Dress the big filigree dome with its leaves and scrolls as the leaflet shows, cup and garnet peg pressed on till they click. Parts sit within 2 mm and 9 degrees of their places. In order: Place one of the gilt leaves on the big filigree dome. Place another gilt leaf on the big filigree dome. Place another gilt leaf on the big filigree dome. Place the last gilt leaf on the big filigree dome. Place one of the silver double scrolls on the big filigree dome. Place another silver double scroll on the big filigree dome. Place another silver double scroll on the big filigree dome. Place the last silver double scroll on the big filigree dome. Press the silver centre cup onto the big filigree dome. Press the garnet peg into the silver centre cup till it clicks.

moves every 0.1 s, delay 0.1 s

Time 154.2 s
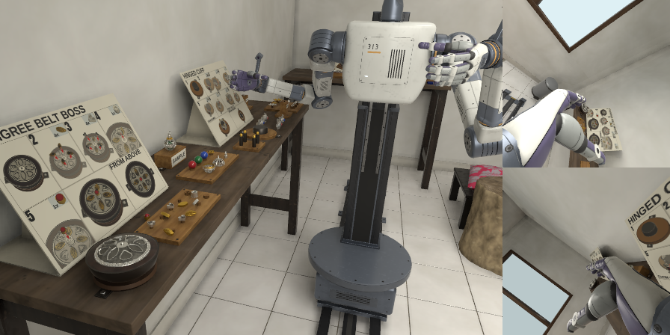C523 R499562594530484406405486472096t515488623i521606624m504606625r487607622l472604602e579597680 L599529469401496517517477596096t515512623i521394624m504394625r487393622l472396602e676596522

hold
R500497500 L500497500
R500491500e500491500 L500491500e500491500
R500483500e500482500 L500482500e500482500
R500475500e500476500 L500475500e500476499
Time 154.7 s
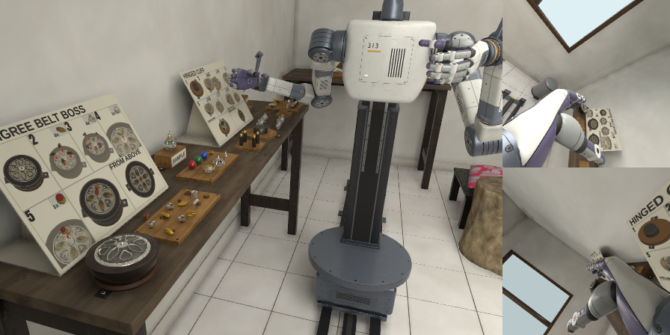C523 R499558594530484406405486472096t515488623i521606624m504606625r487607622l472604602e579593680 L599525469401496517517477596096t515512623i521394624m504394625r487393622l472396602e676593522

R500473500e499475502 L500473500e499474498
R500473500e499475502 L500473500e499474498
R500475500e500476501 L500475500e500475499
R500477500e500477500 L500477500e500477500
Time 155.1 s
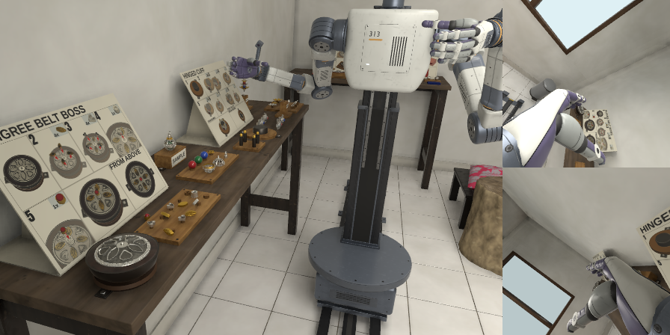C523 R499548594530484406405486472096t515488623i521606624m504606625r487607622l472604602e578583681 L599515469401496517517477596096t515512623i521394624m504394625r487393622l472396602e676583521

R500480500e501479499 L500480500e501479502
R500486500e503482497 L500486500e501484504
hold
hold
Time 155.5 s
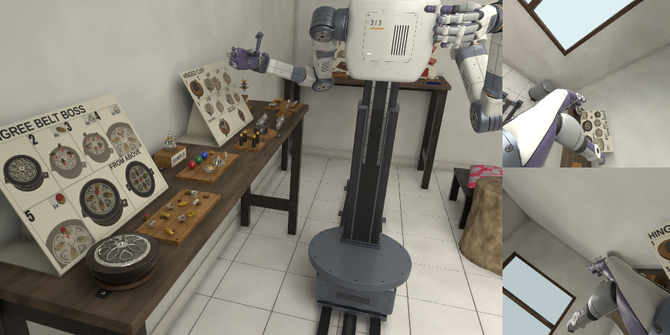C523 R499542594530484406405486472096t515488623i521606624m504606625r487607622l472604602e579577680 L599509469401496517517477596096t515512623i521394624m504394625r487393622l472396602e676576522

hold
hold
hold
B501500499
B503500494
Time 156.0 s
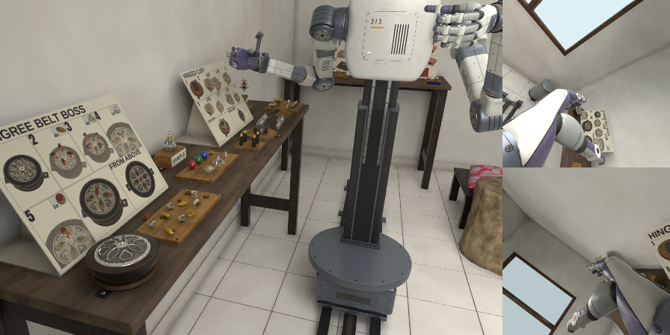C523 R499542594530484406405486472096t515488623i521606624m504606625r487607622l472604602e579577680 L599509469401496517517477596096t515512623i521394624m504394625r487393622l472396602e676576522

B507500487
B512500479
B517500471
B522501464
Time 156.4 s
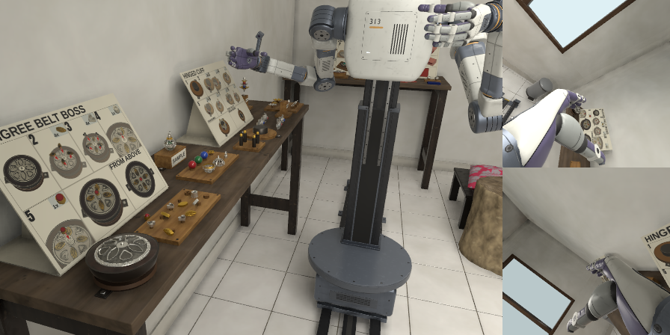C523 R497542597524484404403486478096t515488623i521606624m504606625r487607622l472604602e581577678 L589509466403496523523477595096t515512623i521394624m504394625r487393622l472396602e668576514

B526502457
B531503450
B535504444
B539506439
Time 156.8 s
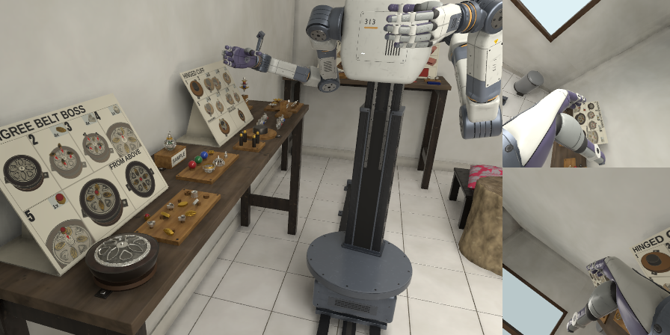C523 R492542604510484402401486492096t515488623i521606624m504606625r487607622l472604602e587577671 L563509461407496537537477590096t515512623i521394624m504394625r487393622l472396602e649576496

B543510433
B547513428
B549515425
B551519422
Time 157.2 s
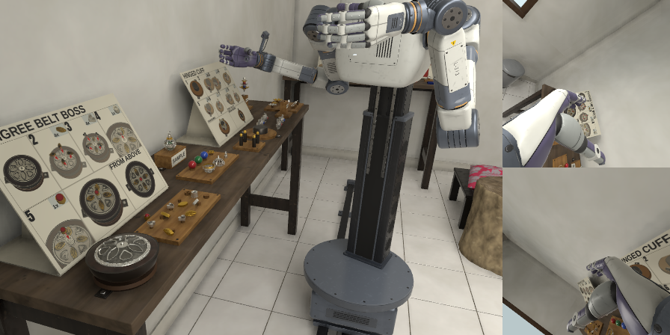C523 R489542610491484402402486511096t515488623i521606624m504606625r487607622l472604602e597577657 L533509457415496553553477582096t515512623i521394624m504394625r487393622l472396602e620576473

B551523420
B551527418
B550531417
B549534416
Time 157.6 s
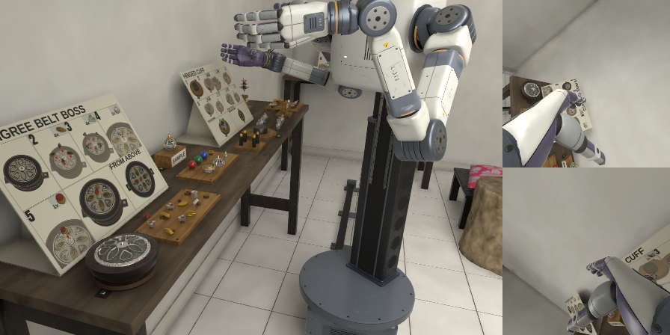C523 R491542617468484407407486535096t515488623i521606624m504606625r487607622l472604602e608577635 L496509457431496572571477567096t515512623i521394624m504394625r487393622l472396602e585576451

B545536418
B542538420
B538539422
B533540424
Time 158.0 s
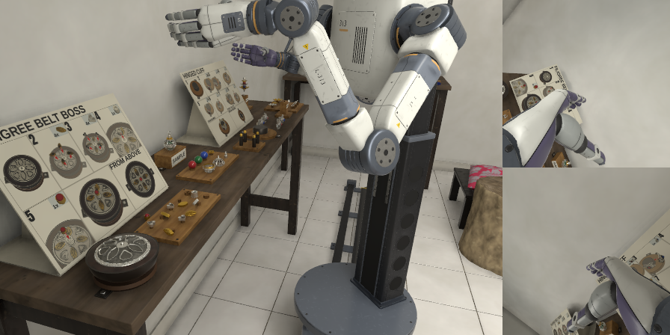C523 R501542619446484418418486556096t515488623i521606624m504606625r487607622l472604602e620577608 L466509463451496587585477547096t515512623i521394624m504394625r487393622l472396602e552576435

B529539427
B526537432
B521535438
B517532443
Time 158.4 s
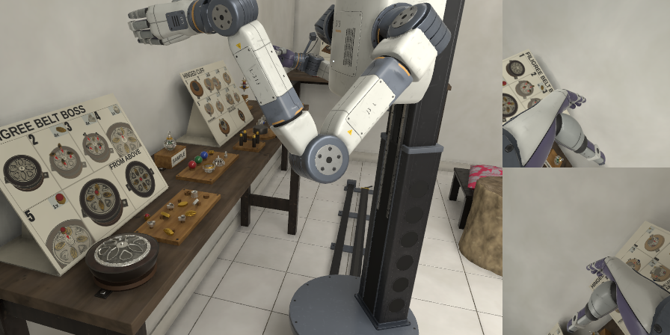C523 R514542619429484431433486573096t515488623i521606624m504606625r487607622l472604602e629577583 L447509473471496596593477528096t515512623i521394624m504394625r487393622l472396602e527576428

B514529447
B510525455
B508522461
B506518469
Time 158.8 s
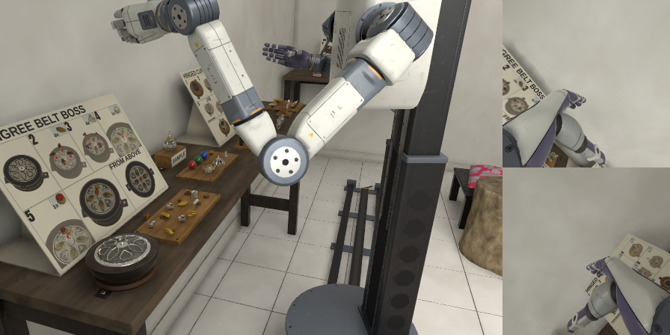C523 R527542617420484443444486582096t515488623i521606624m504606625r487607622l472604602e634577566 L439509483486496599596477513096t515512623i521394624m504394625r487393622l472396602e511576427

B504513476
B502508484
B501504492
hold
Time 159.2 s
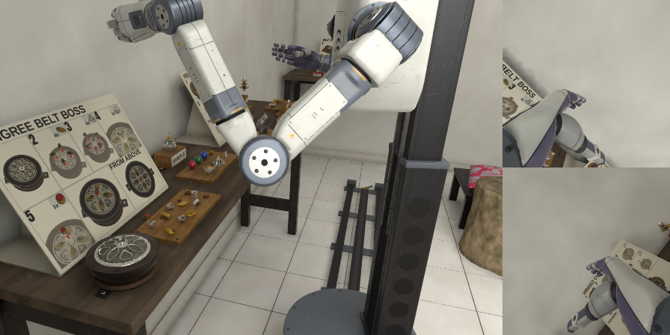C523 R533542615416484448450486585096t515488623i521606624m504606625r487607622l472604602e636577559 L436509488492496600597477507096t515512623i521394624m504394625r487393622l472396602e506576427

hold
hold
hold
hold
Li499500500m500508500r500503501
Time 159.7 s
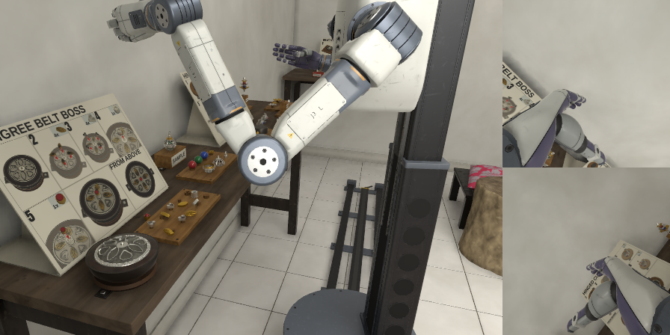C523 R533542616416484448450486585096t515488623i521606624m504606625r487607622l472604602e636577559 L436509488492496600597477507096t515512623i521394624m504394625r487393622l472396602e506576427

Li497500500m500530494r500525500l501510505
Li495500500m501553474r501555484l504540505
Li495500500m502550454r502558458l507562483
Lm502529458r502537446l506551456
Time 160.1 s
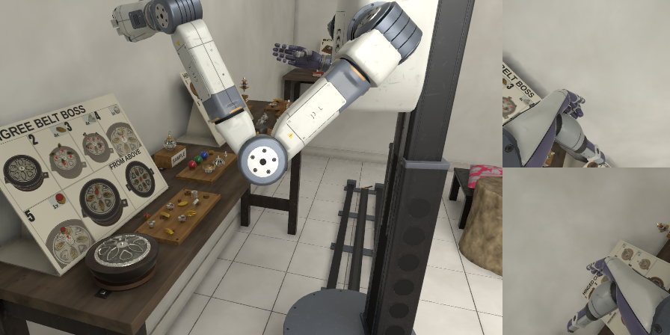C523 R533542616416484448450486585096t515488623i521606624m504606625r487607622l472604602e636577559 L436509488492496600597477507075t515512623i516395624m505448599r488448604l476439606e506576427

Lr501512463l503523457
Lr501501485l500502475
Lm500500498l500500494
Lm500500499r500500499l501500498
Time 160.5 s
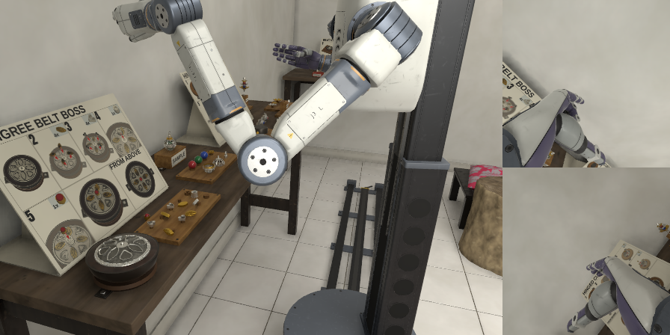C523 R533542616416484448450486585096t515488623i521606624m504606625r487607622l472604602e636577559 L436509488492496600597477507072t515512623i515395624m506456575r490460567l479462562e506576427

Lr500500499l501500498
Lt500498501i500504501l500499497
L502505496498498500500t500488502i500517499
L504512491495496500500t500488501i500517497
L508523483491493501500t500487500i500514491
L511533476488489501500i501513484
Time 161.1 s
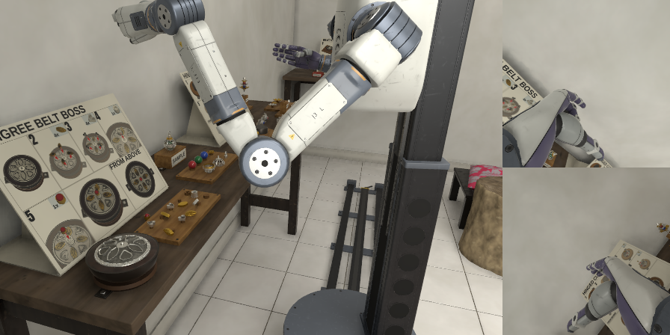C523 R533542616416484448450486585096t515488623i521606624m504606625r487607622l472604602e636577559 L437512486488501599597478512053t515502625i515412622m506456575r490460566l478461559e509578423

L514541470484487500500t500497498i501511487
L515545467482485500500t500499497i501510493
L516548466481484499500t500494493i500502499
L516550467481484499500t501488484i501504500
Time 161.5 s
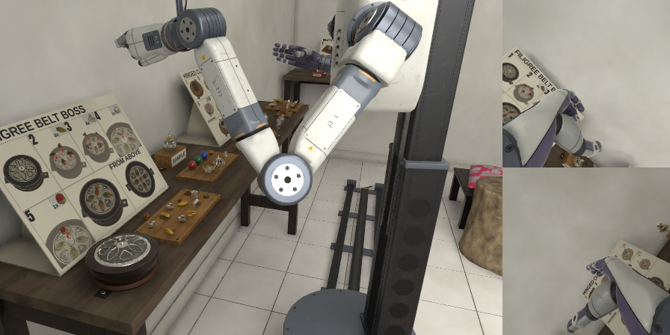C523 R533542616416484448450486585096t515488623i521606624m504606625r487607622l472604602e636577559 L441529474470521593593483534038t515495623i516427608m506456575r490460566l478461559e523585413

L516549467481484498500t500490485i500502500
L515549467481484497500t500492489
L515549467481484496500t500497499i500502499
L515549467482484496500t500496500i501506498m500500498r500500499l501500499
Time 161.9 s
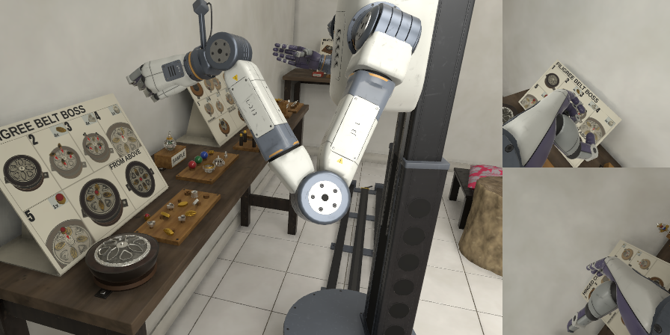C523 R533542616416484448450486585096t515488623i521606624m504606625r487607622l472604602e636577559 L447549460452544576582493556024t516482607i517429608m506456575r490460566l478461559e539589405

L515549468482484495500t501496499i500500499m500500499r500499500l501500500
L514549468482484494500t500495497i500503499m500500499r500500499
L514549468482484494500t500500499i499497501
L514550468482484493500t500499500m500500501r500500501e530503497
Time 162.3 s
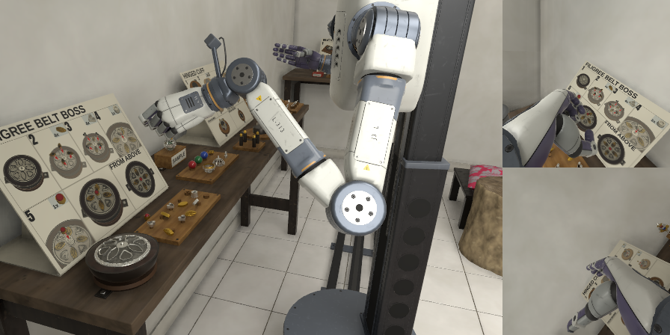C523 R533542616416484448450486585096t515488623i521606624m504606625r487607622l472604602e636577559 L452569446442564551568503573018t516477606i517432606m506456573r490460566l479461559e554592402

L513549469483484493500r500500501e525502498
L512546470484484492500e520502501
L510540475487486493500e515503504
L508530481490490494500
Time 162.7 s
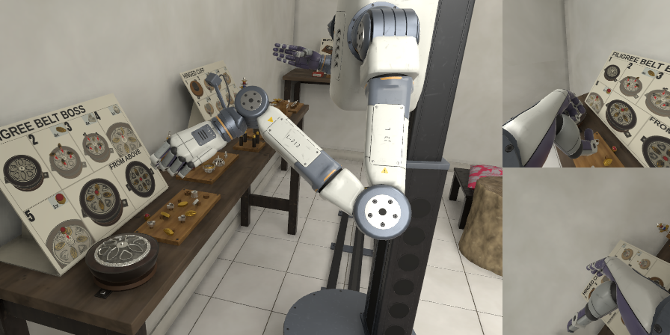C523 R533542616416484448450486585096t515488623i521606624m504606625r487607622l472604602e636577559 L457589433441578522552515584019t516477607i517429608m506456574r490460566l479461559e562593402

L505519489493494497500
hold
hold
L500500500
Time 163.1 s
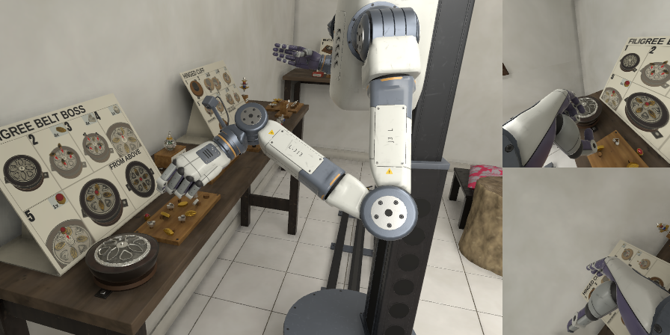C523 R533542616416484448450486585096t515488623i521606624m504606625r487607622l472604602e636577559 L459595428443581512546520586019t516477607i517429608m506456574r490460566l479461559e564593403

hold
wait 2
L498499500500503498500t501495500i501505500
L497499500499508495500
L495499499497515492500i501505500
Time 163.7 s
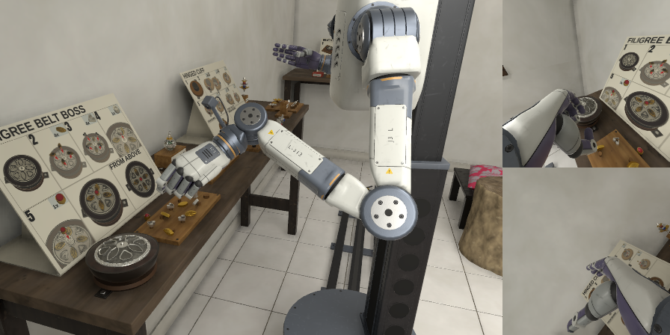C523 R533542616416484448450486585096t515488623i521606624m504606625r487607622l472604602e636577559 L459595428446583514551519584013t517473607i517433608m506456574r490460566l479461559e563592401

L494500499495521489500i500505500
L493500498493527488500i500505500e487470460
L493500499491529487500t500498499i500505500e484465459
L494501499489530487500t500497500i501505500
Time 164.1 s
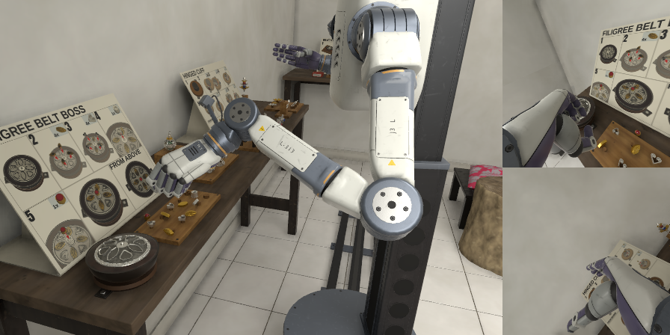C523 R533542616416484448450486585096t515488623i521606624m504606625r487607622l472604602e636577559 L457596428465592520578516561008t517471607i518439608m506456574r490460566l479461559e558582387

L494501501488531488500t500496500i501505500
L494503501487531490500t500496500i500505500
L494503501486531492500t500496500i500505500
L494505502485531493500t500497500i500505500
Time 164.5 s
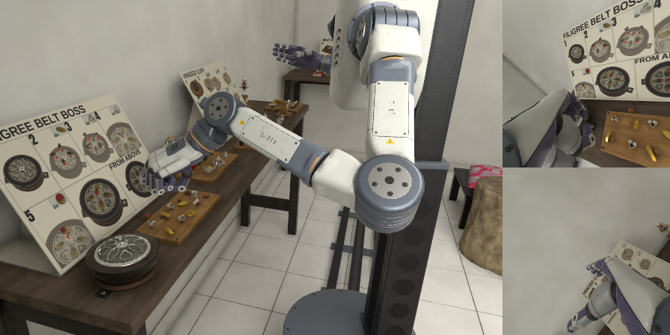C523 R533542616416484448450486585096t515488623i521606624m504606625r487607622l472604602e636577559 L455597428488599511598510515000t517466607i519445608m506457574r490460566l479461559e551569377

L495506502484531494500t500497500i501505500
L495508502484530496500t500497500
L496510502484530498500t501497498i501504498m500500499r500500499
L497513503484531501500t501491495i502509494m500500497r500500497l500500498
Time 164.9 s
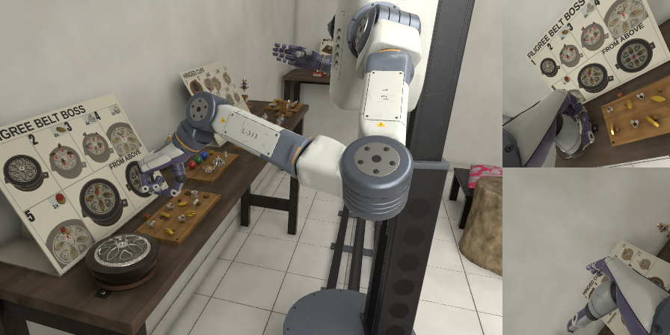C523 R533542616416484448450486585096t515488623i521606624m504606625r487607622l472604602e636577559 L453601429494600492596504473000t518462606i520450607m506457574r490460566l479461559e545562374

L497518503484530502500t502484490i503514489l500500497
L497529502487525502500t502483490i503514490m500500497r500500497
L498537501490518502500m500500497r500500497l501500497
L499535500495510502500m500500497r500500497
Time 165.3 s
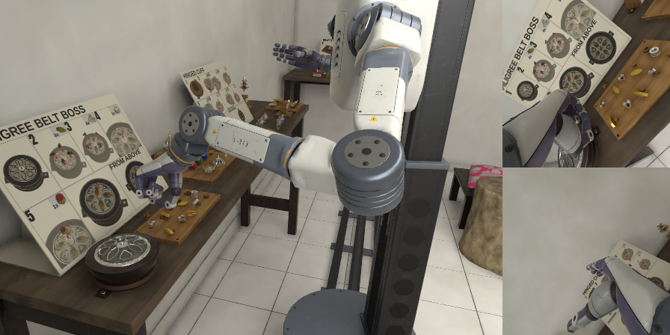C523 R533542616416484448450486585096t515488623i521606624m504606625r487607622l472604602e636577559 L452610429487597479584500446000t518461606i520451607m507456570r490460562l479461556e543562374

L500526500t502483489m500500497r500500497l501499498
L500514500m500500497r500500497l500500498
Li503514489m500500497l500500498
L500501500m500500497r500499498l500500498
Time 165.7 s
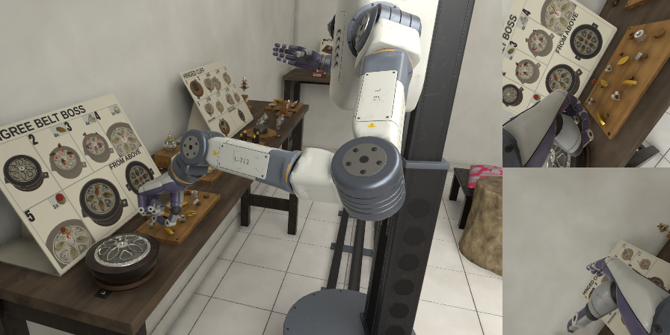C523 R533542616416484448450486585096t515488623i521606624m504606625r487607622l472604602e636577559 L452617429485597478582500443000t518460606i520451607m507456566r491460559l479461553e544564376

Lm500500497l500499498
Lm500499498r499499498
Lr499499499l500499499
Lm500499499r499499499l500499499
Lr500498499
Ll500499500
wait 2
L500503500
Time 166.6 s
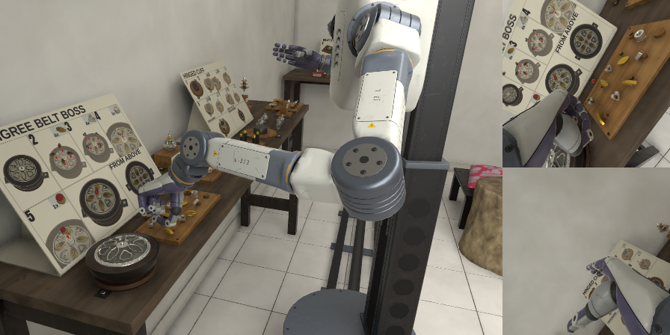C523 R533542616416484448450486585096t515488623i521606624m504606625r487607622l472604602e636577559 L452617429485597478582500443000t518460606i520451607m507455563r490457556l478458551e544564376

L500506500500501500500
L500509500
L500510500500501500500
L500510500500501500500
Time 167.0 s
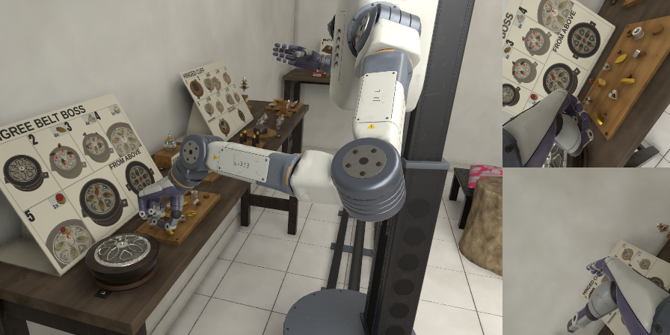C523 R533542616416484448450486585096t515488623i521606624m504606625r487607622l472604602e636577559 L452621429485597479582500442000t518460606i520451607m507455563r490457556l478458551e544565376

L500509500
L500507500
L500506501
L501503502
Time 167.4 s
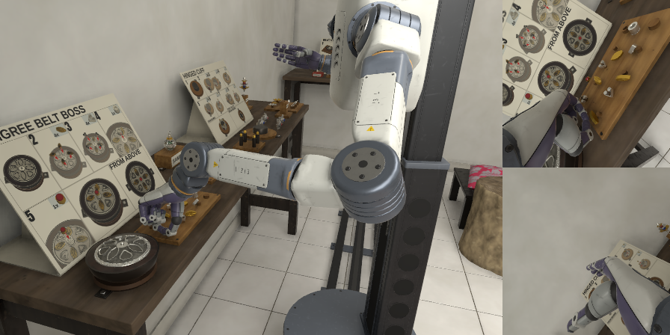C523 R533542616416484448450486585096t515488623i521606624m504606625r487607622l472604602e636577559 L452624429485597479581500442000t518460606i520451607m507455563r490457556l478458551e545566377

L502501503
L503500504
L503500505
L503500505
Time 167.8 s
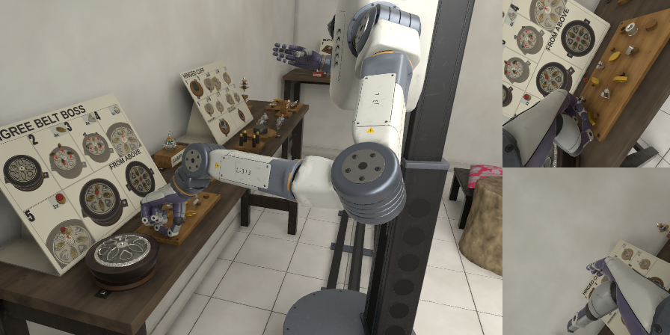C523 R533542616416484448450486585096t515488623i521606624m504606625r487607622l472604602e636577559 L453624430485597479581500442000t518460606i520451607m507455563r490457556l478458551e545567377

L503500504
L503498503t502485491i503513491
L502495502t502484490i503513490
L502492502t502483489i503514489
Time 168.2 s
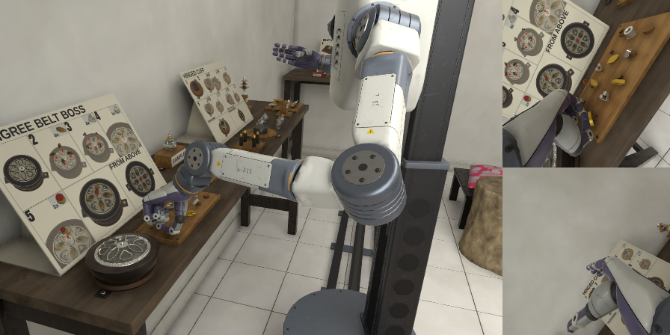C523 R533542615416484448450486585096t515488623i521606624m504606625r487607622l472604602e636577559 L454623431485597479581500442000t518460606i519451607m507455563r490457556l478458551e545567377

L501491501
L500493500
Lt502485490i503513490
Lt502483489i503514489
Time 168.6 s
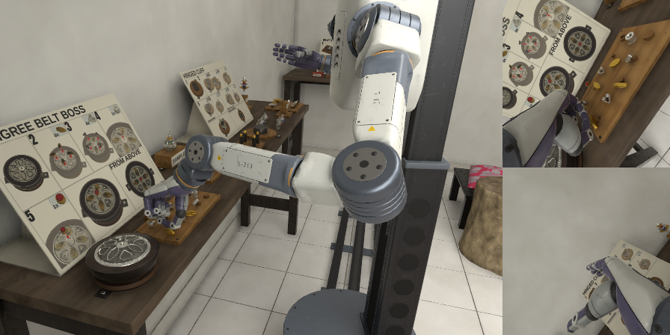C523 R533542616416484448450486585096t515488623i521606624m504606625r487607622l472604602e636577559 L454620431485597479581500442000t518460606i520451607m507455563r490457556l478458551e545566377

hold
hold
L500497501501496500500t502485490i503512490m500500501
L500495501501491499500t501494496i501503496m500500502r500501502l501501503
L500495501502483499500t500504500i499492500m500501506r500502507l501502507
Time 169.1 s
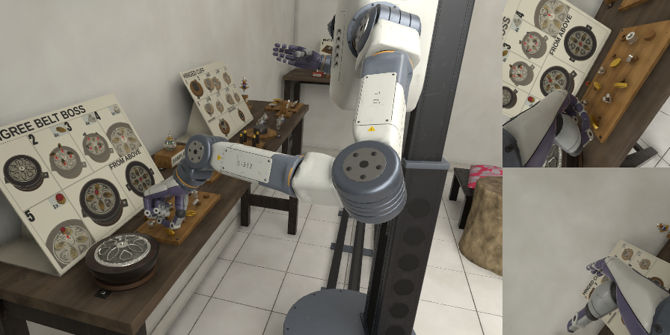C523 R533542616416484448450486585096t515488623i521606624m504606625r487607622l472604602e636577559 L454619432486597479583500445000t518460606i520450607m507455563r490457556l478458551e545567377

L501497500504475498500t500508501i498488501m500501510r500502505l500502505
L501498500505468498500m500501508
L500499500505465498500m500501504r500500502l500500502
L500499500506463499500m499500502
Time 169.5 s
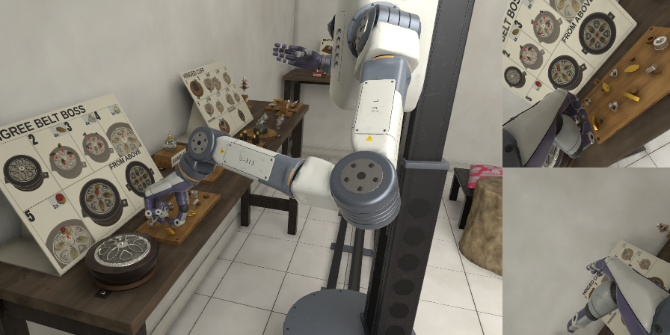C523 R533542616416484448450486585096t515488623i521606624m504606625r487607622l472604602e636577559 L455618432496598481597500477004t518467606i518439608m507457573r490459562l478460557e545575384

L500499500506463500500r500500502
L501499500505463501500r500500502l500500501
L502500500505464502500r500500502
L502500500505463502500e493519530
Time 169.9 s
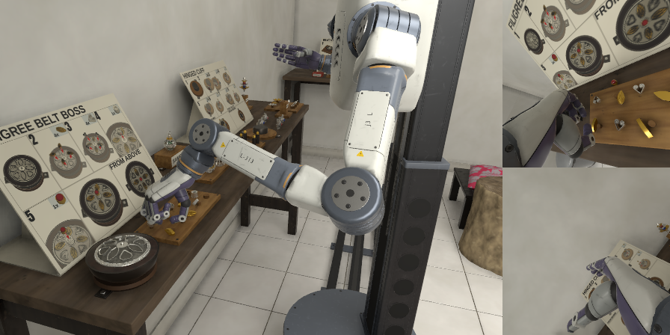C523 R533542616416484448450486585096t515488623i521606624m504606625r487607622l472604602e636577559 L455618432503599490596500526005t518468607i518438608m506457574r490459565l478460559e544585396

L502500500505464502500l501501501
L501499500504466503500
L501500500503470503500
L501500500502477503500
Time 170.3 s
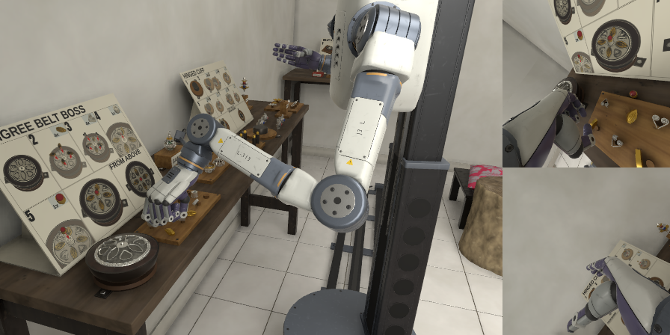C523 R533542616416484448450486585096t515488623i521606624m504606625r487607622l472604602e636577559 L456618432502600498573500568006t518468607i518438608m506457574r490459566l479461560e541591407

L501501500501484502500
hold
L500500500
hold
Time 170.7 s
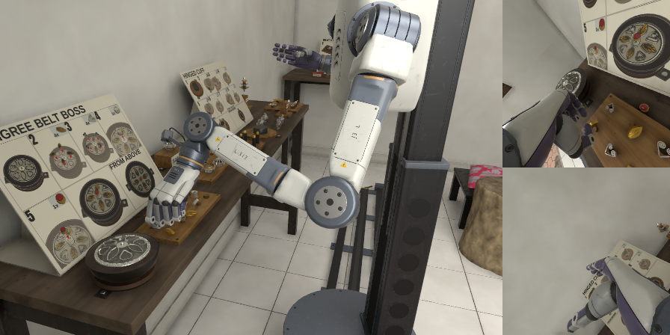C523 R533542616416484448450486585096t515488623i521606624m504606625r487607622l472604602e636577559 L456618432500600500559500580006t518468607i518438608m506457574r490459566l479461560e540593411

hold
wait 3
L500503500
L500507500
L500510501500501499500
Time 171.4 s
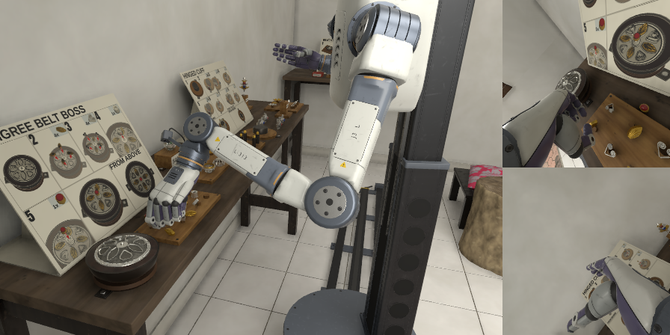C523 R533542616416484448450486585096t515488623i521606624m504606625r487607622l472604602e636577559 L456620432500600500560500580006t518468607i518438608m506457574r490459566l479461560e541593411

L500511501
L500509500
L500507500
L500504500
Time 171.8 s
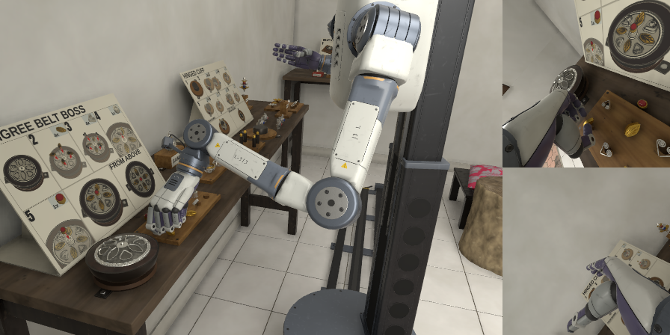C523 R533542616416484448450486585096t515488623i521606624m504606625r487607622l472604602e636577559 L456623432500600500560500580006t518468607i518438608m506457574r490459566l479461560e542593411

hold
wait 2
Lt500495500i501505500
hold
Li501505500
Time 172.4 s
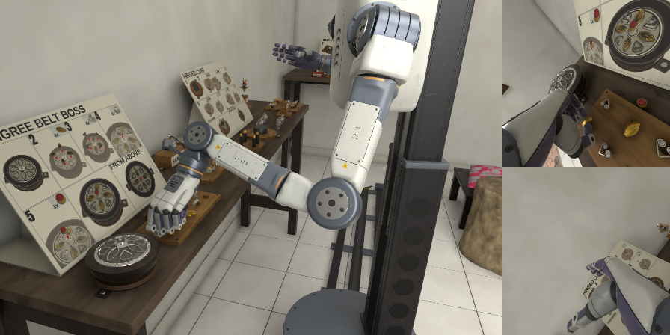C523 R533542616416484448450486585096t515488623i521606624m504606625r487607622l472604602e636577559 L456623432500600500560500580002t518466607i518440608m506457574r490459566l479461560e542593411

Li500505500
Li500505500
Lt500504500i500505500
Lt500501499i500502499l500500499
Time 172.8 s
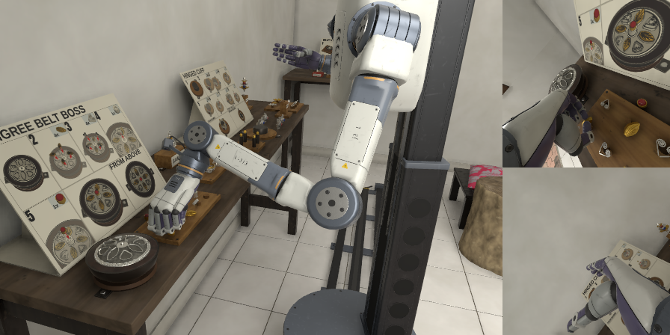C523 R533542616416484448450486585096t515488623i521606624m504606625r487607622l472604602e636577559 L456623432500600500560500580000t517465607i519446609m506457574r490459566l479461560e542593411

Lt500499498i500501498m500500498r500500498l500500498
L500500500t500496498i500502498m500500497r500500497l500500497
L500498500t500497499m500500497
L500496500m500500497r500500497l500499498
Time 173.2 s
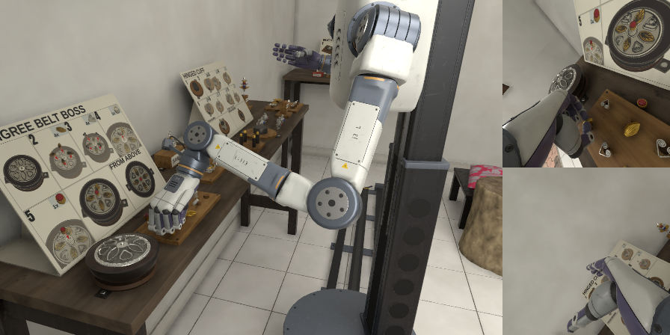C523 R533542616416484448450486585096t515488623i521606624m504606625r487607622l472604602e636577559 L456623432501600500560500580000t517464606i519446608m506457571r490459563l479461557e542593411

L500494500m500500497r500499498
L500491500l500499499
L499486501l500499499
L497484505500496500500e488498504
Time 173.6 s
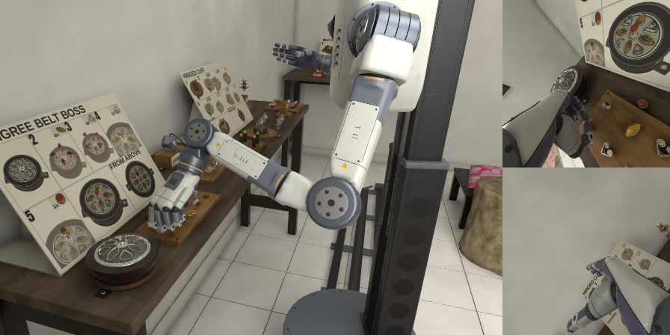C523 R533542616416484448450486585096t515488623i521606624m504606625r487607622l472604602e636577559 L456620432500600500560500580000t517464606i519446608m506456568r490459561l478460556e541593411

L494485510500489500500
L492493514500484500500
L491504516500483500500
L493513512500486500500
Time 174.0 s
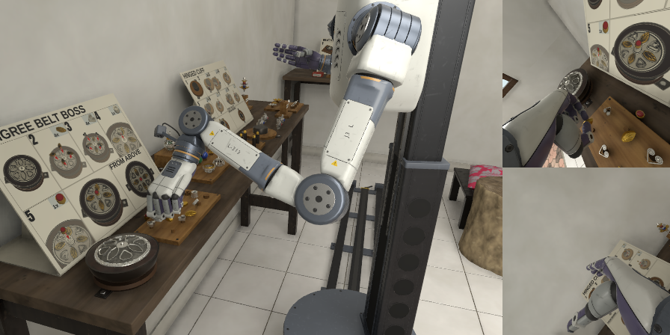C523 R533542616416484448450486585096t515488623i521606624m504606625r487607622l472604602e636577559 L453617437500600500545500589000t517464606i519446608m506457568r490459561l478459555e534593419

L496516507500492500500
L499514502
L500511500
L500507500
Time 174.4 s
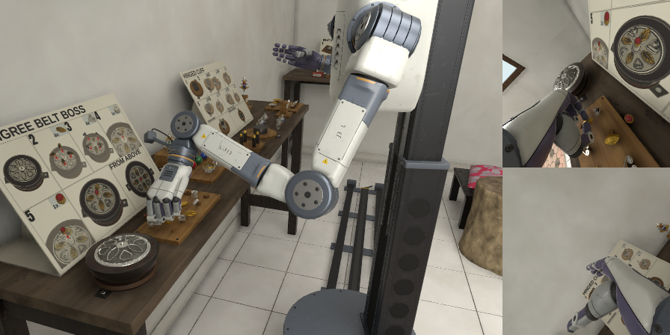C523 R533542616416484448450486585096t515488623i521606624m504606625r487607622l472604602e636577559 L452622439500600500539500592000t517464606i519446608m506457568r490459561l478459555e533594423

L500504500
L500502500
hold
hold
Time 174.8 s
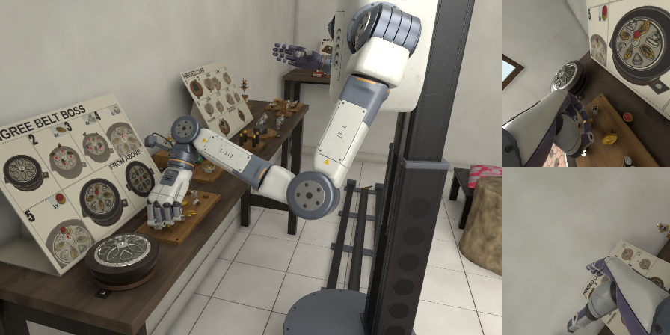C523 R533542616416484448450486585096t515488623i521606624m504606625r487607622l472604602e636577559 L452623439500600500539500592000t517464606i519446608m506457568r490459561l478459555e534594423

Lt500499500i500501500
Lt499500500i500501500
Lt500502500i500498500
Lt500505501i499495500
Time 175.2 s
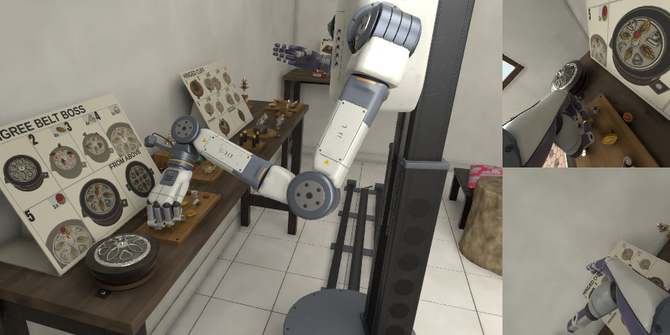C523 R533542616416484448450486585096t515488623i521606624m504606625r487607622l472604602e636577559 L452623439500600500539500592000t517465606i519446608m506457568r490459561l478459555e534594423

Lt500510501i498487500m500500502r500500501l500500501
Lt500506502i498490500r500500502l500501502
Lt500502500i499494500m500501503l501501503
Lt500499499m500500504r500500502l501501503
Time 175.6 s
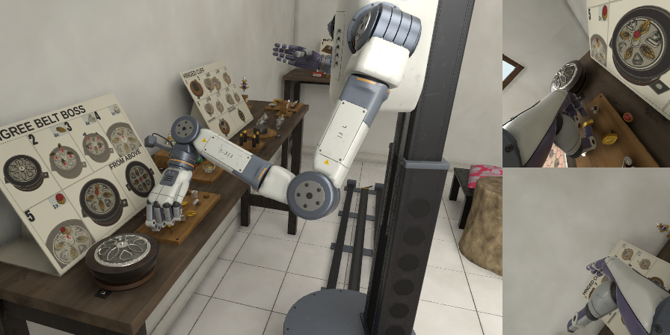C523 R533542616416484448450486585096t515488623i521606624m504606625r487607622l472604602e636577559 L452623439500600500539500592012t517473608i517435608m506457570r490459562l478460557e534594423

L500501501r500500502l500500502
L501502503l500500501
L502503505r500501501l500500501
L503502506m500500501r500501501
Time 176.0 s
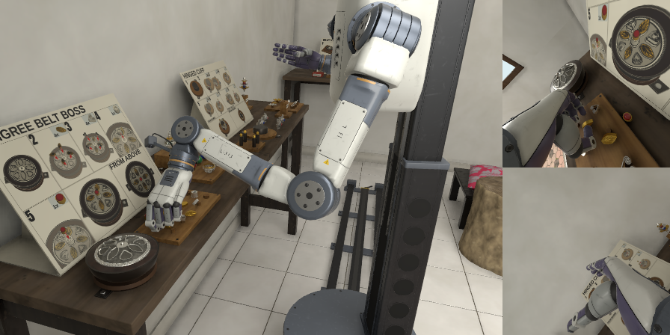C523 R533542616416484448450486585096t515488623i521606624m504606625r487607622l472604602e636577559 L452624439500600500539500592011t517472606i517434608m506457573r490459565l479461559e534595424

L503500507
L503500507r500500501
L502498506
L501495503
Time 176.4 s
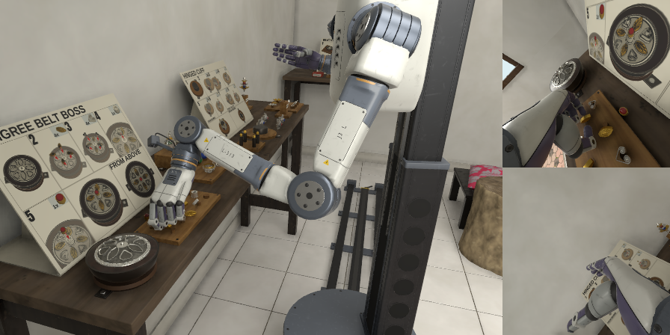C523 R533542616416484448450486585096t515488623i521606624m504606625r487607622l472604602e636577559 L454624442500600500539500592011t517472606i517434608m506457574r490459566l479461560e534595425

L501490500
L501487497
L502487496
L502490496
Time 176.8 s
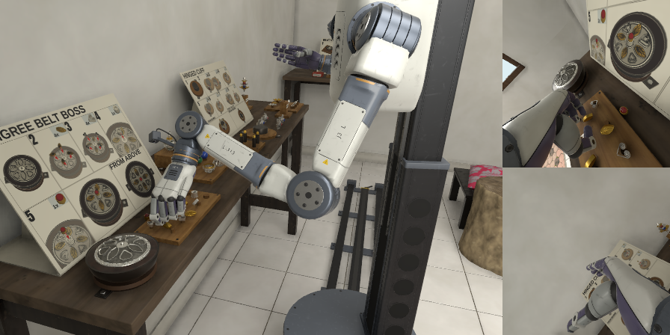C523 R533542616416484448450486585096t515488623i521606624m504606625r487607622l472604602e636577559 L454620442500600500539500592011t517472606i517434608m506457574r490459566l479461560e533595425

L501494497
hold
L500499500
hold
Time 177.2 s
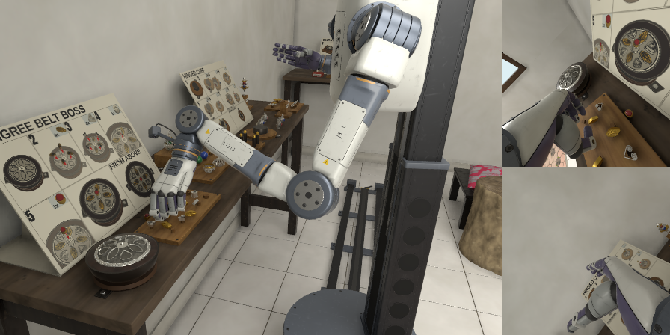C523 R533542616416484448450486585096t515488623i521606624m504606625r487607622l472604602e636577559 L454618441500600500539500592011t517472606i517434608m506457574r490459566l479461560e533595424

hold
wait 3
L499502500e499499497
L498505500500501500500
L497508500500502500500
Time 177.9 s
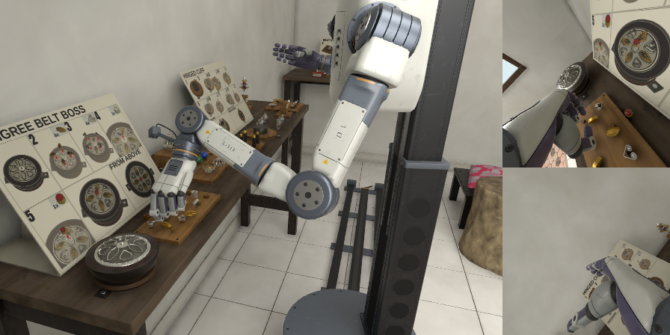C523 R533542616416484448450486585096t515488623i521606624m504606625r487607622l472604602e636577559 L454619441500600500540500592011t517472606i517434608m506457574r490459566l479461560e533594424

L496510501500502500500
L497510501500502500500
L498509500
L499508500
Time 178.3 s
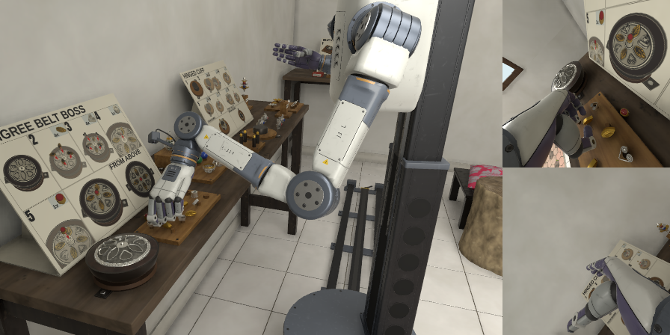C523 R533542616416484448450486585096t515488623i521606624m504606625r487607622l472604602e636577559 L453623441500600500542500591011t517472606i517434608m506457574r490459566l479461560e534595424

L499506500
L501503502
L502501503
L502499504
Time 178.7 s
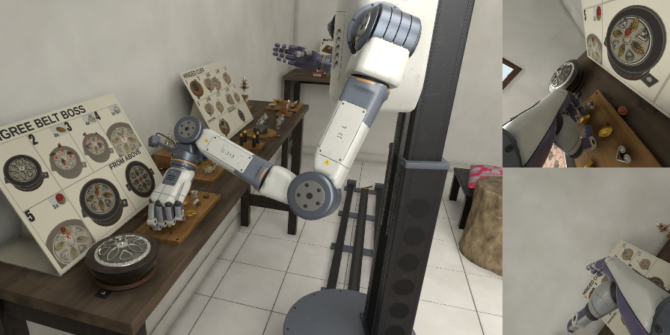C523 R533542616416484448450486585096t515488623i521606624m504606625r487607622l472604602e636577559 L453624442500600500542500591011t517472606i517434608m506457574r490459566l479461560e534595424

L502498505
L502498505
L503498505
L503498504
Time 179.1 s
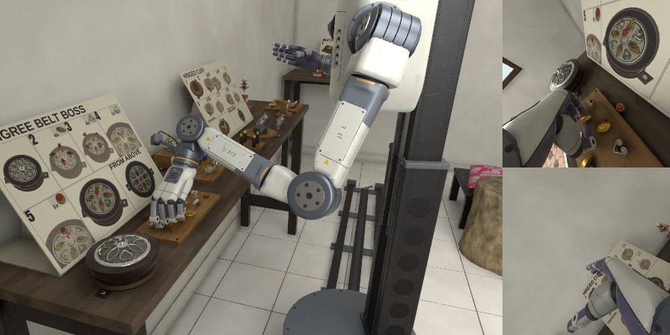C523 R533542616416484448450486585096t515488623i521606624m504606625r487607622l472604602e636577559 L454623444500600500541500591011t517472606i517434608m506457574r490459566l479461560e534595425

L502498504
L501496502
L500493500499501498500
L500490495496503493500
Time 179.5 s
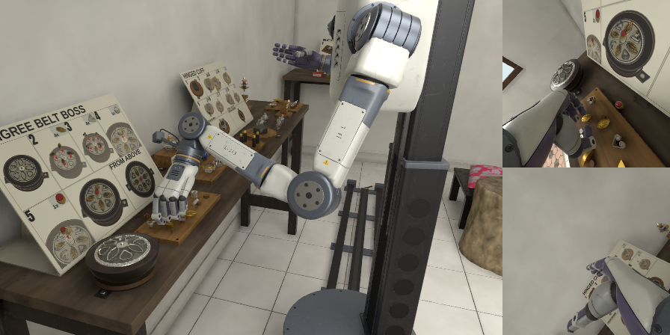C523 R533542616416484448450486585096t515488623i521606624m504606625r487607622l472604602e636577559 L455621444502600499542500591011t517472606i517434608m506457574r490459566l479461560e534595426

L499489493494504488500e489498513
L499491493494504489500e495502524
L500494495496503492500e500505526
L501497497498501496500e501503515
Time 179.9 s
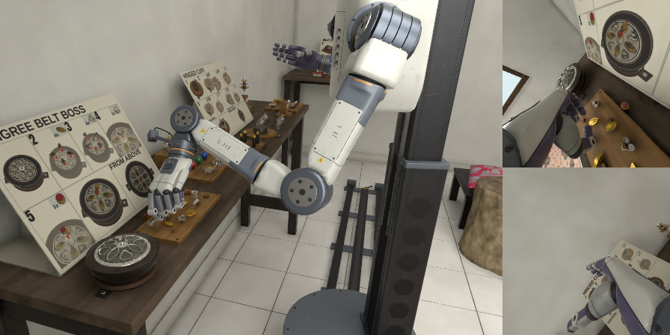C523 R533542616416484448450486585096t515488623i521606624m504606625r487607622l472604602e636577559 L455618442514599493546500589011t517472606i517434608m506457574r490459566l479461560e531595432

hold
L500500499
hold
hold
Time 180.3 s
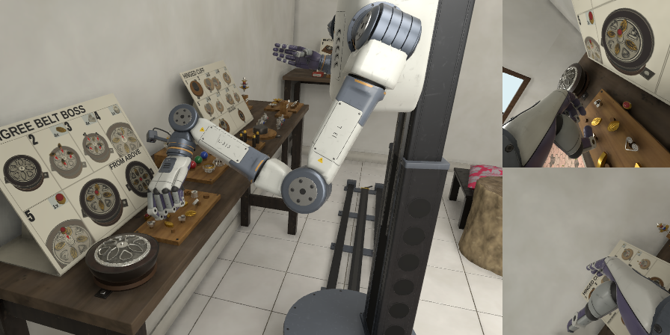C523 R533542616416484448450486585096t515488623i521606624m504606625r487607622l472604602e636577559 L455618441515599492546500589011t517472606i517434608m506457574r490459566l479461560e531596433

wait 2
L500502500501498502500t500499500i500501500
L499505500502496505500
L499508500504493509500
L500510500505492511500
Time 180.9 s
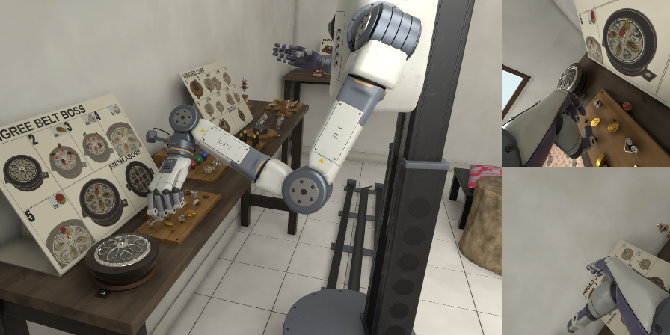C523 R533542616416484448450486585096t515488623i521606624m504606625r487607622l472604602e636577559 L455619441511599494543500590010t517471606i517435608m506457574r490459566l479461560e533597434

L500511500504493510500
L500511500502496506500
L500509500501498503500
L500507500
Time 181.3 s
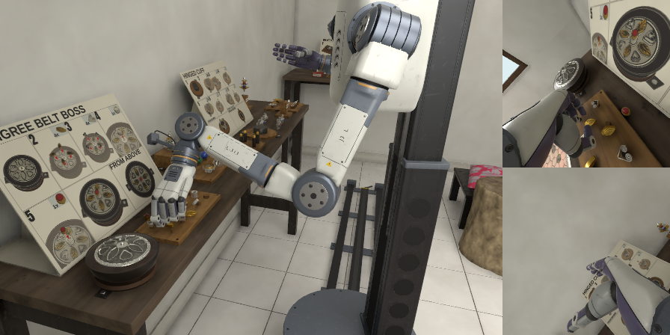C523 R533542616416484448450486585096t515488623i521606624m504606625r487607622l472604602e636577559 L454624442500600500536500593010t517471606i517435608m506457574r490459566l479461560e538598435

L500504500
hold
hold
hold
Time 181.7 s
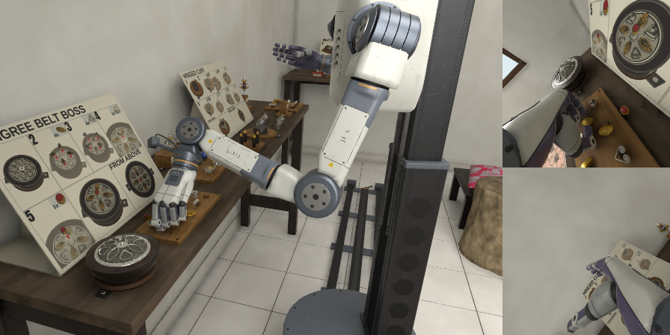C523 R533542616416484448450486585096t515488623i521606624m504606625r487607622l472604602e636577559 L454625442500600500535500594010t517471606i517435608m506457574r490459566l479461560e538599435

Lt501496500i501505500
hold
Lt500496500i500506500
Li501506500
Li501506500
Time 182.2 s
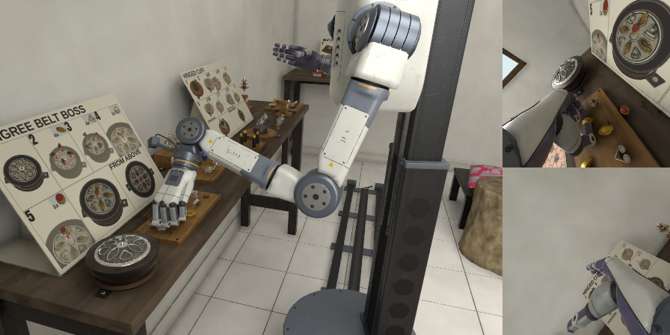C523 R533542616416484448450486585096t515488623i521606624m504606625r487607622l472604602e636577559 L454625442500600500535500594002t518466607i518441609m506457574r490459566l479461560e538599435

Lt500502500i500501499
Lt500500498i500502497m500500499r500500499l500500499
Li500502498m500500497r500500497l500500497
Lt500497499i500503499
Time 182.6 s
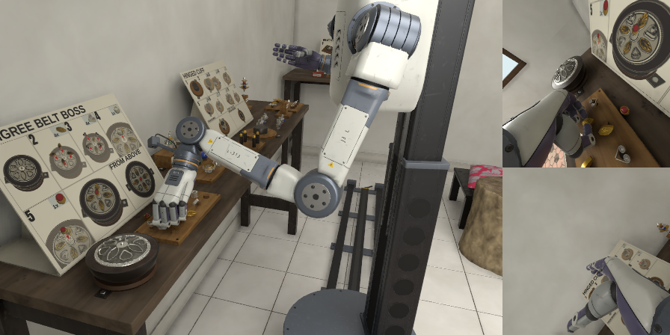C523 R533542616416484448450486585096t515488623i521606624m504606625r487607622l472604602e636577559 L454625442500600500535500594002t517467605i519443607m506457573r490459565l478461559e538599435

Lm500500497r500500497l501500497
L500499500t500498500m500500497r500500497
L500498499l500499498
L500496499m500499498r499499499
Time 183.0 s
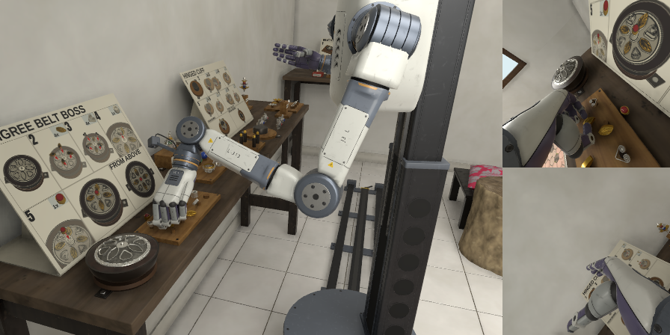C523 R533542616416484448450486585096t515488623i521606624m504606625r487607622l472604602e636577559 L454624442500600500535500594001t517466606i518443608m506457569r491460561l479460555e538599435

L500493500
L500491500
L499491500
L500492500
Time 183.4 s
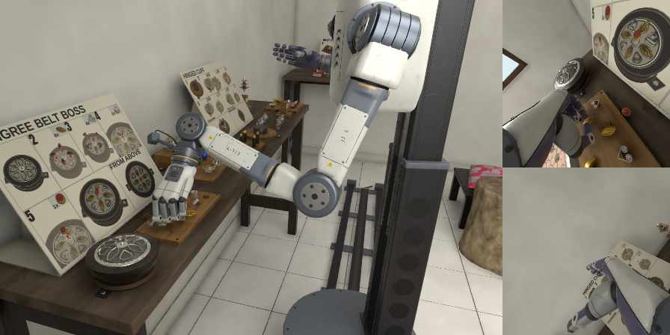C523 R533542616416484448450486585096t515488623i521606624m504606625r487607622l472604602e636577559 L454621441500600500535500594002t517466607i518443608m506456568r490459561l478460555e537598435

L500493500
L500495500
hold
hold
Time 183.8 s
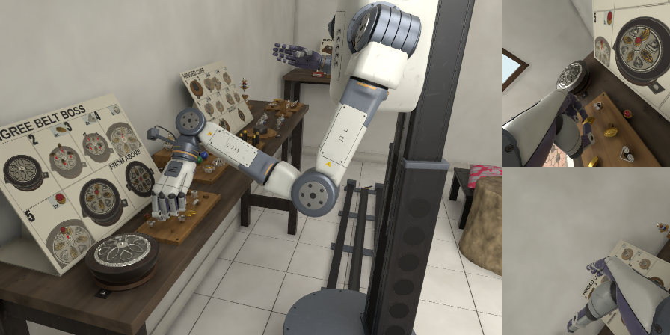C523 R533542616416484448450486585096t515488623i521606624m504606625r487607622l472604602e636577559 L454619441500600500535500594002t517466607i518443608m506456568r490459561l478460555e537598435

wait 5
L500492499
L499485497500501500500
L496478491499507499500
L493477485498515497500
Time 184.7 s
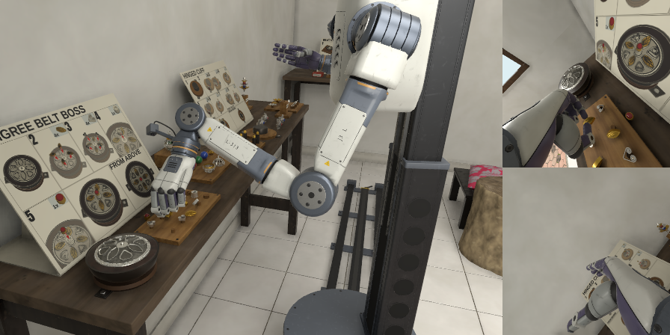C523 R533542616416484448450486585096t515488623i521606624m504606625r487607622l472604602e636577559 L453613439501600499541501591002t517466607i518443608m506456568r490459561l478460555e535597434

L491480480498525495500
L490487478497531494500e499491461
L490492478496534494500e503489457
L491494479495535495500
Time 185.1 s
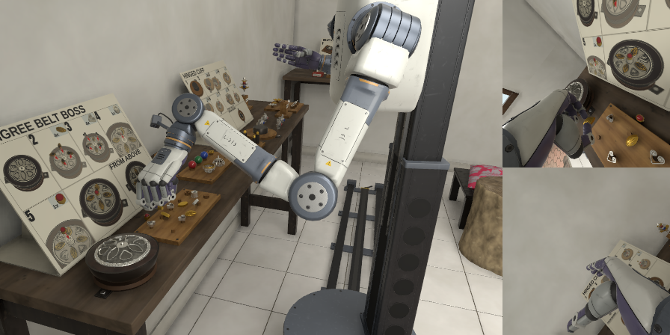C523 R533542616416484448450486585096t515488623i521606624m504606625r487607622l472604602e636577559 L450608431507599492574500567002t517466607i518443608m506456568r490459561l478460555e534594420

L492496480495534496500
L492497480495534496500
L492498480494534497500
L492499479494535498500
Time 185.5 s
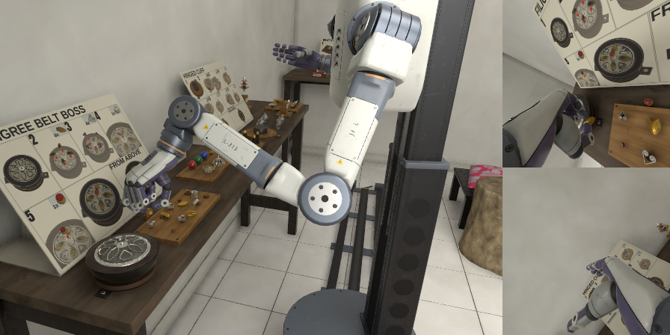C523 R533542616416484448450486585096t515488623i521606624m504606625r487607622l472604602e636577559 L447607424507598482595499532002t517466606i518443608m506456568r490459561l478460555e537588405

L492500479493535499500t500498499i501504499r500500499
L493501479493534499500m500500499
L494502481494532500500i501504498
L494503482495528501500
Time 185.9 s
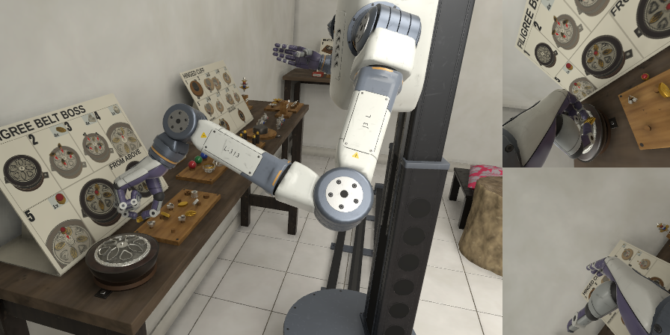C523 R533542616416484448450486585096t515488623i521606624m504606625r487607622l472604602e636577559 L444607415498596472599498486002t517466607i519444609m506456567r490459560l478460555e541581391

L494504483497521501500
L495507485498514501500
L497508491
L498508495
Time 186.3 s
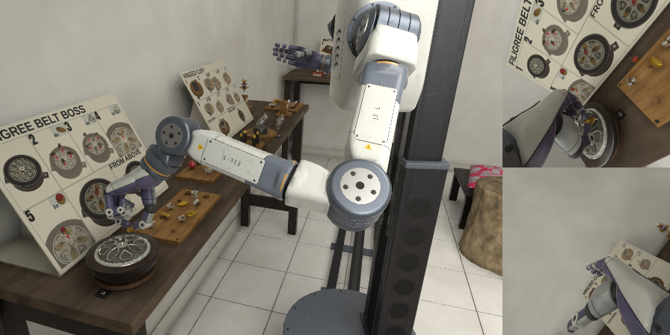C523 R533542616416484448450486585096t515488623i521606624m504606625r487607622l472604602e636577559 L441609409490595469594498465002t517467607i519444608m506456567r490459560l478460555e544576385

L499505498
L500503500500500500500
hold
hold
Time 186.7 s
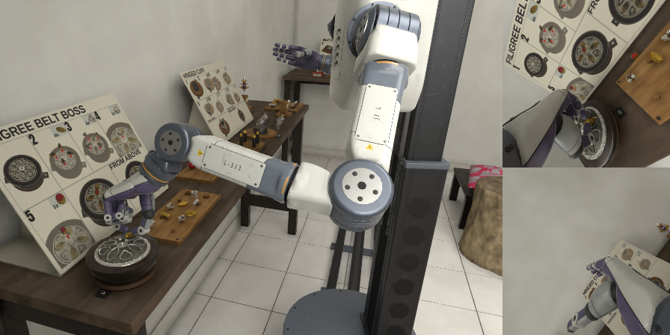C523 R533542616416484448450486585096t515488623i521606624m504606625r487607622l472604602e636577559 L441611409490595469594499465002t517467607i519444608m506456567r490459560l478460555e544576385

hold
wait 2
L500500499497495501500
L499500498495491501500
L499501498496492501500
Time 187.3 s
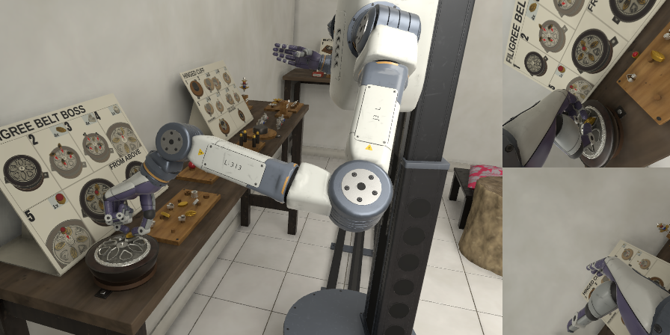C523 R533542616416484448450486585096t515488623i521606624m504606625r487607622l472604602e636577559 L441611409491594466596498471002t517467607i519444608m506456567r490459560l478460555e543577387

L499502499
L500503499
L500503499
hold
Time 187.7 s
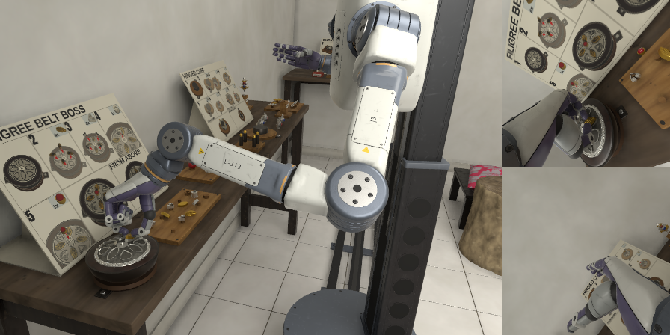C523 R533542616416484448450486585096t515488623i521606624m504606625r487607622l472604602e636577559 L441611408492593464596499474002t517467607i519444608m506456567r490459560l478460555e543578388

hold
hold
L500501500500494501500
L500501500501489503500
L501501500502485504500
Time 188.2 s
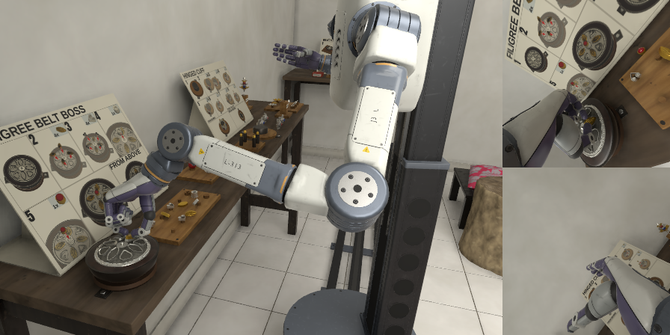C523 R533542616416484448450486585096t515488623i521606624m504606625r487607622l472604602e636577559 L441611408493593464598499478002t517467607i519444608m506456567r490459560l478460555e543580389

L501501500501486504500
L501501500500497500500
L500501500499511497500
L499501500498521494500
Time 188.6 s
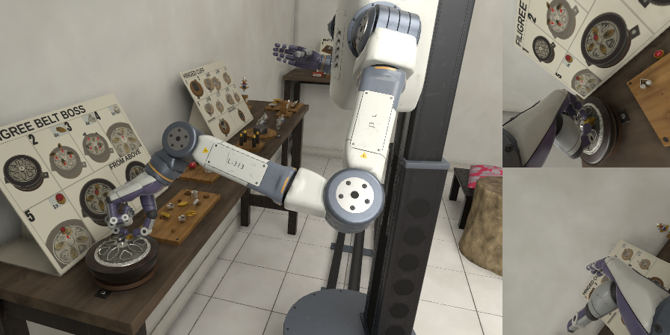C523 R533542616416484448450486585096t515488623i521606624m504606625r487607622l472604602e636577559 L441611408493593464599501485002t517467607i519444608m506456567r490459560l478460555e543581390

L499501500498524494500
L499500499498522494500
L499500499499517495500
L499499500500504499500
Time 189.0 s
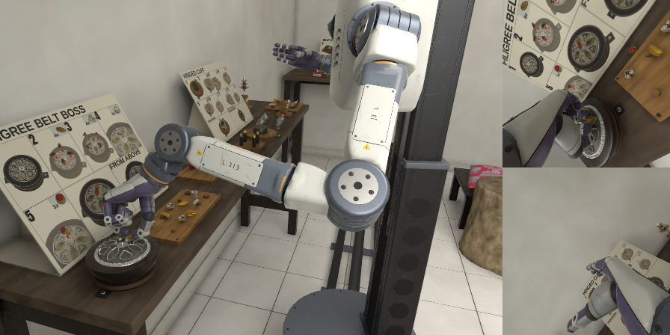C523 R533542616416484448450486585096t515488623i521606624m504606625r487607622l472604602e636577559 L441612408491593464590493458002t517466607i519444608m506456567r490459560l478460555e542574385

L500499500501491503500
L500500500502483505500
L501500500502484504500
hold
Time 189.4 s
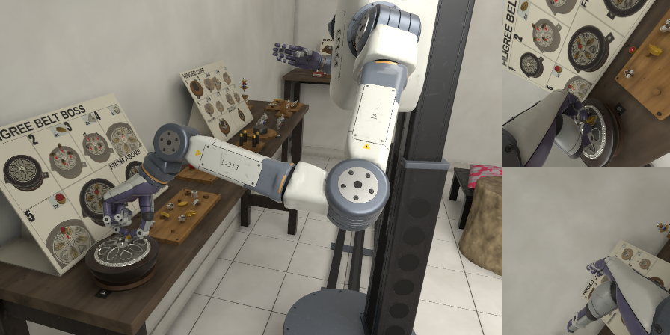C523 R533542616416484448450486585096t515488623i521606624m504606625r487607622l472604602e636577559 L441612408492593465596498473001t517466607i519444608m506456567r490459560l478460555e543578387

L500500500499499500500
hold
hold
hold
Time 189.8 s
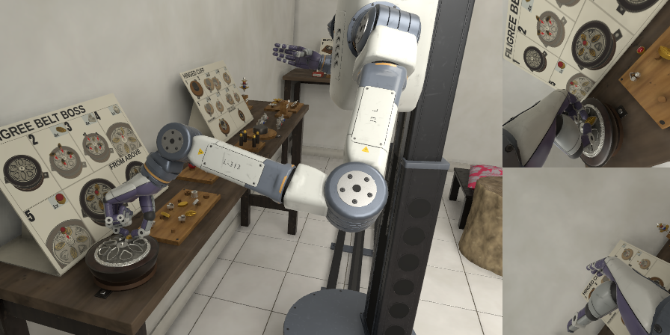C523 R533542616416484448450486585096t515488623i521606624m504606625r487607622l472604602e636577559 L441612408493593464597498474001t517466607i519444608m506456567r490459560l478460555e543578388

Lt500499499i500501499
Lt499500500i500501500
Lt500502500i500498500
Lt500505502i500495500
Lt500503500i499494500m500500501r500500501l500500501
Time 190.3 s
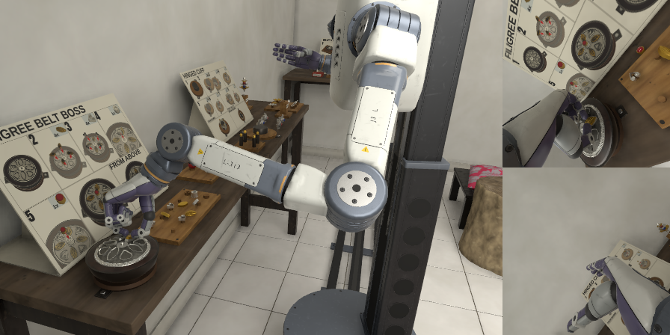C523 R533542616416484448450486585096t515488623i521606624m504606625r487607622l472604602e636577559 L441612408493593464597498474004t517469607i519442608m506456567r490459560l478460555e543578388

Lt500501499i499495500m500501504r500500502l500500502
Lm500501505r500500503
Lt501499499m500500505l500500502
Lm500500502r500500502
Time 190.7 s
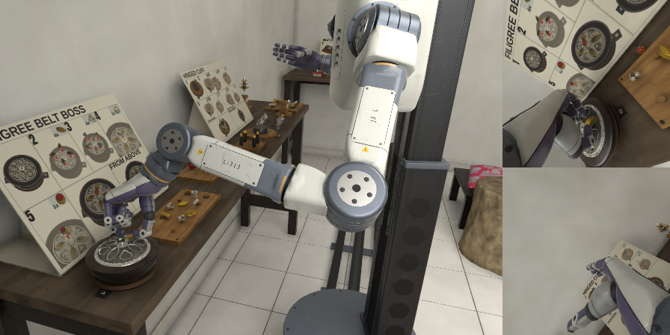C523 R533542616416484448450486585096t515488623i521606624m504606625r487607622l472604602e636577559 L441612408493593464597498474007t517470606i518437608m506457571r490459563l478460556e543578388

L500499500m500500502r500500502l500500501
L500497501r500500502l501500501
L501493502
L504490509501498500500r500501501
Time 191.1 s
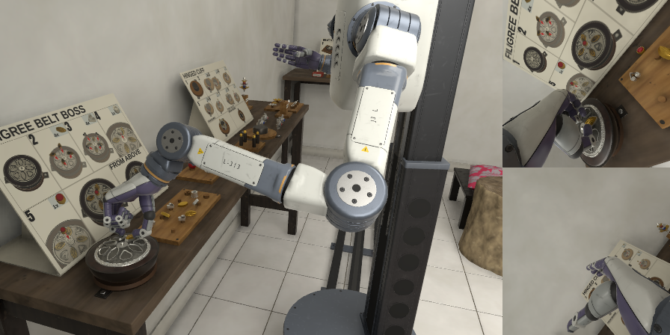C523 R533542616416484448450486585096t515488623i521606624m504606625r487607622l472604602e636577559 L441610409492593464597498474007t518469606i518437608m506457574r490459565l478460558e543578388

L508490518503496500500r500501501l500501501
L514492530507489499500
L521495541512481499500
L525498548516474500500
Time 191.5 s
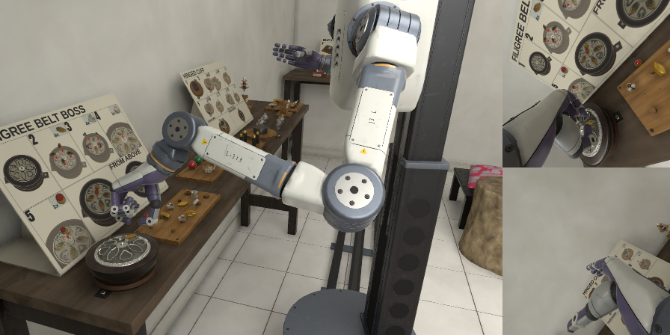C523 R533542616416484448450486585096t515488623i521606624m504606625r487607622l472604602e636577559 L445607417496595470599499484007t518469606i518437608m506457574r490460566l478461559e542582393

L528502551518471501500
L528507549517471502500
L526513544515474503500e516526539
L519517534511481502500
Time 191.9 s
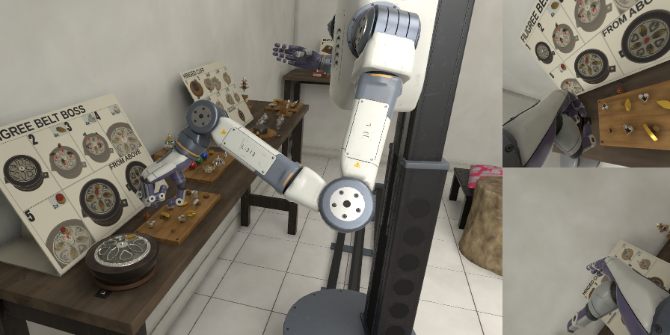C523 R533542616416484448450486585096t515488623i521606624m504606625r487607622l472604602e636577559 L456609437501600492598500521007t518469606i518437608m506457574r490460566l478461559e547594409

L511519521506490501500
L504515509
hold
L500502500
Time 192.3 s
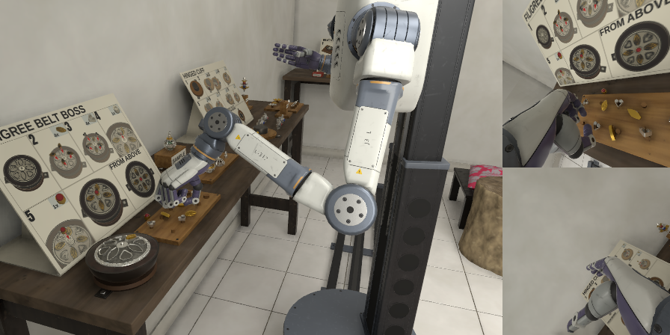C523 R533542616416484448450486585096t515488623i521606624m504606625r487607622l472604602e636577560 L460615445500600500594500534007t518469606i518437608m506457574r490460566l478461559e551597414

hold
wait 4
L500503500t500503501i500497500
L500506500
L500509500
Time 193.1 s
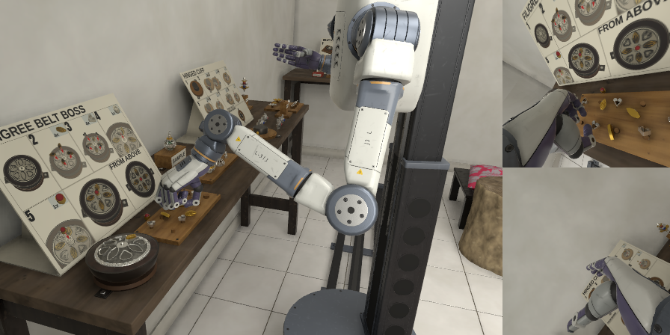C523 R533542616416484448450486585096t515488623i521606624m504606625r487607622l472604602e636577559 L460617445500600500594500534010t518471607i518435608m506457574r490460566l478461559e551597414

L500511500t500501500
L501512500
L501511500
L500508500
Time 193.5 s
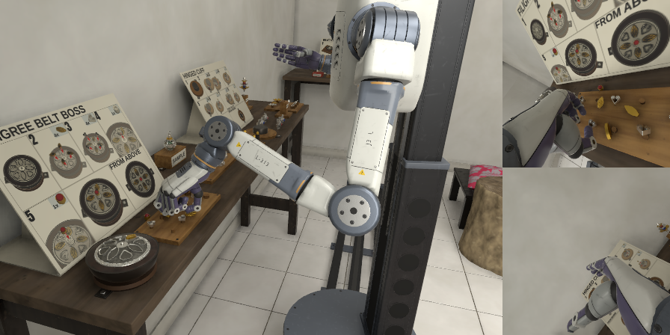C523 R533542616416484448450486585096t515488623i521606624m504606625r487607622l472604602e636577559 L460620445500600500594500534012t518472607i518434608m506457574r490460566l478461559e553597414

L499506500
hold
hold
hold
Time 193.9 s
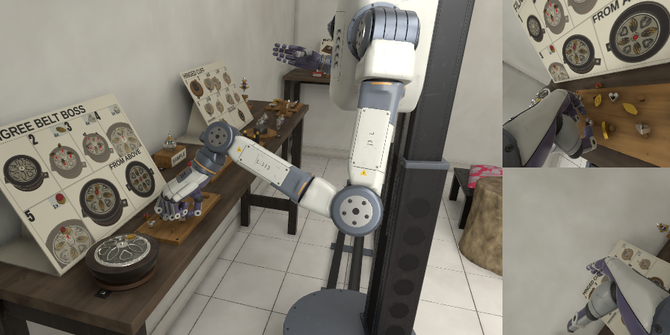C523 R533542616416484448450486585096t515488623i521606624m504606625r487607622l472604602e636577559 L460622445500600500594500534012t518472607i518434608m506457574r490460566l478461559e554597414

Lt500495500i500505500
hold
Li500505500
Lt500498500i501505500
Li501505500
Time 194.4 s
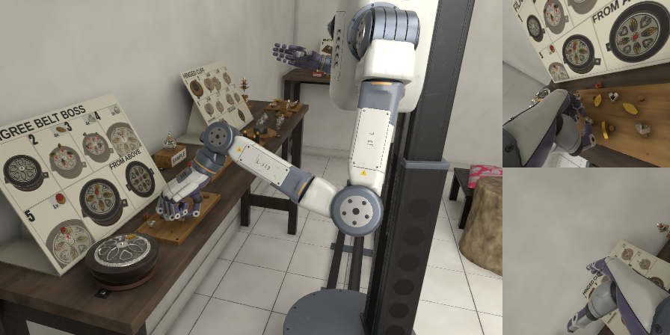C523 R533542616416484448450486585096t515488623i521606624m504606625r487607622l472604602e636577559 L460622445500600500594500534004t518468607i518439608m506457574r490460566l478461559e554597414

Lt500502499i500501499
Lt500500498i500502498m500500498r500500498l501500499
Lt500499498m500500497r500500497l501500497
Lt500497499i500503499m500500497
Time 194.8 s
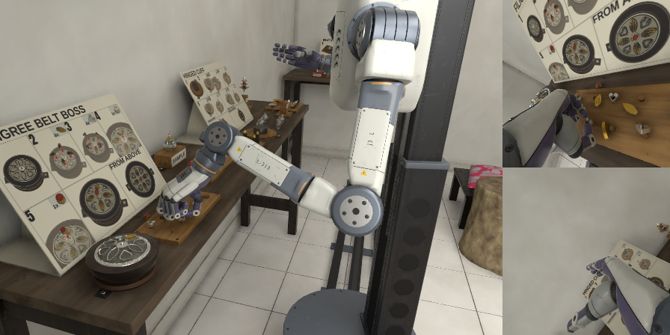C523 R533542616416484448450486585096t515488623i521606624m504606625r487607622l472604602e636577559 L460622445500600500594500534005t518469606i518441607m506457573r490460565l479461558e554597414

Lm500500497r500500497l500500498
Lm500500497l500499498
L500499500r500499498
L500498500m500499498r500499498
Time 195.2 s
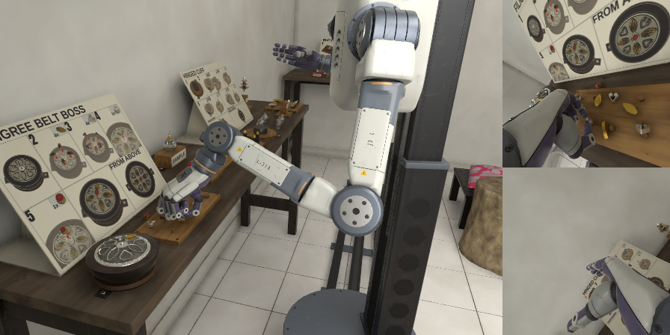C523 R533542616416484448450486585096t515488623i521606624m504606625r487607622l472604602e636577559 L460622445500600500594500534004t518468606i518441608m506457569r490460561l478460555e554597414

L500495500
L500492500
L500490500
L500490500t500499499r500499500
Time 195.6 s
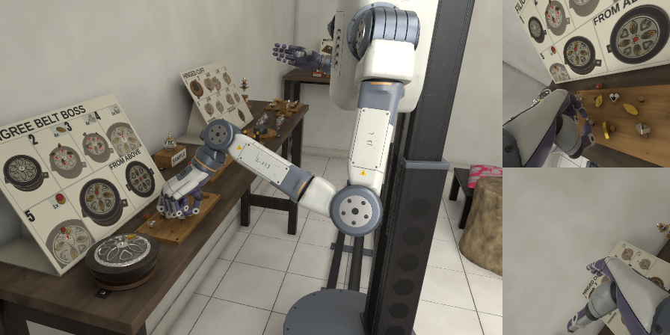C523 R533542616416484448450486585096t515488623i521606624m504606625r487607622l472604602e636577559 L460620445500600500594500534004t518467606i518441608m506456567r490459560l478460555e553597414

L500492500
L500494500
hold
hold
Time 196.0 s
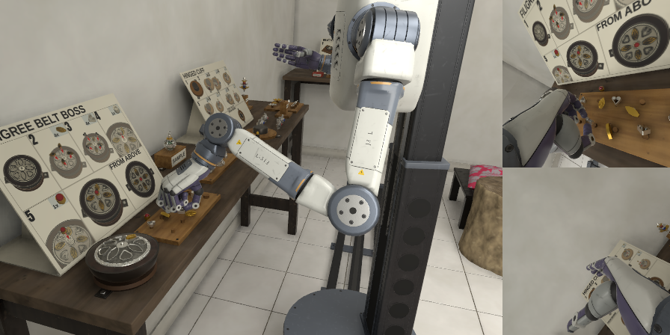C523 R533542616416484448450486585096t515488623i521606624m504606625r487607622l472604602e636577559 L460617445500600500594500534004t518468607i518441608m506456567r490459560l478460555e552597414

L500500500
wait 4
L500500497500503501500
L501500495501507501500
L502500492503513501500
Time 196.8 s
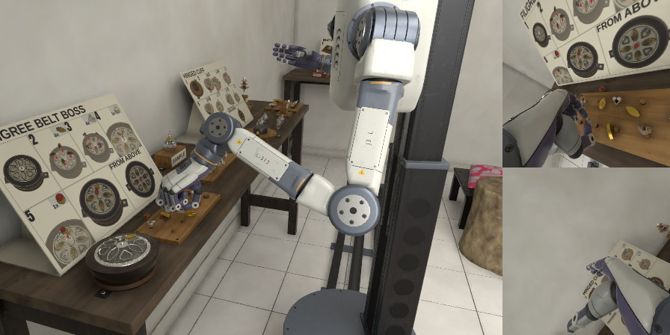C523 R533542616416484448450486585096t515488623i521606624m504606625r487607622l472604602e636577560 L460617444499600500596500530004t518468607i518441608m506456567r490459560l478460555e553597412

L502501490504519501500
L502503488505523502500
L502506488505523501500
L502509490504518501500
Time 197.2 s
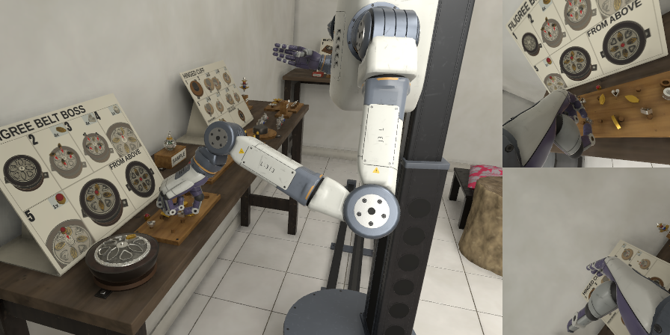C523 R533542616416484448450486585096t515488623i521606624m504606625r487607622l472604602e636577560 L461618440499600506600501502004t518468607i518441608m506456567r490459560l478460555e557591400

L501512493503511501500
L501514496502505500500
L500512499
L500508500
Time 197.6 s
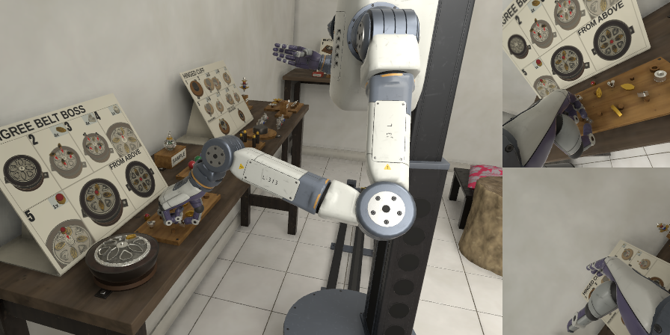C523 R533542616416484448450486585096t515488623i521606624m504606625r487607622l472604602e636577560 L461623438500600509600501492004t518468607i518441608m506456567r490459560l478460555e560589396

L500504500
L500502500
hold
hold
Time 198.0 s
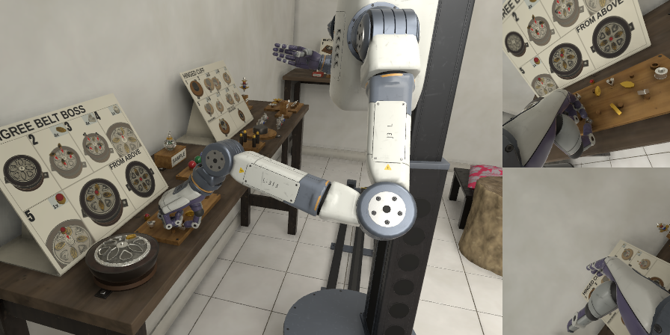C523 R533542616416484448450486585096t515488623i521606624m504606625r487607622l472604602e636577560 L461624438499600509600501492004t518468607i518441608m506456567r490459560l478460555e560589396

hold
Lt500500499i500502499
Lt501500500i500501500
Lt500502500i500498500
Lt500504500i500495500
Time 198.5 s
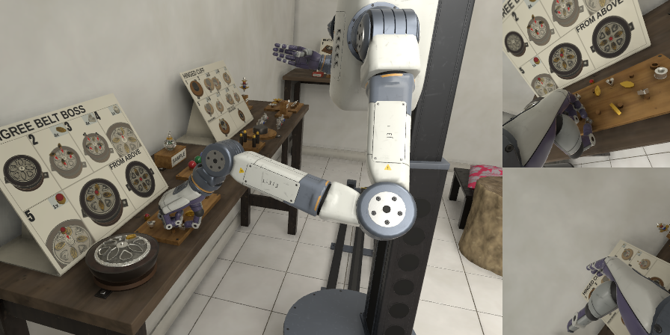C523 R533542616416484448450486585096t515488623i521606624m504606625r487607622l472604602e636577559 L461624438499600509600501492005t518468606i518441608m506456567r490459560l478460555e560589396

Lt499505501i499493500m500500501r500500501l500500501
Lt499503500m500501504r500500502l500501502
Lt500501500m500501505l501502503
Lm500500505r500500502l501501503
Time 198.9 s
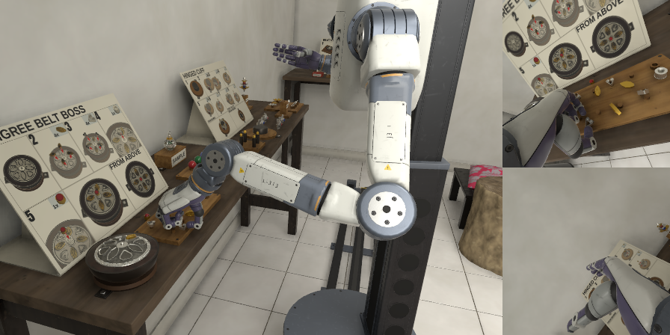C523 R533542616416484448450486585096t515488623i521606624m504606625r487607622l472604602e636577559 L461624438499600509600501492012t517473607i517434608m506457571r490459562l479461557e560589396

L500499500r500500502l500500502
Lr500500502
L500497499r500500502l500500501
L500493499
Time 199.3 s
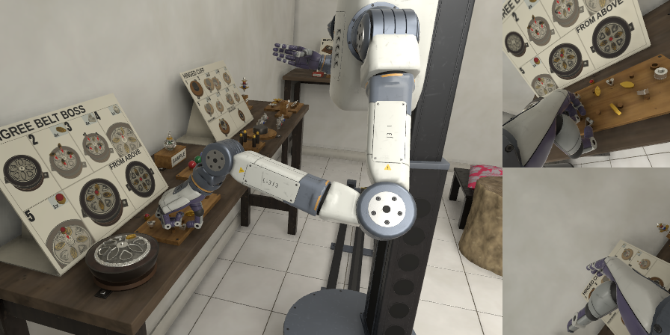C523 R533542616416484448450486585096t515488623i521606624m504606625r487607622l472604602e636577559 L461624438500600509600501492012t517473607i517434608m506456574r490459565l478461559e560589396

L500489501500503500500r500501501
L501488504499507500500
L501490507499514500500r500501501
L501493510499522500500
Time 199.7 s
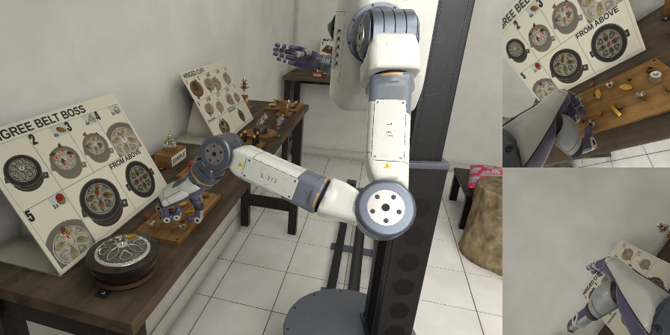C523 R533542616416484448450486585096t515488623i521606624m504606625r487607622l472604602e636577559 L462619440500600508598501483012t517473607i517434608m506456574r490460566l479461559e558587394

L501496511498529500500
L501498512498532501500
L501498512499533501500
L502499512499533501500
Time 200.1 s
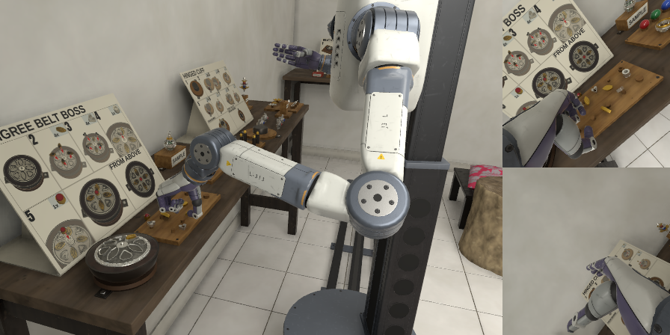C523 R533542616416484448450486585096t515488623i521606624m504606625r487607622l472604602e636577559 L462618444502600505583501445012t517473607i517434608m506456574r490460566l479461559e551580387

L502499512499533501500
L502499512499533501500
L501499512499533501500
L501500512499533502500
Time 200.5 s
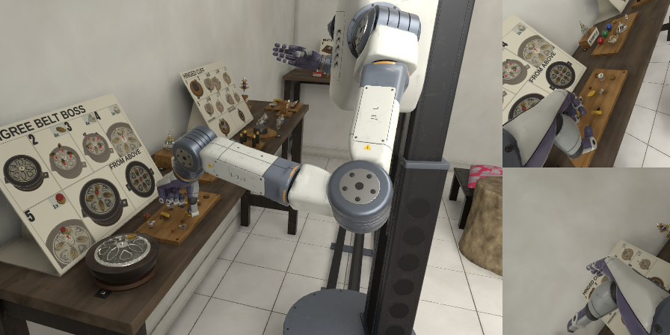C523 R533542616416484448450486585096t515488623i521606624m504606625r487607622l472604602e636577559 L463618449502600502551500414012t517473607i517434608m506456574r490460566l479461559e542576386

L502500511500531502500
L502500510500528502500
L501500509500522501500
L501501507500515501500
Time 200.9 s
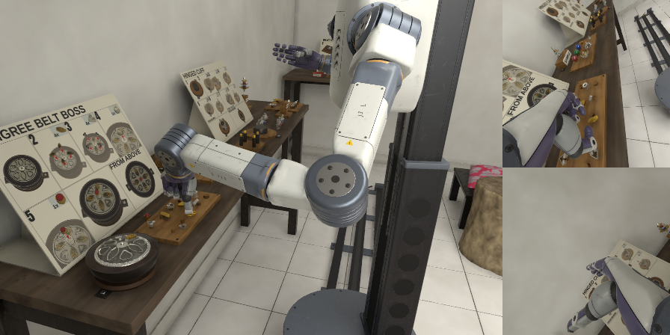C523 R533542616416484448450486585096t515488623i521606624m504606625r487607622l472604602e636577559 L464618453500600501513501401012t517473607i517434608m506456574r490460566l479461559e535575389

L501501505500508500500
L501501503500503500500
hold
hold
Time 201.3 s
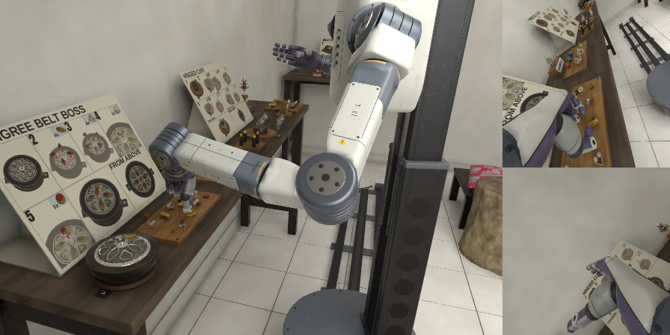C523 R533542616416484448450486585096t515488623i521606624m504606625r487607622l472604602e636577559 L464618454500600501508501400012t517473607i517434608m506456574r490460566l479461559e533575390

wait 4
L500503499t500499499i500502499
L499507499499500500500t500497499i501503499m500500498r500500498l500500499
L499510500t500499500i500501500m500500501r499500500l500500501
L500510501t500497499i500502499m500500499r500500498l500500499
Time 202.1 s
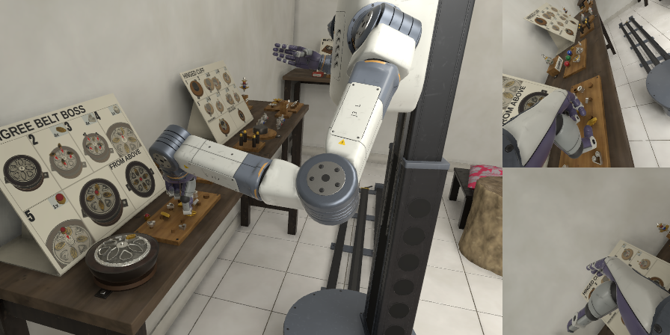C523 R533542616416484448450486585096t515488623i521606624m504606625r487607622l472604602e636577559 L464621454500600500508500400010t518471606i518436608m507456573r490460565l478461559e533576390

L500509500t500497500i500502500m500500501r500500501l500500501
L500507499t500499500r500499500l501500500
Lt500499501r500500501
L500501500t500499500i500502500r500500499
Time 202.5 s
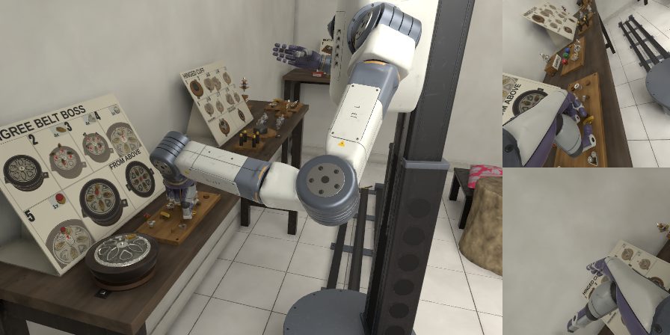C523 R533542616416484448450486585096t515488623i521606624m504606625r487607622l472604602e636577560 L464623454500600500508500400007t518469606i518437607m507456574r490460566l479461559e533577391

Lt500498499i500502499m500500497r500500497l500500498
Li500503499l500500497
Lt500501501i500499501m500500501r500500501l500500501
Lt500497501i500504501r500500503
hold
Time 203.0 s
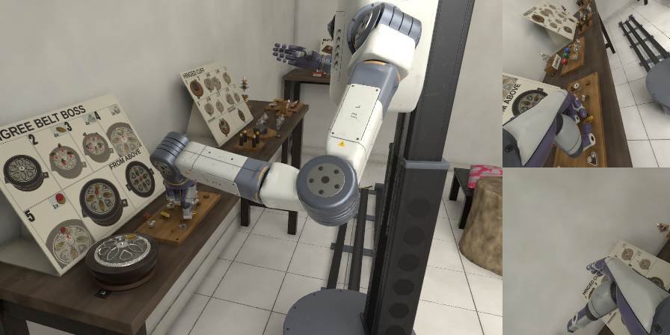C523 R533542616416484448450486585096t515488623i521606624m504606625r487607622l472604602e636577559 L464623454500600500508500400004t518467606i518439608m507457572r490460564l479461558e533577391

Lt500496500i501505500
L500501500t500497500i501505500
Li501505500
Lt500503500i500505500
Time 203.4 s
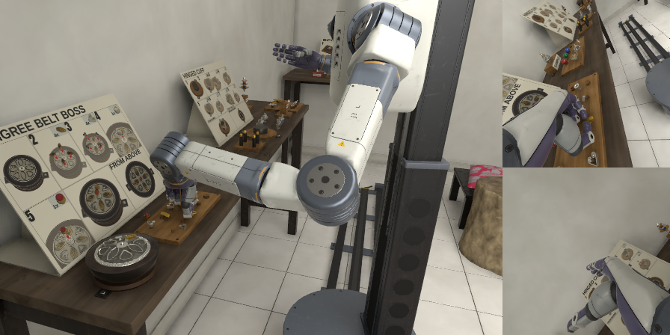C523 R533542616416484448450486585096t515488623i521606624m504606625r487607622l472604602e636577559 L464623454500600500508500400000t518463607i519445608m507456574r490460566l479461560e533577391

Lt500501499i500501499r500500499l500500499
Lt500499498m500500498r500500497l500500498
L500500499t500496498i500501499m500500497l500500497
L500498500m500500497r500500497
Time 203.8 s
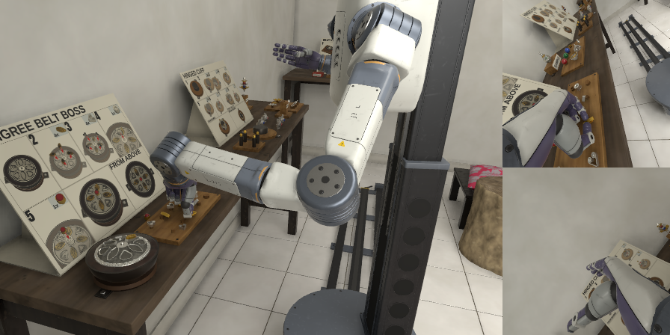C523 R533542616416484448450486585096t515488623i521606624m504606625r487607622l472604602e636577559 L464623454500600500508500400000t518465606i519446607m507456573r490460564l479461558e533577391

L500496500t500497500m500500497l501499498
L500494500m500500497r500499498
L499491499l500499499
L498487499i501503499
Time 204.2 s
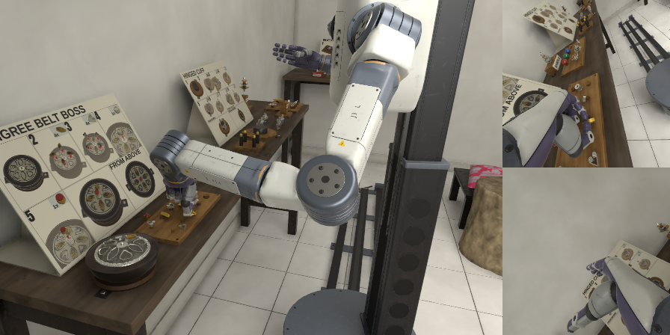C523 R533542616416484448450486585096t515488623i521606624m504606625r487607622l472604602e636577559 L464621454500600500508500400000t517463606i519446608m507456569r490459561l479460556e533576390

L495484495500504500500
L491484489500510499500
L486488483500516499500
L483494480500521500500
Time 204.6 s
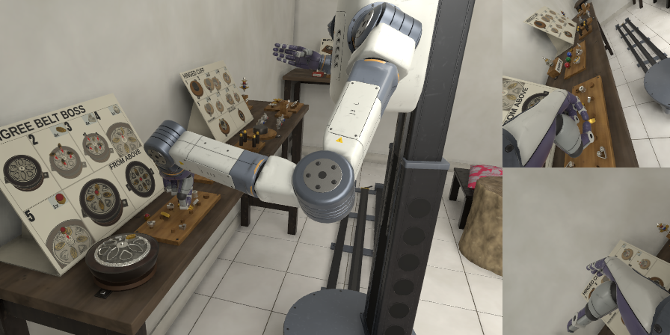C523 R533542616416484448450486585096t515488623i521606624m504606625r487607622l472604602e636577560 L461616451500600500499500400000t517464607i520447608m507456568r490459561l478460555e528573391

L482502480500522500500
L484510482500519500500
L489515488500513500500
L494516493500507500500
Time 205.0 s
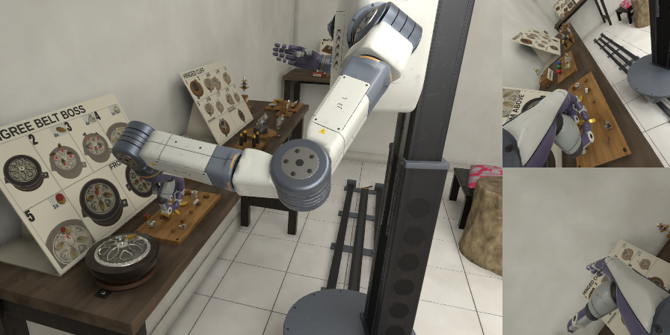C523 R533542616416484448450486585096t515488623i521606624m504606625r487607622l472604602e636577559 L455617443500600500473500404000t517464607i520447608m507456568r490459561l478460555e520570395

L498514497
L499511499
L500507500
L500505500
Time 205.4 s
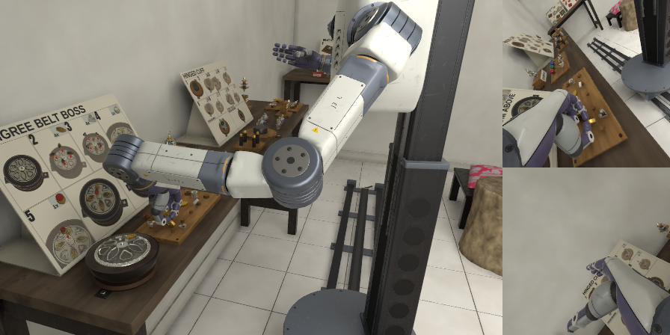C523 R533542616416484448450486585096t515488623i521606624m504606625r487607622l472604602e636577559 L454622442500600500469500405000t517464607i520447608m507456568r490459561l478460555e519571397

hold
hold
hold
Lt501499499i500501499
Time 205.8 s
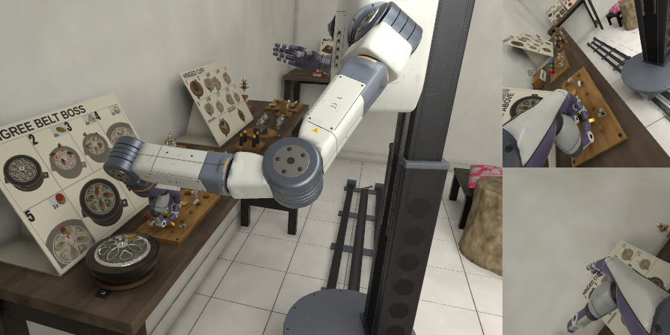C523 R533542616416484448450486585096t515488623i521606624m504606625r487607622l472604602e636577559 L454623442500600500469500405000t517464606i520446608m507456568r490459561l478460555e519571397

Lt500499500i500501500
Lt500502500i500498500
Lt500505501i500496500
Lt500510501i499487499m500500502r500500501l500500501
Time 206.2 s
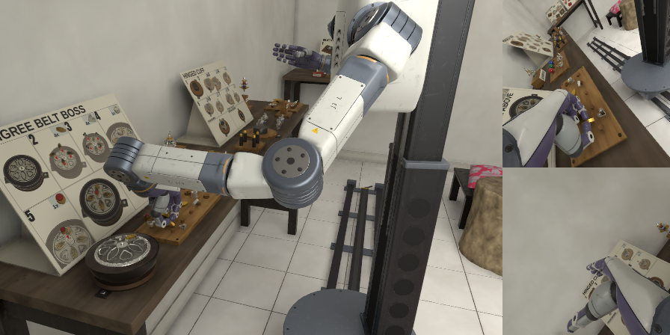C523 R533542616416484448450486585096t515488623i521606624m504606625r487607622l472604602e636577559 L454623442500600500469500405000t517465606i519445608m507456568r490459561l478460555e519571397

Li498489500m500500504r500500502l500501502
Lt500503500i498493500m500500504r500501503l501501503
Li499499500m500500503r500501503
L501501501m499500502r500500502l500500502
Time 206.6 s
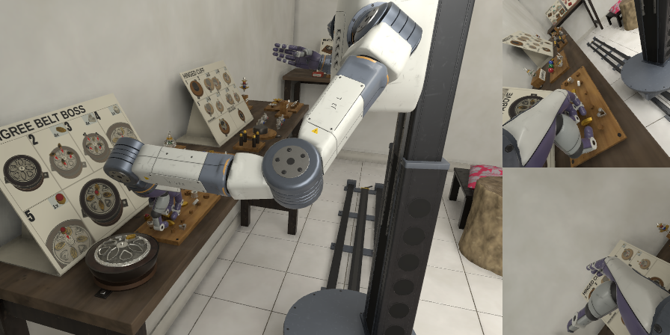C523 R533542616416484448450486585096t515488623i521606624m504606625r487607622l472604602e636577559 L454623442500600500469500405012t517472607i517434608m507456572r490460564l479461558e519571397

L502503503r500500502
L502504505m500500501l500500501
L502502506
L502500505
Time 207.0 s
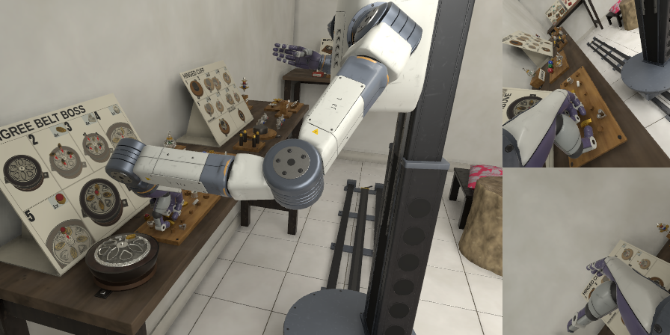C523 R533542616416484448450486585096t515488623i521606624m504606625r487607622l472604602e636577560 L454624444500600500469500405011t517472607i517434608m506457574r490460566l479461559e520572397

L502499505
L501498505
L501498505
L501498505
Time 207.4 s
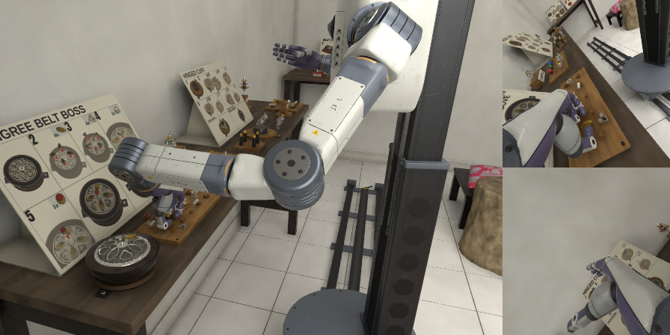C523 R533542616416484448450486585096t515488623i521606624m504606625r487607622l472604602e636577560 L455624445500600500469500405011t517472607i517434608m506457574r490460566l479461560e520573397

L502499505
L501497503
L500494501
L498490498
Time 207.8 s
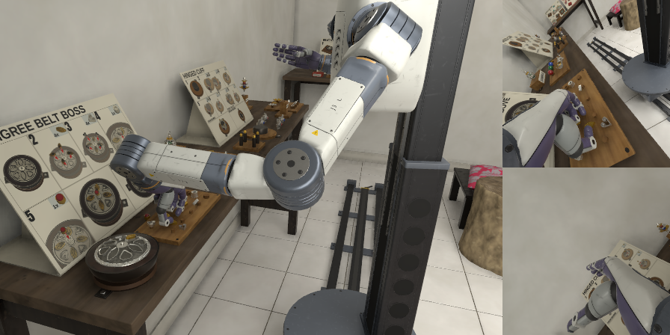C523 R533542616416484448450486585096t515488623i521606624m504606625r487607622l472604602e636577560 L455623447500600500469500405011t517472607i517434608m506457574r490460566l479461560e520573397

L496488496
L495489495
L495492496
L496495497
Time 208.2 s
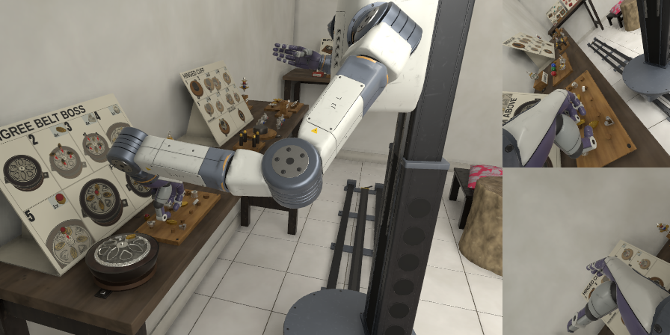C523 R533542616416484448450486585096t515488623i521606624m504606625r487607622l472604602e636577559 L454619445500600500469500405011t517472607i517434608m506457574r490460566l479461560e518571397

hold
hold
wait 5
L501503500500499500500t500498499i500502499r500500499
L501506500t500497499i500503499m500500498r500500497l500500498
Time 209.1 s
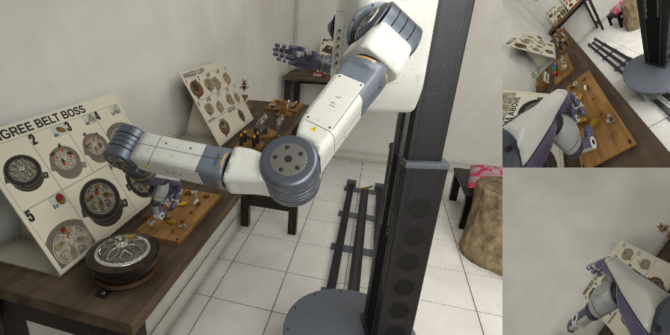C523 R533542616416484448450486585096t515488623i521606624m504606625r487607622l472604602e636577559 L453618445500600500469500405011t517472607i517434608m506457574r490460566l479461560e518571397

L501509500500499500500t500498499i500502499m499500500r499500500l501500500
L501510501500498500500t500501500i500500501m500500501r500500501l500500501
L501511501i500499501l500500501
L501511500t500501501
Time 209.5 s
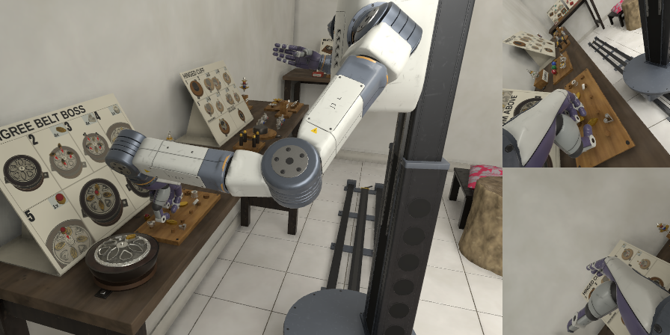C523 R533542616416484448450486585096t515488623i521606624m504606625r487607622l472604602e636577559 L454621445500600500471500404009t517470606i518436608m506457574r490460566l479461560e519572397

L500509500
L500506500
L500503500
hold
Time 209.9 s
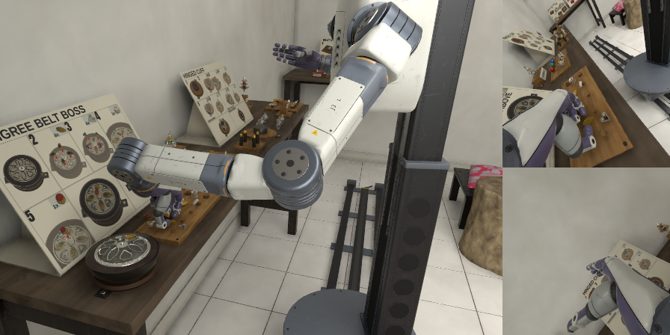C523 R533542616416484448450486585096t515488623i521606624m504606625r487607622l472604602e636577560 L454625445500600500472500404010t517471607i518435608m507457574r490460566l479461560e519573398

hold
hold
Lt500495500i500505500
hold
Li500505500
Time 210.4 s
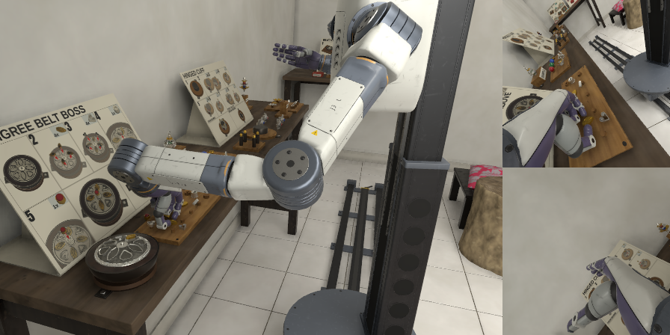C523 R533542616416484448450486585096t515488623i521606624m504606625r487607622l472604602e636577559 L454625445500600500472500404003t517467607i518439608m507457574r490460566l479461560e520573398

Li501505500
Li501505500
Lt500502499i500501499
Lt501500498i500502498m500500498r500500498l500500498
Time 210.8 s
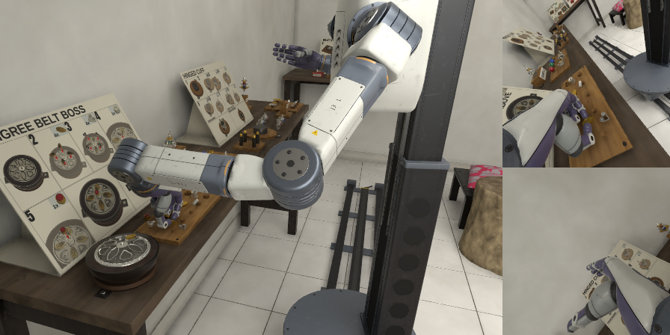C523 R533542616416484448450486585096t515488623i521606624m504606625r487607622l472604602e636577559 L454625445500600500472500404002t517467607i519443609m507457574r490460566l479461560e520573398

Lt501499498i500501498m500500497r500500497
Lt501497499i501503499m500500497l501500497
Lt500498500m500500497r500500497
Lm500500497l501499498
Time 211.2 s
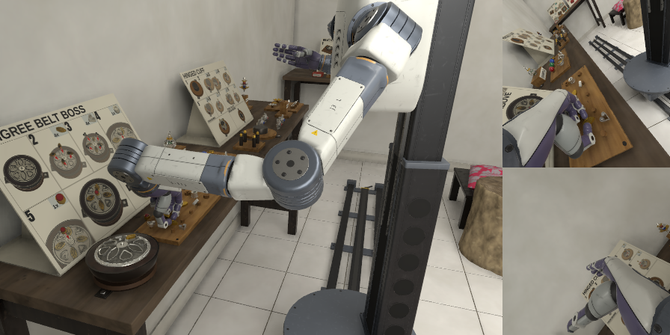C523 R533542616416484448450486585096t515488623i521606624m504606625r487607622l472604602e636577559 L454625445500600500472500404002t518467606i519443608m507456570r491460562l479461556e519573398

L500499500m500500497r499499498l500499498
L500496500
L500493500r500499498
L500491500t500497499i500504499
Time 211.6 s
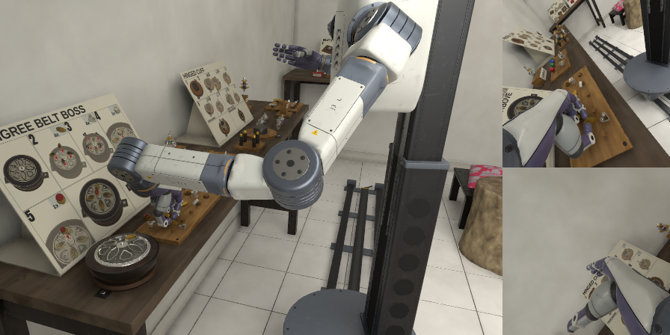C523 R533542616416484448450486585096t515488623i521606624m504606625r487607622l472604602e636577559 L454623445500600500472500404001t518466607i519443608m507456568r490459560l479460555e519572397

L500490500
L500491500
L500493500
L500496500
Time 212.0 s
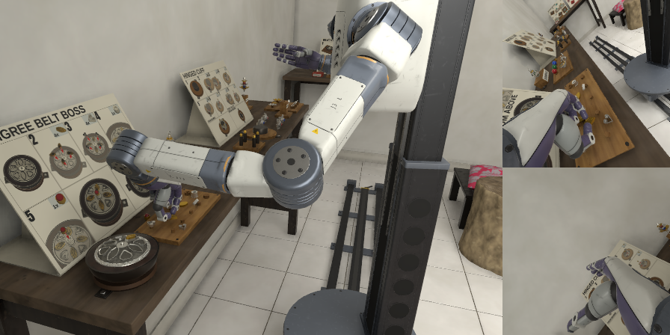C523 R533542616416484448450486585096t515488623i521606624m504606625r487607622l472604602e636577559 L454620445500600500472500404001t518467607i518444608m507457568r490459560l479460555e519572397

hold
hold
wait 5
L500493500
L499485497
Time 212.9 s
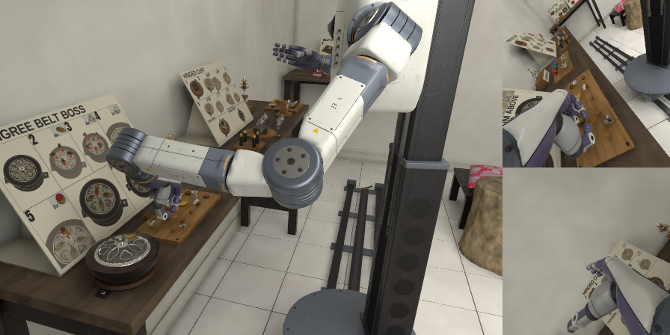C523 R533542616416484448450486585096t515488623i521606624m504606625r487607622l472604602e636577560 L454619445500600500471500404001t518467607i518444608m507457568r490459560l479460555e519571396

L498477487500500502500
L497475475501500504500
L495477459503501509500
L493483447504501512500
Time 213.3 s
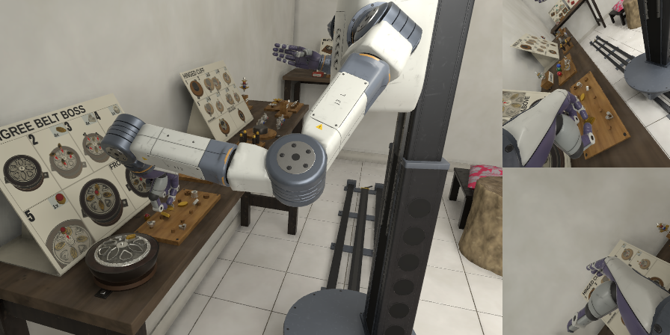C523 R533542616416484448450486585096t515488623i521606624m504606625r487607622l472604602e636577559 L452610437494600502471500404001t518467607i518444608m507457568r490459560l479460555e521567391

L493489439505501515500
L493495439505501516500
L493499442505501516500
L493502450504501514500
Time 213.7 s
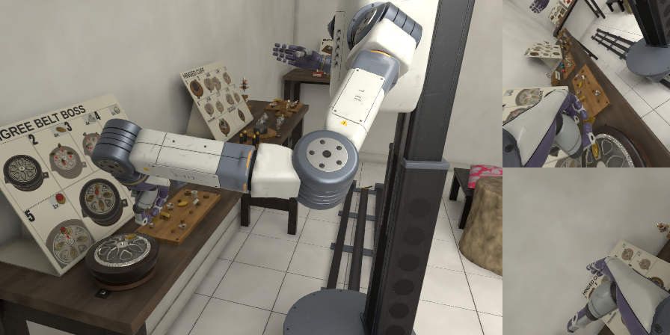C523 R533542616416484448450486585096t515488623i521606624m504606625r487607622l472604602e636577559 L449607413473596509470500405001t518467607i518444608m507457568r490459560l479460555e530563381

L494505463503500509500
L494507474501500505500
L496509487500500502500
L497508496
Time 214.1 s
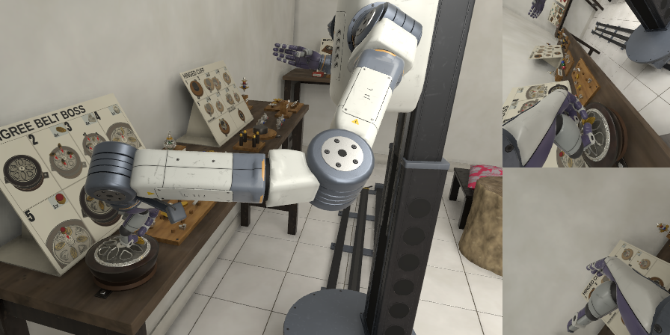C523 R533542616416484448450486585096t515488623i521606624m504606625r487607622l472604602e636577560 L446609402465593512469500405001t518467607i518444608m507457568r490459560l479460555e532563380

L498505501
L499502501
hold
hold
hold
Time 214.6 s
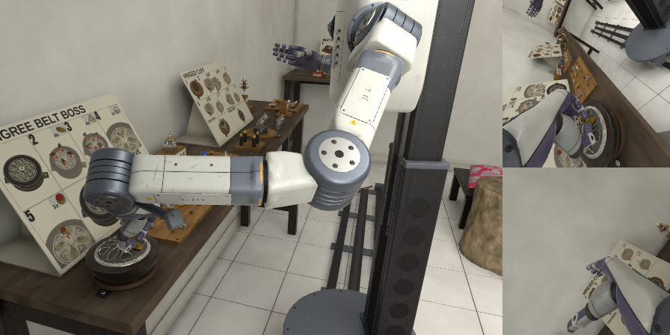C523 R533542616416484448450486585096t515488623i521606624m504606625r487607622l472604602e636577560 L446610402465593511470500405001t518467607i518444608m507457568r490459560l479460555e531563380

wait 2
L500501500499498501500
L500501500498496501500
L499502500
L499503500
hold
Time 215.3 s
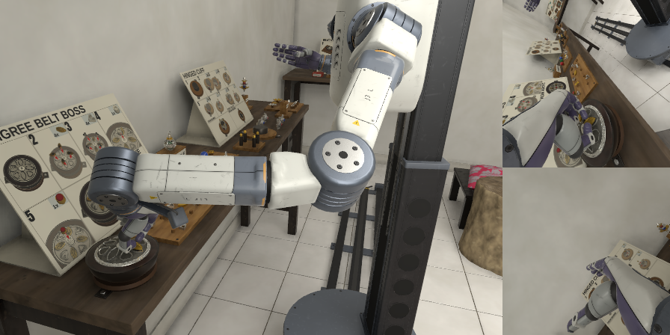C523 R533542616416484448450486585096t515488623i521606624m504606625r487607622l472604602e636577559 L446611402464593508473498404001t518467607i518444608m507457568r490459560l479460555e533563380

L499502501
hold
L500501500
hold
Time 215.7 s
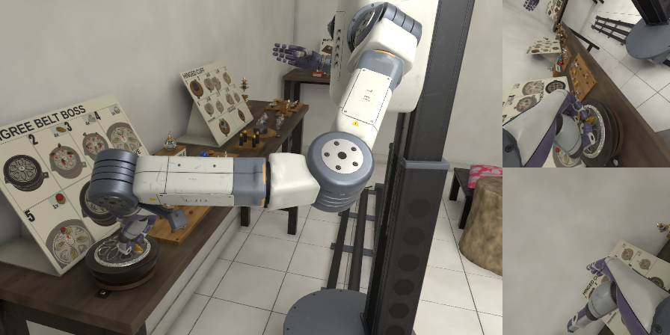C523 R533542616416484448450486585096t515488623i521606624m504606625r487607622l472604602e636577559 L445611402464593508473498404001t518467607i518444608m507457568r490459560l479460555e532564380

hold
Lt500499499i501502499
L500500500t501500500i500501500
Lt500502500i500498500
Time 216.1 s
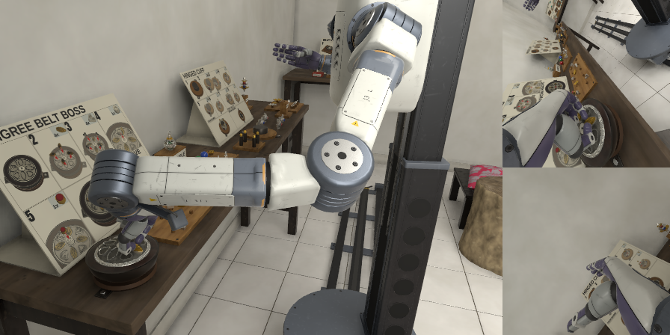C523 R533542616416484448450486585096t515488623i521606624m504606625r487607622l472604602e636577559 L445612402464593508473498404001t518467607i519444608m507457568r490459560l479460555e533564380

Lt500505502i499495500
Lt500504500i499494500
Lt499500499m500500503r500500502l500500502
Lt500498499m500500505r500502503
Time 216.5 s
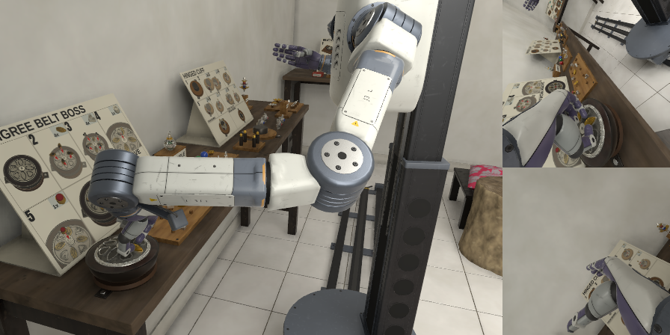C523 R533542616416484448450486585096t515488623i521606624m504606625r487607622l472604602e636577559 L445612402464593508473498404008t518471607i518439608m507457568r490459560l479460555e533564380

Li500499499r500502503
Lr500501503l500500502
Lm500500502
L501497500r500500502l500500502
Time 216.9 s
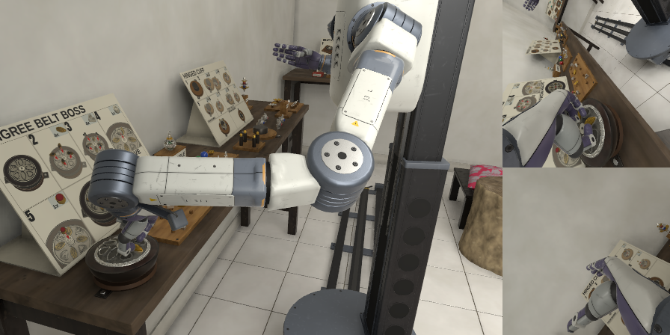C523 R533542616416484448450486585096t515488623i521606624m504606625r487607622l472604602e636577559 L445612402464593508473498404007t518469607i518437608m507457573r491460564l478460558e533564380

L502493500
L504491504500498500500r500499502l501501502
L504491513500494501500
L504493524500488503500e521500491
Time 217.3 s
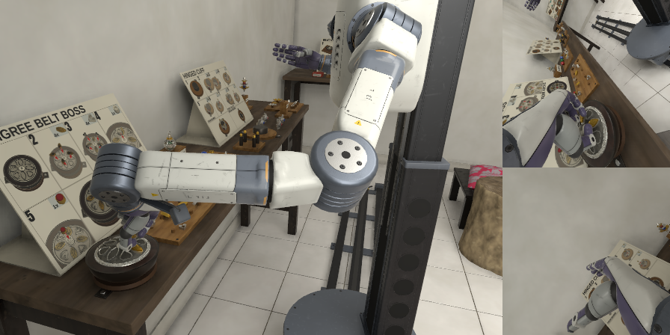C523 R533542616416484448450486585096t515488623i521606624m504606625r487607622l472604602e636577559 L446609404463593507476498403006t518469607i518437608m507457574r491460566l479461560e535563378

L504496532501479505500
L504498538501473507500
L504499540501470508500
L503500541500469508500
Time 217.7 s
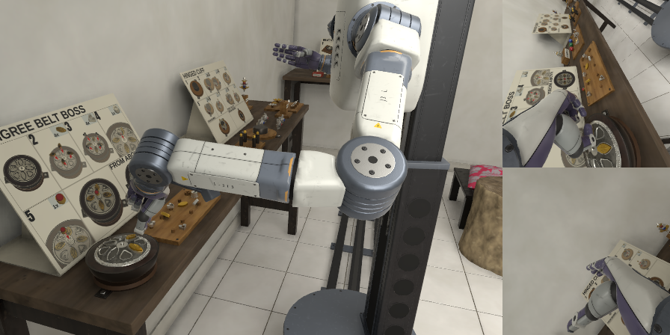C523 R533542616416484448450486585096t515488623i521606624m504606625r487607622l472604602e636577559 L448608417456589493509497400006t518469607i518437608m507457574r491460566l479461560e546564375

L502501540499469508500e516519509
L501502540499470508500e510533523
L501503540498470508500e506546538
L500504539497470508500e502553553
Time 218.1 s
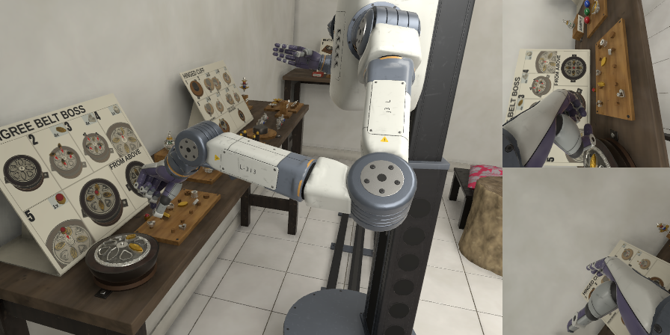C523 R533542616416484448450486585096t515488623i521606624m504606625r487607622l472604602e636577559 L448608432454585473548499412007t518469607i518437608m507457574r491460566l479461560e550576383

L500505539495468507500
L499507539495469506500
L499510537495472505500
L500515531495478504500
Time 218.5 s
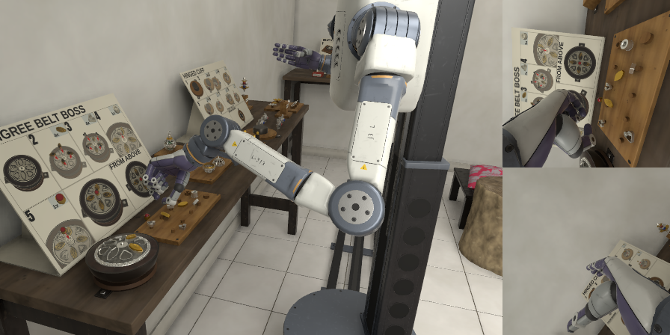C523 R533542616416484448450486585096t515488623i521606624m504606625r487607622l472604602e636577559 L448611446463579452579500439007t518469607i518437608m507457574r491460566l479461560e549594409

L500517520
L500515509498496501500
L500509502
hold
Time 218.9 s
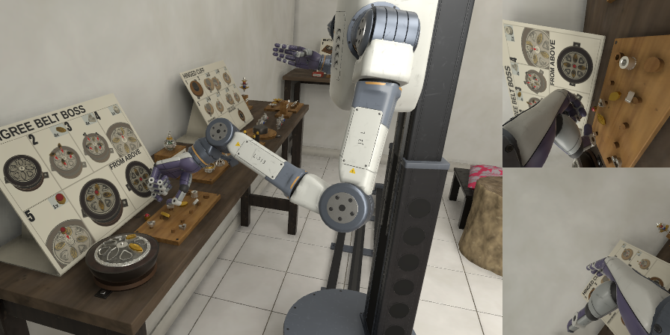C523 R533542616416484448450486585096t515488623i521606624m504606625r487607622l472604602e636577559 L449616451466577445585500448007t518469607i518437608m507457574r491460566l479461560e550598418

hold
hold
hold
hold
hold
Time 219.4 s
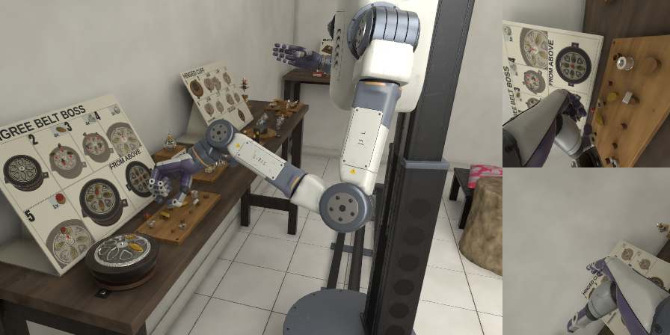C523 R533542616416484448450486585096t515488623i521606624m504606625r487607622l472604602e636577559 L449616451466577445585500448007t518469607i518437608m507457574r491460566l479461560e550598418

L500503500t499508500i499492500
L500506500t499509500
L500509500501499499500
L500511500
L500511500
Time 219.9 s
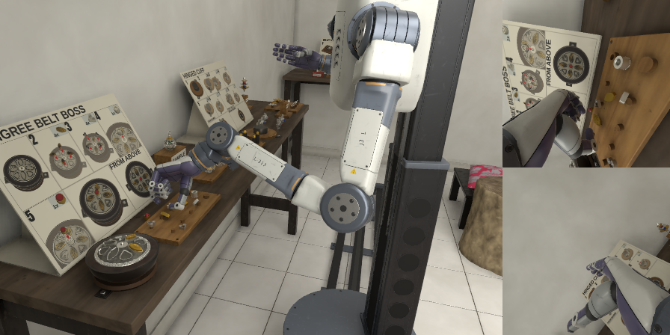C523 R533542616416484448450486585096t515488623i521606624m504606625r487607622l472604602e636577559 L449619451467577446586500448019t517477607i517429608m507457574r491460566l479461560e550599419

L500511500
L500508500
L500506500
L500503500
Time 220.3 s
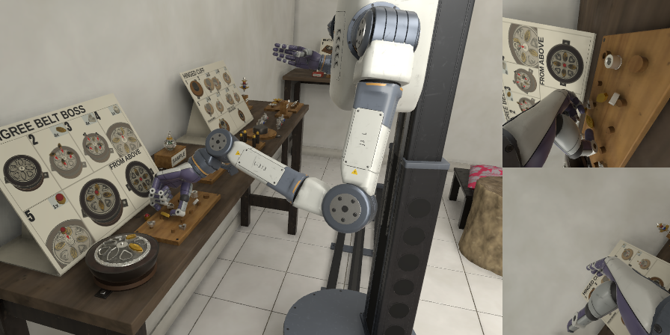C523 R533542616416484448450486585096t515488623i521606624m504606625r487607622l472604602e636577559 L449622451467577446586500448019t517477607i517429608m507457574r491460566l479461560e551599419

hold
hold
hold
Lt500495499i500505500
hold
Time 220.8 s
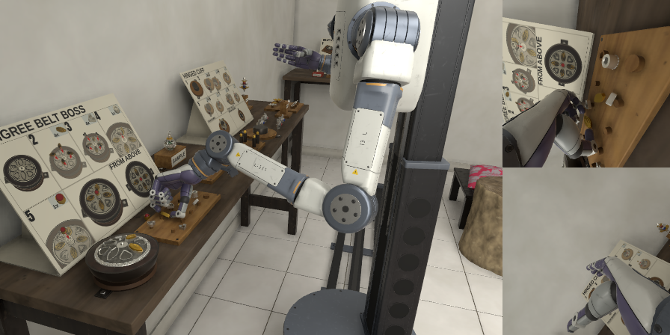C523 R533542616416484448450486585096t515488623i521606624m504606625r487607622l472604602e636577559 L449623451467577446586500448018t517477607i517430608m507457574r491460566l479461560e552599419

Li500505500
Lt500498500i500505500
Li500505500
Lt500501500i500501499r499500499l500500499
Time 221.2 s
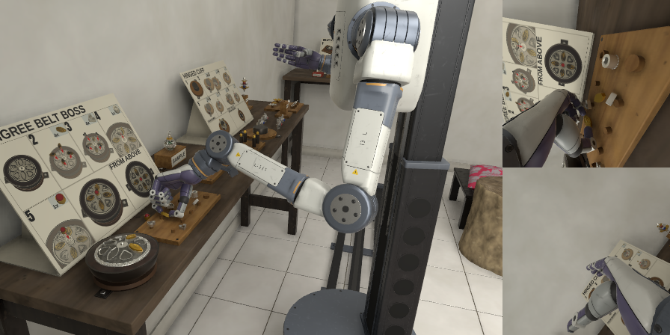C523 R533542616416484448450486585096t515488623i521606624m504606625r487607622l472604602e636577559 L449623451467577446586500448012t517473607i517436608m507457574r491460566l479461560e552599419

Lt500500499i500501499m500500498r499500497l500500498
Lt500499499m500500497l500500497
Lt501496499i501503499m500500497r500500497
Lm500500497r500500497l500500497
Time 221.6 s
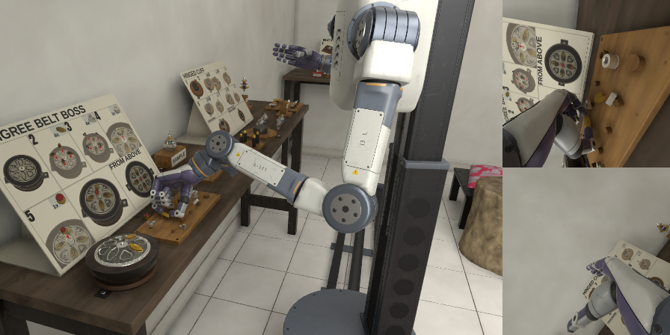C523 R533542616416484448450486585096t515488623i521606624m504606625r487607622l472604602e636577559 L449623451467577446586500448012t517473606i518436608m507457571r490460563l479461557e552599419

Lm500500497
L500498500t500498499i500504499r500499498l500499498
L500496500m500499498
L500493500r500499499
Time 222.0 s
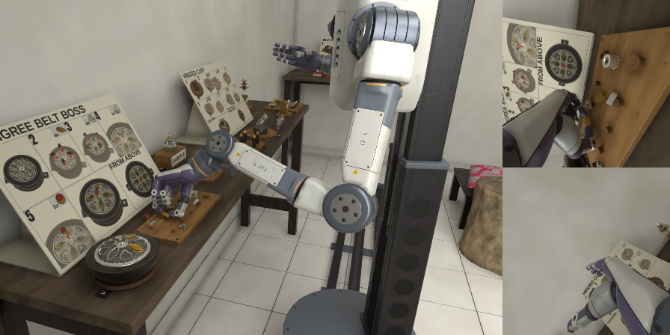C523 R533542616416484448450486585096t515488623i521606624m504606625r487607622l472604602e636577559 L449622451467578446586500448012t518473607i517436608m507456568r490459561l478460555e551599419

L500491500
L500490500
L500491500
L499493500
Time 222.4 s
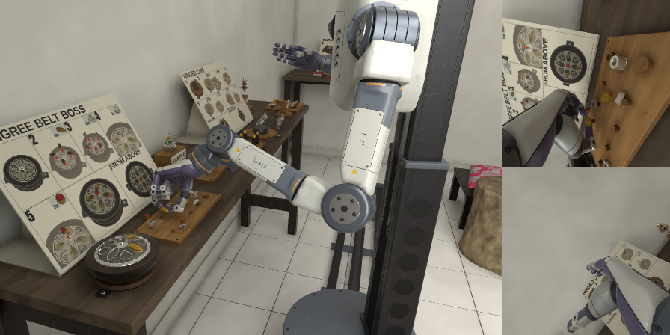C523 R533542616416484448450486585096t515488623i521606624m504606625r487607622l472604602e636577559 L449619451467577446586500448012t518473607i517436608m507456567r490459560l478460555e550599419

L500496500
L500498500
hold
hold
hold
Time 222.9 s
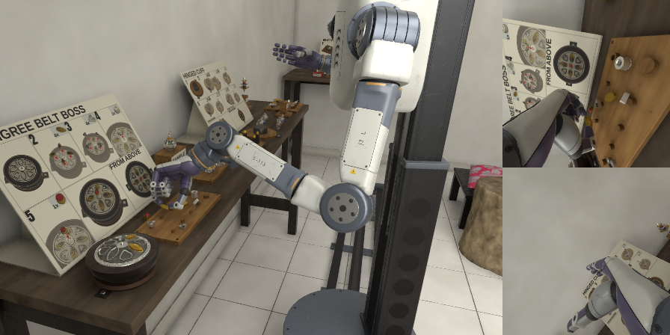C523 R533542616416484448450486585096t515488623i521606624m504606625r487607622l472604602e636577559 L449617451467577446586500448012t518473607i517436608m507456567r490459560l478460555e550598419

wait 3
L502499500503499498500
L504499500507498496500
L505498499513496492500
L507499498518495489500
L507499497522494487500
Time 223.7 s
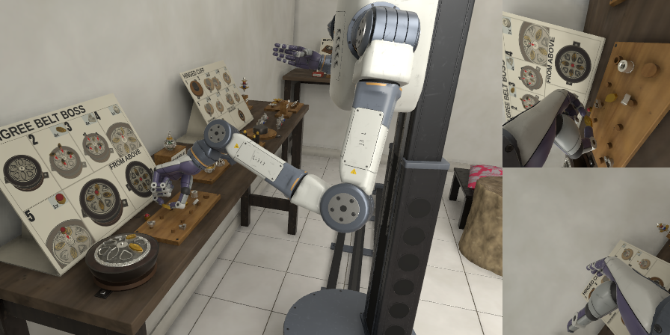C523 R533542616416484448450486585096t515488623i521606624m504606625r487607622l472604602e636577559 L451617451477588457588499452012t518473607i517436608m507456567r490459560l478460555e549598419

L508500497525493486500
L508501497526492486500
L508504497525493488500
L507509498519495491500
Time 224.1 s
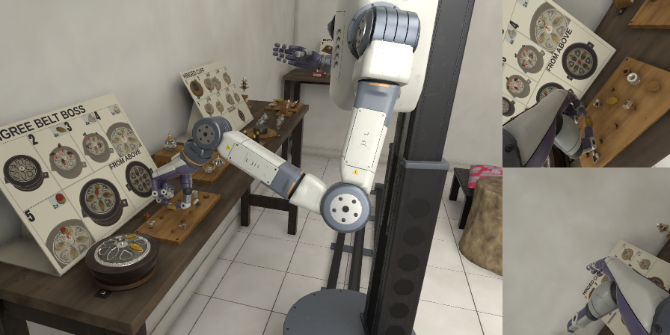C523 R533542616416484448450486585096t515488623i521606624m504606625r487607622l472604602e636577559 L454618451495599484591498460011t518472607i518436608m507456567r490459560l478460555e550599420

L505512498512497494500
L503512499505498497500t500498499i501504499
L501511500t500498500
L500508500t500496501i500503501m499501507r500501506l501501505
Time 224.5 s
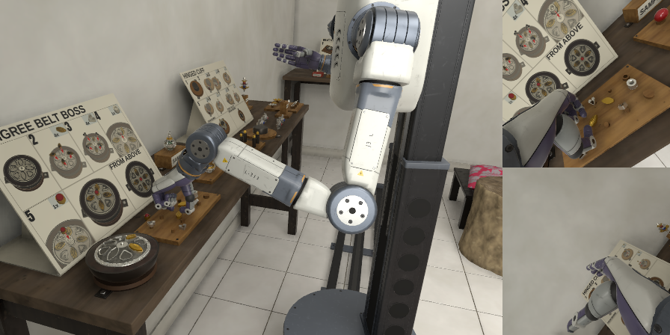C523 R533542616416484448450486585096t515488623i521606624m504606625r487607622l472604602e636577559 L456622451503600499593497463007t517470606i518440607m507456567r490459560l478460555e552599420

L500505500t500496501i500504501
Lt500496500i500504501m500500505
Lt500496500i501505500l500500501
Li500500499
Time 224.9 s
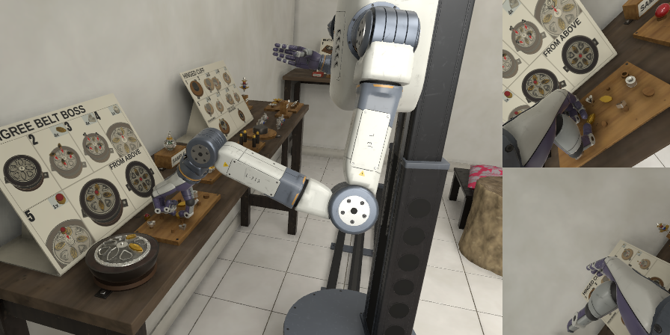C523 R533542616416484448450486585096t515488623i521606624m504606625r487607622l472604602e636577559 L456624451503600499593497463001t517466606i518444608m506457574r490460566l479461559e552599420

Lt500497500
Lt500501500i500502499
Lt500502500i500502500
Lt500505501i500498500
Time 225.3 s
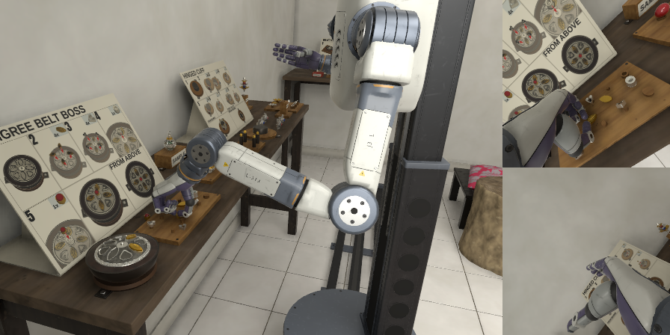C523 R533542616416484448450486585096t515488623i521606624m504606625r487607622l472604602e636577559 L456624451503600499593497463000t517464606i519444608m507456574r490460566l479461560e552599420

Lt500506501i499492500
Lt500506502i499491500
Lt500503500
hold
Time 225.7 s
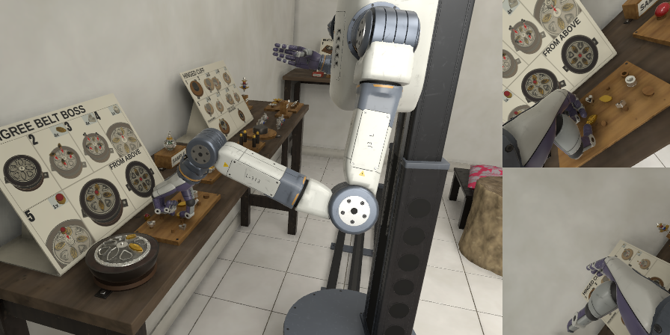C523 R533542616416484448450486585096t515488623i521606624m504606625r487607622l472604602e636577559 L456624451503600499593497463009t517470607i518437608m507456574r490460566l479461560e552599420

hold
hold
L500497500
L500493500
L500488500501498500500
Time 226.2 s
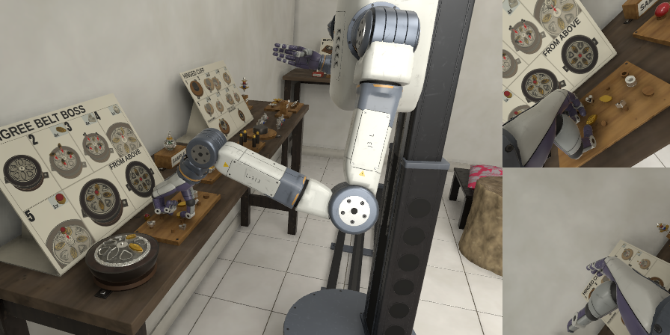C523 R533542616416484448450486585096t515488623i521606624m504606625r487607622l472604602e636577559 L456624451503600499593497463009t517471606i518436608m507456574r490460566l479461560e552599420

L500486500501495501500
L500488500501488502500
L501492501500481503500
L502496501500477504500e512506519
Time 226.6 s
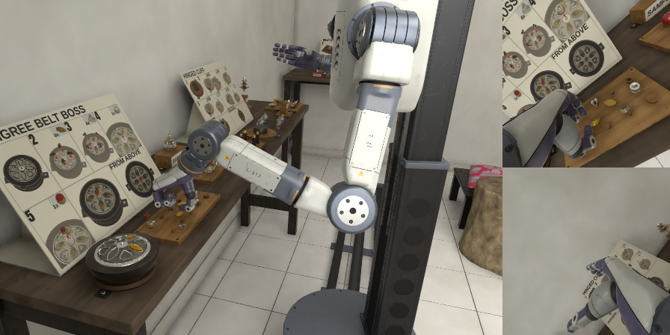C523 R533542616416484448450486585096t515488623i521606624m504606625r487607622l472604602e636577559 L456619451500600500597500477009t517471606i518436608m507456574r490460566l479461560e553600424

L502497501500477504500e511504511
L502499500500481504500
L501500500500487503500e505501503
L501500500500493501500
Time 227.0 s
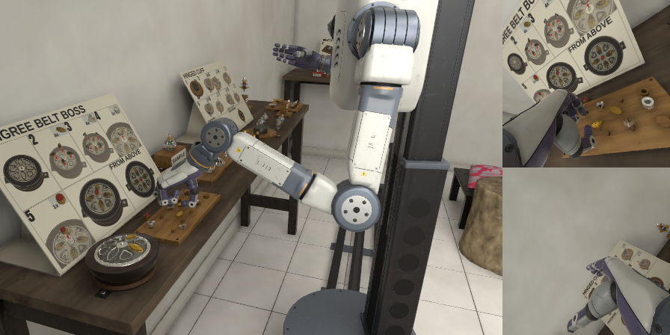C523 R533542616416484448450486585096t515488623i521606624m504606625r487607622l472604602e636577559 L457618451496600500600504502009t517471606i518436608m507456574r490460566l479461560e557602428

L500500500500497500500
L500500500500499500500
hold
hold
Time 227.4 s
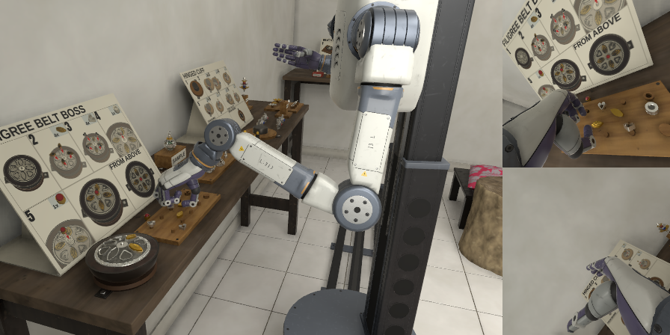C523 R533542616416484448450486585096t515488623i521606624m504606625r487607622l472604602e636577559 L457618451495600500600505506009t517471606i518436608m507456574r490460566l479461560e557602428

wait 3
L500503501500503499500
L501505502500507498500
L501508502499512497500
L500510502499514497500
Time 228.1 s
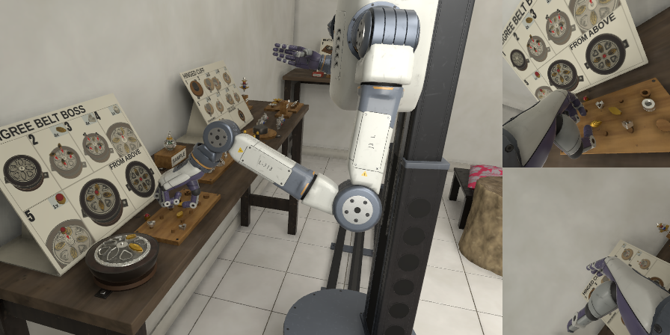C523 R533542616416484448450486585096t515488623i521606624m504606625r487607622l472604602e636577559 L457620452497600500600503497009t517471606i518436608m507456574r490460566l479461560e556601425

L500512502500512497500
L500511502500507498500
L500509501500503499500
L500506501
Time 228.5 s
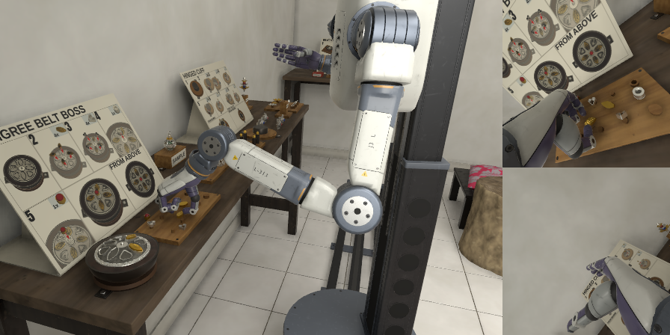C523 R533542616416484448450486585096t515488623i521606624m504606625r487607622l472604602e636577559 L457624453500600499599500486009t517471606i518436608m507456574r490460566l479461560e555600422

hold
hold
hold
Lt500495500i500505500
hold
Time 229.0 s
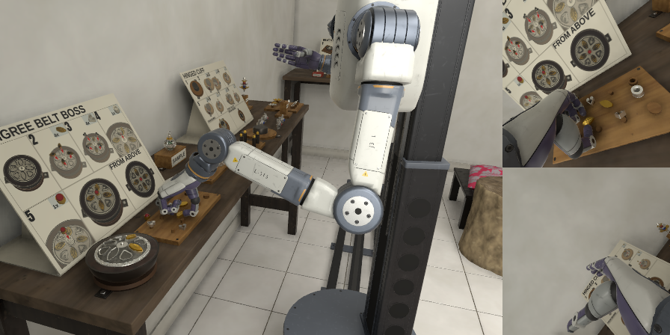C523 R533542616416484448450486585096t515488623i521606624m504606625r487607622l472604602e636577559 L458625453500600499599500486008t517470606i518436608m507456574r490460566l479461560e556600422

Li500505500
Li501505500
Lt500499500i501505500
Lt500501500i500501500
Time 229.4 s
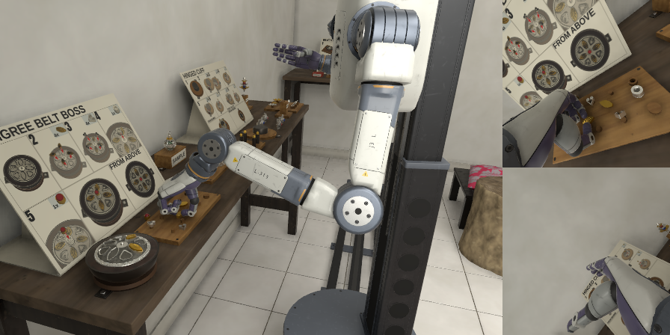C523 R533542616416484448450486585096t515488623i521606624m504606625r487607622l472604602e636577559 L458625453500600499599500486002t517466607i519442608m507456574r490460566l479461560e556600422

L500501500t500500499i500502499m500500499r500500499l500500499
Li500501498m500500497r500500497l500500497
Lt501497499i501503499
Lm500500497r500500497l501500497
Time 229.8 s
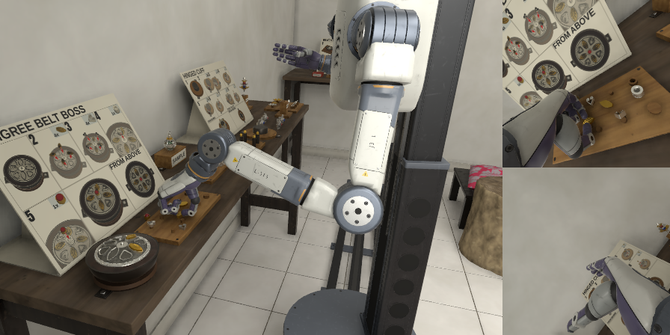C523 R533542616416484448450486585096t515488623i521606624m504606625r487607622l472604602e636577559 L458625453500600499599500486002t518466606i519443608m507456571r490460563l478461557e556600422

Lm500500497r500500497l501499498
L500499500i500503499m500500497r500499498
L500498500r500499498l500499499
L500495500
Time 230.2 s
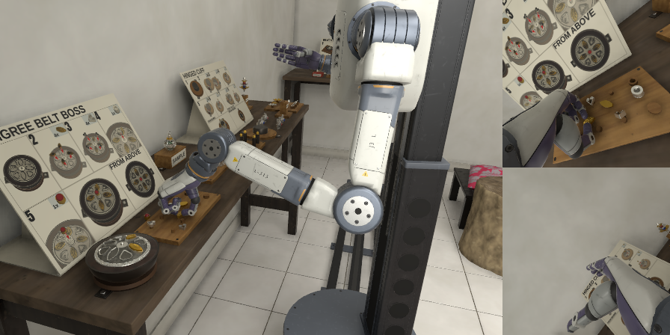C523 R533542616416484448450486585096t515488623i521606624m504606625r487607622l472604602e636577559 L458624453500600499599500486002t518466607i519443608m507456568r490459561l479460555e555600422

L500492500
L500490500
L500490500
L500492500
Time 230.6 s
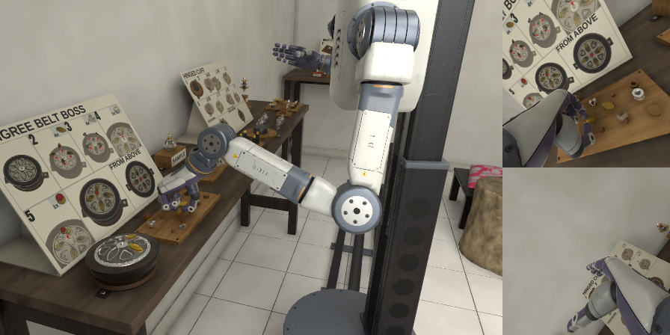C523 R533542616416484448450486585096t515488623i521606624m504606625r487607622l472604602e636577559 L458621453500600499599500486001t518466607i519443608m507456568r490459560l479459555e554600422

L500494500
hold
hold
hold
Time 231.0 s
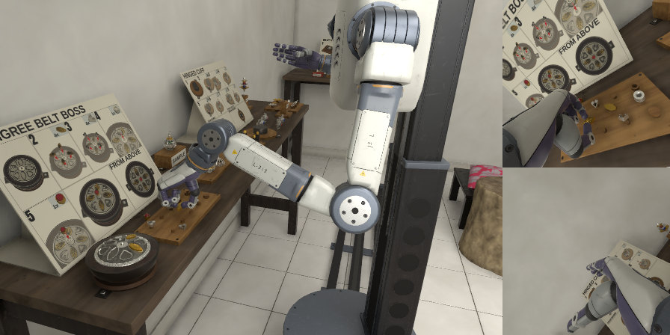C523 R533542616416484448450486585096t515488623i521606624m504606625r487607622l472604602e636577559 L458619453500600499599500486001t518466607i519443608m507456568r490459560l479459555e554600422

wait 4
L499492499
L497483495500499500500
L492476485499492500500
L487476474497484500500
L482480466496474500500
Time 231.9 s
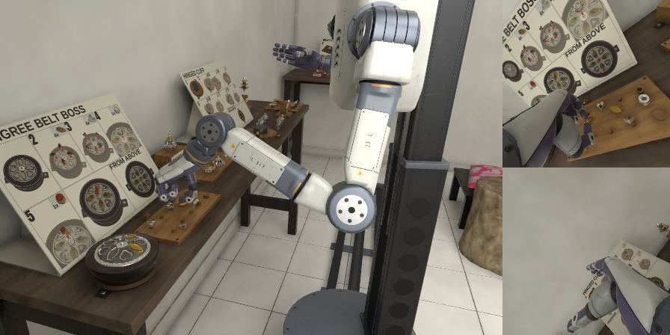C523 R533542616416484448450486585096t515488623i521606624m504606625r487607622l472604602e636577559 L456613449500600499600500492001t518466607i519443608m507456568r490459560l479459555e549599422

L480486463495468500500
L479492461494464499500
L479494461493463498500e469493512
L479496461494463498500t500496499m500500499r500499499
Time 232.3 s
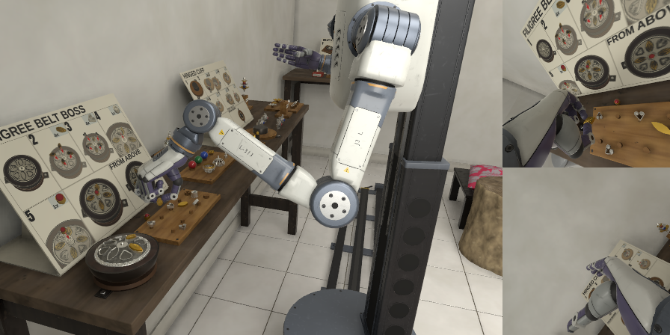C523 R533542616416484448450486585096t515488623i521606624m504606625r487607622l472604602e636577559 L448608434503600493594500535001t518466607i519443608m507456568r490459560l479459555e539597427

L479498462494464497500
L479499461494463496500
L479500462494463496500
L481501464495465496500
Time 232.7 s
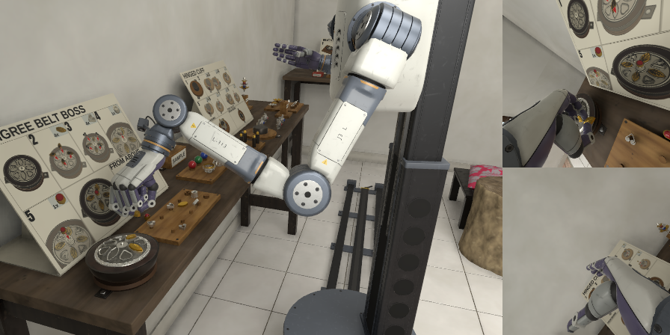C523 R533542616416484448450486585096t515488623i521606624m504606625r487607622l472604602e636577559 L440607419512599489565500576001t518466607i518443608m507456567r490458560l479459555e524591431

L483502467497470496500
L487504470498477497500
L491506477498486498500
L496508486498493499500
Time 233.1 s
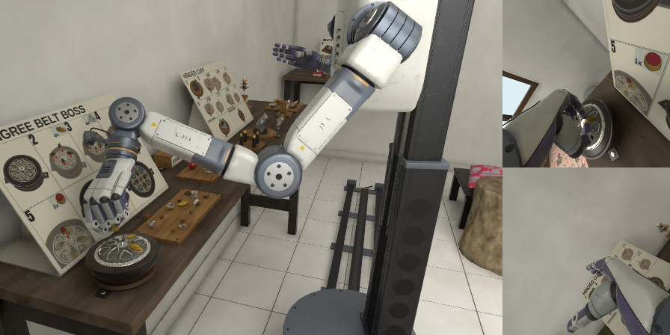C523 R533542616416484448450486585096t515488623i521606624m504606625r487607622l472604602e636577559 L434608405521597492531501595001t518466607i518443608m507456567r490458560l479459555e512583433

L499508495
L501506499500500500500
hold
hold
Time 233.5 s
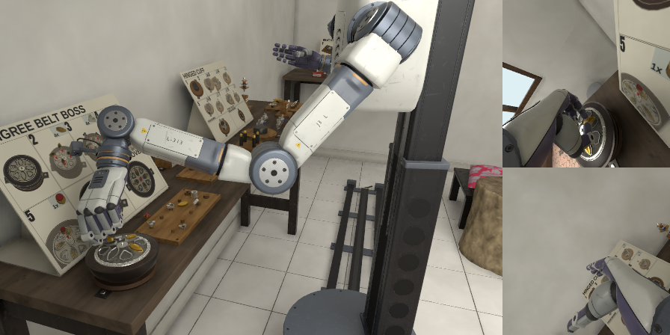C523 R533542616416484448450486585096t515488623i521606624m504606625r487607622l472604602e636577559 L434610404521597492529501596001t518466607i518443608m507456567r490458560l479459555e512583432

hold
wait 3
L500501501499507500500
L501503501499513500500
L501504501499512500500
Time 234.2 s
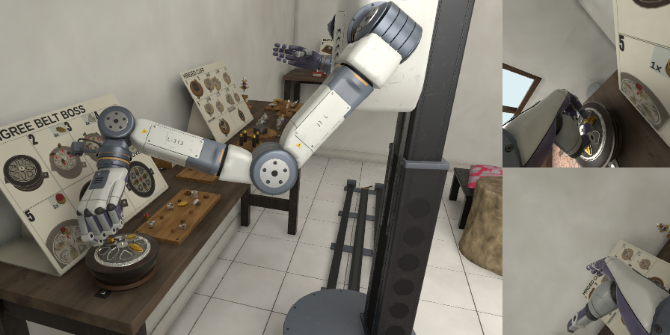C523 R533542616416484448450486585096t515488623i521606624m504606625r487607622l472604602e636577559 L434611404521597490535502594001t518466607i518443608m507456567r490458560l479459555e514585431

L501503500
L500502500
L500502500
L501502500
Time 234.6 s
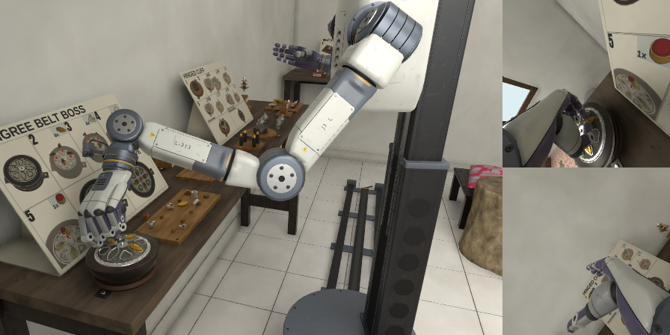C523 R533542616416484448450486585096t515488623i521606624m504606625r487607622l472604602e636577559 L434612404520597488542503591001t518466607i518443608m507456567r490458560l479459555e516586431

hold
hold
L500502500
hold
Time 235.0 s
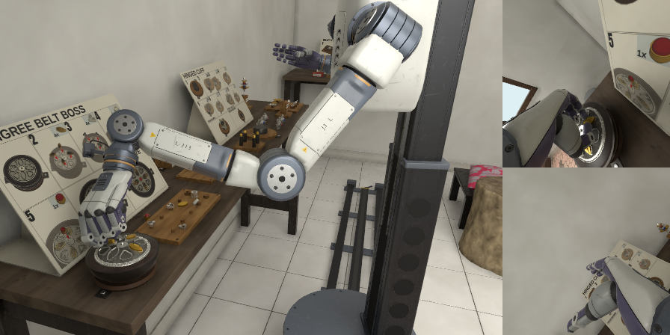C523 R533542616416484448450486585096t515488623i521606624m504606625r487607622l472604602e636577559 L434612404520597488542503591001t518466607i518443608m507456567r490458560l479459555e516586431

hold
hold
L500501500499494501500
L500501500497489501500
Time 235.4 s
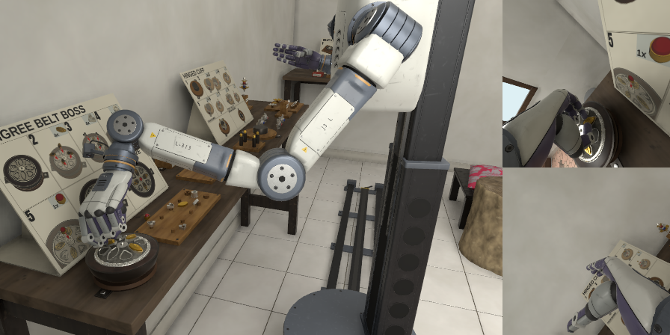C523 R533542616416484448450486585096t515488623i521606624m504606625r487607622l472604602e636577559 L434612404520597488540503592001t518466607i519443608m507456567r490458560l479459555e516586431

L500501501496485501500
L500501501496486501500
L499501500499497501500
L499500499503511499500
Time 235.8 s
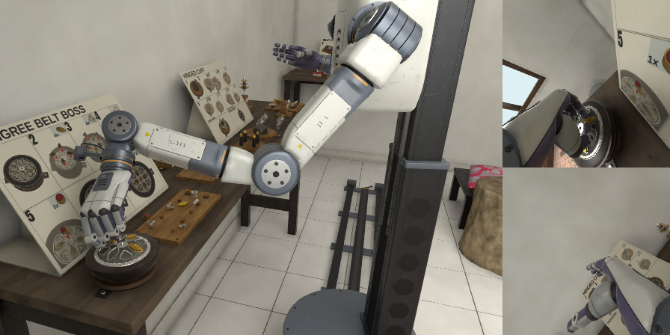C523 R533542616416484448450486585096t515488623i521606624m504606625r487607622l472604602e636577559 L434612405520597487526507596001t517466607i518443608m507456567r490458560l479459555e513584434

L500500498506521498500e514508485
L500500498507524498500
L500500499506522498500
L500500499504517499500
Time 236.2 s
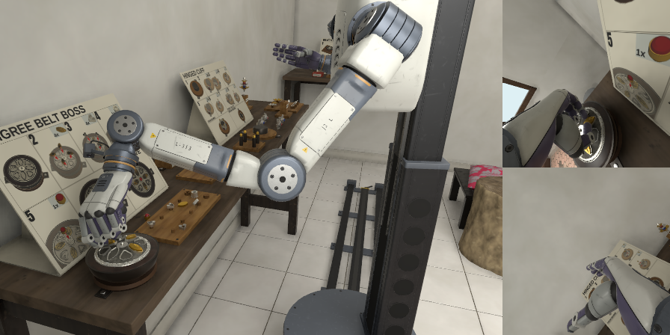C523 R533542616416484448450486585096t515488623i521606624m504606625r487607622l472604602e636577559 L434612404519597489553499585001t518466607i518443609m507456567r490458560l479459555e518587428

L499500499501503500500
L499500499498490501500
L499501500496483501500
L500501501495483501500
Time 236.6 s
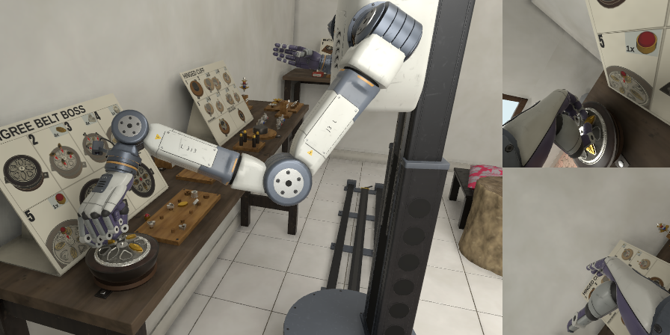C523 R533542616416484448450486585096t515488623i521606624m504606625r487607622l472604602e636577559 L434612404519598489550499586002t517466607i518443608m507456567r490458560l479459555e517586429

L500501501497491501500
L500500500499499500500
hold
hold
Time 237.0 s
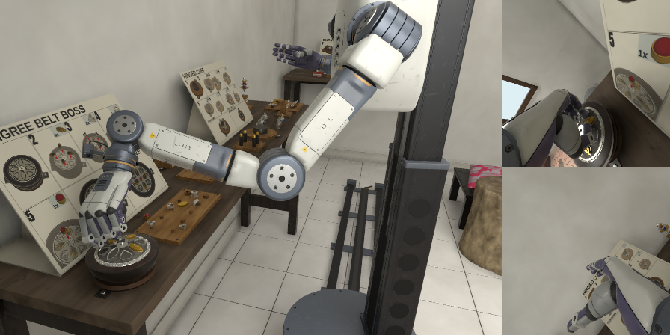C523 R533542616416484448450486585096t515488623i521606624m504606625r487607622l472604602e636577559 L434612404520597488542503591001t517466607i518443608m507456567r490458560l479459555e516586431

hold
Lt500498499i500501500
Lt501500500i500501500
Lt500502500i500498500
Lt500505502i499495500
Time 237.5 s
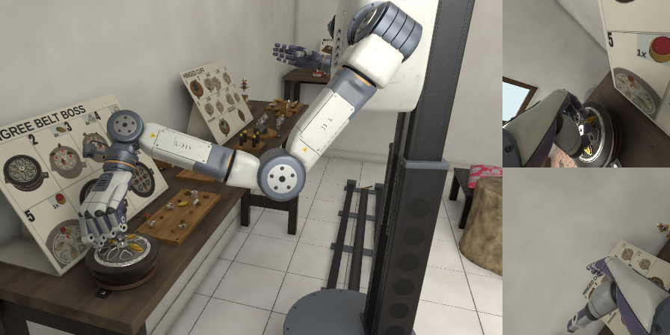C523 R533542616416484448450486585096t515488623i521606624m504606625r487607622l472604602e636577559 L434612404520597488542503591001t517466607i518443608m507456567r490458560l479459555e516586431

Lt500504501i500494500
Lt500501499m500500503r500501503l500500502
Li500498499m500500504r500502503
Lm500500505r500502503
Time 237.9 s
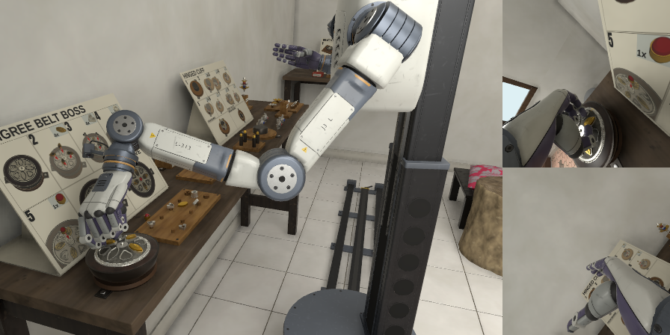C523 R533542616416484448450486585096t515488623i521606624m504606625r487607622l472604602e636577559 L434612404520597488542503591007t517469607i518437608m507456570r490459562l478460556e516586431

Lm500500504r500500502l500500502
Lr500500502
L500498500r500500502
L499493501r500500502l500501501
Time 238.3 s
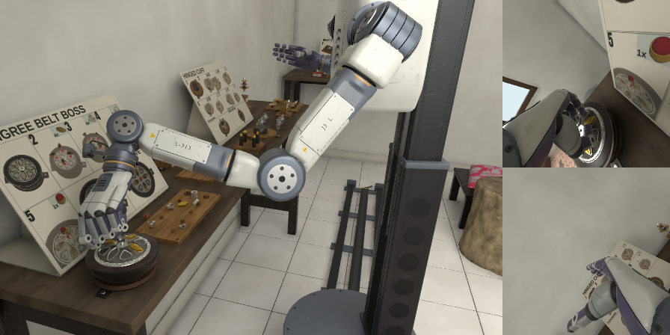C523 R533542616416484448450486585096t515488623i521606624m504606625r487607622l472604602e636577559 L434612404520597488542503591007t517469607i518437607m507456573r490460564l478460558e516586431

L500490507500502501500m499500501l501501502
L504490518501506501500
L509493529501514501500m500500501
L514495537502524502500
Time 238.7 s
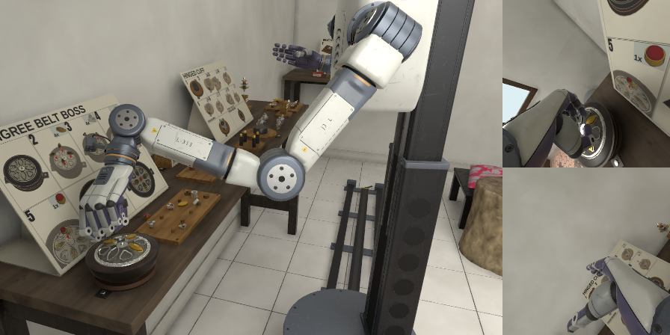C523 R533542616416484448450486585096t515488623i521606624m504606625r487607622l472604602e636577559 L435609408518598488547502588007t517469606i518437607m506457574r490460566l479461560e518588432

L516497540503532503500e533519489
L517499541504535503500e535517483
L516500540504536502500e532513484
L516501540505536502500e530510487
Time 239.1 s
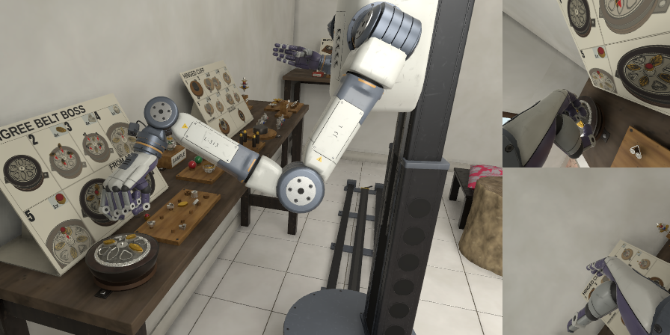C523 R533542616416484448450486585096t515488623i521606624m504606625r487607622l472604602e636577559 L442607426508599485582502557007t517469606i518437607m506457574r490460566l479461560e531595427

L516502541505537501500
L516502539506536501500
L515503539506536500500
L515503538506536500500
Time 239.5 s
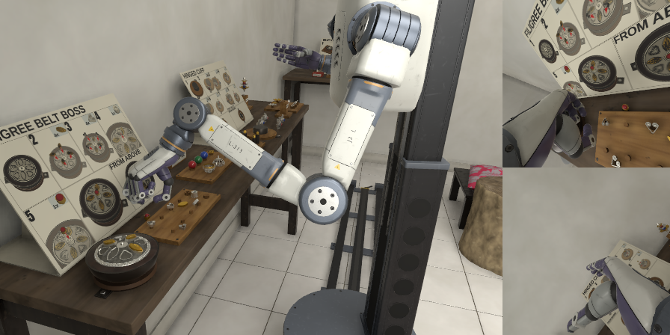C523 R533542616416484448450486585096t515488623i521606624m504606625r487607622l472604602e636577559 L448608442500600490599501511007t517469606i518437607m506457574r490460566l479461560e541597422

L515505538506536499500
L515507538505536499500
L514510538505535498500
L513515537505532498500
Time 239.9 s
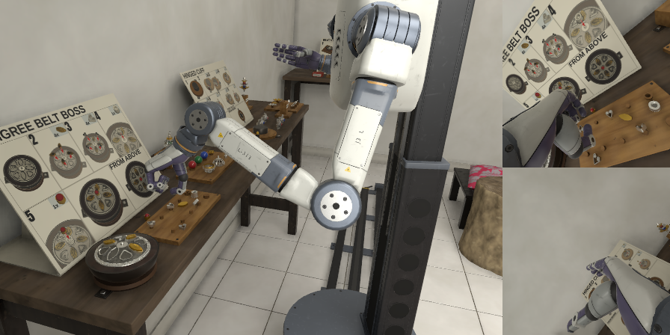C523 R533542616416484448450486585096t515488623i521606624m504606625r487607622l472604602e636577559 L453610456498600496595500468007t517469606i518437607m506457574r490460566l479461560e544596417

L510519529504523498500
L506521518502512499500
L503517508
hold
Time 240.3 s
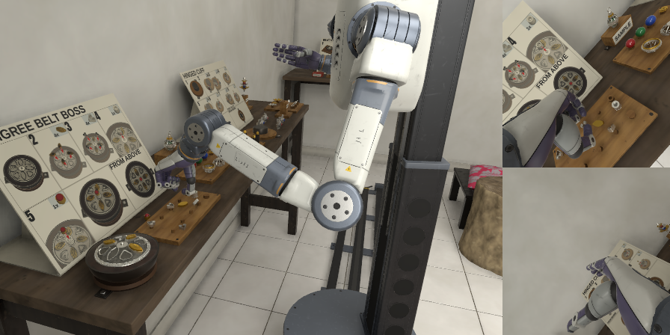C523 R533542616416484448450486585096t515488623i521606624m504606625r487607622l472604602e636577559 L457617466500600500583500444007t517469606i518437607m506457574r490460566l479461560e545596416

L500503500
hold
hold
hold
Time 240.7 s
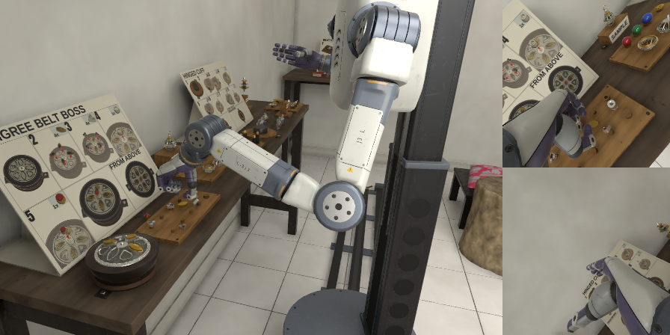C523 R533542616416484448450486585096t515488623i521606624m504606625r487607622l472604602e636577559 L457619466500600500583500444007t517469606i518437607m506457574r490460566l479461560e545596417

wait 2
L500502500t500502500i499498500
L500505500500501500500
L500508500
L500510499500502499500
L500510499
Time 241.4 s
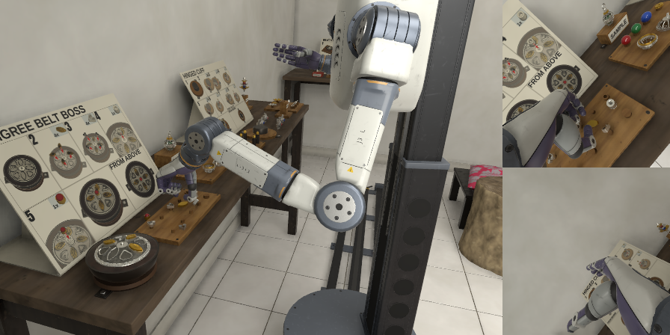C523 R533542616416484448450486585096t515488623i521606624m504606625r487607622l472604602e636577559 L457621466500600500582500443010t517471606i517435608m506457574r490460566l479461560e546596416

L500509500
L500507500
L500505500
hold
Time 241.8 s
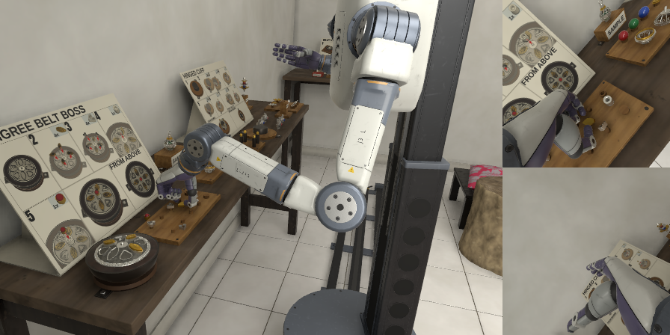C523 R533542616416484448450486585096t515488623i521606624m504606625r487607622l472604602e636577559 L457624466501600500582500442010t517471606i517435608m506457574r490460566l479461560e546597416

hold
hold
Lt500495500i501505500
hold
Li500505500
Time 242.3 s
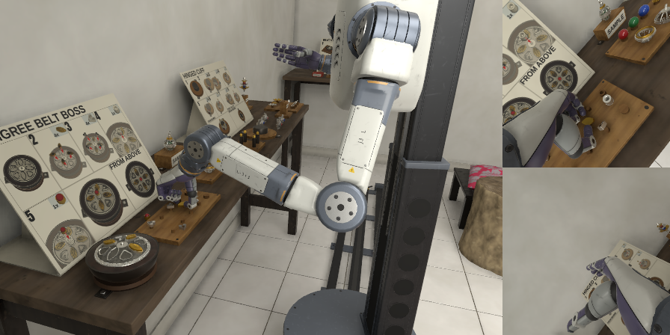C523 R533542616416484448450486585096t515488623i521606624m504606625r487607622l472604602e636577559 L457624466501600500582500443005t517467606i518438608m506457574r490460566l479461560e546597416

Li500505500
Lt500499500i500505500
Lt500499500i501505500
Lt500501499i500501499m500500499l500500499
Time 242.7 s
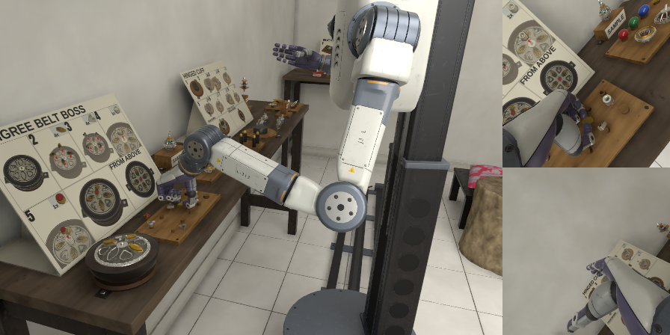C523 R533542616416484448450486585096t515488623i521606624m504606625r487607622l472604602e636577559 L457624466500600500582500443002t517466607i518442608m506457574r490460566l479461560e546597416

L500501500t500499498i500502498m500500497r500500497l500500497
Lt500497498i500503498
Lm500500497r500500497l500500497
Lm500500497r500500497l500500498
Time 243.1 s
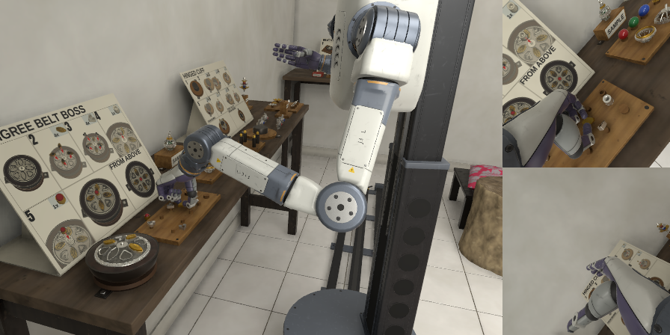C523 R533542616416484448450486585096t515488623i521606624m504606625r487607622l472604602e636577559 L457625466501600500582500443002t517466606i518442608m507456572r491460563l479460557e546597416

L500499500m500500497l500499498
L500497500m500500497r499499498
L500494500
L500491500
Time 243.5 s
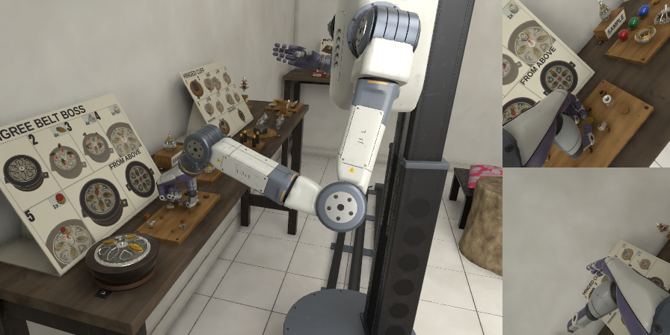C523 R533542616416484448450486585096t515488623i521606624m504606625r487607622l472604602e636577559 L457623466501600500582500443002t517466606i518442608m507456568r490459560l479459555e546597416

L500488498499501501500
L499485495498504502500
L499487493494512505500
L500491491490520509500
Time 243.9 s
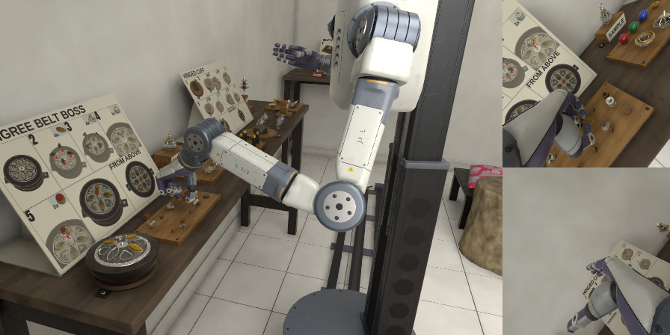C523 R533542616416484448450486585096t515488623i521606624m504606625r487607622l472604602e636577559 L456619465498600498580500440002t517466606i518442608m507456567r490459560l478459555e544595413

L501495489488526513500
L501497488488528515500
L501499488489529516500
L502500488490529517500
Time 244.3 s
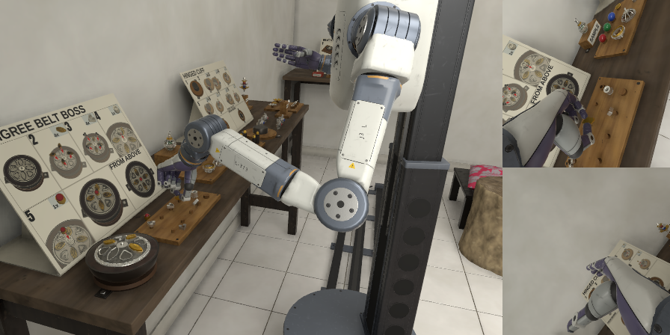C523 R533542616416484448450486585096t515488623i521606624m504606625r487607622l472604602e636577559 L456617459474596485550500413002t517466606i518442608m507456567r490459560l478459555e545589402

L502500487493529518500e513483469
L502501486495529519500
L501501485497529520500
L501503485498529520500
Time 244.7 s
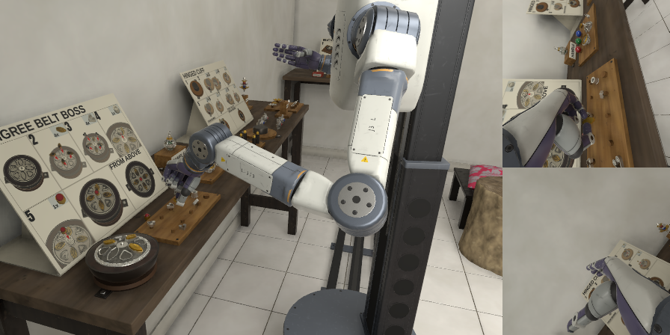C523 R533542616416484448450486585096t515488623i521606624m504606625r487607622l472604602e636577559 L455616455450586491517500402002t517466606i518442608m507456567r490459560l478459555e549582389

L500503484500529520500e509478474
L500504485502527519500
L499505487503521515500
L499506490502515511500
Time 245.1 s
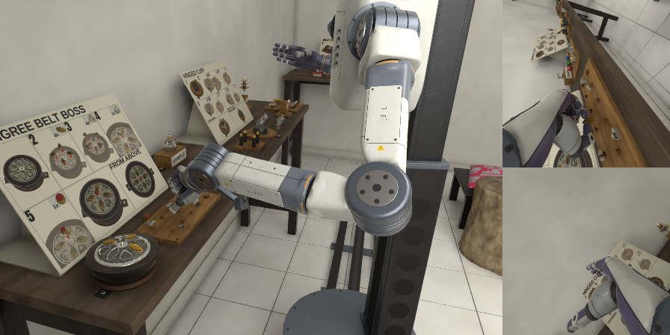C523 R533542616416484448450486585096t515488623i521606624m504606625r487607622l472604602e636577559 L455617450429568517477500403002t517466606i518442608m507456567r490459560l478459555e553575381

L499508494501509506500
L500510498
L500508500
hold
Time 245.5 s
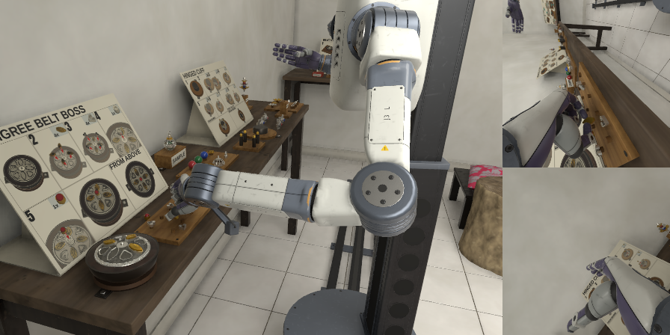C523 R533542616416484448450486585096t515488623i521606624m504606625r487607622l472604602e636577559 L454620448427564523470500405002t517466606i518442608m507456567r490459560l478459555e554577383

hold
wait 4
L500500502
L501499504
L502499504
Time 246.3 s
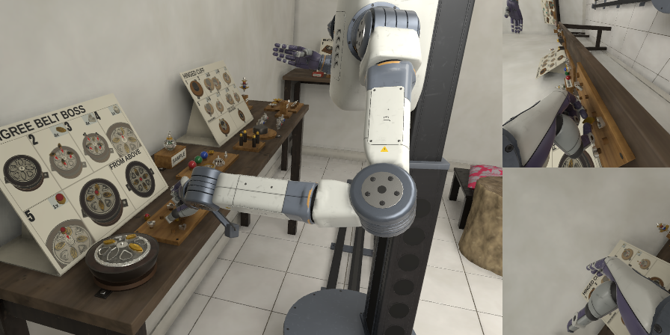C523 R533542616416484448450486585096t515488623i521606624m504606625r487607622l472604602e636577559 L455621449427564523470500405002t517466606i518442608m507456567r490459560l478459555e553577383

L503498502
L503498499
L503497498
L504497499
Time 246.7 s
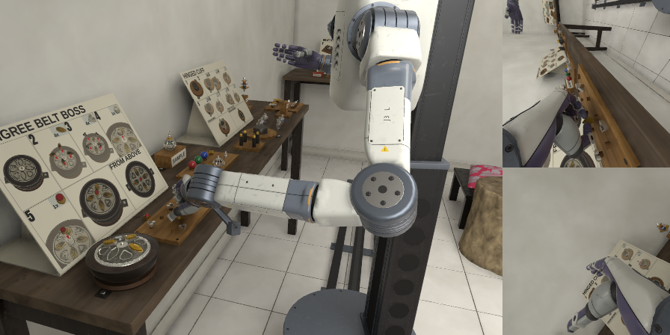C523 R533542616416484448450486585096t515488623i521606624m504606625r487607622l472604602e636577559 L456620449427564523470500405002t517466606i518442608m507456567r490459560l478459555e554576382

L505498499
L505499499
L505500498
L505500498
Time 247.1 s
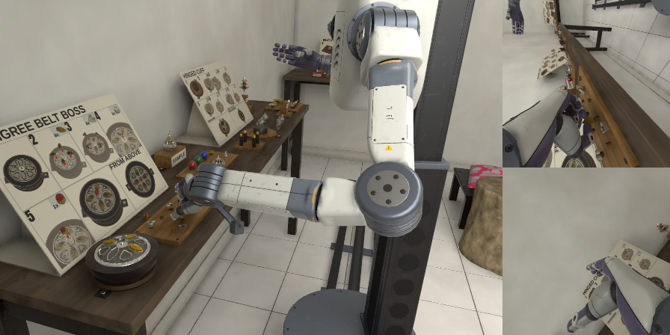C523 R533542616416484448450486585096t515488623i521606624m504606625r487607622l472604602e636577559 L457619449427564523470500405002t517466606i518442608m507456567r490459560l478459555e556575381

L505500498
L504501499
L503502499
L502502499t501498499i501504498r500499499l500500499
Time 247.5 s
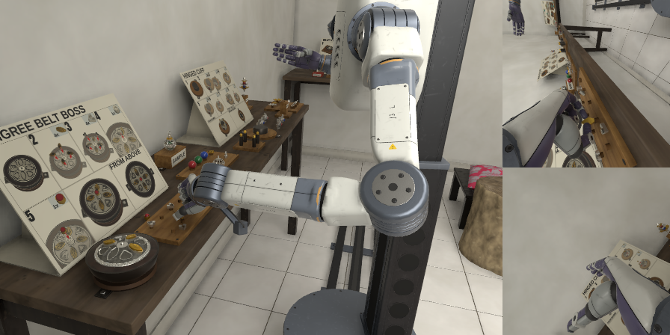C523 R533542616416484448450486585096t515488623i521606624m504606625r487607622l472604602e636577559 L459619448427564523470500405002t517466606i518442608m507456567r490459560l478459555e557575380

L502502499
hold
L500502500
L498500503
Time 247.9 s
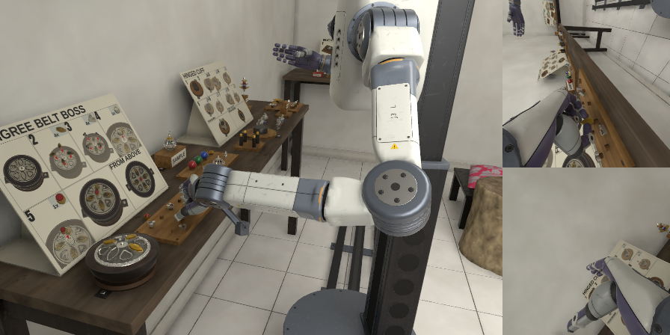C523 R533542616416484448450486585096t515488623i521606624m504606625r487607622l472604602e636577559 L460619448427564523470500405002t517466607i519442608m507456567r490459559l478459554e558575380

L495499506
L492499511
L489499513
L490500513
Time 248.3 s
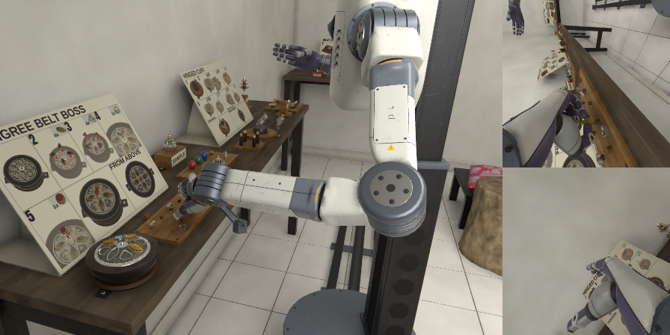C523 R533542616416484448450486585096t515488623i521606624m504606625r487607622l472604602e636577559 L457619451427564523470500405002t518467607i519443608m507456567r490459559l478459554e555576382

L493500510
hold
hold
L500500500
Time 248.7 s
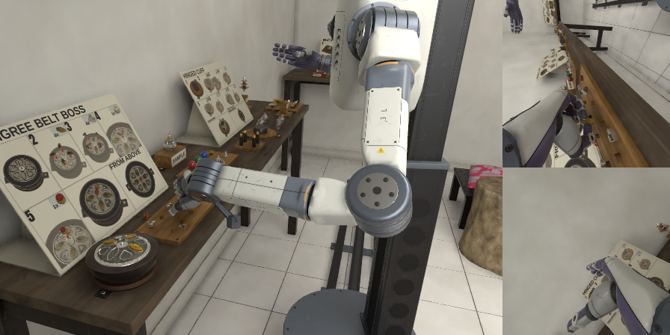C523 R533542616416484448450486585096t515488623i521606624m504606625r487607622l472604602e636577559 L455619454427564523470500405002t518467607i519443608m507456567r490459559l478459554e552578384

hold
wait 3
L497502501501500500500
L495504502
L496505501
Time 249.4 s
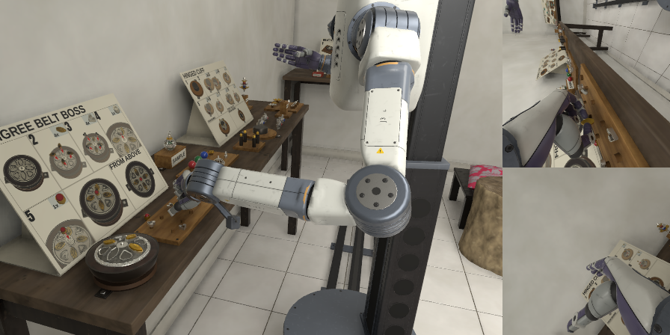C523 R533542616416484448450486585096t515488623i521606624m504606625r487607622l472604602e636577559 L454620455427564524470501405002t518467607i519443608m507456567r490459559l478459554e552578385

L499504500
L500503500
L501502500
L502501500
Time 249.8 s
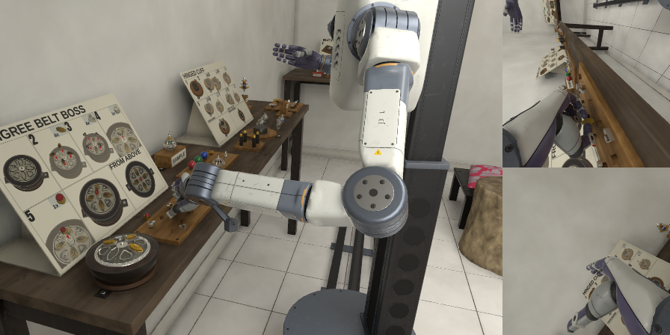C523 R533542616416484448450486585096t515488623i521606624m504606625r487607622l472604602e636577559 L454621454427564524470501405002t518467607i519443608m507456567r490459559l478459554e552579386

L503501499
L503502499
L503502499
L503502499
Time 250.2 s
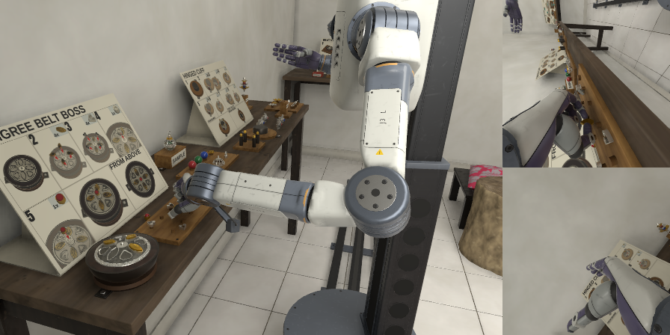C523 R533542616416484448450486585096t515488623i521606624m504606625r487607622l472604602e636577559 L455621454427564524470501405002t518467607i519443608m507456567r490459559l478459554e553579385

L502502499
hold
hold
hold
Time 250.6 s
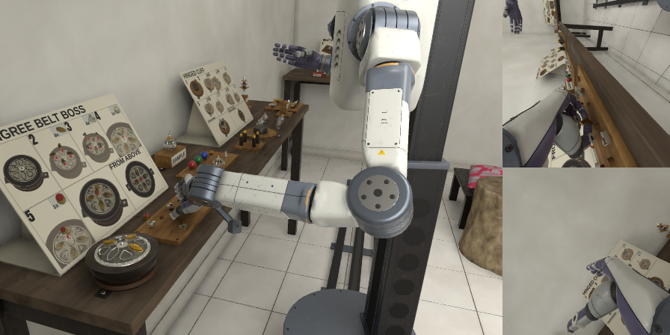C523 R533542616416484448450486585096t515488623i521606624m504606625r487607622l472604602e636577559 L456622454427564524470501405002t518467607i519443608m507456567r490459559l478459554e553579385

L500502499
L501502499
L502503499
hold
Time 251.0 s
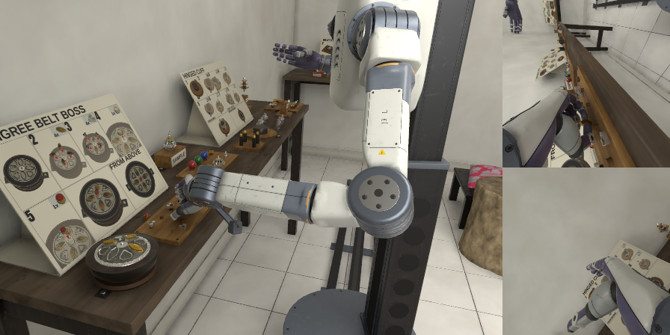C523 R533542616416484448450486585096t515488623i521606624m504606625r487607622l472604602e636577559 L456622454427564524470501405002t518467607i519443608m507456567r490459559l478459554e554579385

hold
L500501500
hold
hold
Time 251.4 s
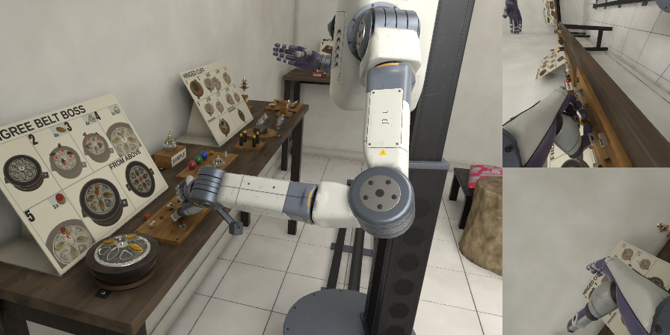C523 R533542616416484448450486585096t515488623i521606624m504606625r487607622l472604602e636577559 L457623454427564524470501405002t518467607i519443608m507456567r490459559l478459554e554579385

hold
Lt500499499i500502499
Lt500500499i500501500
Lt500502500i500498500
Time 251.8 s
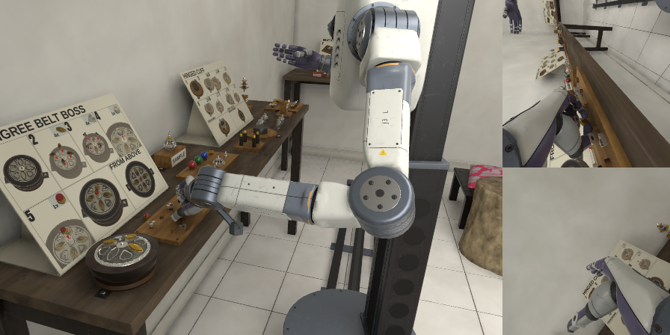C523 R533542616416484448450486585096t515488623i521606624m504606625r487607622l472604602e636577559 L457623454427564524470501405003t518467607i519442608m507456567r490459559l478459554e554579385

Lt500505502i500495500
Lt500506501i499492500m500500502r500500502l500500501
Lt500503500i499494500m500500504r500502503l500500502
Lt500500499m500500505r500502503
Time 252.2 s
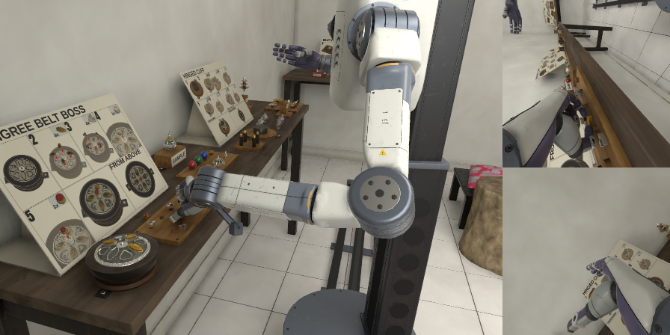C523 R533542616416484448450486585096t515488623i521606624m504606625r487607622l472604602e636577559 L456623454427564524470501405011t518473608i518435608m507457569r490459561l478459555e554579385

Lt500499499m500500504r500501503l500500502
hold
Lm500500502r500500502l500500502
L502498499r500500502
L505495498l501500501
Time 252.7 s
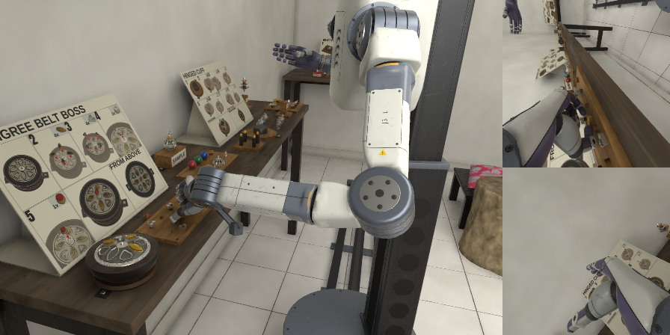C523 R533542616416484448450486585096t515488623i521606624m504606625r487607622l472604602e636577559 L457622454427564524470501405011t518472607i518435608m507457574r490460565l478459558e554579385

L508493497l501501502
L509492497
L507494498l500501501
L504497499
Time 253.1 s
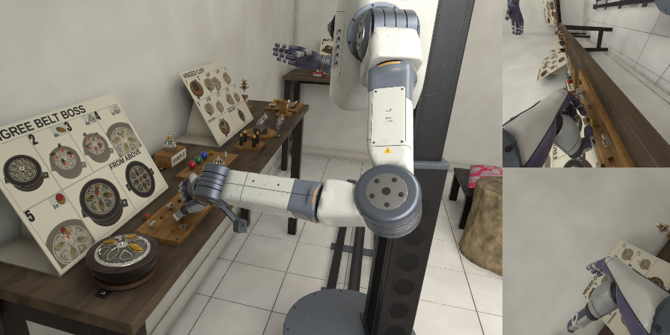C523 R533542616416484448450486585096t515488623i521606624m504606625r487607622l472604602e636577559 L460620453427564524470500405011t518472607i518435608m507457574r490460566l479460559e557576382

hold
Ll501500500
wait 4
Le496493495
Le490484488
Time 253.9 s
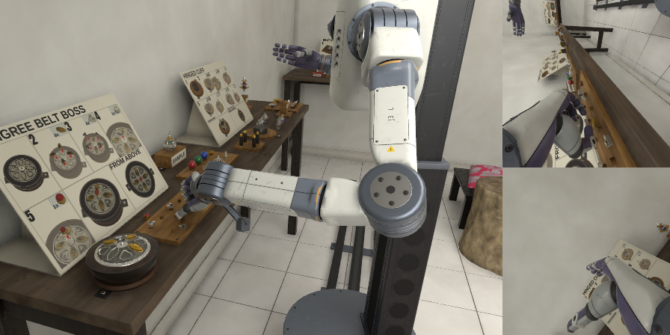C523 R533542616416484448450486585096t515488623i521606624m504606625r487607622l472604602e636577559 L460619453427564524470501405011t518472607i518435608m507457574r490460566l479461559e556575381

Le486477483
Le485475484
Le485476486
Le486477488
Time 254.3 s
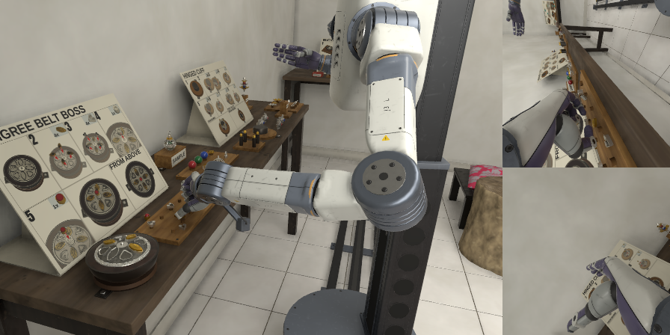C523 R533542616416484448450486585096t515488623i521606624m504606625r487607622l472604602e636577559 L460619453427564523470500405011t518472607i518435608m507457574r490460566l479461559e551566375

Le487480490
hold
hold
hold
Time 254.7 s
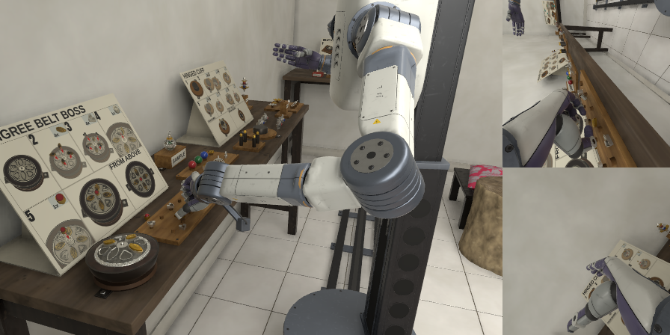C523 R533542616416484448450486585096t515488623i521606624m504606625r487607622l472604602e636577559 L460619452427564523470500405011t518472607i518435608m507457574r490460566l479461559e548561373

L500498500500497499500t500499500i500501500
L500498501499492498500
L499498501499488497500
L500498502499485496500
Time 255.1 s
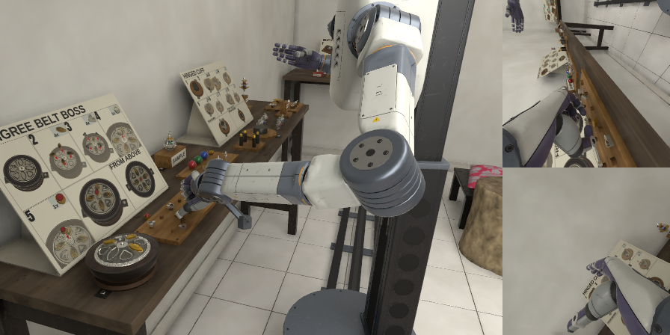C523 R533542616416484448450486585096t515488623i521606624m504606625r487607622l472604602e636577559 L460619452427566518476500403010t518471606i518435608m507457574r490460566l479461559e546559371

L500498503500484495500
L500497505500481495500e516527512
L500499505500476493500e527548525
L498499501500471492500e530556535
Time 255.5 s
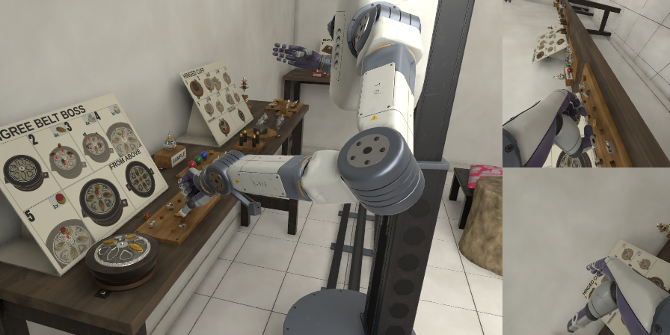C523 R533542616416484448450486585096t515488623i521606624m504606625r487607622l472604602e636577559 L460618454429571501499501400010t518471606i518435608m507457574r490460566l479461559e551567376

L497498500501467491500
L497498500502464491500
L497499501504464492500
L497499501505464492500
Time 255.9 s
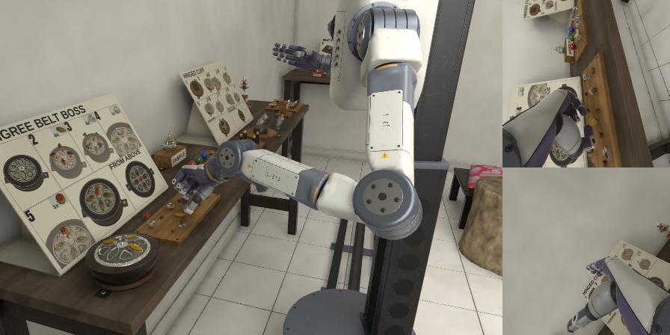C523 R533542616416484448450486585096t515488623i521606624m504606625r487607622l472604602e636577559 L460618453444579475542501409009t518471606i518435608m507457574r490460566l479461559e559587394

L497499502505464492500
L497498502506464493500
L497499502507465494500
L497500501507465494500
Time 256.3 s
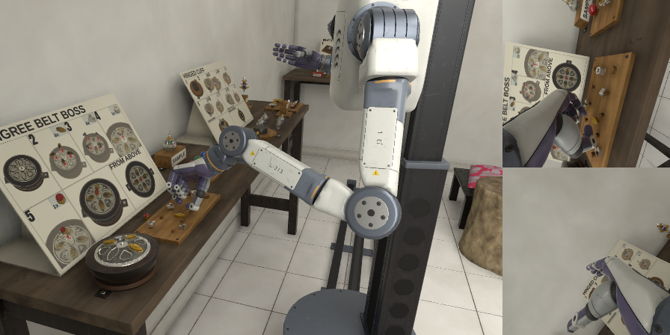C523 R533542616416484448450486585096t515488623i521606624m504606625r487607622l472604602e636577559 L459618453471587460583502444009t518471606i518435608m507457574r490460566l479461559e559599416

L497500500508466495500e486510542
L497499500509465496500e482504529
L497499500509465498500e477500515
L497499500509465499500e474497506
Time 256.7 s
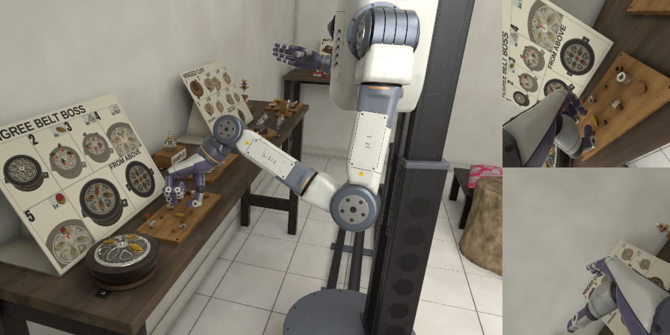C523 R533542616416484448450486585096t515488623i521606624m504606625r487607622l472604602e636577559 L459618452492592462598501482009t518471606i518435608m507457574r490460566l479461559e553601429

L498500499509465500500e474495500
L498499498509465501500e477495504
L498500498509466502500e481496508
L499499499509466503500
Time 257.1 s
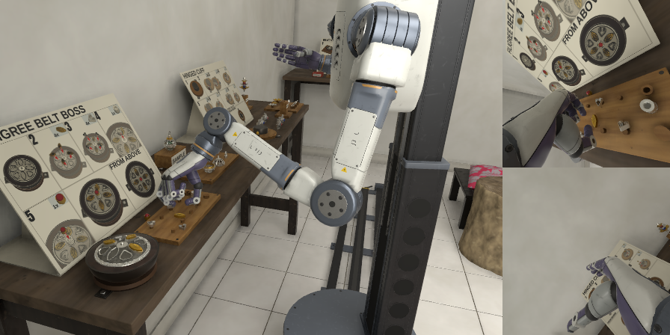C523 R533542616416484448450486585096t515488623i521606624m504606625r487607622l472604602e636577559 L459618452507596474596501529009t518471606i518435608m507457574r490460566l479461559e544600430

L499499498508466505500
L500499499508465506500e494502529
L500500499507466506500
L500500499506466507500
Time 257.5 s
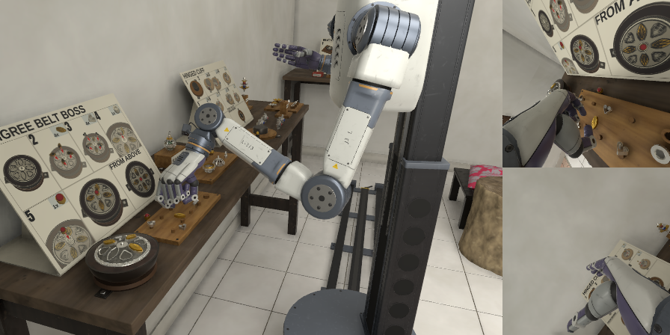C523 R533542616416484448450486585096t515488623i521606624m504606625r487607622l472604602e636577559 L459618452508599492567500574009t518471606i518435608m507457574r490460566l479461559e542600441

L500500499504469507500
L501500499503473506500e496497520
L501500499502480505500e495497509
L500500499501487503500
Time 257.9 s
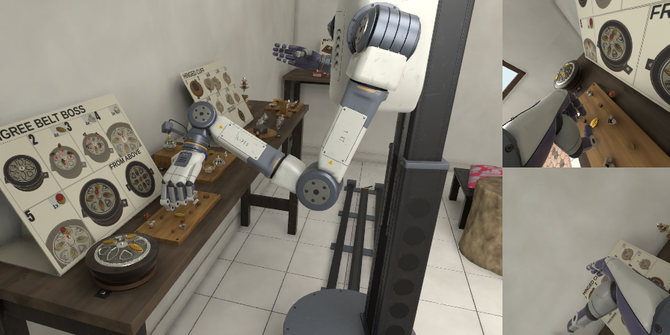C523 R533542616416484448450486585096t515488623i521606624m504606625r487607622l472604602e636577559 L459618452502600499538500592009t518471606i518435608m507457574r490460566l479461559e540599449

hold
hold
hold
hold
hold
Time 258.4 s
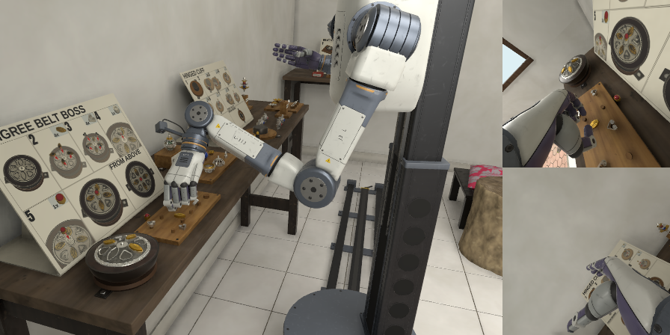C523 R533542616416484448450486585096t515488623i521606624m504606625r487607622l472604602e636577559 L459618452500600499531501595009t518471606i518435608m507457574r490460566l479461559e540599449

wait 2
L500503500500497500500e498500498
L500506500500494500500e496499498
L499509500500491500500e495498501
L498510500501489500500e494498501
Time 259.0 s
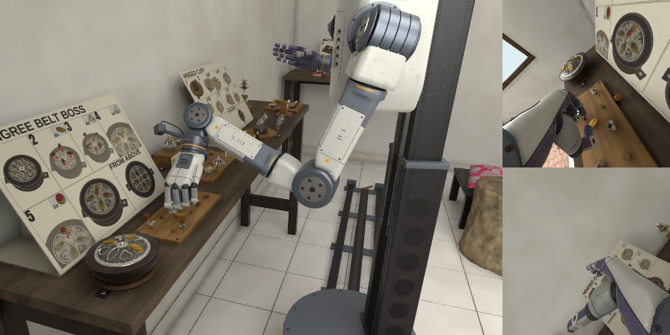C523 R533542616416484448450486585096t515488623i521606624m504606625r487607622l472604602e636577559 L458620452500600499522500597009t518471606i518435608m507457574r490460566l479461559e538599449

L499511500501491500500e496499501
L500511499500494500500
L500509500
L500506500
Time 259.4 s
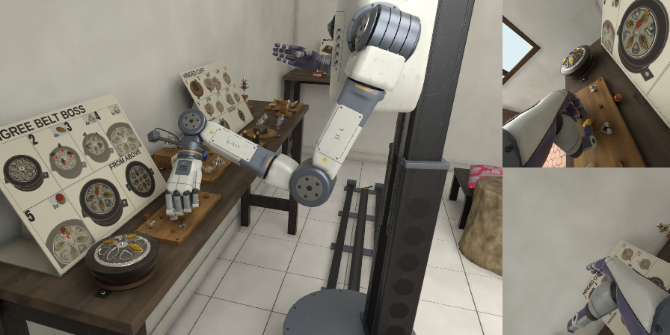C523 R533542616416484448450486585096t515488623i521606624m504606625r487607622l472604602e636577559 L458624452500600500515500599009t518471606i518435608m507457574r490460566l479461559e537599450

L500503500
hold
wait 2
Lt500496500i501505500
hold
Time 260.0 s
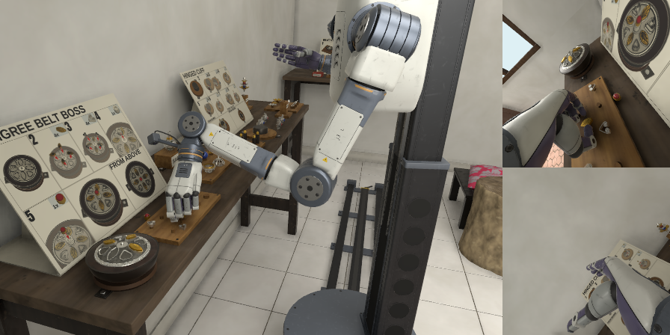C523 R533542616416484448450486585096t515488623i521606624m504606625r487607622l472604602e636577559 L458625452500600500515500599009t518471606i518436608m507457574r490460566l479461559e538599450

Li501505500
Lt499498500i500505500
Lt499498500i500505500
Lt500502500i500503500
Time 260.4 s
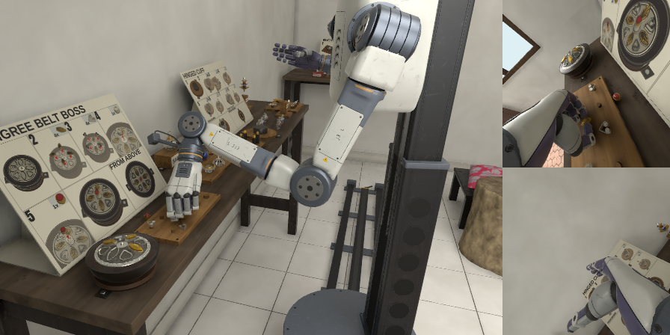C523 R533542616416484448450486585096t515488623i521606624m504606625r487607622l472604602e636577559 L458625452500600500515500599002t518467607i518442608m507457574r490460566l479461559e538599450

Lt500500498i500502498m500500499l500500499
Lt501498498m500500497r500499498l500500497
Lt501496498i501503498r500500497
L500498500m500500497r500500497
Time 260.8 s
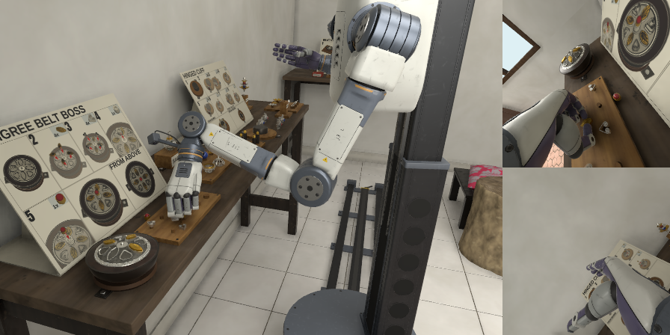C523 R533542616416484448450486585096t515488623i521606624m504606625r487607622l472604602e636577559 L458625452500600500515500599003t518467606i518442608m507457572r490460564l479461558e538599450

L500496500t500498499m500500497r500500497l500499498
L500493500m500500497
L500491500m500500497r500499498l500499498
L500490500
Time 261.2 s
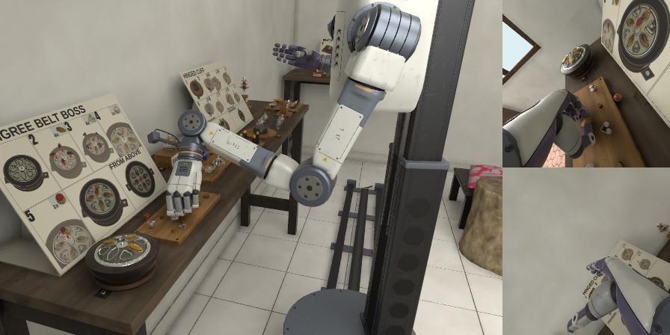C523 R533542616416484448450486585096t515488623i521606624m504606625r487607622l472604602e636577559 L458623452500600500515500599002t518467606i519442608m507456569r490460561l478460555e537599450

L500491500e499499504
L500493500e500499506
L500495501e501499506
hold
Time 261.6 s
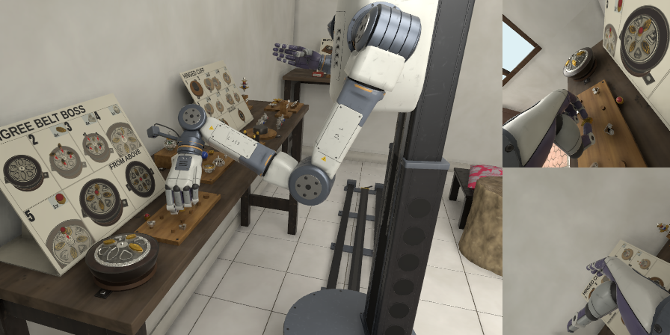C523 R533542616416484448450486585096t515488623i521606624m504606625r487607622l472604602e636577559 L458619452500600500515500599002t518467607i519442608m507456567r490459560l478459554e537598452

hold
hold
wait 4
L499493499e500500507
L498485496500501500500e499499511
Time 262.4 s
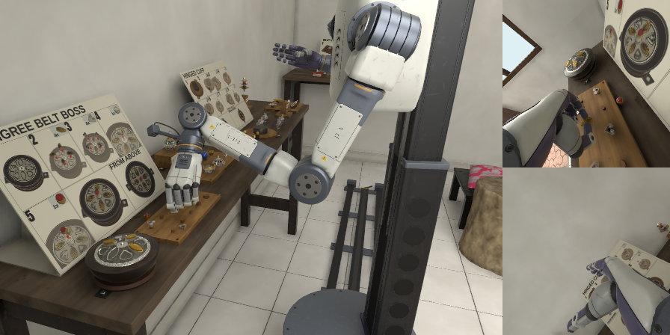C523 R533542616416484448450486585096t515488623i521606624m504606625r487607622l472604602e636577559 L458619452500600500515500599002t518467607i519442608m507456567r490459560l478459554e537598453

L495476488501506501500e496499499
L492473477500512502500e495500481
L489477468501521503500e500502465
L488484463501528504500
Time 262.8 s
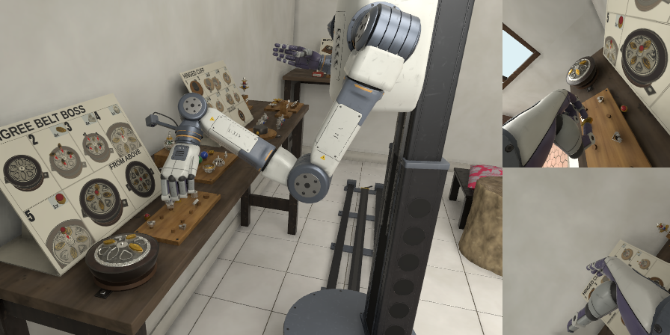C523 R533542616416484448450486585096t515488623i521606624m504606625r487607622l472604602e636577559 L456610446498600500526500596002t518467607i519442608m507456567r490459560l478459554e536598447

L487490461502533504500
L487492462503534505500e515500443
L487494463504534504500e516496442
L488496463504534504500
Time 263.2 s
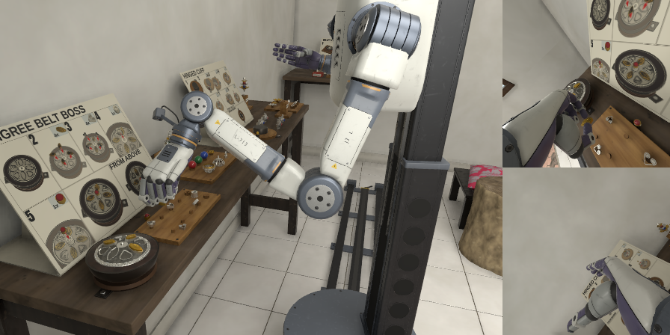C523 R533542616416484448450486585096t515488623i521606624m504606625r487607622l472604602e636577559 L450606430494600506569500572002t518467607i519443608m507456567r490459560l478459554e541598427

L487498463504535504500
L487499464505535503500
L487499464505534503500
L487500464506534502500
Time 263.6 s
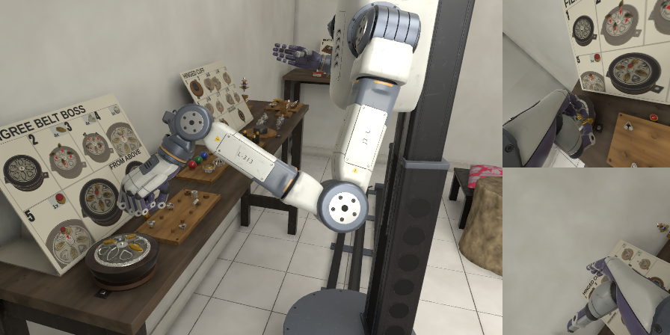C523 R533542616416484448450486585096t515488623i521606624m504606625r487607622l472604602e636577559 L445605416496599514595500533002t518467607i519443608m507456567r490459560l478459554e544593408

L487502463506534501500
L486502464506534501500
L486503466506531501500
L488505470505527500500
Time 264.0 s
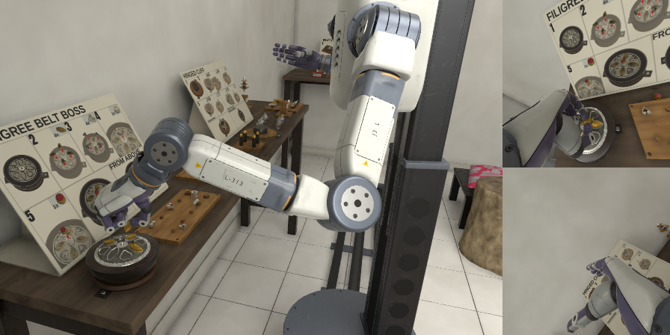C523 R533542616416484448450486585096t515488623i521606624m504606625r487607622l472604602e636577559 L440605404502598521600500492002t518467607i519443608m507456567r490459560l478459554e540583395

L491509476504520500500
L494512484502512500500
L497512492
L499510498
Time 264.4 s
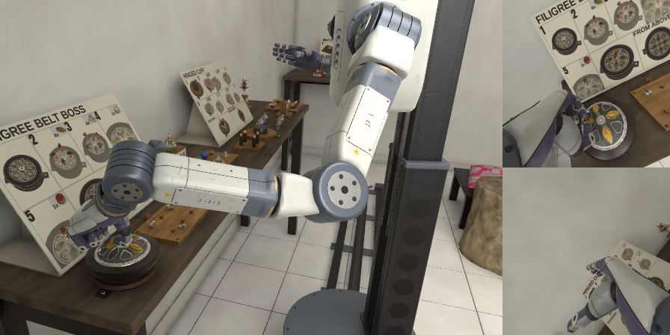C523 R533542616416484448450486585096t515488623i521606624m504606625r487607622l472604602e636577559 L437609396508597524595500468002t518467607i519443608m507456567r490459560l478459554e533578392

Lt499498499r500499500
hold
Lm500500501
hold
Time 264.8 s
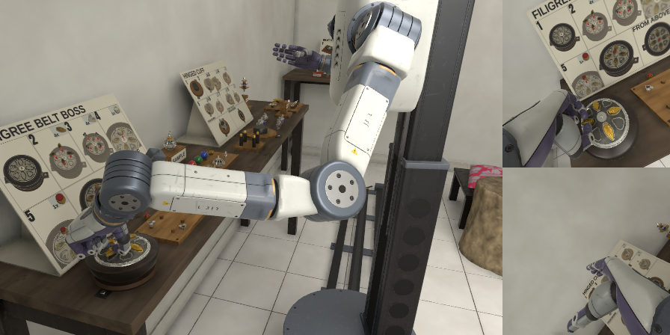C523 R533542616416484448450486585096t515488623i521606624m504606625r487607622l472604602e636577559 L437611396508597524595500468002t517467607i519443608m507457567r490458560l478459554e534578393

hold
hold
hold
L501502500501488501500
L502503500502477501500
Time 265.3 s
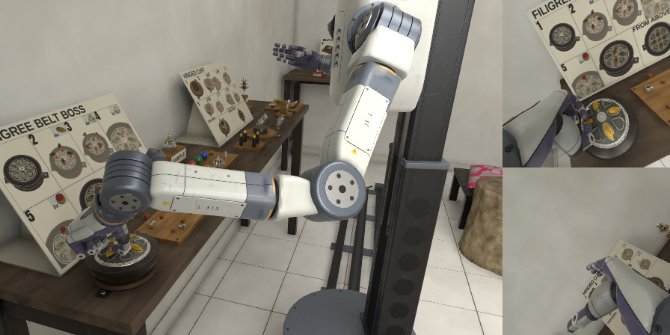C523 R533542616416484448450486585096t515488623i521606624m504606625r487607622l472604602e636577559 L437611396506597524596501473002t517467607i519443608m507456568r490458560l478459554e535579393

L502503501502480501500
L501502501
L500503501500498500500
hold
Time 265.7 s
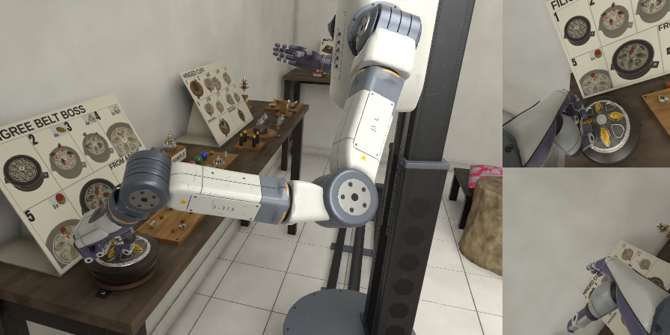C523 R533542616416484448450486585096t515488623i521606624m504606625r487607622l472604602e636577559 L437612396501596527600502491002t517467607i519443608m507456568r490458560l478459554e539582394

L500502500
hold
hold
hold
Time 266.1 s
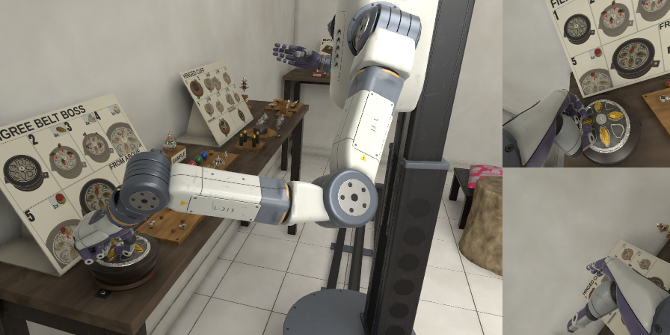C523 R533542616416484448450486585096t515488623i521606624m504606625r487607622l472604602e636577559 L437612396501596527600502491002t517467607i519443608m507456568r490458560l478459554e539582394

Lt501498499i500502499
Lt500499500i500501500
Lt500501500i500499500
Lt500504502i500497500
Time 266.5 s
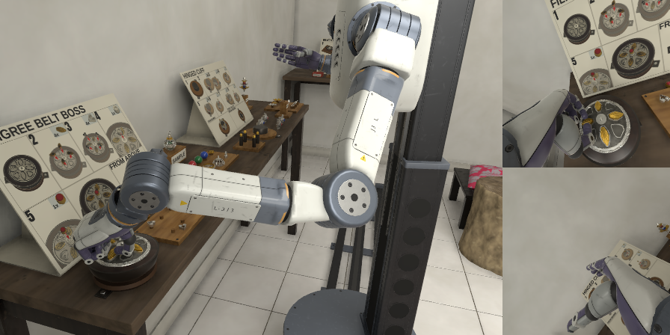C523 R533542616416484448450486585096t515488623i521606624m504606625r487607622l472604602e636577559 L437613396501596527600502491003t517467607i519442608m507456568r490458560l478459554e539582394

Lt500504500i500496500
Lt500501500i499495500m500500502r500500502l500500502
Lt500499499i499497500m500500503
Lm500500504r500501503
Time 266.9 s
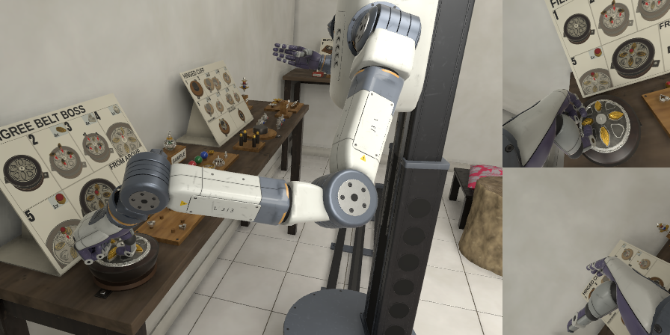C523 R533542616416484448450486585096t515488623i521606624m504606625r487607622l472604602e636577559 L437613396501596527600502491007t517469607i518437608m507457570r490458562l478459556e539582394

Lm500500503r500501503l500500502
Lm499500503r500501503
L500499500
L500495499l500501501
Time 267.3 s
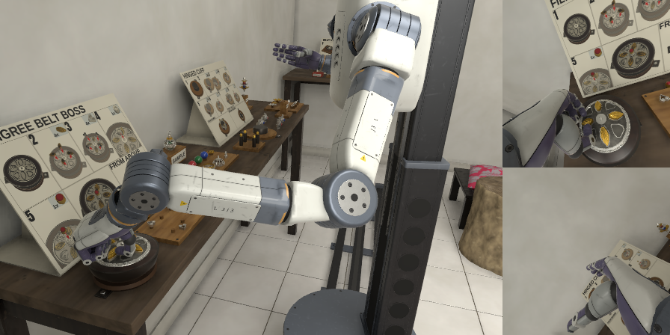C523 R533542616416484448450486585096t515488623i521606624m504606625r487607622l472604602e636577559 L437613396501596527600502491007t517469607i518437608m506457574r490460565l478459558e539582394

L500491499500501500500r500500501
L501490506499505500500
L502491515498510500500l501500501
L502493523497519501500l501501501
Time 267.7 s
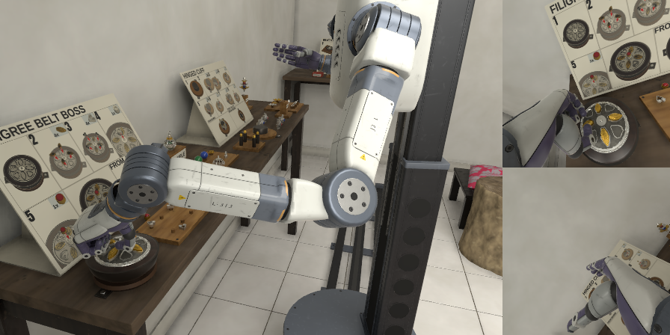C523 R533542616416484448450486585096t515488623i521606624m504606625r487607622l472604602e636577559 L438609398502597525599502484007t517469607i518437608m506457574r490460566l478460559e538581394

L503495527496527501500
L503498529495532501500e483494503
L503499530495534502500
L503500530496534503500
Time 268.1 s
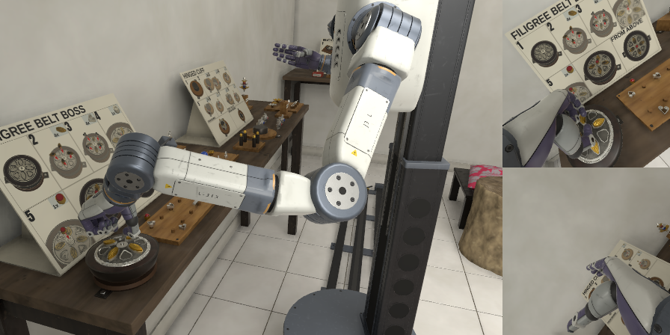C523 R533542616416484448450486585096t515488623i521606624m504606625r487607622l472604602e636577559 L439608409509598516585501447007t517469607i518437608m506457574r490460566l479461559e533579394

L504500530496535503500
L505501530497534503500
L504501530497534504500
L504502529498534504500
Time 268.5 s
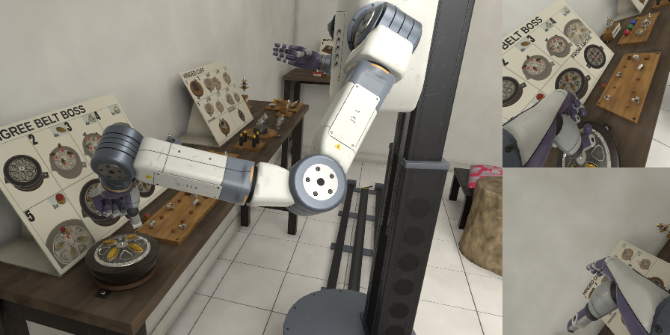C523 R533542616416484448450486585096t515488623i521606624m504606625r487607622l472604602e636577559 L441608422509599505546501411007t517469607i518437608m506457574r490460566l479461559e525576397

L504503529498534505500
L505504528498534505500
L505505528499533505500
L504507527500531505500
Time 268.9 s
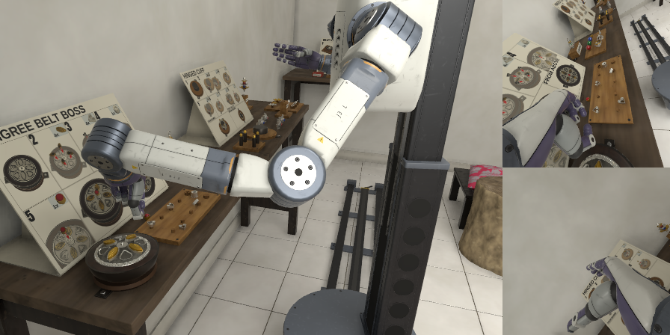C523 R533542616416484448450486585096t515488623i521606624m504606625r487607622l472604602e636577559 L443610432504600500507500400007t517469607i518437608m506457574r490460566l479461559e518574402

L504510525500528504500
L503514518500518502500
L502515511500508501500
L501511505
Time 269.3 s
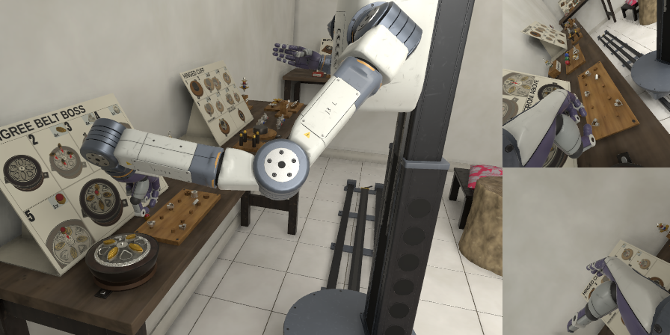C523 R533542616416484448450486585096t515488623i521606624m504606625r487607622l472604602e636577559 L444615439500600500480500402007t517469607i518437608m506457574r490460566l479461559e514574406

hold
hold
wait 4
L501503500t500505500i499496499
L501506500
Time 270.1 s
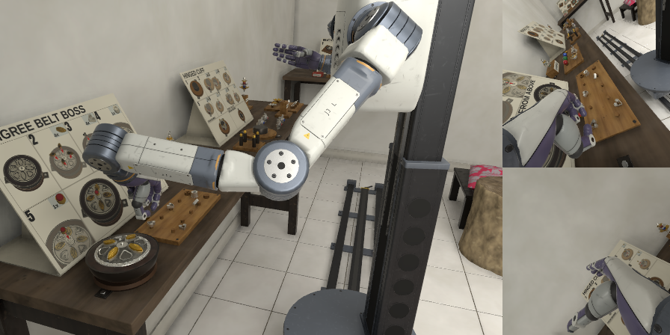C523 R533542616416484448450486585096t515488623i521606624m504606625r487607622l472604602e636577559 L444616440500600500480500402007t517469607i518437608m506457574r490460566l479461559e514575407

L502509500
L502510500t500501500i500499500
L501511499
L500510500
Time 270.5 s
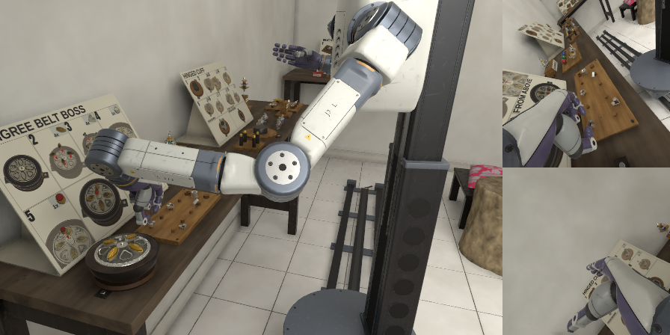C523 R533542616416484448450486585096t515488623i521606624m504606625r487607622l472604602e636577559 L444619440500600500480500402013t517473607i517433608m506457574r490460566l479461559e515576407

L500508500
L500506500
L500503500
hold
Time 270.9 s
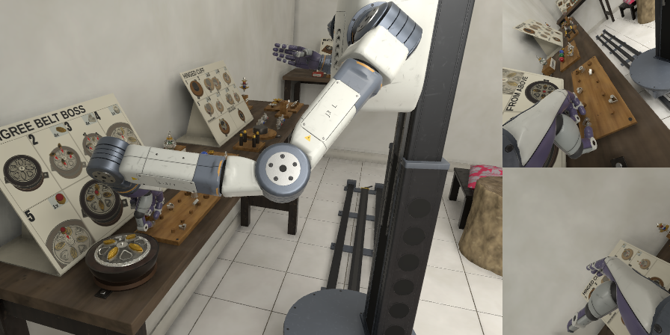C523 R533542616416484448450486585096t515488623i521606624m504606625r487607622l472604602e636577559 L444622439500600500480500402013t517473607i517433608m506457574r490460566l479461559e515576407

hold
Lt500495500i500505500
hold
Li500505500
Lt500498500i500505500
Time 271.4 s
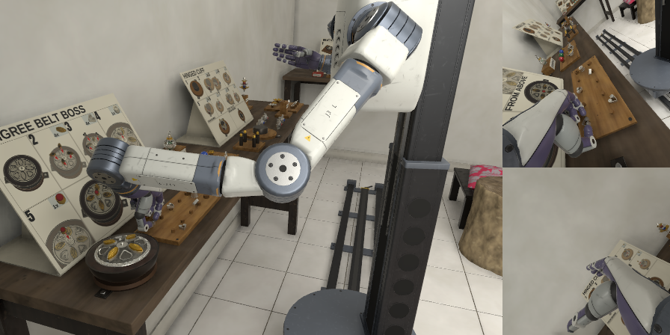C523 R533542616416484448450486585096t515488623i521606624m504606625r487607622l472604602e636577559 L444622440500600500480500402007t517469607i518437608m506457574r490460566l479461559e515576407

Li501505500
Lt500498500i501505500
Lt500501499i500502499r500500499
Lt500499498i500502498m500500497r500500497l500499498
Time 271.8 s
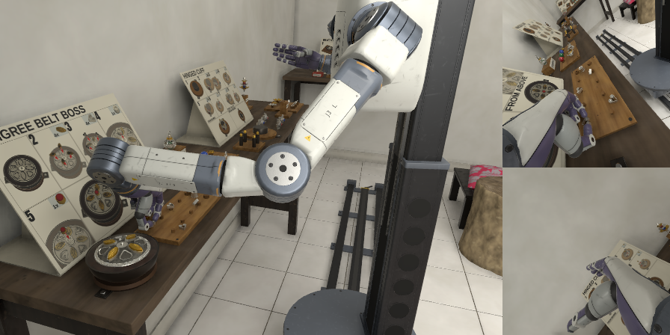C523 R533542616416484448450486585096t515488623i521606624m504606625r487607622l472604602e636577559 L444622440500600500480500402005t517468607i518440609m506457574r490460566l479461559e515576407

Lt501498498i501504498
Lt501496499m501500497r500500497l501500497
Lt500497499i500503499m501500497r500500497l500500498
L500499500l500500498
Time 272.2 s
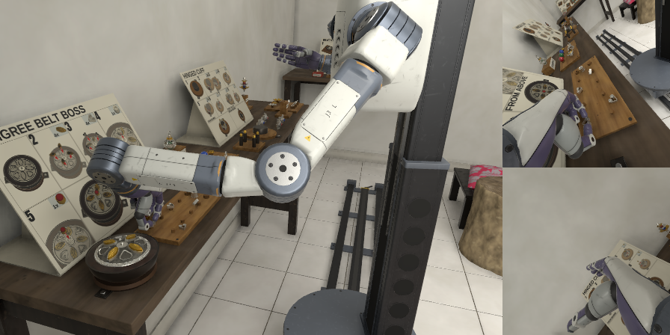C523 R533542616416484448450486585096t515488623i521606624m504606625r487607622l472604602e636577559 L444622440500600500480500402005t518468607i518440608m507457570r490460562l479461556e515576407

L500498500m500500498r500499498l500499498
L500495500
L500492500
L500490500
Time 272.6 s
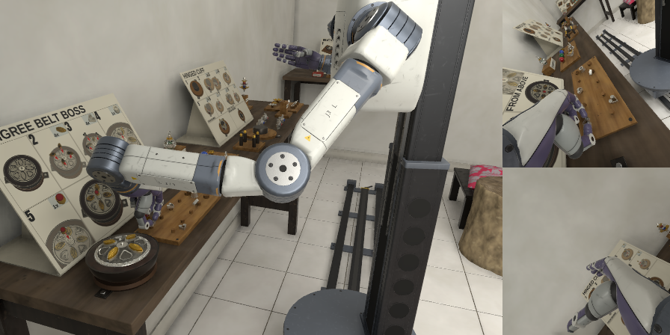C523 R533542616416484448450486585096t515488623i521606624m504606625r487607622l472604602e636577559 L444621439500600500480500402004t518468606i518440608m507457568r490459560l479460554e515576407

L500490500
L500492500
L500494500
hold
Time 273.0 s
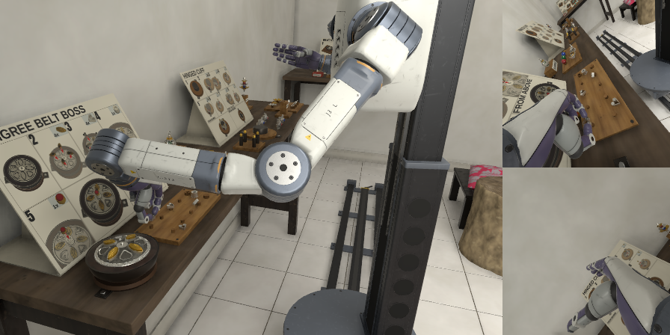C523 R533542616416484448450486585096t515488623i521606624m504606625r487607622l472604602e636577559 L445618440500600500480500402004t518468606i518440608m507457568r490459560l479460554e515575406

hold
hold
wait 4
L500493499
L500487496
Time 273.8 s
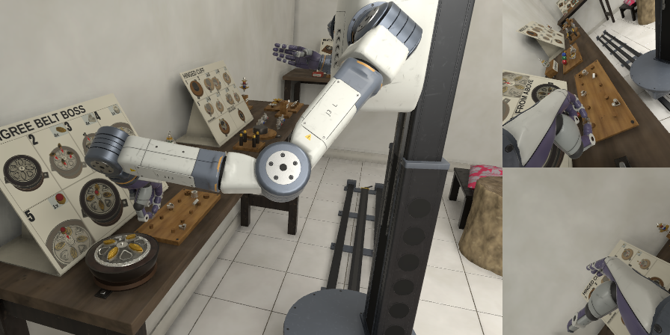C523 R533542616416484448450486585096t515488623i521606624m504606625r487607622l472604602e636577559 L445616439500600500480500402004t518468606i518440608m507457568r490459560l479460554e515575406

L501480487501495503500
L504480478501488505500
L506483468502481508500
L507488461502475511500
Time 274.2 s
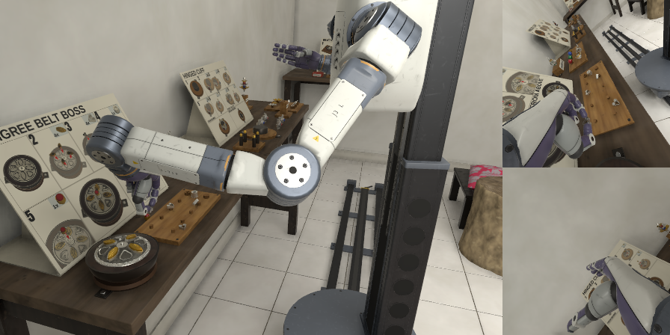C523 R533542616416484448450486585096t515488623i521606624m504606625r487607622l472604602e636577559 L445609432494600501494500400004t518468606i518440608m507457568r490459560l479460554e522576399

L507494459501472513500
L507497460499471513500e550512481
L506500464498473511500
L504502468498477510500
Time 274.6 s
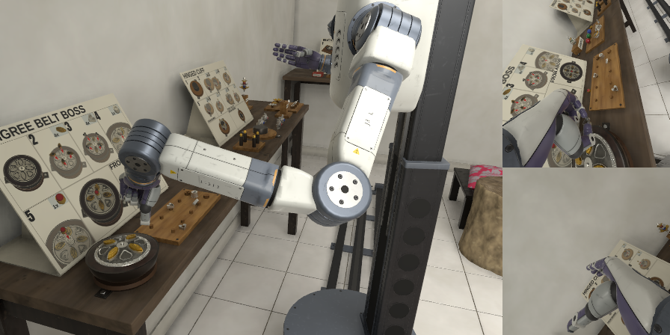C523 R533542616416484448450486585096t515488623i521606624m504606625r487607622l472604602e636577559 L447607414476597494536503407004t518468606i518440608m507457568r490459560l479460554e540580391

L502505474498483507500
L501508481498490505500
L499509489499495502500
L498509496
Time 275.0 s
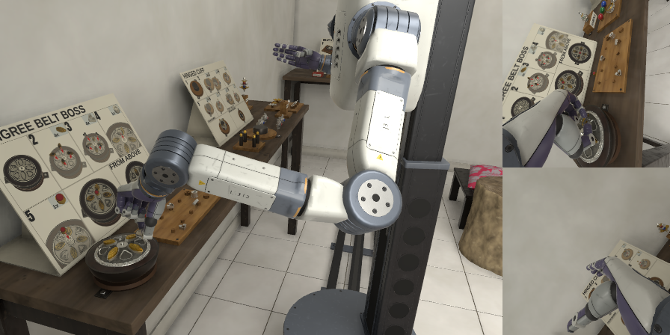C523 R533542616416484448450486585096t515488623i521606624m504606625r487607622l472604602e636577559 L448610407472595489547504412004t518468606i518440608m507457568r490459560l479460554e548582390

L498505499
hold
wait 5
L500501500499500500500
L500503500498500499500
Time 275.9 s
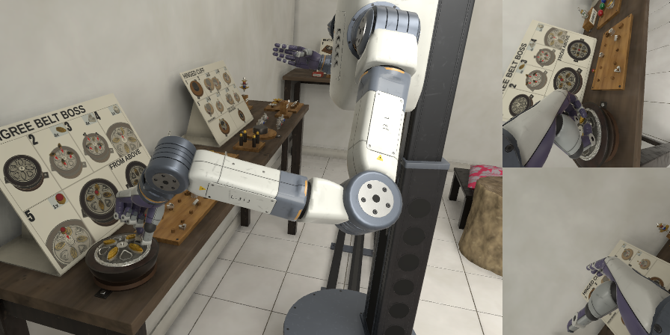C523 R533542616416484448450486585096t515488623i521606624m504606625r487607622l472604602e636577559 L447611407472595488547503412004t518468606i518440608m507457568r490459560l479460554e548582390

L499504500
L499503500
L499503500
hold
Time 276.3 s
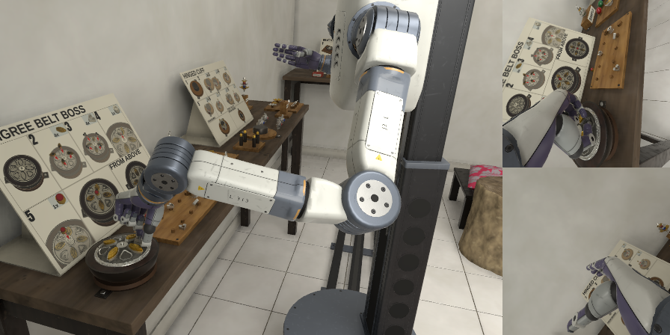C523 R533542616416484448450486585096t515488623i521606624m504606625r487607622l472604602e636577559 L447612407473595487548502412004t518468606i518440608m507457568r490459560l479460554e548582390

hold
L499501500i501504498m500499499r499499499
hold
hold
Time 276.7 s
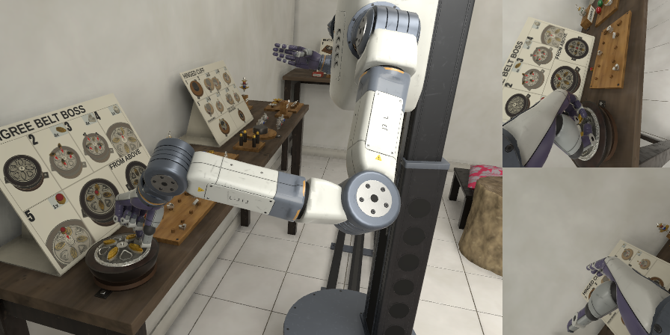C523 R533542616416484448450486585096t515488623i521606624m504606625r487607622l472604602e636577559 L447613407473595487547502412005t518468607i518440608m507456568r490459560l479460554e548582390

Lt500499500i500502499
Lt500500499i499500500m500501501r501500500
L500500500t500502500i500498500
Lt500505500i500495500
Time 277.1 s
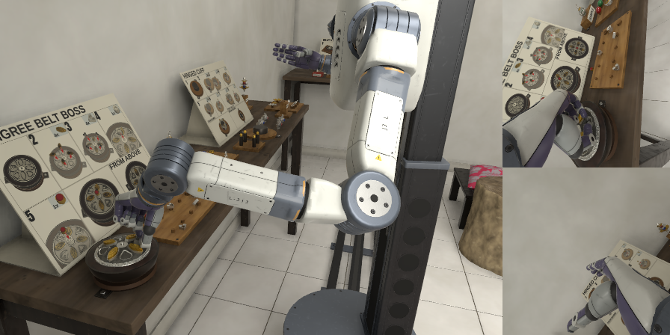C523 R533542616416484448450486585096t515488623i521606624m504606625r487607622l472604602e636577559 L447613407473595487547502412005t518468606i518440608m507456568r490458560l479460554e548582390

hold
Lt500501500i499497500m500500503r500501503l500500502
Lm500500504r499501505l500501504
Lm500500504l500501504
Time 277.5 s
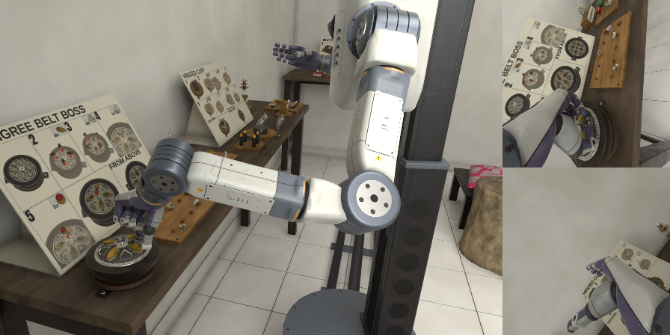C523 R533542616416484448450486585096t515488623i521606624m504606625r487607622l472604602e636577559 L447613407473595487547502412011t518472607i518435608m507457570r491459561l479460555e548582390

Lm500500503
Lr500500502l500500501
L501497501l500500501
L502493501
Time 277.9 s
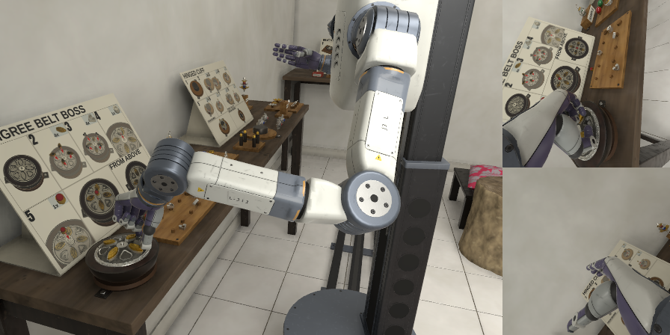C523 R533542616416484448450486585096t515488623i521606624m504606625r487607622l472604602e636577559 L447612407473595487547502412010t518471607i517435608m507457573r490459566l478461559e548582390

L504491507500501499500
L507491516500502498500
L509492530502508496500
L512495542504516492500m499499501
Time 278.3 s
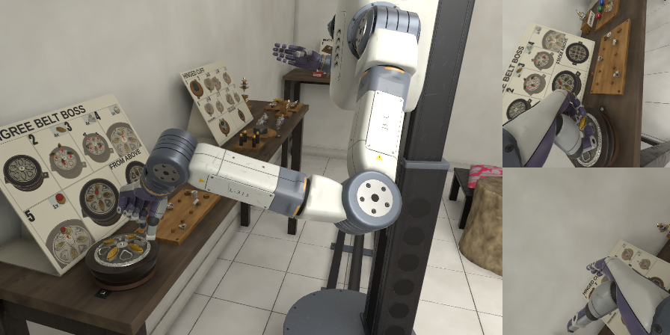C523 R533542616416484448450486585096t515488623i521606624m504606625r487607622l472604602e636577559 L449609413475596489544501410010t518471607i517435608m507457573r490459566l478461559e547582390

L513497552505524488500
L513499557504528486500e465499516
L513500559503529484500e459500523
L513501560502529484500
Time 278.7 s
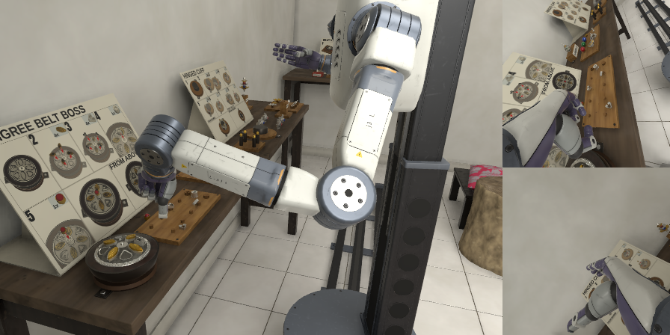C523 R533542615416484448450486585096t515488623i521606624m504606625r487607622l472604602e636577559 L455608435491600500510501401010t518471607i517435608m506456574r490459566l478461559e535581395

L513503560501529484500
L513505562499530483500e455493535
L512509558498527485500e456486529
L511514552497523487500e463484525
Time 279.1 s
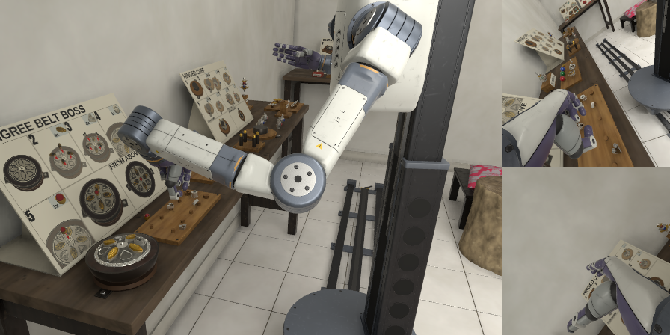C523 R533542616416484448450486585096t515488623i521606624m504606625r487607622l472604602e636577559 L461610459513599498471502404010t518471607i517435608m506456574r490459566l478461559e518578408

L509518537498516491500e474487518
L505518521e487494510
L502514509500502499500
hold
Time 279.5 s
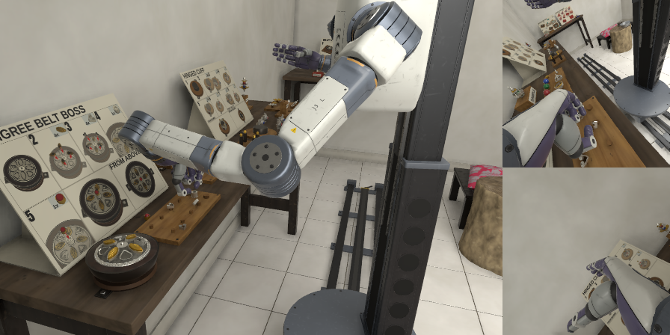C523 R533542616416484448450486585096t515488623i521606624m504606625r487607622l472604602e636577559 L464617469520598494458503409010t518471607i517435608m506456574r490459566l478461559e511575413

hold
hold
hold
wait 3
L501503499500500499500t500502500i500498500
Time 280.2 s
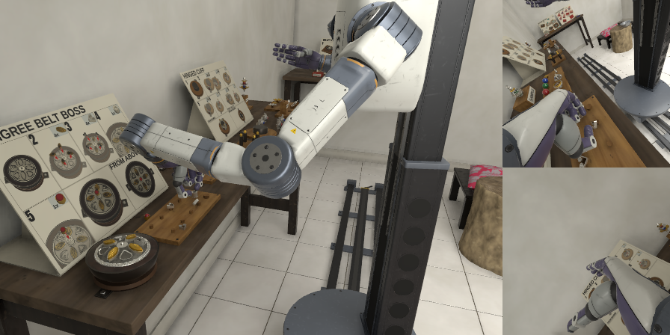C523 R533542616416484448450486585096t515488623i521606624m504606625r487607622l472604602e636577559 L464617469520598494458503409010t518471607i517435608m506456574r490459566l478461559e511575413

L501506499499501497500
L501510499499501495500
L500511500499501494500
L501511500499501495500
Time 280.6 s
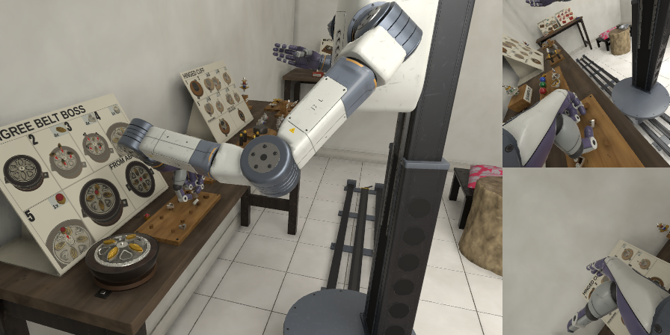C523 R533542616416484448450486585096t515488623i521606624m504606625r487607622l472604602e636577559 L465621469526596492457505410013t518473607i517433608m506456574r490459566l478461559e510576415

L501510500499501497500
L501508500
L500506500
hold
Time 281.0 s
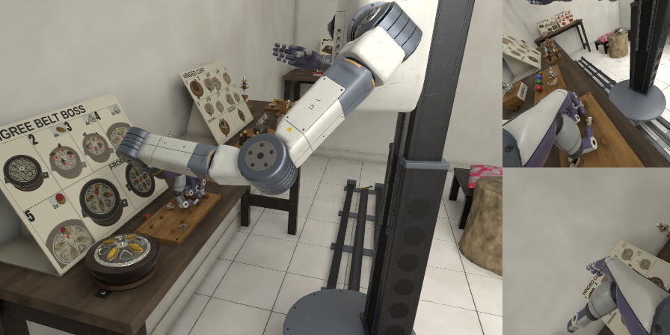C523 R533542616416484448450486585096t515488623i521606624m504606625r487607622l472604602e636577559 L465624469528596492457505410013t518473607i517433608m506456574r490459566l478461559e509576417

hold
hold
Lt500495500i501506500
hold
Li501506500
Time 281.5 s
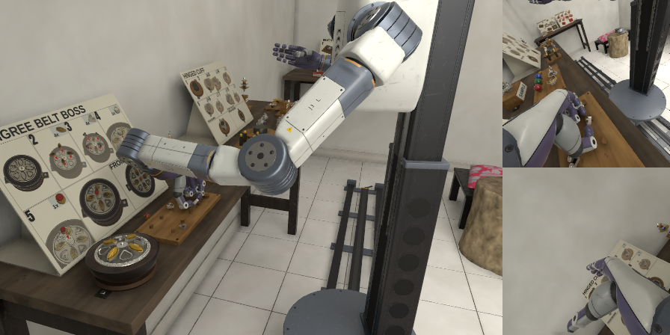C523 R533542616416484448450486585096t515488623i521606624m504606625r487607622l472604602e636577559 L465624469528596492457505410008t518469607i518437608m506456574r490459566l478461559e509576417

Li500506500
Lt500499500i500506500
Lt500502499i500502498m500500499
L500501500t500500498i500502497m501500497r500500497l501500498
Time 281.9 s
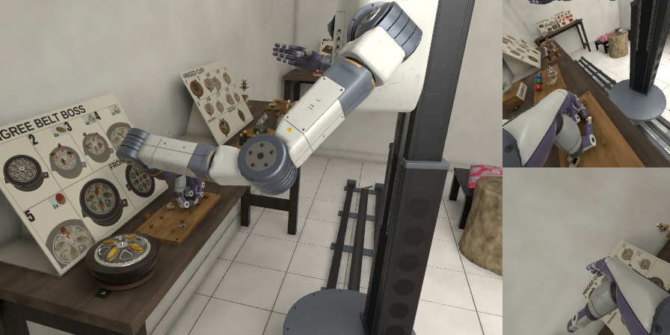C523 R533542616416484448450486585096t515488623i521606624m504606625r487607622l472604602e636577559 L465624469528596492457505410006t518470607i518441608m506456574r490459566l478461559e509576417

Lt500498498i501503498
Lt500496499m500500497r500500497l501500497
L500499500m500500497r500500497
L500497500i500504498m500500497l500500498
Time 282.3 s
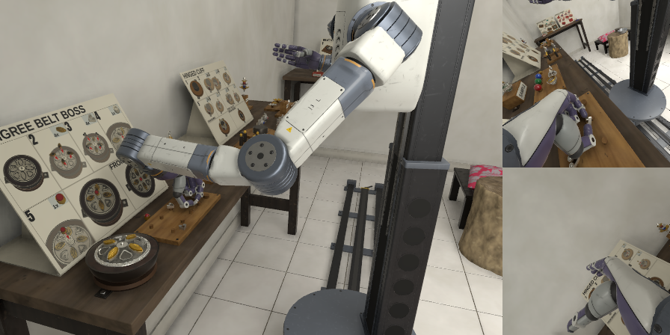C523 R533542616416484448450486585096t515488623i521606624m504606625r487607622l472604602e636577559 L465624469528596492457505410005t518469606i519440608m506456570r490459562l479461556e509576417

L500494500i500505498m500500497r500499498l500499498
L500492500
L500491500
L500491500
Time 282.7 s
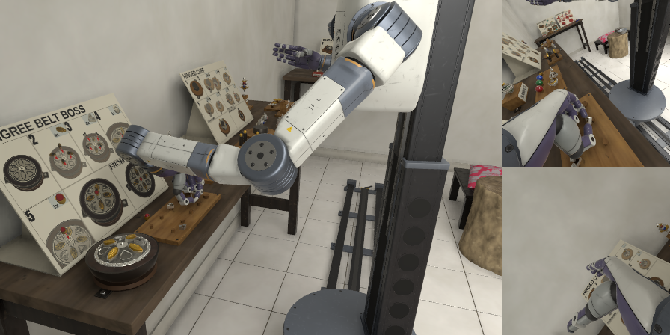C523 R533542616416484448450486585096t515488623i521606624m504606625r487607622l472604602e636577559 L465621469528596492457505410005t518469607i518440609m506456567r490459560l479460554e509575416

L500492500
L500494500
L500496500
hold
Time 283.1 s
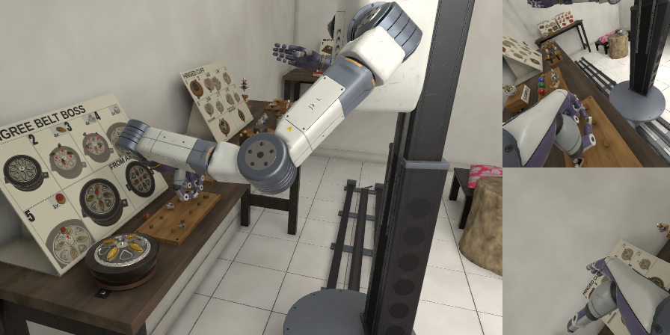C523 R533542616416484448450486585096t515488623i521606624m504606625r487607622l472604602e636577559 L465619469528596492457505410005t518469607i518440609m506456567r490459560l479460554e509575416

hold
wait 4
L498499496501500502500
L496499493502499504500
L495499488504498509500
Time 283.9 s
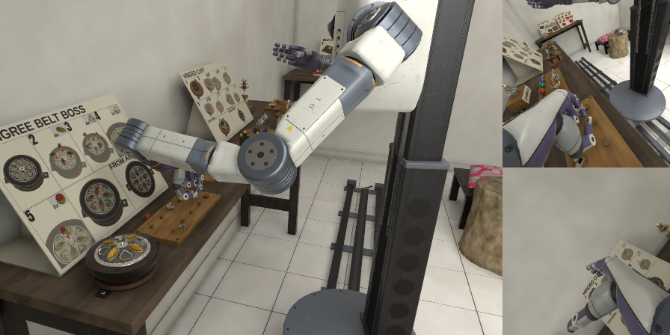C523 R533542616416484448450486585096t515488623i521606624m504606625r487607622l472604602e636577559 L464618468526596493457505410005t518469607i518440609m506456567r490459560l479460554e510575414

L494499486506497514500
L493499483508497521500
L492500481510496525500
L492500479510495528500
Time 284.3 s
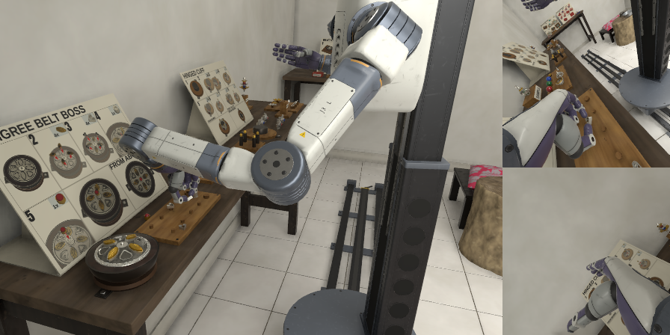C523 R533542616416484448450486585096t515488623i521606624m504606625r487607622l472604602e636577559 L460618462501600503460503408005t518469607i518440609m506456567r490459560l479460554e519577404

L491501478510495529500
L491502478510495530500
L492504479510495529500
L492505481509496527500
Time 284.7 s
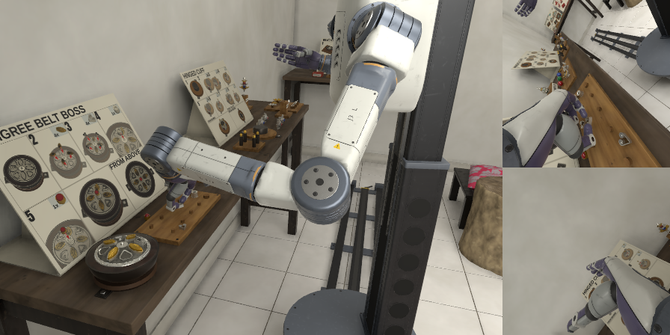C523 R533542616416484448450486585096t515488623i521606624m504606625r487607622l472604602e636577559 L455619454462591515466501406005t518469607i518440609m506456567r490459560l479460554e536579393

L493506484507496523500
L494507488504497516500
L495510491503498510500
L496510495
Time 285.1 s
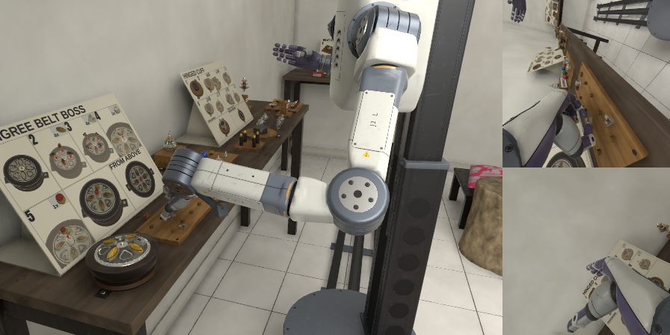C523 R533542616416484448450486585096t515488623i521606624m504606625r487607622l472604602e636577559 L452622448440577520469500405005t518469607i518440609m506456567r490459560l479460554e546582390

L499510498
L500506500
L500504500
L500502500
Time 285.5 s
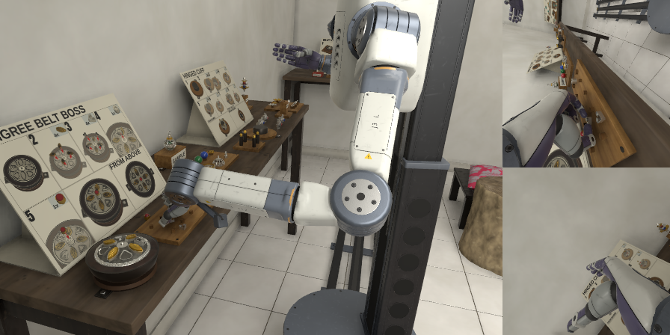C523 R533542616416484448450486585096t515488623i521606624m504606625r487607622l472604602e636577559 L452623448439577520469500405005t518468607i518440609m506456567r490459560l479460554e547582391

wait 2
Lt500499499i501503499
Lt500500501i500501500
Lt500502500i500498500
Lt500505501i499495500
Lt500506500i499492499m500500502r500500501l500500501
Lt500505500i499493499m500500504r500500502l500500502
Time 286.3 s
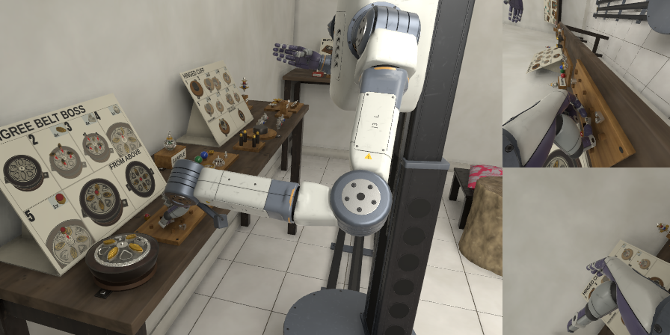C523 R533542616416484448450486585096t515488623i521606624m504606625r487607622l472604602e636577559 L452624448439577520469500405012t517472607i517435608m506456568r490459561l479460555e547583391

Lt500504500m500500505r500500503l500500503
Lt500502500i500500499m500500504l500500502
L500500500t500501499i500501500m500500503r500500502l500500502
Li500502500r500500502
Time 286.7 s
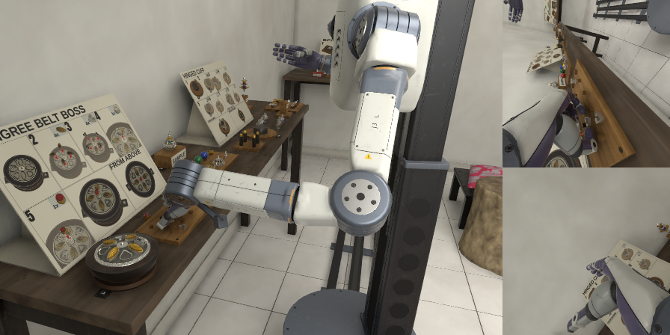C523 R533542616416484448450486585096t515488623i521606624m504606625r487607622l472604602e636577559 L452624448439577520469500405016t517476606i517432607m506456573r490459564l478460558e547583391

L502498500t500498500
L505494499t500497500r500501501l500501501
L506491498499500498500r500501501
L506489498498500494500
L502489500496500488500l501501501
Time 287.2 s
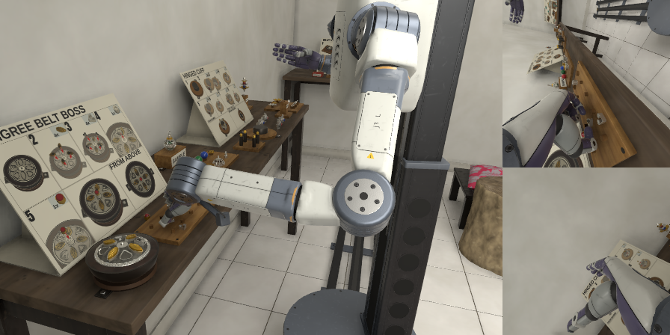C523 R533542616416484448450486585096t515488623i521606624m504606625r487607622l472604602e636577559 L453622448441578519470500405013t517473606i517433607m506456574r490460566l478461559e547581389

L498491501494500480500
L494493501492500474500
L492494502491500471500
L491495502491500472500
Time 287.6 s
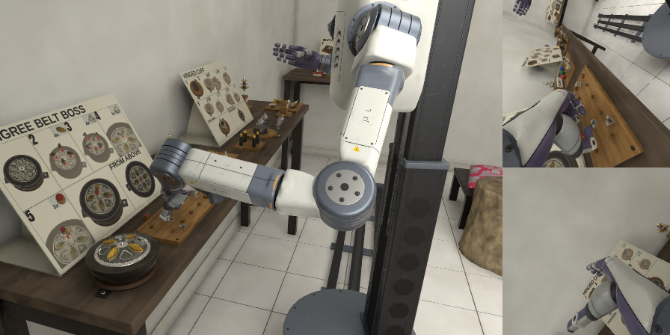C523 R533542616416484448450486585096t515488623i521606624m504606625r487607622l472604602e636577559 L454619448465593512470500405013t517473606i517433607m506456574r490460566l479461560e532577392

L492497503492500475500
L494498502493500480500
L496499502495500486500
L497499501497500492500
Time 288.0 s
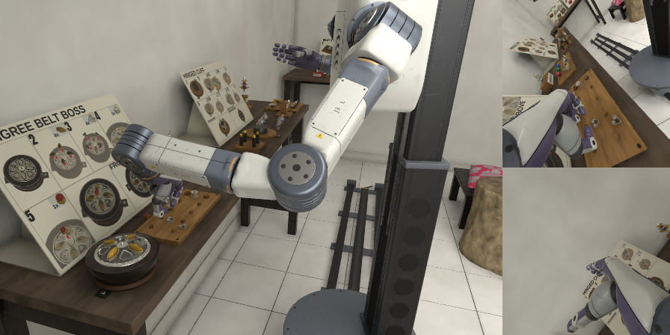C523 R533542616416484448450486585096t515488623i521606624m504606625r487607622l472604602e636577559 L452618448496600502470500405013t517473606i517433607m506456574r490460566l479461560e518573400

hold
hold
hold
hold
hold
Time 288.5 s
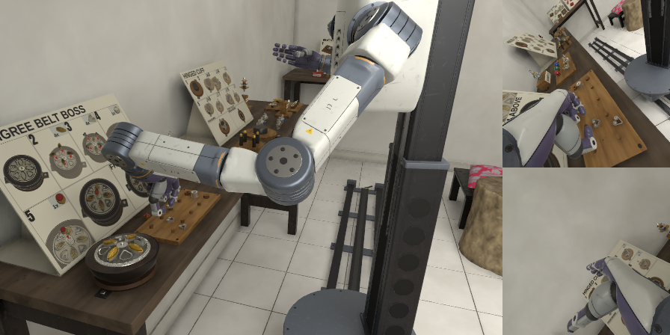C523 R533542616416484448450486585096t515488623i521606624m504606625r487607622l472604602e636577559 L452618448500600500470500405013t517473606i517433607m506456574r490460566l479461560e516572401

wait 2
L500503500i500499500
L501506500500499500500
L501509500
L501511499500498500500
L500511499
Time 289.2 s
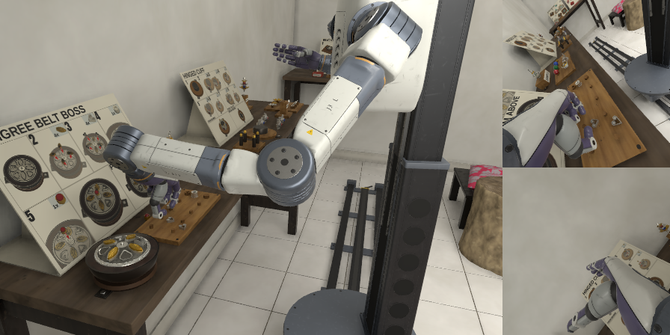C523 R533542616416484448450486585096t515488623i521606624m504606625r487607622l472604602e636577559 L452620448500600500471500404013t517473606i517433607m506456574r490460566l479461560e517573401

L500510500
L500508500
L500506500
L500504500
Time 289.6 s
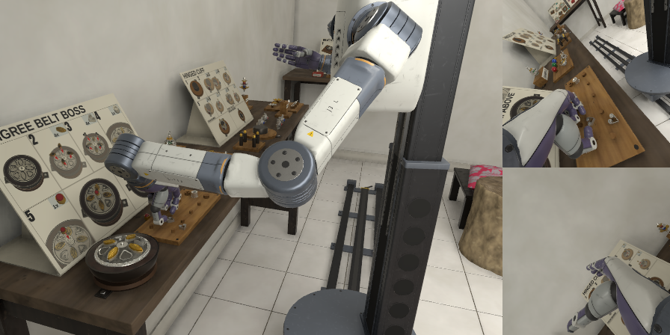C523 R533542616416484448450486585096t515488623i521606624m504606625r487607622l472604602e636577559 L452624448500600500472500404013t517473606i517433607m506456574r490460566l479461560e518574402

hold
hold
hold
Lt500495500i500505500
hold
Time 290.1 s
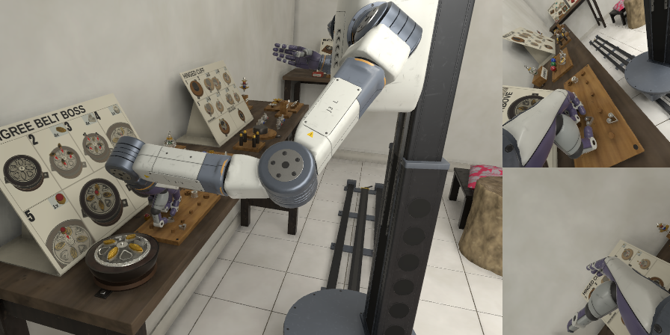C523 R533542616416484448450486585096t515488623i521606624m504606625r487607622l472604602e636577559 L452625448500600500472500404013t517473606i517433607m506456574r490460566l479461560e518574402

hold
Li500505500
hold
Lt500501500i500501500
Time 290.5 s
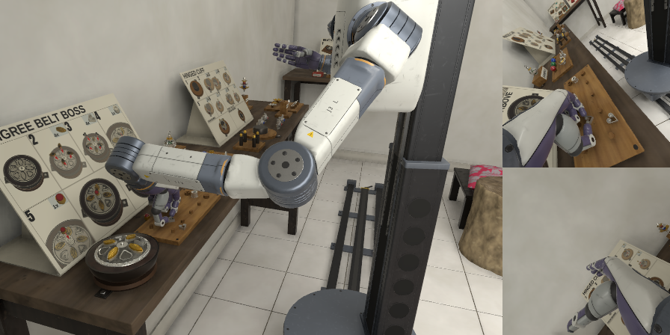C523 R533542616416484448450486585096t515488623i521606624m504606625r487607622l472604602e636577559 L452625448500600500472500404006t517468606i518439608m506456574r490460566l479461560e518574402

Lt500500499i500501499m500500499r500500499l500499499
Lm500500497r500500497l500500497
L500500500t501498500i501503499
Lt501498500m500500497r500500497l500500497
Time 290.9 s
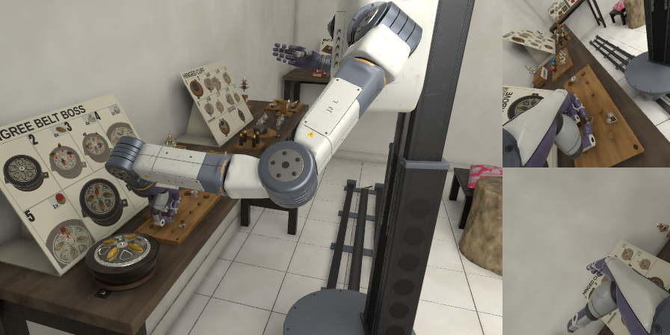C523 R533542616416484448450486585096t515488623i521606624m504606625r487607622l472604602e636577559 L452625448500600500472500404005t517468606i518440607m506456571r490460563l479461557e518574402

Lm500500497r500500497
L500499500t500498499i500503499m500500497l501499498
L500497500r500499498l500499498
L500495500t500498499
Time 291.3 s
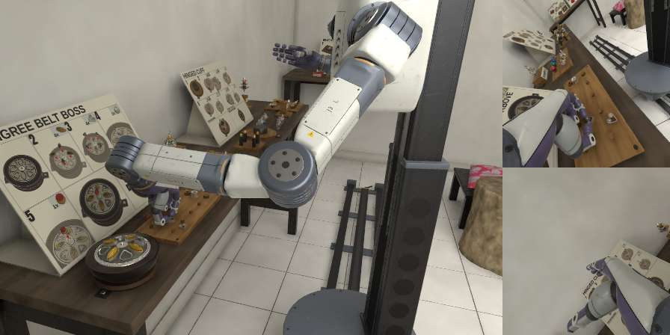C523 R533542616416484448450486585096t515488623i521606624m504606625r487607622l472604602e636577559 L452624448500600500472500404005t518468606i518440608m506456568r490460561l479460555e518574402

L500492500m500500499
L500491500
L500490500
L500492500
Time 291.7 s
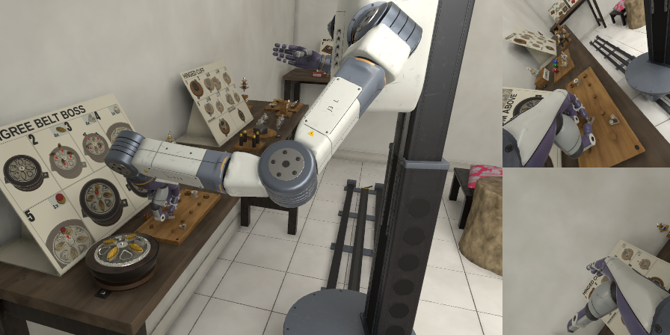C523 R533542616416484448450486585096t515488623i521606624m504606625r487607622l472604602e636577559 L452621448500600500472500404005t518468606i518440608m507456567r490459560l478460554e518573401

L500494500
hold
L500498500
hold
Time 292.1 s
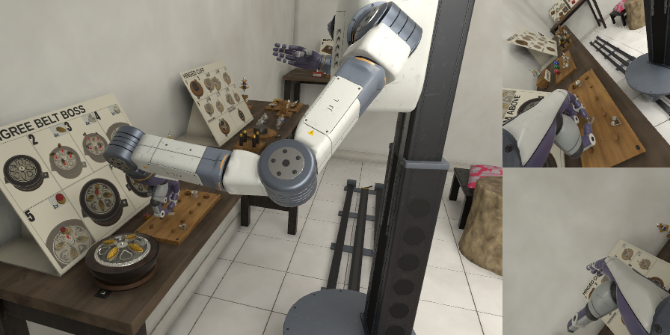C523 R533542616416484448450486585096t515488623i521606624m504606625r487607622l472604602e636577559 L452619448500600500472500404005t518468606i518440608m507456567r490459560l478460554e517573400

hold
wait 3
L500493499
L499484496500498500500
L498477487500492499500
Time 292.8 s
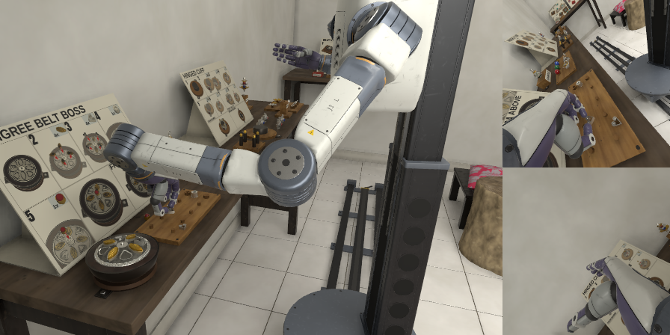C523 R533542616416484448450486585096t515488623i521606624m504606625r487607622l472604602e636577559 L452615447500600500474500404005t518468606i518440608m507456567r490459560l478460554e517572400

L498476479500485498500
L497481473500476496500
L496487471500469495500
L496492471501465494500
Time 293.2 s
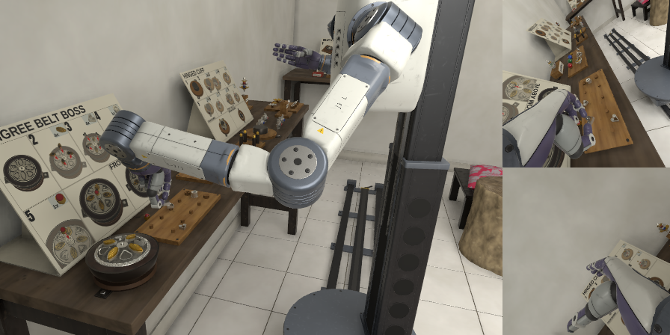C523 R533542616416484448450486585096t515488623i521606624m504606625r487607622l472604602e636577559 L450608437506600501508500400005t518468606i518440608m507456567r490459560l478460554e522570392

L496494471501464495500
L497496472502465495500
L497497472502464495500
L497497472503464496500
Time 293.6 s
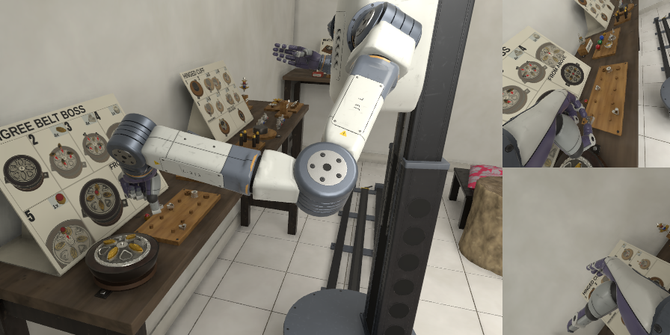C523 R533542616416484448450486585096t515488623i521606624m504606625r487607622l472604602e636577559 L450607427511599507549501413005t518468606i518440608m507456567r490459560l478460554e532570385

L497498472503465497500
L497498473504465497500
L497499473504465497500
L497500473505465497500
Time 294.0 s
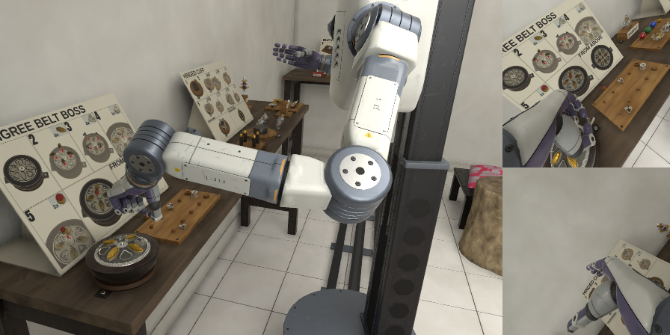C523 R533542616416484448450486585096t515488623i521606624m504606625r487607622l472604602e636577559 L448606416509598517584501446005t518468606i518440608m507456567r490459560l478460554e542569379

L498501473505465498500
L498501473505465499500
L498501473505464500500
L498501474505464500500
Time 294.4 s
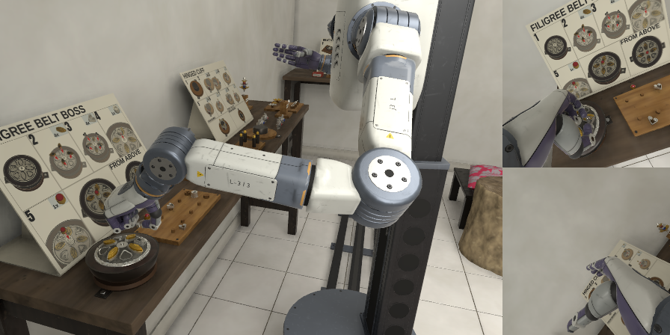C523 R533542616416484448450486585096t515488623i521606624m504606625r487607622l472604602e636577559 L447606406501596527600502491005t518468606i518440608m507456567r490459560l478460554e551569377

L499503475505464500500
L499504476505466501500
L498506478504470502500
L497509482502478501500
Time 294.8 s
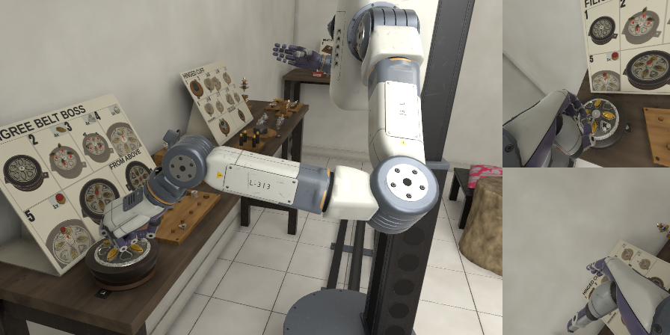C523 R533542616416484448450486585096t515488623i521606624m504606625r487607622l472604602e636577559 L446607397486594530593502536005t518468606i518440608m507456567r490459560l478460554e557574380

L497512487501487500500
L498512494501494500500
L498510499
hold
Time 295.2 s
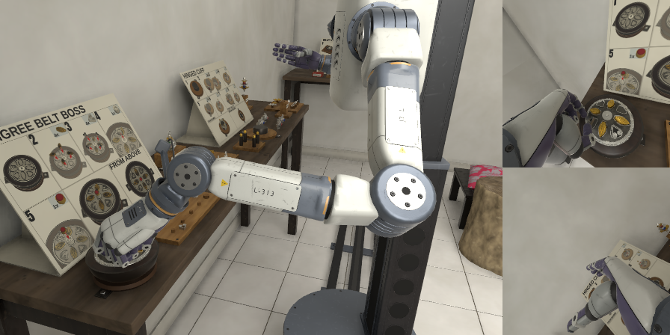C523 R533542616416484448450486585096t515488623i521606624m504606625r487607622l472604602e636577559 L445611393482594530588502547005t518468606i518440608m507456567r490459560l478460554e558577382

L500502501499500500500
L500500500
hold
hold
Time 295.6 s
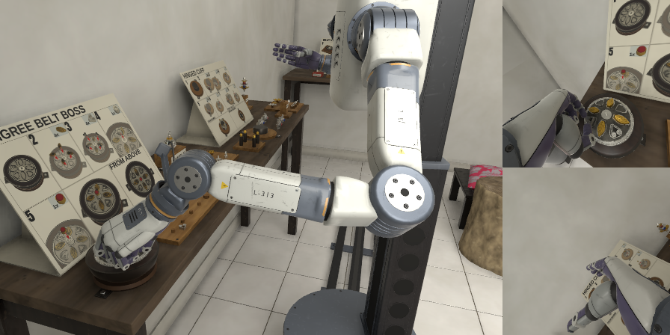C523 R533542616416484448450486585096t515488623i521606624m504606625r487607622l472604602e636577559 L444612393482594529588502547005t518468606i518440608m507456567r490459560l478460554e557577383

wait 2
L500501500503501498500
L499502500505502496500
L499503500
L499503501502501498500
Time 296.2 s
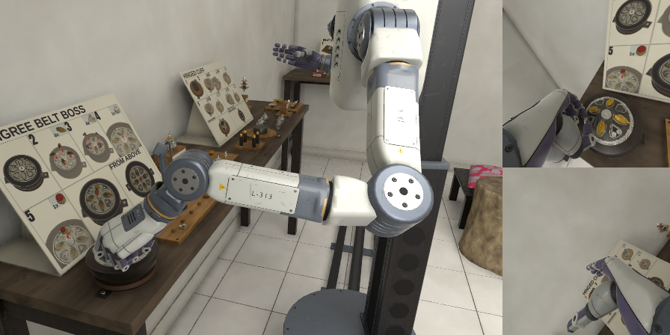C523 R533542616416484448450486585096t515488623i521606624m504606625r487607622l472604602e636577559 L444613393486593534589497546005t518468606i518440608m507456567r490459560l478460554e556576382

L500503502
L500502501
hold
L500501500
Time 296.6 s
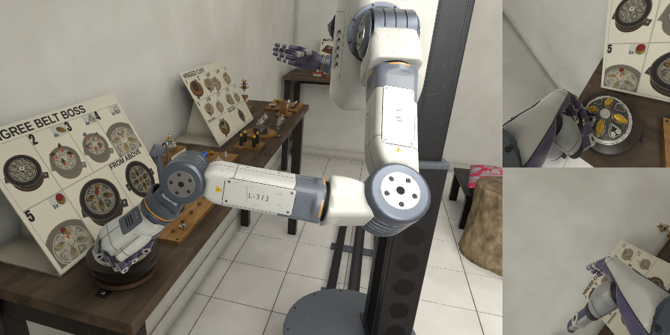C523 R533542616416484448450486585096t515488623i521606624m504606625r487607622l472604602e636577559 L444613394487593534589496545005t518468606i518440608m507456567r490459560l478460554e555576382

hold
hold
Lt499499499i500502499
Lt500501500i500501500
Lt500503501i500498500
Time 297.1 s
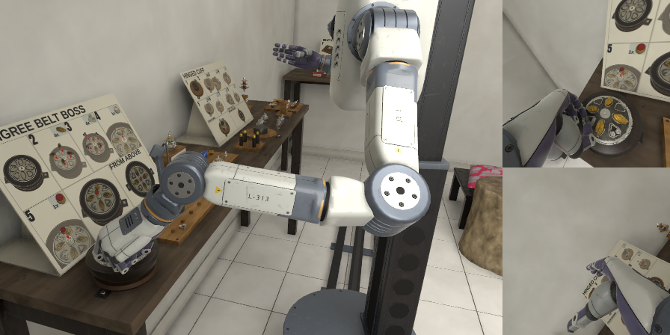C523 R533542616416484448450486585096t515488623i521606624m504606625r487607622l472604602e636577559 L444613394487593534589496545005t517468606i518440608m507456567r490459560l478460554e555577382

L500500500t500504500i499496500
Lt500502500
Li500497500m500500503r500500502l500500502
Lm500500505l501501503
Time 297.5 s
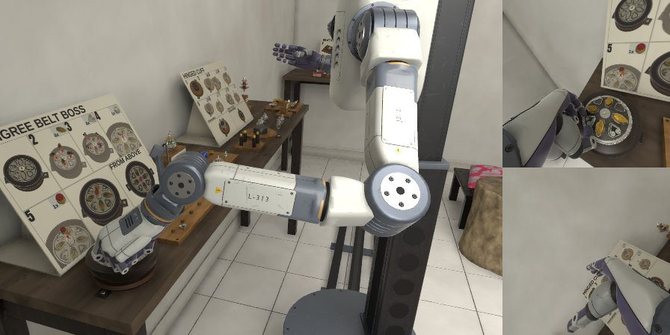C523 R533542616416484448450486585096t515488623i521606624m504606625r487607622l472604602e636577559 L444613394487593534589496545010t518471607i518436608m507456567r490459560l478460554e555577382

Li500499500m500500505l501502503
Lm500500504r500500502l501501503
Ll500500502
L500497499r500500502
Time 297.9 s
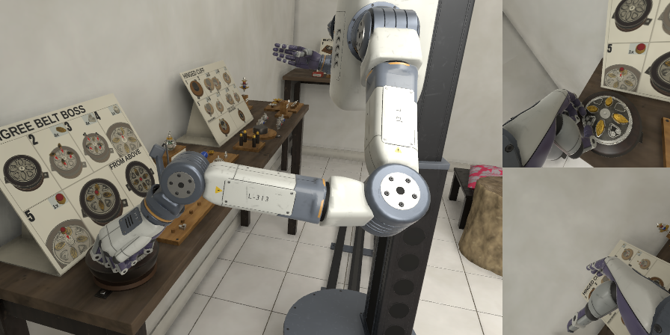C523 R533542616416484448450486585096t515488623i521606624m504606625r487607622l472604602e636577559 L444613394487593534589496545010t518471607i518435608m507456573r490459563l479461558e555576382

L501493498r500500502l500500501
L504489501499500500500
L507486509498500500500r500501502
L511486523495500499500
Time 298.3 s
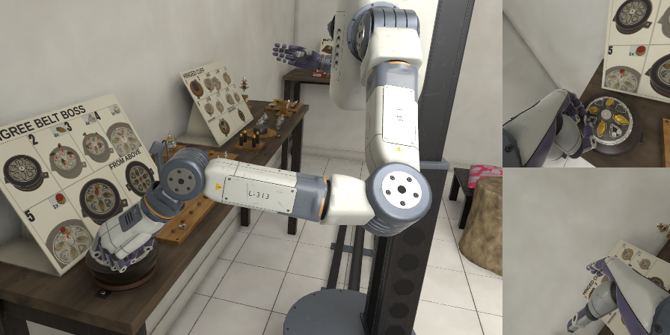C523 R533542616416484448450486585096t515488623i521606624m504606625r487607622l472604602e636577559 L446610395487593533589497545010t518471607i518435608m507456574r491459565l479461559e556576381

L516488540491500498500
L519494553488500497500
L520498560486500496500
L520502561485500496500
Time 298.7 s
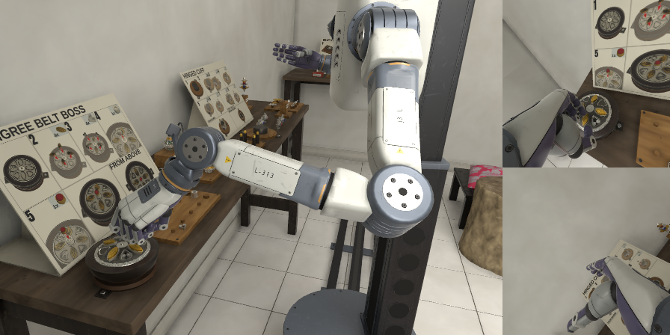C523 R533542616416484448450486585096t515488623i521606624m504606625r487607622l472604602e636577559 L452607410489597522589500546010t518471607i518435608m507456574r491460566l479461559e556579385

L520506562485500496500
L518512556487500496500
L515518548489500497500
L511522533493500498500
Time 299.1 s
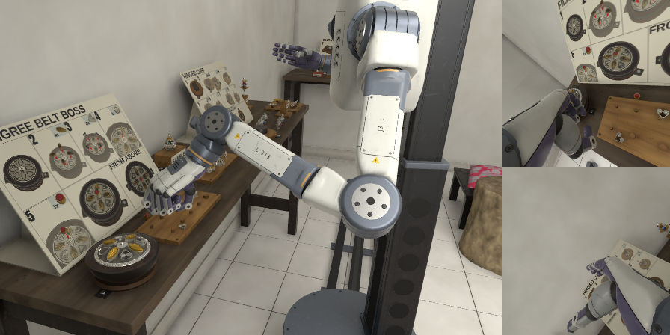C523 R533542616416484448450486585096t515488623i521606624m504606625r487607622l472604602e636577559 L460610432494600502589504546010t518471607i518435608m507456574r491460566l479461559e550587396

L507522518
L503517506
hold
hold
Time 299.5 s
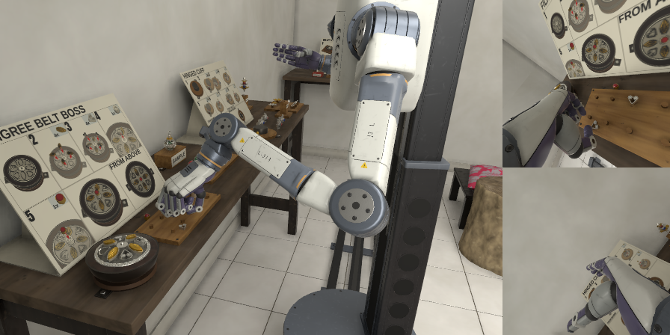C523 R533542616416484448450486585096t515488623i521606624m504606625r487607622l472604602e636577559 L462618439495600498589505546010t518471607i518435608m507456574r491460566l479461559e551590400

hold
hold
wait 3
L499503500t500502500i500498500
L499506501499501500500
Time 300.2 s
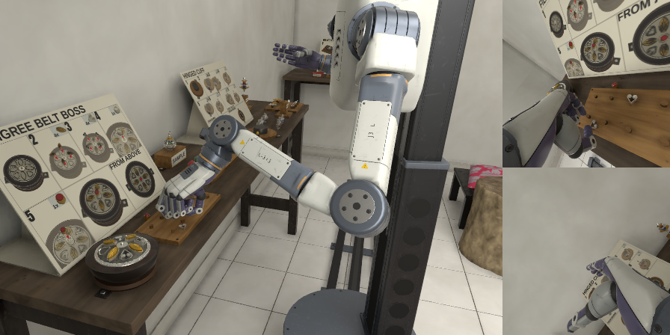C523 R533542616416484448450486585096t515488623i521606624m504606625r487607622l472604602e636577559 L462618439495600498589505545010t518471607i518435608m507456574r491460566l479461559e551590400

L499509501
L499511501
L499511501e501500500
L500510501e501500499
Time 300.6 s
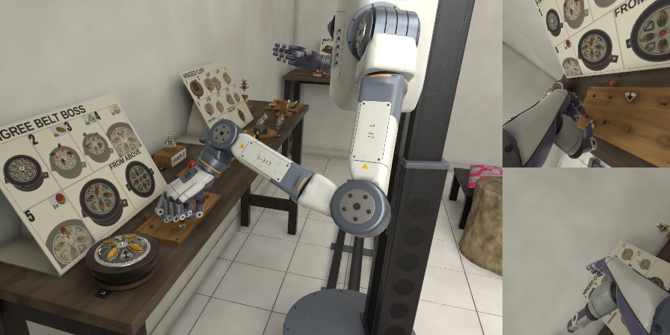C523 R533542616416484448450486585096t515488623i521606624m504606625r487607622l472604602e636577559 L462621439495600497589505545013t518473607i518433608m507456574r491460566l479461559e551590401

L500508500
L500506500
L500504500
hold
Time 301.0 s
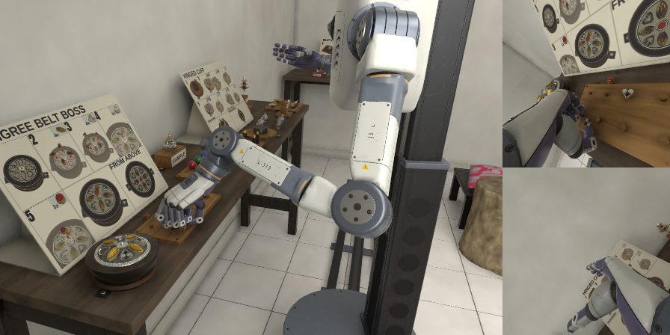C523 R533542616416484448450486585096t515488623i521606624m504606625r487607622l472604602e636577560 L462624439495600497589506545013t518473607i518433608m507456574r491460566l479461559e552591400

hold
hold
Lt500495500i500505500
hold
Li500505500
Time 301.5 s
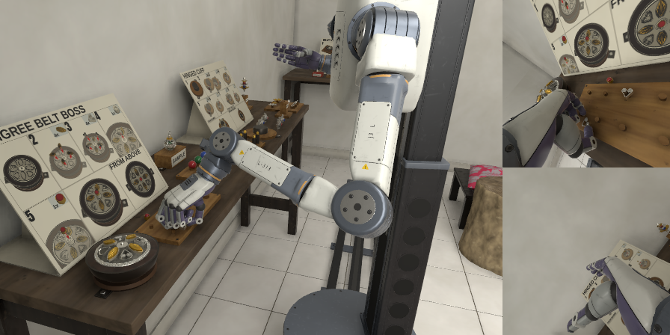C523 R533542616416484448450486585096t515488623i521606624m504606625r487607622l472604602e636577560 L462625439495600497589506545008t518469607i518436608m507456574r491460566l479461559e552591400

Lt500498500i501505500
Li501505500
Lt500503499i500501499
Lt500500498i500502498m500500498r499499498l500499499
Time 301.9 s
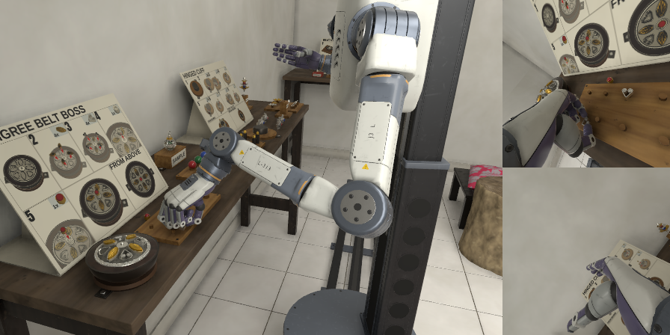C523 R533542616416484448450486585096t515488623i521606624m504606625r487607622l472604602e636577560 L462624439495600497589506545006t517469607i518440608m507456574r491460566l479461559e552591400

Lm500500497r500500497l500500498
Lt500497499i500502499m500500497r500500497l501500497
Lt500498500m500500497r500500497l501500497
L500499500m500500497r500500497
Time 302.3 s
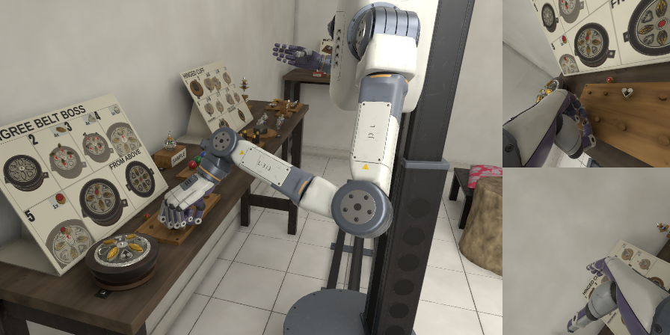C523 R533542616416484448450486585096t515488623i521606624m504606625r487607622l472604602e636577560 L462624439495600497589506545005t518468606i518440607m507456570r490460563l479461556e552591400

L500498500i500503499m500500497r500499498
L500496500r500499498l500499499
L500493500
L500491500
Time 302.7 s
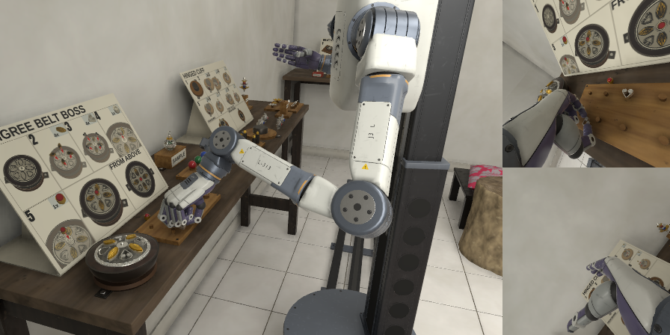C523 R533542616416484448450486585096t515488623i521606624m504606625r487607622l472604602e636577559 L462623439495600497589506545005t518468606i518440607m507456567r490459560l479460555e551590400

L500490500
L499491500
L499492500
hold
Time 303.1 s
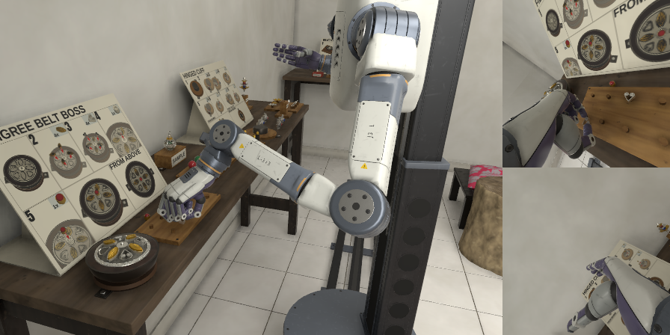C523 R533542616416484448450486585096t515488623i521606624m504606625r487607622l472604602e636577560 L462620439495600497589506545005t518468606i518440607m507456567r490459560l479460555e550590400

L500498500
hold
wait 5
L499492499
L497483496
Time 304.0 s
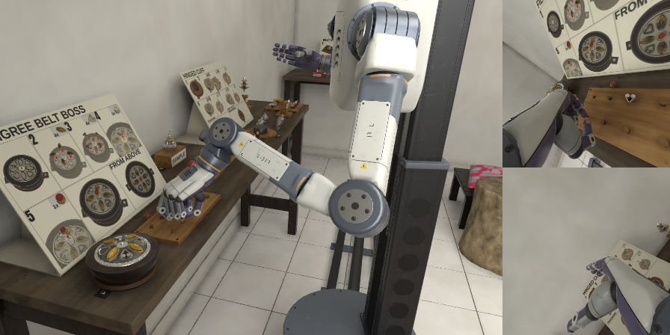C523 R533542616416484448450486585096t515488623i521606624m504606625r487607622l472604602e636577560 L461617439495600497589506545005t518468606i518440607m507456567r490459560l479460555e550590400

L487475487497500498500
L476475477494500495500
L464479466490499493500
L457487458488499491500
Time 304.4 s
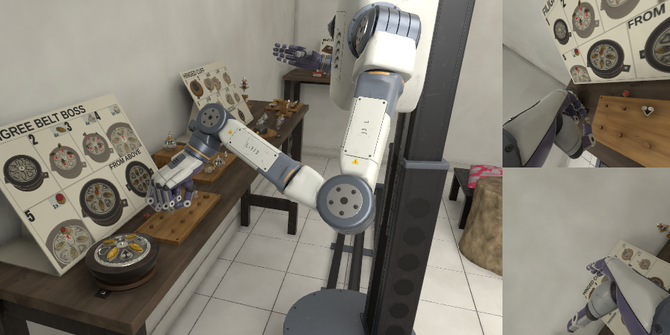C523 R533542616416484448450486585096t515488623i521606624m504606625r487607622l472604602e636577559 L453609431500599490589504545005t518468606i518440607m507456567r490459560l479460555e540586399

L456494456487499491500e460478498
L460499460487499492500
L470503468490499494500
L480507477494499497500
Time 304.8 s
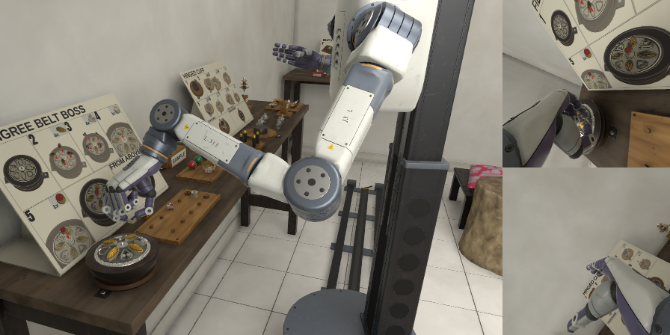C523 R533542616416484448450486585096t515488623i521606624m504606625r487607622l472604602e636577559 L438608414512596474589501546005t518468606i518440607m507456567r490459560l479460555e526579399

L490509487497500499500
L497509494
L501506498
hold
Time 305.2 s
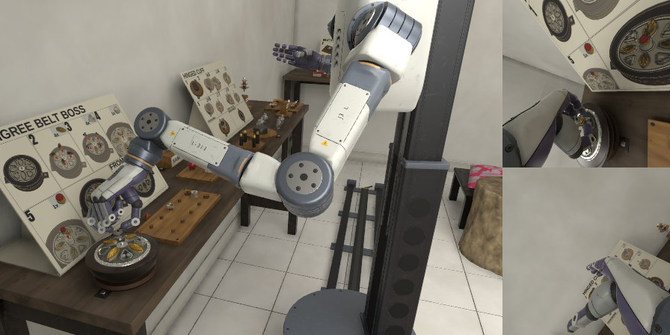C523 R533542616416484448450486585096t515488623i521606624m504606625r487607622l472604602e636577559 L436611411513595472589501546005t518468606i518440607m507456567r490459560l479460555e525578399

hold
hold
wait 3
L500501500502501498500
L499502500503501497500
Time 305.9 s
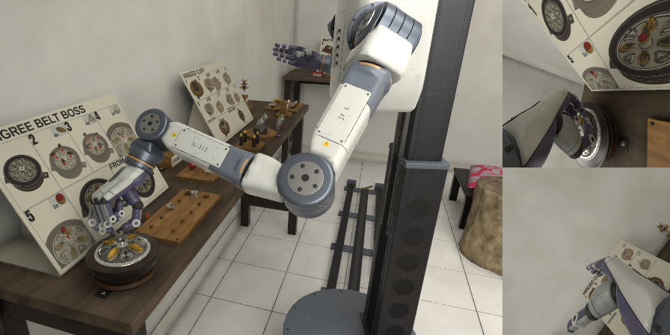C523 R533542616416484448450486585096t515488623i521606624m504606625r487607622l472604602e636577559 L436611411514595472589500545005t518468606i518440607m507456567r490459560l479460555e526578399

L499503499502501497500
L500503499
L501503499
hold
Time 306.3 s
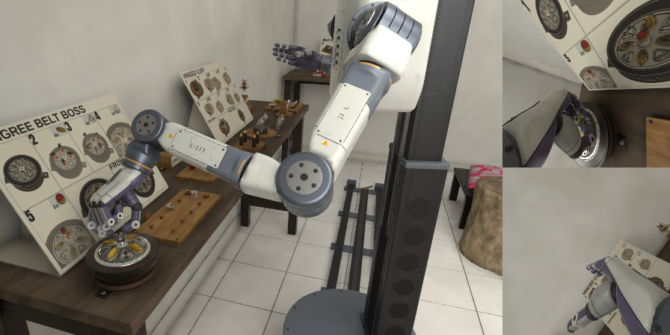C523 R533542616416484448450486585096t515488623i521606624m504606625r487607622l472604602e636577559 L436612410516595474590497544005t518468606i518440607m507456567r490459560l479460555e525578399

hold
L500501500
hold
hold
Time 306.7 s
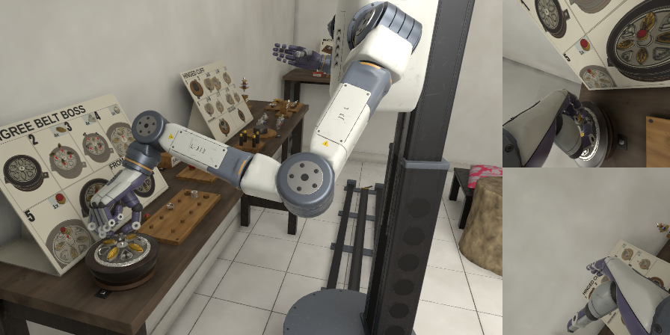C523 R533542616416484448450486585096t515488623i521606624m504606625r487607622l472604602e636577559 L436613410516595474590497544005t518468606i518440607m507456567r490459560l479460555e525578399

hold
hold
Li500501500
Lt500501500i500499500
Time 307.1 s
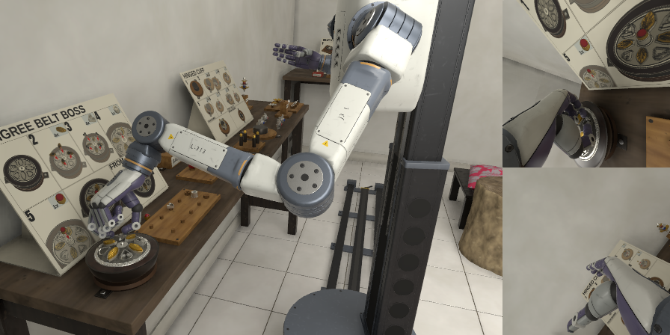C523 R533542616416484448450486585096t515488623i521606624m504606625r487607622l472604602e636577559 L436613410516595474590497544005t518468606i518440608m507456567r490459560l479460555e525578399

Lt500504500i500497500
Li500497500
Lt500502500i499496500m500500503r500500502l500500502
Lm500500505r500501503
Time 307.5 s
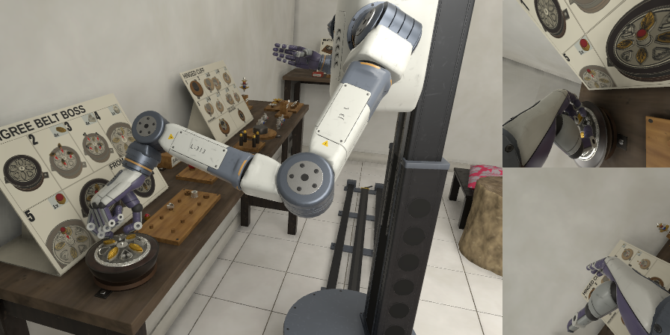C523 R533542616416484448450486585096t515488623i521606624m504606625r487607622l472604602e636577559 L436613410516595474590497544010t517472606i518437608m507456568r490459561l479460555e525578399

Lm500500505r500502503
L500499500m500500504r500501503l500500502
L499495501
L499491504l500500502
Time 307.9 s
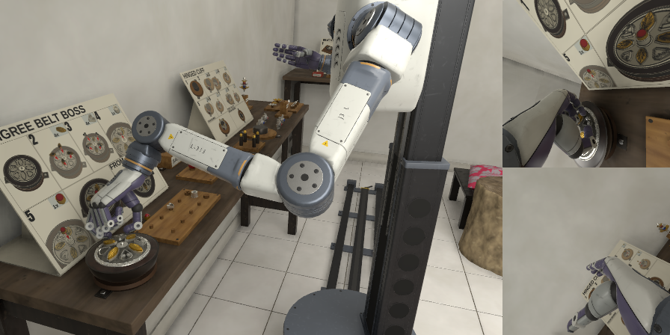C523 R533542616416484448450486585096t515488623i521606624m504606625r487607622l472604602e636577559 L436611411516595474590497544011t518472606i517435608m507457574r490460565l479460558e525578399

L501490512501499501500r500499501
L505491522502498501500l500501501
L511493536505496503500
L515496547507495505500
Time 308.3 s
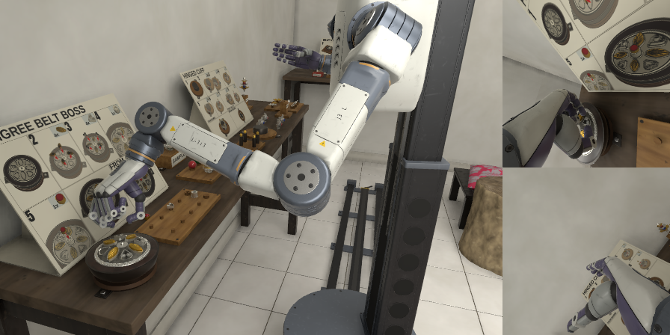C523 R533542616416484448450486585096t515488623i521606624m504606625r487607622l472604602e636577559 L438608419515596477588498547011t518472606i517435608m507457574r491460565l478461559e524580402

L518499554509493506500e504516522
L519500556509493506500e504517525
L520502557509492507500e506518528
L520506556509492507500e509519530
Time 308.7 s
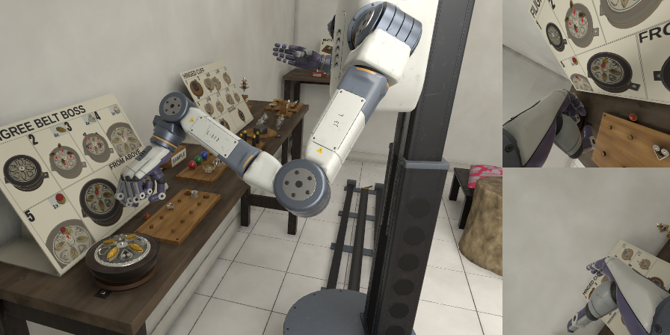C523 R533542616416484448450486585096t515488623i521606624m504606625r487607622l472604602e636577559 L445609441507599490584499555011t518472606i517435608m507457574r491460565l478461559e526587412

L518510550508493506500e510517528
L515513542507495505500
L510515528504497503500
L505515515
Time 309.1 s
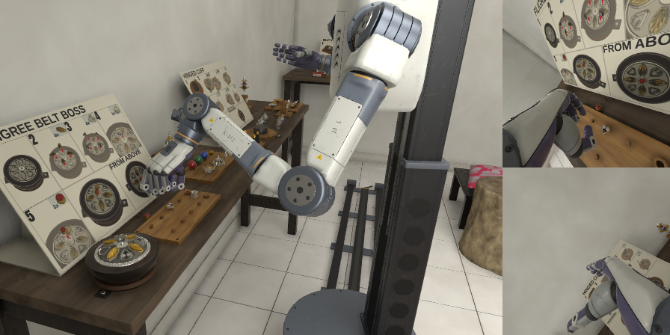C523 R533542616416484448450486585096t515488623i521606624m504606625r487607622l472604602e636577559 L451613458500600500579500561011t518472606i517435608m507457574r491460565l478461559e530592422

L501510505
hold
L500501500
hold
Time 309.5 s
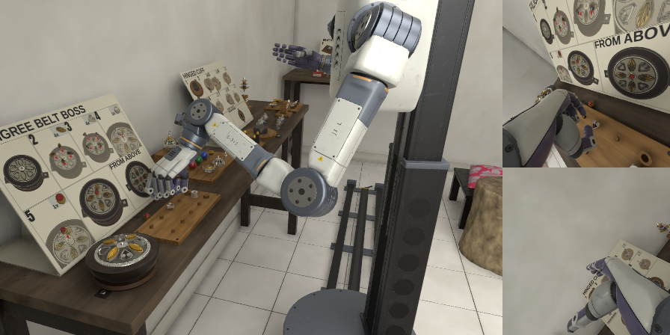C523 R533542616416484448450486585096t515488623i521606624m504606625r487607622l472604602e636577559 L451616459500600500579500561011t518472606i517435608m507457574r491460565l478461559e531593423

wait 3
L500503500t500501500i500499500
L500506501
L500509501
L499510502501501501500
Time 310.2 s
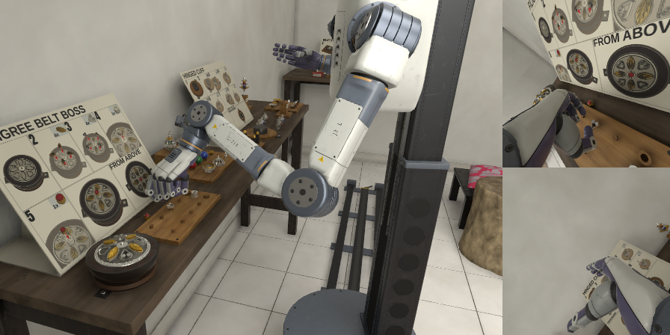C523 R533542616416484448450486585096t515488623i521606624m504606625r487607622l472604602e636577559 L451618460500600500579500561012t518472606i517434608m507456574r491460565l478461559e532593423

L499511501
L500510500
L500508500
L500506500
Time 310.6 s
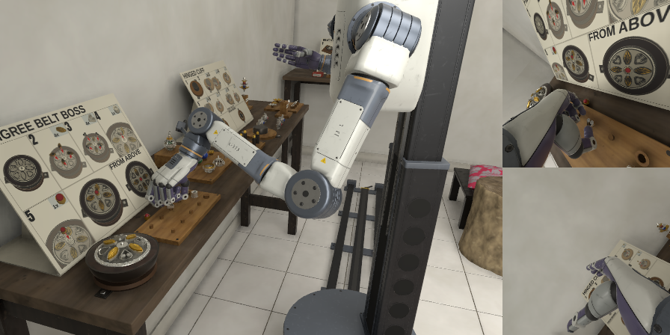C523 R533542616416484448450486585096t515488623i521606624m504606625r487607622l472604602e636577559 L451622460500600501580500560012t518472606i517434608m507456574r491460565l478461559e533594423

hold
hold
L500500500
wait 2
Lt500495500i501505500
hold
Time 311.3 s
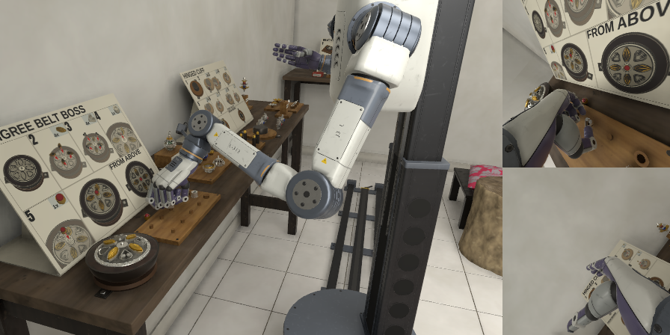C523 R533542616416484448450486585096t515488623i521606624m504606625r487607622l472604602e636577559 L451622460499600501580500560011t518472606i518435608m507456574r491460565l478461559e534594423

Li500505500
Lt500498500i500505500
Li500505500
Lt500502500i500501500
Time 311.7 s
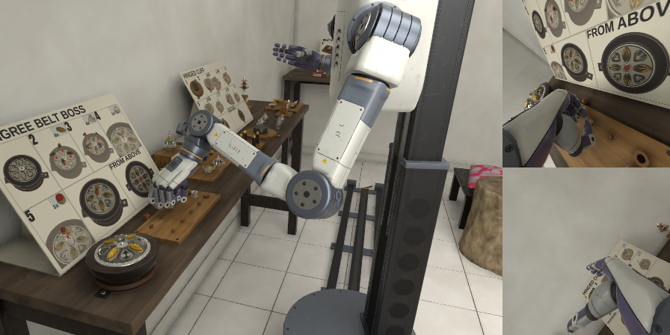C523 R533542616416484448450486585096t515488623i521606624m504606625r487607622l472604602e636577559 L451622460499600501580500560004t518468607i518441608m507456574r491460565l478461559e534594423

Lt500499498i500502498m500500499r500500499l501500499
Lm500500497r500500497l501500498
Lt500497499i500503499l501500497
Lm500500497r499500497
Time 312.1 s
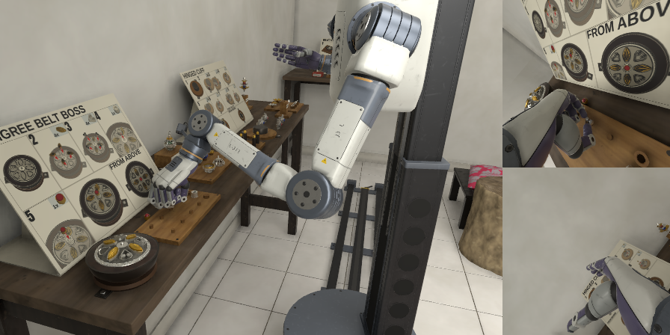C523 R533542616416484448450486585096t515488623i521606624m504606625r487607622l472604602e636577559 L451622460499600501580500560004t518468606i518441608m507456572r491460563l479461557e534594423

Lm500500497l500499498
L500499500m500500497r500499498
L500496500
L500493500
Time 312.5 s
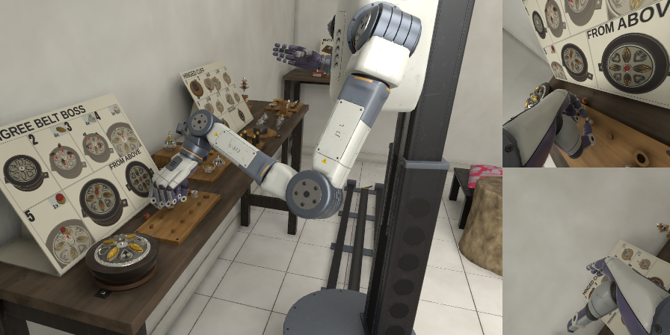C523 R533542616416484448450486585096t515488623i521606624m504606625r487607622l472604602e636577559 L451622460500600501580500560004t518467606i518441608m507456568r490459561l479460555e534594423

L500491500
L500490500
L500491500
L500493500t500499499l500500499
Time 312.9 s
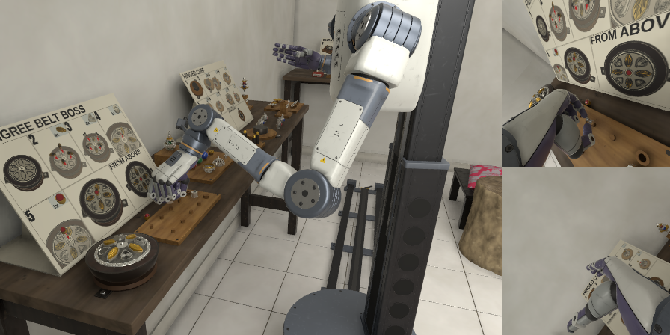C523 R533542616416484448450486585096t515488623i521606624m504606625r487607622l472604602e636577559 L451618460499600501580500560004t518467606i518441608m507456568r490459561l479460555e532594423

L500496500
hold
L499499500
hold
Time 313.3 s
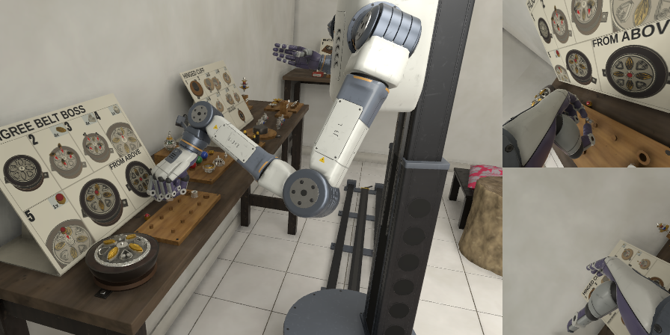C523 R533542616416484448450486585096t515488623i521606624m504606625r487607622l472604602e636577559 L451617460499600501580500560004t518467606i518441608m507456568r490459560l479460554e532594423

hold
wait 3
L500492499
L499484494500499499500
L494478481499496498500e488492492
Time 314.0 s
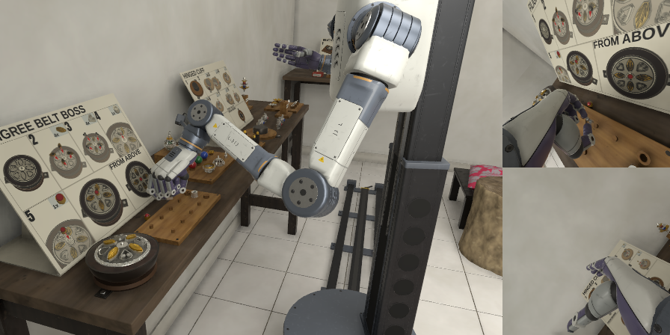C523 R533542616416484448450486585096t515488623i521606624m504606625r487607622l472604602e636577559 L451614459500600501580500561004t518467606i518441608m507456568r490459560l479460554e531593423

L489477467499491497500e484489489
L484480451500483495500e482487490
L481486441501477492500e479485493
L479491436501474491500e477483494
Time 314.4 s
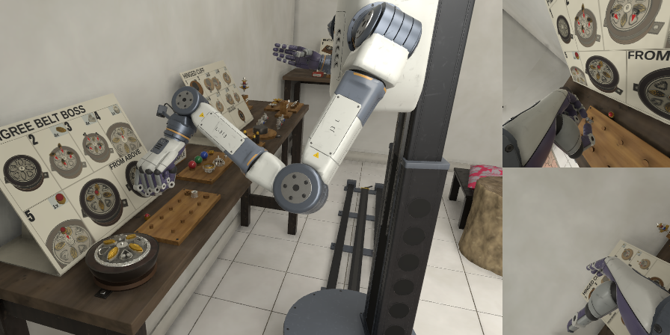C523 R533542616416484448450486585096t515488623i521606624m504606625r487607622l472604602e636577559 L444606439508600502562493578004t518467606i518441608m507456568r490459560l479460554e524588419

L478494435501473491500e476481494
L479497433502472491500e474479494
L480500434503472492500e474476494
L482503437503473493500e474475494
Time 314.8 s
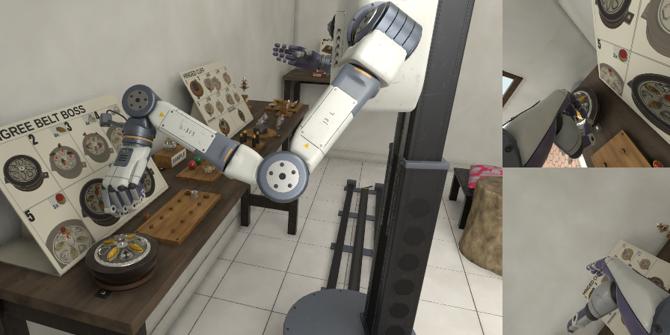C523 R533542616416484448450486585096t515488623i521606624m504606625r487607622l472604602e636577559 L437605416517598509532486594004t518467606i518441608m507456568r490459560l479460554e514580417

L485506445503477494500i501504498e476474494
L490510458502484496500
L494512473501491498500
L499513488m500500499r499500499
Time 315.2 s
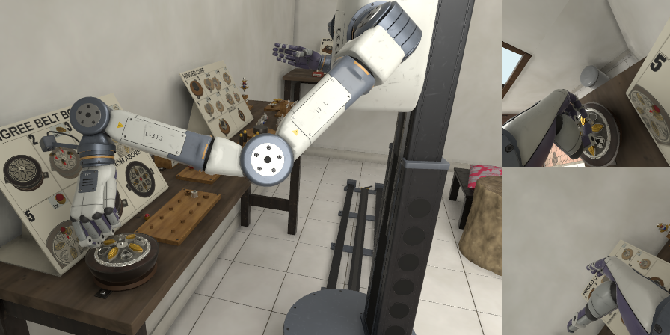C523 R533542616416484448450486585096t515488623i521606624m504606625r487607622l472604602e636577559 L433608399520596518507480598004t518468606i518441608m507456568r490459560l479460554e507572415

L501510496
L502506500
hold
hold
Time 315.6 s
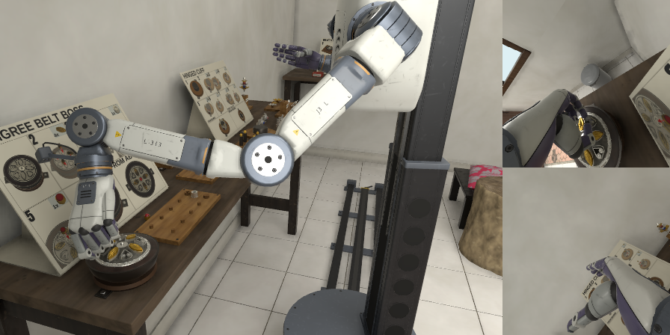C523 R533542616416484448450486585096t515488623i521606624m504606625r487607622l472604602e636577559 L433611398520596518507481598004t518468607i518441608m507456567r490459560l478460554e508573415

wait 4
L500501501496500499500
L500502502493500499500
L500503502
L501503501498500499500
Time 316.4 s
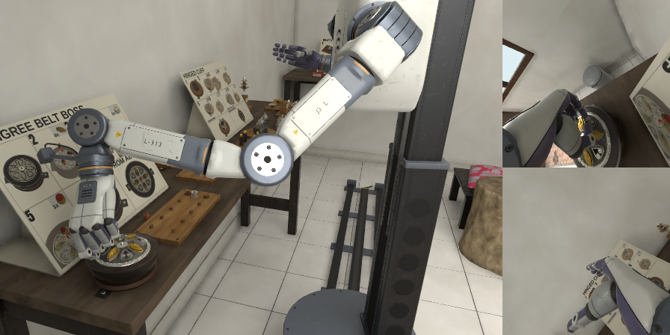C523 R533542616416484448450486585096t515488623i521606624m504606625r487607622l472604602e636577559 L433612399521597512507487599004t518468607i518441608m507456567r490459560l478460554e508573416

hold
L501502500
hold
hold
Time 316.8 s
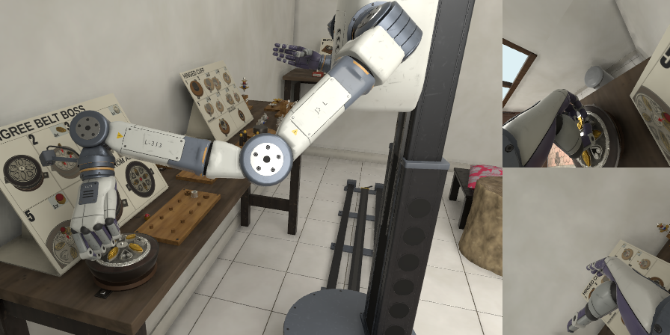C523 R533542616416484448450486585096t515488623i521606624m504606625r487607622l472604602e636577559 L434613399522597511507487599004t518468606i518441608m507456567r490459560l478460554e508573416

hold
Lt500500499i500502499
Lt500501500i500501500
Lt500502500i500498500
Lt500504501i500496500
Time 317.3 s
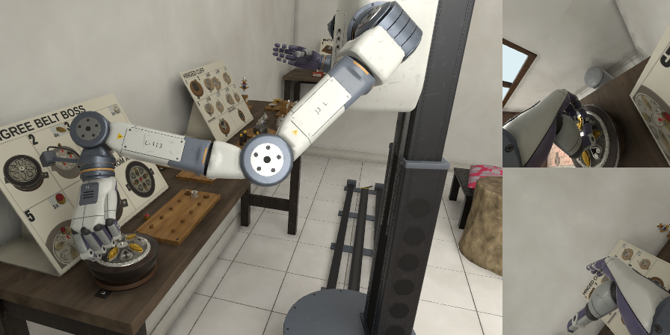C523 R533542616416484448450486585096t515488623i521606624m504606625r487607622l472604602e636577559 L434613399522597511507487599005t518469606i518441608m507456567r490459560l478460554e508573416

Lt500502500i500495500m500500501r500500501l500500501
Lm500500504r500500502l500501502
hold
Lm500500504r500500502l501501503
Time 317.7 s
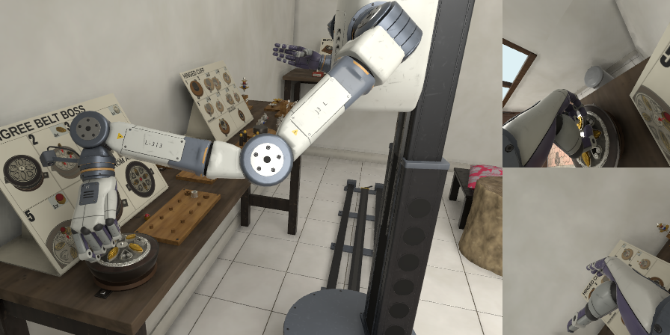C523 R533542616416484448450486585096t515488623i521606624m504606625r487607622l472604602e636577559 L434612399522597511507487599009t518471606i518436608m507457570r490459561l478460556e508573416

Lm499500503r500500502
Lr500500502
L499497500m500500502r500500502l500500502
L498493499r500500502
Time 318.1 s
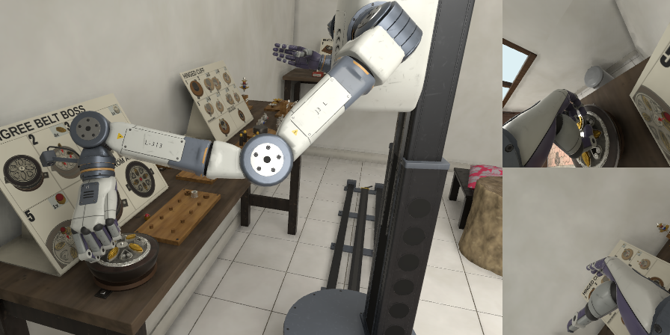C523 R533542616416484448450486585096t515488623i521606624m504606625r487607622l472604602e636577559 L434612399522597511507487599009t518471606i518436608m506457573r490459564l479461558e508573416

L499489504500501500500i499500499m500500501
L503486512499502501500r500501501
L508487527499506502500
L513490542499512503500e515528529
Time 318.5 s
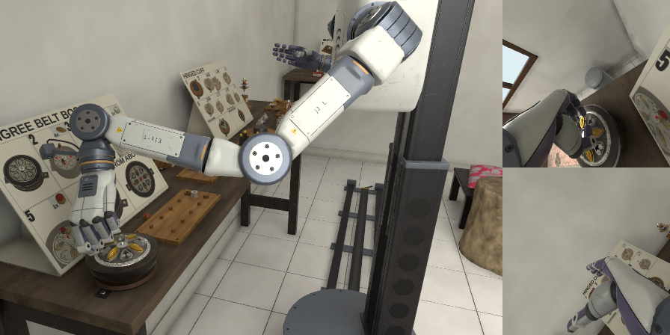C523 R533542616416484448450486585096t515488623i521606624m504606625r487607622l472604602e636577559 L434607403521597510511488599009t518471606i518436607m506457574r490460566l478461559e509574416

L519494552499517503500e522538545
L523497557499520504500e528537543
L524499558498522505500e530529528
L523500558499523505500
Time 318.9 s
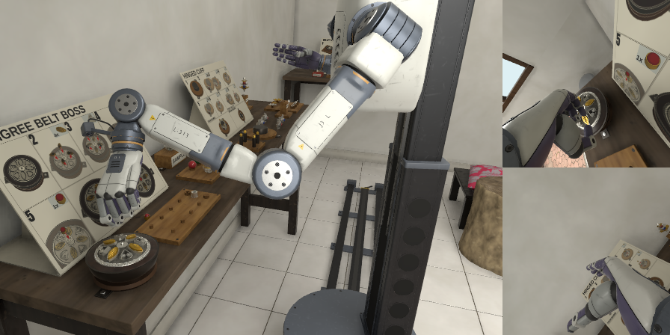C523 R533542616416484448450486585096t515488623i521606624m504606625r487607622l472604602e636577560 L442605425516599503536491593009t518471606i518436607m506457574r490460566l478461559e519588431

L523501558500523505500
L523502559500523505500
L524504559501523505500
L524505559501523505500
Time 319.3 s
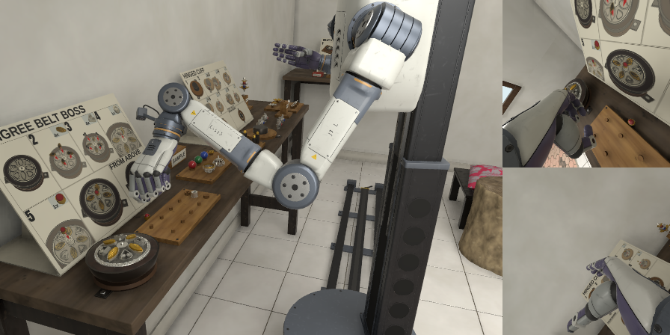C523 R533542616416484448450486585096t515488623i521606624m504606625r487607622l472604602e636577559 L450606444510599499561495579009t518471606i518436607m506457574r490460566l478461559e530595436

L524507558502523505500e524511506
L523509557502523505500
L521513552503521504500
L518518546503516503500
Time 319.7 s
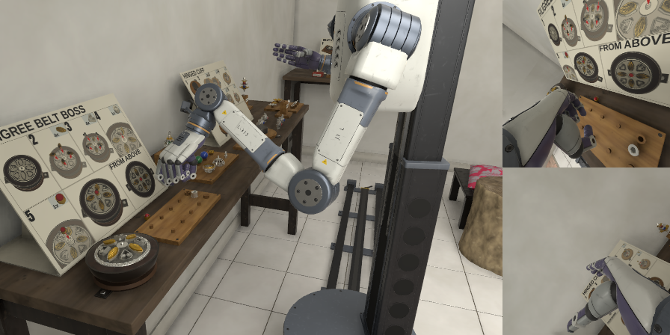C523 R533542616416484448450486585096t515488623i521606624m504606625r487607622l472604602e636577559 L459609467502600498582499557009t518471606i518436607m506457574r490460566l478461559e539599439

L513521533502510502500
L507521519
L503516507
hold
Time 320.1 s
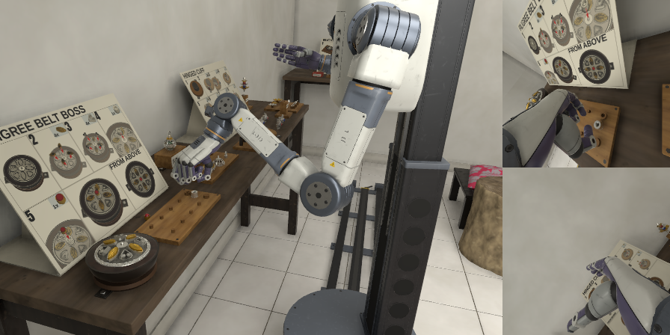C523 R533542616416484448450486585096t515488623i521606624m504606625r487607622l472604602e636577559 L464617479500600500589500546009t518471606i518436607m506457574r490460566l478461559e545601440

L500502500
hold
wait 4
L499503500t499503500i499497500
L499506501
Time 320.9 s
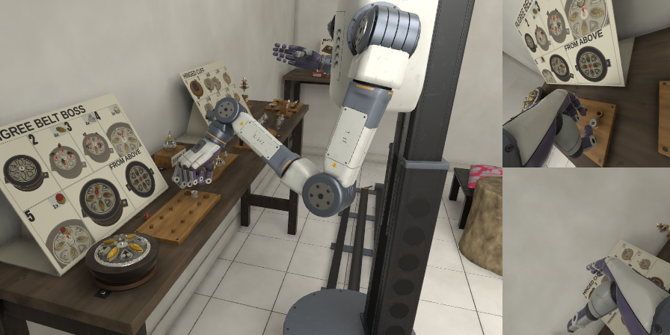C523 R533542616416484448450486585096t515488623i521606624m504606625r487607622l472604602e636577559 L464618479500600500589500546010t518471606i518435607m506457574r490460566l478461559e545601440

L499509501500501500500
L499511501i500499500
L500512500
L500510501
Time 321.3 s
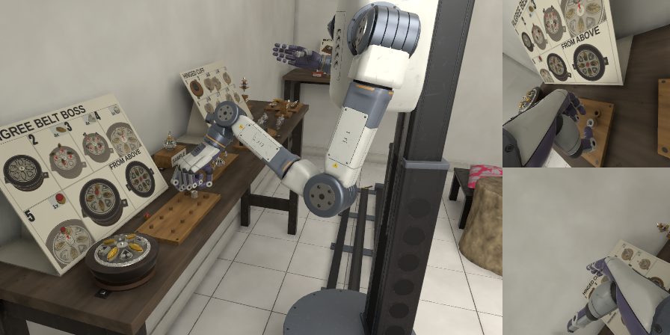C523 R533542616416484448450486585096t515488623i521606624m504606625r487607622l472604602e636577559 L463621479500600500589500545014t517474606i517433608m506457574r490460566l478461559e546601440

L500508501
L500506500
hold
hold
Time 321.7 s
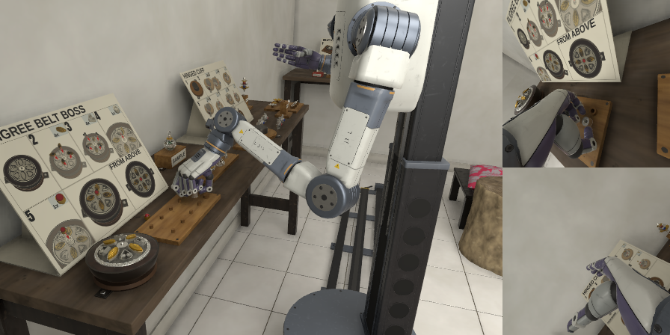C523 R533542616416484448450486585096t515488623i521606624m504606625r487607622l472604602e636577559 L463624479500600500589500545014t517474606i517433608m506457574r490460566l478461559e547602440

hold
Lt501495500i501505500
hold
Li500505500
Lt500498500i500505500
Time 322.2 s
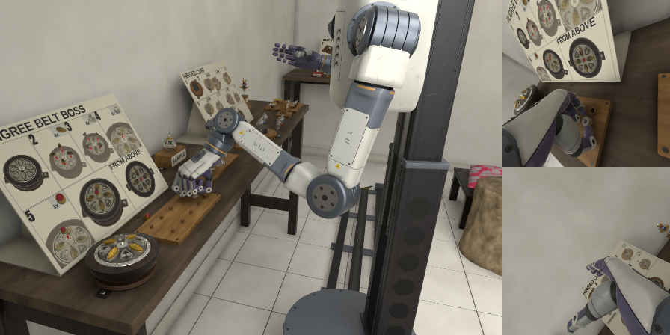C523 R533542616416484448450486585096t515488623i521606624m504606625r487607622l472604602e636577559 L463624479500600500589500545007t518469606i518437608m506457574r490460566l478461559e547602440

Li500505500
Lt500498500i501505500
Lt500501499i500501499
Lt500499498i500502498m500500497r500499498l501499498
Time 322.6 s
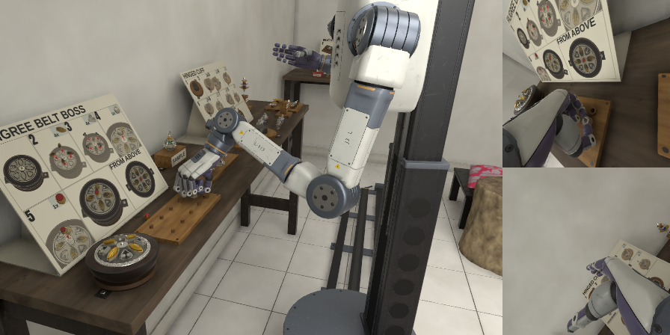C523 R533542616416484448450486585096t515488623i521606624m504606625r487607622l472604602e636577559 L463624479500600500589500545005t518469607i518440608m506457574r490460566l478461559e547602440

Lr500500497
Lt500496499i500503499m500500497l501500497
Lm500500497r500500497l500500498
L500499500t500498500m500500497r500500497l500500498
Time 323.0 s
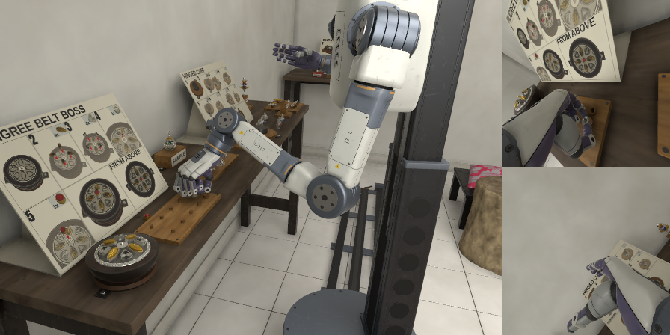C523 R533542616416484448450486585096t515488623i521606624m504606625r487607622l472604602e636577559 L463624479500600500589500545004t518468606i518440608m506457570r490460563l479461556e547602440

L500497500m500500497l500499498
L499494500m500500497r500499498l500499498
L499492500e495499499
L500491501e494498499
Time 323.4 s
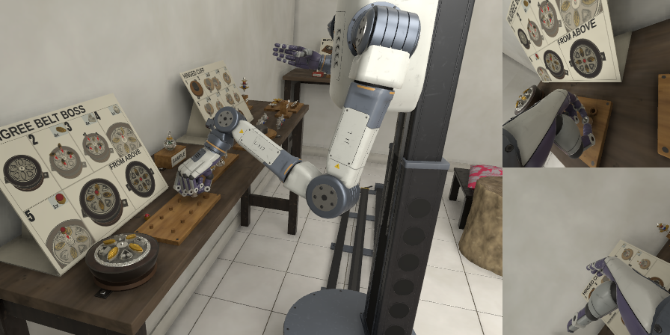C523 R533542616416484448450486585096t515488623i521606624m504606625r487607622l472604602e636577559 L463623479500600500589500545004t518468606i518440608m506457567r490459560l478460554e546601440

L500491500
L500492500
L500494500
L500496500
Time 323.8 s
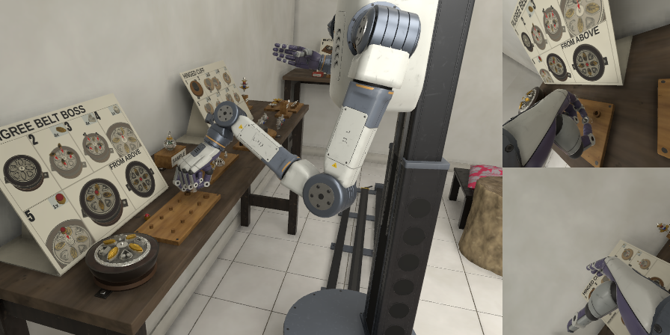C523 R533542616416484448450486585096t515488623i521606624m504606625r487607622l472604602e636577559 L463619479500600500589500545004t518468606i518440608m506457566r490459560l478459554e545601440

hold
L500500500
hold
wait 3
L500492498
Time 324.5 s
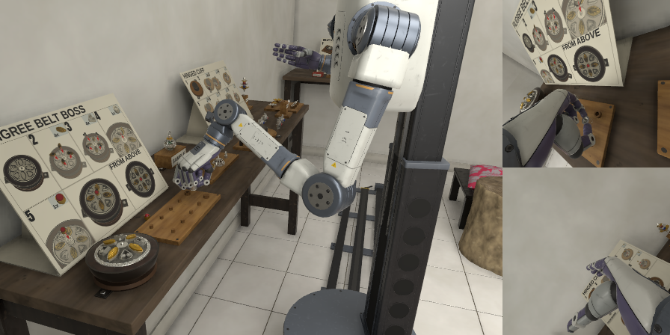C523 R533542616416484448450486585096t515488623i521606624m504606625r487607622l472604602e636577559 L463619479500600500589500545004t518468606i518440608m506457566r490459560l478459554e545601440

L498484494
L494477481
L489476465
L485480449500500501500e490493464
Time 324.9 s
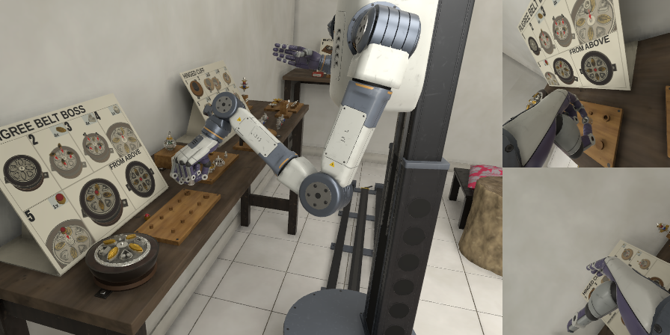C523 R533542616416484448450486585096t515488623i521606624m504606625r487607622l472604602e636577559 L461611472500600500589500545004t518468606i518440608m506457566r490459560l478459554e542600437

L483485440e493491456
L481489434501500501500e497490455
L480492434501500501500e502490461
L481495434501499502500e504489463
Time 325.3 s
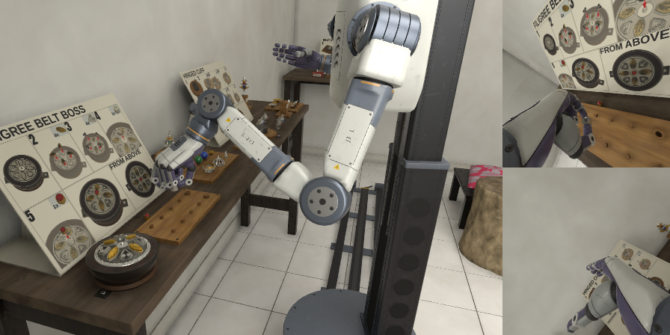C523 R533542615416484448450486585096t515488623i521606624m504606625r487607622l472604602e636577559 L454607448499600501589500545004t518468606i518440608m506457566r490459560l478459554e540596420

L481497434
L481498434501500502500
L480499434
L481501437501500501500
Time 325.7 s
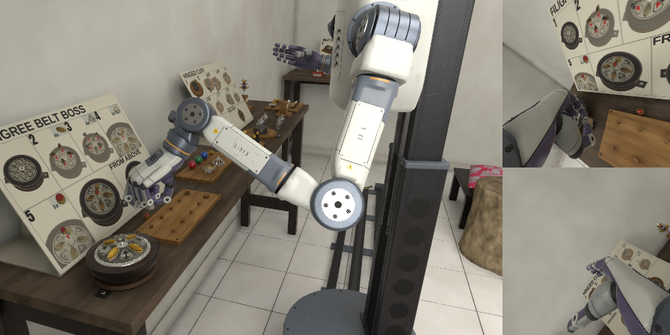C523 R533542616416484448450486585096t515488623i521606624m504606625r487607622l472604602e636577559 L446606422497600503589502545004t518468606i518440608m506457566r490459560l478459554e542591407

L483502443501499501500
L487504456
L492506470
L496508485
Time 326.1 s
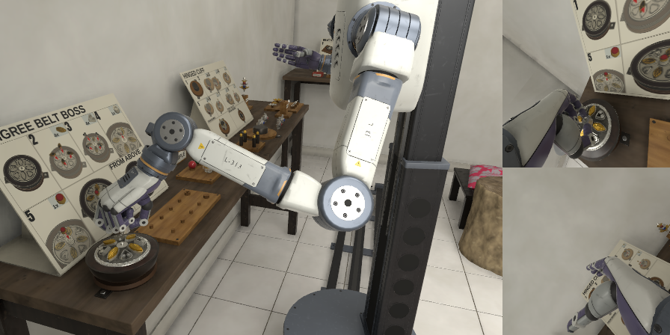C523 R533542615416484448450486585096t515488623i521606624m504606625r487607622l472604602e636577559 L440607404496600504589501546004t518468606i518440608m506457566r490459560l478459554e541588401

L499508494
L500506499
hold
L500500500500500501500
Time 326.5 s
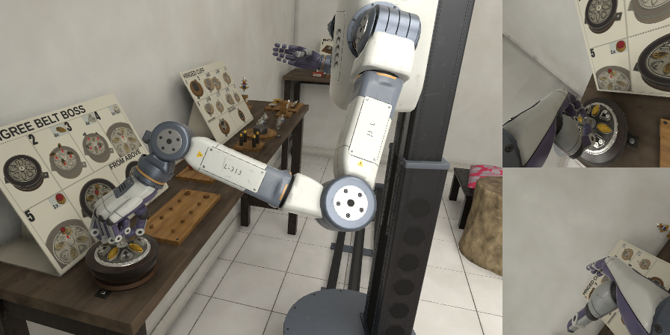C523 R533542616416484448450486585096t515488623i521606624m504606625r487607622l472604602e636577559 L440609402496600504589502546004t518468606i518440608m506457566r490459560l478459554e542588400

hold
hold
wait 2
L500502500499500498500t501496498i501505497m500499499r500499498l500500499
L499503500498500497500i501506497m500499498l500499498
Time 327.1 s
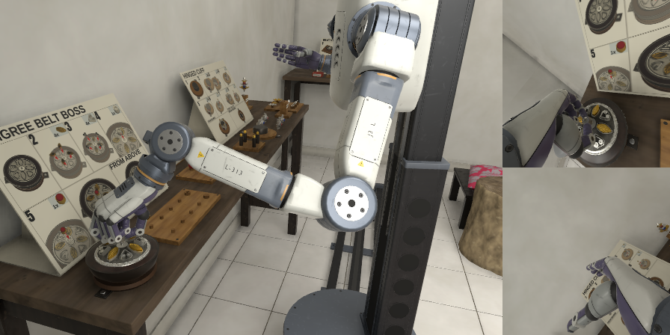C523 R533542616416484448450486585096t515488623i521606624m504606625r487607622l472604602e636577559 L440609402495600504589503546004t518468606i518440608m506457566r490459560l478459554e542588400

L499503500t500495498i501507497m500499498r500499498
L499502501499500499500t500495498m500499498r500499498l500499498
L500503501
L500503500
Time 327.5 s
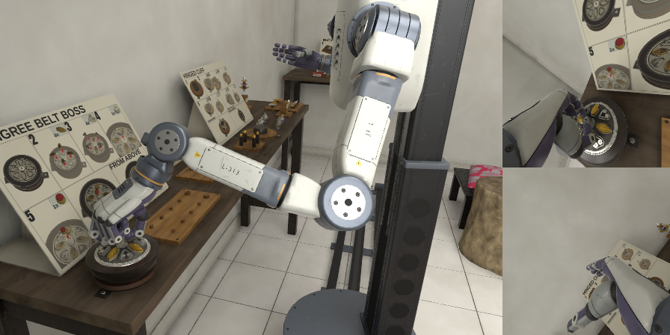C523 R533542616416484448450486585096t515488623i521606624m504606625r487607622l472604602e636577559 L440611402498600502589501546004t518467606i518441608m506455563r490457557l478458551e541588401

L500504500
L500504500
L500505500
hold
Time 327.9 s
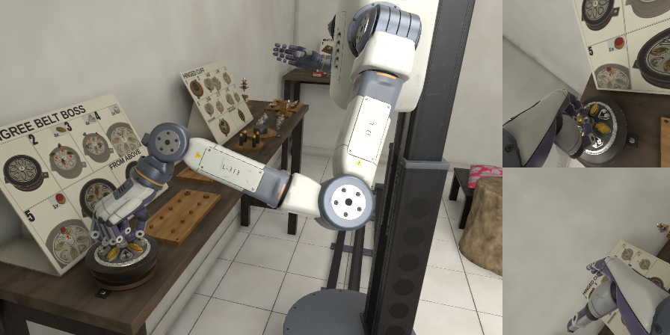C523 R533542616416484448450486585096t515488623i521606624m504606625r487607622l472604602e636577559 L440611402498600502589501546004t518467606i518441608m506455563r490457556l478458551e541588401

L500506500
hold
Lt500496498i501505498
Lm500501501r500500501l501501501
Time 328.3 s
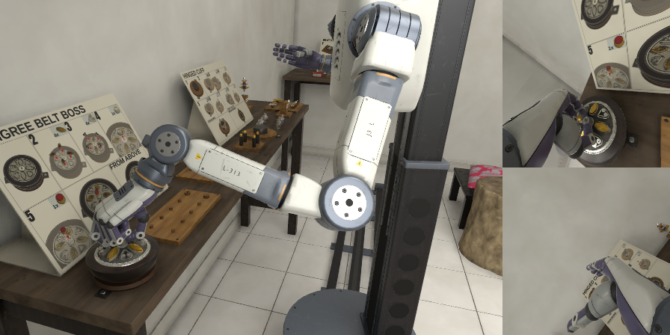C523 R533542616416484448450486585096t515488623i521606624m504606625r487607622l472604602e636577559 L440611402498600502589501546004t518468606i518441608m506455564r490457557l478459552e542588401

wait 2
L499502500
L499500500
L499499500
L499498500
Lt500495497i501506497m500499499r500499499l500499499
hold
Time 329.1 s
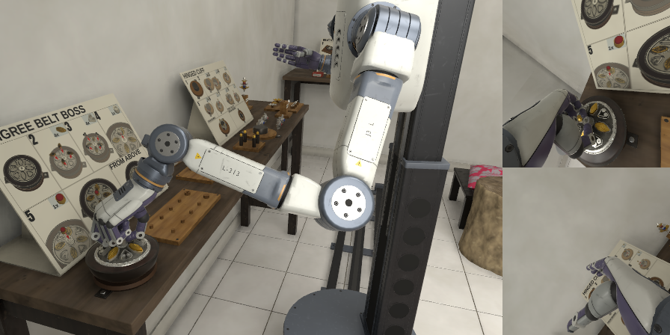C523 R533542616416484448450486585096t515488623i521606624m504606625r487607622l472604602e636577559 L440611402498600502589501546005t518468607i518441608m506455563r490457556l478458551e541588401

hold
Lt500497499i500503499
Lt501500500i500501500m500501501r500501501l500501501
Lt500502500i500498500
Lt500504500i500495499
L500499500t500505501
Li499497500
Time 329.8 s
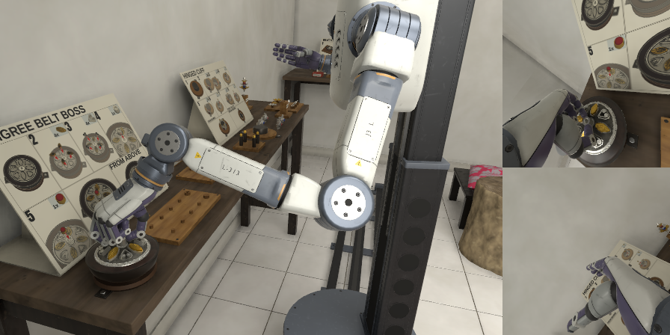C523 R533542616416484448450486585096t515488623i521606624m504606625r487607622l472604602e636577559 L440611402498600502589501546009t518471607i518438608m506456564r490458557l478459552e541588401

Lt500500499i499497500m500500503r500500502l501500502
Lm500500506l501502503
Li500499500m500500506r500503504l501502505
Lt499499499m500500506r500503504l500501504
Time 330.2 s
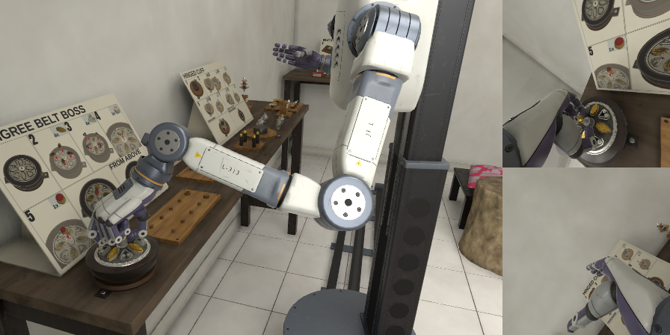C523 R533542616416484448450486585096t515488623i521606624m504606625r487607622l472604602e636577559 L440611402498600502589501546012t518472607i517434608m506456569r490458559l479460554e541588401

L500498500r500502504l500500503
L500493500m500500503
L500490506500499500500r500500502l500500502
L500489516500496500500
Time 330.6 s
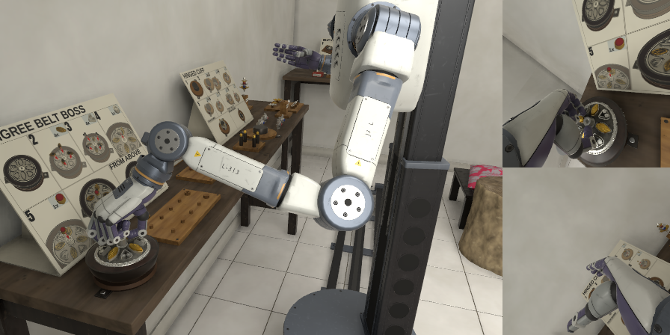C523 R533542616416484448450486585096t515488623i521606624m504606625r487607622l472604602e636577559 L440609402498600502589501546011t517472606i518435608m506456574r490461564l479461558e541587401

L500493532500490500500r500499501
L499496546499481499500r500499501
L498499558499474499500e472510548
L498501563499469499500e468508556
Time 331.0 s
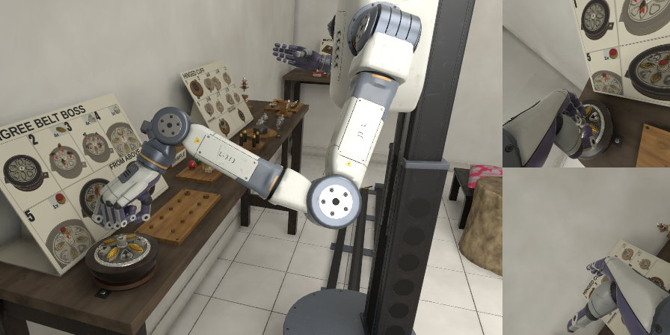C523 R533542615416484448450486585096t515488623i521606624m504606625r487607622l472604602e636577559 L440607415498600501579501561011t517471606i518434608m506456574r491460565l478461559e534591413

L498506564499468498500e469504561
L499510563500468498500e472500564
L499516558500471499500
L499523548499478499500
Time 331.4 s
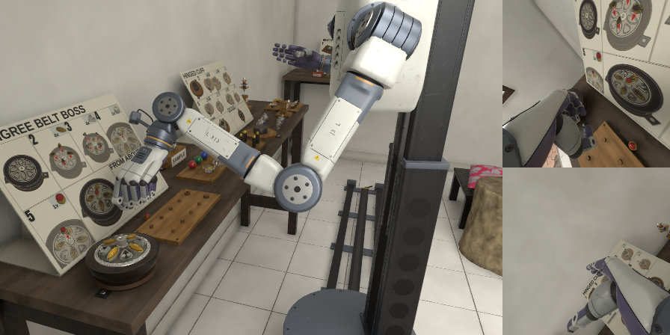C523 R533542616416484448450486585096t515488623i521606624m504606625r487607622l472604602e636577559 L439609440500600501546499589011t517471606i518435608m506456574r491460566l478461559e523592437

L499526534499486499500
L500525518
L500517506
hold
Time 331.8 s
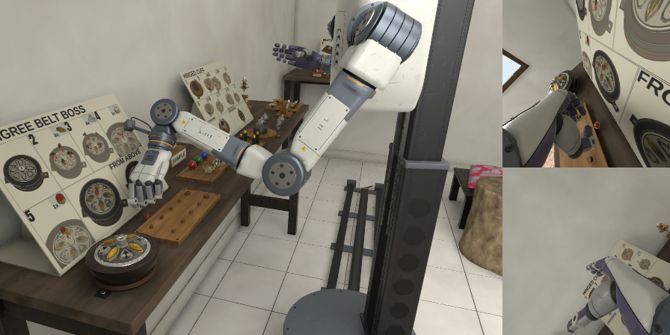C523 R533542616416484448450486585096t515488623i521606624m504606625r487607622l472604602e636577559 L439619452501600500530500595011t517471606i518435608m506456574r491460566l478461559e522591446

L500502500
hold
hold
hold
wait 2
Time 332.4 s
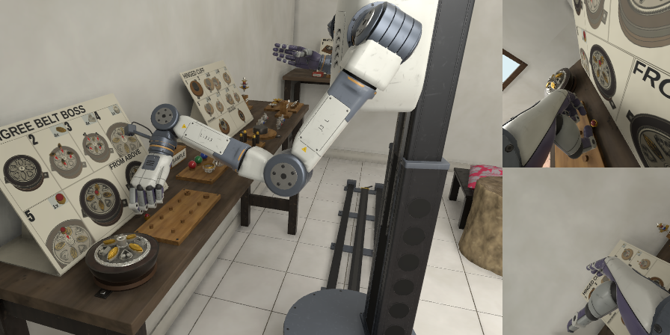C523 R533542616416484448450486585096t515488623i521606624m504606625r487607622l472604602e636577559 L439620452500600500531500595011t517471606i518435608m506456574r491460566l478461559e523592446

L499503500t500501500i500499500
L499506500
L499509500
L499510500
L499511500500499501500
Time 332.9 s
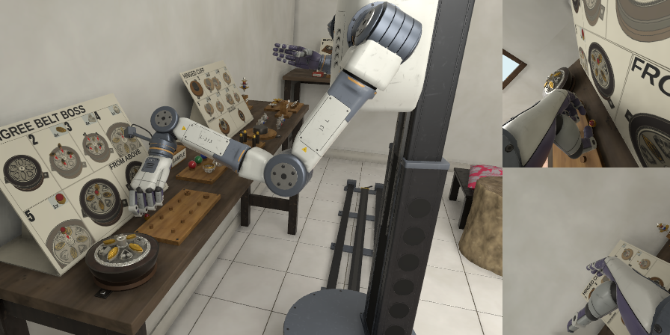C523 R533542616416484448450486585096t515488623i521606624m504606625r487607622l472604602e636577559 L439622452500600500531500595012t517472606i518434608m506456574r491460566l478461559e523592447

L499510500
L500508500
L500506500
hold
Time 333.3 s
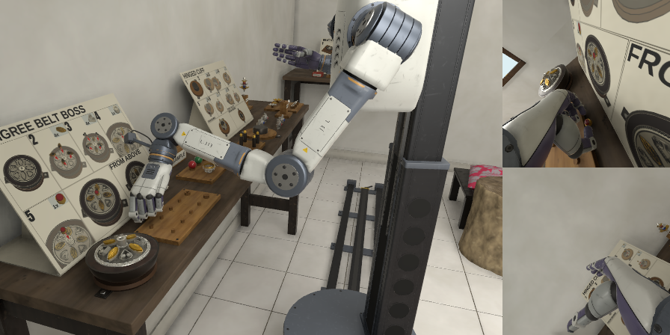C523 R533542616416484448450486585096t515488623i521606624m504606625r487607622l472604602e636577559 L439626452500600500530500595012t517472606i518434608m506456574r491460566l478461559e524592447

hold
hold
Lt500495500i500505500
hold
Li500505500
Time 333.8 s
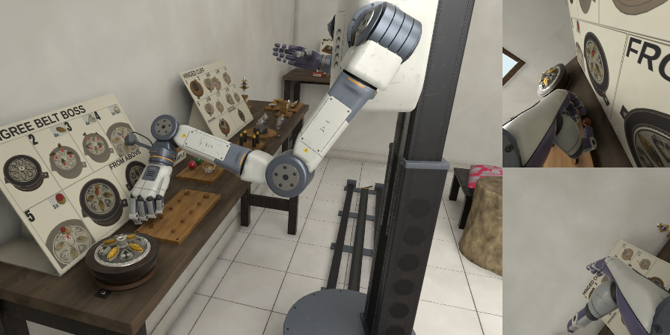C523 R533542616416484448450486585096t515488623i521606624m504606625r487607622l472604602e636577559 L439626452500600500530500595009t517470606i518436608m506456574r491460566l478461559e524592447

Li500505500
Lt500499500i500505500
Lt500498500i500505500
Lt500501500i500501499
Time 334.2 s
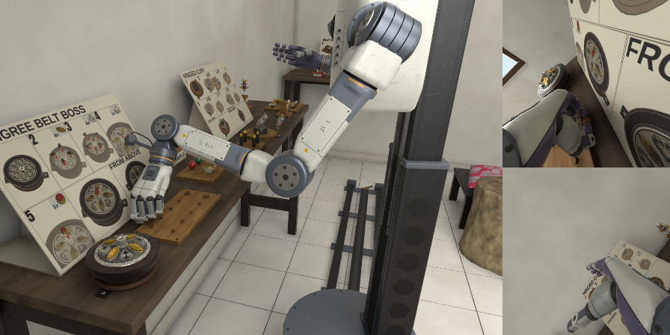C523 R533542616416484448450486585096t515488623i521606624m504606625r487607622l472604602e636577559 L439626452500600500530500595004t517467606i518441608m506456574r491460566l478461559e524592447

Lt501499499i501502498m500500499r500500499l501500499
Lt501498498m500500497r500500497l501500497
L500499499t500497498i500503499
L500497499m500500497r500500497l500500497
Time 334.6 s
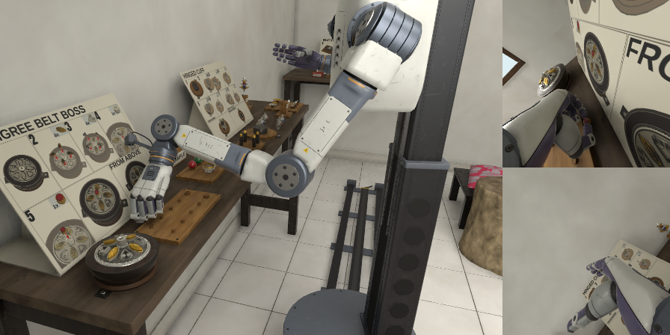C523 R533542616416484448450486585096t515488623i521606624m504606625r487607622l472604602e636577559 L439626452500600500530500595002t518467606i519442608m506456572r491460563l479461557e524592447

L500495500m500500497r499500497l500500498
L500492500t500498500m500500497l500499498
L500491500i501504499m500500497r500499498
L500490500
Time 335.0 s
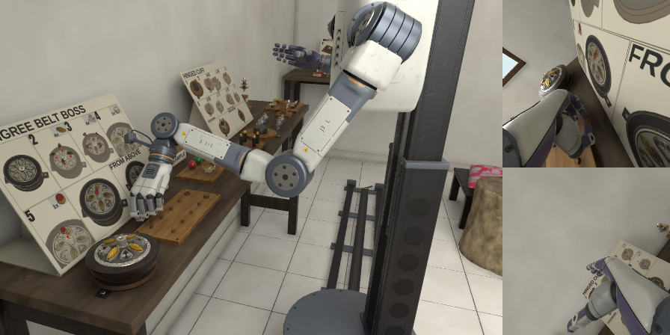C523 R533542616416484448450486585096t515488623i521606624m504606625r487607622l472604602e636577559 L439624452500600500530500595002t518466606i518442608m506456568r490460560l479460555e523592447

L500492500
L500494500
L500497500t500496498i500504498m500500499r499499499l500500499
hold
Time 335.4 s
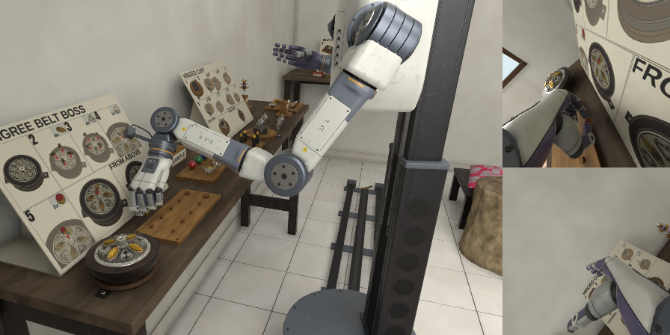C523 R533542616416484448450486585096t515488623i521606624m504606625r487607622l472604602e636577559 L439621452500600500530500595002t518467607i519443608m506456567r490459560l479460554e523592447

hold
Lt500497498
hold
hold
hold
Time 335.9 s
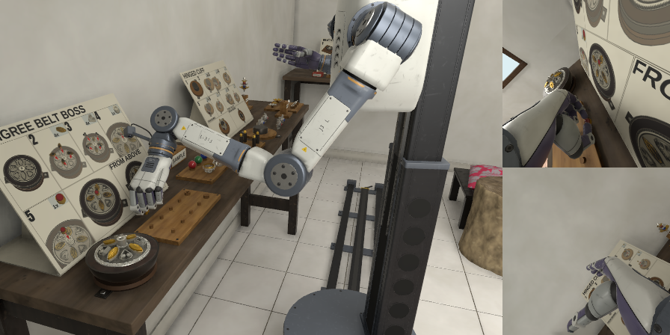C523 R533542616416484448450486585096t515488623i521606624m504606625r487607622l472604602e636577559 L439621452500600500530500595002t517466607i518443608m506456566r490458559l478460554e523592447

L500492500
L500482497500501500500
L500470487501504500500e494497485
L500464474501508499500
L501466456502517499500
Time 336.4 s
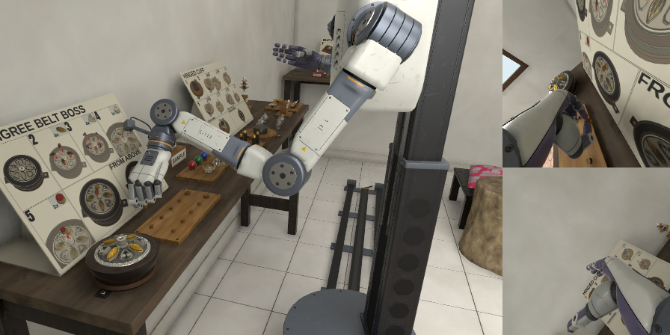C523 R533542616416484448450486585096t515488623i521606624m504606625r487607622l472604602e636577559 L439613449500600500533500594002t517466607i518443608m506456566r490458559l478460554e521591442

L502474442503526499500
L502484433503533499500
L502490432503535498500e524494434
L501495434502534498500
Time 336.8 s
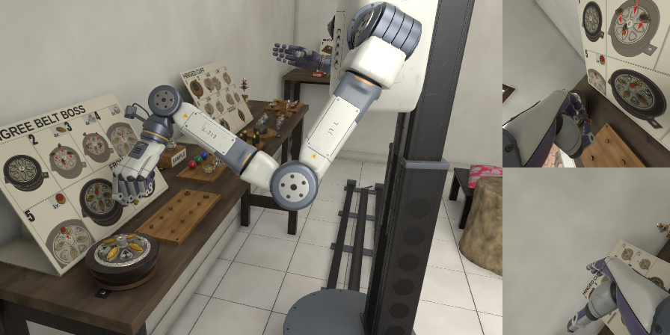C523 R533542616416484448450486585096t515488623i521606624m504606625r487607622l472604602e636577559 L439604427502600503564496576002t517466606i518443608m506456566r490458559l478460554e527590419

L501499441502530499500
L501503454502522499500
L501506468501513500500
L500508483500506500500
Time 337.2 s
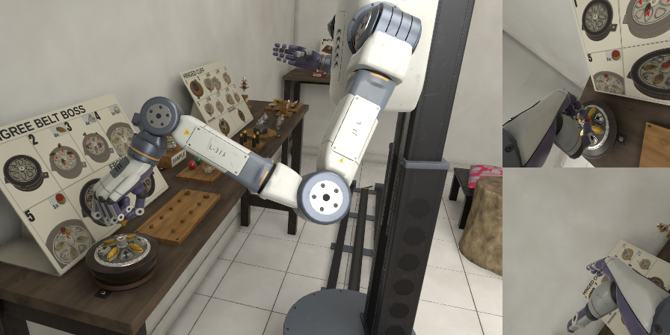C523 R533542615416484448450486585096t515488623i521606624m504606625r487607622l472604602e636577559 L440604404506600504588493547002t517466606i518443608m506456566r490458559l478460554e534586403

L500510494
hold
hold
hold
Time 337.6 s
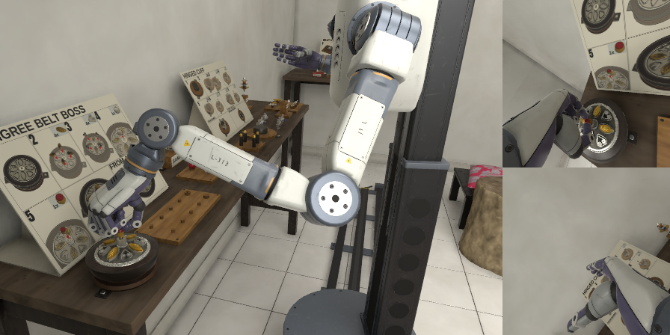C523 R533542616416484448450486585096t515488623i521606624m504606625r487607622l472604602e636577559 L440606402506600504589493545002t517466606i518443608m506456566r490458559l478460554e536586403

hold
hold
hold
hold
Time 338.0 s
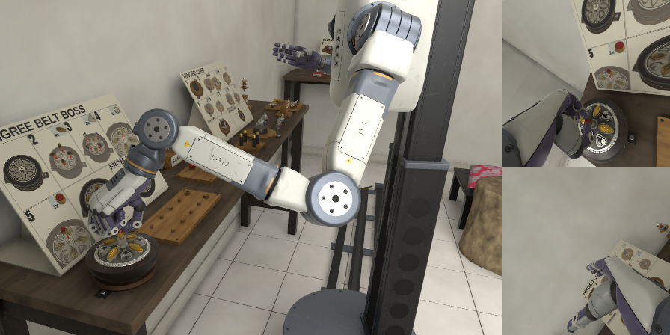C523 R533542616416484448450486585096t515488623i521606624m504606625r487607622l472604602e636577559 L440606402506600504589493546002t517466606i518443608m506456566r490458559l478460554e536586403

L500502500501500501500t500494498i501506497
L501503500t501493497i502507496m500499498r500499498l500499499
L501504500l500499498
L500504500i501507496m500499498r500499498
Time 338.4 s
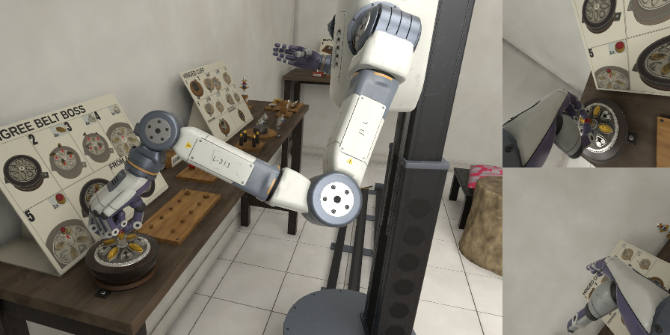C523 R533542616416484448450486585096t515488623i521606624m504606625r487607622l472604602e636577559 L440607402505600505589494546002t518466607i519443608m506455564r490457557l478459552e536587403

L500504501
L500505501
L500505500
L500506500
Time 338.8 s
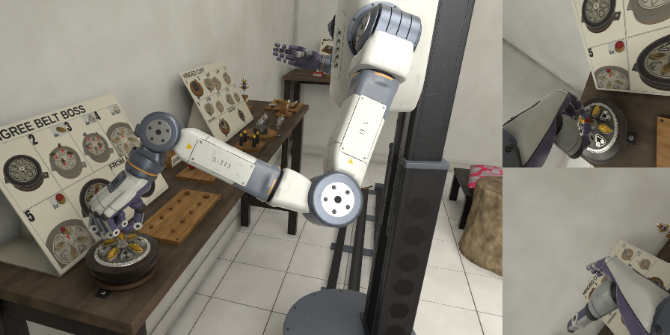C523 R533542616416484448450486585096t515488623i521606624m504606625r487607622l472604602e636577559 L440607402505600505589494546002t518466606i518443608m506455564r490457557l478459552e537587403

L500506500
hold
hold
hold
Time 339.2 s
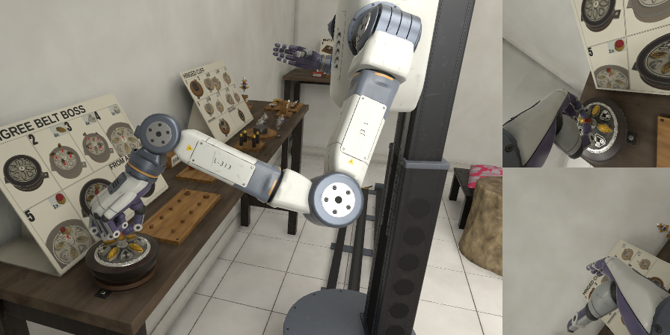C523 R533542616416484448450486585096t515488623i521606624m504606625r487607622l472604602e636577559 L440608402505600505589494546002t518466606i518443608m506455564r490457557l478459552e537587403

hold
Lt500497498i501504498
Lt500500499i500501500
Lt500502500i500498500
Lt500505502i499496500
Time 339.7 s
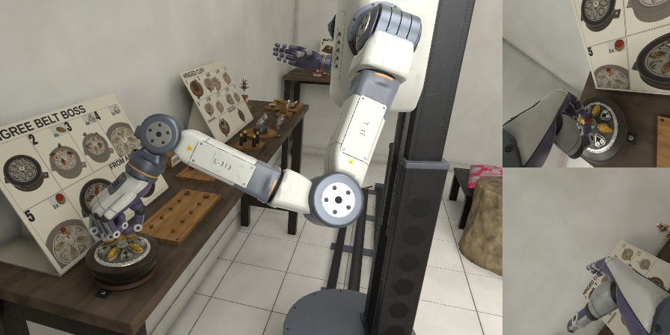C523 R533542616416484448450486585096t515488623i521606624m504606625r487607622l472604602e636577559 L440608402505600505589494546003t517467606i518442608m506455564r490457557l478459552e537587403

Lt500505501i499495500
hold
Lt500500499i500497500m500501505r500500503l500500502
Lm500502507r500500504l500501503
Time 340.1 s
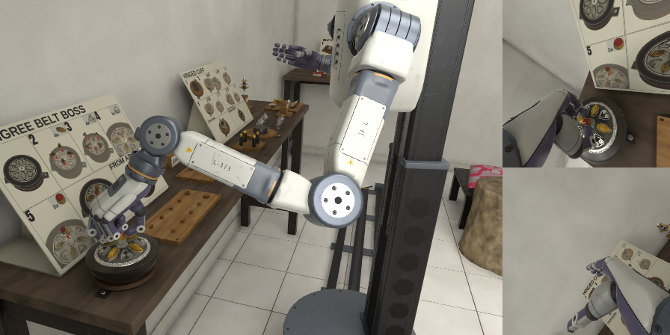C523 R533542616416484448450486585096t515488623i521606624m504606625r487607622l472604602e636577559 L440609403505600505589493545010t517471607i518437608m506455565r490457557l478459552e537587403

Lm500501508r500501504
Lm500500505r500503504l501503504
L500497500m500500503r500503504l501502503
L500493500m500500502l501501503
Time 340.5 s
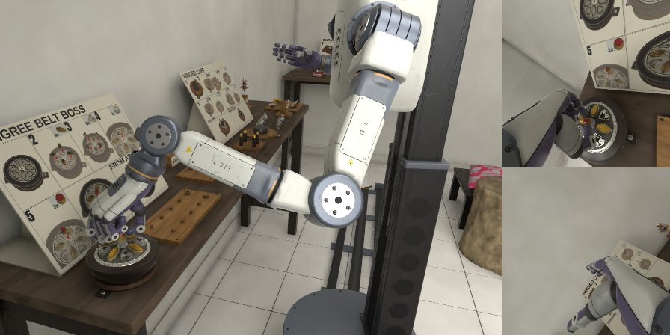C523 R533542616416484448450486585096t515488623i521606624m504606625r487607622l472604602e636577559 L440609403505600505589493545009t518471606i518436608m506456572r490460562l478461556e537587403

L500489499r500500502
L499488499r500500502
L499490500r500499502l500500501
hold
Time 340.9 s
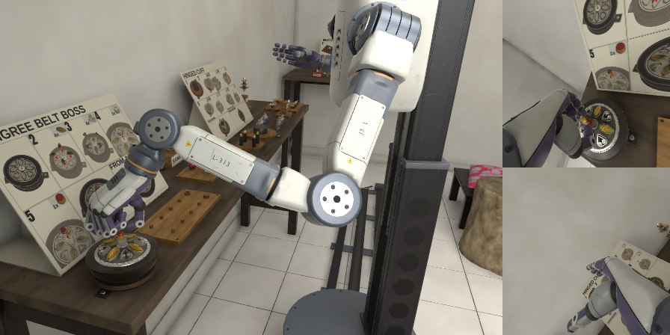C523 R533542616416484448450486585096t515488623i521606624m504606625r487607622l472604602e636577559 L440605402505600505589493546009t518471606i518436608m507456574r490460565l479462558e535586402

Ll500499501
L500500500
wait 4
Lt500495500i500505500
hold
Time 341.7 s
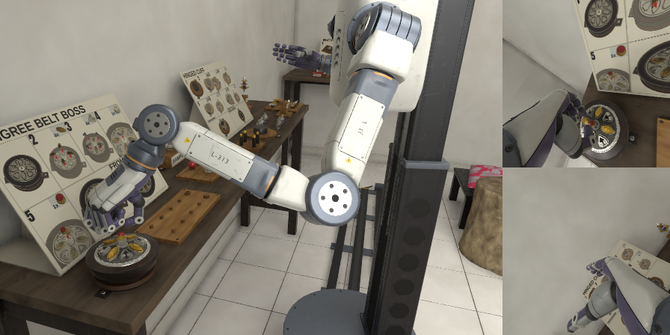C523 R533542616416484448450486585096t515488623i521606624m504606625r487607622l472604602e636577559 L440604402505600505589493545008t518470606i518437608m507456574r490460566l478461559e535586402

Li501505500
Lt500498500i501506500
hold
Lt500498500i500505500
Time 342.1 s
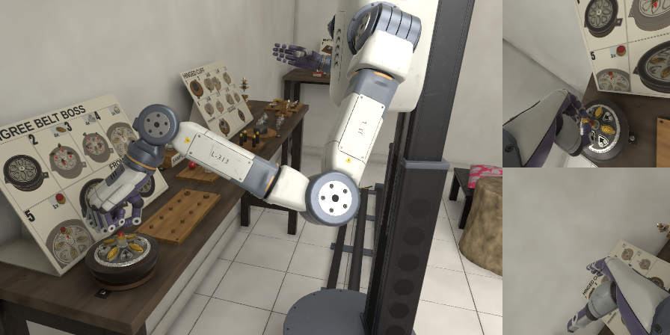C523 R533542616416484448450486585096t515488623i521606624m504606625r487607622l472604602e636577559 L440604402505600505589493545000t518465606i519443608m507456574r490460566l478461559e535586402

Lt500498500i500505499
Lt500497500
Lt500497500
Lt500496500i500501500
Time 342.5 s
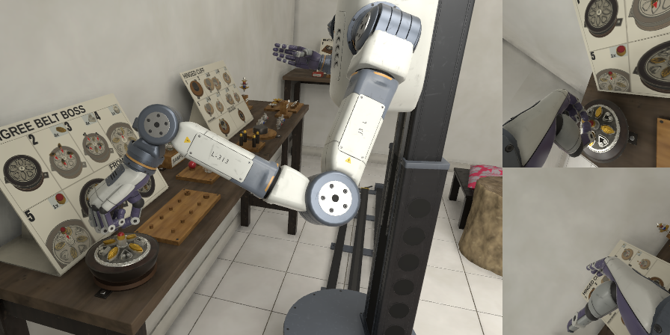C523 R533542616416484448450486585096t515488623i521606624m504606625r487607622l472604602e636577559 L440604402505600505589493545000t518462607i519449608m507456574r490460566l478461559e535586402

L500500500499500502500t500496500
L500501500497500504500t500495500
L501502500496500505500t501497498i501504498r500500499
L501504501497500503500t501492494i502509494m500500497r500500497l501500498
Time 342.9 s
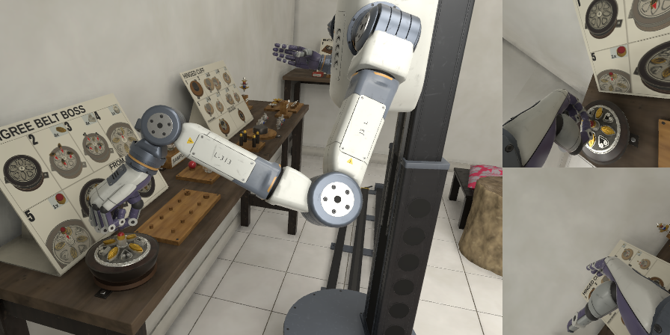C523 R533542616416484448450486585096t515488623i521606624m504606625r487607622l472604602e636577559 L440604402501600502589498546000t517459607i519448608m507456574r490459566l478461559e537587402

L500504500t502487490i503514490
L500504500t502485490i503514490m500500497r500500497l501500497
L500503500m500500497r500500497
L500502500m500500497r500500497l501500498
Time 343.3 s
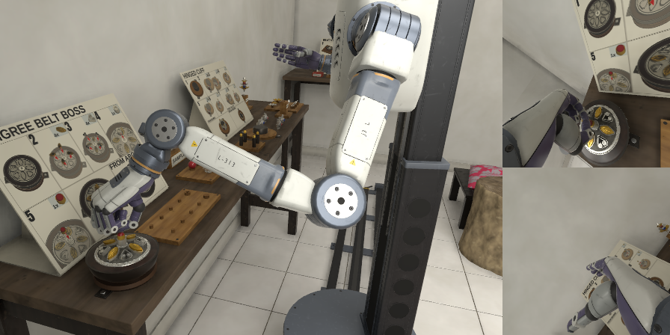C523 R533542616416484448450486585096t515488623i521606624m504606625r487607622l472604602e636577559 L440606402500600501589500546000t517459606i519450607m507456570r490460562l479461556e538587403

Lm500500497r500500497l500500498
L501501499m500500497r500500497l500500498
L501502500m500500497l500500498
L500503500m500500497r500499497l500499498
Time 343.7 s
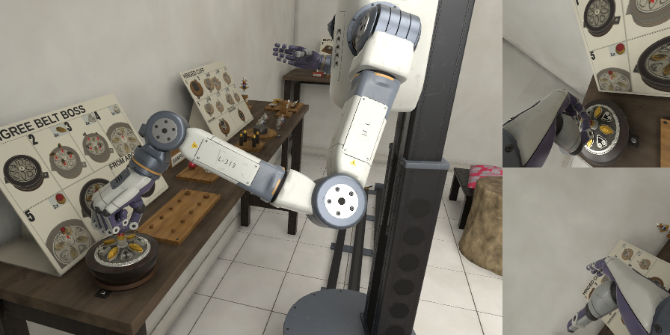C523 R533542616416484448450486585096t515488623i521606624m504606625r487607622l472604602e636577559 L440606402500600501589500546000t517459606i519450607m507456566r490460559l479460554e539588402

L500504500m500500497l500499498
L500505500m500499498
L500506500m500499498r500499499l500499499
L500507500l500499499
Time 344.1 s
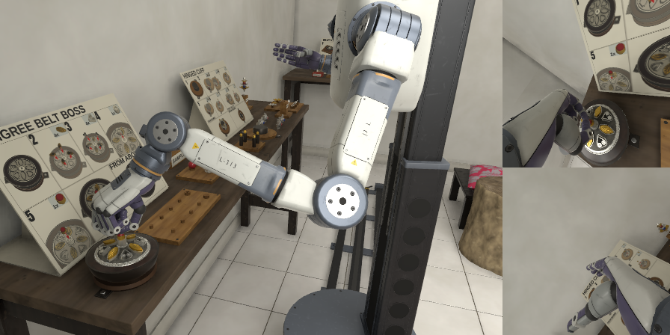C523 R533542616416484448450486585096t515488623i521606624m504606625r487607622l472604602e636577559 L440606402499600500589500546000t517459606i519450607m507455563r490459557l478459552e539588403

Lr500499499l500499499
Lr499499499
Lr499499499
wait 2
L499500501t502488493i502510493m500500501r500500501l500500501
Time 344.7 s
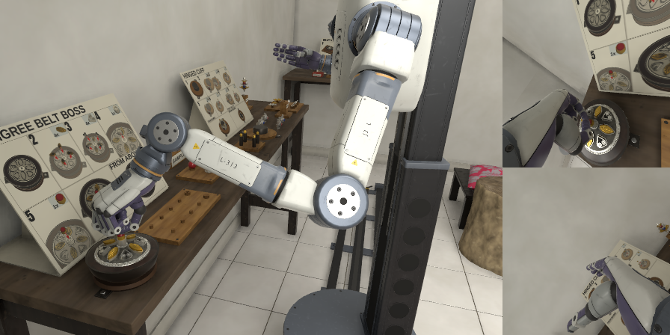C523 R533542616416484448450486585096t515488623i521606624m504606625r487607622l472604602e636577559 L440606402499600500589501546000t517459606i519450607m507455562r490457556l478458551e539588403

L499494501t501501498i500497498m500500504r500501504
L499486500t499515501i497482501m499501509r500502508l501502504
L501479500500499500500t499521501i497478501m499500508r500501506l501503507
L505478504503497503500i498481501m500500503l501502506
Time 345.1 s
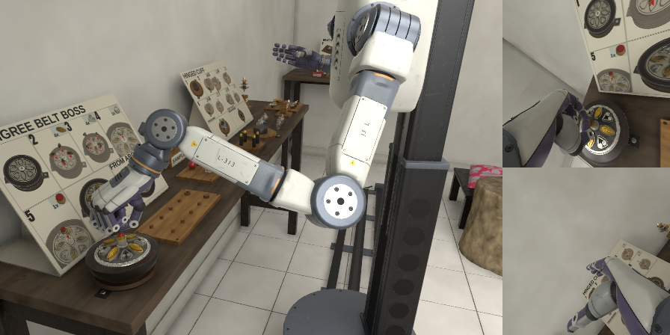C523 R533542616416484448450486585096t515488623i521606624m504606625r487607622l472604602e636577559 L440602402500600501589500546011t517471606i517434608m506456570r490459563l478460555e537587402

L508480509506494507500i499491500m500500504r500500502
L512484514510489513500t500503500r500500502l500500502
L515486516513484518500
L517488517515481522500r500500501
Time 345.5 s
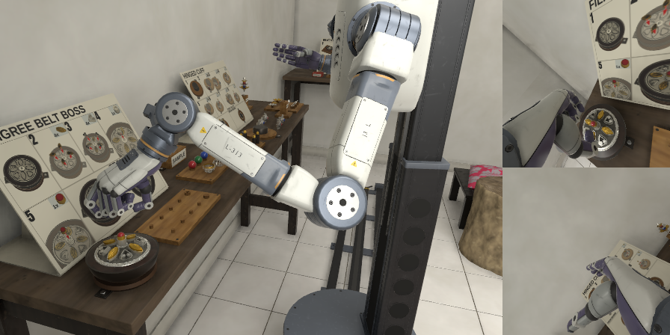C523 R533542616416484448450486585096t515488623i521606624m504606625r487607622l472604602e636577559 L443596406487599509583506555024t517480607i517426608m506456574r490459565l478461559e543592407

L517490518514480524500r500501501
L517491519512480525500l501500500
L518491519510480526500e544518539
L517492519508482524500e543511527
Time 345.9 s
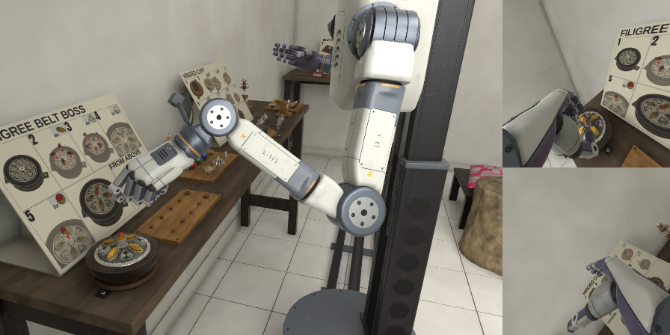C523 R533542616416484448450486585096t515488623i521606624m504606625r487607622l472604602e636577559 L448591414452586519561517577024t517480606i516426608m506456574r490460566l479461559e559601422

L516492519506485522500e538506517
L513492517504489516500e527502509
L511493515502493510500e517500501
L506496509501497505500e508499498
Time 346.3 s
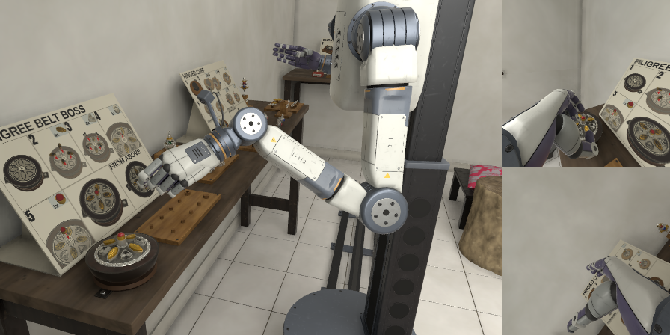C523 R533542616416484448450486585096t515488623i521606624m504606625r487607622l472604602e636577559 L454586421428568512538525589024t517480606i516426608m506456574r490460566l479461559e570602427

Le503500498
hold
hold
hold
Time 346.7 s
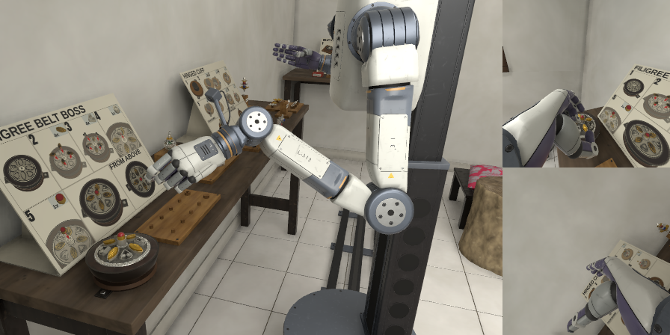C523 R533542616416484448450486585096t515488623i521606624m504606625r487607622l472604602e636577560 L454586422426566512537525589024t517480606i516426608m506456574r490460566l479461559e571602426

hold
hold
hold
hold
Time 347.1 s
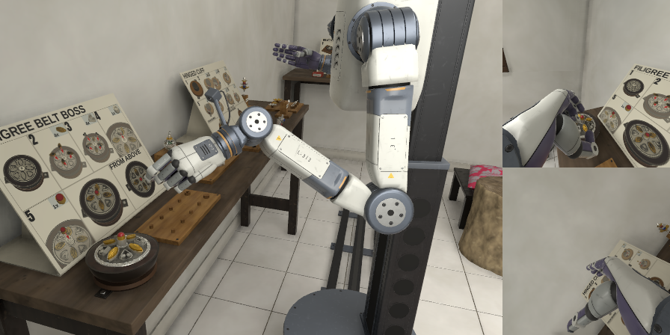C523 R533542616416484448450486585096t515488623i521606624m504606625r487607622l472604602e636577560 L454586422426567512537525589024t517480606i516426608m506456574r490460566l479461559e571602426

hold
hold
hold
hold
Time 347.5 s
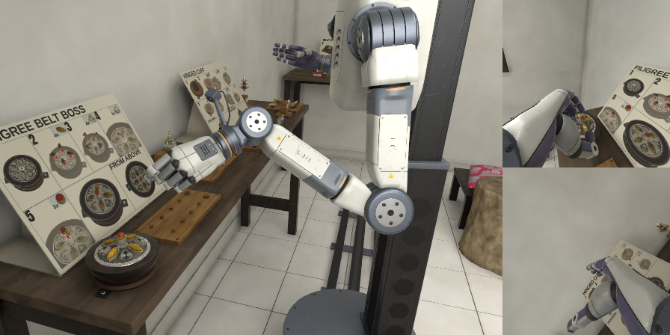C523 R533542616416484448450486585096t515488623i521606624m504606625r487607622l472604602e636577560 L454586422426567512537525589024t517480606i516426608m506456574r490460566l479461559e571602426

done
